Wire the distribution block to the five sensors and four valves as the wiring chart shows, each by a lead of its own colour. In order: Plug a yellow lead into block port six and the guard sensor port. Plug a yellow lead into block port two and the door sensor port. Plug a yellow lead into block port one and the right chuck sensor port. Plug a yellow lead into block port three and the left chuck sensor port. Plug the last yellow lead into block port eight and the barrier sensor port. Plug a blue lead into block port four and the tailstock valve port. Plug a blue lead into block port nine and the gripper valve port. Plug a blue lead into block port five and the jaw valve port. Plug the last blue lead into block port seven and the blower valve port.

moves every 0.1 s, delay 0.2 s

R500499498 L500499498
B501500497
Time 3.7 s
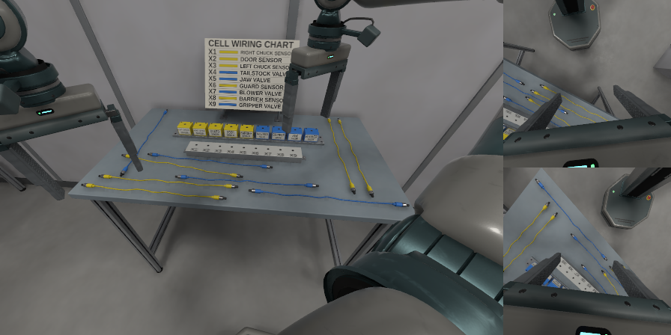C544 R537572363500600500416500445128e613500326 L425578316500600500416500445128e366523257 E467543

B503498491
B507496481
B511494471
B515493460
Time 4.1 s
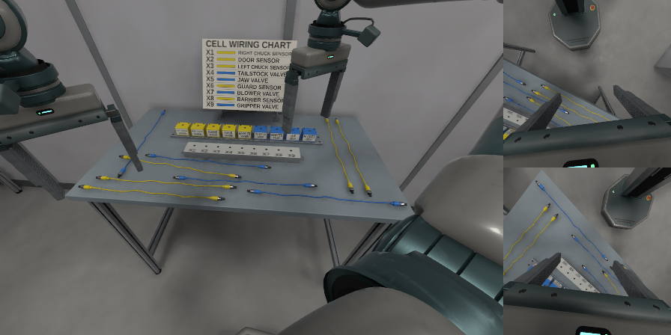C543 R537572363500600500416500445128e614500327 L425578316500600500416500445128e366523257 E467543

B517490452
B520488444
B523487437
B525486429
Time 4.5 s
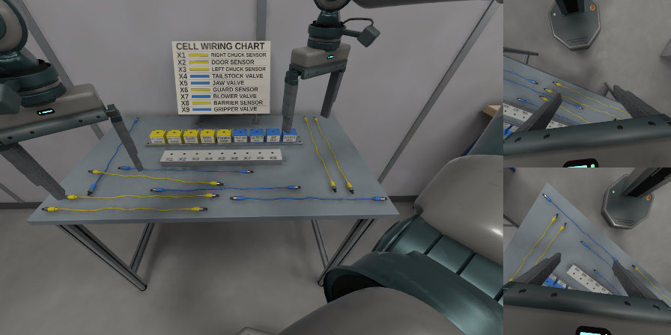C544 R537572363500600500416500445128e612500327 L425578316500600500416500445128e366523253 E467543

B526485424
R500499499 B528483420
B529483417
B530482415
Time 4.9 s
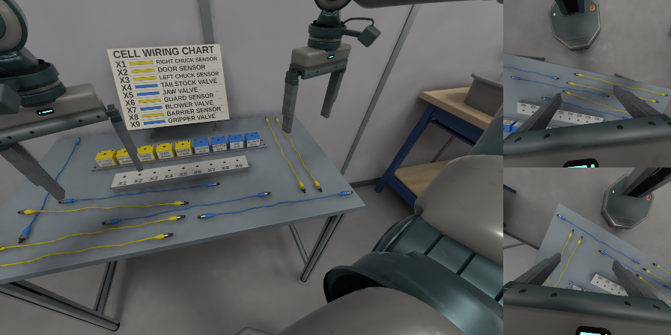C544 R537572363500600500416500445128e611500327 L425578316500600500416500445128e366523251 E467543

B530482415
L500499498 B530482416
B528483417
B527483420
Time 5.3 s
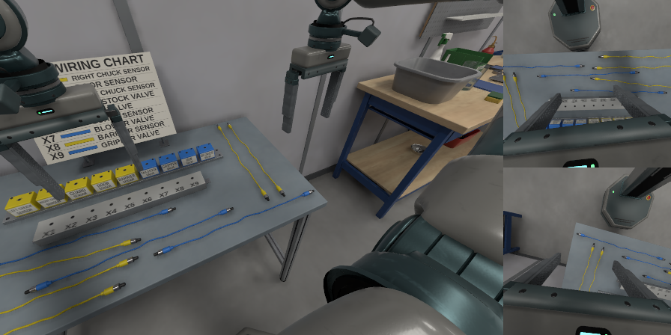C544 R537572363500600500416500445128e614500325 L425578316500600499416500445128e366523256 E467543

B526484425
B525486431
B523488436
B520489444
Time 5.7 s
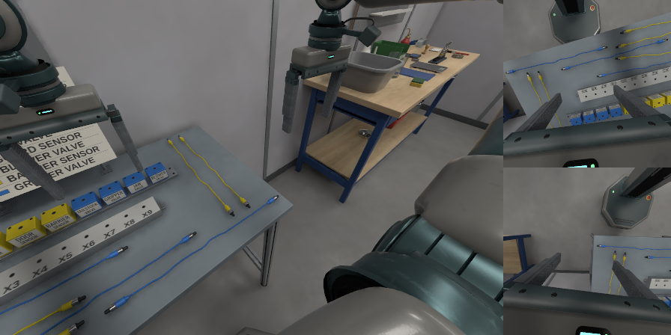C544 R537572363500600500416500445128e611500327 L425578316500600499416500445128e365523251 E467543

B517490452
B514492461
B510494470
B507497481
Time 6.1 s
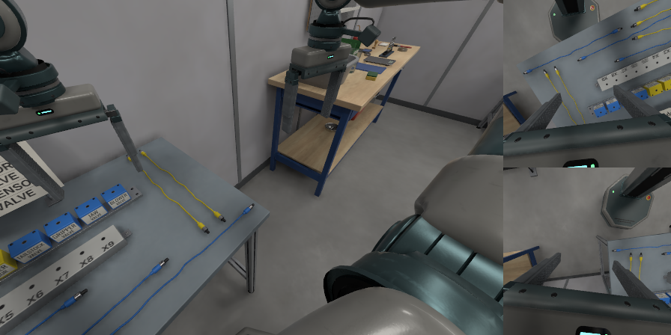C544 R537572363500600500416500445128e613500325 L425578316500600499416500445128e366523256 E467543

B503499491
hold
hold
hold
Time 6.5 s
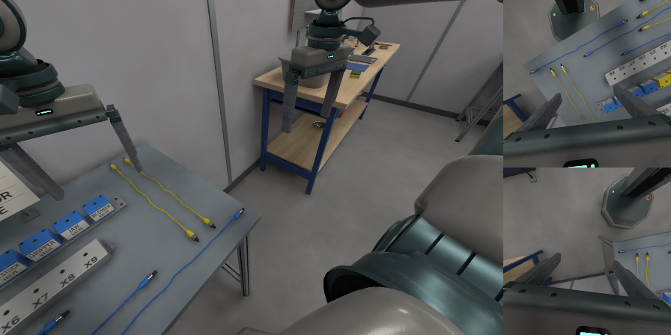C544 R537572363500600500416500445128e613500325 L425578316500600499416500445128e366523256 E467543

hold
hold
hold
hold
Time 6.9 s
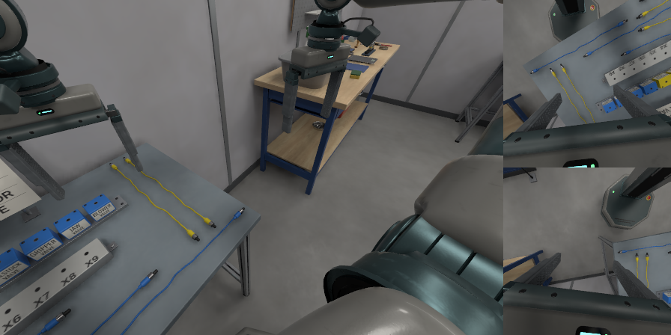C544 R537572363500600500416500445128e613500326 L425578316500600500416500445128e366523257 E467543

E501500
E514503
E541510
E574518
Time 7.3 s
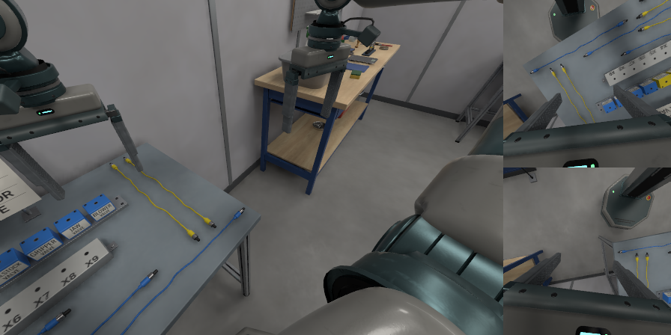C544 R537572363500600500416500445128e614500326 L425578316500600500416500445128e366523257 E467543

E600524
E608526
E595523
E563515
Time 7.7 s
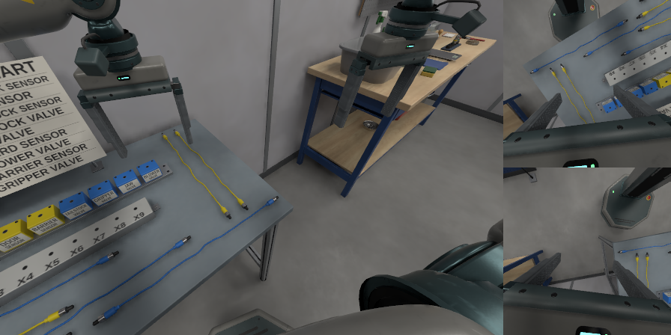C548 R575570347500600500404500472128e637498289 L455576335500600500404500472128e381521296 E484547

hold
hold
hold
hold
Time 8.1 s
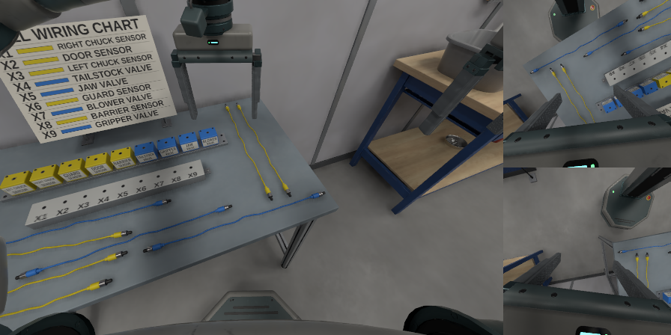C551 R605569323500600500400500499128e649497251 L485575344500600500400500499128e403520326 E500551

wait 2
R503499500502505500460 L499501503501500500460
R508500500504509501460 L498503507501499500460
R515501500506515502460 L498506511502499500460
R520501498507519503460 L498508514502498500460
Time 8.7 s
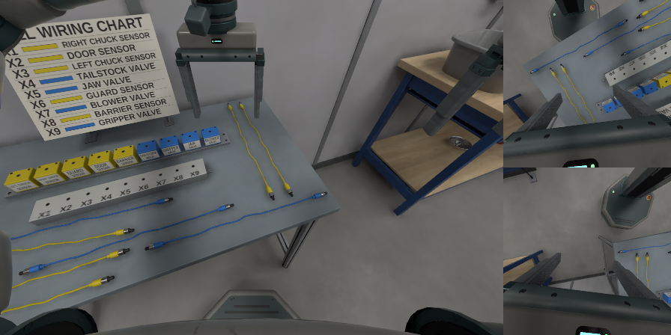C551 R606569323500600501400500502105e650497248 L486575345500600500400500500095e404520327 E500551

R524501495508522503460 L497509515503498500460
R525502492508523504475 L497509517503498500478
R525504490507523505500 L496509517503498500500
R524506488506523506500 L497509517503498500500
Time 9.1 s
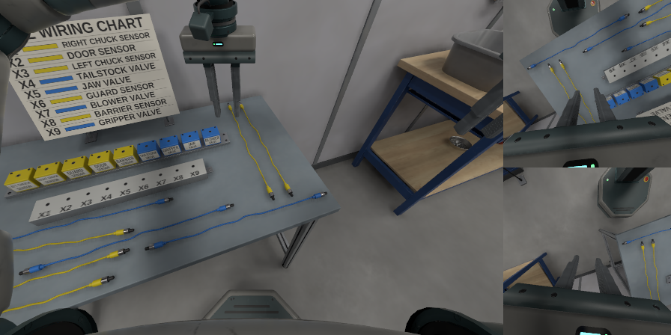C551 R611569323498600507402496519041e654503243 L486577349500600502400500498031e404521327 E500551

R522508487505522507500 L497509517503498500500
R519509486504521508500e514540475 L497508517503499500500
R515512485503521509500e508528472 L497508517503499500500
R512515484502521510500e502513467 L496508517503499500500
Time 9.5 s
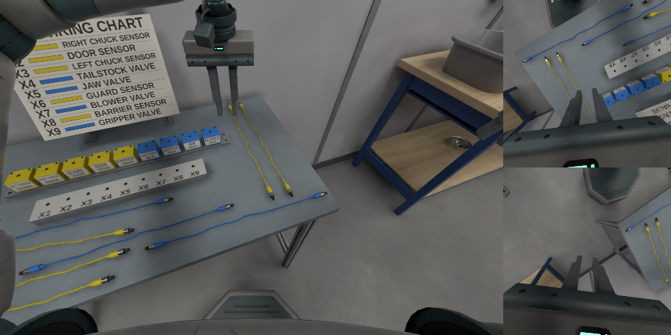C551 R620571320494598516410487543026e661517233 L485580355500600505400500496026e404524328 E500551

R508518484501521512500e499507466 L496509518504498500500
R506520485500521513500 L496509518504498500500
R502523486498520514500 L497509519504498500500
R497525488497519515500 L497509520503498500500
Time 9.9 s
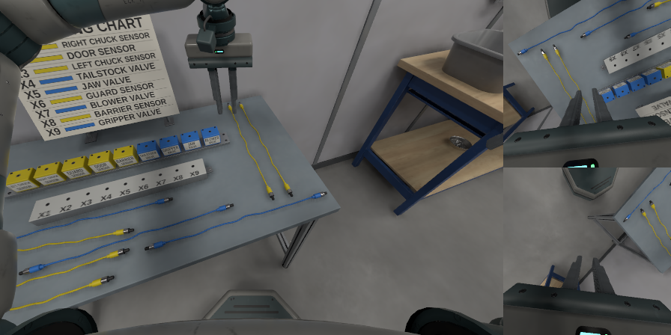C551 R624576315487597522425476561026e663525222 L484583360499600508400500494026e404526329 E500551

R491527491496518516500 L497509521503498500500
R486527493495517517500 L497509521503498500500
R480528496493516517500 L496509521504498500500
R475528498491515518500 L496510521504498500500
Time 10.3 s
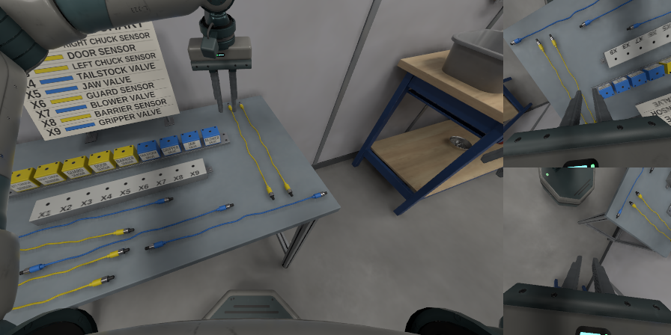C551 R624584312476594523444467576026e661524214 L484586367499599511400500492026e405528330 E500551

R469528501490513518500 L496510523504498500500
R465527503488512517500 L496510524504498500500
R460525505486511516500 L496510524504498501500e506504503
R455524506484510516500 L496510524504497501500
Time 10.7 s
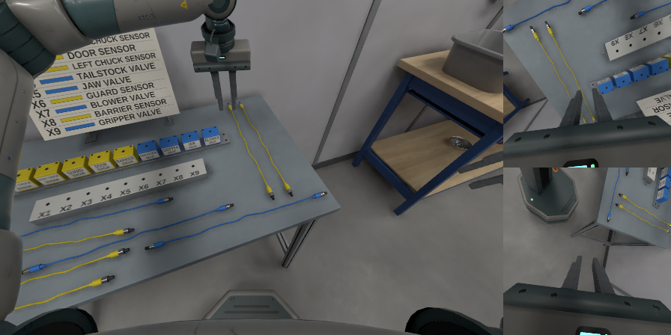C551 R617593311462590520465466587026e662526215 L483590374499599514401500490026e406530331 E500551

R451521507482508514500 L496510525504497500500
R448519508481507513500 L496510526504498500500
R446516509479506510500 L496510526504498500500
R445514509478505508500 L496510527504498501500
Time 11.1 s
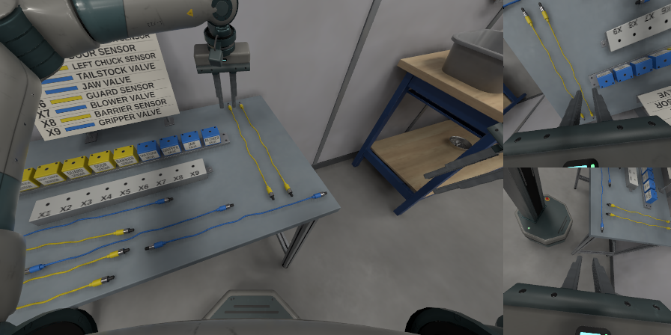C551 R604602313448585511481476595026e666536226 L482593382497598518401500487026e408531332 E500551

R445512509477504505500 L496510527504497501500
R445509508476503502500 L496510527504498501500
R447507507476502499500e474568578 L496510526504498500500
R448504506476502496500e470550576 L496510526504498500500
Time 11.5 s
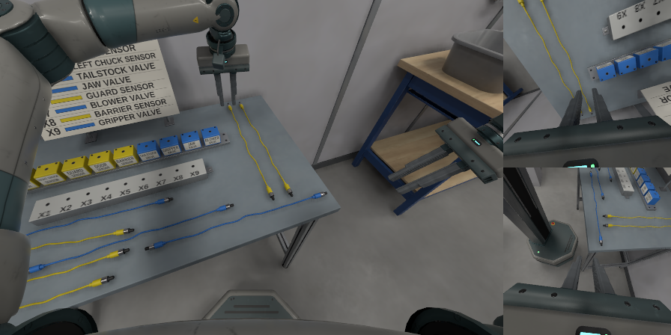C551 R587607316440580494488498599026e667560245 L481597391496598522401500485026e410534333 E500551

R451503506477502493500 L496510525504498500500
R453502505478502490500 L496509524504498500500
R457501504479503488500 L496508524504498500500
R459500503480503486500 L496508523504498501500
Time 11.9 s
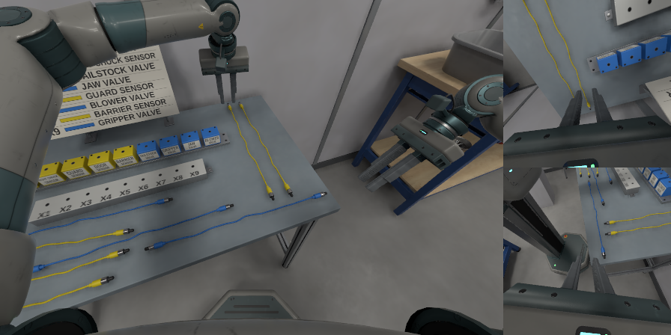C552 R571609319441577475491525596026e658579269 L480600399495597525402500482026e413536334 E500551

R462500503482504484500 L496509523504498501500
R464500502483504483500 L497509522504498501500
R466500502484504482500e461494552 L497508521504498500500
R468500502486505481500e463487548 L496507521504498500500
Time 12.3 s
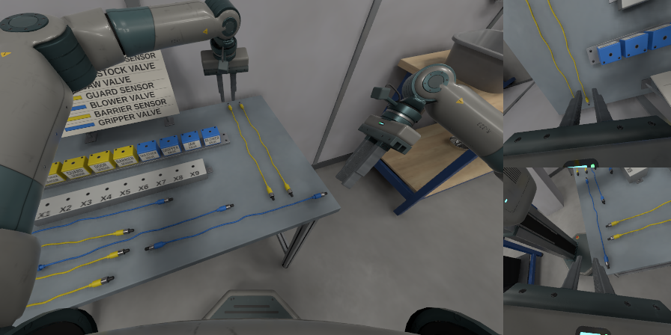C552 R558610320451577458499547588026e646585289 L479603407494596529402500480026e416539335 E500551

R470500502487505480500e465479545 L496507520504498500500
R472500503489506479500e467475541 L497508519503498501500
R474501503490507479500e468470538 L497508519503498501500
R475501503491507478500e467468536 L497508519503498501500
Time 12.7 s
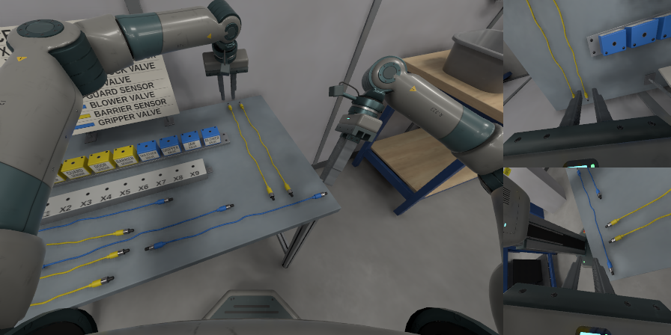C552 R546610321467577446517561577026e631580308 L478607415493594532403500478026e420541336 E500551

R476501503492508478500e465469534 L497508519503498500500
R476501503494508478500e463472532 L497507518503498500500
R477502503495509478500e463473529 L496508517503498501500
R477503503496509478500e462473527 L497508517504498501500
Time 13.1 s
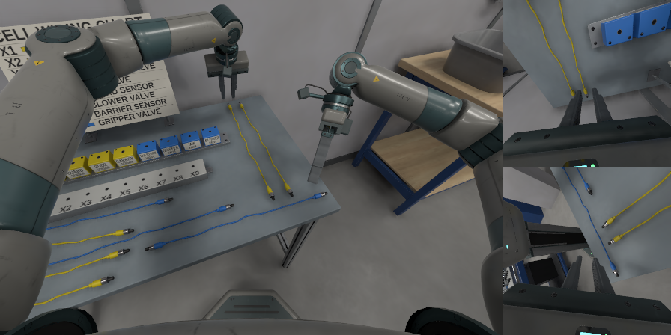C552 R540611322479577440535563570026e624572316 L478609421491594534403500476026e423543337 E500551

R479504503497510477500e461475525 L498508517
R479504504498510477500e460479523 L498508517504498501500
R479505504499510477500e460478521 L497509517
R479506504500510478500e458475520 L498509516504498501500
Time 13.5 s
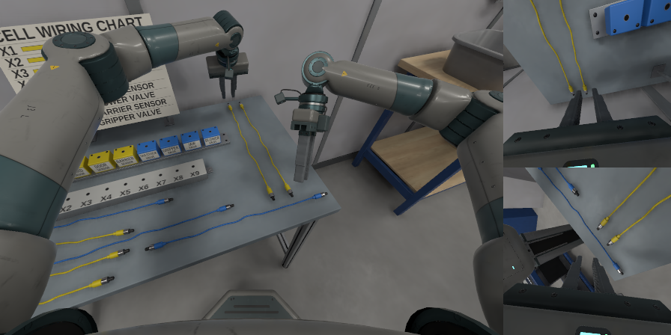C552 R532612324494577437559554561026e609562327 L477613427490592537404500474026e428546338 E500551

R480507504501511478500e459476518 L497509516
R481508505502511478500 L498510515504498501500
R481510505503512478500 L498511515504498501500
R481512505504512479500 L498513515504498501500
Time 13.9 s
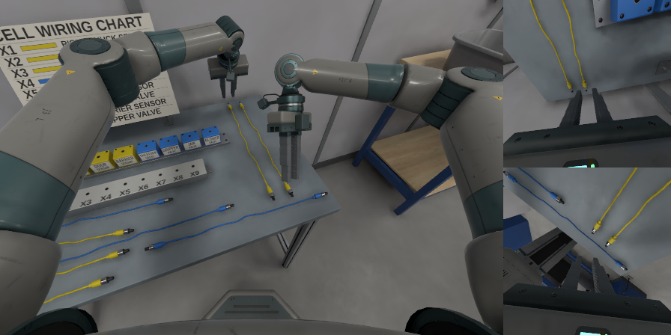C552 R525614325506577436577537552026e596554333 L476616433488591540404500472026e433549338 E500551

R480516505505512479500 L497514516504498501500
R481519506506512480500 L498517515504497501500
R483524504505511483500 L498521513505497502500
R487527503505509487500 L498522510505497502500
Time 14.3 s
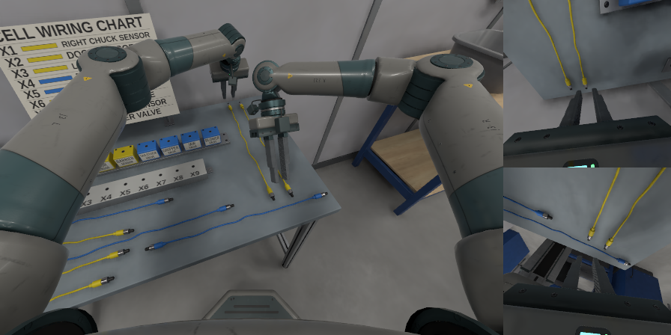C552 R520618327515576437588518544026e587553335 L476620438487590542405500470026e437552338 E500551

R492523501503506492500 L499517505505498501500
R496514500
L500503499502499500500
hold
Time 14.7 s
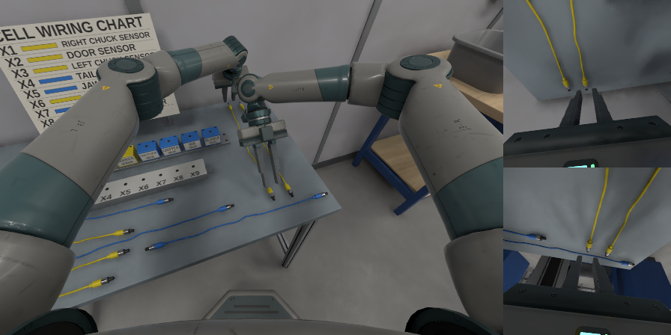C552 R516626328521576439594501534026e578555337 L475627442484587546406500467026e441557338 E500551

L500499498
hold
hold
hold
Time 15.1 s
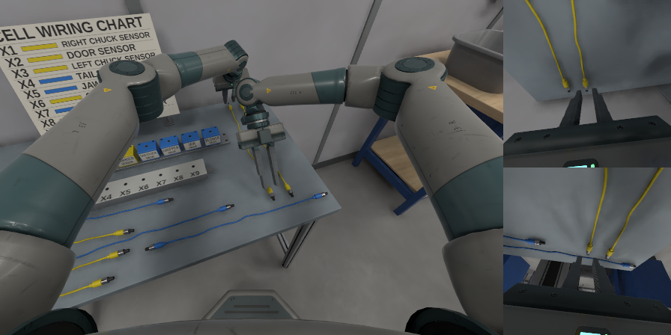C552 R515627328521576439594500533026e577555338 L475628442483587547406500466026e441557339 E500551

R500498498 L500497497
hold
R500498498
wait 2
R500508501501500500497 L499507498500501500497
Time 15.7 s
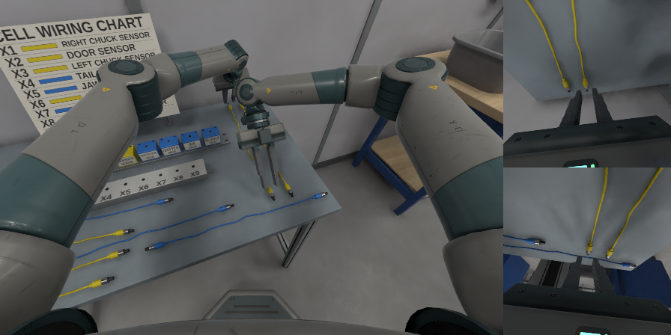C552 R515627328521577439594500533026e577555338 L476627442483587547406500466026e441557339 E500551

R500517503501501500500 L499516499
R500523503 L499523499
R500523503 L500523499500501500500
R500518502500501500500 L500519499
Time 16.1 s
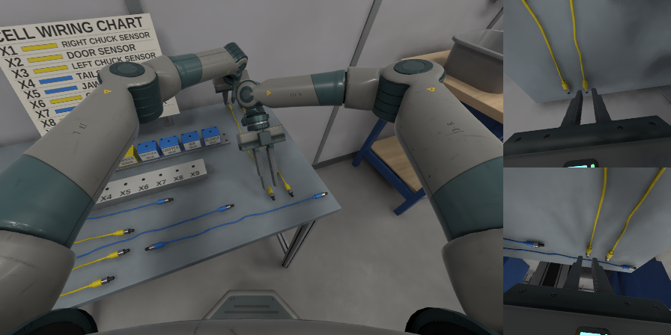C552 R515630329521577440594500533023e577556338 L475630442484587547406500467023e440558339 E500551

R500514500 L500513498
R500509499 L500508498
R500506498 L500505498
hold
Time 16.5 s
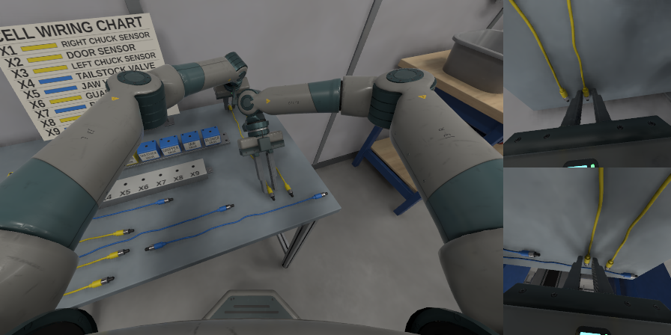C552 R515637330521577439595500532023e576561337 L475637442484587547406500467023e442562338 E500551

hold
hold
R500500499 L500499498
R501498499500499500500 L500497498
hold
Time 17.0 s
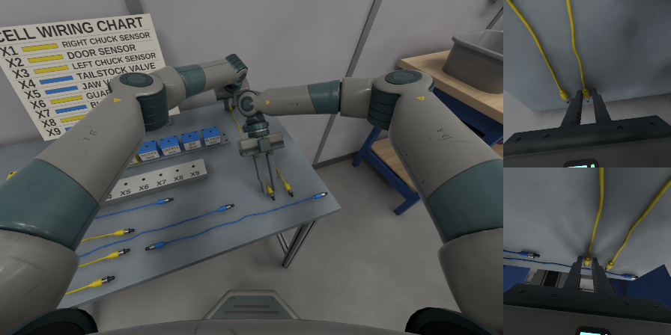C552 R515637330521577439595500532023e576561338 L475637442484586548405500467023e442563339 E500551

hold
hold
R500498498
hold
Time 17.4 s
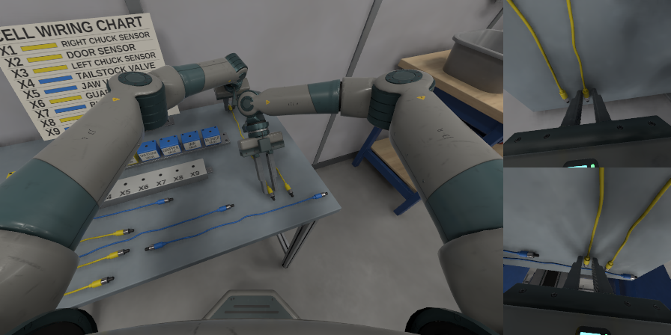C552 R516636330521577439594500533023e576561337 L475637442484587547405500467023e442562338 E500551

R500499499500500500496 L500499499500500500496
hold
hold
hold
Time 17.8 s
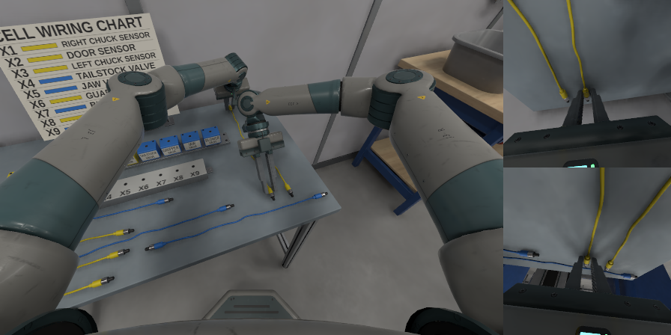C552 R516636330521577439594500533019e576561337 L475637442484587547405500467019e442562338 E500551

hold
R499499498501500500481 L499499498500500500481
hold
R500499499
L500498498
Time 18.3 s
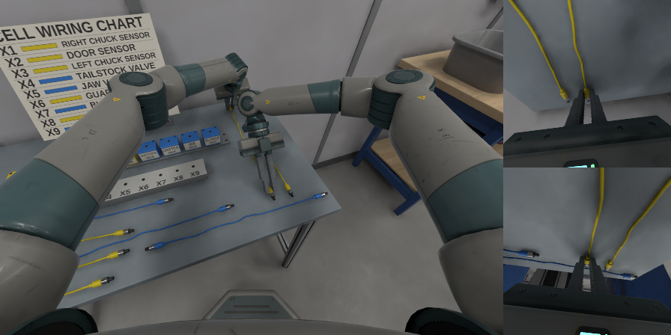C552 R516636330521577439594500533014e576561337 L475637442484587547405500467013e442563338 E500551

hold
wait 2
R498487500503499501500 L498486493497496499500
R496475502506497502500 L496473487494491498500
R491462503509496503500 L491458476491487496500
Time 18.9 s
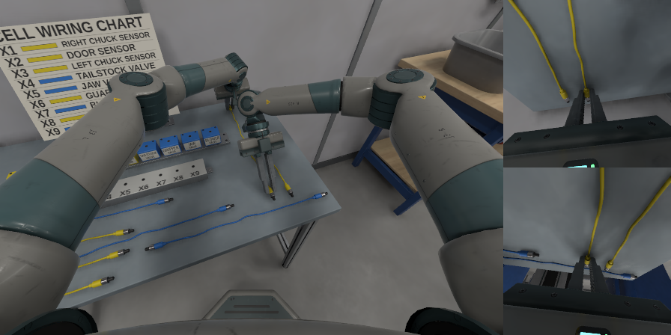C552 R516636330521577440594500533014e577560337 L475637442484587547406500467013e442562338 E500551

R487456504511494504500 L485452465489484495500
R482456504513494505500 L478450456487482494500
R479458505513494506500 L474452450487482493500
R476463504513494506500 L471456446487482492500
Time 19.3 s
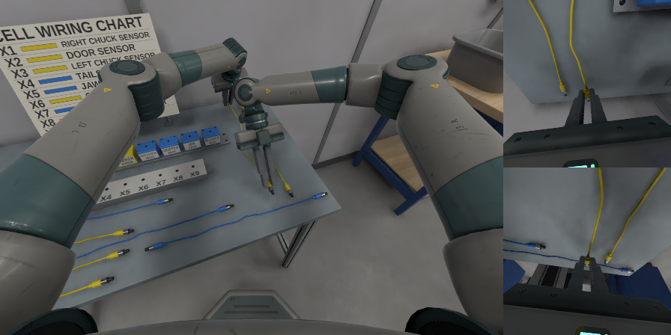C552 R513625331521583449593500537014e577550337 L472625435482591537411500455013e437553338 E500551

R475466504512494506500 L468459445488482492500
R473469503512494506500 L466462444488482491500
R472471503512494506500 L464464444488482491500
R470473502512494506500e483476498 L462466444488482490500
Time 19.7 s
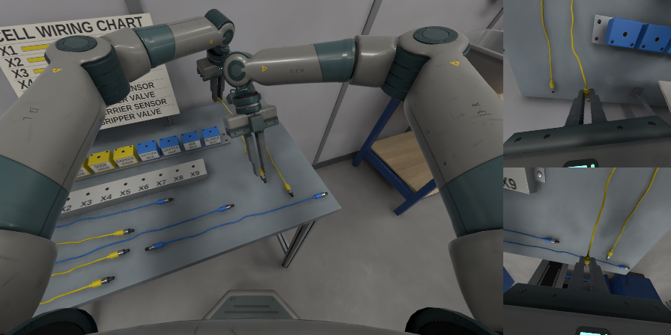C552 R506615333519590461590500543014e575542337 L465613421484596523420501440013e425546337 E500551

R469476502512494506500e484476497 L461468444489482490500
R468478502512494507500 L460470445490482489500
R467480502512494508500 L459472445490482489500
R466481502512494508500 L458474446491482488500
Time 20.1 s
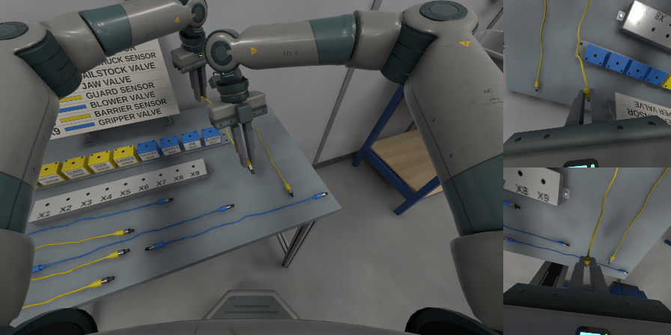C552 R497606334515595474587499549014e570534336 L454602404491599510433501425013e406540332 E500551

R465482502512494508500 L457476447491482488500
R464484502512494508500 L455478449492482487500
R462486502512494509500 L454479450492481487500
R462488501512494509500 L453481451493481486500e442503453
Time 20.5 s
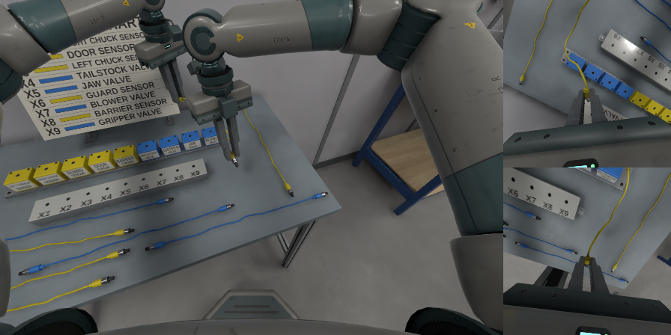C552 R487600335508599488584500554014e565528335 L440593388502600500449501414013e386539322 E500551

R461489501513494510500 L452483453493480485500e445506451
R460491501513493510500 L452485455495480485500e446509446
R460493501513493510500 L451487458496480485500e450511444
R459495501512493510500 L451490461497481485500
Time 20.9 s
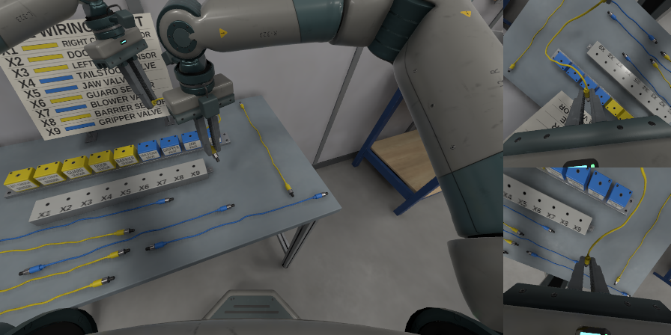C552 R474596336499600501580500560014e560524335 L426588373517598495468501405013e367540307 E500551

R459496500512494511500 L451491464497481484500
R459498500511493511500 L452494468498481484500
R459499500511493511500 L453497471499481484500
R459502499511493511500 L453499474500480485500
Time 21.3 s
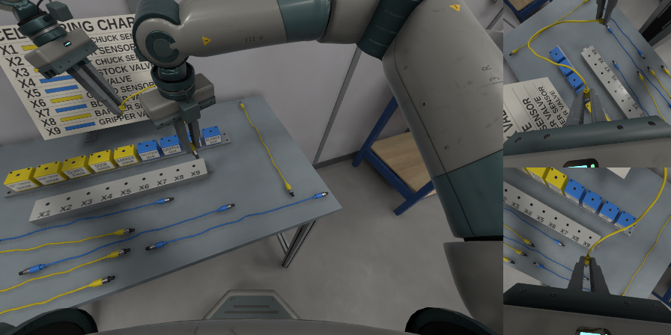C552 R461595337488598514576499565014e554523334 L410584361535594497490501401013e351543288 E500551

R460504499511494511500 L453501477501480485500
R460506499511493512500 L453504480502480485500
R461508499511493512500 L454507483503481485500
R461511499511493512500 L455510486504481486500
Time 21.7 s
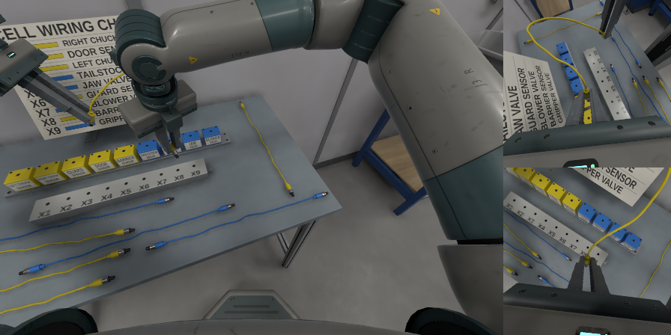C551 R448595337476594525571500571014e548524334 L395584352550586506512500401013e341548269 E500551

R462513499510493512500e481517501 L456513489505481486500
R463515499510494512500 L458517492505480486500
R464517498510493513500 L459520495506480486500
R466520498510493513500 L462524498507480487500
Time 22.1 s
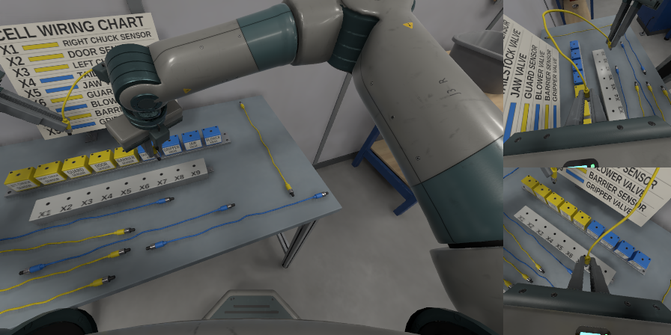C551 R435599337462587533565500576014e543528335 L380587348561577521532500405013e336552250 E500551

R468524498510493513500 L464528501508480487500
R472528497509493513500 L469534503509480488500
R476531498509494513500 L473539504509481488500
R483530498507494511500 L480539503508483490500
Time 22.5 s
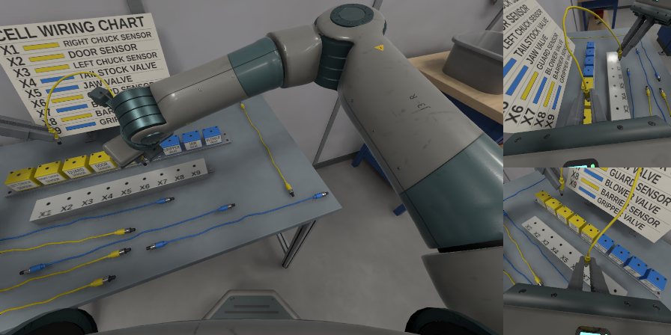C551 R424605337449577538559500580014e538537336 L367595347565565539552500415013e335554236 E500551

R489527498506495509500e501539503 L487536502507486493500
R495518498504497506500 L493524501505490496500
L498513500
hold
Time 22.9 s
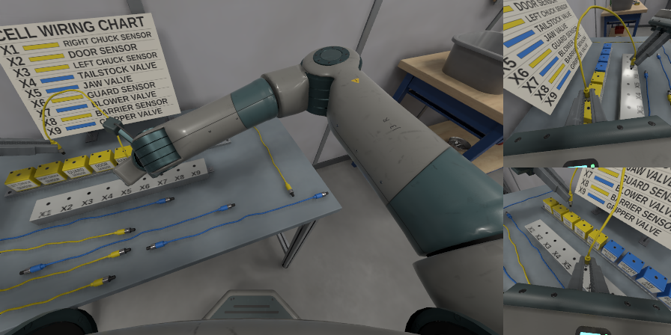C551 R417615337437567541554500584014e538552337 L360607349563552557567500426013e335554228 E500551

hold
hold
hold
hold
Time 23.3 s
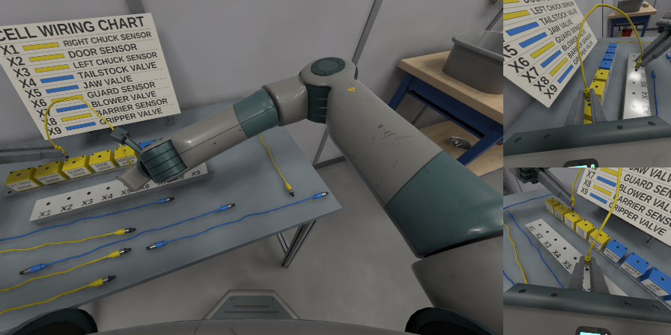C551 R416618337435564541553500585014e538555337 L359611349561550561571500429013e335554227 E500551

hold
R502499500 L502498499
R503499500 L503498500
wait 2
L501498499
hold
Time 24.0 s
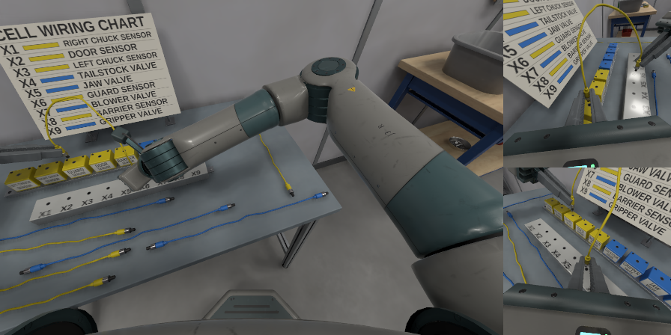C551 R417618337435564541553500585014e539555337 L359611349561550561571500429013e335554227 E500551

hold
R501504501 L501505499
R502510502 L501512499
R502513502 L501515499
R502512501 L501514499
R501511499 L501512499
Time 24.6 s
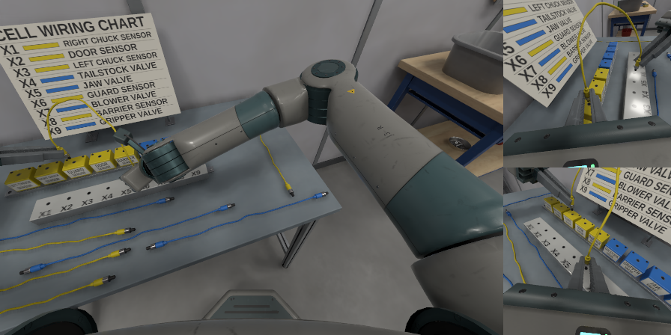C551 R417620338435564541553500585014e539556337 L359613349561550561571500429013e335554228 E500551

R501511499 L501511499499500500500
R501512499e498509499 L501511499
R500513499499500499500e497507499 L501513499498500501500
R500516500e494507498 L501516499498500502500
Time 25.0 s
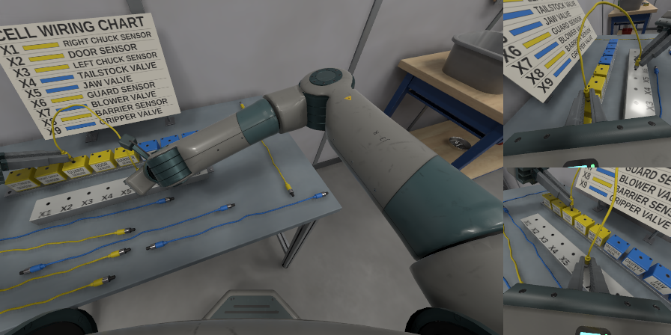C551 R417623338435564541553499585014e539560337 L359617350561550561571500429013e335555229 E500551

R500517500498500497500e493506498 L501517499497500502500
R500517500e493505498 L501516499
L501513499497501502500
hold
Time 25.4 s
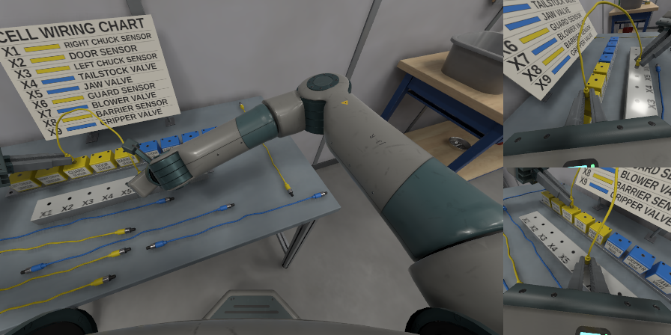C551 R416626339435564541553499585014e538562338 L359620350561550562571500430013e334555231 E500551

hold
hold
hold
R500505499498500498500 L501505499498500501500
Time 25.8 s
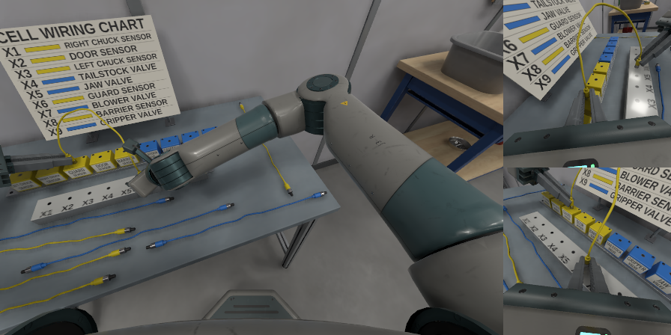C551 R416626339434563541553500585014e537563338 L358620351561550561571500429013e333556233 E500551

R500499499499500499500 L500498499499500500500
R500496499 L500496499
R501495499 L501494499
R501495499500500500500
L501495499
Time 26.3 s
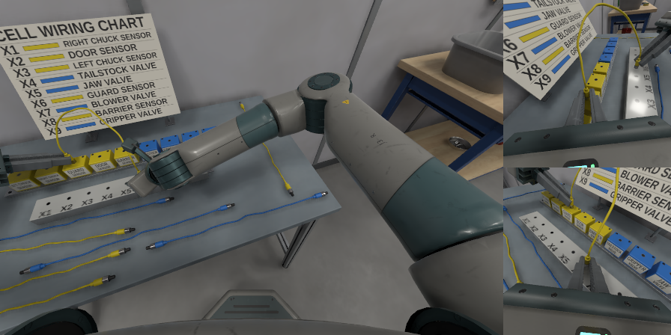C551 R417626338435564541553500585014e539562337 L359619350562550561570499429013e334555231 E500551

R501496499
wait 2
R501502499 L500496498
R501508499500500500500e496502499 L500497498
R500510499500500499500e496503499 L500498498
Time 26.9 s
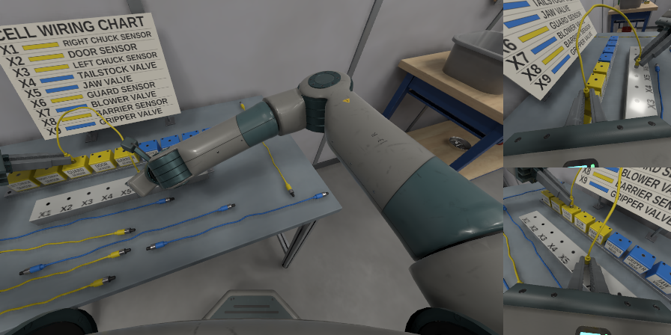C552 R417626337436565540553500585014e539561337 L360619349561551560571499429013e335555229 E500551

R500511499
R500508499
R501504499499500499500
R501502499
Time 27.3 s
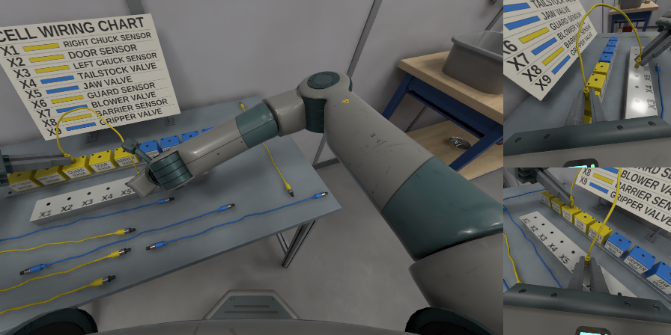C551 R417626338435564541553500585014e538562337 L359619350561551561571500429013e334555230 E500551

R501500499499500500513 L501499499500500499513
R501499499
hold
hold
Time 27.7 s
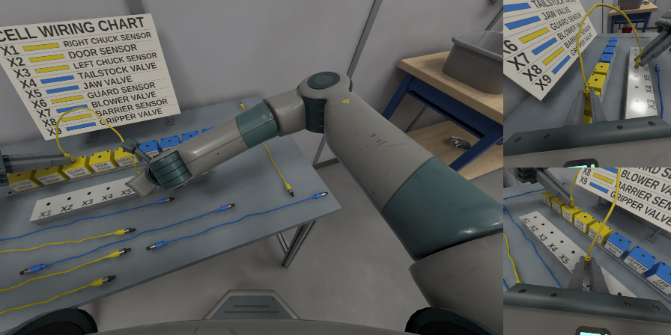C551 R417626338435564541553500585025e539562337 L359619350561550561571500429026e334555230 E500551

R503498498 L501496497500501501500
R508491496 L497486491499503502500
R516483493500501499500 L495472482499505502500e499499488
R526476490499503497500e512476503 L499457472497509503500e500497481
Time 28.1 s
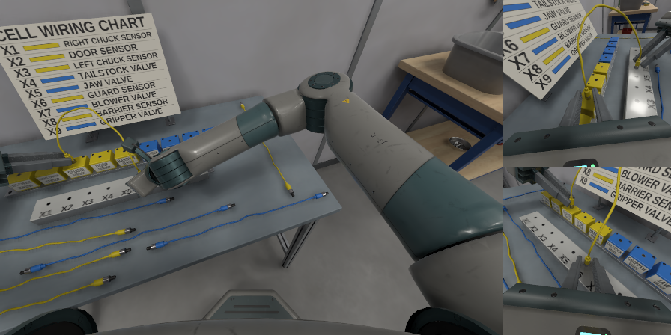C551 R417626338435564541553500585027e539562337 L359619349561550561571499429026e335555230 E500551

R534474489498504496500e516471503 L508448464496512504500e501497477
R539475491497505495500e519469503 L519444461496514506500e500498487
R543478493496505495500e523471503 L529445461496515506500e503496483
R544481495496505495500e525472502 L538447464496516507500
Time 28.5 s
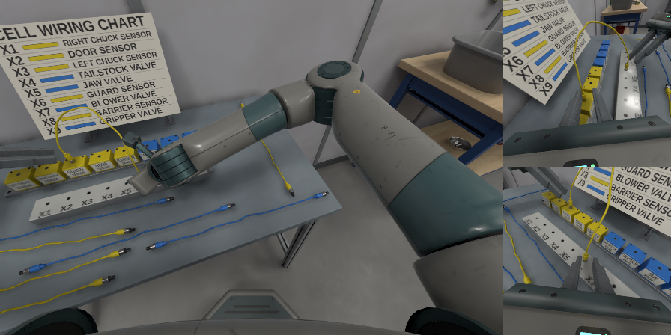C551 R423619335437566541555500584027e543556338 L359608343565553555565500424026e335554224 E500551

R545483497496506495500 L545448467495516507500
R545485497496506494500 L551450471495517507500
R546486498496506494500 L554453476495517508500
R547488499495506494500e527477498 L557456481496518508500
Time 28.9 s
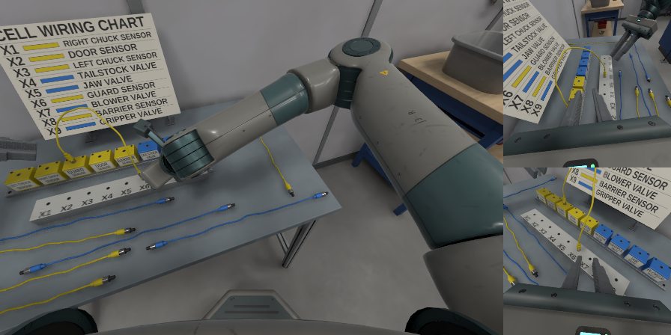C551 R437613334443571542560500580027e551547339 L369591331568560542552500414026e335553219 E500551

R547490499495506494500e530477498 L560458486497519509500
R547491499494506493500 L563461491497519509500
R547493499494506493500 L564464495497519510500
R547493500494506493500 L564467501497519510500
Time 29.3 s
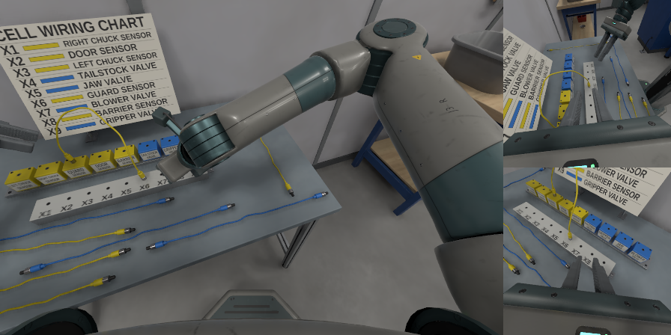C551 R451610334451576542565500576027e561540339 L386577325568568526535500406026e335552225 E500551

R547495500494506493500e532483495 L565469506498519511500
R547496501493506493500e530483493 L565473512499519511500
R547497500493507493500e530484493 L564476517499519511500e525482592
R546498500493507493500e531487493 L563480522500519512500
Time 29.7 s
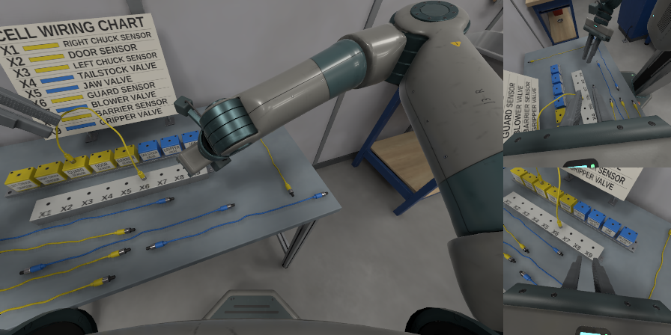C551 R466608334459582540570500572027e571535337 L406567325564576509515500401026e335551246 E500551

R544499500492507493500e530491493 L562483527500519512500
R543500500492506493500e527491492 L560487532502519513500
R541501500492506493500 L558491537502519513500
R540502499492506493500 L556495541503518513500
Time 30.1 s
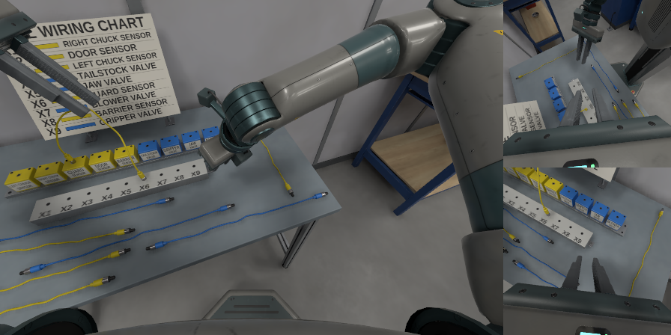C551 R480607334468588536575500566027e581530335 L425560331554584496494500400026e344545275 E500551

R539503499491506493500 L554498544504518513500
R537503499491506493500 L552501547505517513500e567478565
R536504499491506493500 L549504550505517513500e567471554
R534505499491506493500 L546508553506516513500e567466545
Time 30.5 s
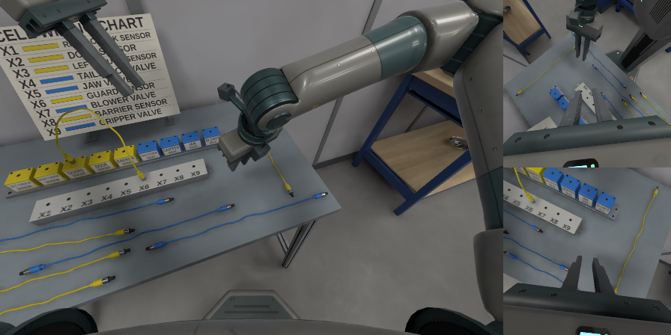C552 R494608334478593528580500561027e591528332 L445558346538592488471499404026e367536307 E500551

R533505498491506493500 L543510555507516513500e567467538
R531506498490506493500 L540514557508516513500e569473535
R530506498490505493500 L537516559509516512500e569476530
R528507498490505494500 L534520561510515512500e570483528
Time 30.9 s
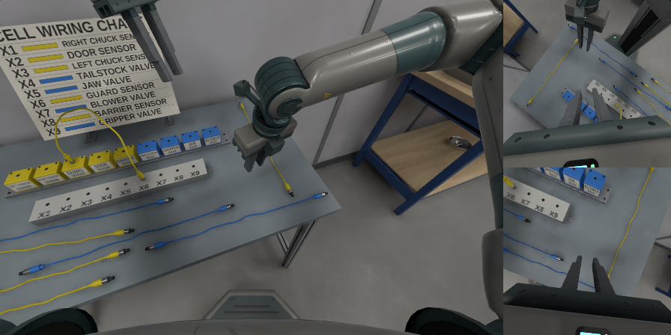C552 R503610334486597521583500556027e595528330 L458560361524596487456499410026e383527317 E500551

R526508499490505494500 L532522562510515512500e571491525
R525508498490505494500 L530525563511514512500
R523508498489505494500 L528527563511514512500
R522508498489505494500 L525530563512514511500
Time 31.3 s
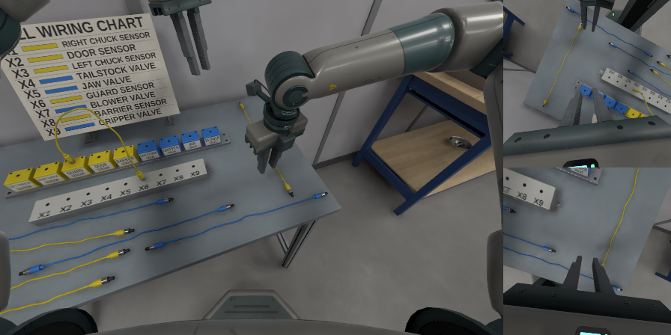C552 R512612334493599511586500551027e600529328 L469566380509599492441499419026e405521327 E500551

R520509498489505494500 L523533563513514511500
R519510497489504494500 L520535563514514511500
R518511497489504494500 L518538562514514511500
R517511497488504494500 L516541560515513511500
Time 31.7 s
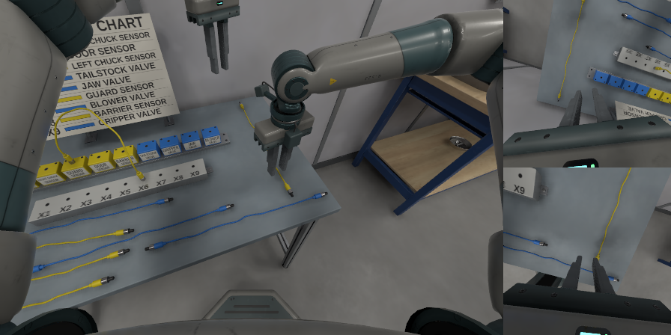C552 R519615334500600499589500546027e602531328 L478575400496600502429499429026e427523333 E500551

R515511498488505494500 L515544559516513510500
R513511498487505494500e493511505 L512548557516513510500
R512512497487504494500 L510550555517513510500
R510513497486504494500 L508554550518513510500
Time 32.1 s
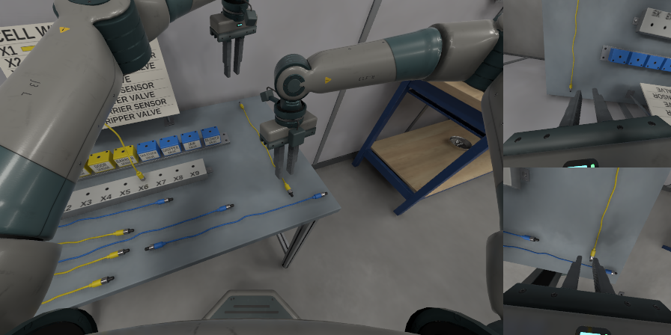C552 R525618333506599486591500542027e602534328 L484588419486597517420499440026e447531336 E500551

R509513497486504494500 L506557545519512510500
R507513498485504493500 L504562538520512510500
R505514498485503494500 L503563531520511509500
R503512499487503494500 L501558521518510507500
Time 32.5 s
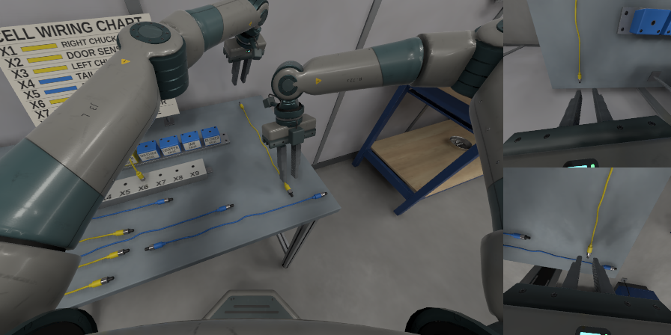C552 R528623333511595470593501537027e600538330 L488604436479591536412499452026e459543336 E500551

R501510498489502496500 L500548512515508505500
R500505498493502497500 L498532504510505503500
hold
hold
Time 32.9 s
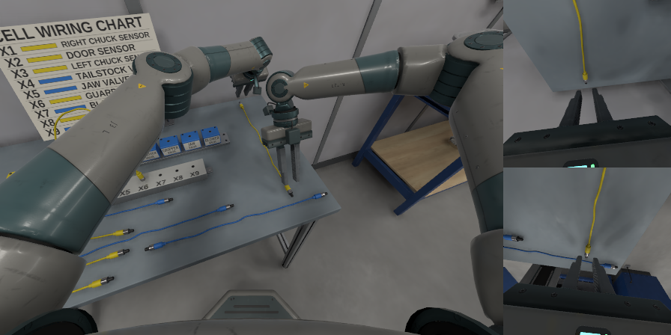C552 R530627332516588456594500534027e596544332 L489623444476580555408499461026e457554337 E500551

hold
hold
hold
hold
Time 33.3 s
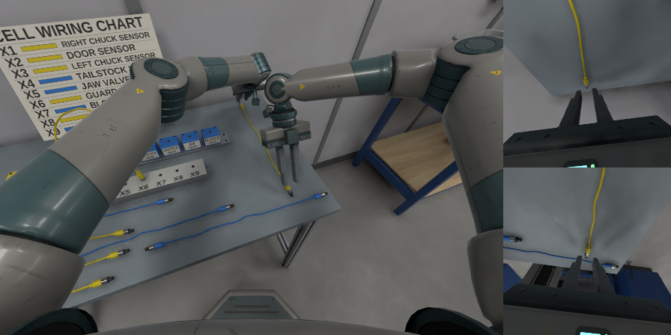C552 R530628332516587453594500533027e595545333 L489627445476577560407500463026e455556338 E500551

hold
R498499499 L498499497
R498500499 L497499497
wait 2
R499499499
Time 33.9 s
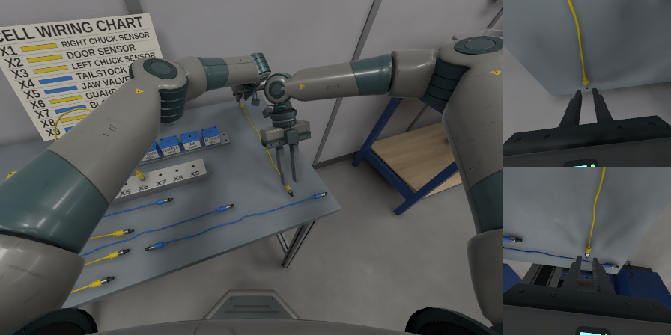C552 R530628332516587453594500533027e594546333 L489628445476577559407500463026e454556338 E500551

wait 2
R499508499 L499507499500501500500
R499516500 L499516499501502500500
R500522500500499500500 L499522500
R500521500500499500492 L499522500501502500492
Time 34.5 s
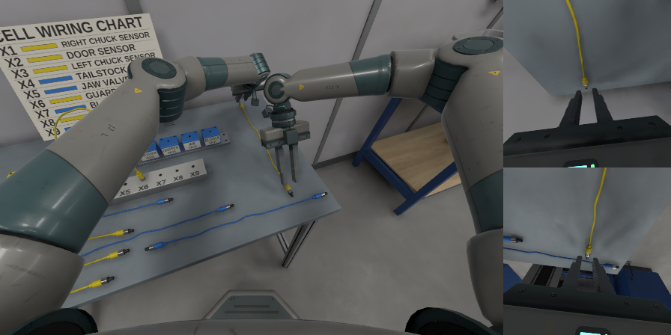C552 R530628332516587453594500533027e594546333 L488628445477577560407500464026e454556338 E500551

R499517500 L499516499
R499511499 L500510498
L499505498
L499501498
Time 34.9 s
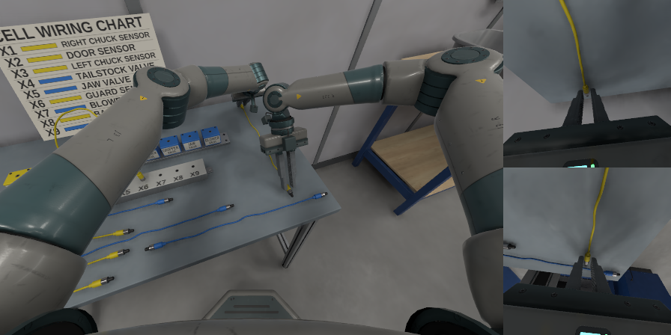C552 R530635332517586453594500534019e593550333 L488635445478576560406500466018e454561337 E500551

hold
hold
R500500499500500500482 L499499498500500500482
hold
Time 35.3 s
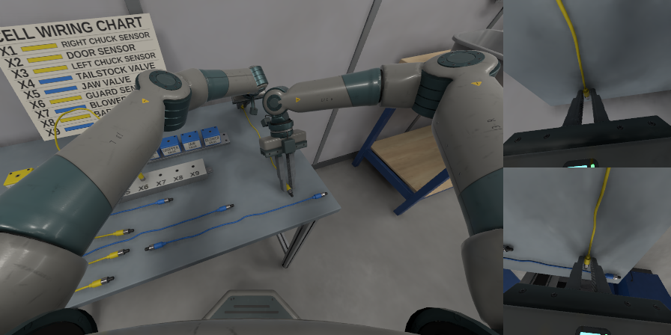C552 R530637332517587453594500534019e593551334 L488637445478576561406500466018e455562337 E500551

hold
hold
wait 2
R499491500505498501500 L498491495500496499500
R498483502509495503500 L497482491499492499500
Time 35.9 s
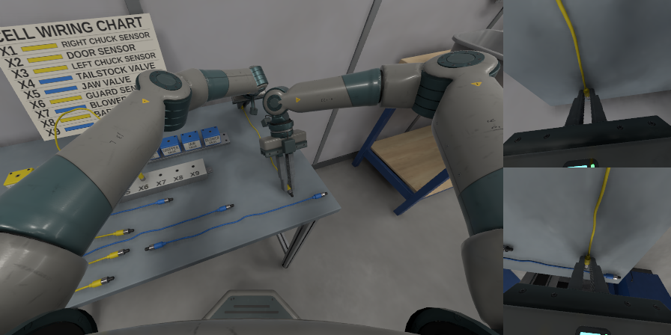C552 R530637333517587453594500534014e593551334 L488637445478576561406500466013e455562337 E500551

R496472504514491505500 L493470482499487499500
R494465505516489507500 L489463471497483499500
R491461506518488509500 L482459459497480498500
R488459507518488509500e511466491 L476459450495479497500
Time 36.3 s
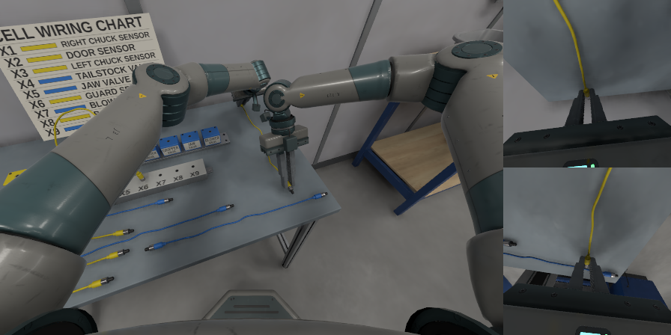C552 R529630334516592465591500541014e596544332 L487630441472577557410500455013e453556338 E500551

R485461507517488509500e510469491 L471460444495479497500e464467501
R483463507515488509500e507473492 L469462441494479496500
R481466508514489509500 L467465439493479496500
R480468508513490509500 L466468438493480495500
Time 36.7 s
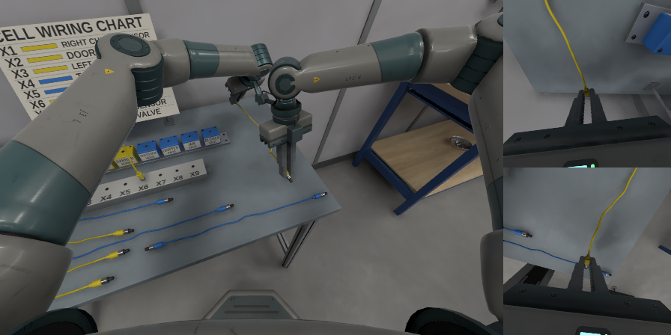C552 R525618336510598485585500553014e600534329 L479617425463581547423501437013e442544338 E500551

R478470508512490509500 L465470437493481495500
R477472507511490509500 L465472437494481494500
R474473507511490509500 L463473438494481493500
R473475507511491509500 L463475438494481492500
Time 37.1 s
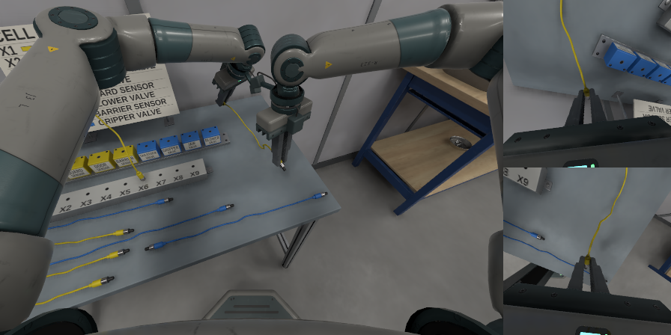C552 R519609339502600498579500561014e601529328 L470609409460585535435501424013e431537337 E500551

R471476507510491509500 L462476438494481492500
R469478508510491509500 L461477438494481492500
R467478508509491510500 L461478439494481491500
R466480507509491510500e492496502 L460480439494481490500
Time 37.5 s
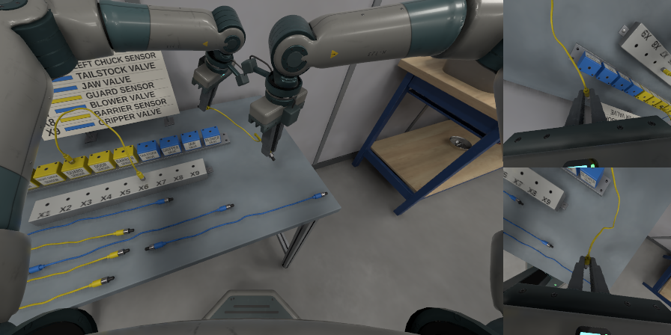C552 R510601342490599510572500570014e600525327 L458600387462590521454502411013e410529331 E500551

R464480507508491510500 L459481440495481490500
R461481507508491510500 L459482440495481489500
R458483507508491510500 L458483441496481489500e438497462
R456484507508491510500 L457484442496480488500e438498457
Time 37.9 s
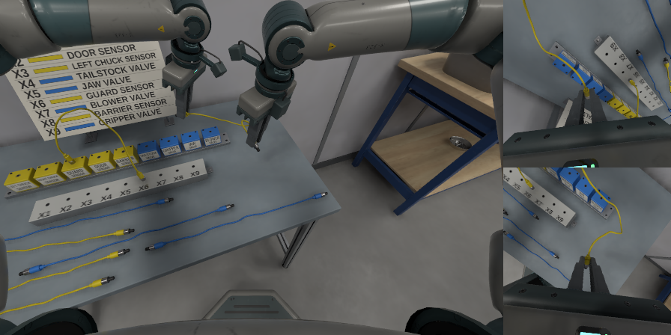C552 R500596344480597517565500576014e598524328 L447595371468594511471501404013e395527325 E500551

R454485506508491510500 L456486443497480487500
R452486506507491510500 L456487444498480487500
R449487506507491511500 L455489446499480486500
R446489506507491511500e473509510 L455490448499479486500
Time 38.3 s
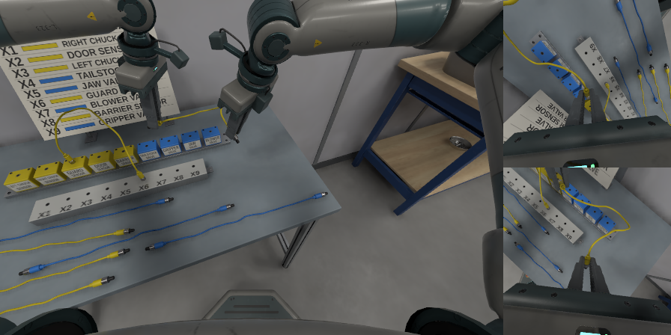C552 R484590347467592523556500583014e591525330 L431590351481598502494501400013e370527307 E500551

R444491506507492511500 L455492452500479485500
R443492506506492511500 L457493454501479485500
R442494505506492511500 L457496458502479485500
R442496505505491511500 L458497461503480486500
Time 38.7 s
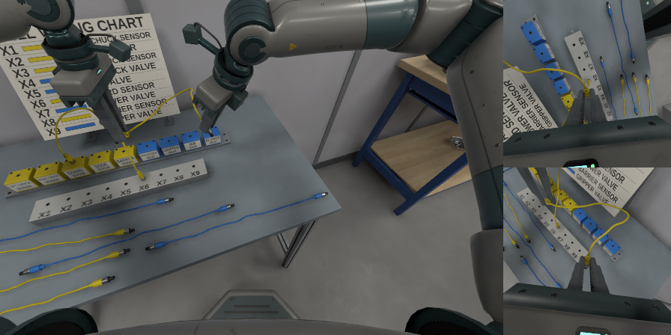C551 R467587350455586525548500588014e582528334 L417587336497600500517501401013e351533286 E500551

R441498505505491510500e463518509 L459500465504480486500
R440499505505492510500e461519508 L460501468505480486500
R438501504505492510500e459521507 L461503472506480486500
R437503503504492510500e458524506 L462505475507480487500
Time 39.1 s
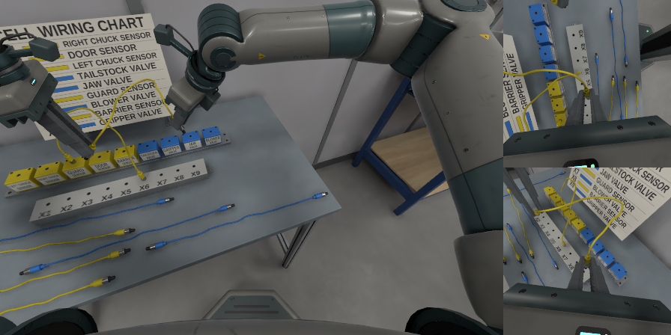C551 R450587351445580524541500591014e574532336 L405587326511599505536500407013e341540267 E500551

R437505503504492510500e456524504 L463507479507481487500
R437506503503493510500 L464509483508481487500
R437509503503493510500 L465511486509481488500
R437510502503493510500 L466513489510481488500
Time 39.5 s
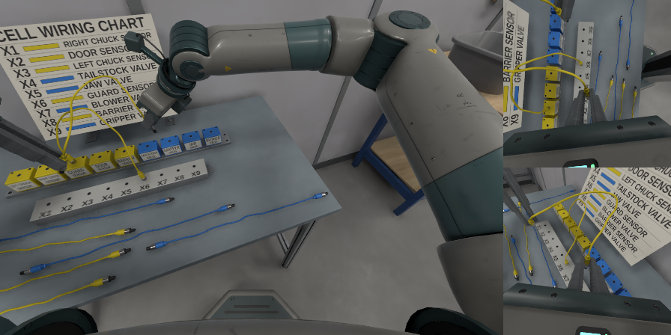C551 R430588353435573522532500595014e561538338 L393589318523596515555500417013e335550242 E500551

R437513502503493510500 L467516493511481489500e506531435
R438514502503493509500 L468518496512481489500
R439517502503493509500 L470521500513481490500
R440519501502493509500 L473523502514481490500
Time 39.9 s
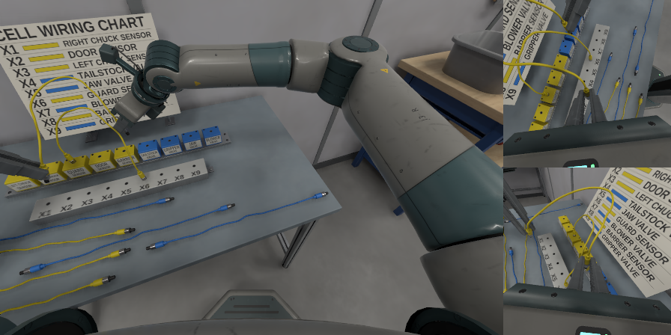C551 R407592354426564518523500597014e543549338 L381594315532589534573500432013e336562216 E500551

R443522500502494509500 L475527504514481491500e517528450
R447524500502494508500 L477530506515481491500
R453527500502494508500 L481534508515481492500
R460530500502494507500 L485538509515482493500
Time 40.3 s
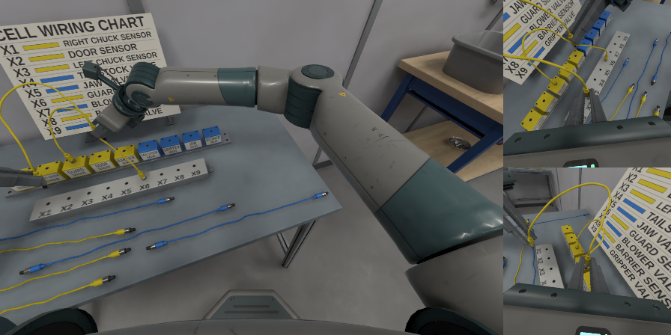C551 R390598355420558513517501599014e531558335 L373602316532580550584500446013e340568203 E500551

R471529500501495506500 L490536507514484494500e518524469
R482525500501496505500 L494532505512487496500e516523475
R491517499 L498521502
R497508499 L500510500504496499500
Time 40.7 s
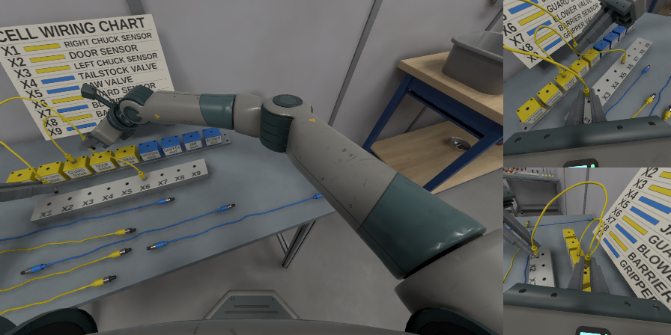C551 R378608355415552508510500600014e519569330 L368614319527569568593500464013e346577190 E500551

R500502498500500501500
hold
R501499499
hold
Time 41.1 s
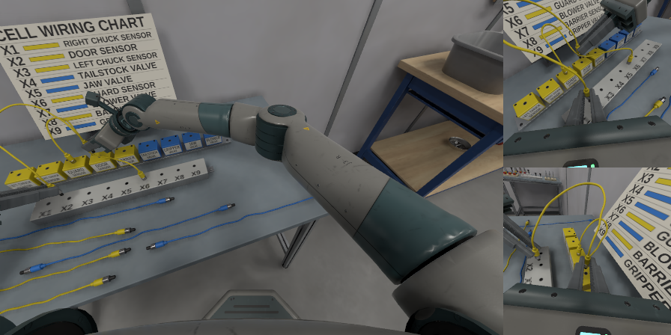C551 R376611355414550507508500600014e517574328 L367618320524565572595500469013e349580186 E500551

hold
hold
hold
L502499499
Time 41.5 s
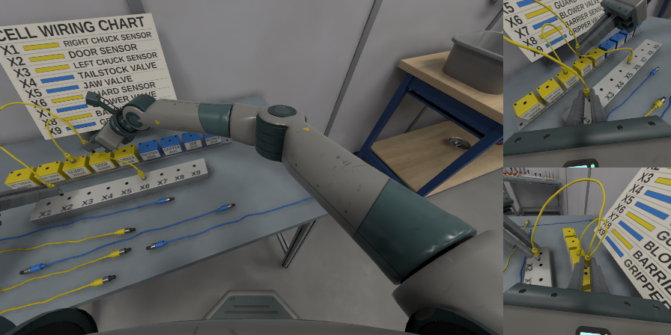C551 R376611355414550507509500600014e517574328 L367618320524565572595500469013e349580186 E500551

R503498498 L503499500
L504499500
hold
hold
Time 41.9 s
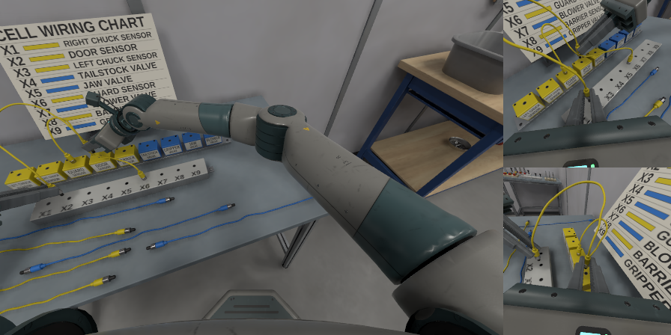C551 R376611355414550507509500600014e517574328 L367618320524565572595500469013e349580186 E500551

hold
R501505500 L501505499
R502511501 L500510500
R502514501 L500513500
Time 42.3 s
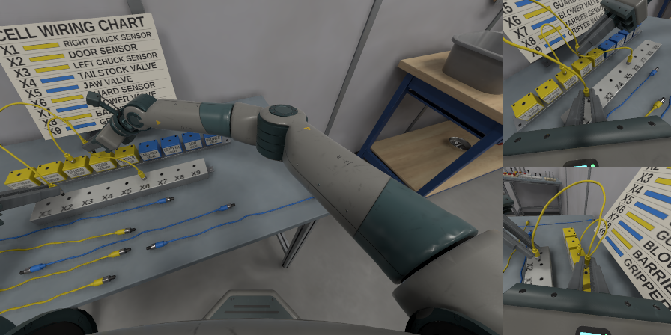C551 R376611355414550507509500600014e517574328 L368618320524565572595500469013e348580186 E500551

R502513500 L500512500
R501512499 L501511499
R501511498 L502511499e501505501
R501512498500500499500 L502512499
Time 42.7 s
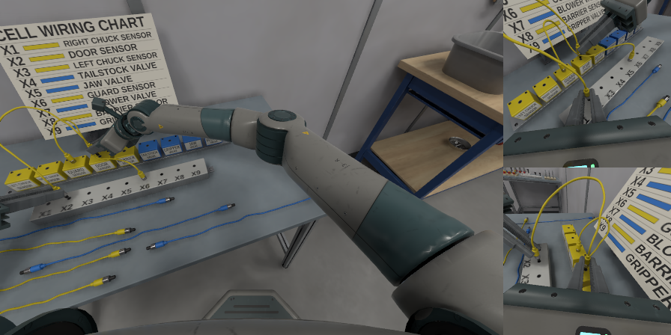C551 R377615356414550507509500600014e517577327 L368622320524565572595500468013e348580186 E500551

R501513499 L501513499499500501500
R500517498500500497500 L501516500498500501500
R500517498 L501517500497500501500
R500516498 L500516500
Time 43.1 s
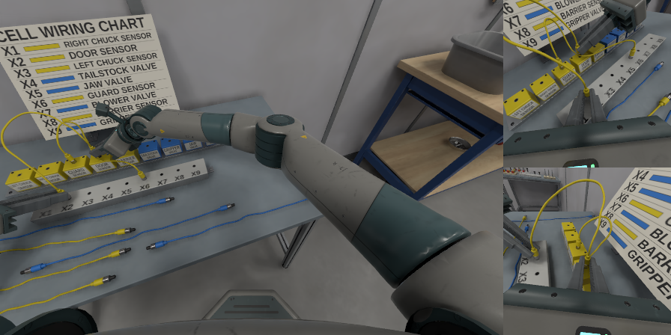C551 R376619356414550508509499600014e516579327 L367625321524564573595501469013e348582187 E500551

R500513498
hold
R500512498498499496500 L500513500496500500500
hold
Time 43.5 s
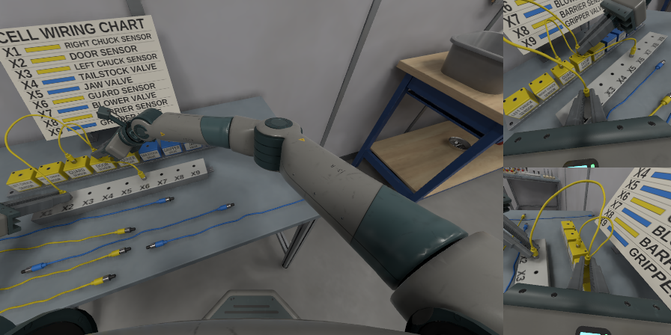C551 R376620357413549509509499600014e515581327 L367627321523564573595501469013e347582188 E500551

hold
hold
hold
hold
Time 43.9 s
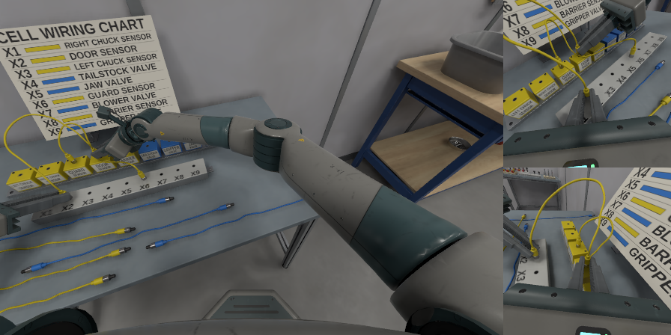C551 R375620357414550508509499600014e514581327 L367626322524564573595501469013e347582188 E500551

R500505498499500497500 L500505500497500500500
R501499498499500498500 L500499500498500500500
R501496498499500499500 L500497500
R501495498 L500496500499500500500
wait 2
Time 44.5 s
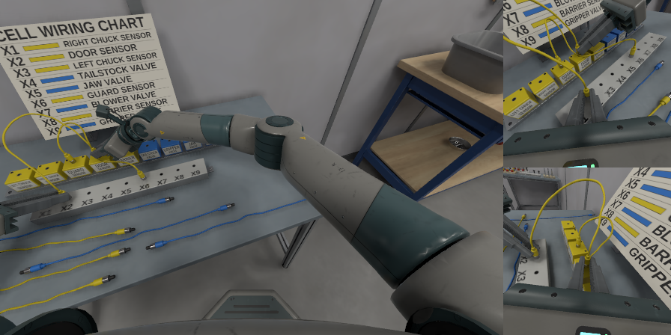C551 R376620356414550508509500600014e516580326 L368626320524565572595500468013e348581187 E500551

hold
hold
hold
R501497498500499501510 L501497499501499501510e501504501
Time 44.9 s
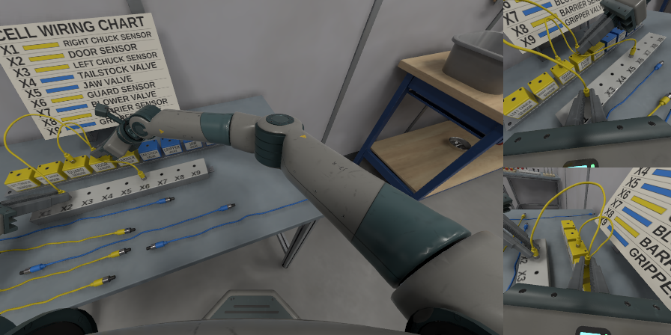C551 R377620356415551508509500600014e517579326 L368626320525565572595499468013e349581186 E500551

R501498498500499502513 L501499499501499501513
L501500499
hold
hold
hold
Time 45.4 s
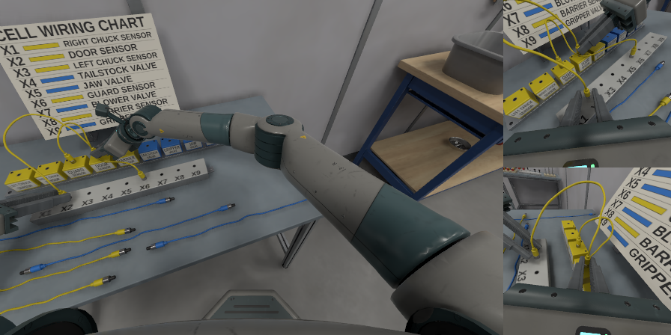C551 R377620356414551507508500600014e516579326 L368626320524565572595500469026e349582186 E500551

hold
R504499499500500499500 L501497498500501500500
R513490498500501497500 L500490492498503500500
R524480495500501494500 L500481484496505501500
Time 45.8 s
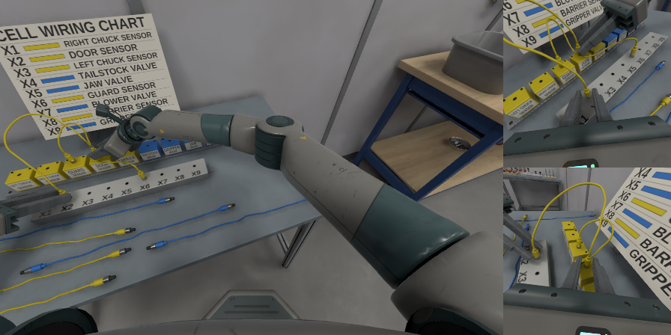C551 R376619356414550507508500600027e516580326 L368626320523565573595500469026e349582187 E500551

R537470492500501491500 L503474478494507503500
R548466488499501488500 L507471475491510504500e496486500
R555466485499500486500 L512473476490512505500
R559467483498501484500e537446516 L515475478488513505500
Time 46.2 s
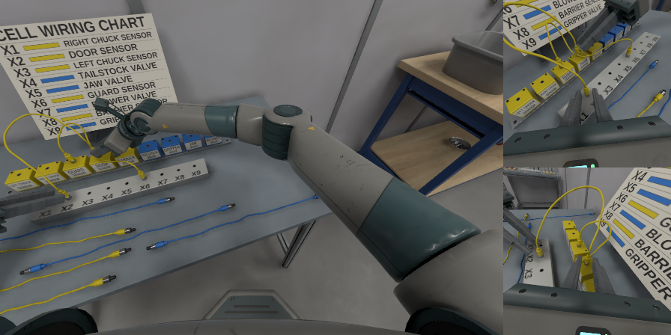C551 R384613355417556508509500600027e525569332 L368621316526568568593500464026e349578185 E500551

R561470480498501483500 L519479481488514506500
R563472478498501482500 L521481484487515507500
R565475477497500481500 L522484486487516508500
R566478476497500480500 L523485489487516509500
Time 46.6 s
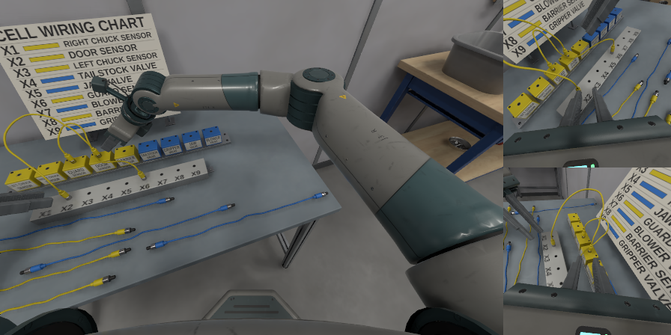C551 R399604350426567508511499599027e534557336 L371614310530576557588500453026e346574187 E500551

R567481475497501479500 L524488492487516510500
R567483474497501479500 L524490495488517510500
R567487474497501478500e520457495 L524492497488517511500
R567490474497501478500 L523493499488517511500
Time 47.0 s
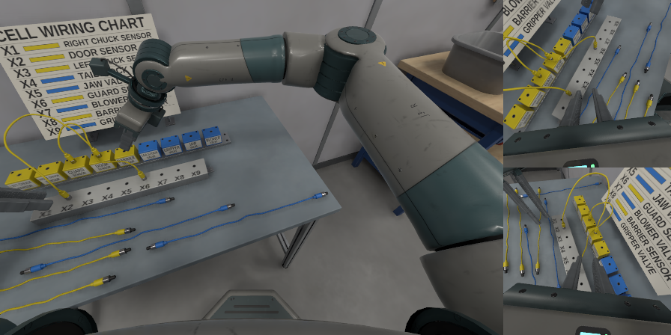C551 R419597344441580507512500599027e544542338 L378609306531586541579500439026e341567197 E500551

R567493474497501478500 L522495501489517512500
R567496473497501478500 L520497503489517513500
R566499473496501478500 L519499505490517513500
R564502473496501478500 L518500507490517514500
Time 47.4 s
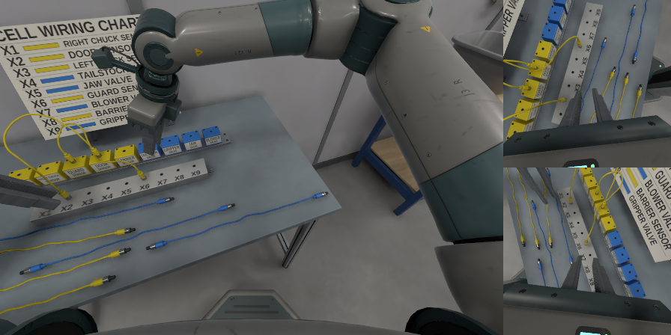C551 R440594336461592506513499599027e552528336 L385607306526594523566500425026e336560213 E500551

R563505474496501478500 L517502509491517514500
R561507475496501479500 L515503510492517514500
R553508477497501481500e503485495 L512503510494515513500
R543508481497500485500 L509503508495512511500
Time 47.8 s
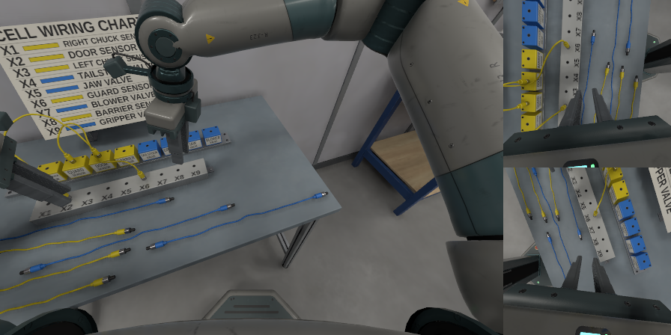C551 R460594328482598503515499599027e556520334 L391607308515599509551500414026e334555233 E500551

R528505487498500489500 L506502505
hold
L502500500500501501500
L501499499
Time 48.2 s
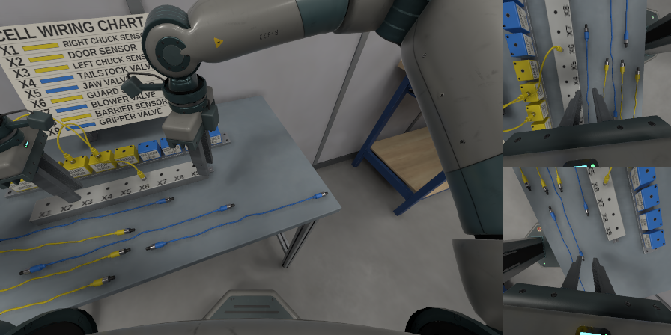C551 R474597322500600500515500599027e558517333 L394609311503600501538500407026e335551248 E500551

hold
hold
hold
hold
R501501499
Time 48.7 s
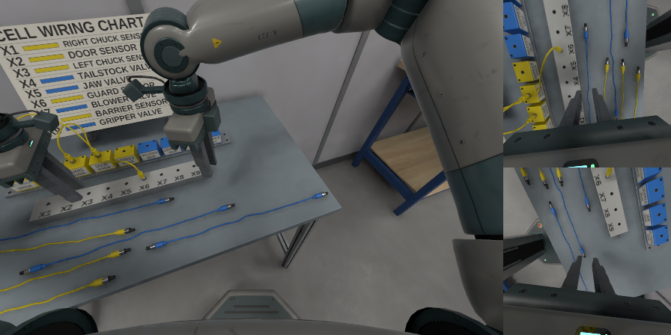C551 R476597321503600500515500599027e557516332 L394609311502600501537500407026e336551249 E500551

hold
hold
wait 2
B499503503
B497511513
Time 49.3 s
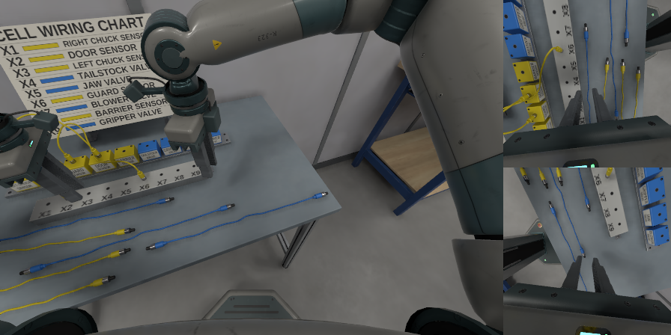C551 R476597321503600500515500599027e557516333 L394609311502600501537500407026e336551249 E500551

B493522527
B489534542
B485545554
B483553564
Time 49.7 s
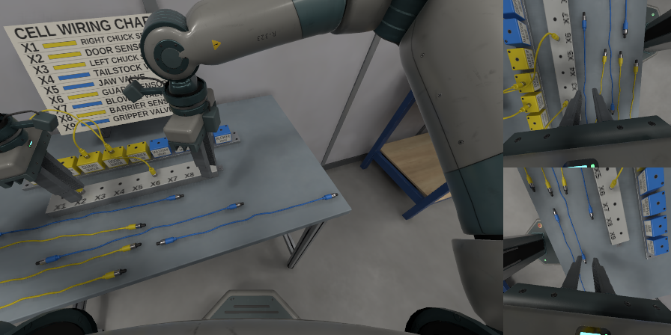C552 R475597321502600500515500599027e555516332 L393609311501600501537500407026e334551247 E500551

B480557570
B479559574
B479560575
B480557572
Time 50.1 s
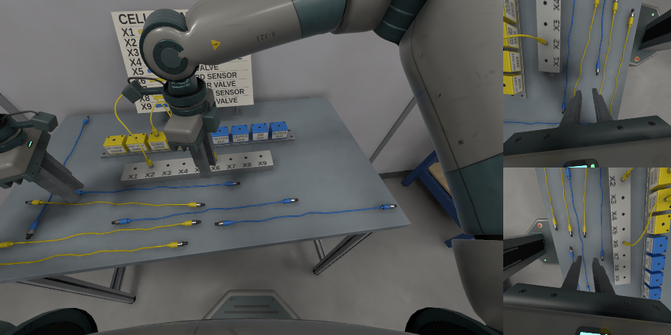C552 R475598321503600500515500599027e564516331 L394609311502600501537500407026e340551253 E500551

R502499499 B482552565
B485545556
B488536545
B492525531
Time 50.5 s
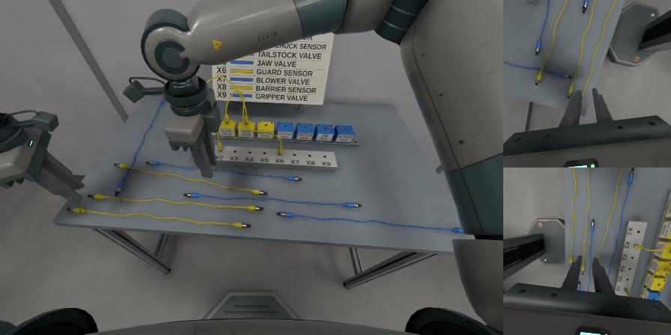C551 R476597321503600500515500599027e564516332 L394609311502600501537500407026e340551253 E500551

B496513516
hold
hold
hold
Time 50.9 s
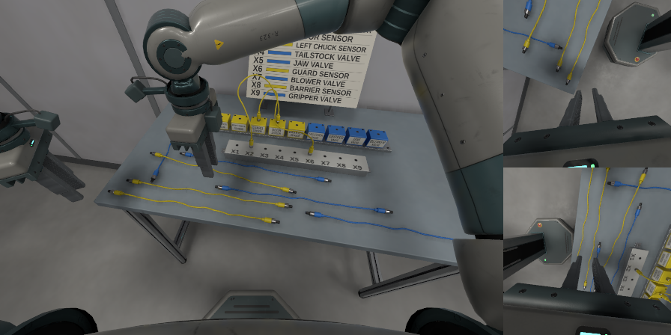C551 R477597322503600500515500599027e560516333 L395609312502600501537500407026e338551250 E500551

hold
hold
hold
hold
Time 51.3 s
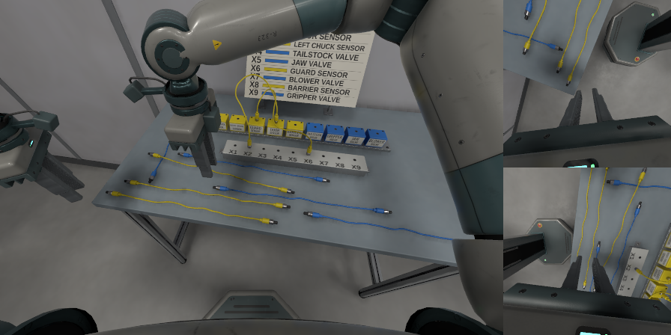C551 R476597321503600500515500599027e557517332 L394609311502600501537500407026e335551249 E500551

hold
R512503495499500496500 L503500502499503503500
R523507490498501492500 L504503505498507506500
R535512484498501487500 L505506510497511510500
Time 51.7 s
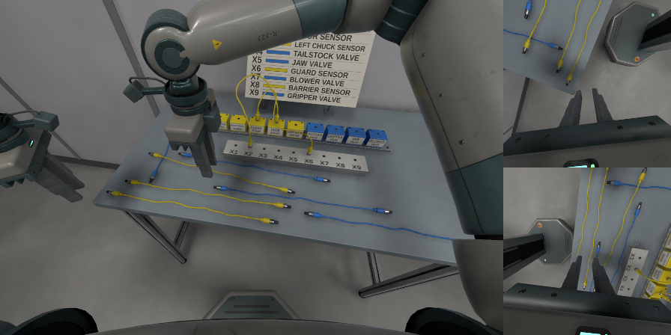C551 R476597321503600500515500599027e557516332 L394609311502600501537500407026e336551249 E500551

R544517481497501484500 L506508514496514513500
R548521480497501482500 L506510517496515515500
R549524479497501481500 L505512518497516516500
R547526480497501480500 L504514518498516516500
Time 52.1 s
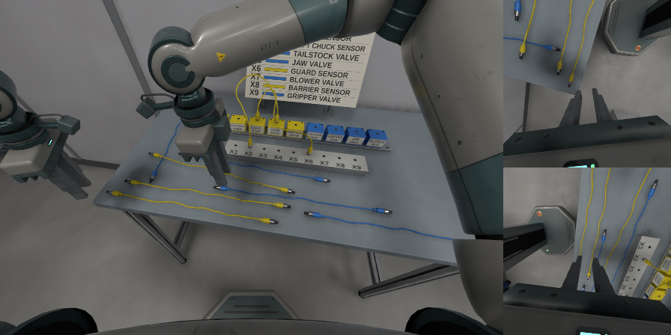C551 R486602317516599497516500599027e557516333 L395611315491600498526500403026e338550258 E500551

R545528480497501480500 L502515519499516516500
R542531482496501480500 L500517519499516516500
R539534483496501481500e480521505 L499519519500516516500
R534536485496501481500 L499522518500516516500
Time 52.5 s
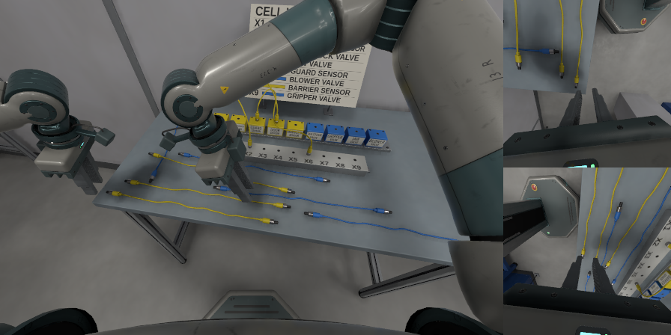C551 R501610311537593494517500598027e555519333 L396616321474596498508500400026e343549273 E500551

R529536488497501481500 L499524516501516516500
R520532491497501483500 L498523512502514514500
R513526494498501487500 L499520507502512511500e513509520
R507517496499501492500 L500513503501508507500e507504512
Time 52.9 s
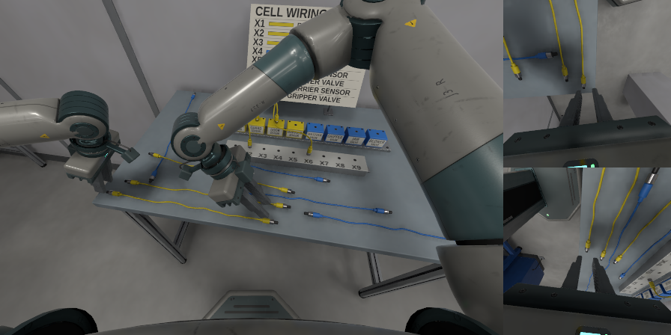C551 R511622306555583489519500598027e548526335 L395624327457590504491500400026e348551285 E500551

hold
R502502499
L501499499
hold
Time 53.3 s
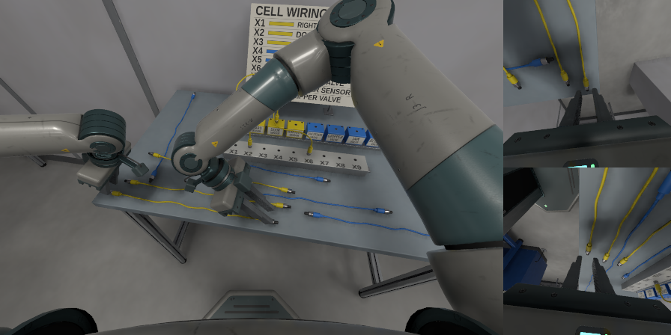C551 R514627305563577487520500598027e542533335 L395628328451587509482500402026e352553290 E500551

hold
hold
hold
R500499499 L500499499
hold
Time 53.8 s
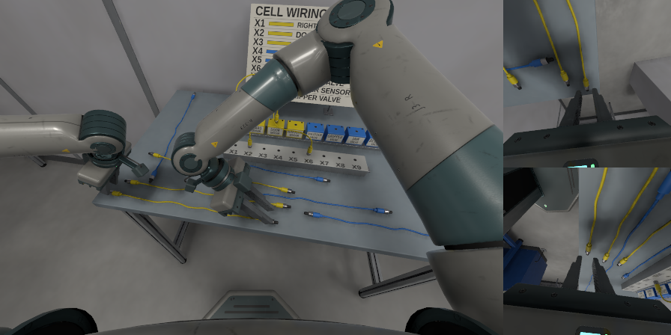C551 R514628306563577488520500598027e542533335 L395628328451587509482500402026e352553290 E500551

hold
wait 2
R501508499 L501507498
R501516500 L501515498501501500500
R501522500 L501521498
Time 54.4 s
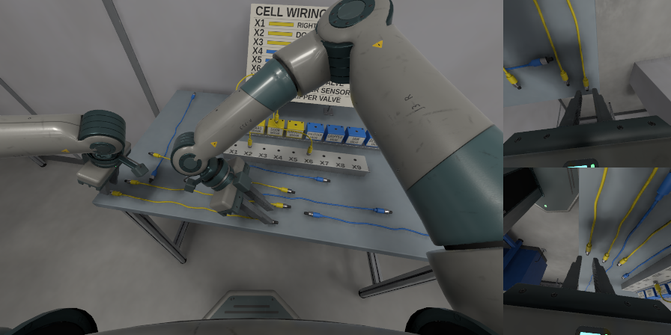C551 R513627306563577488520500598027e541533335 L394628328451587509482500402026e351553290 E500551

R501522500500500499492 L501521500501501500492
R501517499 L502516499
R501512499 L502511499
hold
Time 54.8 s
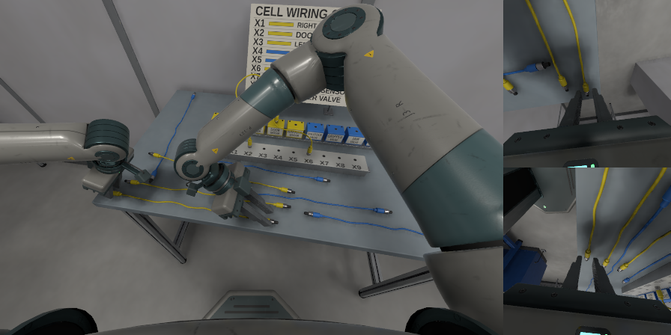C551 R513633306563577487520500598022e540537336 L394634328451587509481500402022e352556290 E500551

L501502499
hold
hold
R501500499500500501482 L501499499500500500482
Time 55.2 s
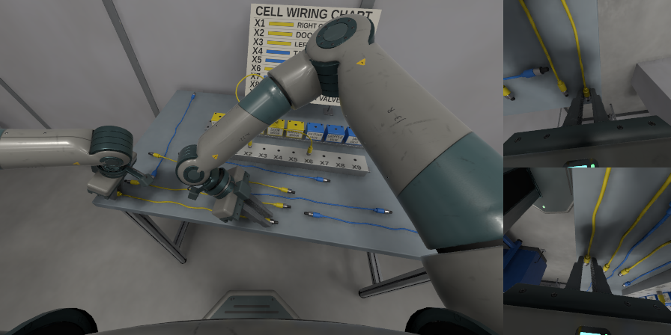C551 R513636306564576487520500598019e539540336 L394637328451587510481500402018e352557291 E500551

hold
hold
hold
hold
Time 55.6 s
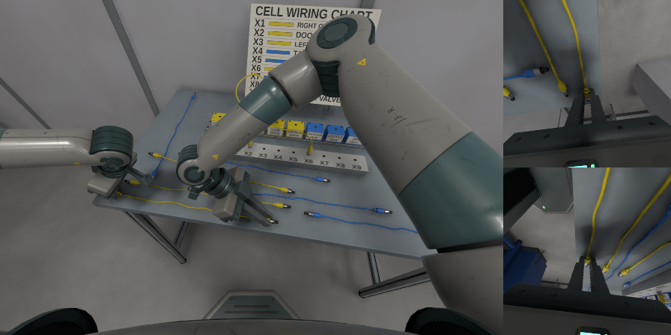C551 R513636306563577487520500598014e540540336 L394637328451587510481500402013e352557290 E500551

hold
R498486500501502503500 L504485500499499497500
R495471501502504507500 L508470502499498493500
R491455505503507512500 L516454508498496488500
R488446508504509516500 L524445513498495484500
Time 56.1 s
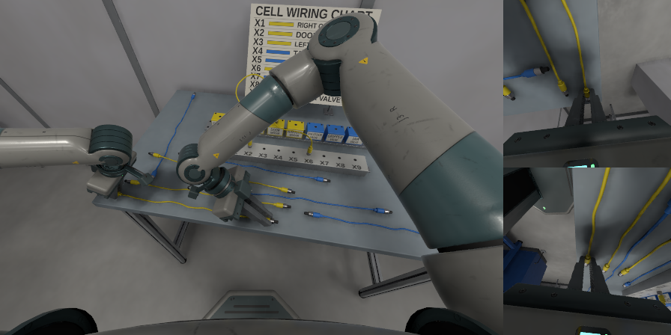C552 R513635306562577487521500598014e540539336 L395635328452587509481500402013e352557290 E500551

R485444513505511518500e545455494 L532443521497494481500e502472501
R482446518506511520500 L538445527497494480500
R481451521506512520500 L543449532497494479500
R480456524507512520500 L547454536498494478500
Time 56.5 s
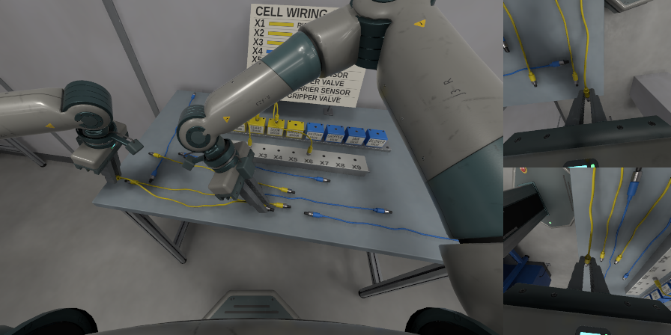C551 R509619309546588486530499595014e552527335 L402619333468594505487500401013e350550288 E500551

R481461527508512520500 L550458539499494478500
R481466530509512520500 L552463541499494478500
R482471532510512520500 L553467543500494478500
R483475534511512519500 L554472544500494478500e522494526
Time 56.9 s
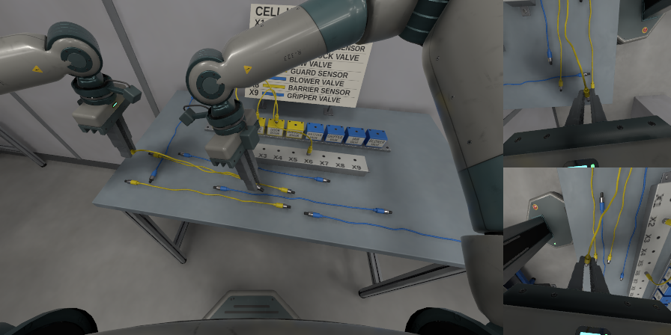C551 R502605317524596488542500591014e565517332 L416605345490600500494500400013e354543293 E500551

R483480536512512519500 L555476545501494478500
R484483537513512519500 L555479545501493478500
R485487539513512519500e528499494 L556483545502493478500
R486491540513512518500 L556487546502493478500
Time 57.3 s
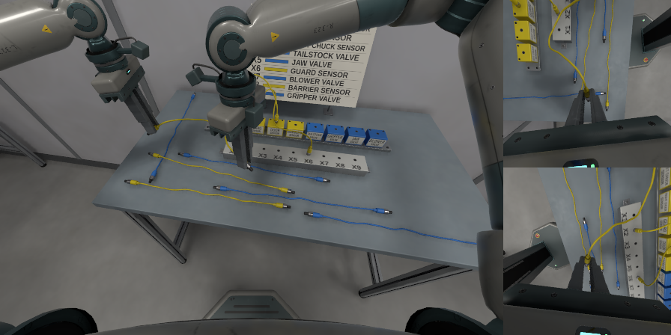C552 R495597330500600500555500583014e579513329 L435595361517599500501500400013e362541303 E500551

R487495542514512517500 L556491546502494478500
R488499542515512517500 L556495546503494477500
R489503543516512517500 L555499545503493477500
R491507543516512516500 L555502545504493478500
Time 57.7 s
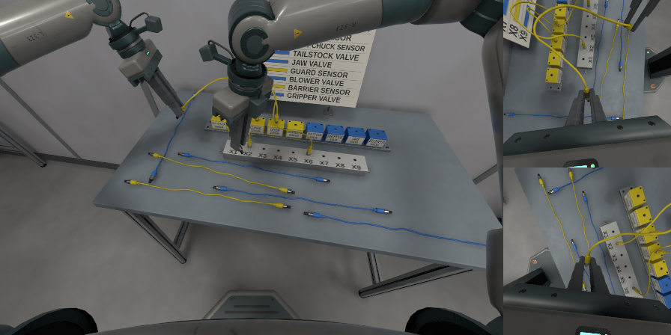C552 R491595341484598513565500576014e585513328 L450592374537593502507499400013e368544309 E500551

R492512543516512516500 L553507543504493478500
R493515543517513515500 L552511542504493478500
R495522542517512514500e508534509 L549517540504493478500
R496526541518512514500e505540510 L547522538505493478500
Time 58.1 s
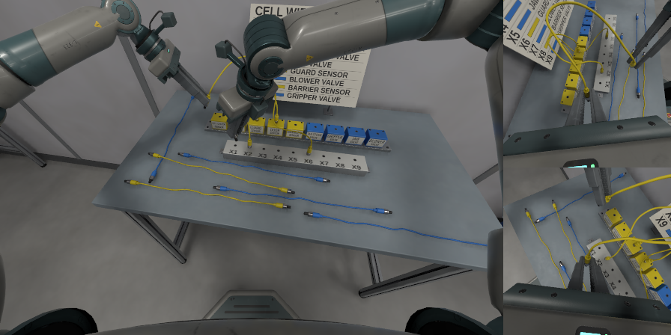C552 R488598356471590533574500567014e590518328 L468593388558581508514500401013e375551316 E500551

R497533538519512513500 L542529534506493478500
R498539534519512513500 L537535529506493479500
R499540524517511511500 L527538521505494481500e511551498
R499537516514509509500 L517536513504495485500
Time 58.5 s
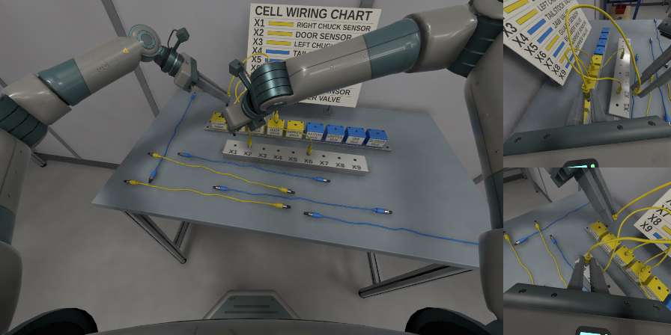C552 R486608370464575556584500555014e592534332 L483601402576562517522500402013e383568320 E500551

R500524507 L509526505503496490500
R500513502
hold
hold
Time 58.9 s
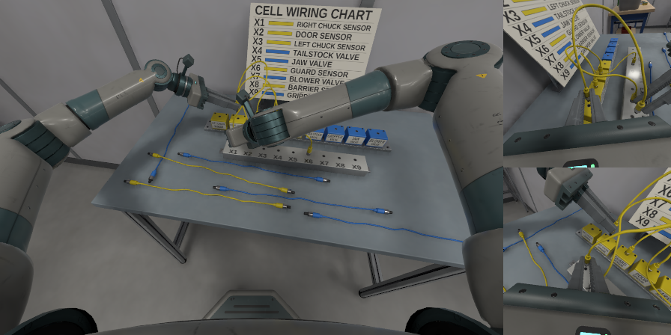C552 R486617374463565566588500548014e592547334 L488610405583551523526500404013e384578319 E500551

hold
hold
R500499499
hold
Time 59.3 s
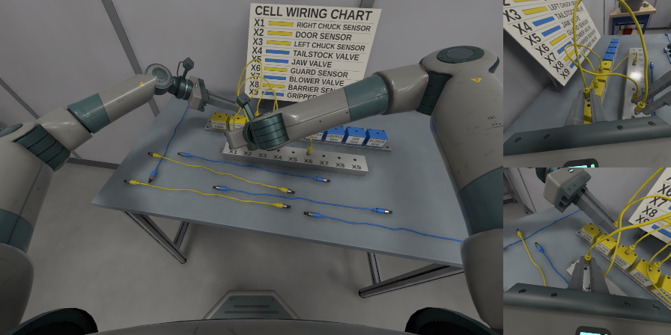C552 R486618375463565567588500548014e592550334 L488611405583550524527500404013e384579318 E500551

R500498498
R500498498
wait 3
R501506500501500500500e499505501 L501506500
R501513500e499510501 L500512501e507509502
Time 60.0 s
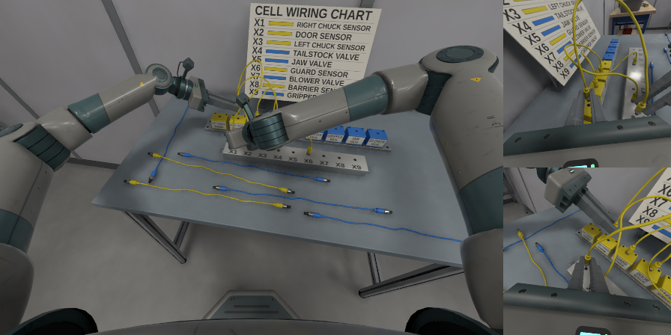C552 R486618374463565567588500548014e591549334 L488611405583550524527500404013e384579318 E500551

R501516500e498512501 L500515501
R501515500 L500515501
R501511500 L501512500
R501510499 L501511499
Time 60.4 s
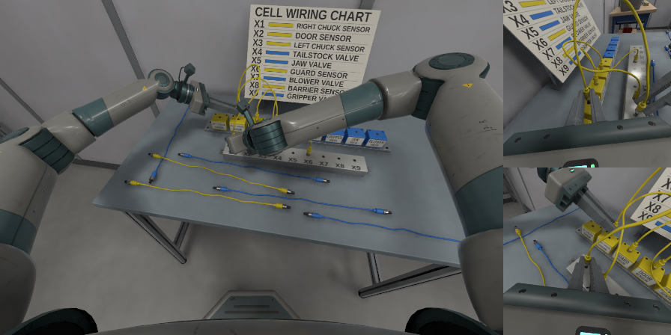C552 R486622375463564567588500548014e591552335 L488615406583550523527500404013e385581318 E500551

R501512498 L501512498500500501500
R501514499499500500500 L501514499500500502500
R500517499498500499500 L501517499
R500518500497500499500e496507501 L501518499499500503500
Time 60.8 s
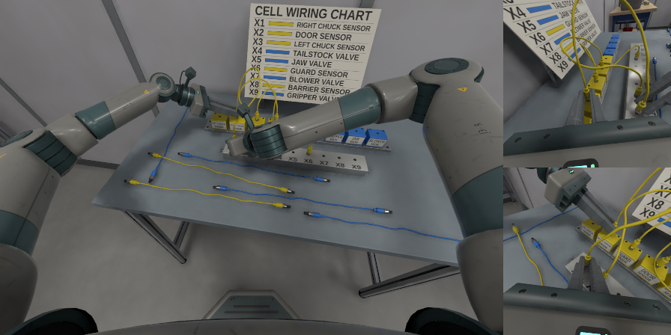C551 R486625375464564568588499548014e591556335 L488618406583550524527501404013e385584319 E500551

hold
L502516500
R500512499
hold
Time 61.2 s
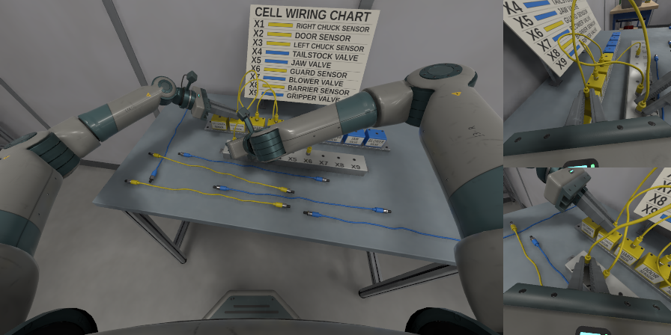C551 R486627376464564568588499547014e590557336 L488620407583550524527501404013e386585319 E500551

hold
R500506499 L501505499499501502500
R500500499498499500500 L501499499499500501500
R500498499 L501496499499500500500
R500496499 L501495499500500500500
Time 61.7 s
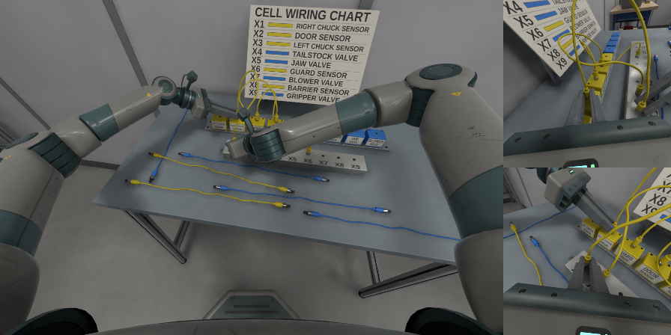C551 R486627376464564568588500547014e591557336 L488620407583550524527501404013e386585320 E500551

R500496499500500500500
R500497499
hold
hold
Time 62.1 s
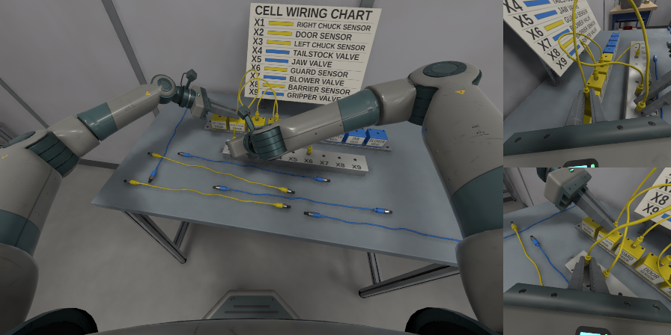C552 R486627375463565567588500548014e591556335 L488619406583551523527500404013e386584318 E500551

hold
L501497499
L501498499
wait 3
L501498498500500500500
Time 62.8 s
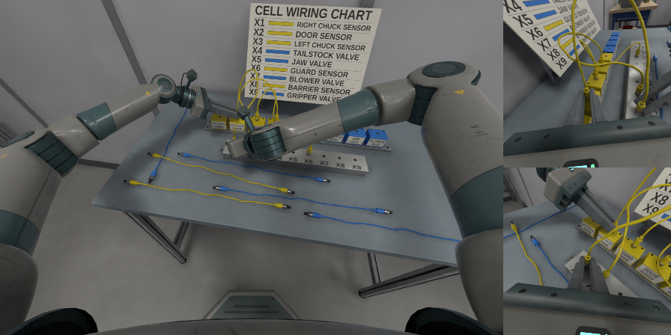C552 R486627375464565567588500548014e591556334 L488620405583551523527500404013e385584318 E500551

hold
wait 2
R500498499501500500510 L500499499500500499510
R500499499501500500513 L500499499501500499513
hold
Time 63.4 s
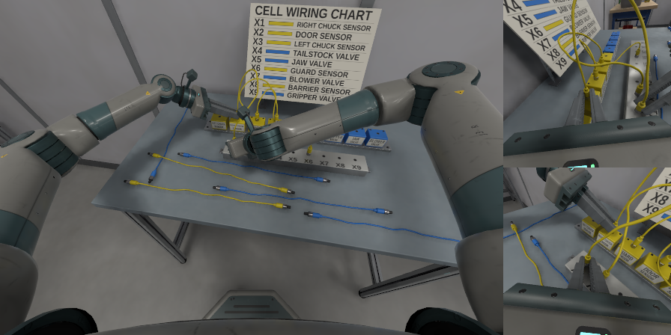C552 R486627375464565567588500548014e591556334 L488620405583551523527500404013e385584318 E500551

R501500497 L498499498500500501500
R505491491498499499500 L491491496499501503500
R509480483495497498500 L481479492498502506500
R514470473491495495500e515457494 L470467486498504510500
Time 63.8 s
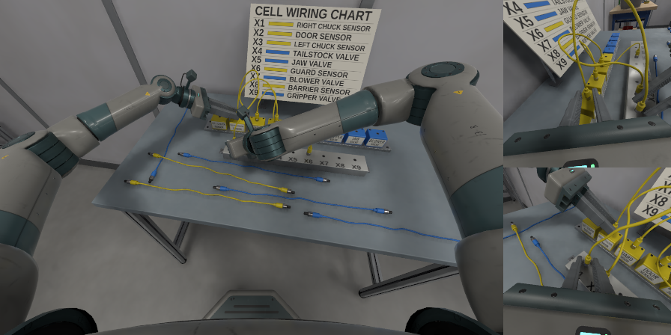C552 R486626375464564567588500548027e591556335 L488619406583550523527501404026e385584318 E500551

R517466467487493493500e515444491 L462458481497506514500
R518467465484491490500 L458456478496507518500
R519470466482490488500 L458458477495508520500
R519475468482490487500 L460464476495508522500
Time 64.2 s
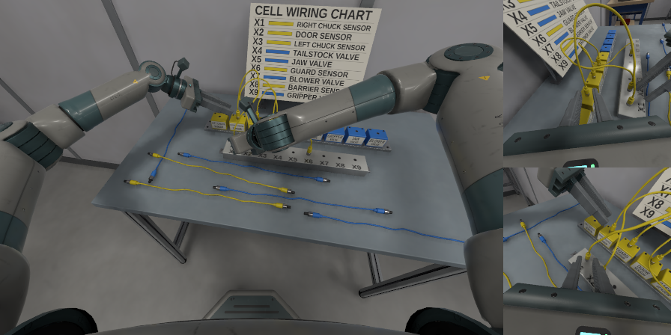C552 R489619368464571561586500552027e594546333 L480611403579558520524501403026e380576317 E500551

R518479469482490487500 L461469477496508523500
R518484471482490486500 L462475476497508523500
R518487473482490486500 L463480477497508523500
R518490475482490485500e492476495 L464486477497509523500
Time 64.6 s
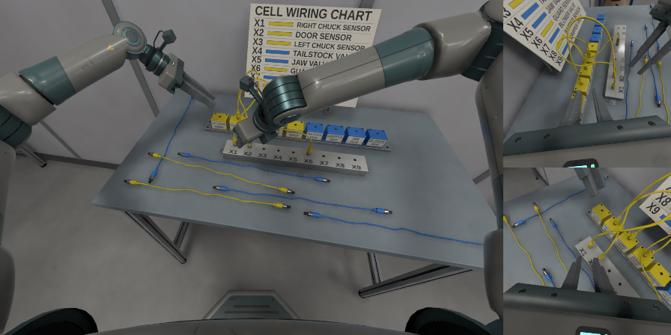C552 R495611359468585543580499561027e597528329 L467599396566575511515500401026e377560317 E500551

R519493476483489485500e489481497 L465490478498509523500
R520496477483489484500 L465495478498509523500
R521498477484489484500 L465498478499508523500
R521500478485490483500 L465503479500508523500
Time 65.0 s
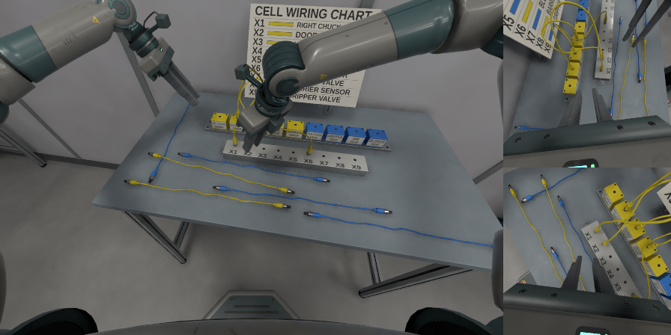C552 R501608351479595523572499569027e596519327 L455594389546589503506501400026e376549317 E500551

R522502479485490483500 L465507480500508523500
R522505480486490482500 L465511480501508523500
R523507481486490482500 L465515481501508523500e500488498
R524509482487490482500 L465519481502508523500
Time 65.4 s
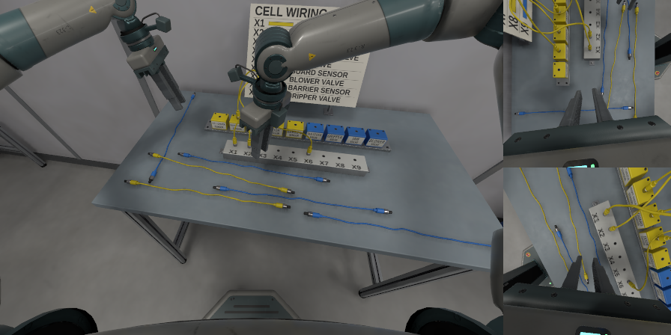C552 R507608344495600504564499577027e591516328 L443595382523597500497501400026e376543316 E500551

R525511482488490481500 L465522482502508522500
R525513483488490481500 L465527482502508522500
R525516484489489481500 L465530483503508522500
R525519485489489480500 L466535484504509522500
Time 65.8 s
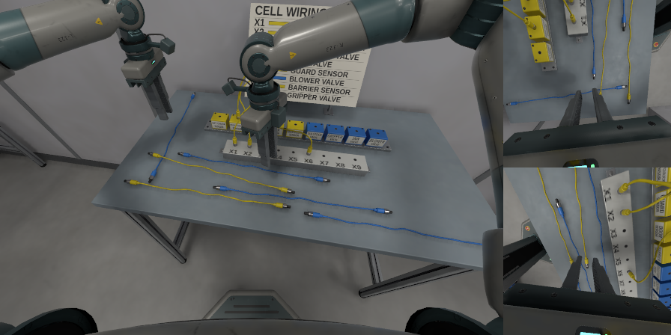C552 R514610338515598490554500584027e584517330 L432601377498600501488501401026e375540314 E500551

R525522486490489480500 L468538485504509522500
R523525487491490479500 L471542486505508522500
R520528489492490480500e459523510 L475544488505508521500
R516527492493491482500 L482540491505507519500
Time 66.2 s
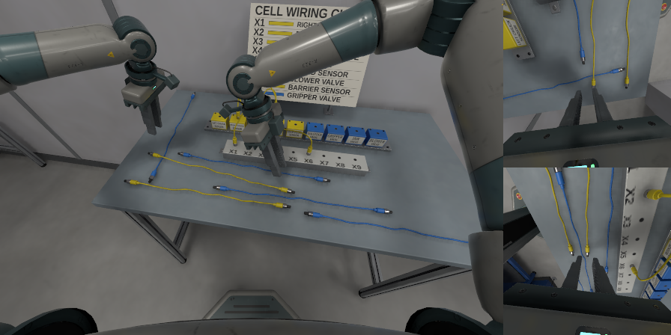C552 R522616334538591482544500590027e574522333 L421611372475597506479501402026e373542313 E500551

R511524494494493486500 L489532494504506515500
R506516497497495491500 L495520497503504510500
hold
R502502499500499498500
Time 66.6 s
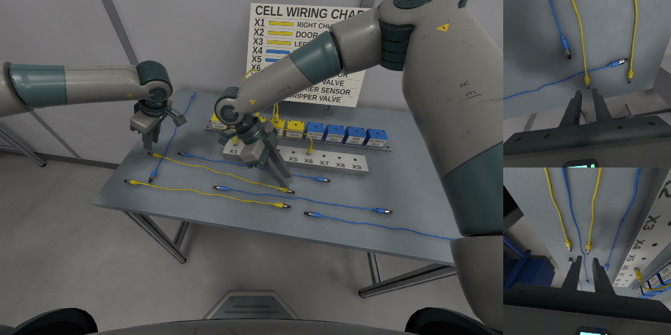C552 R528625331557579479535500594027e563529336 L414625369456589514471500404026e374547315 E500551

R501500498
hold
hold
hold
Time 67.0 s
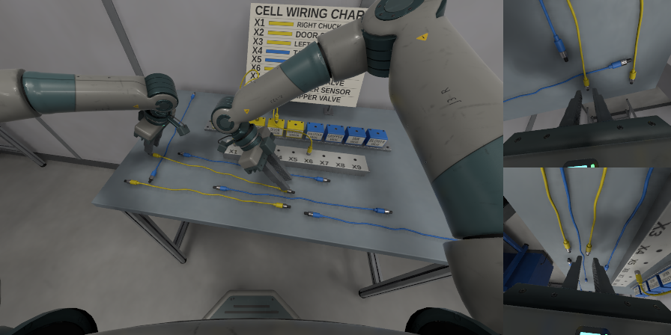C552 R528627331561577479533500594027e559531337 L413627369452586516469500405026e375549316 E500551

L501499499
R502500499
L501499499
hold
R502499500
hold
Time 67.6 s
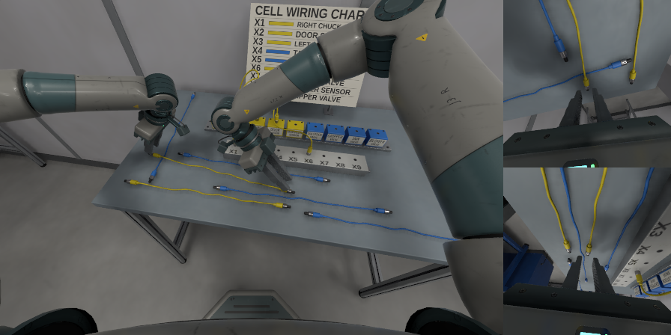C552 R528628331561577479533500594027e559531337 L413628369452586516469500405026e375549316 E500551

hold
R501499499
R501504499 L501503499
R501512499500499500500 L502511498
R501519499 L502519498
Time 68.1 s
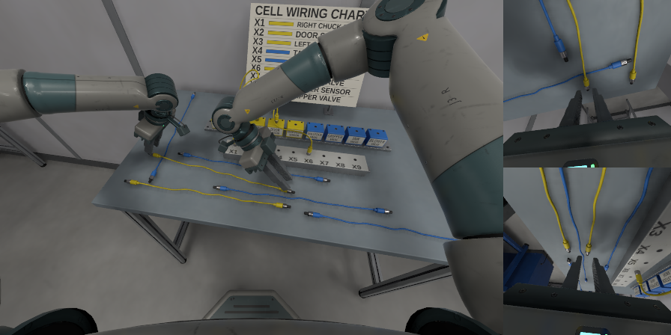C552 R528628331561577479533500594027e560531337 L413628369452586516469500405026e375549316 E500551

R501522500 L502522498
R501519500500499500492 L501519498500500500492
R501514499 L501513499
R501508499 L501507499
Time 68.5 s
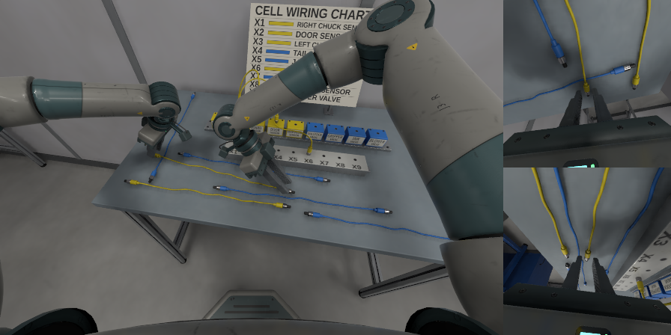C552 R529634331561576479532500595027e558536337 L414634368452586516469500405026e376552316 E500551

hold
R501501499
L501500499
R501500499500500501482 L501499499500500500482
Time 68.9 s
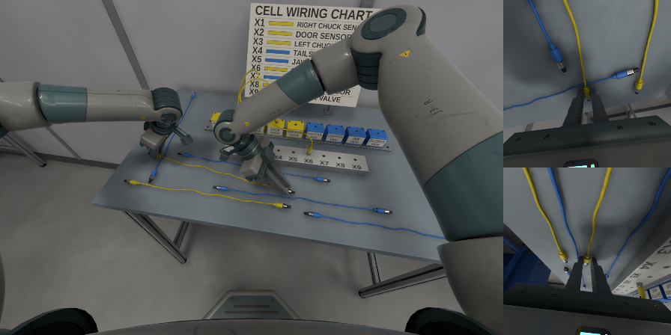C552 R529636331561576480531500595019e558537338 L414636368452586516469500405018e376554316 E500551

L501499499
hold
hold
hold
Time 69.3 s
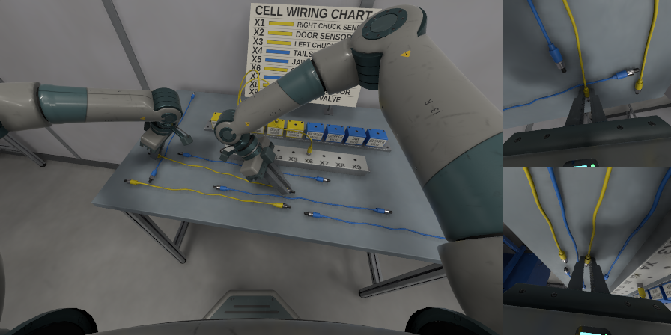C552 R529636331561577480531500595014e558537338 L414636368452586516469500405013e376554316 E500551

hold
R499486500502502503500 L503486499499499497500
R497472501503504507500 L506471499498498493500
R493454503505506512500 L512454501497495488500
R491445504506508516500e538457488 L517443504495494484500e493473493
R489442507507510518500 L522441508495492481500e498473496
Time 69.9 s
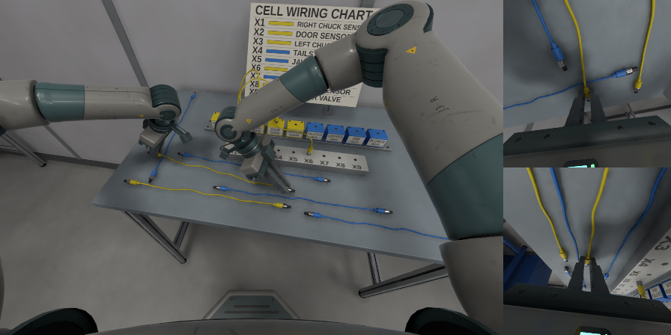C552 R528633331559579480533500594014e561535337 L414634368454588514470500405013e375552315 E500551

R488445509508510519500 L526443511495492479500
R487451512509511519500 L528449514495492479500
R487456513510511519500 L529454516496492478500
R488461515510511519500 L531459518496492478500
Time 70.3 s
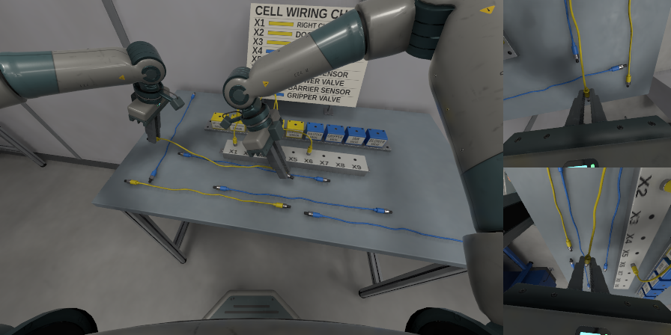C551 R525616334541589482542500591014e573521333 L420616371471595507477500403013e373544314 E500551

R489466516511510519500 L532463518497492478500
R489471517511510519500 L533468520498492478500
R490475518512510519500 L533472521498492479500
R490480519513510518500 L532476522499492478500
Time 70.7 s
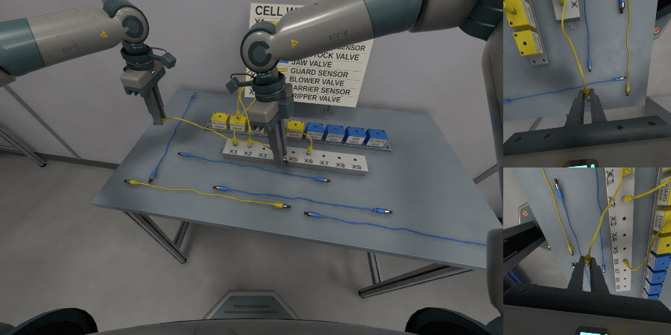C552 R520603338520597488552500585014e587513328 L429603376495600500486500401013e374541314 E500551

R491483521513510518500 L533480522499492478500
R491488522514510517500 L533483523500492478500
R492491523514511517500e530502488 L533487523500492478500
R493496523515511517500 L532491524501492478500
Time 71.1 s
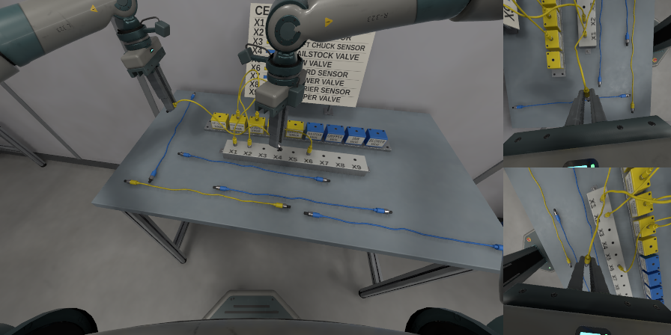C552 R516596346497600503562500578014e600512322 L441594384521598499496500400013e377542317 E500551

R494499523516511516500 L532494524501492478500
R494503523516510516500 L532498524502492478500
R494507524516510515500 L532502524502492478500
R495512524517510515500 L531507524502491478500
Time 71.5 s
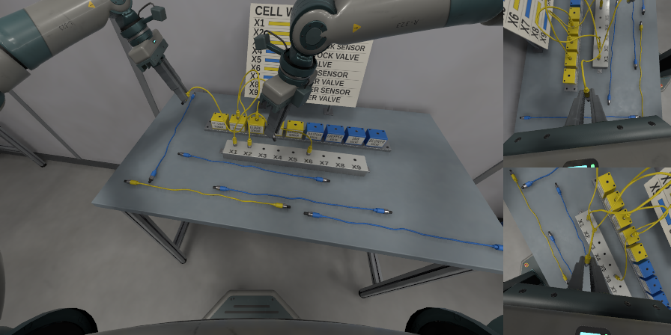C552 R514595354481596520572500570014e608513319 L451592392544590502505500400013e379548319 E500551

R497516524517510514500 L530510524503491478500
R497521523518510514500 L528515523504491478500
R498526522518510513500 L526520522504491478500
R498533521518510513500e511555510 L523528520504491478500
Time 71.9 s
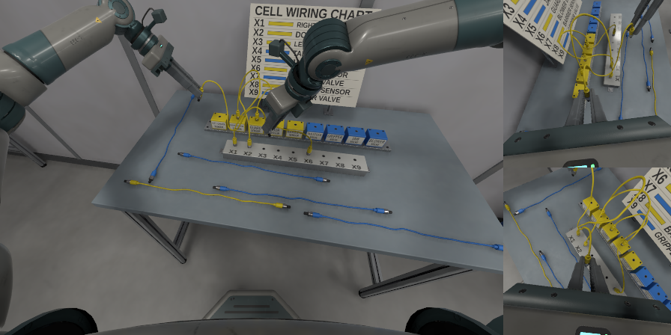C552 R512598361471588537578500562014e613518318 L459594399561579507513500401013e380555319 E500551

R498538519518510512500e508565511 L520534517505492478500e500548493
R499538514517509511500e505567510 L515536512505493481500e499547491
R499534508514507509500e503561507 L509533508504494485500
R499522504e500542504 L505523503503496491500
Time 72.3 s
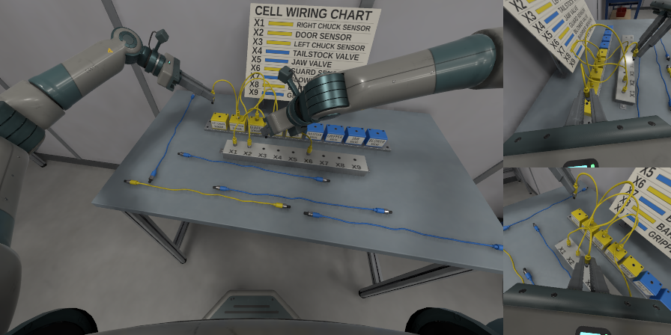C552 R512608368465575556585500553014e616533321 L467602406577562517522499402013e379568318 E500551

R500511501505502503500e501524501
R500503500e499509501
hold
hold
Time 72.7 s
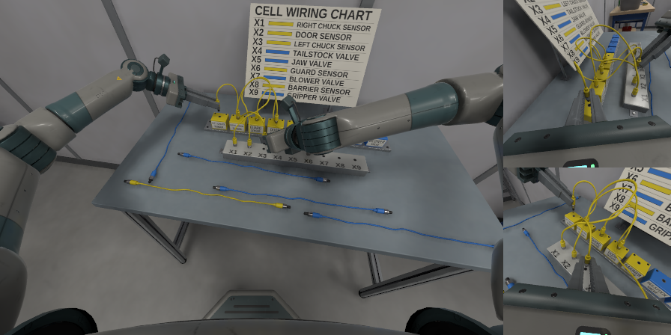C552 R511617370463565567588500548014e617549323 L469610409583551523527500404013e378579315 E500551

hold
hold
hold
hold
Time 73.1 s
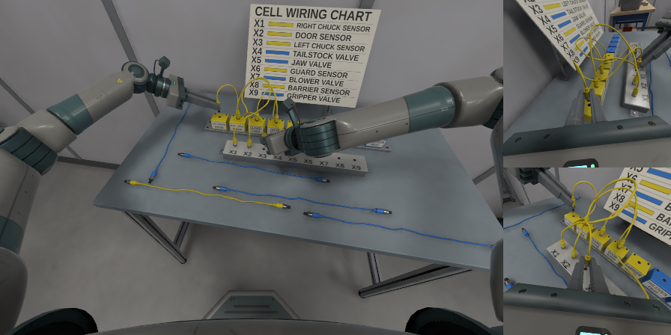C552 R511618370463564567588500548014e617550323 L469611409583550523527500404013e378579315 E500551

hold
R500498499
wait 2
R500506499 L500506499
R500513500 L500512500
R501516500501500500500 L501515500
R501515499 L501514500
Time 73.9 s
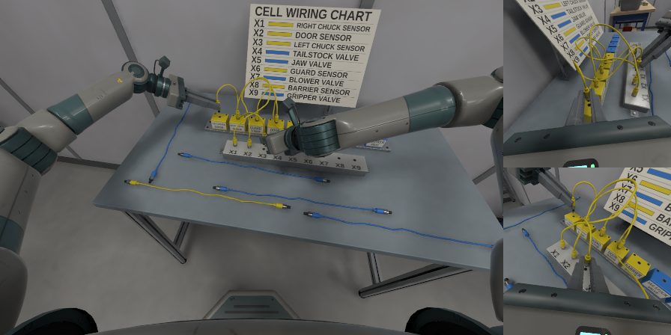C552 R511618370463564567588500548014e617550323 L469611409583550523527500404013e378579315 E500551

R501512499 L501512499
R501512498 L500511498
R500512499499500500500e496506502 L500512498
R500513499499500499500 L500514499500500501500
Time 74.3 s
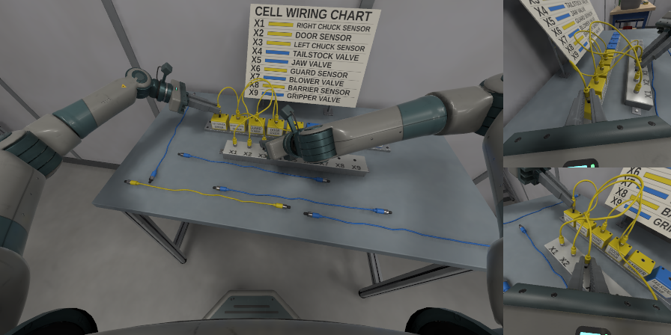C552 R511623371463564568588500548014e617555323 L469617409583550523527500404013e379582315 E500551

R500516500498500499500 L501517499499500502500
R500517500497500499500 L501518499499500503500
R500516500 L501517500
R500514500 L501516500498500503500
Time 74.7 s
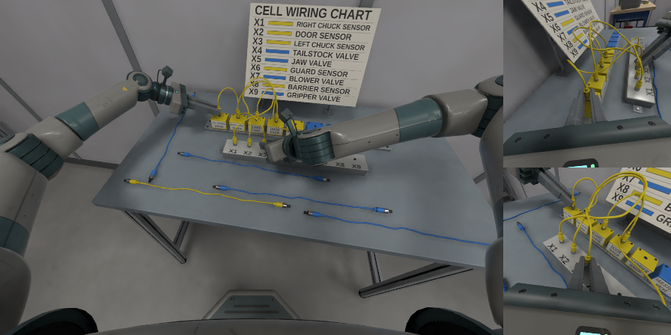C551 R511625372464563568588499548014e616556324 L469618410583550524527501404013e380584316 E500551

hold
hold
hold
R500505499498500499500 L501505499499500502500
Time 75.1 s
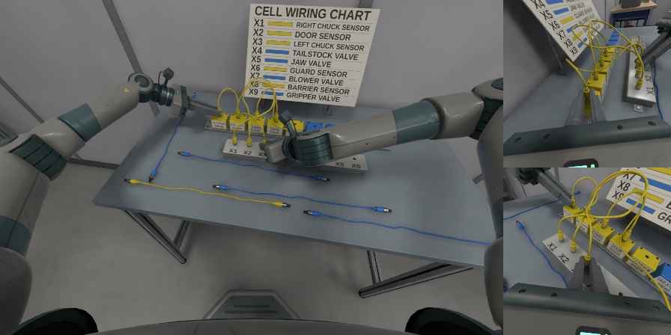C551 R511626372463563568588500548014e616557325 L469619410583550524527501404013e380584317 E500551

R500499499 L501499499499500501500
R500496499499500500500 L501497499500500500500
R500495499 L501495499500500500500
hold
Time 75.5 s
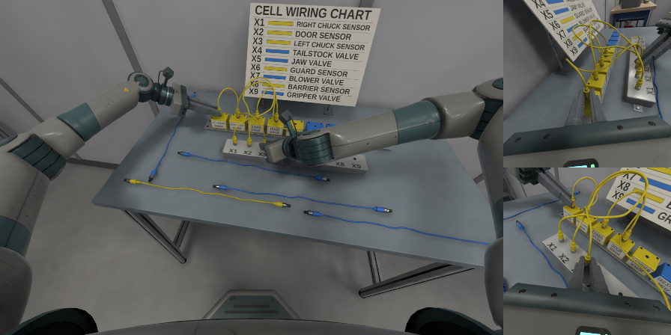C551 R511626371463564568588500548014e617557324 L469619410583550523527500404013e380584316 E500551

hold
R500496499 L500496499
hold
hold
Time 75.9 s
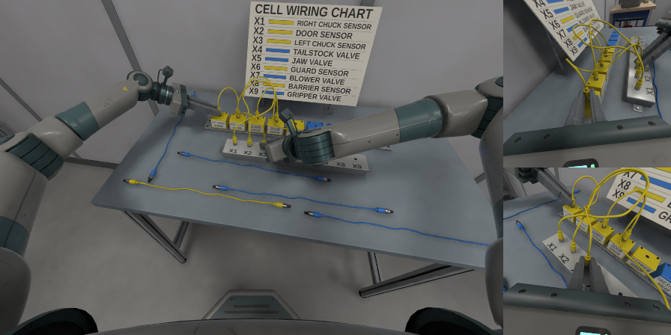C552 R512626370464565567588500548014e617556323 L469619409583551523527500404013e380583314 E500551

R500497499501500500510 L500497499501500499510
R500498499501500500513 L501498499501500499513
hold
R501501497 L499501498500500501500
R504492491498498499500e504487498 L491491495499501503500
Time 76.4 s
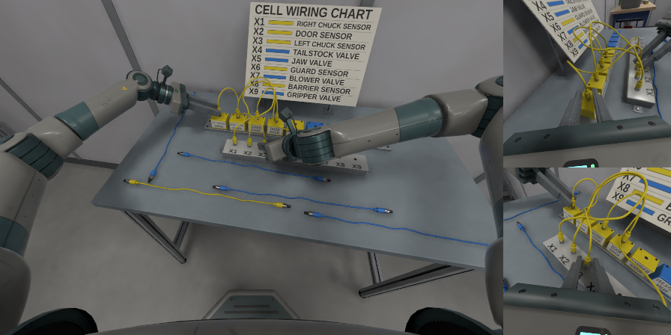C552 R511625371464564567588500548027e617556323 L469618409583550523527500404026e379583315 E500551

R507481482496497498500 L480478490498502507500
R509470471492494495500e511455492 L469464482497503512500
R508467462488492493500e507444491 L462457475496504516500
R506467460486489491500e504436489 L459457469495505520500
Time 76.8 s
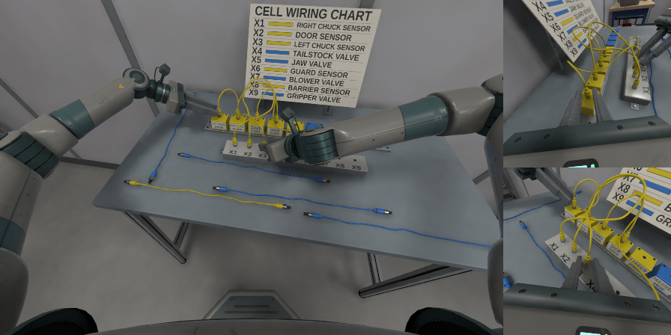C552 R512624368463566565587500549027e618554322 L466616407582553522526500403026e378582314 E500551

R504470460484488489500e497435490 L460459466495506522500
R502476462484488488500e491440492 L462465464495506524500
R501480464484488487500e485444494 L464470462495506525500
R500485466484488487500e481451496 L466476461495506525500
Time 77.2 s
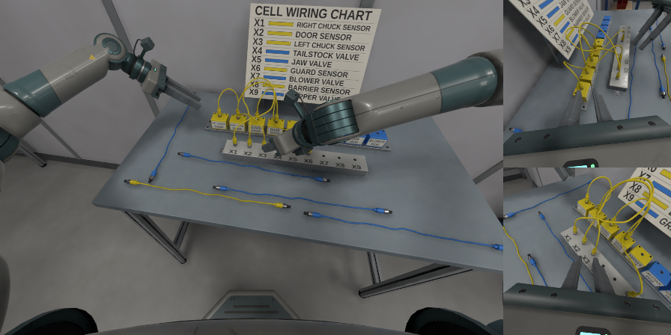C552 R514613356464578551581499559027e620536320 L453602398570570515521500402026e371566312 E500551

R500488468484487487500e478457497 L467481461496506525500
R500490469485487486500 L468486460496507525500
R501493471486487486500 L468490460496507525500
R501496471486488485500 L469495460497507526500
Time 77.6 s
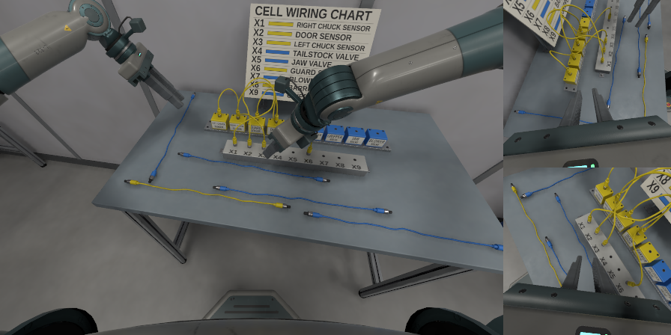C552 R514608346470590532572499569027e615519318 L443595387549587508514501401026e367553309 E500551

R502499472487488485500 L470499460497506526500
R503501473487488484500 L471504460498506526500
R504502474488487484500 L470508460498506525500
R505505475488487484500 L470512460498507525500e497488495
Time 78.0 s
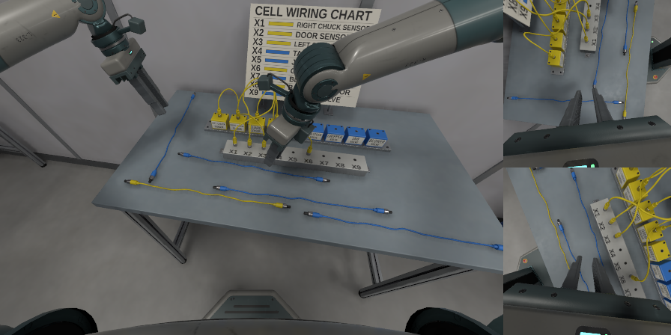C552 R515607337482597515562499579027e607511319 L433594374524597503507501400026e365545307 E500551

R505507476489487483500 L470515460499507525500
R507510477490488483500 L471519460499506525500
R508512478491488482500 L471523461500506525500
R509514479491488482500e458502513 L471527462500506525500e499499499
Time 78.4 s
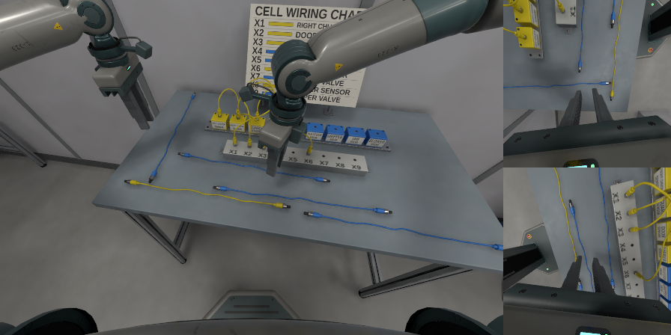C551 R516609330499600501550500587027e597509323 L423598362497600501500501400026e363541304 E500551

R510516480492488482500 L472530463501506525500e501495500
R511519481493488482500 L473534465501506525500e504490503
R511522483493488482500 L475538466502506525500e509489508
R511526485494487481500 L477542470502506524500e518491516
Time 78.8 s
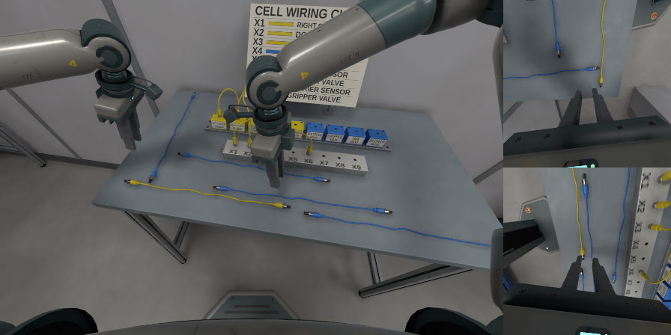C552 R519614323519598492538500593027e584509327 L414607350470595503493501400026e362540303 E500551

R510528487495488481500 L480543473502506524500e521500522
R508528490496489483500 L485539480502505521500e523508525
R506525494497491487500 L490532486502504517500
R504517497498494492500 L496520493
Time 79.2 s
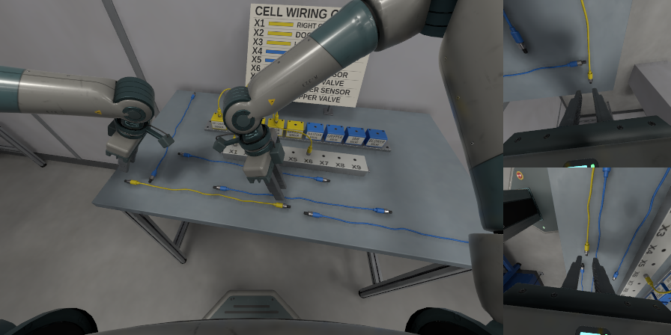C551 R522622319540591490525500597027e568514331 L406621341446584508487500401026e366537306 E500551

L499509496501502505500
L501502498500501502500
hold
hold
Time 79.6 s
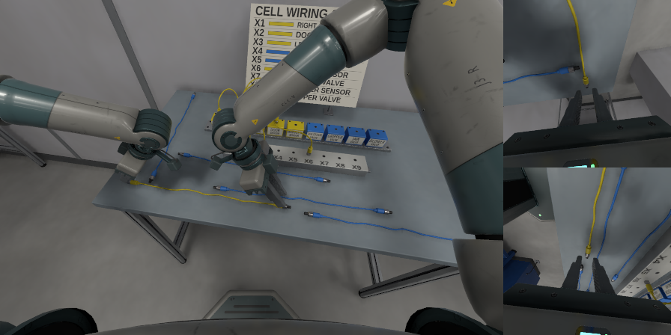C552 R523628318549587491519500598027e558519333 L404627339437577511484500401026e372541312 E500551

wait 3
R501500499
hold
hold
R502508499 L501508499
R502516499 L501516499
R502522499 L501522499
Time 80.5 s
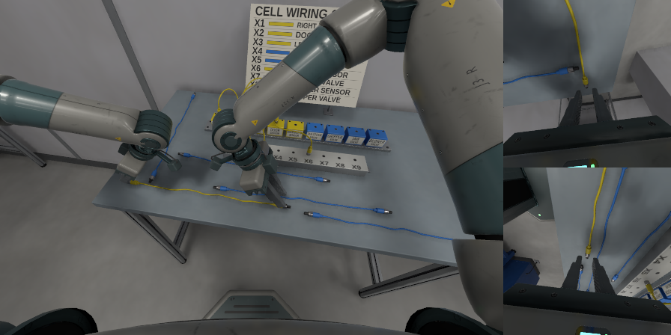C552 R523628318549587491518500598027e558519333 L404628339437577511483500401026e372541312 E500551

R501522500500499500492 L501521500500500500492
R500517500 L501516499
R501511499 L501511499
R501506498
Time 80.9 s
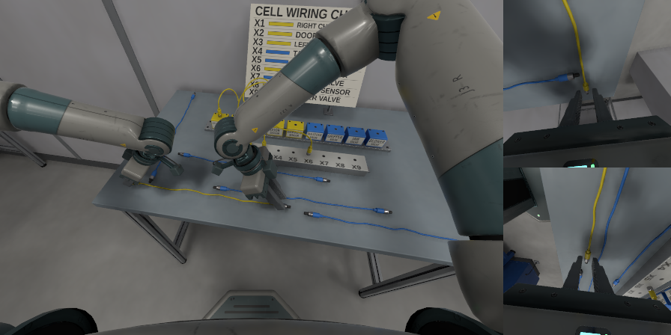C552 R523634318549587491518500598018e557524335 L404633339437577510484500401019e373545313 E500551

hold
hold
hold
R501499499500500500482 L501499499500500500482
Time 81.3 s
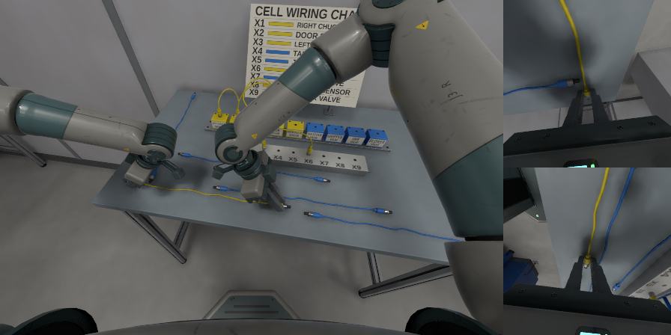C552 R523637318549587491518500598019e556526335 L404636339437577510483500401018e373547314 E500551

hold
hold
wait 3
R500491500501500505500 L504490498500499496500
R499481500502501510500 L509481497499497490500
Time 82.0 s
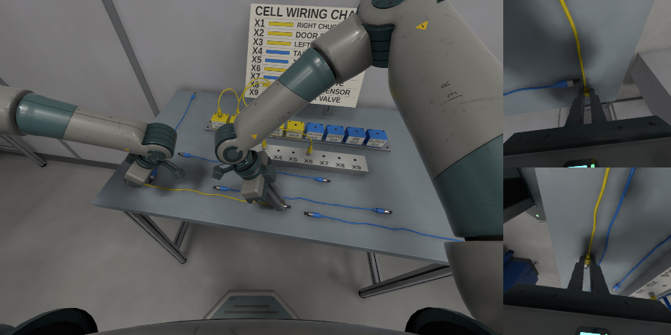C552 R523637318549587491518500598014e556526335 L404637339437577510483500401013e373547314 E500551

R499469500504501516500 L518469495498496484500
R499462500504501520500 L529461492497494480500e480476479
R500458501504501522500 L541457490498494478500e486476483
R501457503504502523500 L551456489498493477500e494476489
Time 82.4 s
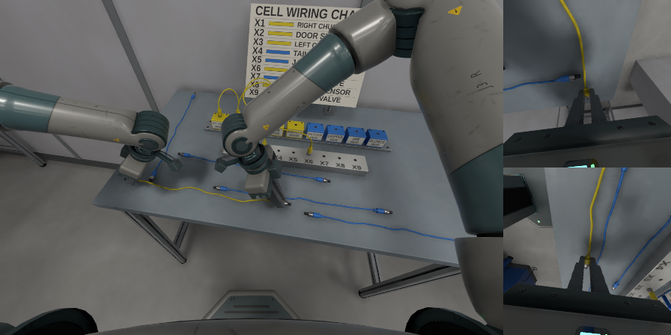C552 R523631318540592493518499598014e563522334 L407631338445583508486500401013e370544310 E500551

R503459504504502523500 L559458488498493477500e502479496
R504461506504502521500 L564460488498492478500
R505463507504501520500e565488472 L567463487498492480500
R505465508504501518500e561495473 L569466487499492481500
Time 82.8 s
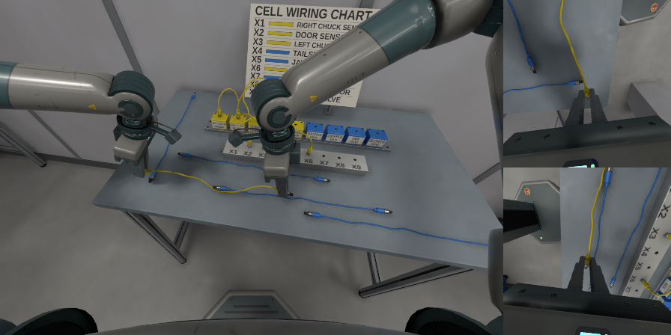C551 R523618319515599497520500598014e585513328 L423617335467594503494501400013e366536306 E500551

R506467509504501517500e559498472 L571468488499493482500
R506468510504501517500e555503472 L572470489500493482500
R508470512503501516500 L573472490500493483500
R508472513503501516500 L573474491501492483500
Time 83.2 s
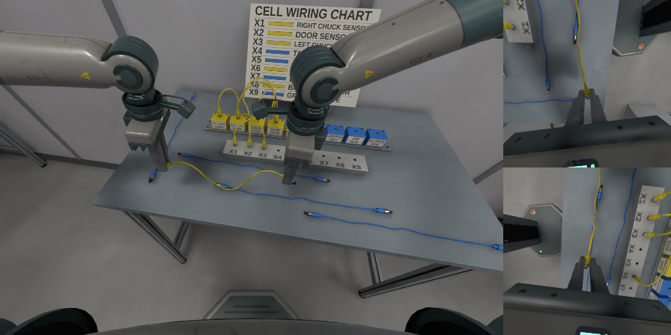C551 R524607322495600502521499598014e605510319 L444606332487599500502500400013e371531309 E500551

R509473515503502515500 L574475492501492484500e530490520
R509474516504502515500 L574476493501492484500e532488519
R509475518504502514500 L574477494502492485500
R510476519504501514500 L574478495502492485500
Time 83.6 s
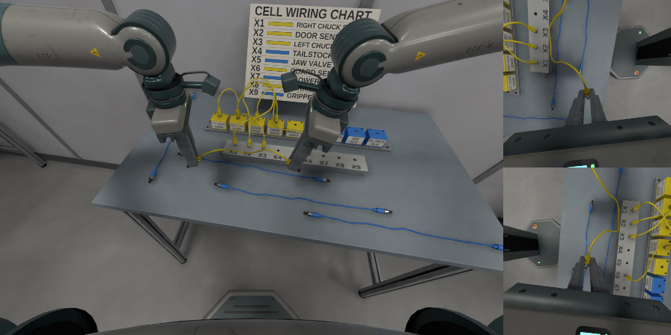C551 R526598327478597505523500597014e621512310 L467598329505600501511500401013e379527315 E500551

R510477521504501514500 L575479497503492485500
R511479523503501514500 L575480498503492485500
R511480526503502514500 L575482500503492485500e542495519
R512481528504502514500 L575484501504491485500e543493517
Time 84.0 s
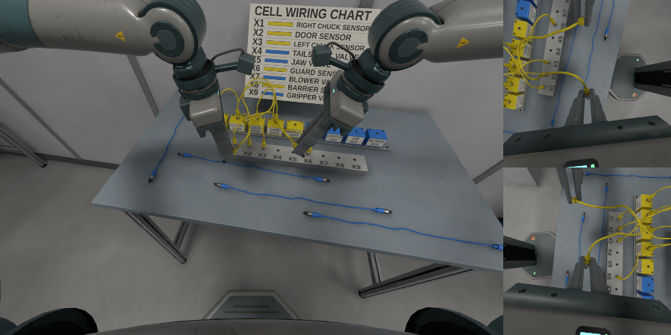C551 R530591333463593509524500597014e633517302 L490591328520598504520500402013e391523321 E500551

R512482531504502514500 L575485504504491485500e545495516
R513483534505502514500 L575487506505490485500e547498516
R514486537504502514500 L575489510505490485500e548501515
R515488541504502514500 L574492513506490485500e549503514
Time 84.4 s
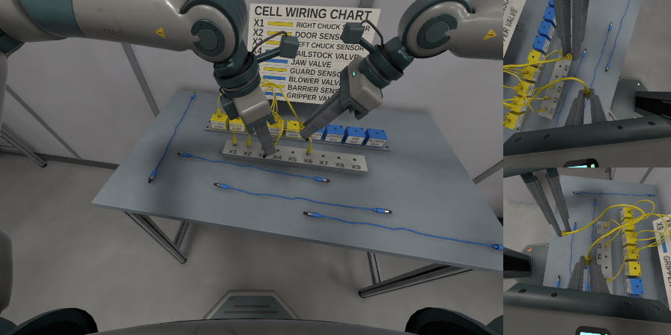C551 R533585343450585513526500597014e642524295 L514586329534593511529500404013e405520327 E500551

R515491545505502514500 L573496517506489485500e550506513
R515495549505502515500 L571500520507488485500
R515500553505503515500 L569505525507487485500
R515506557505503515500 L566511529508487485500
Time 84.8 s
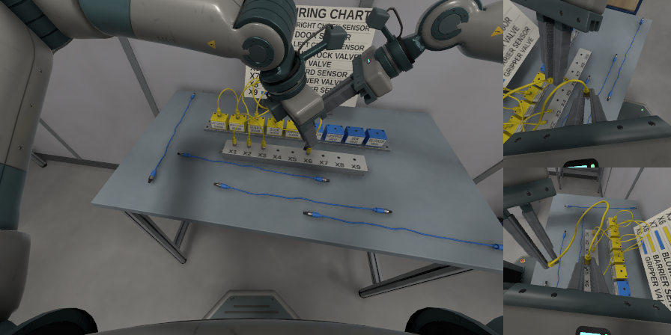C551 R539581358436575518528500596014e647534292 L541584334547585522541500409013e425520332 E500551

R514514560505503514500e496531513 L561520534508487486500
R511523560505503513500 L554528537508487487500
R508532557505503512500 L545538539508487488500
R504541553504503511500 L537546538508488490500e534555508
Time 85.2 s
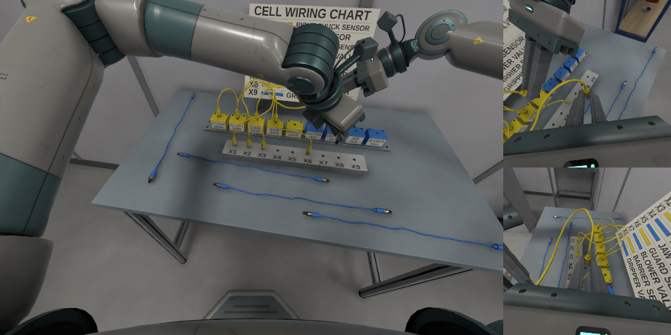C551 R543584374426564522530501596014e647541293 L559588343554577533552500415013e437526335 E500551

R498549544504503509500 L528554535507489492500e531558505
R494554535503503507500 L522557530507490493500e525557503
R491552523503502505500 L516554523505492495500
R490543514502502504500 L510545516504494496500
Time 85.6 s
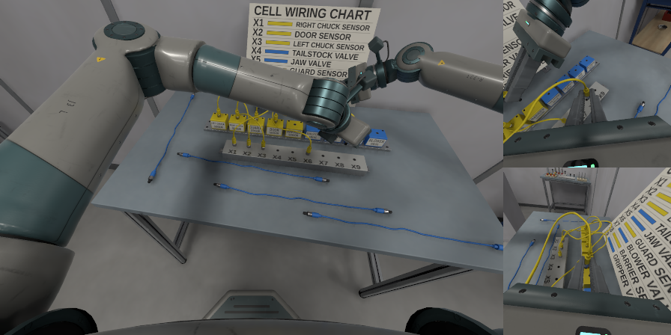C552 R544597391420554526532501595014e643553299 L571603354557568545563499422013e449541338 E500551

R492529506 L505530508
L501516503
hold
hold
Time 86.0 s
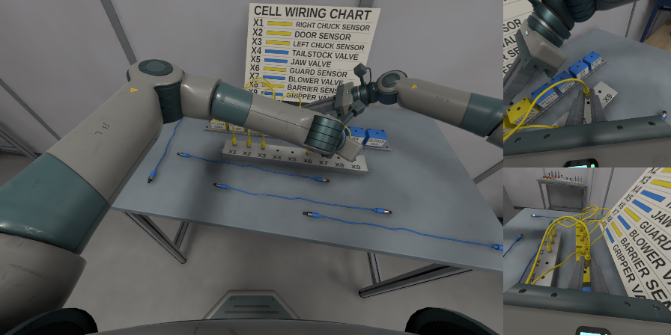C552 R542611396418550529534500594014e639565303 L575617360557564552568499426013e454558338 E500551

hold
hold
hold
hold
R497498498 L498499499
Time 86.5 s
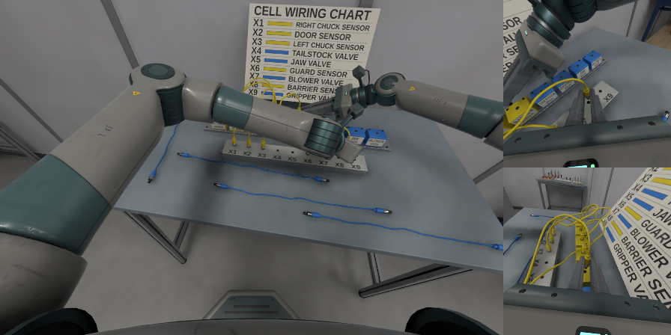C552 R542611396418550529534500594014e639565303 L575618360557564552568500426013e455558338 E500551

L497499499
hold
R498498499
hold
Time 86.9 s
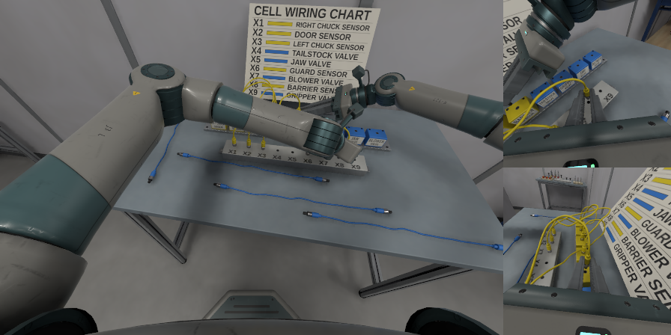C552 R541611396418550529534500594014e639565303 L575618360557564552568500426013e454558338 E500551

hold
R499506500 L499505499
R499512500 L499511499
R499516500 L499514499
R499514500 L499513499501500500500
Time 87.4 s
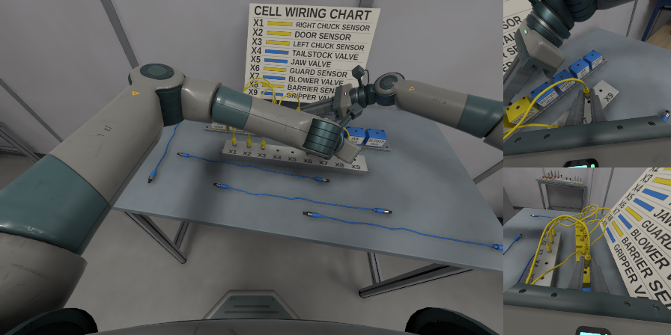C552 R541611396418550529534500594014e639565304 L575618360557564552568500426013e454559338 E500551

R499512499 L499511499
R499511499 L499511498e503507499
R499512499500500499500 L499512499500500501500
R499513499500500498500 L499513500499500501500
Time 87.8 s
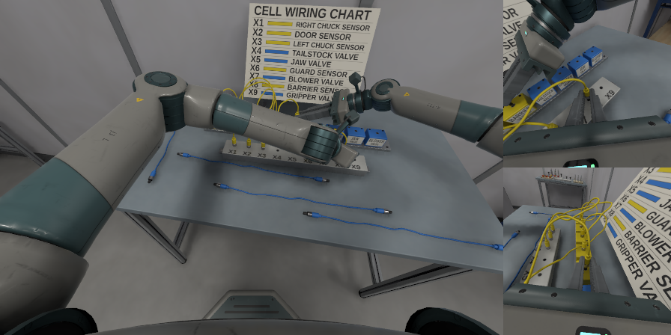C552 R541617396418550529534500594014e638569304 L575623360556564552568500426013e454563337 E500551

R499516499499500497500 L499516500498500502500
R499518499 L500517500
R499516499 L500517500
L500513500498500502500
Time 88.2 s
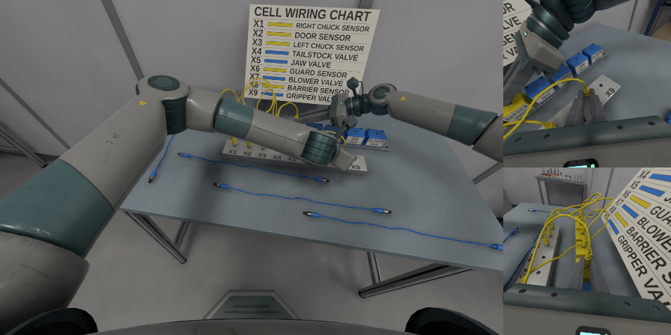C551 R541619397419550530534499594014e638570305 L575625361556564553568501426013e455564338 E500551

hold
R499511499498499497500
hold
hold
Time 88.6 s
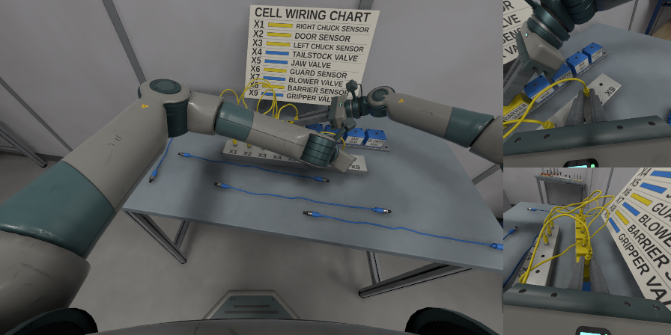C551 R542621398419550530534499594014e638571306 L575627361557563553568501427013e456566339 E500551

hold
R499505499499500498500 L499505500498500502500
R499499499499500499500 L499499500499500501500
R499497499500500500500 L499497500
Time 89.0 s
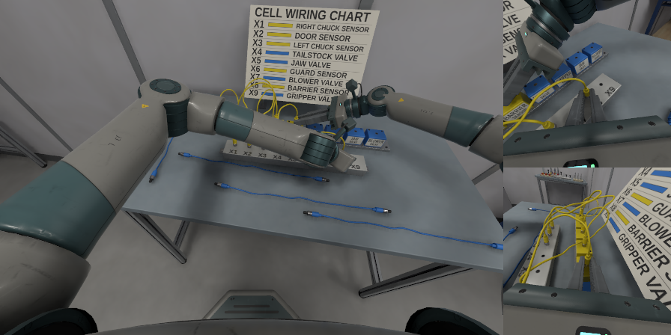C551 R542621398419550530534499594014e638571306 L575627362556563553568501427013e456566339 E500551

R499495499 L499495500
L499495500500500500500
L499496499
R499496499
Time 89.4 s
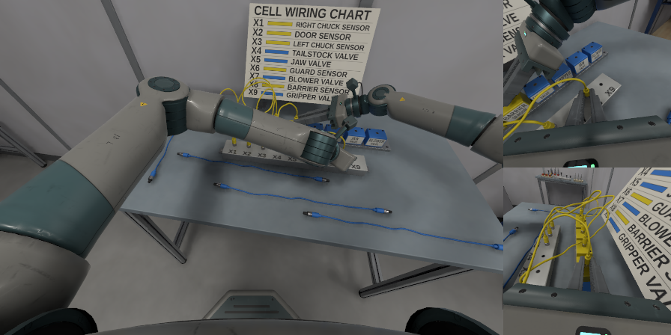C552 R541620397419550529534500594014e638570304 L575626360556565552568500426013e455564337 E500551

hold
hold
R499497499500500500510 L499497499501500499510
R499498499500500500513 L499498499501500499513
L498501499
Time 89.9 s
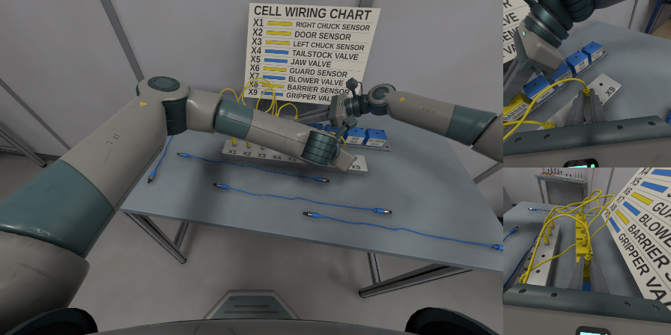C552 R541620396419551529534500594014e638570304 L575626360556565552568500426013e455564337 E500551

R501501497 L498502499
R507489495500499499500e503492498 L496496497499500501500e501494501
R515473491500498498500e508483494 L492489493498499502500e499486502
R522456485499496496500e513470491 L487482489497499503500e497478501
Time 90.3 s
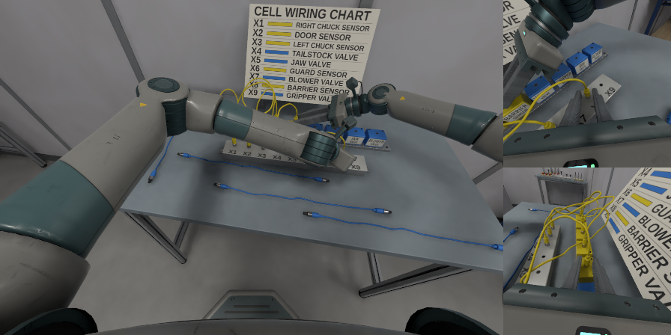C552 R541620397419551529534500594027e638570304 L575626360556564552568500426026e454565337 E500551

R525445479498494494500 L483479486496499504500
R524439475498493492500 L479479486495498506500
R520437472497492491500 L476479487494498507500
R516436470497490490500 L473480488493497508500
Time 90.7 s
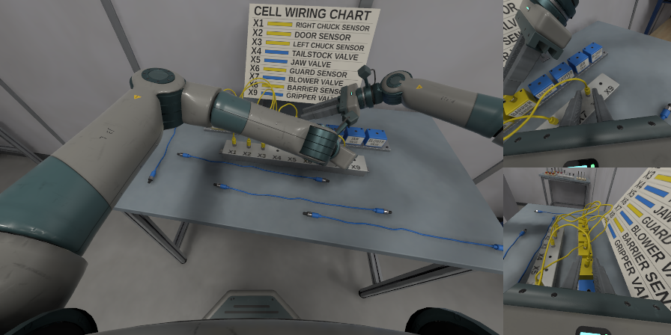C552 R547609393420553526531500595027e642562301 L572622358554567551568500427026e453559338 E500551

R511435468497489488500 L471481487492497508500
R506434468497487487500e494456503 L468481487491497509500e488468499
R501434468498486485500 L465482487489497511500e489466498
R496436470498484483500 L462483488488496512500e489466497
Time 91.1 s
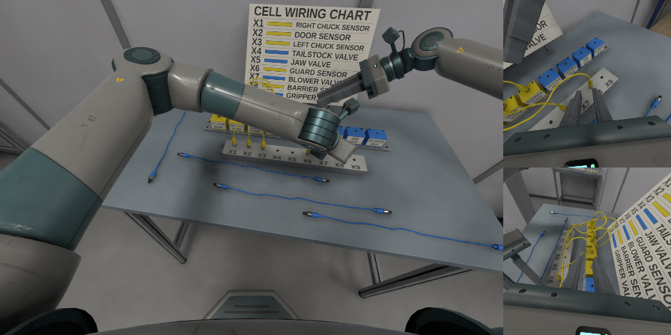C552 R553587383424563516520500598027e644546298 L563615353546575547571500429026e449548338 E500551

R491440472498483482500 L460484487487496513500
R488445477499483481500 L458486488486495513500
R485451483500483480500 L457489488485495513500
R483458490501482480500 L457492489485495513500
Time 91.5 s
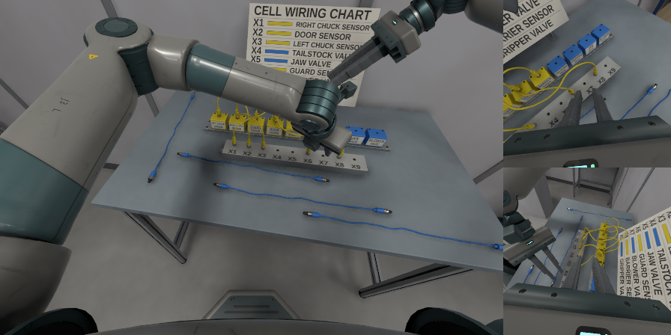C551 R553569375433574504505499600027e640534300 L553610350536585539573501432026e446539338 E500551

R482465495502482480500 L457493489485495512500
R482473502503482481500 L457495490485495512500
R482479507504483481500 L457497490485496512500
R482485514505483481500e443471526 L457498490485496512500
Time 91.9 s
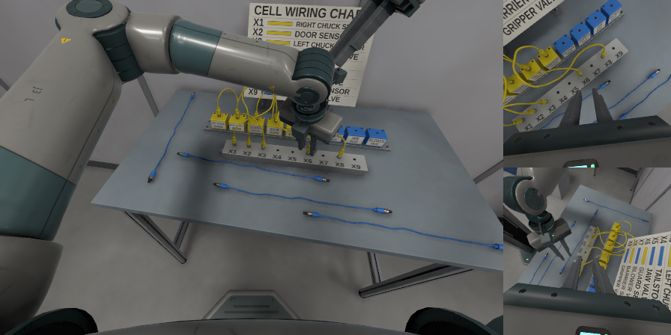C552 R549555371451587494486499599027e628521308 L539607347522594527577500436026e441534337 E500551

R482491520506483481500e441475525 L457500490485496512500
R482498526507483482500e440480524 L457501490485495512500
R483504529507483483500 L458503490485495511500
R486507530507485485500 L463503491487496510500
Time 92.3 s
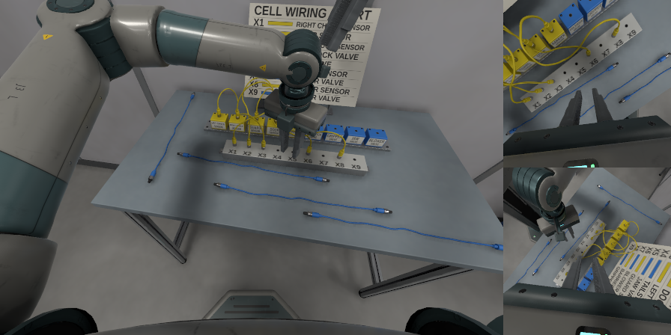C552 R543549376474596491465500594027e606510318 L524607344507599509580500440026e435533336 E500551

R489508526506488488500 L470503493489497508500
R493506517505493492500 L481502495
L490501496496499503500
R500501502502499498500
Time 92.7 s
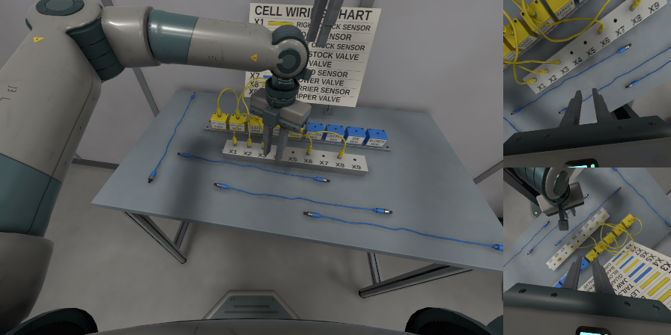C552 R539551385489599494452500587027e595508322 L514608341498600496582500443026e432533336 E500551

hold
hold
hold
R498499499 B503502504
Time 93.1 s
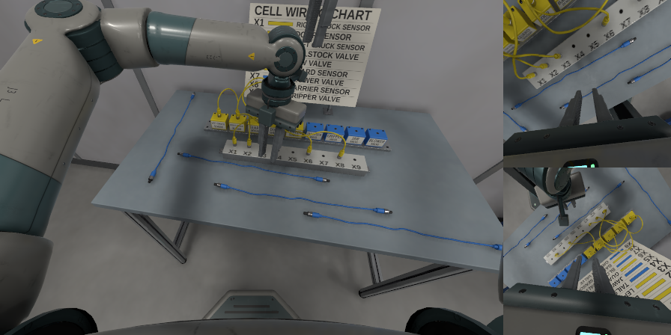C552 R539552387493600496449500586027e592507323 L512608341495600493583500444026e431534336 E500551

B510506516
B520512533
B529519550
B535525561
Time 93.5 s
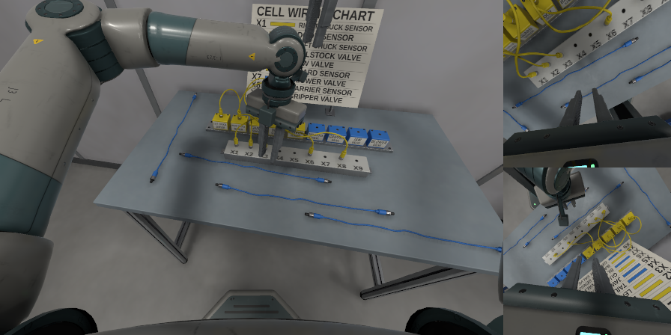C551 R538552387492600496449499586027e591508324 L512608341495600493583501444026e430534337 E500551

B539527568
B539527568
B536525563
B530521552
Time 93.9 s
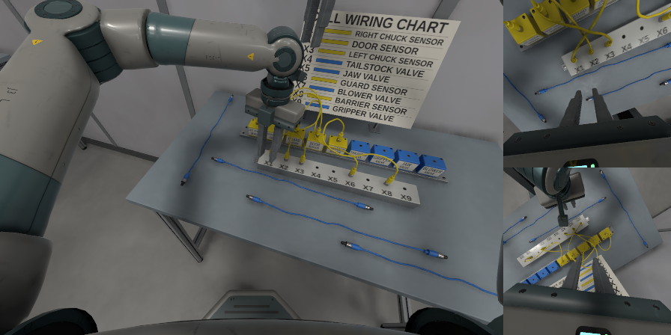C552 R538553387493600496449500586027e591508323 L511609341495600493583500444026e430534336 E500551

B521514538
B511507520
hold
L504498497
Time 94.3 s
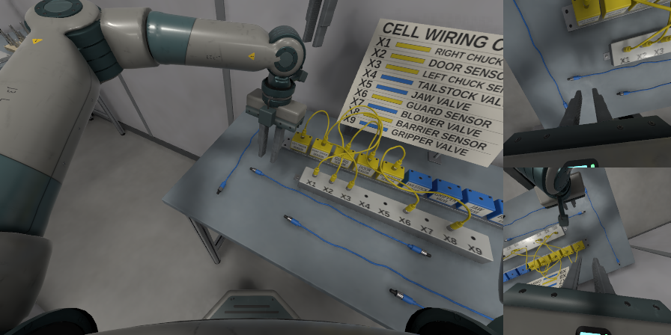C552 R539552386493600496449500586027e593507321 L512608340496600493583500444026e432534335 E500551

hold
hold
hold
hold
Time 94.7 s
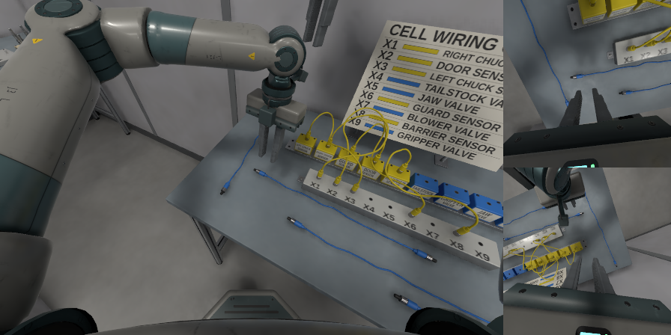C551 R539552387493600496449500586027e591507323 L512608341495600493583500444026e431534337 E500551

hold
hold
hold
hold
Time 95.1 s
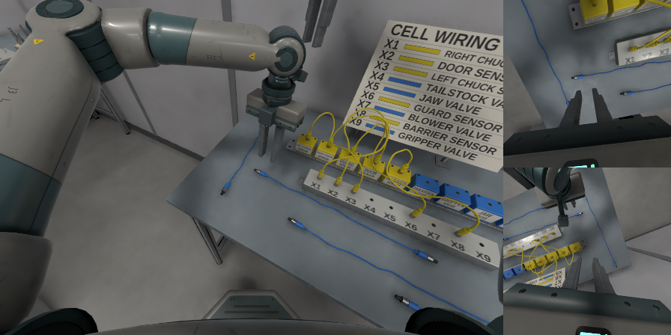C552 R538552387493600496449500586027e592507323 L512608341495600493583500444026e431534336 E500551

hold
hold
hold
R497504507502497497500 L492501497497499502500
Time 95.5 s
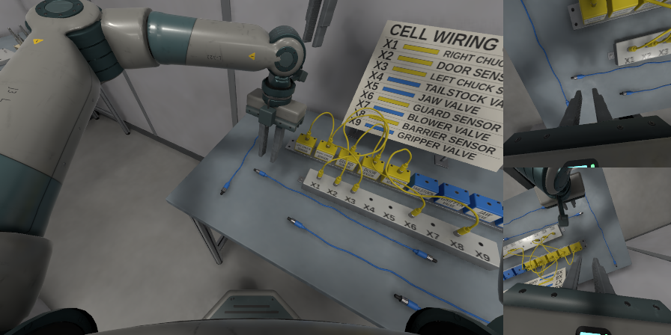C552 R539552387493600496449500586027e592507323 L512608341495600493583500444026e431534336 E500551

R494510518504493494500 L483503495494498504500
R490520532506489490500 L473506493490497506500
R488528542508487488500 L466508492488496507500
R488535548510486487500 L463510491487496508500
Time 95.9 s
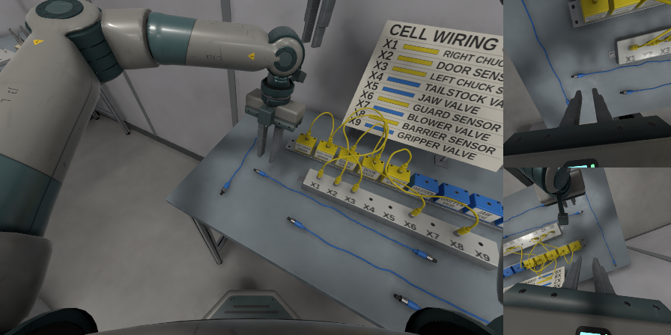C552 R538553389495600497447500585027e589508324 L510609341493599490583500445026e430535337 E500551

R490539550511485487500 L464510491487496508500
R492542550511486488500 L467511491487496508500
R494544549511486489500 L470511492487497508500
R495547548511487491500 L473512492488497507500
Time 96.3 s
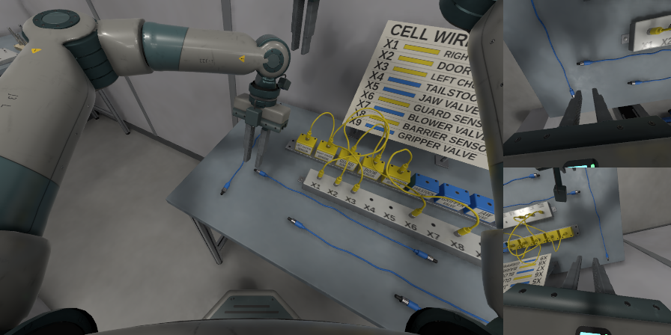C552 R535563403508600506435500576027e576513329 L500612338486596477586500448026e426538336 E500551

R496550546511488491500 L475512493489497507500
R497552543510489492500 L477512493490497506500
R498553540510489493500 L479512494490497506500
R498555537510490494500 L481513494491497505500
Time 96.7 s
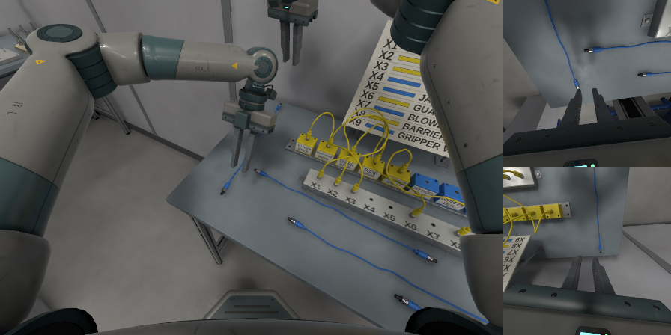C552 R533578419516597518425500566027e566522334 L491616336480591463588499452026e423543337 E500551

R499557535510490494500 L484513494491498505500
R499559531509491494500 L486513494492498504500e501512501
R499560527509491495500 L488513495492498504500e504507501
R499562521508491496500 L490514496493498504500e506504501
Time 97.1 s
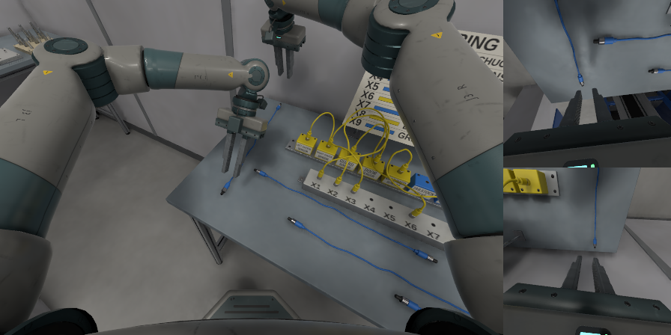C552 R532596432521593530418500557027e560533337 L484620334477585453589500455026e422548337 E500551

R500562516508492496500 L492513497493498504500e510505502
R500556510507494497500 L495511498494498503500e509508502
R500545505506495498500 L497509498495499503500e507509501
R499528501 Le506507501
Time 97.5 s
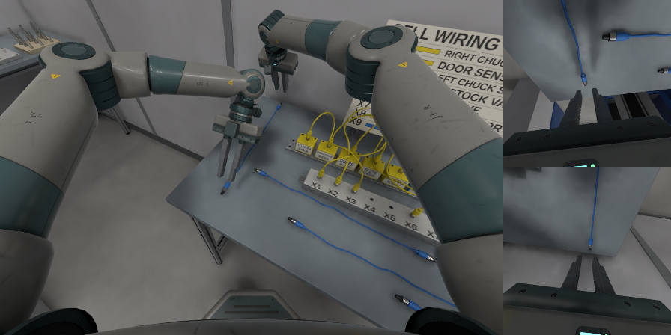C552 R532615440523589539413501549027e558545338 L481624333474580445590500457026e423549337 E500551

R500514499
R500504498 L501500499500500500500
hold
hold
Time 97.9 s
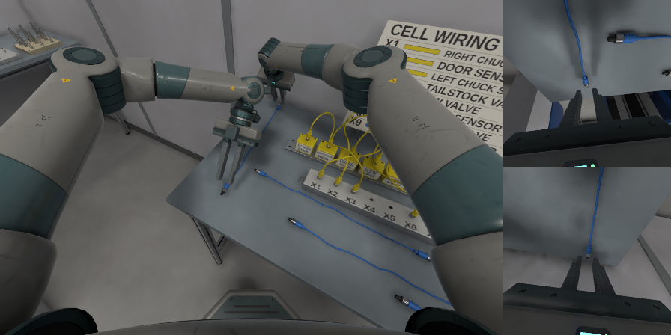C552 R531628442522587545411500545027e559552339 L480627333473576442590500457026e425551337 E500551

L500499499
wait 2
R501498497 L501499498
hold
R502498498
hold
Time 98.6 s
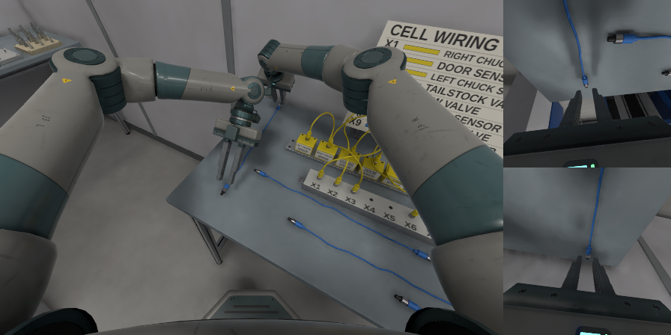C552 R531628442522587545411500545027e559552339 L480627333473577442591500457026e425551337 E500551

R501499498 L500499499
hold
hold
R500507499500499499500 L500507500500499500500
R500515500500498499500 L500516501
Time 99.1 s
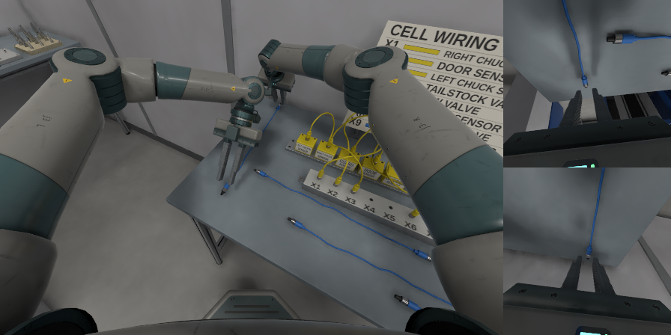C552 R532628441522587545411500545027e560552339 L480627333473577442591500457026e425551337 E500551

R500522501 L500522501
R500522501500498500492 L500522501500499500492
R501517500 L500517501
R501510499 L500511500
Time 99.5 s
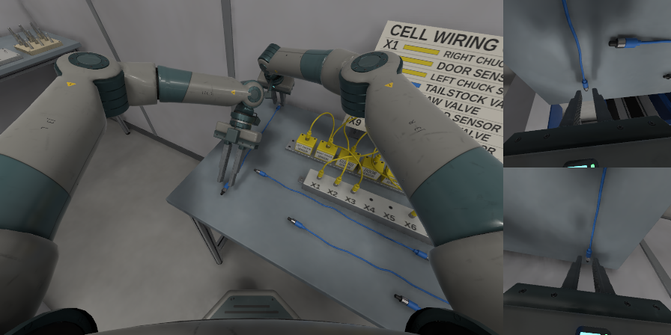C552 R532632442522587545410500544027e558554339 L480631333473576441591500458026e425554337 E500551

hold
R500502497
L500500499
R500500498500500500482 L500500499501500500482
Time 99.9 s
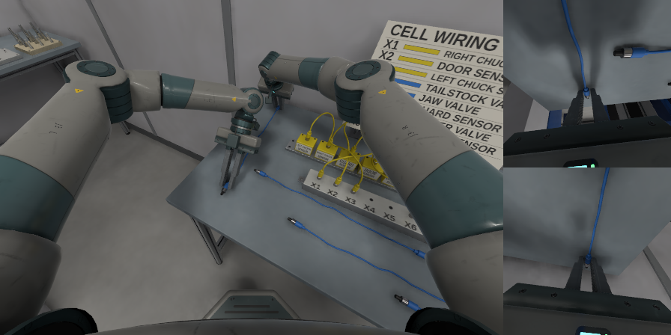C552 R532636442522587545410500543019e557558339 L480636333474576441591500459018e426557337 E500551

hold
hold
hold
hold
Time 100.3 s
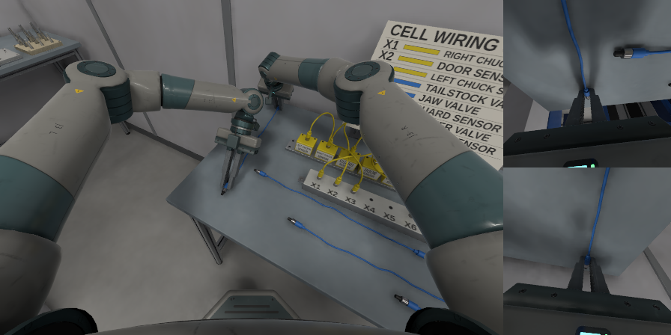C552 R532637442522587545410500543014e557558339 L480636334474577442591500459013e426557337 E500551

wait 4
L500500499
hold
hold
R500491496498501501500 L501493500504502498500
R499483492495502503500 L502485500509503496500
R499471486492503504500 L505473499515505493500
R499462477490504505500 L508464497518507491500
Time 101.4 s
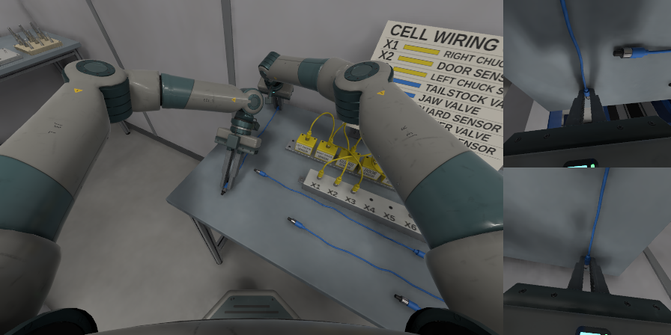C552 R532636442521587544410500543013e557558339 L481636334474578443591500458013e425557337 E500551

R500455467488505506500 L512457496520508489500
R501451459487506507500 L516454494520509488500
R501450452486508508500 L520453493520508488500
R503449446486509508500e532463494 L523453491519508488500
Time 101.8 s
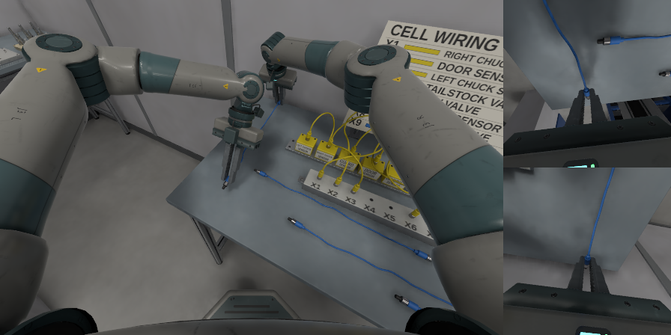C552 R531625436518592534412500547013e560551339 L483625333478590462587500451013e420546336 E500551

R504449442487509508500e536462492 L525453490518508488500
R506450439487510508500e539464489 L527454489516508488500
R507451438487510508500e540467486 L528456488515507489500
R509453437487511509500 L529458488514507489500
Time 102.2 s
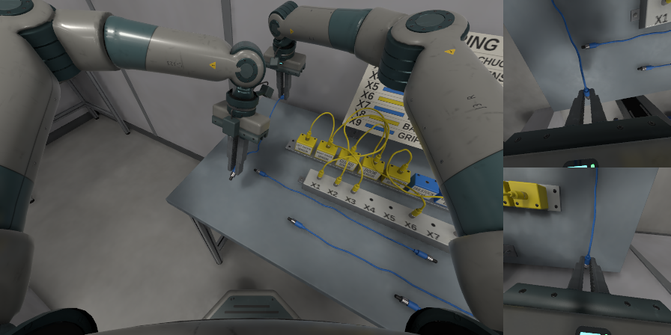C552 R532607417512598518417500556013e575535336 L491608331490598486582500443013e415530332 E500551

R511455437488511509500 L530459487513507490500e505470492
R512456437489511509500 L531461487512507490500e507471492
R515457436489512509500 L532462487512507490500
R516457436489512509500 L533463487511507490500
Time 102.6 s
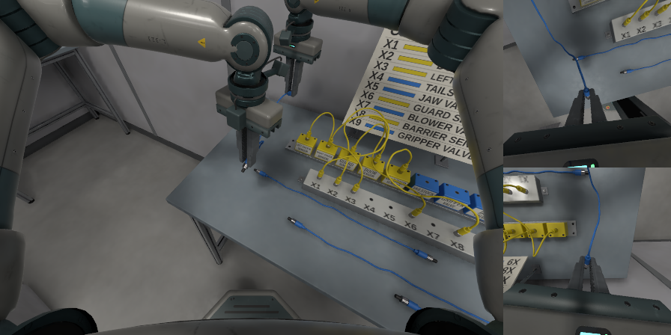C552 R535594401505600507424499564013e586527332 L499597328499600500578501437013e415522330 E500551

R518459436489513509500 L533464487511507489500
R519460437490513510500 L534466488510506489500
R522462437490514510500e550489469 L535467488510506489500
R524463438491514511500 L536469488510506490500
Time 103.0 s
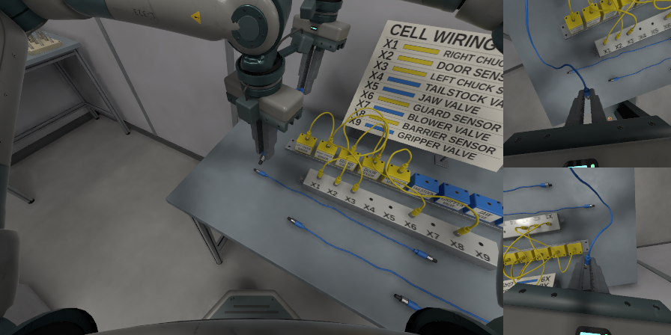C552 R540581381495600496433499574013e602520325 L510585324511599512573500432013e419513328 E500551

R527464438491515511500 L537471487510507490500
R530466439491516512500 L538472487509507490500
R533468441492516512500 L538475488509507490500
R536470443492517512500e556507449 L539476489508507489500
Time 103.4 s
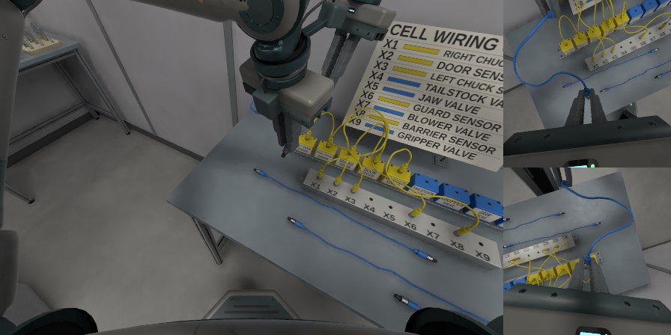C552 R549568360480597489447499585013e624517310 L523575320524594523567501426013e425506326 E500551

R539472445493518513500e556511444 L540480489508506489500
R541475446493518514500e555516439 L541482489508507489500
R545479449494519514500 L541486490508506490500
R548483453495520515500 L542489491508507490500
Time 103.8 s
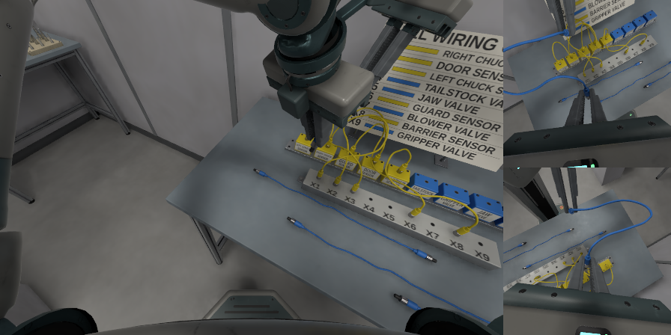C552 R559561344467593487462499592013e637519297 L534569317535589528563500422013e430504326 E500551

R552487458496521515500 L542493493507507490500e524503502
R554492463497521515500 L542498493506507490500
R556497468497521514500 L540503495506506490500
R556503473498521514500 L539508495506506491500
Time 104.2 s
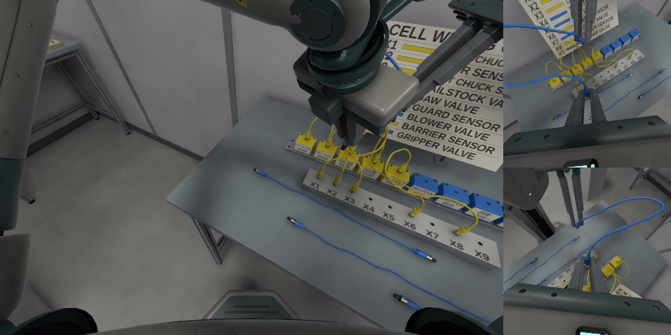C551 R577555329448585494486499599013e658531270 L549565315547582532556500417013e440503326 E500551

R558509480499521514500 L538514497505506491500
R558515485501521514500 L537520499505506492500
R559523490502521513500 L536526500504506492500
R558530495502522512500 L535531501504506493500e526534512
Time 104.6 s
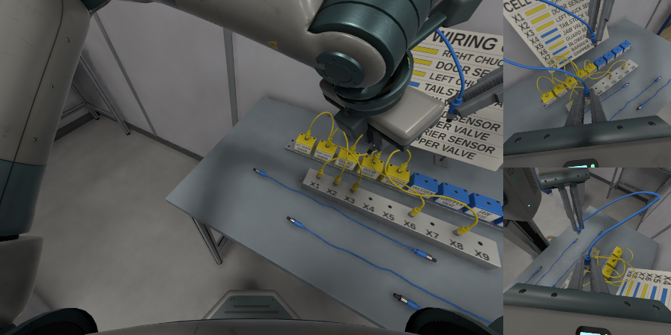C551 R596557322435575506510500600013e666546247 L562569315557575533550500414013e448509329 E500551

R556537501503522511500e501539442 L533537502503505493500e524538512
R553543505503521511500 L531542503503505494500
R548549509504520510500 L528547504503504494500
R542555512504519509500 L526550505503504495500
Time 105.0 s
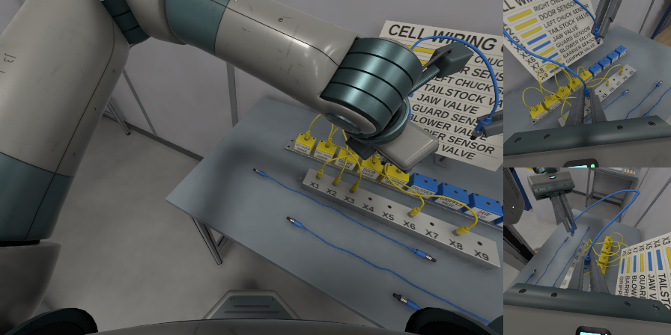C551 R614568322428565525533500595013e667558228 L573581316564570532545500411013e456520333 E500551

R535560513505518508500 L523553505502504496500e518554509
R528563514505517507500e494520470 L521555506501503497500e516551507
R520566513505515506500e494518476 L518557505501503497500e513551505
R512566513504514505500e495516482 L516557505501502498500e513551504
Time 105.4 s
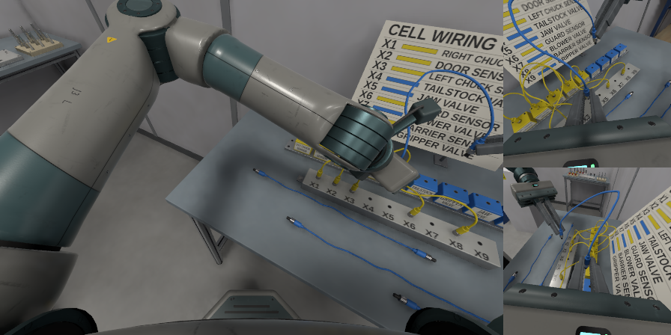C551 R625584326428557539548501587013e666564218 L580595318568566531542500409013e460533335 E500551

R505559510503512503500e496512487 L512550504501502498500e511546502
R501548507502509502500e497509492 L508540503e508536500
R498530504 L505525501
R498515501
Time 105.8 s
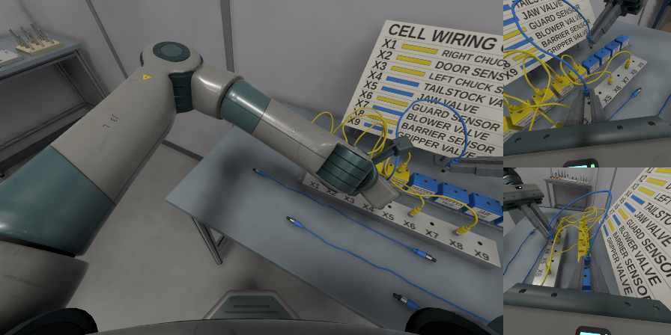C551 R629605330432551552561500579013e664570211 L586613319570564530539500408013e464549336 E500551

R498505500501501500500
hold
hold
hold
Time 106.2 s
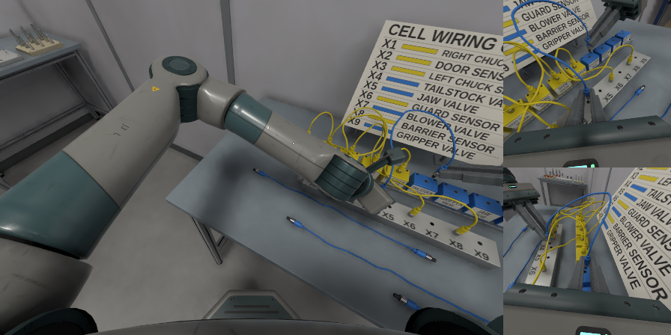C551 R629611331433550555563500577013e663571210 L587618320571564530539500408013e465554336 E500551

R499498499
hold
R498498500 L498498499
hold
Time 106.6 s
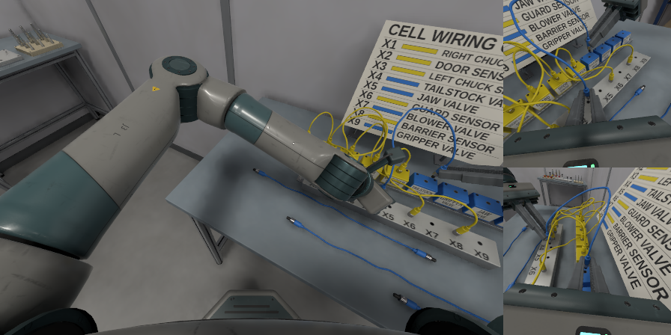C551 R629611331433550555563500577013e663571209 L587618320571564530539500408013e465554336 E500551

hold
R498498499 L498498500
hold
hold
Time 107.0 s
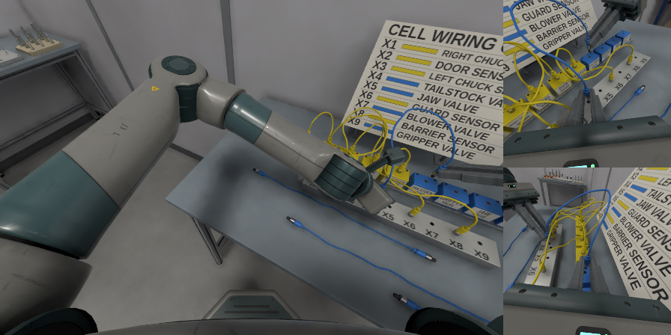C551 R629611331433550555563500577013e663571210 L587618320571564530539500408013e465554336 E500551

hold
R499506499 L499505499
R499512500 L498511500
R499516500 L498515500
R499514500 L499514500
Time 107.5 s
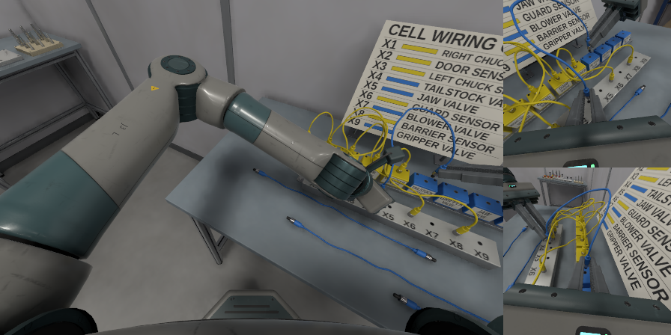C551 R629612331433550555563500577013e663571210 L587618320571564530539500408013e465555337 E500551

R499512499 L499512499
R499511499 L499511499
R499512499499500500500 L499513498e503507499
R499513499499500499500 L499514499500500501500e503507499
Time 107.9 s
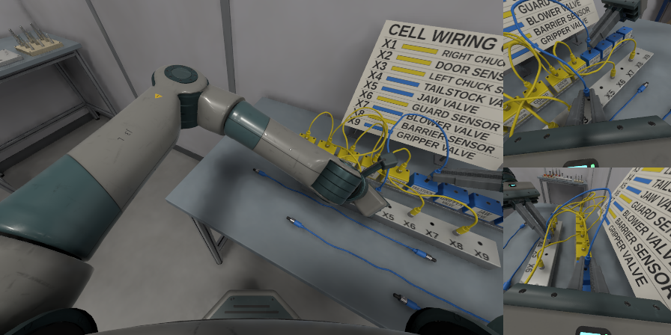C551 R629616331433550555563500577013e663571210 L587623320571564530539500408013e465560336 E500551

R498515499498500498500 L500516500499501502500e506505498
R498517499 L500517500
R498516499497500498500 L500517500498500503500
hold
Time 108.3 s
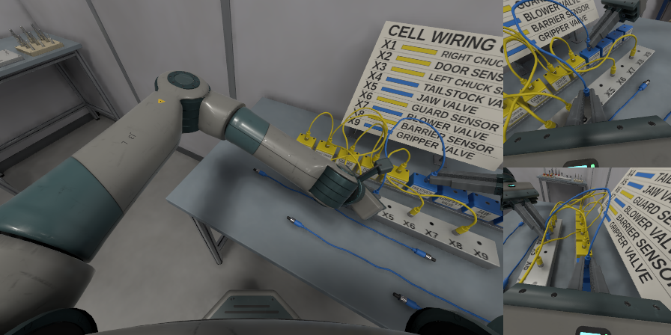C551 R629619332433550555564499577013e664571212 L587625321571563530539500408013e465561337 E500551

hold
L500513500498500504500
hold
hold
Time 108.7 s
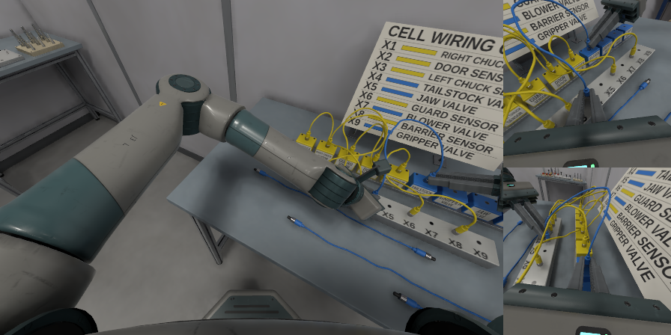C551 R630620333434550556564499577013e665571213 L588626321572563530539500408013e466563338 E500551

R499505499498499499500 L500506500499500503500
R499499499 L499499500499500502500
R499497499499499500500 L499497500
R499495499 L499495500499500501500
hold
L499496499
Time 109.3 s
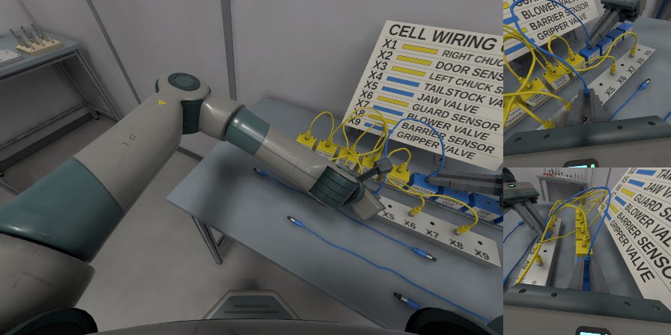C551 R629619332433550555563500577013e664571212 L587626321571564530539500408013e465562337 E500551

R499496499
hold
hold
R499497499501500500510 L499497499501500499510
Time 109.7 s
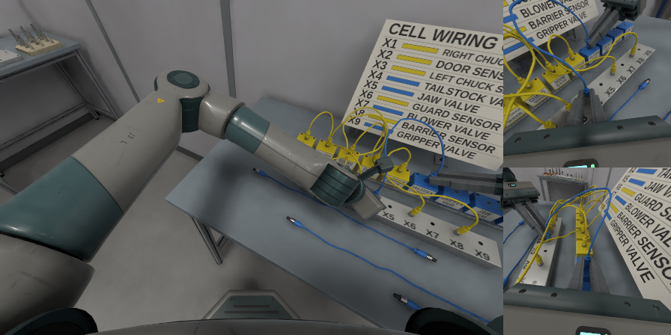C551 R629619331433551554563500578013e663571211 L586626320570565529539500408013e464561336 E500551

R499498499501500500513 L499498499501500499513
L498501499
R500499498 L498501499
R503486495499500499500e499502498 L494495498500500501500e499490501
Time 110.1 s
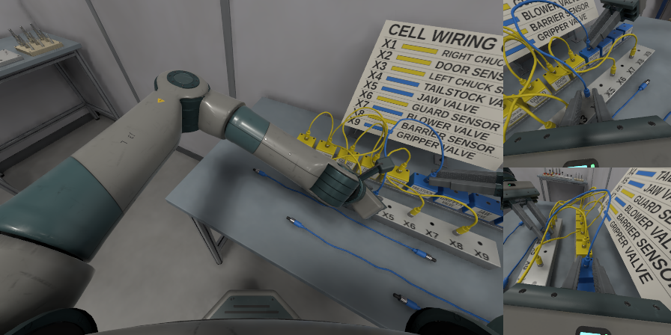C551 R629619332433550555563500578026e664571211 L587625320571564530539500408026e465561336 E500551

R505469492498499498500e499499495 L487488496499501503500
R505450488497498496500e500495497 L478480494498502505500
R503438486495497494500e502489501 L469477494497503507500
R498432486494495492500e503487506 L459475496496503509500
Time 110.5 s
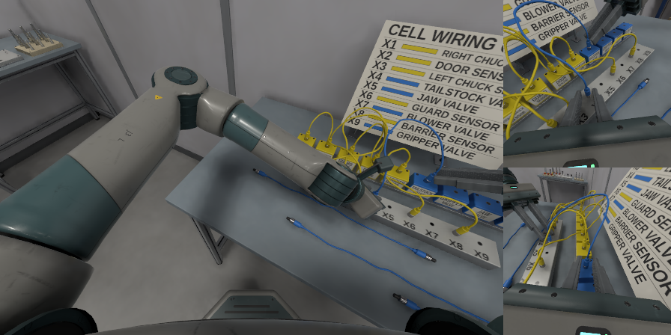C551 R630612330433552553563500578026e663571209 L583623320569566529538500407026e463556337 E500551

R491430488492494490500e505484515 L451476498496504512500
R482432491491493488500e507481525 L443477501495504514500
R474434493491493487500e508477536 L437478502495505516500
R466440495490492485500e509473545 L430480505494505517500
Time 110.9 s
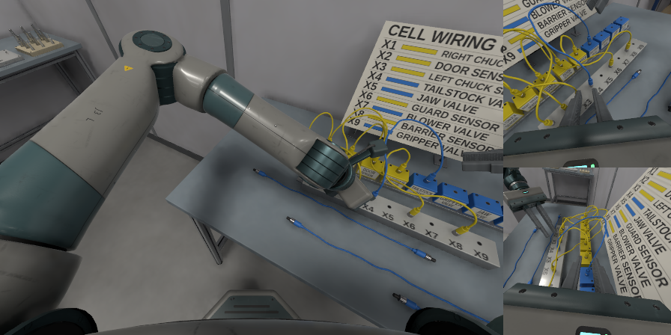C551 R630594326436561547559500581026e664568211 L572617319564573524535500406026e457545338 E500551

R460445497490492484500 L426482507494506518500
R456454499490491483500 L423485508494506519500
R453461501490491483500 L422487510494506519500
R451469502491491483500 L421490510494506520500
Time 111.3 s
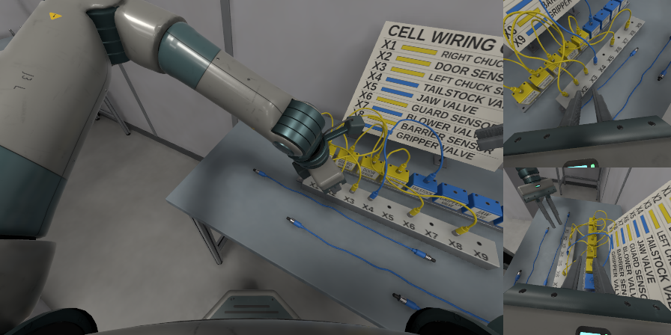C551 R618573325445577533551500586026e667557227 L548610321549586515529501404026e439521334 E500551

R450475504491492483500 L421493511494506520500e456478486
R449482505492492483500 L420495511495506520500e458484487
R449487505492492483500 L420497512495506520500e461489488
R448494506492491483500 L419499512496506520500e463491488
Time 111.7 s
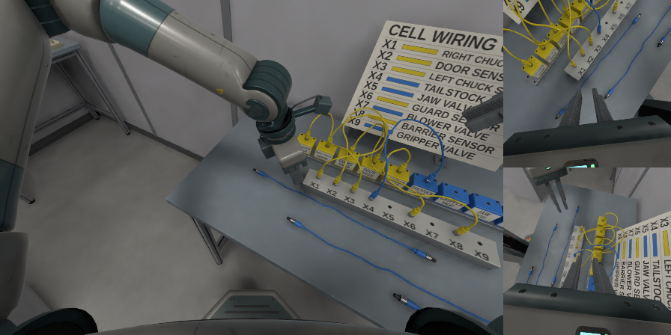C551 R603564327459589520543500590026e666545248 L523607325531595508522501403026e424512329 E500551

R448498506493491482500 L419500512496507520500
R449504507493491482500e469460566 L419502512496507521500
R451509507494492482500e465462563 L420503512497506520500
R457511507495493484500 L430504510497505518500
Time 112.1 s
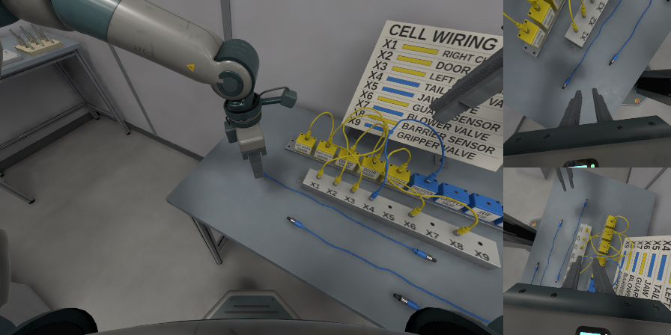C551 R589563329473596510535500594026e661536264 L502607328513599503516501401026e415510326 E500551

R465511505496494487500 L443504509498504515500
R477508503 L463503505
R488504501499498496500 L480501503
R496501499 L492500500500501503500
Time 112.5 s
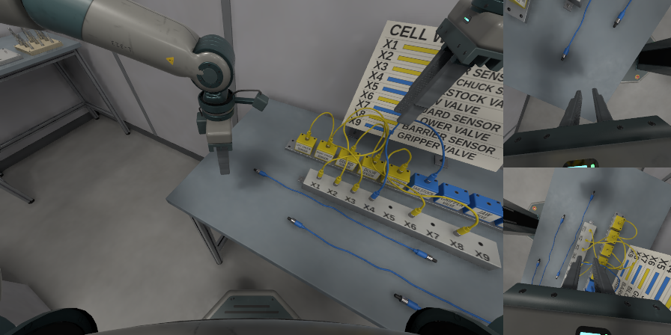C552 R575567331491600502527500596026e649524284 L480608332494600499510500401026e406509322 E500551

hold
hold
hold
hold
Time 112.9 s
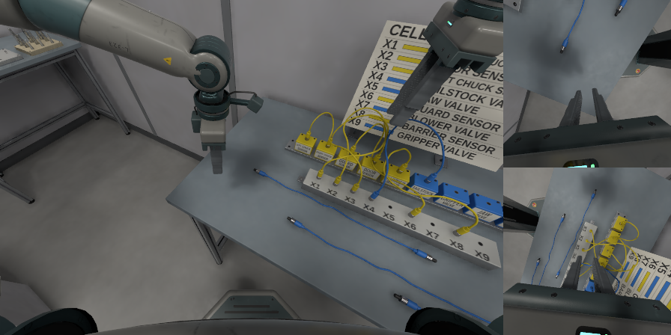C551 R574567331492600502527500596026e648523286 L478608332492600499510500400026e405509322 E500551

hold
R498500499 L499501499
hold
hold
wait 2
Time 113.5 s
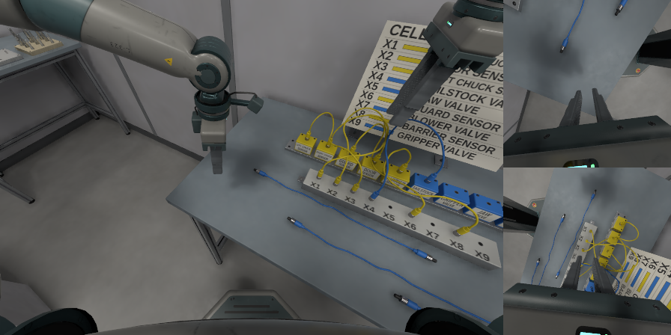C551 R574568331492600502527500596026e648523286 L478609332491600499509500400026e405509323 E500551

B498498497
B492492488
B484483475
B474474462
B466466450
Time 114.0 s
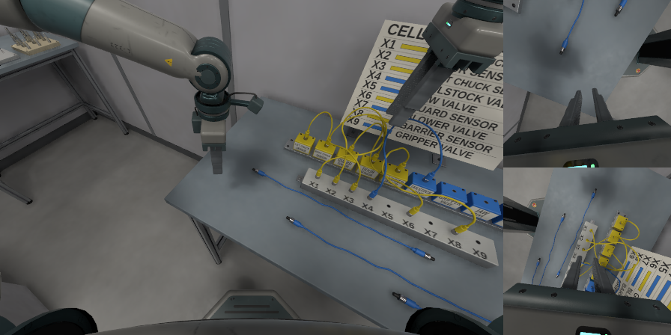C552 R574568331492600502527500596026e649523285 L478609332492600499510500400026e406509322 E500551

B459460440
B455456434
B452454430
B451453428
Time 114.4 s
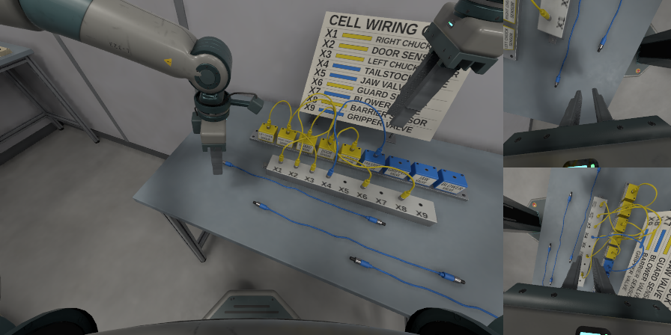C552 R574567330492600502527500596026e649523285 L478609332492600499509500400026e406509322 E500551

B452455429
B455457434
B460461440
B467467450
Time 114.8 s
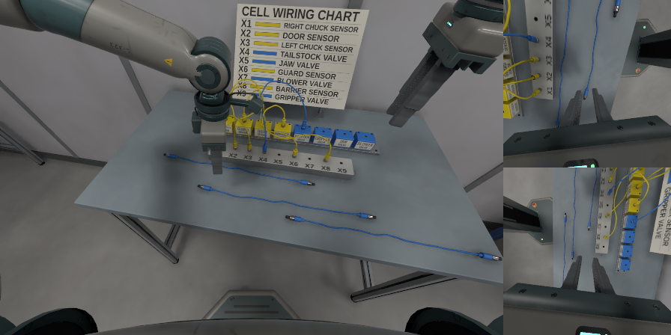C552 R574568331492600502527500596026e648523285 L477609332491600499509500400026e405509322 E500551

B475475461
B483483475
B492492488
hold
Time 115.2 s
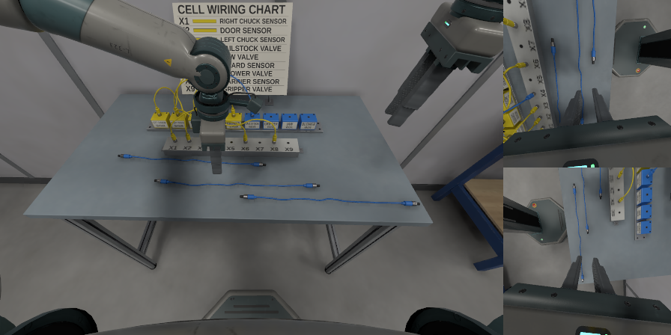C551 R573568332491600503527500596026e646523287 L477609333491600499509500400026e403509323 E500551

hold
hold
hold
hold
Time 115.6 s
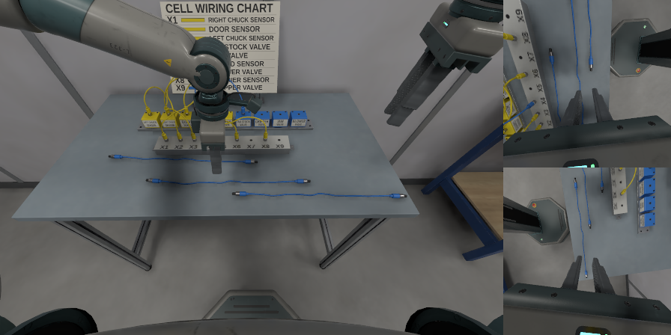C552 R574568331492600502527500596026e648523286 L477609333492600499510500400026e405509322 E500551

hold
hold
hold
R490504501499498496500 L484501501500501503500
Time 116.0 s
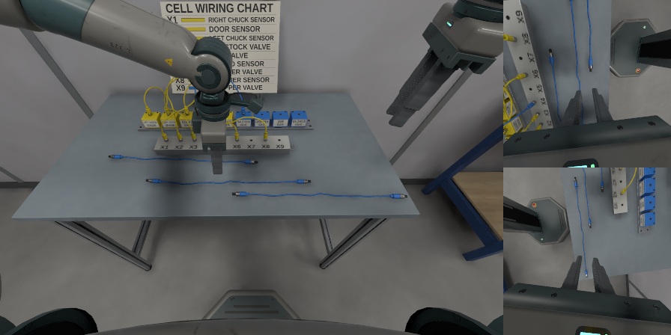C551 R574568331492600502527500596026e648523286 L477609332491600499509500400026e405509323 E500551

R481510502498497493500 L469503503500502507500
R470520505497495488500 L451506506499504512500
R461527508497493485500 L438509509499504515500e487502495
R458535510497492483500 L431511510499505517500e485501494
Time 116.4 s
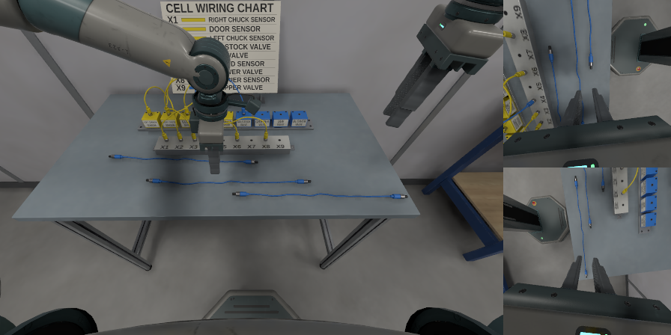C551 R571570332496600501525500597026e643521292 L472609333487599499508500400026e402510322 E500551

R458541509497492483500 L429512510499505518500e488502495
R461546509497492483500 L432513508500505518500
R464550508498492483500e437506552 L436514507500505518500e487515501
R467554508498492484500e437512548 L441516506500505518500e486523504
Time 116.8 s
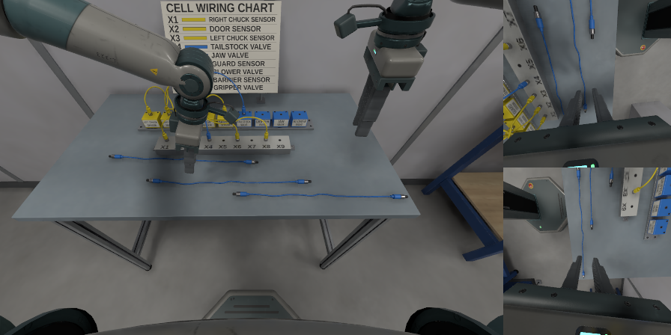C552 R559581335515599497517500599026e626519309 L452613336470595499503500400026e398510319 E500551

R471556507499492485500 L446517506500505517500e486533507
R475559506499493486500 L453518505501504516500e488535508
R479561505500494487500 L460518504501504515500e492529508
R483563504500494487500 L468518502501503514500
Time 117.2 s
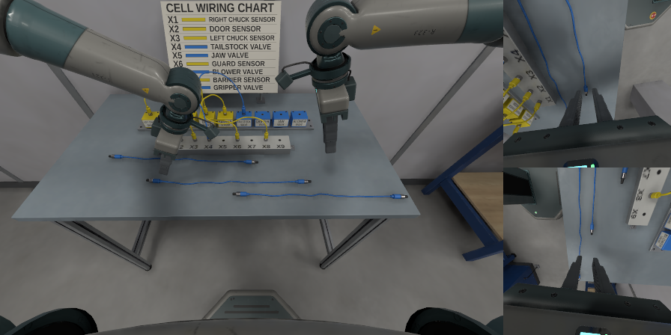C552 R549596338531595497509501600026e611521321 L435618338455589500498499400026e394515320 E500551

R487562502500494489500 L476518502501503513500
R492555501501495491500 L484516501501503510500
R495545501501496493500 L491513500501503508500
R498529500 L496507499
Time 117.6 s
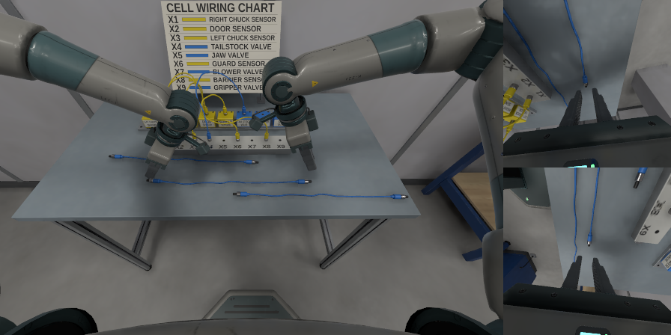C552 R543618339546589498502501600026e592534333 L423625340440580503494499400026e394525323 E500551

hold
hold
hold
hold
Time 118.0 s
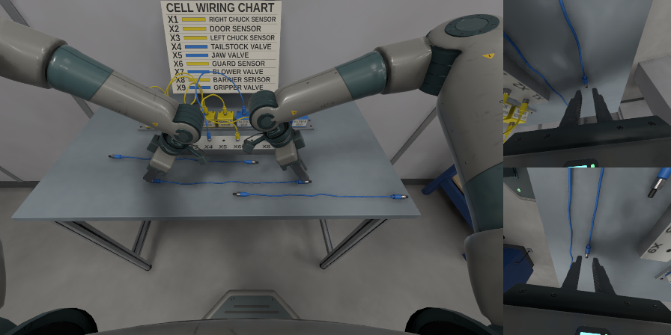C552 R542628340550586500500500600026e587539335 L421627340436577505492500400026e396526325 E500551

hold
hold
hold
R502499499 L502499499
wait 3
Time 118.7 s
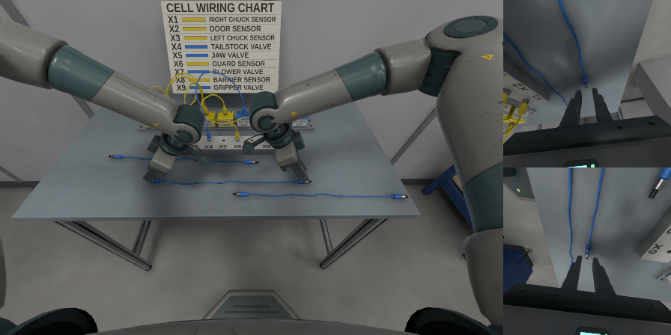C552 R542628340550586500499500600026e587539335 L421628340436577505492500400026e396526325 E500551

R501499499
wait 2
R501508499 L501507499
R500516499 L502515499
R500522499 L502521499
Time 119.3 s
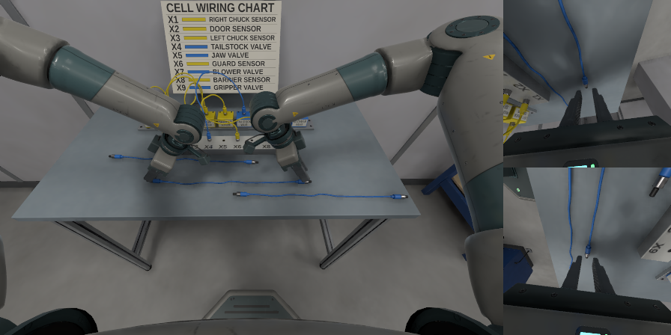C552 R543628340550586500499500600026e588539335 L421628340436577505492500400026e396526325 E500551

R500521499500499500492 L502521500500500500492
R500517499 L501516500
R500511499 L501511499
hold
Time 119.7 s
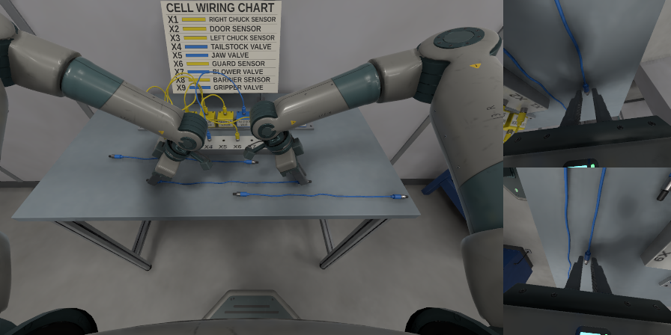C552 R543634340550586500499500600018e587543335 L422634340436577505492500400018e397531327 E500551

hold
hold
R500500499500500500482 L500499499501500500482
hold
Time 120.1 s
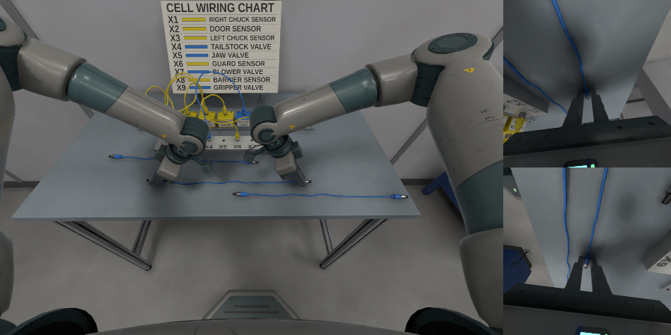C552 R543636340550586501499500600018e587545336 L422636340436577505492500400018e398533327 E500551

L500499499
hold
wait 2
R499491499500501505500 L503491499499498495500
R498482500500502511500 L507481498499497490500
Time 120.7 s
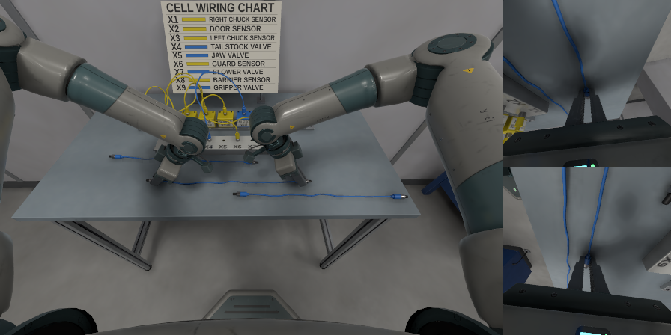C552 R542637340550586501499500600014e587545336 L422636340436577505492501400013e398533327 E500551

R495470500500502517500 L516470497499495484500
R493463500500503521500e546479482 L525463496499494479500e467475475
R489458502500503523500 L535459496500493477500e472475476
R487457505501504524500 L544458496500492476500
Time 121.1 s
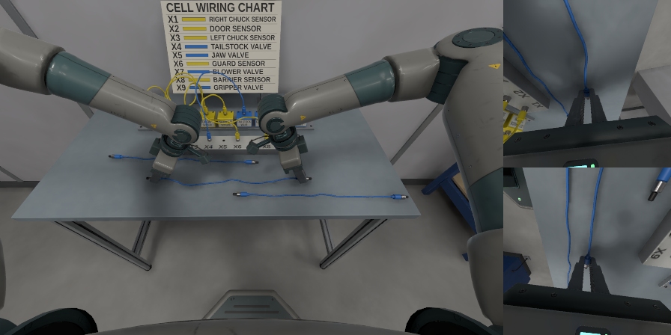C552 R541631340540592500500500600014e593543333 L425631339445583503495500400013e393530324 E500551

R485458507501504524500 L553458496500491476500
R485459508501504524500 L559459497501490476500
R484460511501504524500 L565460498501490476500e498488494
R483460513501505523500 L568462499502490476500e502489497
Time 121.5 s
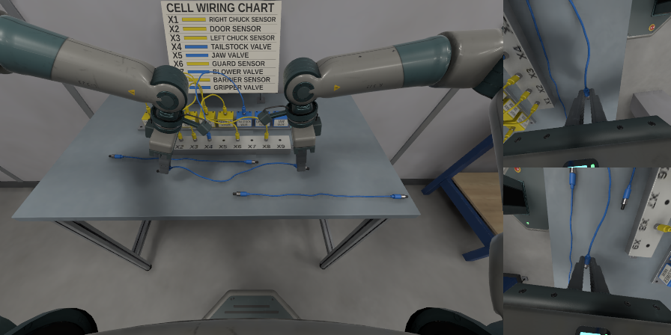C551 R537618342515599500504500600014e608536327 L439617339468595499504501400013e385522317 E500551

R482462516502505523500 L571464500503490477500e508490501
R482464518502505522500 L573466502503489478500e512493505
R482466521503505522500 L574469503504488478500e515495507
R482468524503505521500 L575470506504488478500e518496509
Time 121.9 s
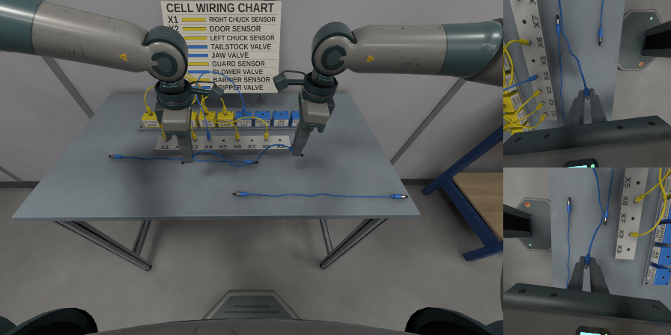C551 R532606346490599501509500600014e618535321 L460606339493600500516501401013e385518316 E500551

R482470528503505521500 L575472508506488478500
R481471531503506521500 L575474512506487479500
R481473536504506522500 L574478515507486479500
R482476540505506521500 L572481519508486479500e528501514
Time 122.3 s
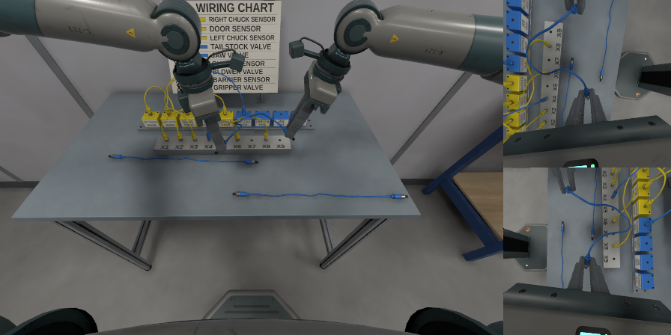C552 R526596354467594505515500599014e624537316 L483596341516599505529500404013e390515318 E500551

R484480544505507521500 L569485523509485480500e527502514
R485484548505507520500 L564489527510485480500e528502513
R485489552506508520500 L557495531510484481500
R486494556506508520500 L549501536511483482500
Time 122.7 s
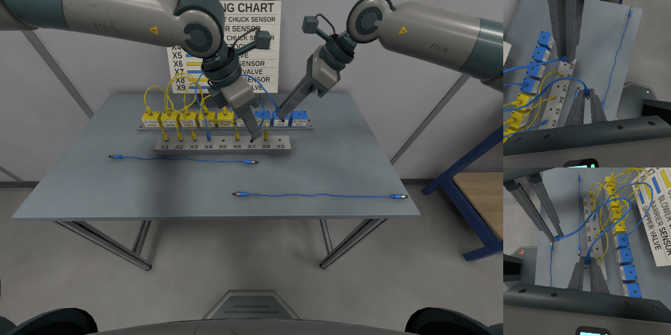C552 R520588367447584511521501598014e627543315 L506590348535592517544500410013e399514322 E500551

R487502560506508519500e493531508 L541509541511483483500
R489510564506508518500e488534510 L533517545512483484500e514518514
R491520564507508517500 L523527548512483485500e516546520
R492531562507508515500 L514537548512483487500e511559520
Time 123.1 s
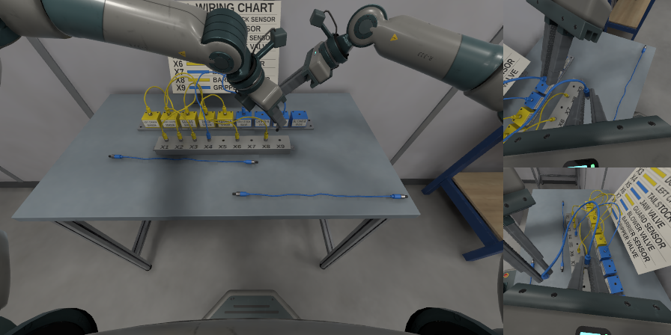C552 R516587385432570520529501596014e626551317 L522591359546582534559500420013e407517326 E500551

R492542555506508514500 L507548545511483489500e508575521
R492550547505507511500 L502555541510484491500e509575517
R492550532504506508500 L500554530508487493500e507568512
R493544519503505506500 L500547519506491495500
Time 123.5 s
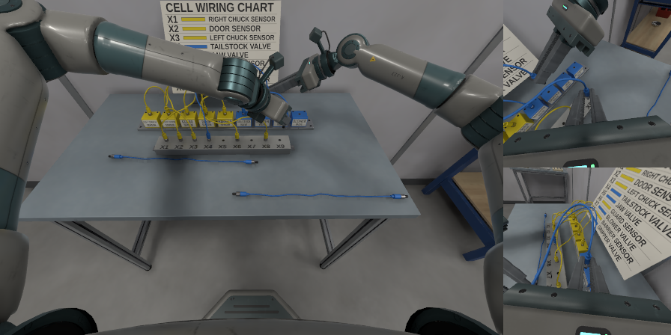C552 R513597405423557530536501593014e621563320 L527603374549570552573500432013e411531332 E500551

R494529508 L500531509
R496515502 L500516503503497499500
L499505500
hold
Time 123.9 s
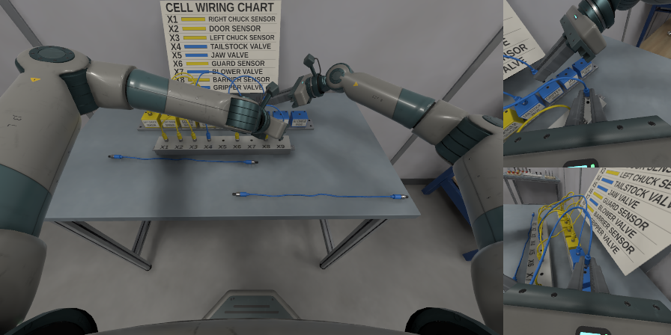C552 R512610411421551535541501591014e617575320 L527617381547564560579499439013e413550335 E500551

hold
hold
hold
hold
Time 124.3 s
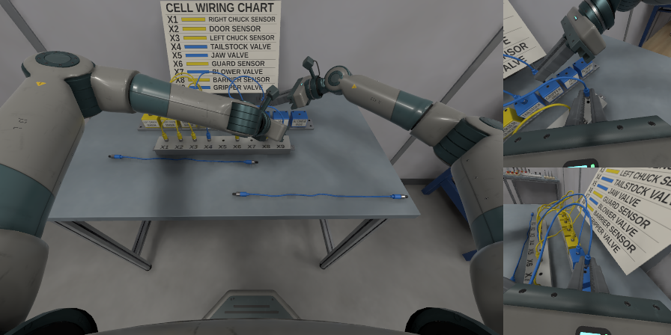C552 R511611412421550535541500591014e617576320 L527617381546564562580500440013e414552335 E500551

R498499498 L498499499
hold
hold
hold
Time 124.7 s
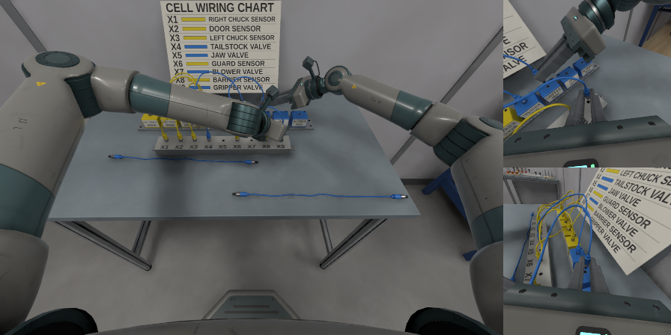C552 R511611412421550535541501591014e617577320 L527617381546564562580500440013e414552335 E500551

hold
R499505499501500500500 L499505499
R499512500 L498511500
R499515500 L498514500
R499514500 L498513500
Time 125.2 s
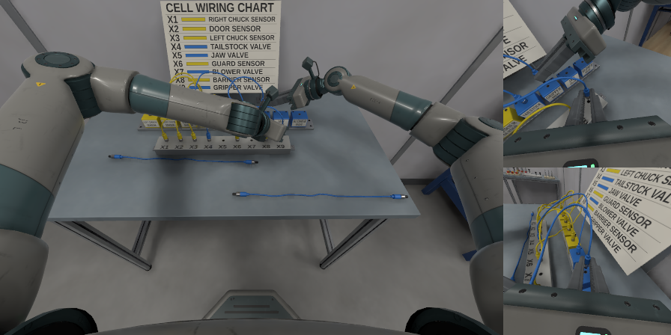C552 R511612412421550536541500591014e617577320 L527618381546564562580500440013e413552335 E500551

R499512499 L499511499
R500511499 L499511498e501508500
R500512499500500499500 L500512499499500500500
R499513499500500498500 L499513500499500501500
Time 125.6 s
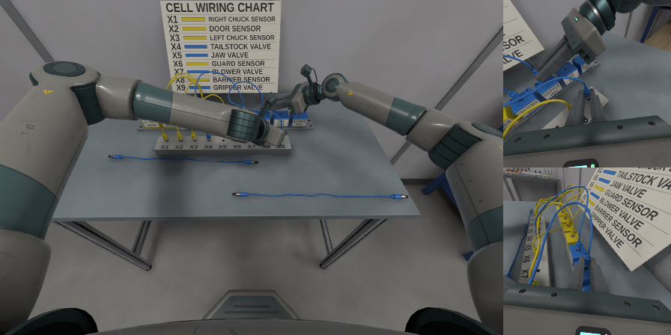C552 R511617412421550536541500591014e616580320 L526623381546564561580500440013e413557335 E500551

R499517499499500497500 L500517500498500502500
R498518499 L500518500497500502500
R499517499 L500517500
hold
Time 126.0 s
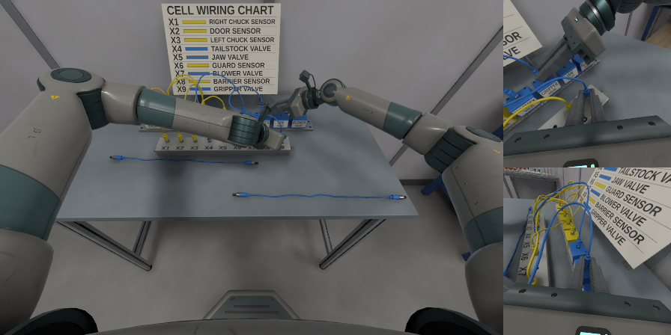C551 R511620413422550536541499591014e615582321 L526626382546564562580501440013e414559336 E500551

hold
hold
hold
R499505499498500498500 L499506499498500501500
R499500499498500499500 L499500499499500500500
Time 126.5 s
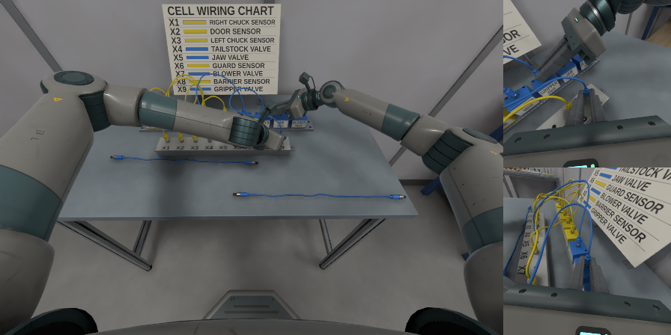C551 R511621414421550536541499591014e615584321 L527627383546564562580500440013e414561337 E500551

R499497499499500500500 L499497499
R499496499 L499496499
hold
hold
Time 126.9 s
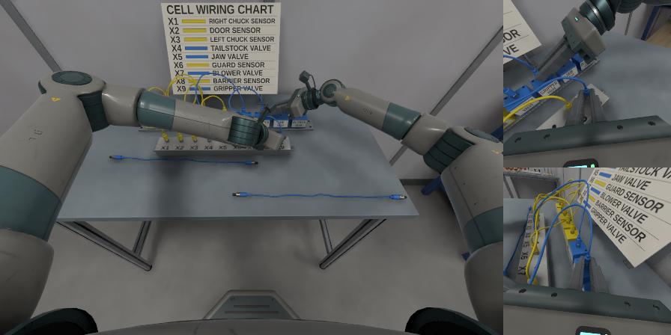C551 R511621412421550536541500591014e615583320 L526627382547564561580500440013e413561335 E500551

L499496499501500500500
hold
hold
L499497499
L499498499
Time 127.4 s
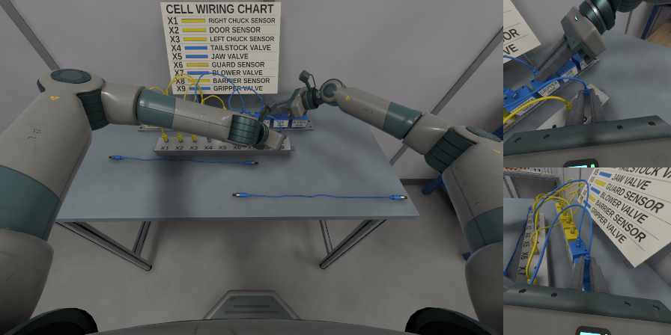C552 R511621412422551535541500591014e615582319 L526627381546565560580500440013e413560335 E500551

L499499499
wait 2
R499502499500500499500
R499508499
R499510499500500498500
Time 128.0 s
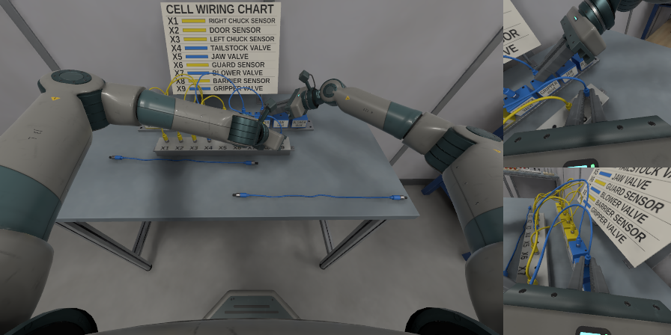C552 R511621412422551536541500591014e615582319 L526627381546565561580500440013e413560335 E500551

R499511499
R499508499499500499500
R499504499
R499502499500500500500
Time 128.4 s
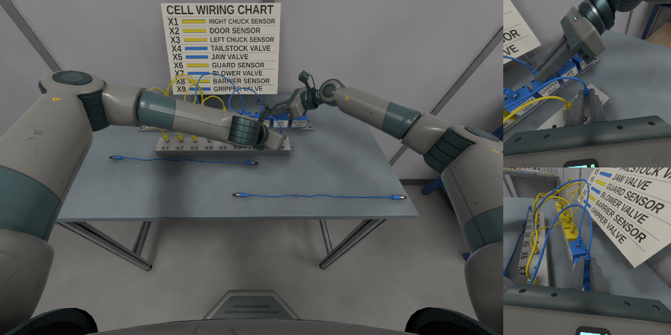C551 R511621413422551536541499591014e615583320 L526627382546564561580500440013e414561336 E500551

R499500499500500500513 L499499499500500500513
R499499499
hold
hold
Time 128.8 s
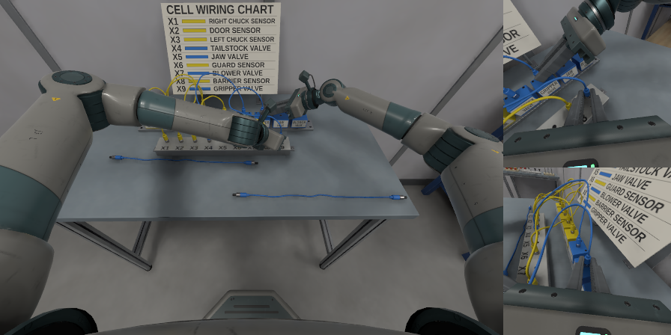C552 R511621412422551536541500591027e615583320 L526627382546564561580500440027e413560335 E500551

R502497497500500499500 L499497497
R510488493499499497500 L495490491498502502500
R520477487498499495500 L490481483495504504500
R532465478496498491500 L486473473492506506500
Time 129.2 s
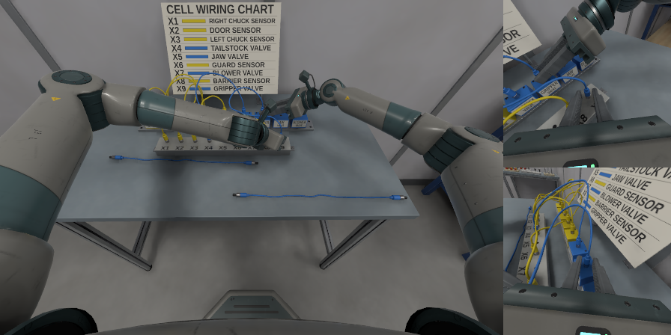C552 R511621412422551535541500591027e615582320 L526627381546564561580500440026e414560335 E500551

R541460470495497488500 L484469465489508509500e492441495
R547458464494495484500 L485469460487510511500e496433493
R551461460493495482500 L486471459486511513500
R553465456492494480500 L487475459485512515500
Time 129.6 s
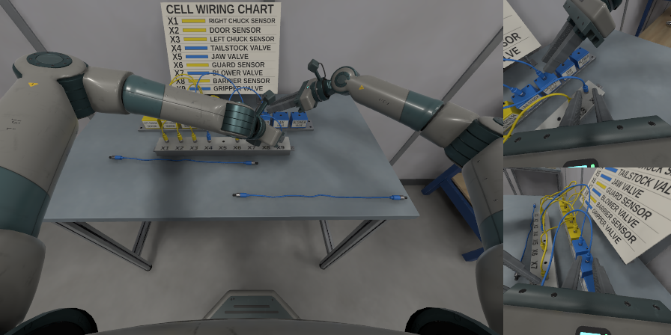C552 R521611406426559532539499592027e625569316 L522619373545572552576500434026e410544334 E500551

R554470454491494479500 L487479460485513516500
R553474452491494479500 L488483461485513517500
R553479451492494478500e518463483 L488487462485513518500e511475497
R553484450492494478500e516466483 L488490463485513519500e521475498
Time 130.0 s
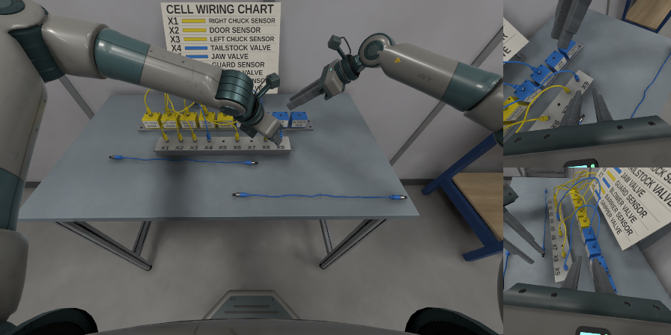C552 R536601394437574524534499594027e632558312 L519612363540584537568501427026e411529332 E500551

R553489450493494477500 L487493465486514519500e524479499
R553494450493494477500 L486495468487514519500
R553498450493494477500 L485498469488513520500
R553503450493494477500 L484500471488513520500
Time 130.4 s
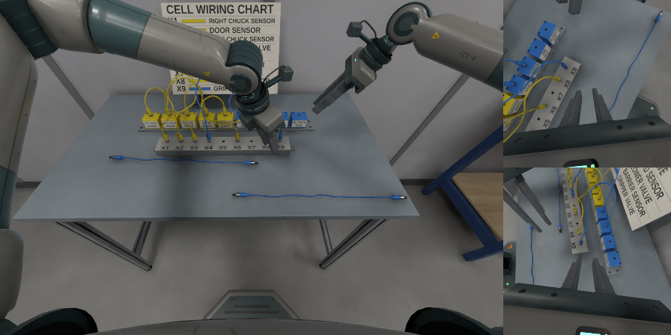C552 R553595379454588515529499596027e638548305 L515608351526595518556501417026e416520330 E500551

R553507450493494477500 L483502473489513521500
R553511450494494477500 L482505474490513521500
R553515451494494477500 L481507476491513521500
R552519451495494477500e514497480 L480509477492513521500
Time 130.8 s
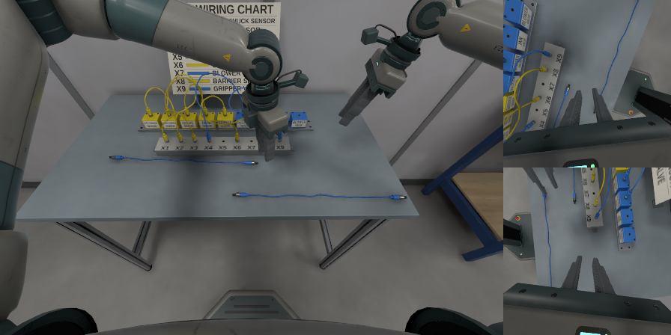C552 R572596362479598506522499598027e645542297 L510609341503600502542500409026e428516331 E500551

R552523452495494477500 L479511479493513521500
R551528452496494477500 L478513481494513522500
R549532454496494477500 L478516483495513522500
R547536455496494477500 L478519484495513523500
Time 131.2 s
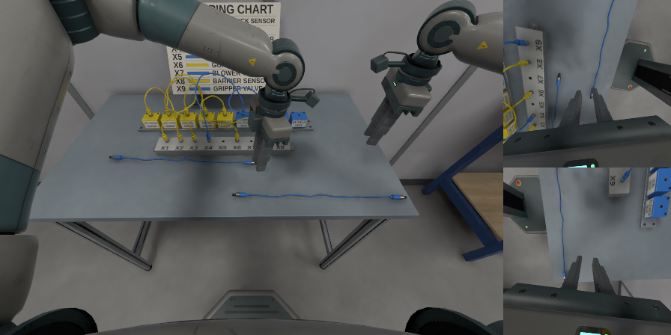C551 R588602347503600501515499599027e650542290 L504612334480598494528500404026e438517332 E500551

R545539458497495477500 L478522486496513523500
R541542462497495477500 L479525488497513523500
R536544467498495478500 L481528491498513522500e548520500
R526540475498495480500 L486528493499512519500
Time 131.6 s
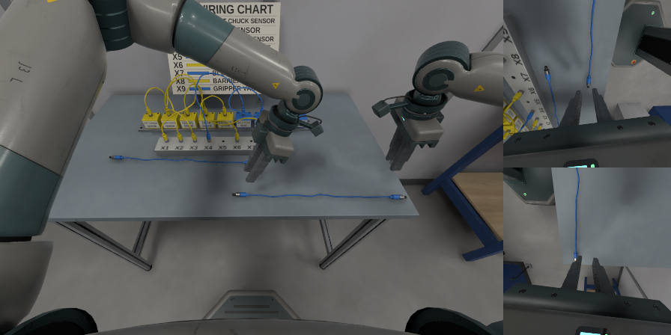C551 R602613335525597498509499600027e653545285 L497617330459591493516500401026e448520333 E500551

R516533484499496484500 L490524496499510515500
R507521491 L494516497500506510500
R502510496500499495500
R500502498
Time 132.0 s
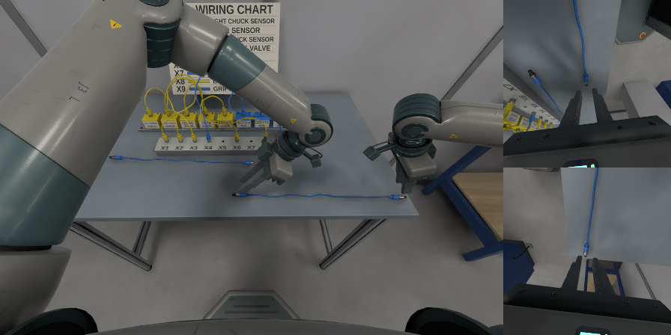C551 R612626327546589498504500600027e653551286 L492626328439579498503500400026e462526333 E500551

R499499498500500499500 L499500499
hold
R499499499
R500504499 L500504499
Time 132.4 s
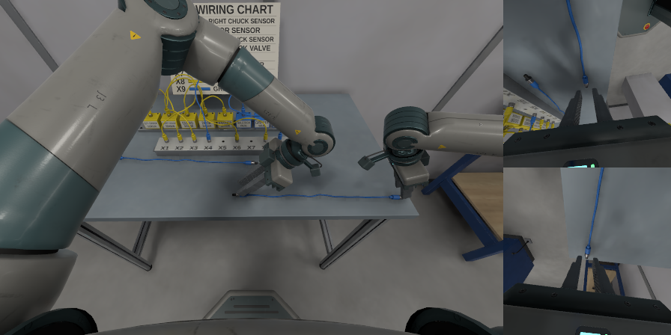C551 R613629326550587499503499600027e652553287 L492628328435576500500500400026e466528333 E500551

R500512499500499500500e500502501 L500512499500501500500
R500519499 L501519499
R500521499 L501522499
R500519499500500500492 L500520499500501499492
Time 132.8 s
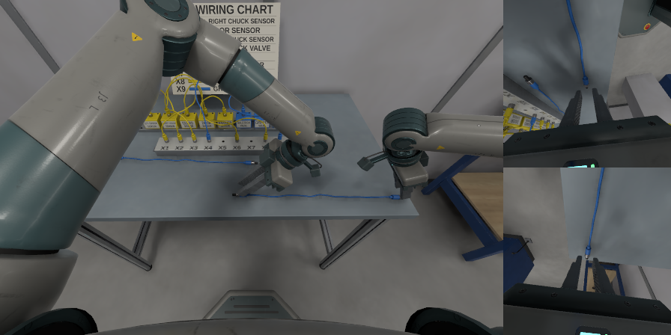C551 R613630326550587499503500600027e652553287 L492630328436576500500500400026e466529333 E500551

R500514499 L500515499
R499508499 L499509499
hold
hold
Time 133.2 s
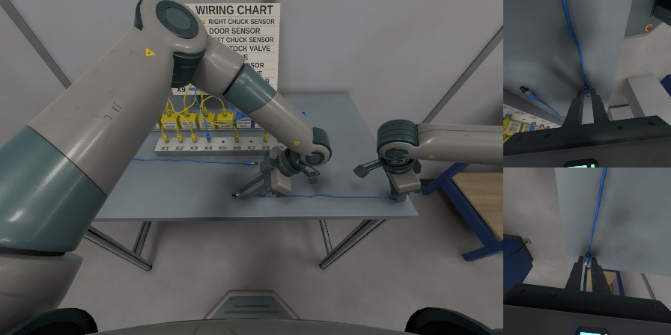C552 R613637326550587499503500600019e651556288 L492637328436577500499500400018e467534333 E500551

hold
R499499499500499500482 L499499499500500500482
hold
hold
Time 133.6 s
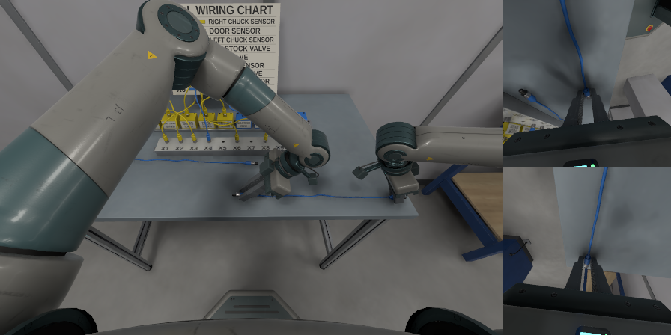C551 R613638326550587499503500600019e651556288 L492638328436577501499500400018e468535334 E500551

hold
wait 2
R496485501500501503500 L501486499500498496500
R492470504500501507500 L502471499501496492500
R485453510500502513500 L503454501501492487500
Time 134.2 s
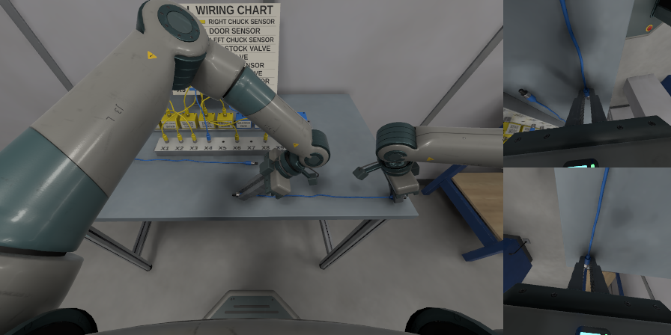C551 R613638326550587499502500600014e651556288 L492638328436577500499500400013e468535334 E500551

R477445516500502517500 L502445502501490483500
R470443525501502519500 L501443506501488481500
R465445532501502520500e496476504 L500446509501488480500
R461449538501502521500 L498451512502487479500
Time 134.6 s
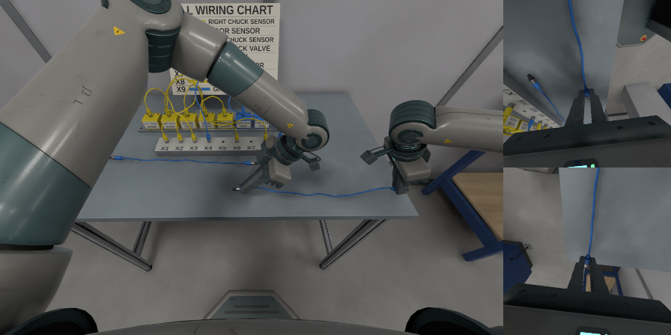C551 R609625329537593498504500600014e653550285 L494624329447585497507501400013e453522333 E500551

R458453542501502522500 L497456514503487479500e437475490
R455458544502502522500 L495461517505487478500e437479488
R453463546502502522500 L494466519505487479500
R452468547503502522500 L492471521506487479500
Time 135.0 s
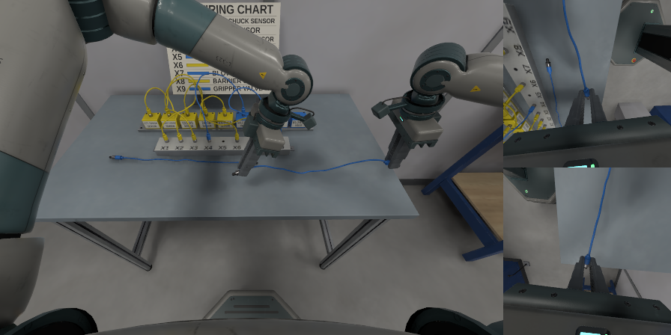C552 R597609341515599498506501600014e651543289 L493609333469595493521500402013e433513330 E500551

R452473549502502522500 L491475524507487479500
R451477550503502522500 L489480526508487479500
R451480551503502522500 L488484528508487480500
R450483551503502522500 L487488529509487480500
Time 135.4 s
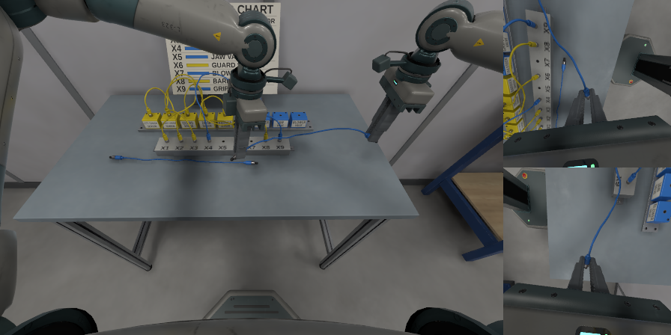C551 R584600355494600500508501600014e647541294 L492600339490599496533500406013e418510327 E500551

R450487551503502522500e475508530 L487491531510487480500
R450491551503502522500 L486495532511487480500
R450495550504502522500 L485499534511487481500
R451499550504502522500 L484503535512487482500
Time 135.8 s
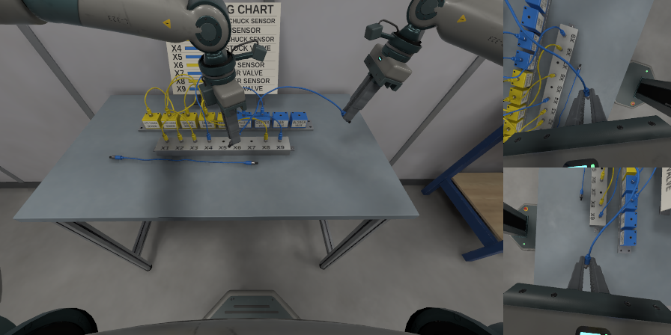C552 R568594371471596502509501600013e640543303 L488596348511599506546500411013e400513322 E500551

R452504549504503522500 L484507536512487482500e458525484
R453508548503503522500 L484512536513487482500e460528484
R454512546504503522500 L483516536514488482500
R456517544504502522500 L483520537515487483500
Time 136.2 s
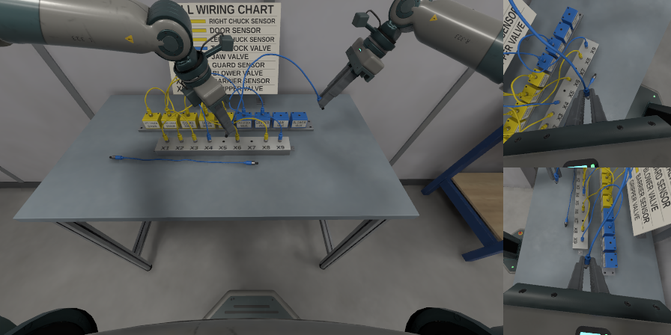C552 R553593387449586505511501599014e632548312 L484597359529593521559500419013e385520317 E500551

R459522541504503522500 L483526536516487484500
R463529537504503522500 L485532534516487484500
R468536532504503521500 L487538530516488485500
R476538523504502518500 L490539521514489487500e484564494
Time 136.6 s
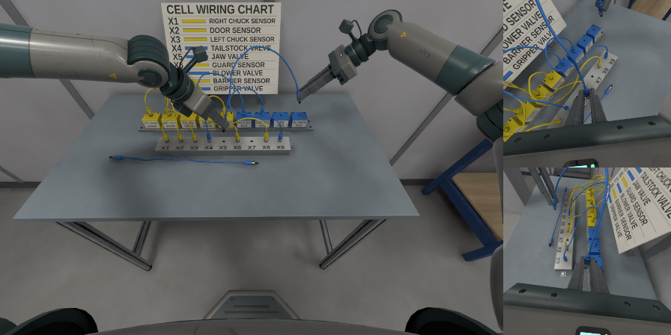C552 R539597402430571509513501599014e623559319 L479603372542582540569500428013e374531312 E500551

R484536514503502515500 L494536513512491490500e488558495
R492525507 L497524506509494494500
R498514502501501505500
hold
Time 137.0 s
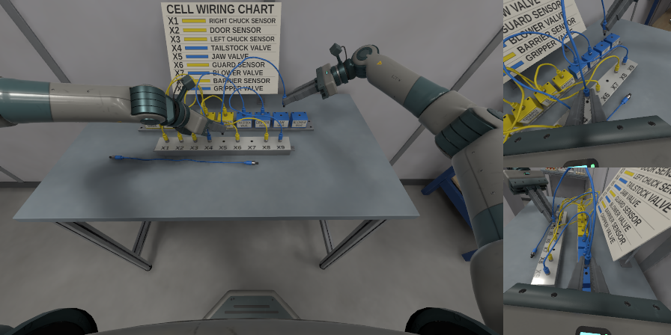C552 R530609411417554513515500599014e616574322 L475615380546568557578499437013e368549309 E500551

R500501498
hold
hold
L500500499
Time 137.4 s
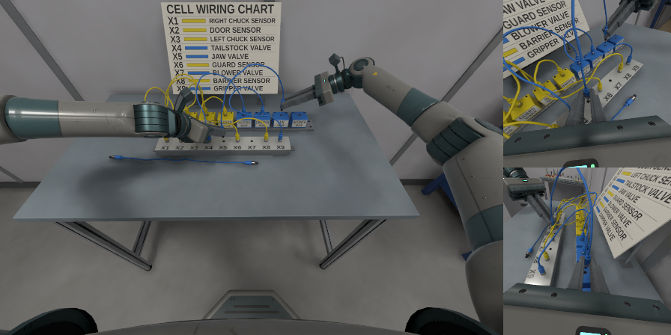C552 R530612412415550514516500599013e615578321 L475618381547564561579500439013e366555309 E500551

hold
hold
L500499499
hold
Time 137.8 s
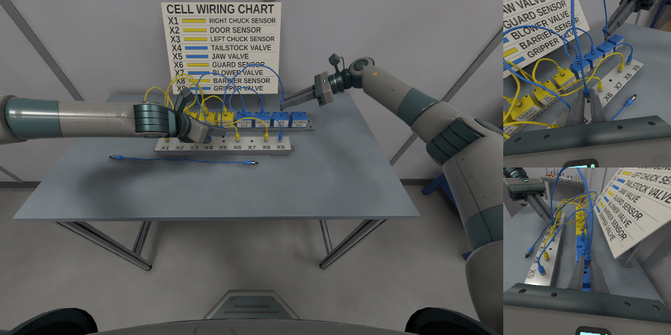C552 R530612412415550514516500599013e615578321 L475619381547564561579500439013e367555309 E500551

R500501499 L500500499
R500507499 L499506500
R500513500 L499511501500500499500
R500515500 L499514501
R500513500 L500513500
R500512499 L500511499500500500500
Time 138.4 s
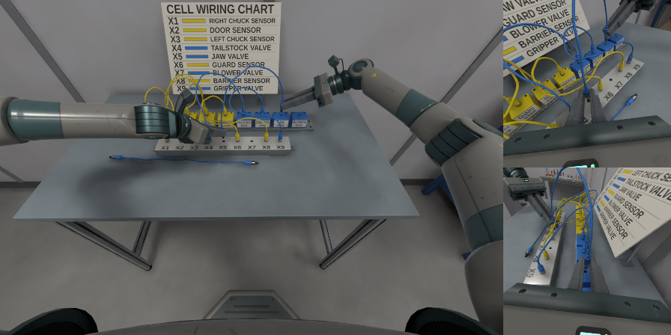C552 R530614412415550514516500599013e614579322 L475620381547564561579500439013e367557309 E500551

R500511498 L500511498
R500512498 L500512499
R499515498500500499500 L500514499499500501500e506503505
R499517499499500498500 L500517500498500501500e507502506
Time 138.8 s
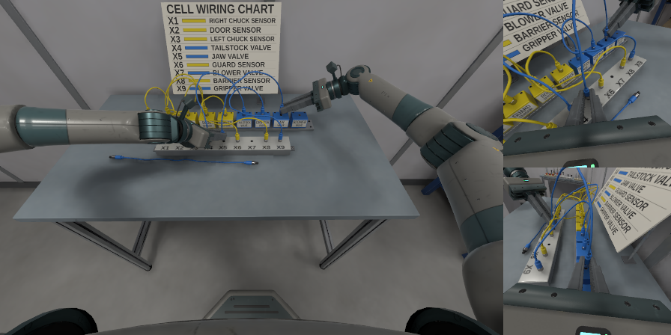C552 R530619412415550514516500599014e613582321 L475625381547564561579500439013e367561309 E500551

R499518499499500497500 L501518500497500502500e508503507
R499518499 Le507504506
hold
hold
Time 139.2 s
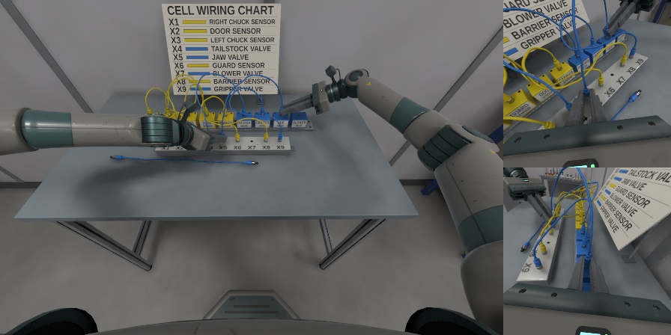C551 R530621413415550515516499599013e612583323 L475627382547564561579500439013e367561310 E500551

R499512499 L500511500
R499506499499500498500 L500506500498500501500
R499500499499500499500 L500500500
R499498499 L500498500499500500500
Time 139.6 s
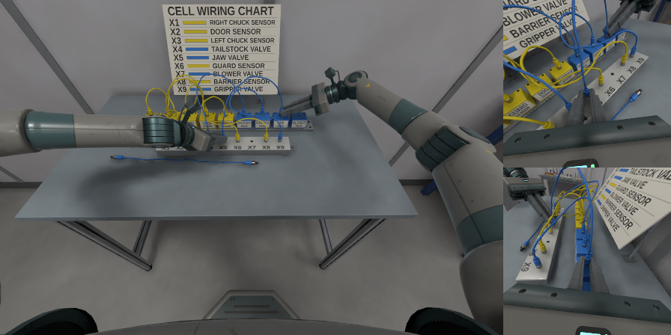C551 R530621414415550515516499599014e612584323 L475628383547564561579500439013e367562311 E500551

R499496499 L500497499
R499496499500500500500
R499497498
hold
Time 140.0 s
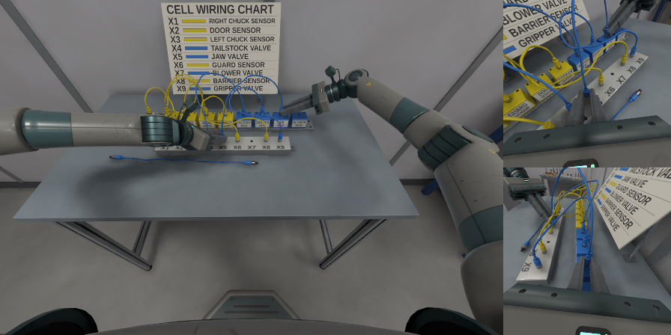C552 R530621412415551514516500599014e613583321 L475627381547565560579499439013e367561309 E500551

hold
hold
hold
R499496499
hold
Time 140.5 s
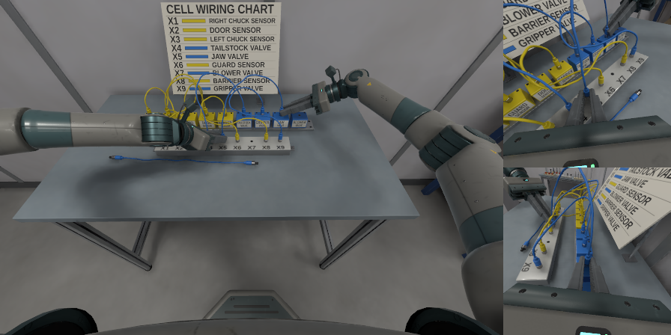C552 R530621412415551514516500599014e613583321 L475627381547565560579499439013e367561309 E500551

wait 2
R499498499500500501510 L500498499501500500510
R499499498500500501513 L500500499501500500513
hold
R502500498500500500500 L498501498
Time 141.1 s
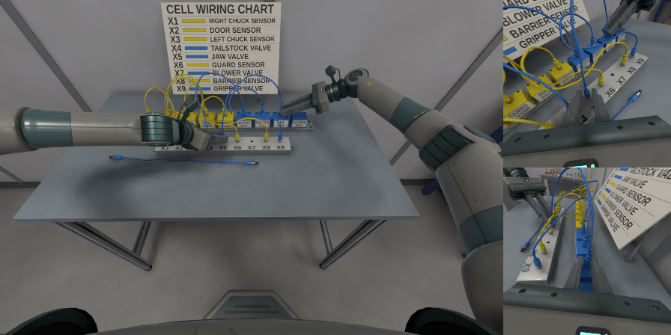C552 R529620412415550514516500599027e613582321 L475627381547564561579500439026e367561309 E500551

R510489495500500497500 L493490492498502501500
R519476489499500494500 L486479484495504504500
R525462477499499489500e528462492 L476469475491507507500e488445486
R526455466498499484500 L469464469488509511500
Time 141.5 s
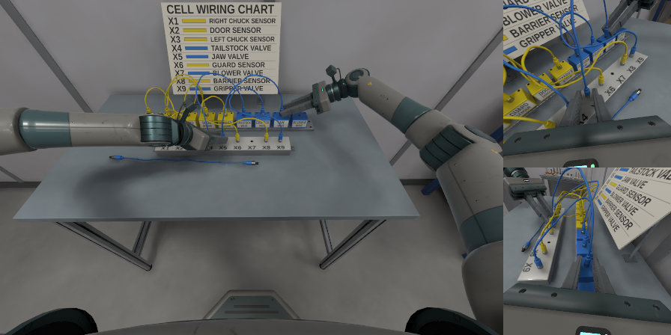C552 R531620411415551514516500599027e613582321 L474626380547565560579500438026e367561308 E500551

R521455457497498481500 L463466469486511513500
R515459453496498479500 L460471472485513515500
R507466451496498478500 L458477476484514516500
R500472452496498478500 L457481479484514516500
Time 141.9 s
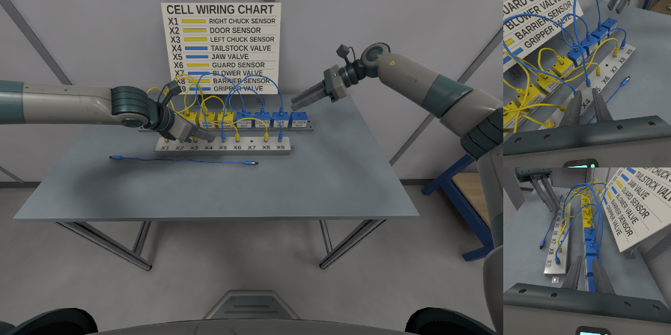C551 R538605400427567511515500599027e626565316 L462615371543578545571501430026e361538302 E500551

R494477453497498478500 L456485481484514517500e502472493
R491482455497498478500 L455488483485514518500
R487486458497498478500 L454491486486514518500
R484491460497499478500 L453493489487514519500
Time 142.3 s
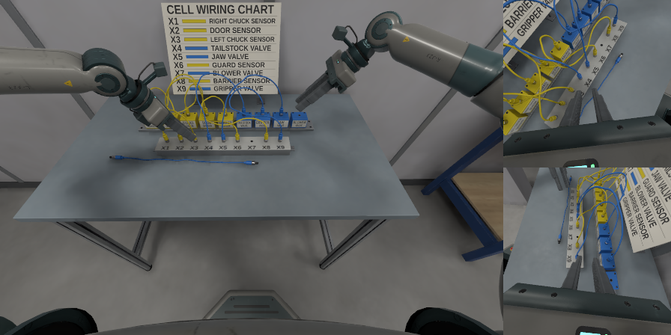C552 R538598387442581508514500599027e629554314 L450610366535590527562500421026e360530298 E500551

R480496463497499478500 L451497491488514519500
R478499466497499478500 L450499493489514520500e513488510
R476504469497498478500 L448502495489513521500e514488511
R474507471497498478500 L448503497490513521500e515489512
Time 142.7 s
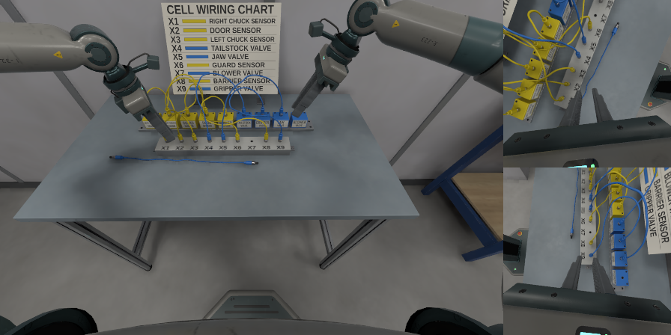C552 R532595373466594505512499599027e622541319 L433608362517598509547500412026e362525298 E500551

R472512474497498478500 L447505499491513522500
R470515476497498478500e438480527 L446507500492514522500
R469519480498499477500 L446509501493514522500e510506513
R468523483498499478500 L445511502494514522500e508511513
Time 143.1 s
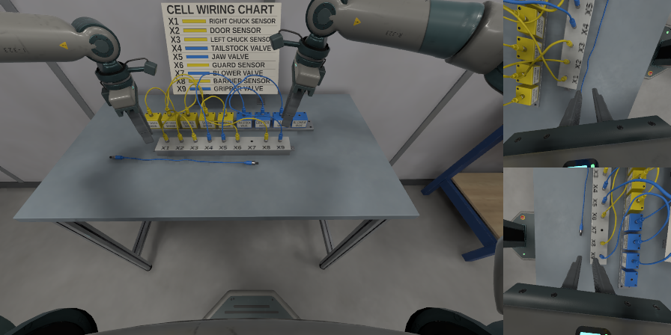C552 R525598366486599501510500599027e612535324 L419610362498600499536500407026e365522300 E500551

R468528486498499478500 L445514504495513523500e506516513
R467531489498498478500 L446517505496513523500e504520512
R467536492498498478500 L448519506496513523500e505520513
R468539495499498478500 L451522506497514523500e506520513
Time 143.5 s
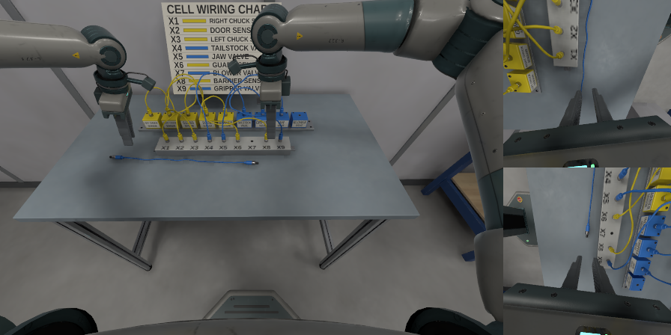C552 R514606361511599499509500600027e590530332 L401614363474596494521500402026e367524303 E500551

R470542498499499478500 L455525507498514523500e505525513
R474544500499499479500 L460527506499514522500e505528513
R481539501500499482500 L471527505500512519500e508524514
R487532501500498485500 L481524503500509516500e510518514
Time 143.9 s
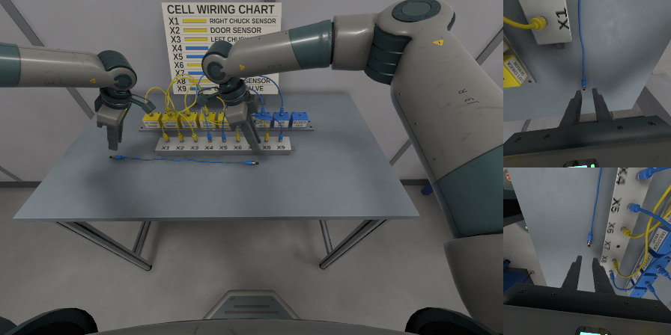C552 R504618360535594497508501600027e564535337 L386621365451587497506499400026e368531306 E500551

R494520500 L492516501501506511500
L498507500
hold
hold
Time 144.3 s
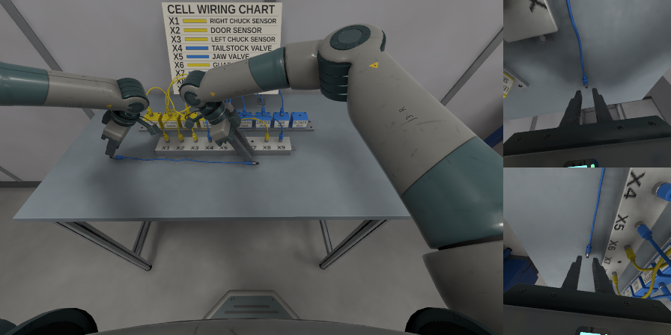C552 R500629360549587497506500600027e545543337 L380629366437577502496500400026e370537309 E500551

R500500499500500500500
hold
hold
hold
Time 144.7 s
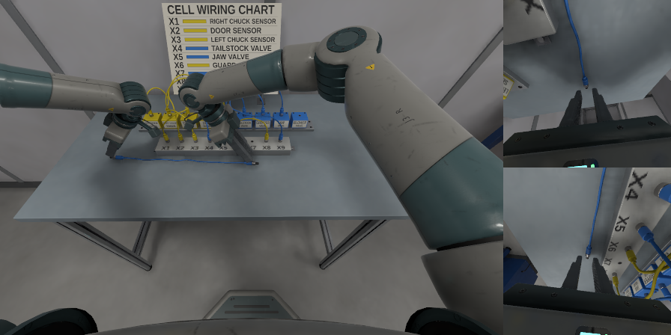C552 R500629360550587497506500600027e543544337 L379629367436577503496500400026e370538310 E500551

hold
R502499499
R503499499 L502498499
R504499499
R503499499
L502498499
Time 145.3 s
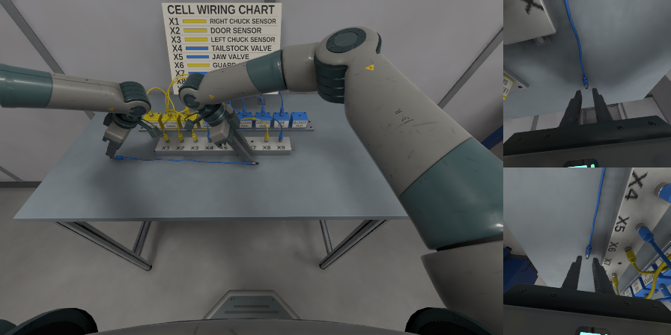C552 R500629360550587497506500600027e543544337 L379629366436577503496500400026e370538310 E500551

hold
L501498499
hold
R501502499 L501501499
R501510499 L501509499
R501518499 L501517499
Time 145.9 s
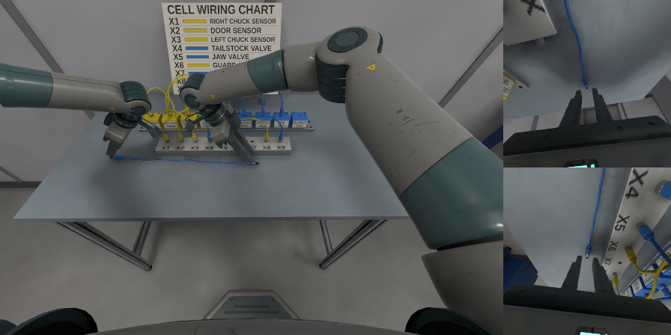C552 R500629360550587497506500600027e544544337 L380629367436577503496500400026e371537310 E500551

R501522500500499500500 L501520499e501520504
R501520500501499500492 L501519499500500500492e499525503
R500515499 L501514498
R500509498 L501509498
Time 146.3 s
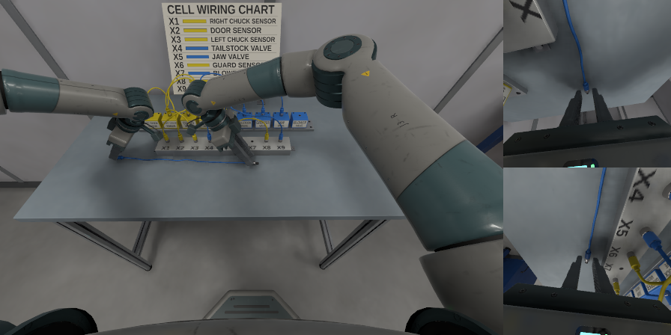C552 R500634360550587497506500600024e543546337 L380634367436577503496500400026e371540311 E500551

R501504499500500500500
hold
hold
R501499499
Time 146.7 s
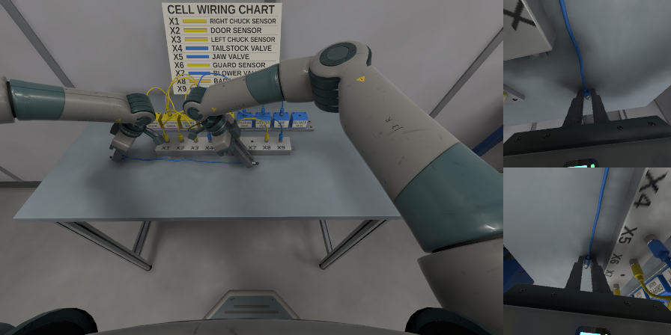C552 R500638360550586497505500600019e543549337 L380638366436577503496500400018e370545311 E500551

R501499499500500500482 L501499499500500500482
hold
hold
L501498499
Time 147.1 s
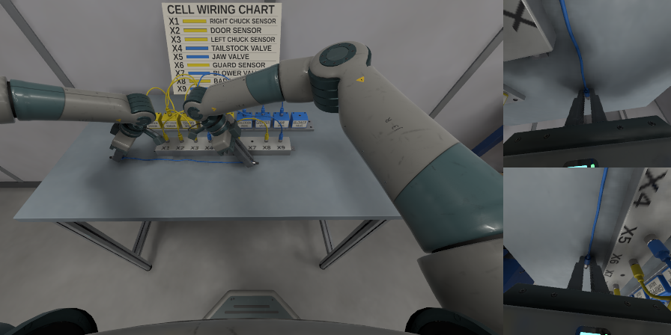C552 R500638360550586497506500600014e542549337 L380638366436577503496500400014e370545311 E500551

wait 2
R501486498501501504500 L507485498500498497500
R503473498501502507500 L515472496500496493500
R507459497501503511500 L530459492500493489500
R513454495501503513500 L544454488500492487500
R518455495501503514500 L555455485500491486500
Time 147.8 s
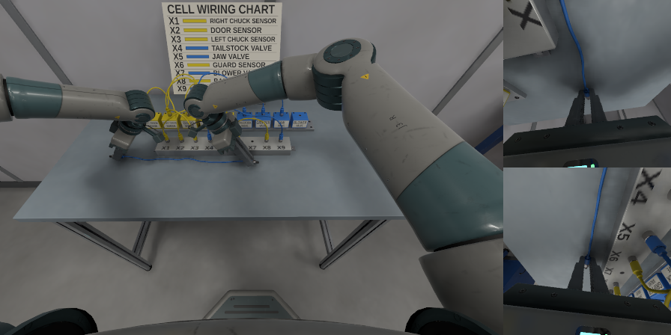C552 R501635360548588497506500600014e545547337 L381635366438578502497500400013e370543310 E500551

R522458496501503515500 L562458484500491486500
R524462498500504514500 L566462484500491486500e513481507
R526465499501504514500 L568465484501491486500e516481509
R527468500501504514500 L570468485501491486500
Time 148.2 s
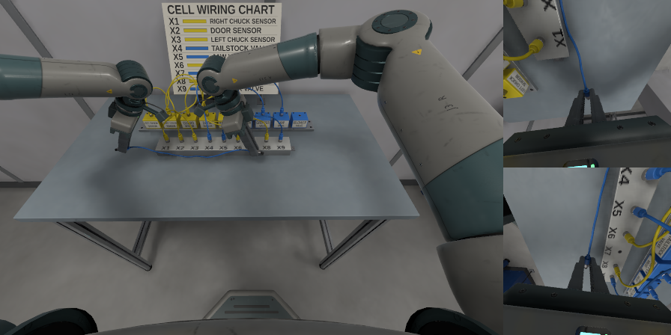C552 R505621360534594498509499600014e561537338 L396621363450587497506500400013e370537310 E500551

R528469501502503514500 L572470485502491485500
R529471502502503514500 L574473486502491485500
R530473504502503515500 L575475487502491485500
R531475506502504515500 L576477489503490485500e524490515
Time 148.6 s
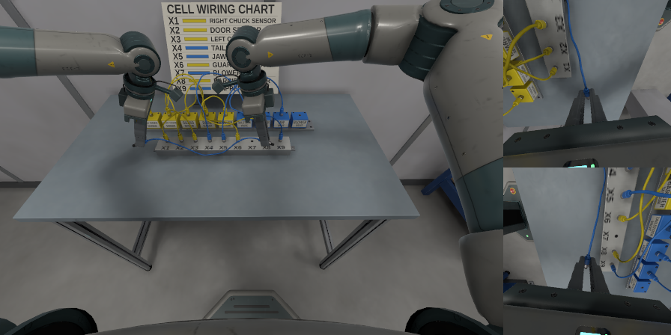C552 R513611360519598498513499599014e580532335 L418610358464593495516500401013e374531312 E500551

R532476508502504516500 L576478490504490484500e522490513
R532477511502504517500 L577479492504490483500e522492513
R533478514503504517500 L578480494505489482500e522495513
R533480517504504518500 L579483497506488481500e522497513
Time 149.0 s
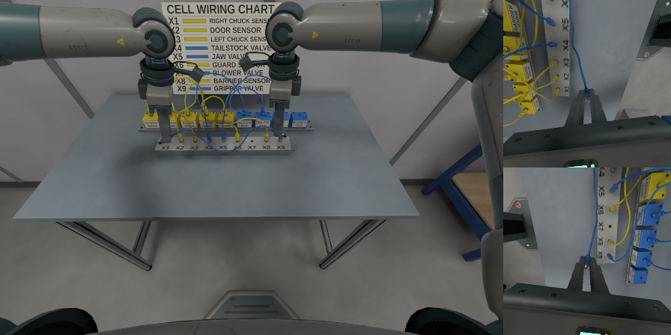C552 R522603362503600500517500599014e599531329 L441603355480598495526500403013e381527316 E500551

R533482521504505519500 L578485500507488480500
R532485525505505521500 L576488503508487480500
R531487530505505521500 L572491507509487480500
R528491533506505521500e538523475 L565495511510487480500
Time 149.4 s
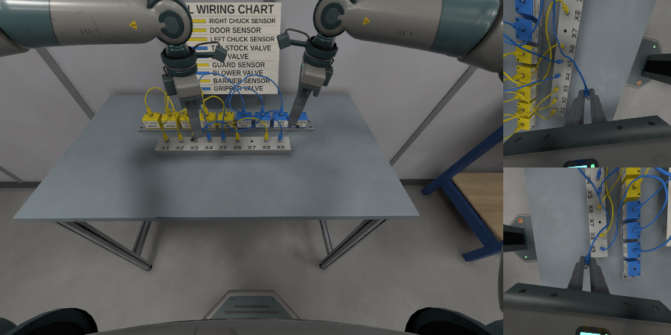C552 R532596367483598504522500598014e617534321 L466597354500600500538500407013e388525320 E500551

R526494537507506521500 L559499516512487479500
R522498539507506521500 L550503520513487480500
R519501542507506521500 L543507523513487480500
R516506544507505521500 L534512527513486481500e499522505
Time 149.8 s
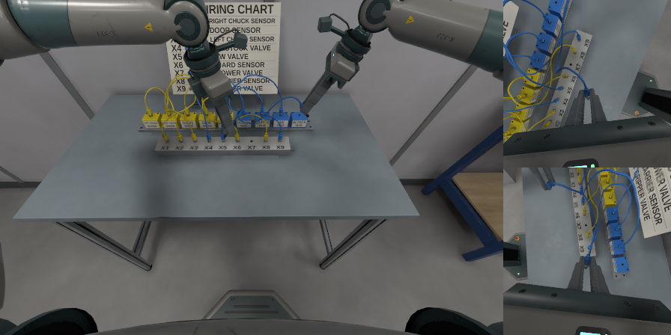C552 R541593377461592510527500596014e629541313 L487595357520597512551500414013e392527323 E500551

R513510546508505521500 L527516530514486481500
R509516548508506521500 L518522533515486482500
R506520548509506521500 L511526534516487483500
R503528546509506520500 L503533535517487484500
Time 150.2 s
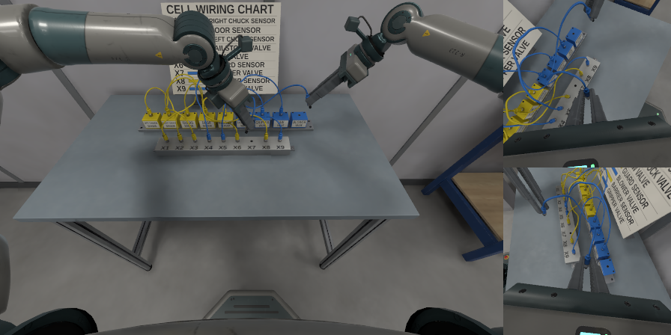C552 R547595393440577520533501594013e635554309 L500599367537587531565500424013e392535325 E500551

R501534542509506520500 L497539533517487484500
R499537532508506517500 L495541526515488486500
R498535521507505514500 L494538517513491489500e491559494
R498523510505503509500 L496526508509494493500e495541495
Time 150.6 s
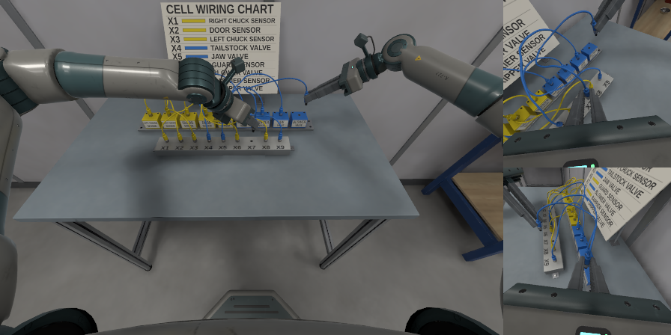C552 R549604408426560530538501592013e633569309 L502610378545573551575500434013e388553325 E500551

R499512503
hold
hold
hold
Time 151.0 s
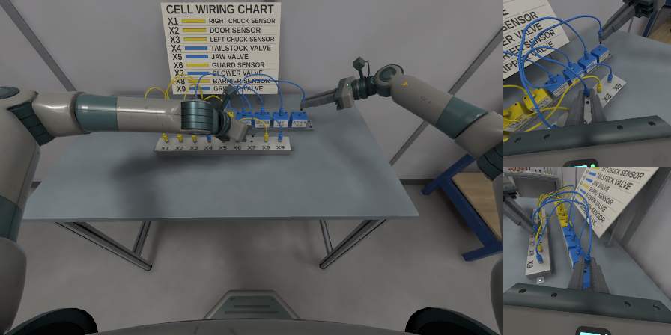C552 R549612412421550536541500591013e633577308 L501618381547564561579499439013e387564324 E500551

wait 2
L499499499
R497498499 L498500499
hold
R497498499
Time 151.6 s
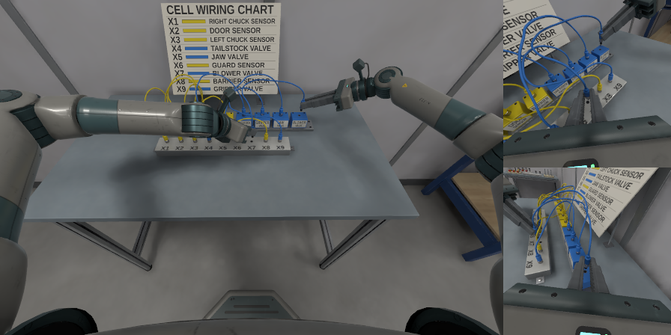C552 R548613412421550536541500591013e632577308 L501619381547564561579500439013e387564324 E500551

hold
L499499498
hold
hold
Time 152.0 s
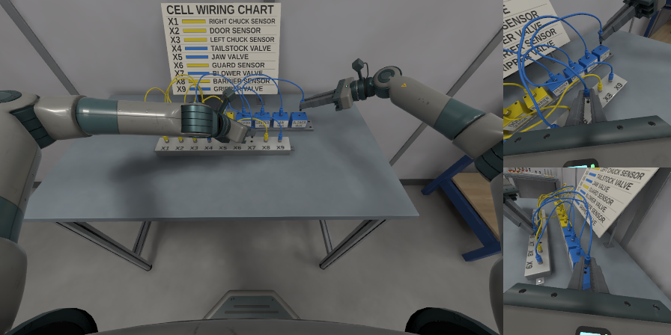C552 R548612412421550536541500591013e632577308 L501619381547564561579500439013e387564324 E500551

R499506499 L498505500
R500512500 L498511501
R500516500 L498514501
R500514500 L499513501
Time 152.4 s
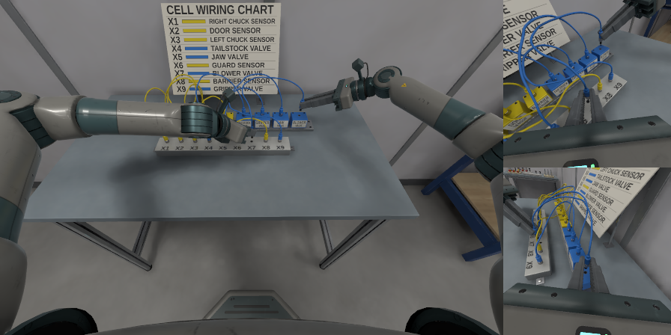C552 R548613412421551536541500591013e632578308 L501620381547564561579500439013e386565323 E500551

R499512499 L499512500
R499511498 L499512499
R499512499 L500512499500500501500
R499513499500500499500 L500513499499500501500
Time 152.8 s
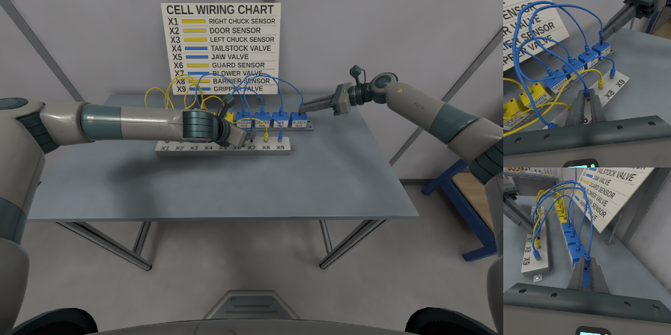C552 R548618412421550536541500591013e631580308 L500624381547564561579500439013e386569323 E500551

R499516498499500498500 L500516499498500502500e506504503
R499518499498500497500 L500518499e506503503
R499517499 L500517499497500502500e505502503
hold
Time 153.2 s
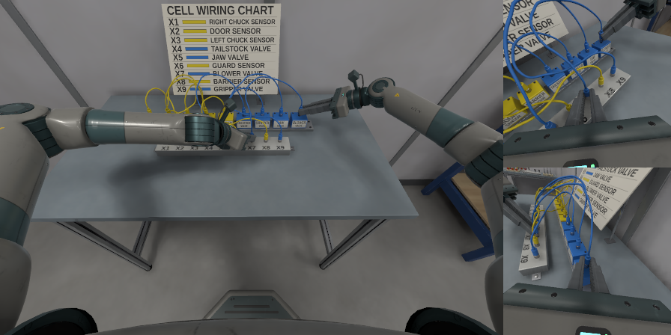C551 R548620413421550537542499591013e631582309 L501626382547564561579500439013e387570324 E500551

hold
hold
R499505499499500499500 L499505499498500501500
R499499499 L499499499499500500500
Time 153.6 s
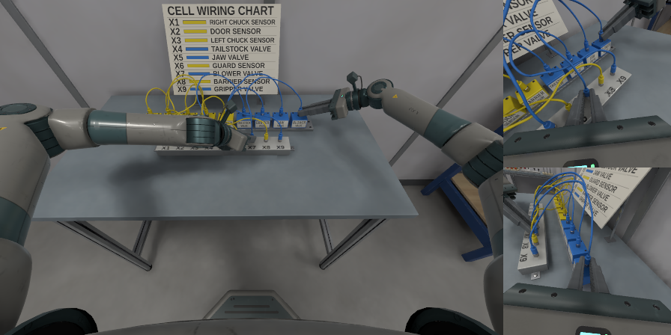C551 R548621414422550537542499591013e630582310 L501627383547564561579501439013e388571325 E500551

R499496498499500500500 L499496499
R499495498e500495502 L499495499
Re499495503
hold
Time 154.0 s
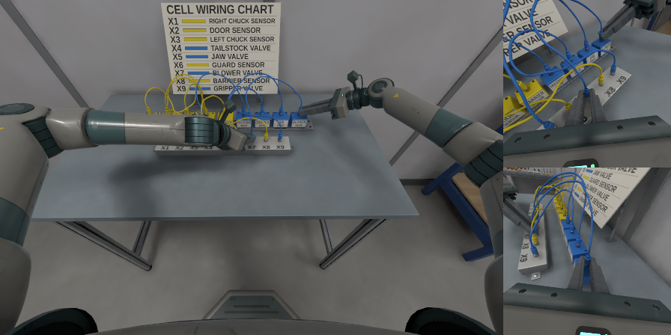C551 R548621413421550536542500591013e631582309 L500627382547564561579500439013e387570323 E500551

hold
hold
hold
R500497498501500500510 L499497498501500500510
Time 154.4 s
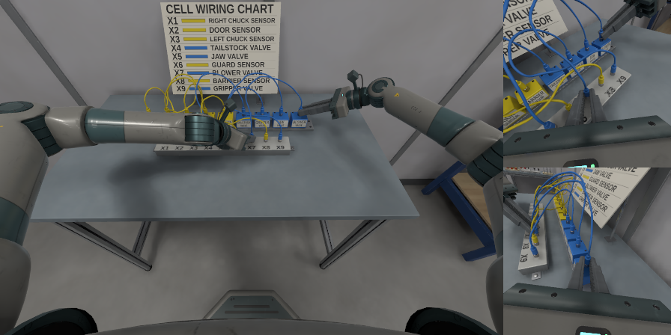C552 R548621412422551536542500591013e631580308 L500627381546565560579500439013e387569323 E500551

R499498498501500501513 L499498498501500499513
R500501498
R501502498 L498502497
R508492495 L494491494
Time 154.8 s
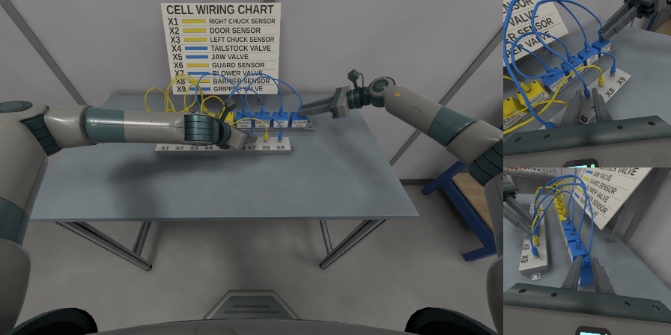C551 R548620412422550536542500591026e631580308 L500626381547564561579500439026e387569323 E500551

R517481489 L487479487e487486494
R528469482 L478466480e478476489
R534463476 L470460476e472469484
R538460472 L465457476
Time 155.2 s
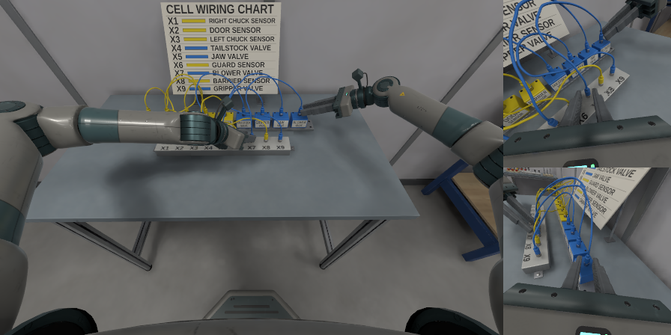C552 R551618410421550536542500591026e633580306 L498623379547564561579499439026e385568322 E500551

R539461470500499499540 L461458478500500501540
R540461468500499500540 L459458480500500500540
R539460467500499500540 L458459481500500500540
R539461466499499500540 L457459481500500500540e462470463
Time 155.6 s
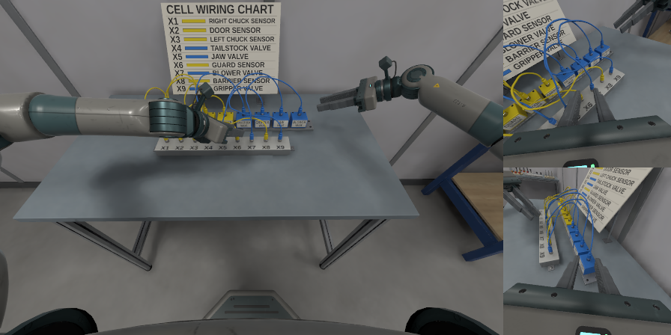C552 R565604401422550536542499591067e645572296 L486608372547564561579500439062e371556314 E500551

R537462466499499500540e523479468 L458461482500500500540
R533466470500500500522e519483472 L462466485500500500527
R526473475500500500500e514487478 L469473488
R516483483e508493487 L480483492
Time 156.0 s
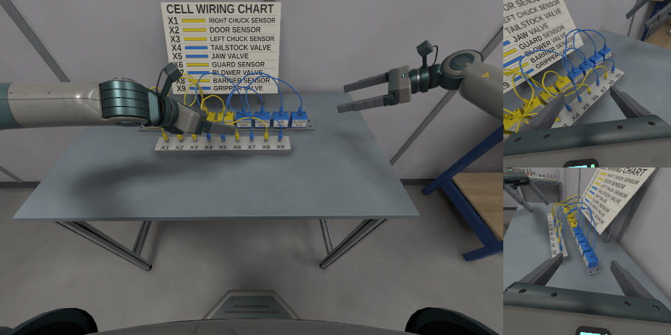C551 R576593392421550536542500591128e651567288 L474597367547564561580500439125e362549305 E500551

hold
hold
hold
hold
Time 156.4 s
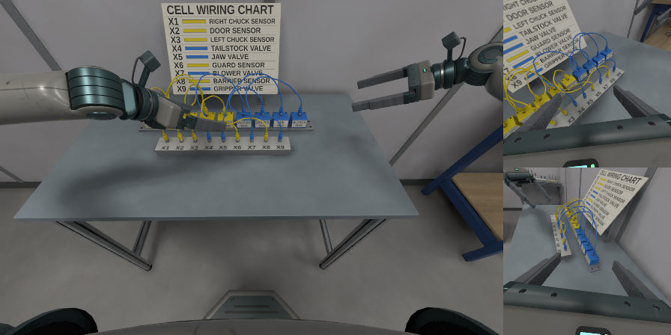C551 R581588388422550536542500591128e656564281 L468592365547564561579500439128e356545297 E500551

hold
hold
hold
hold
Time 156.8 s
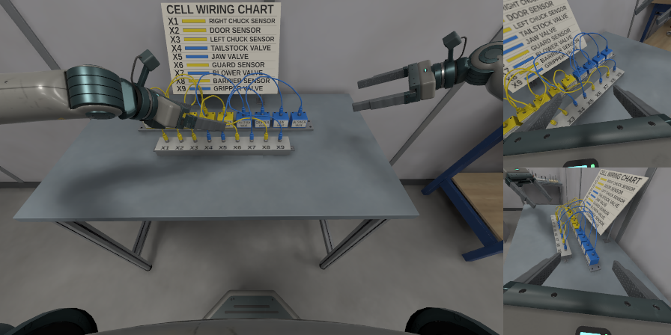C551 R581588387421550536541500591128e656564281 L468592365547564561579500439128e356545296 E500551

hold
hold
hold
hold
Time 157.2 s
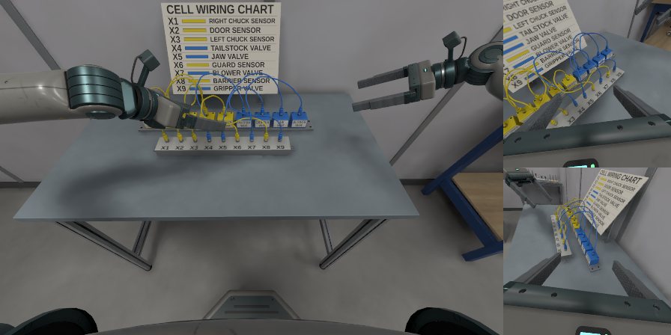C551 R581588387421551536541500591128e656564281 L468592365547564561579500439128e356545296 E500551

hold
hold
hold
hold
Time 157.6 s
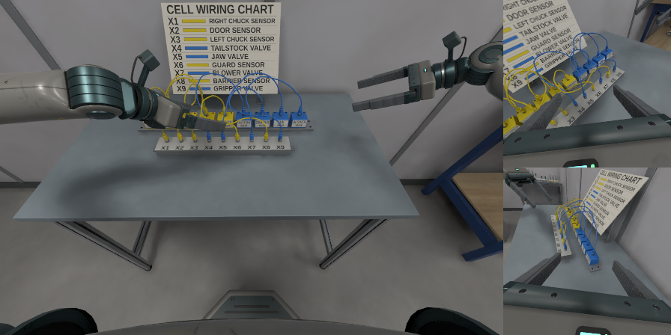C551 R581588387421550536541500591128e656564281 L468592365547564561579500439128e356545296 E500551

done
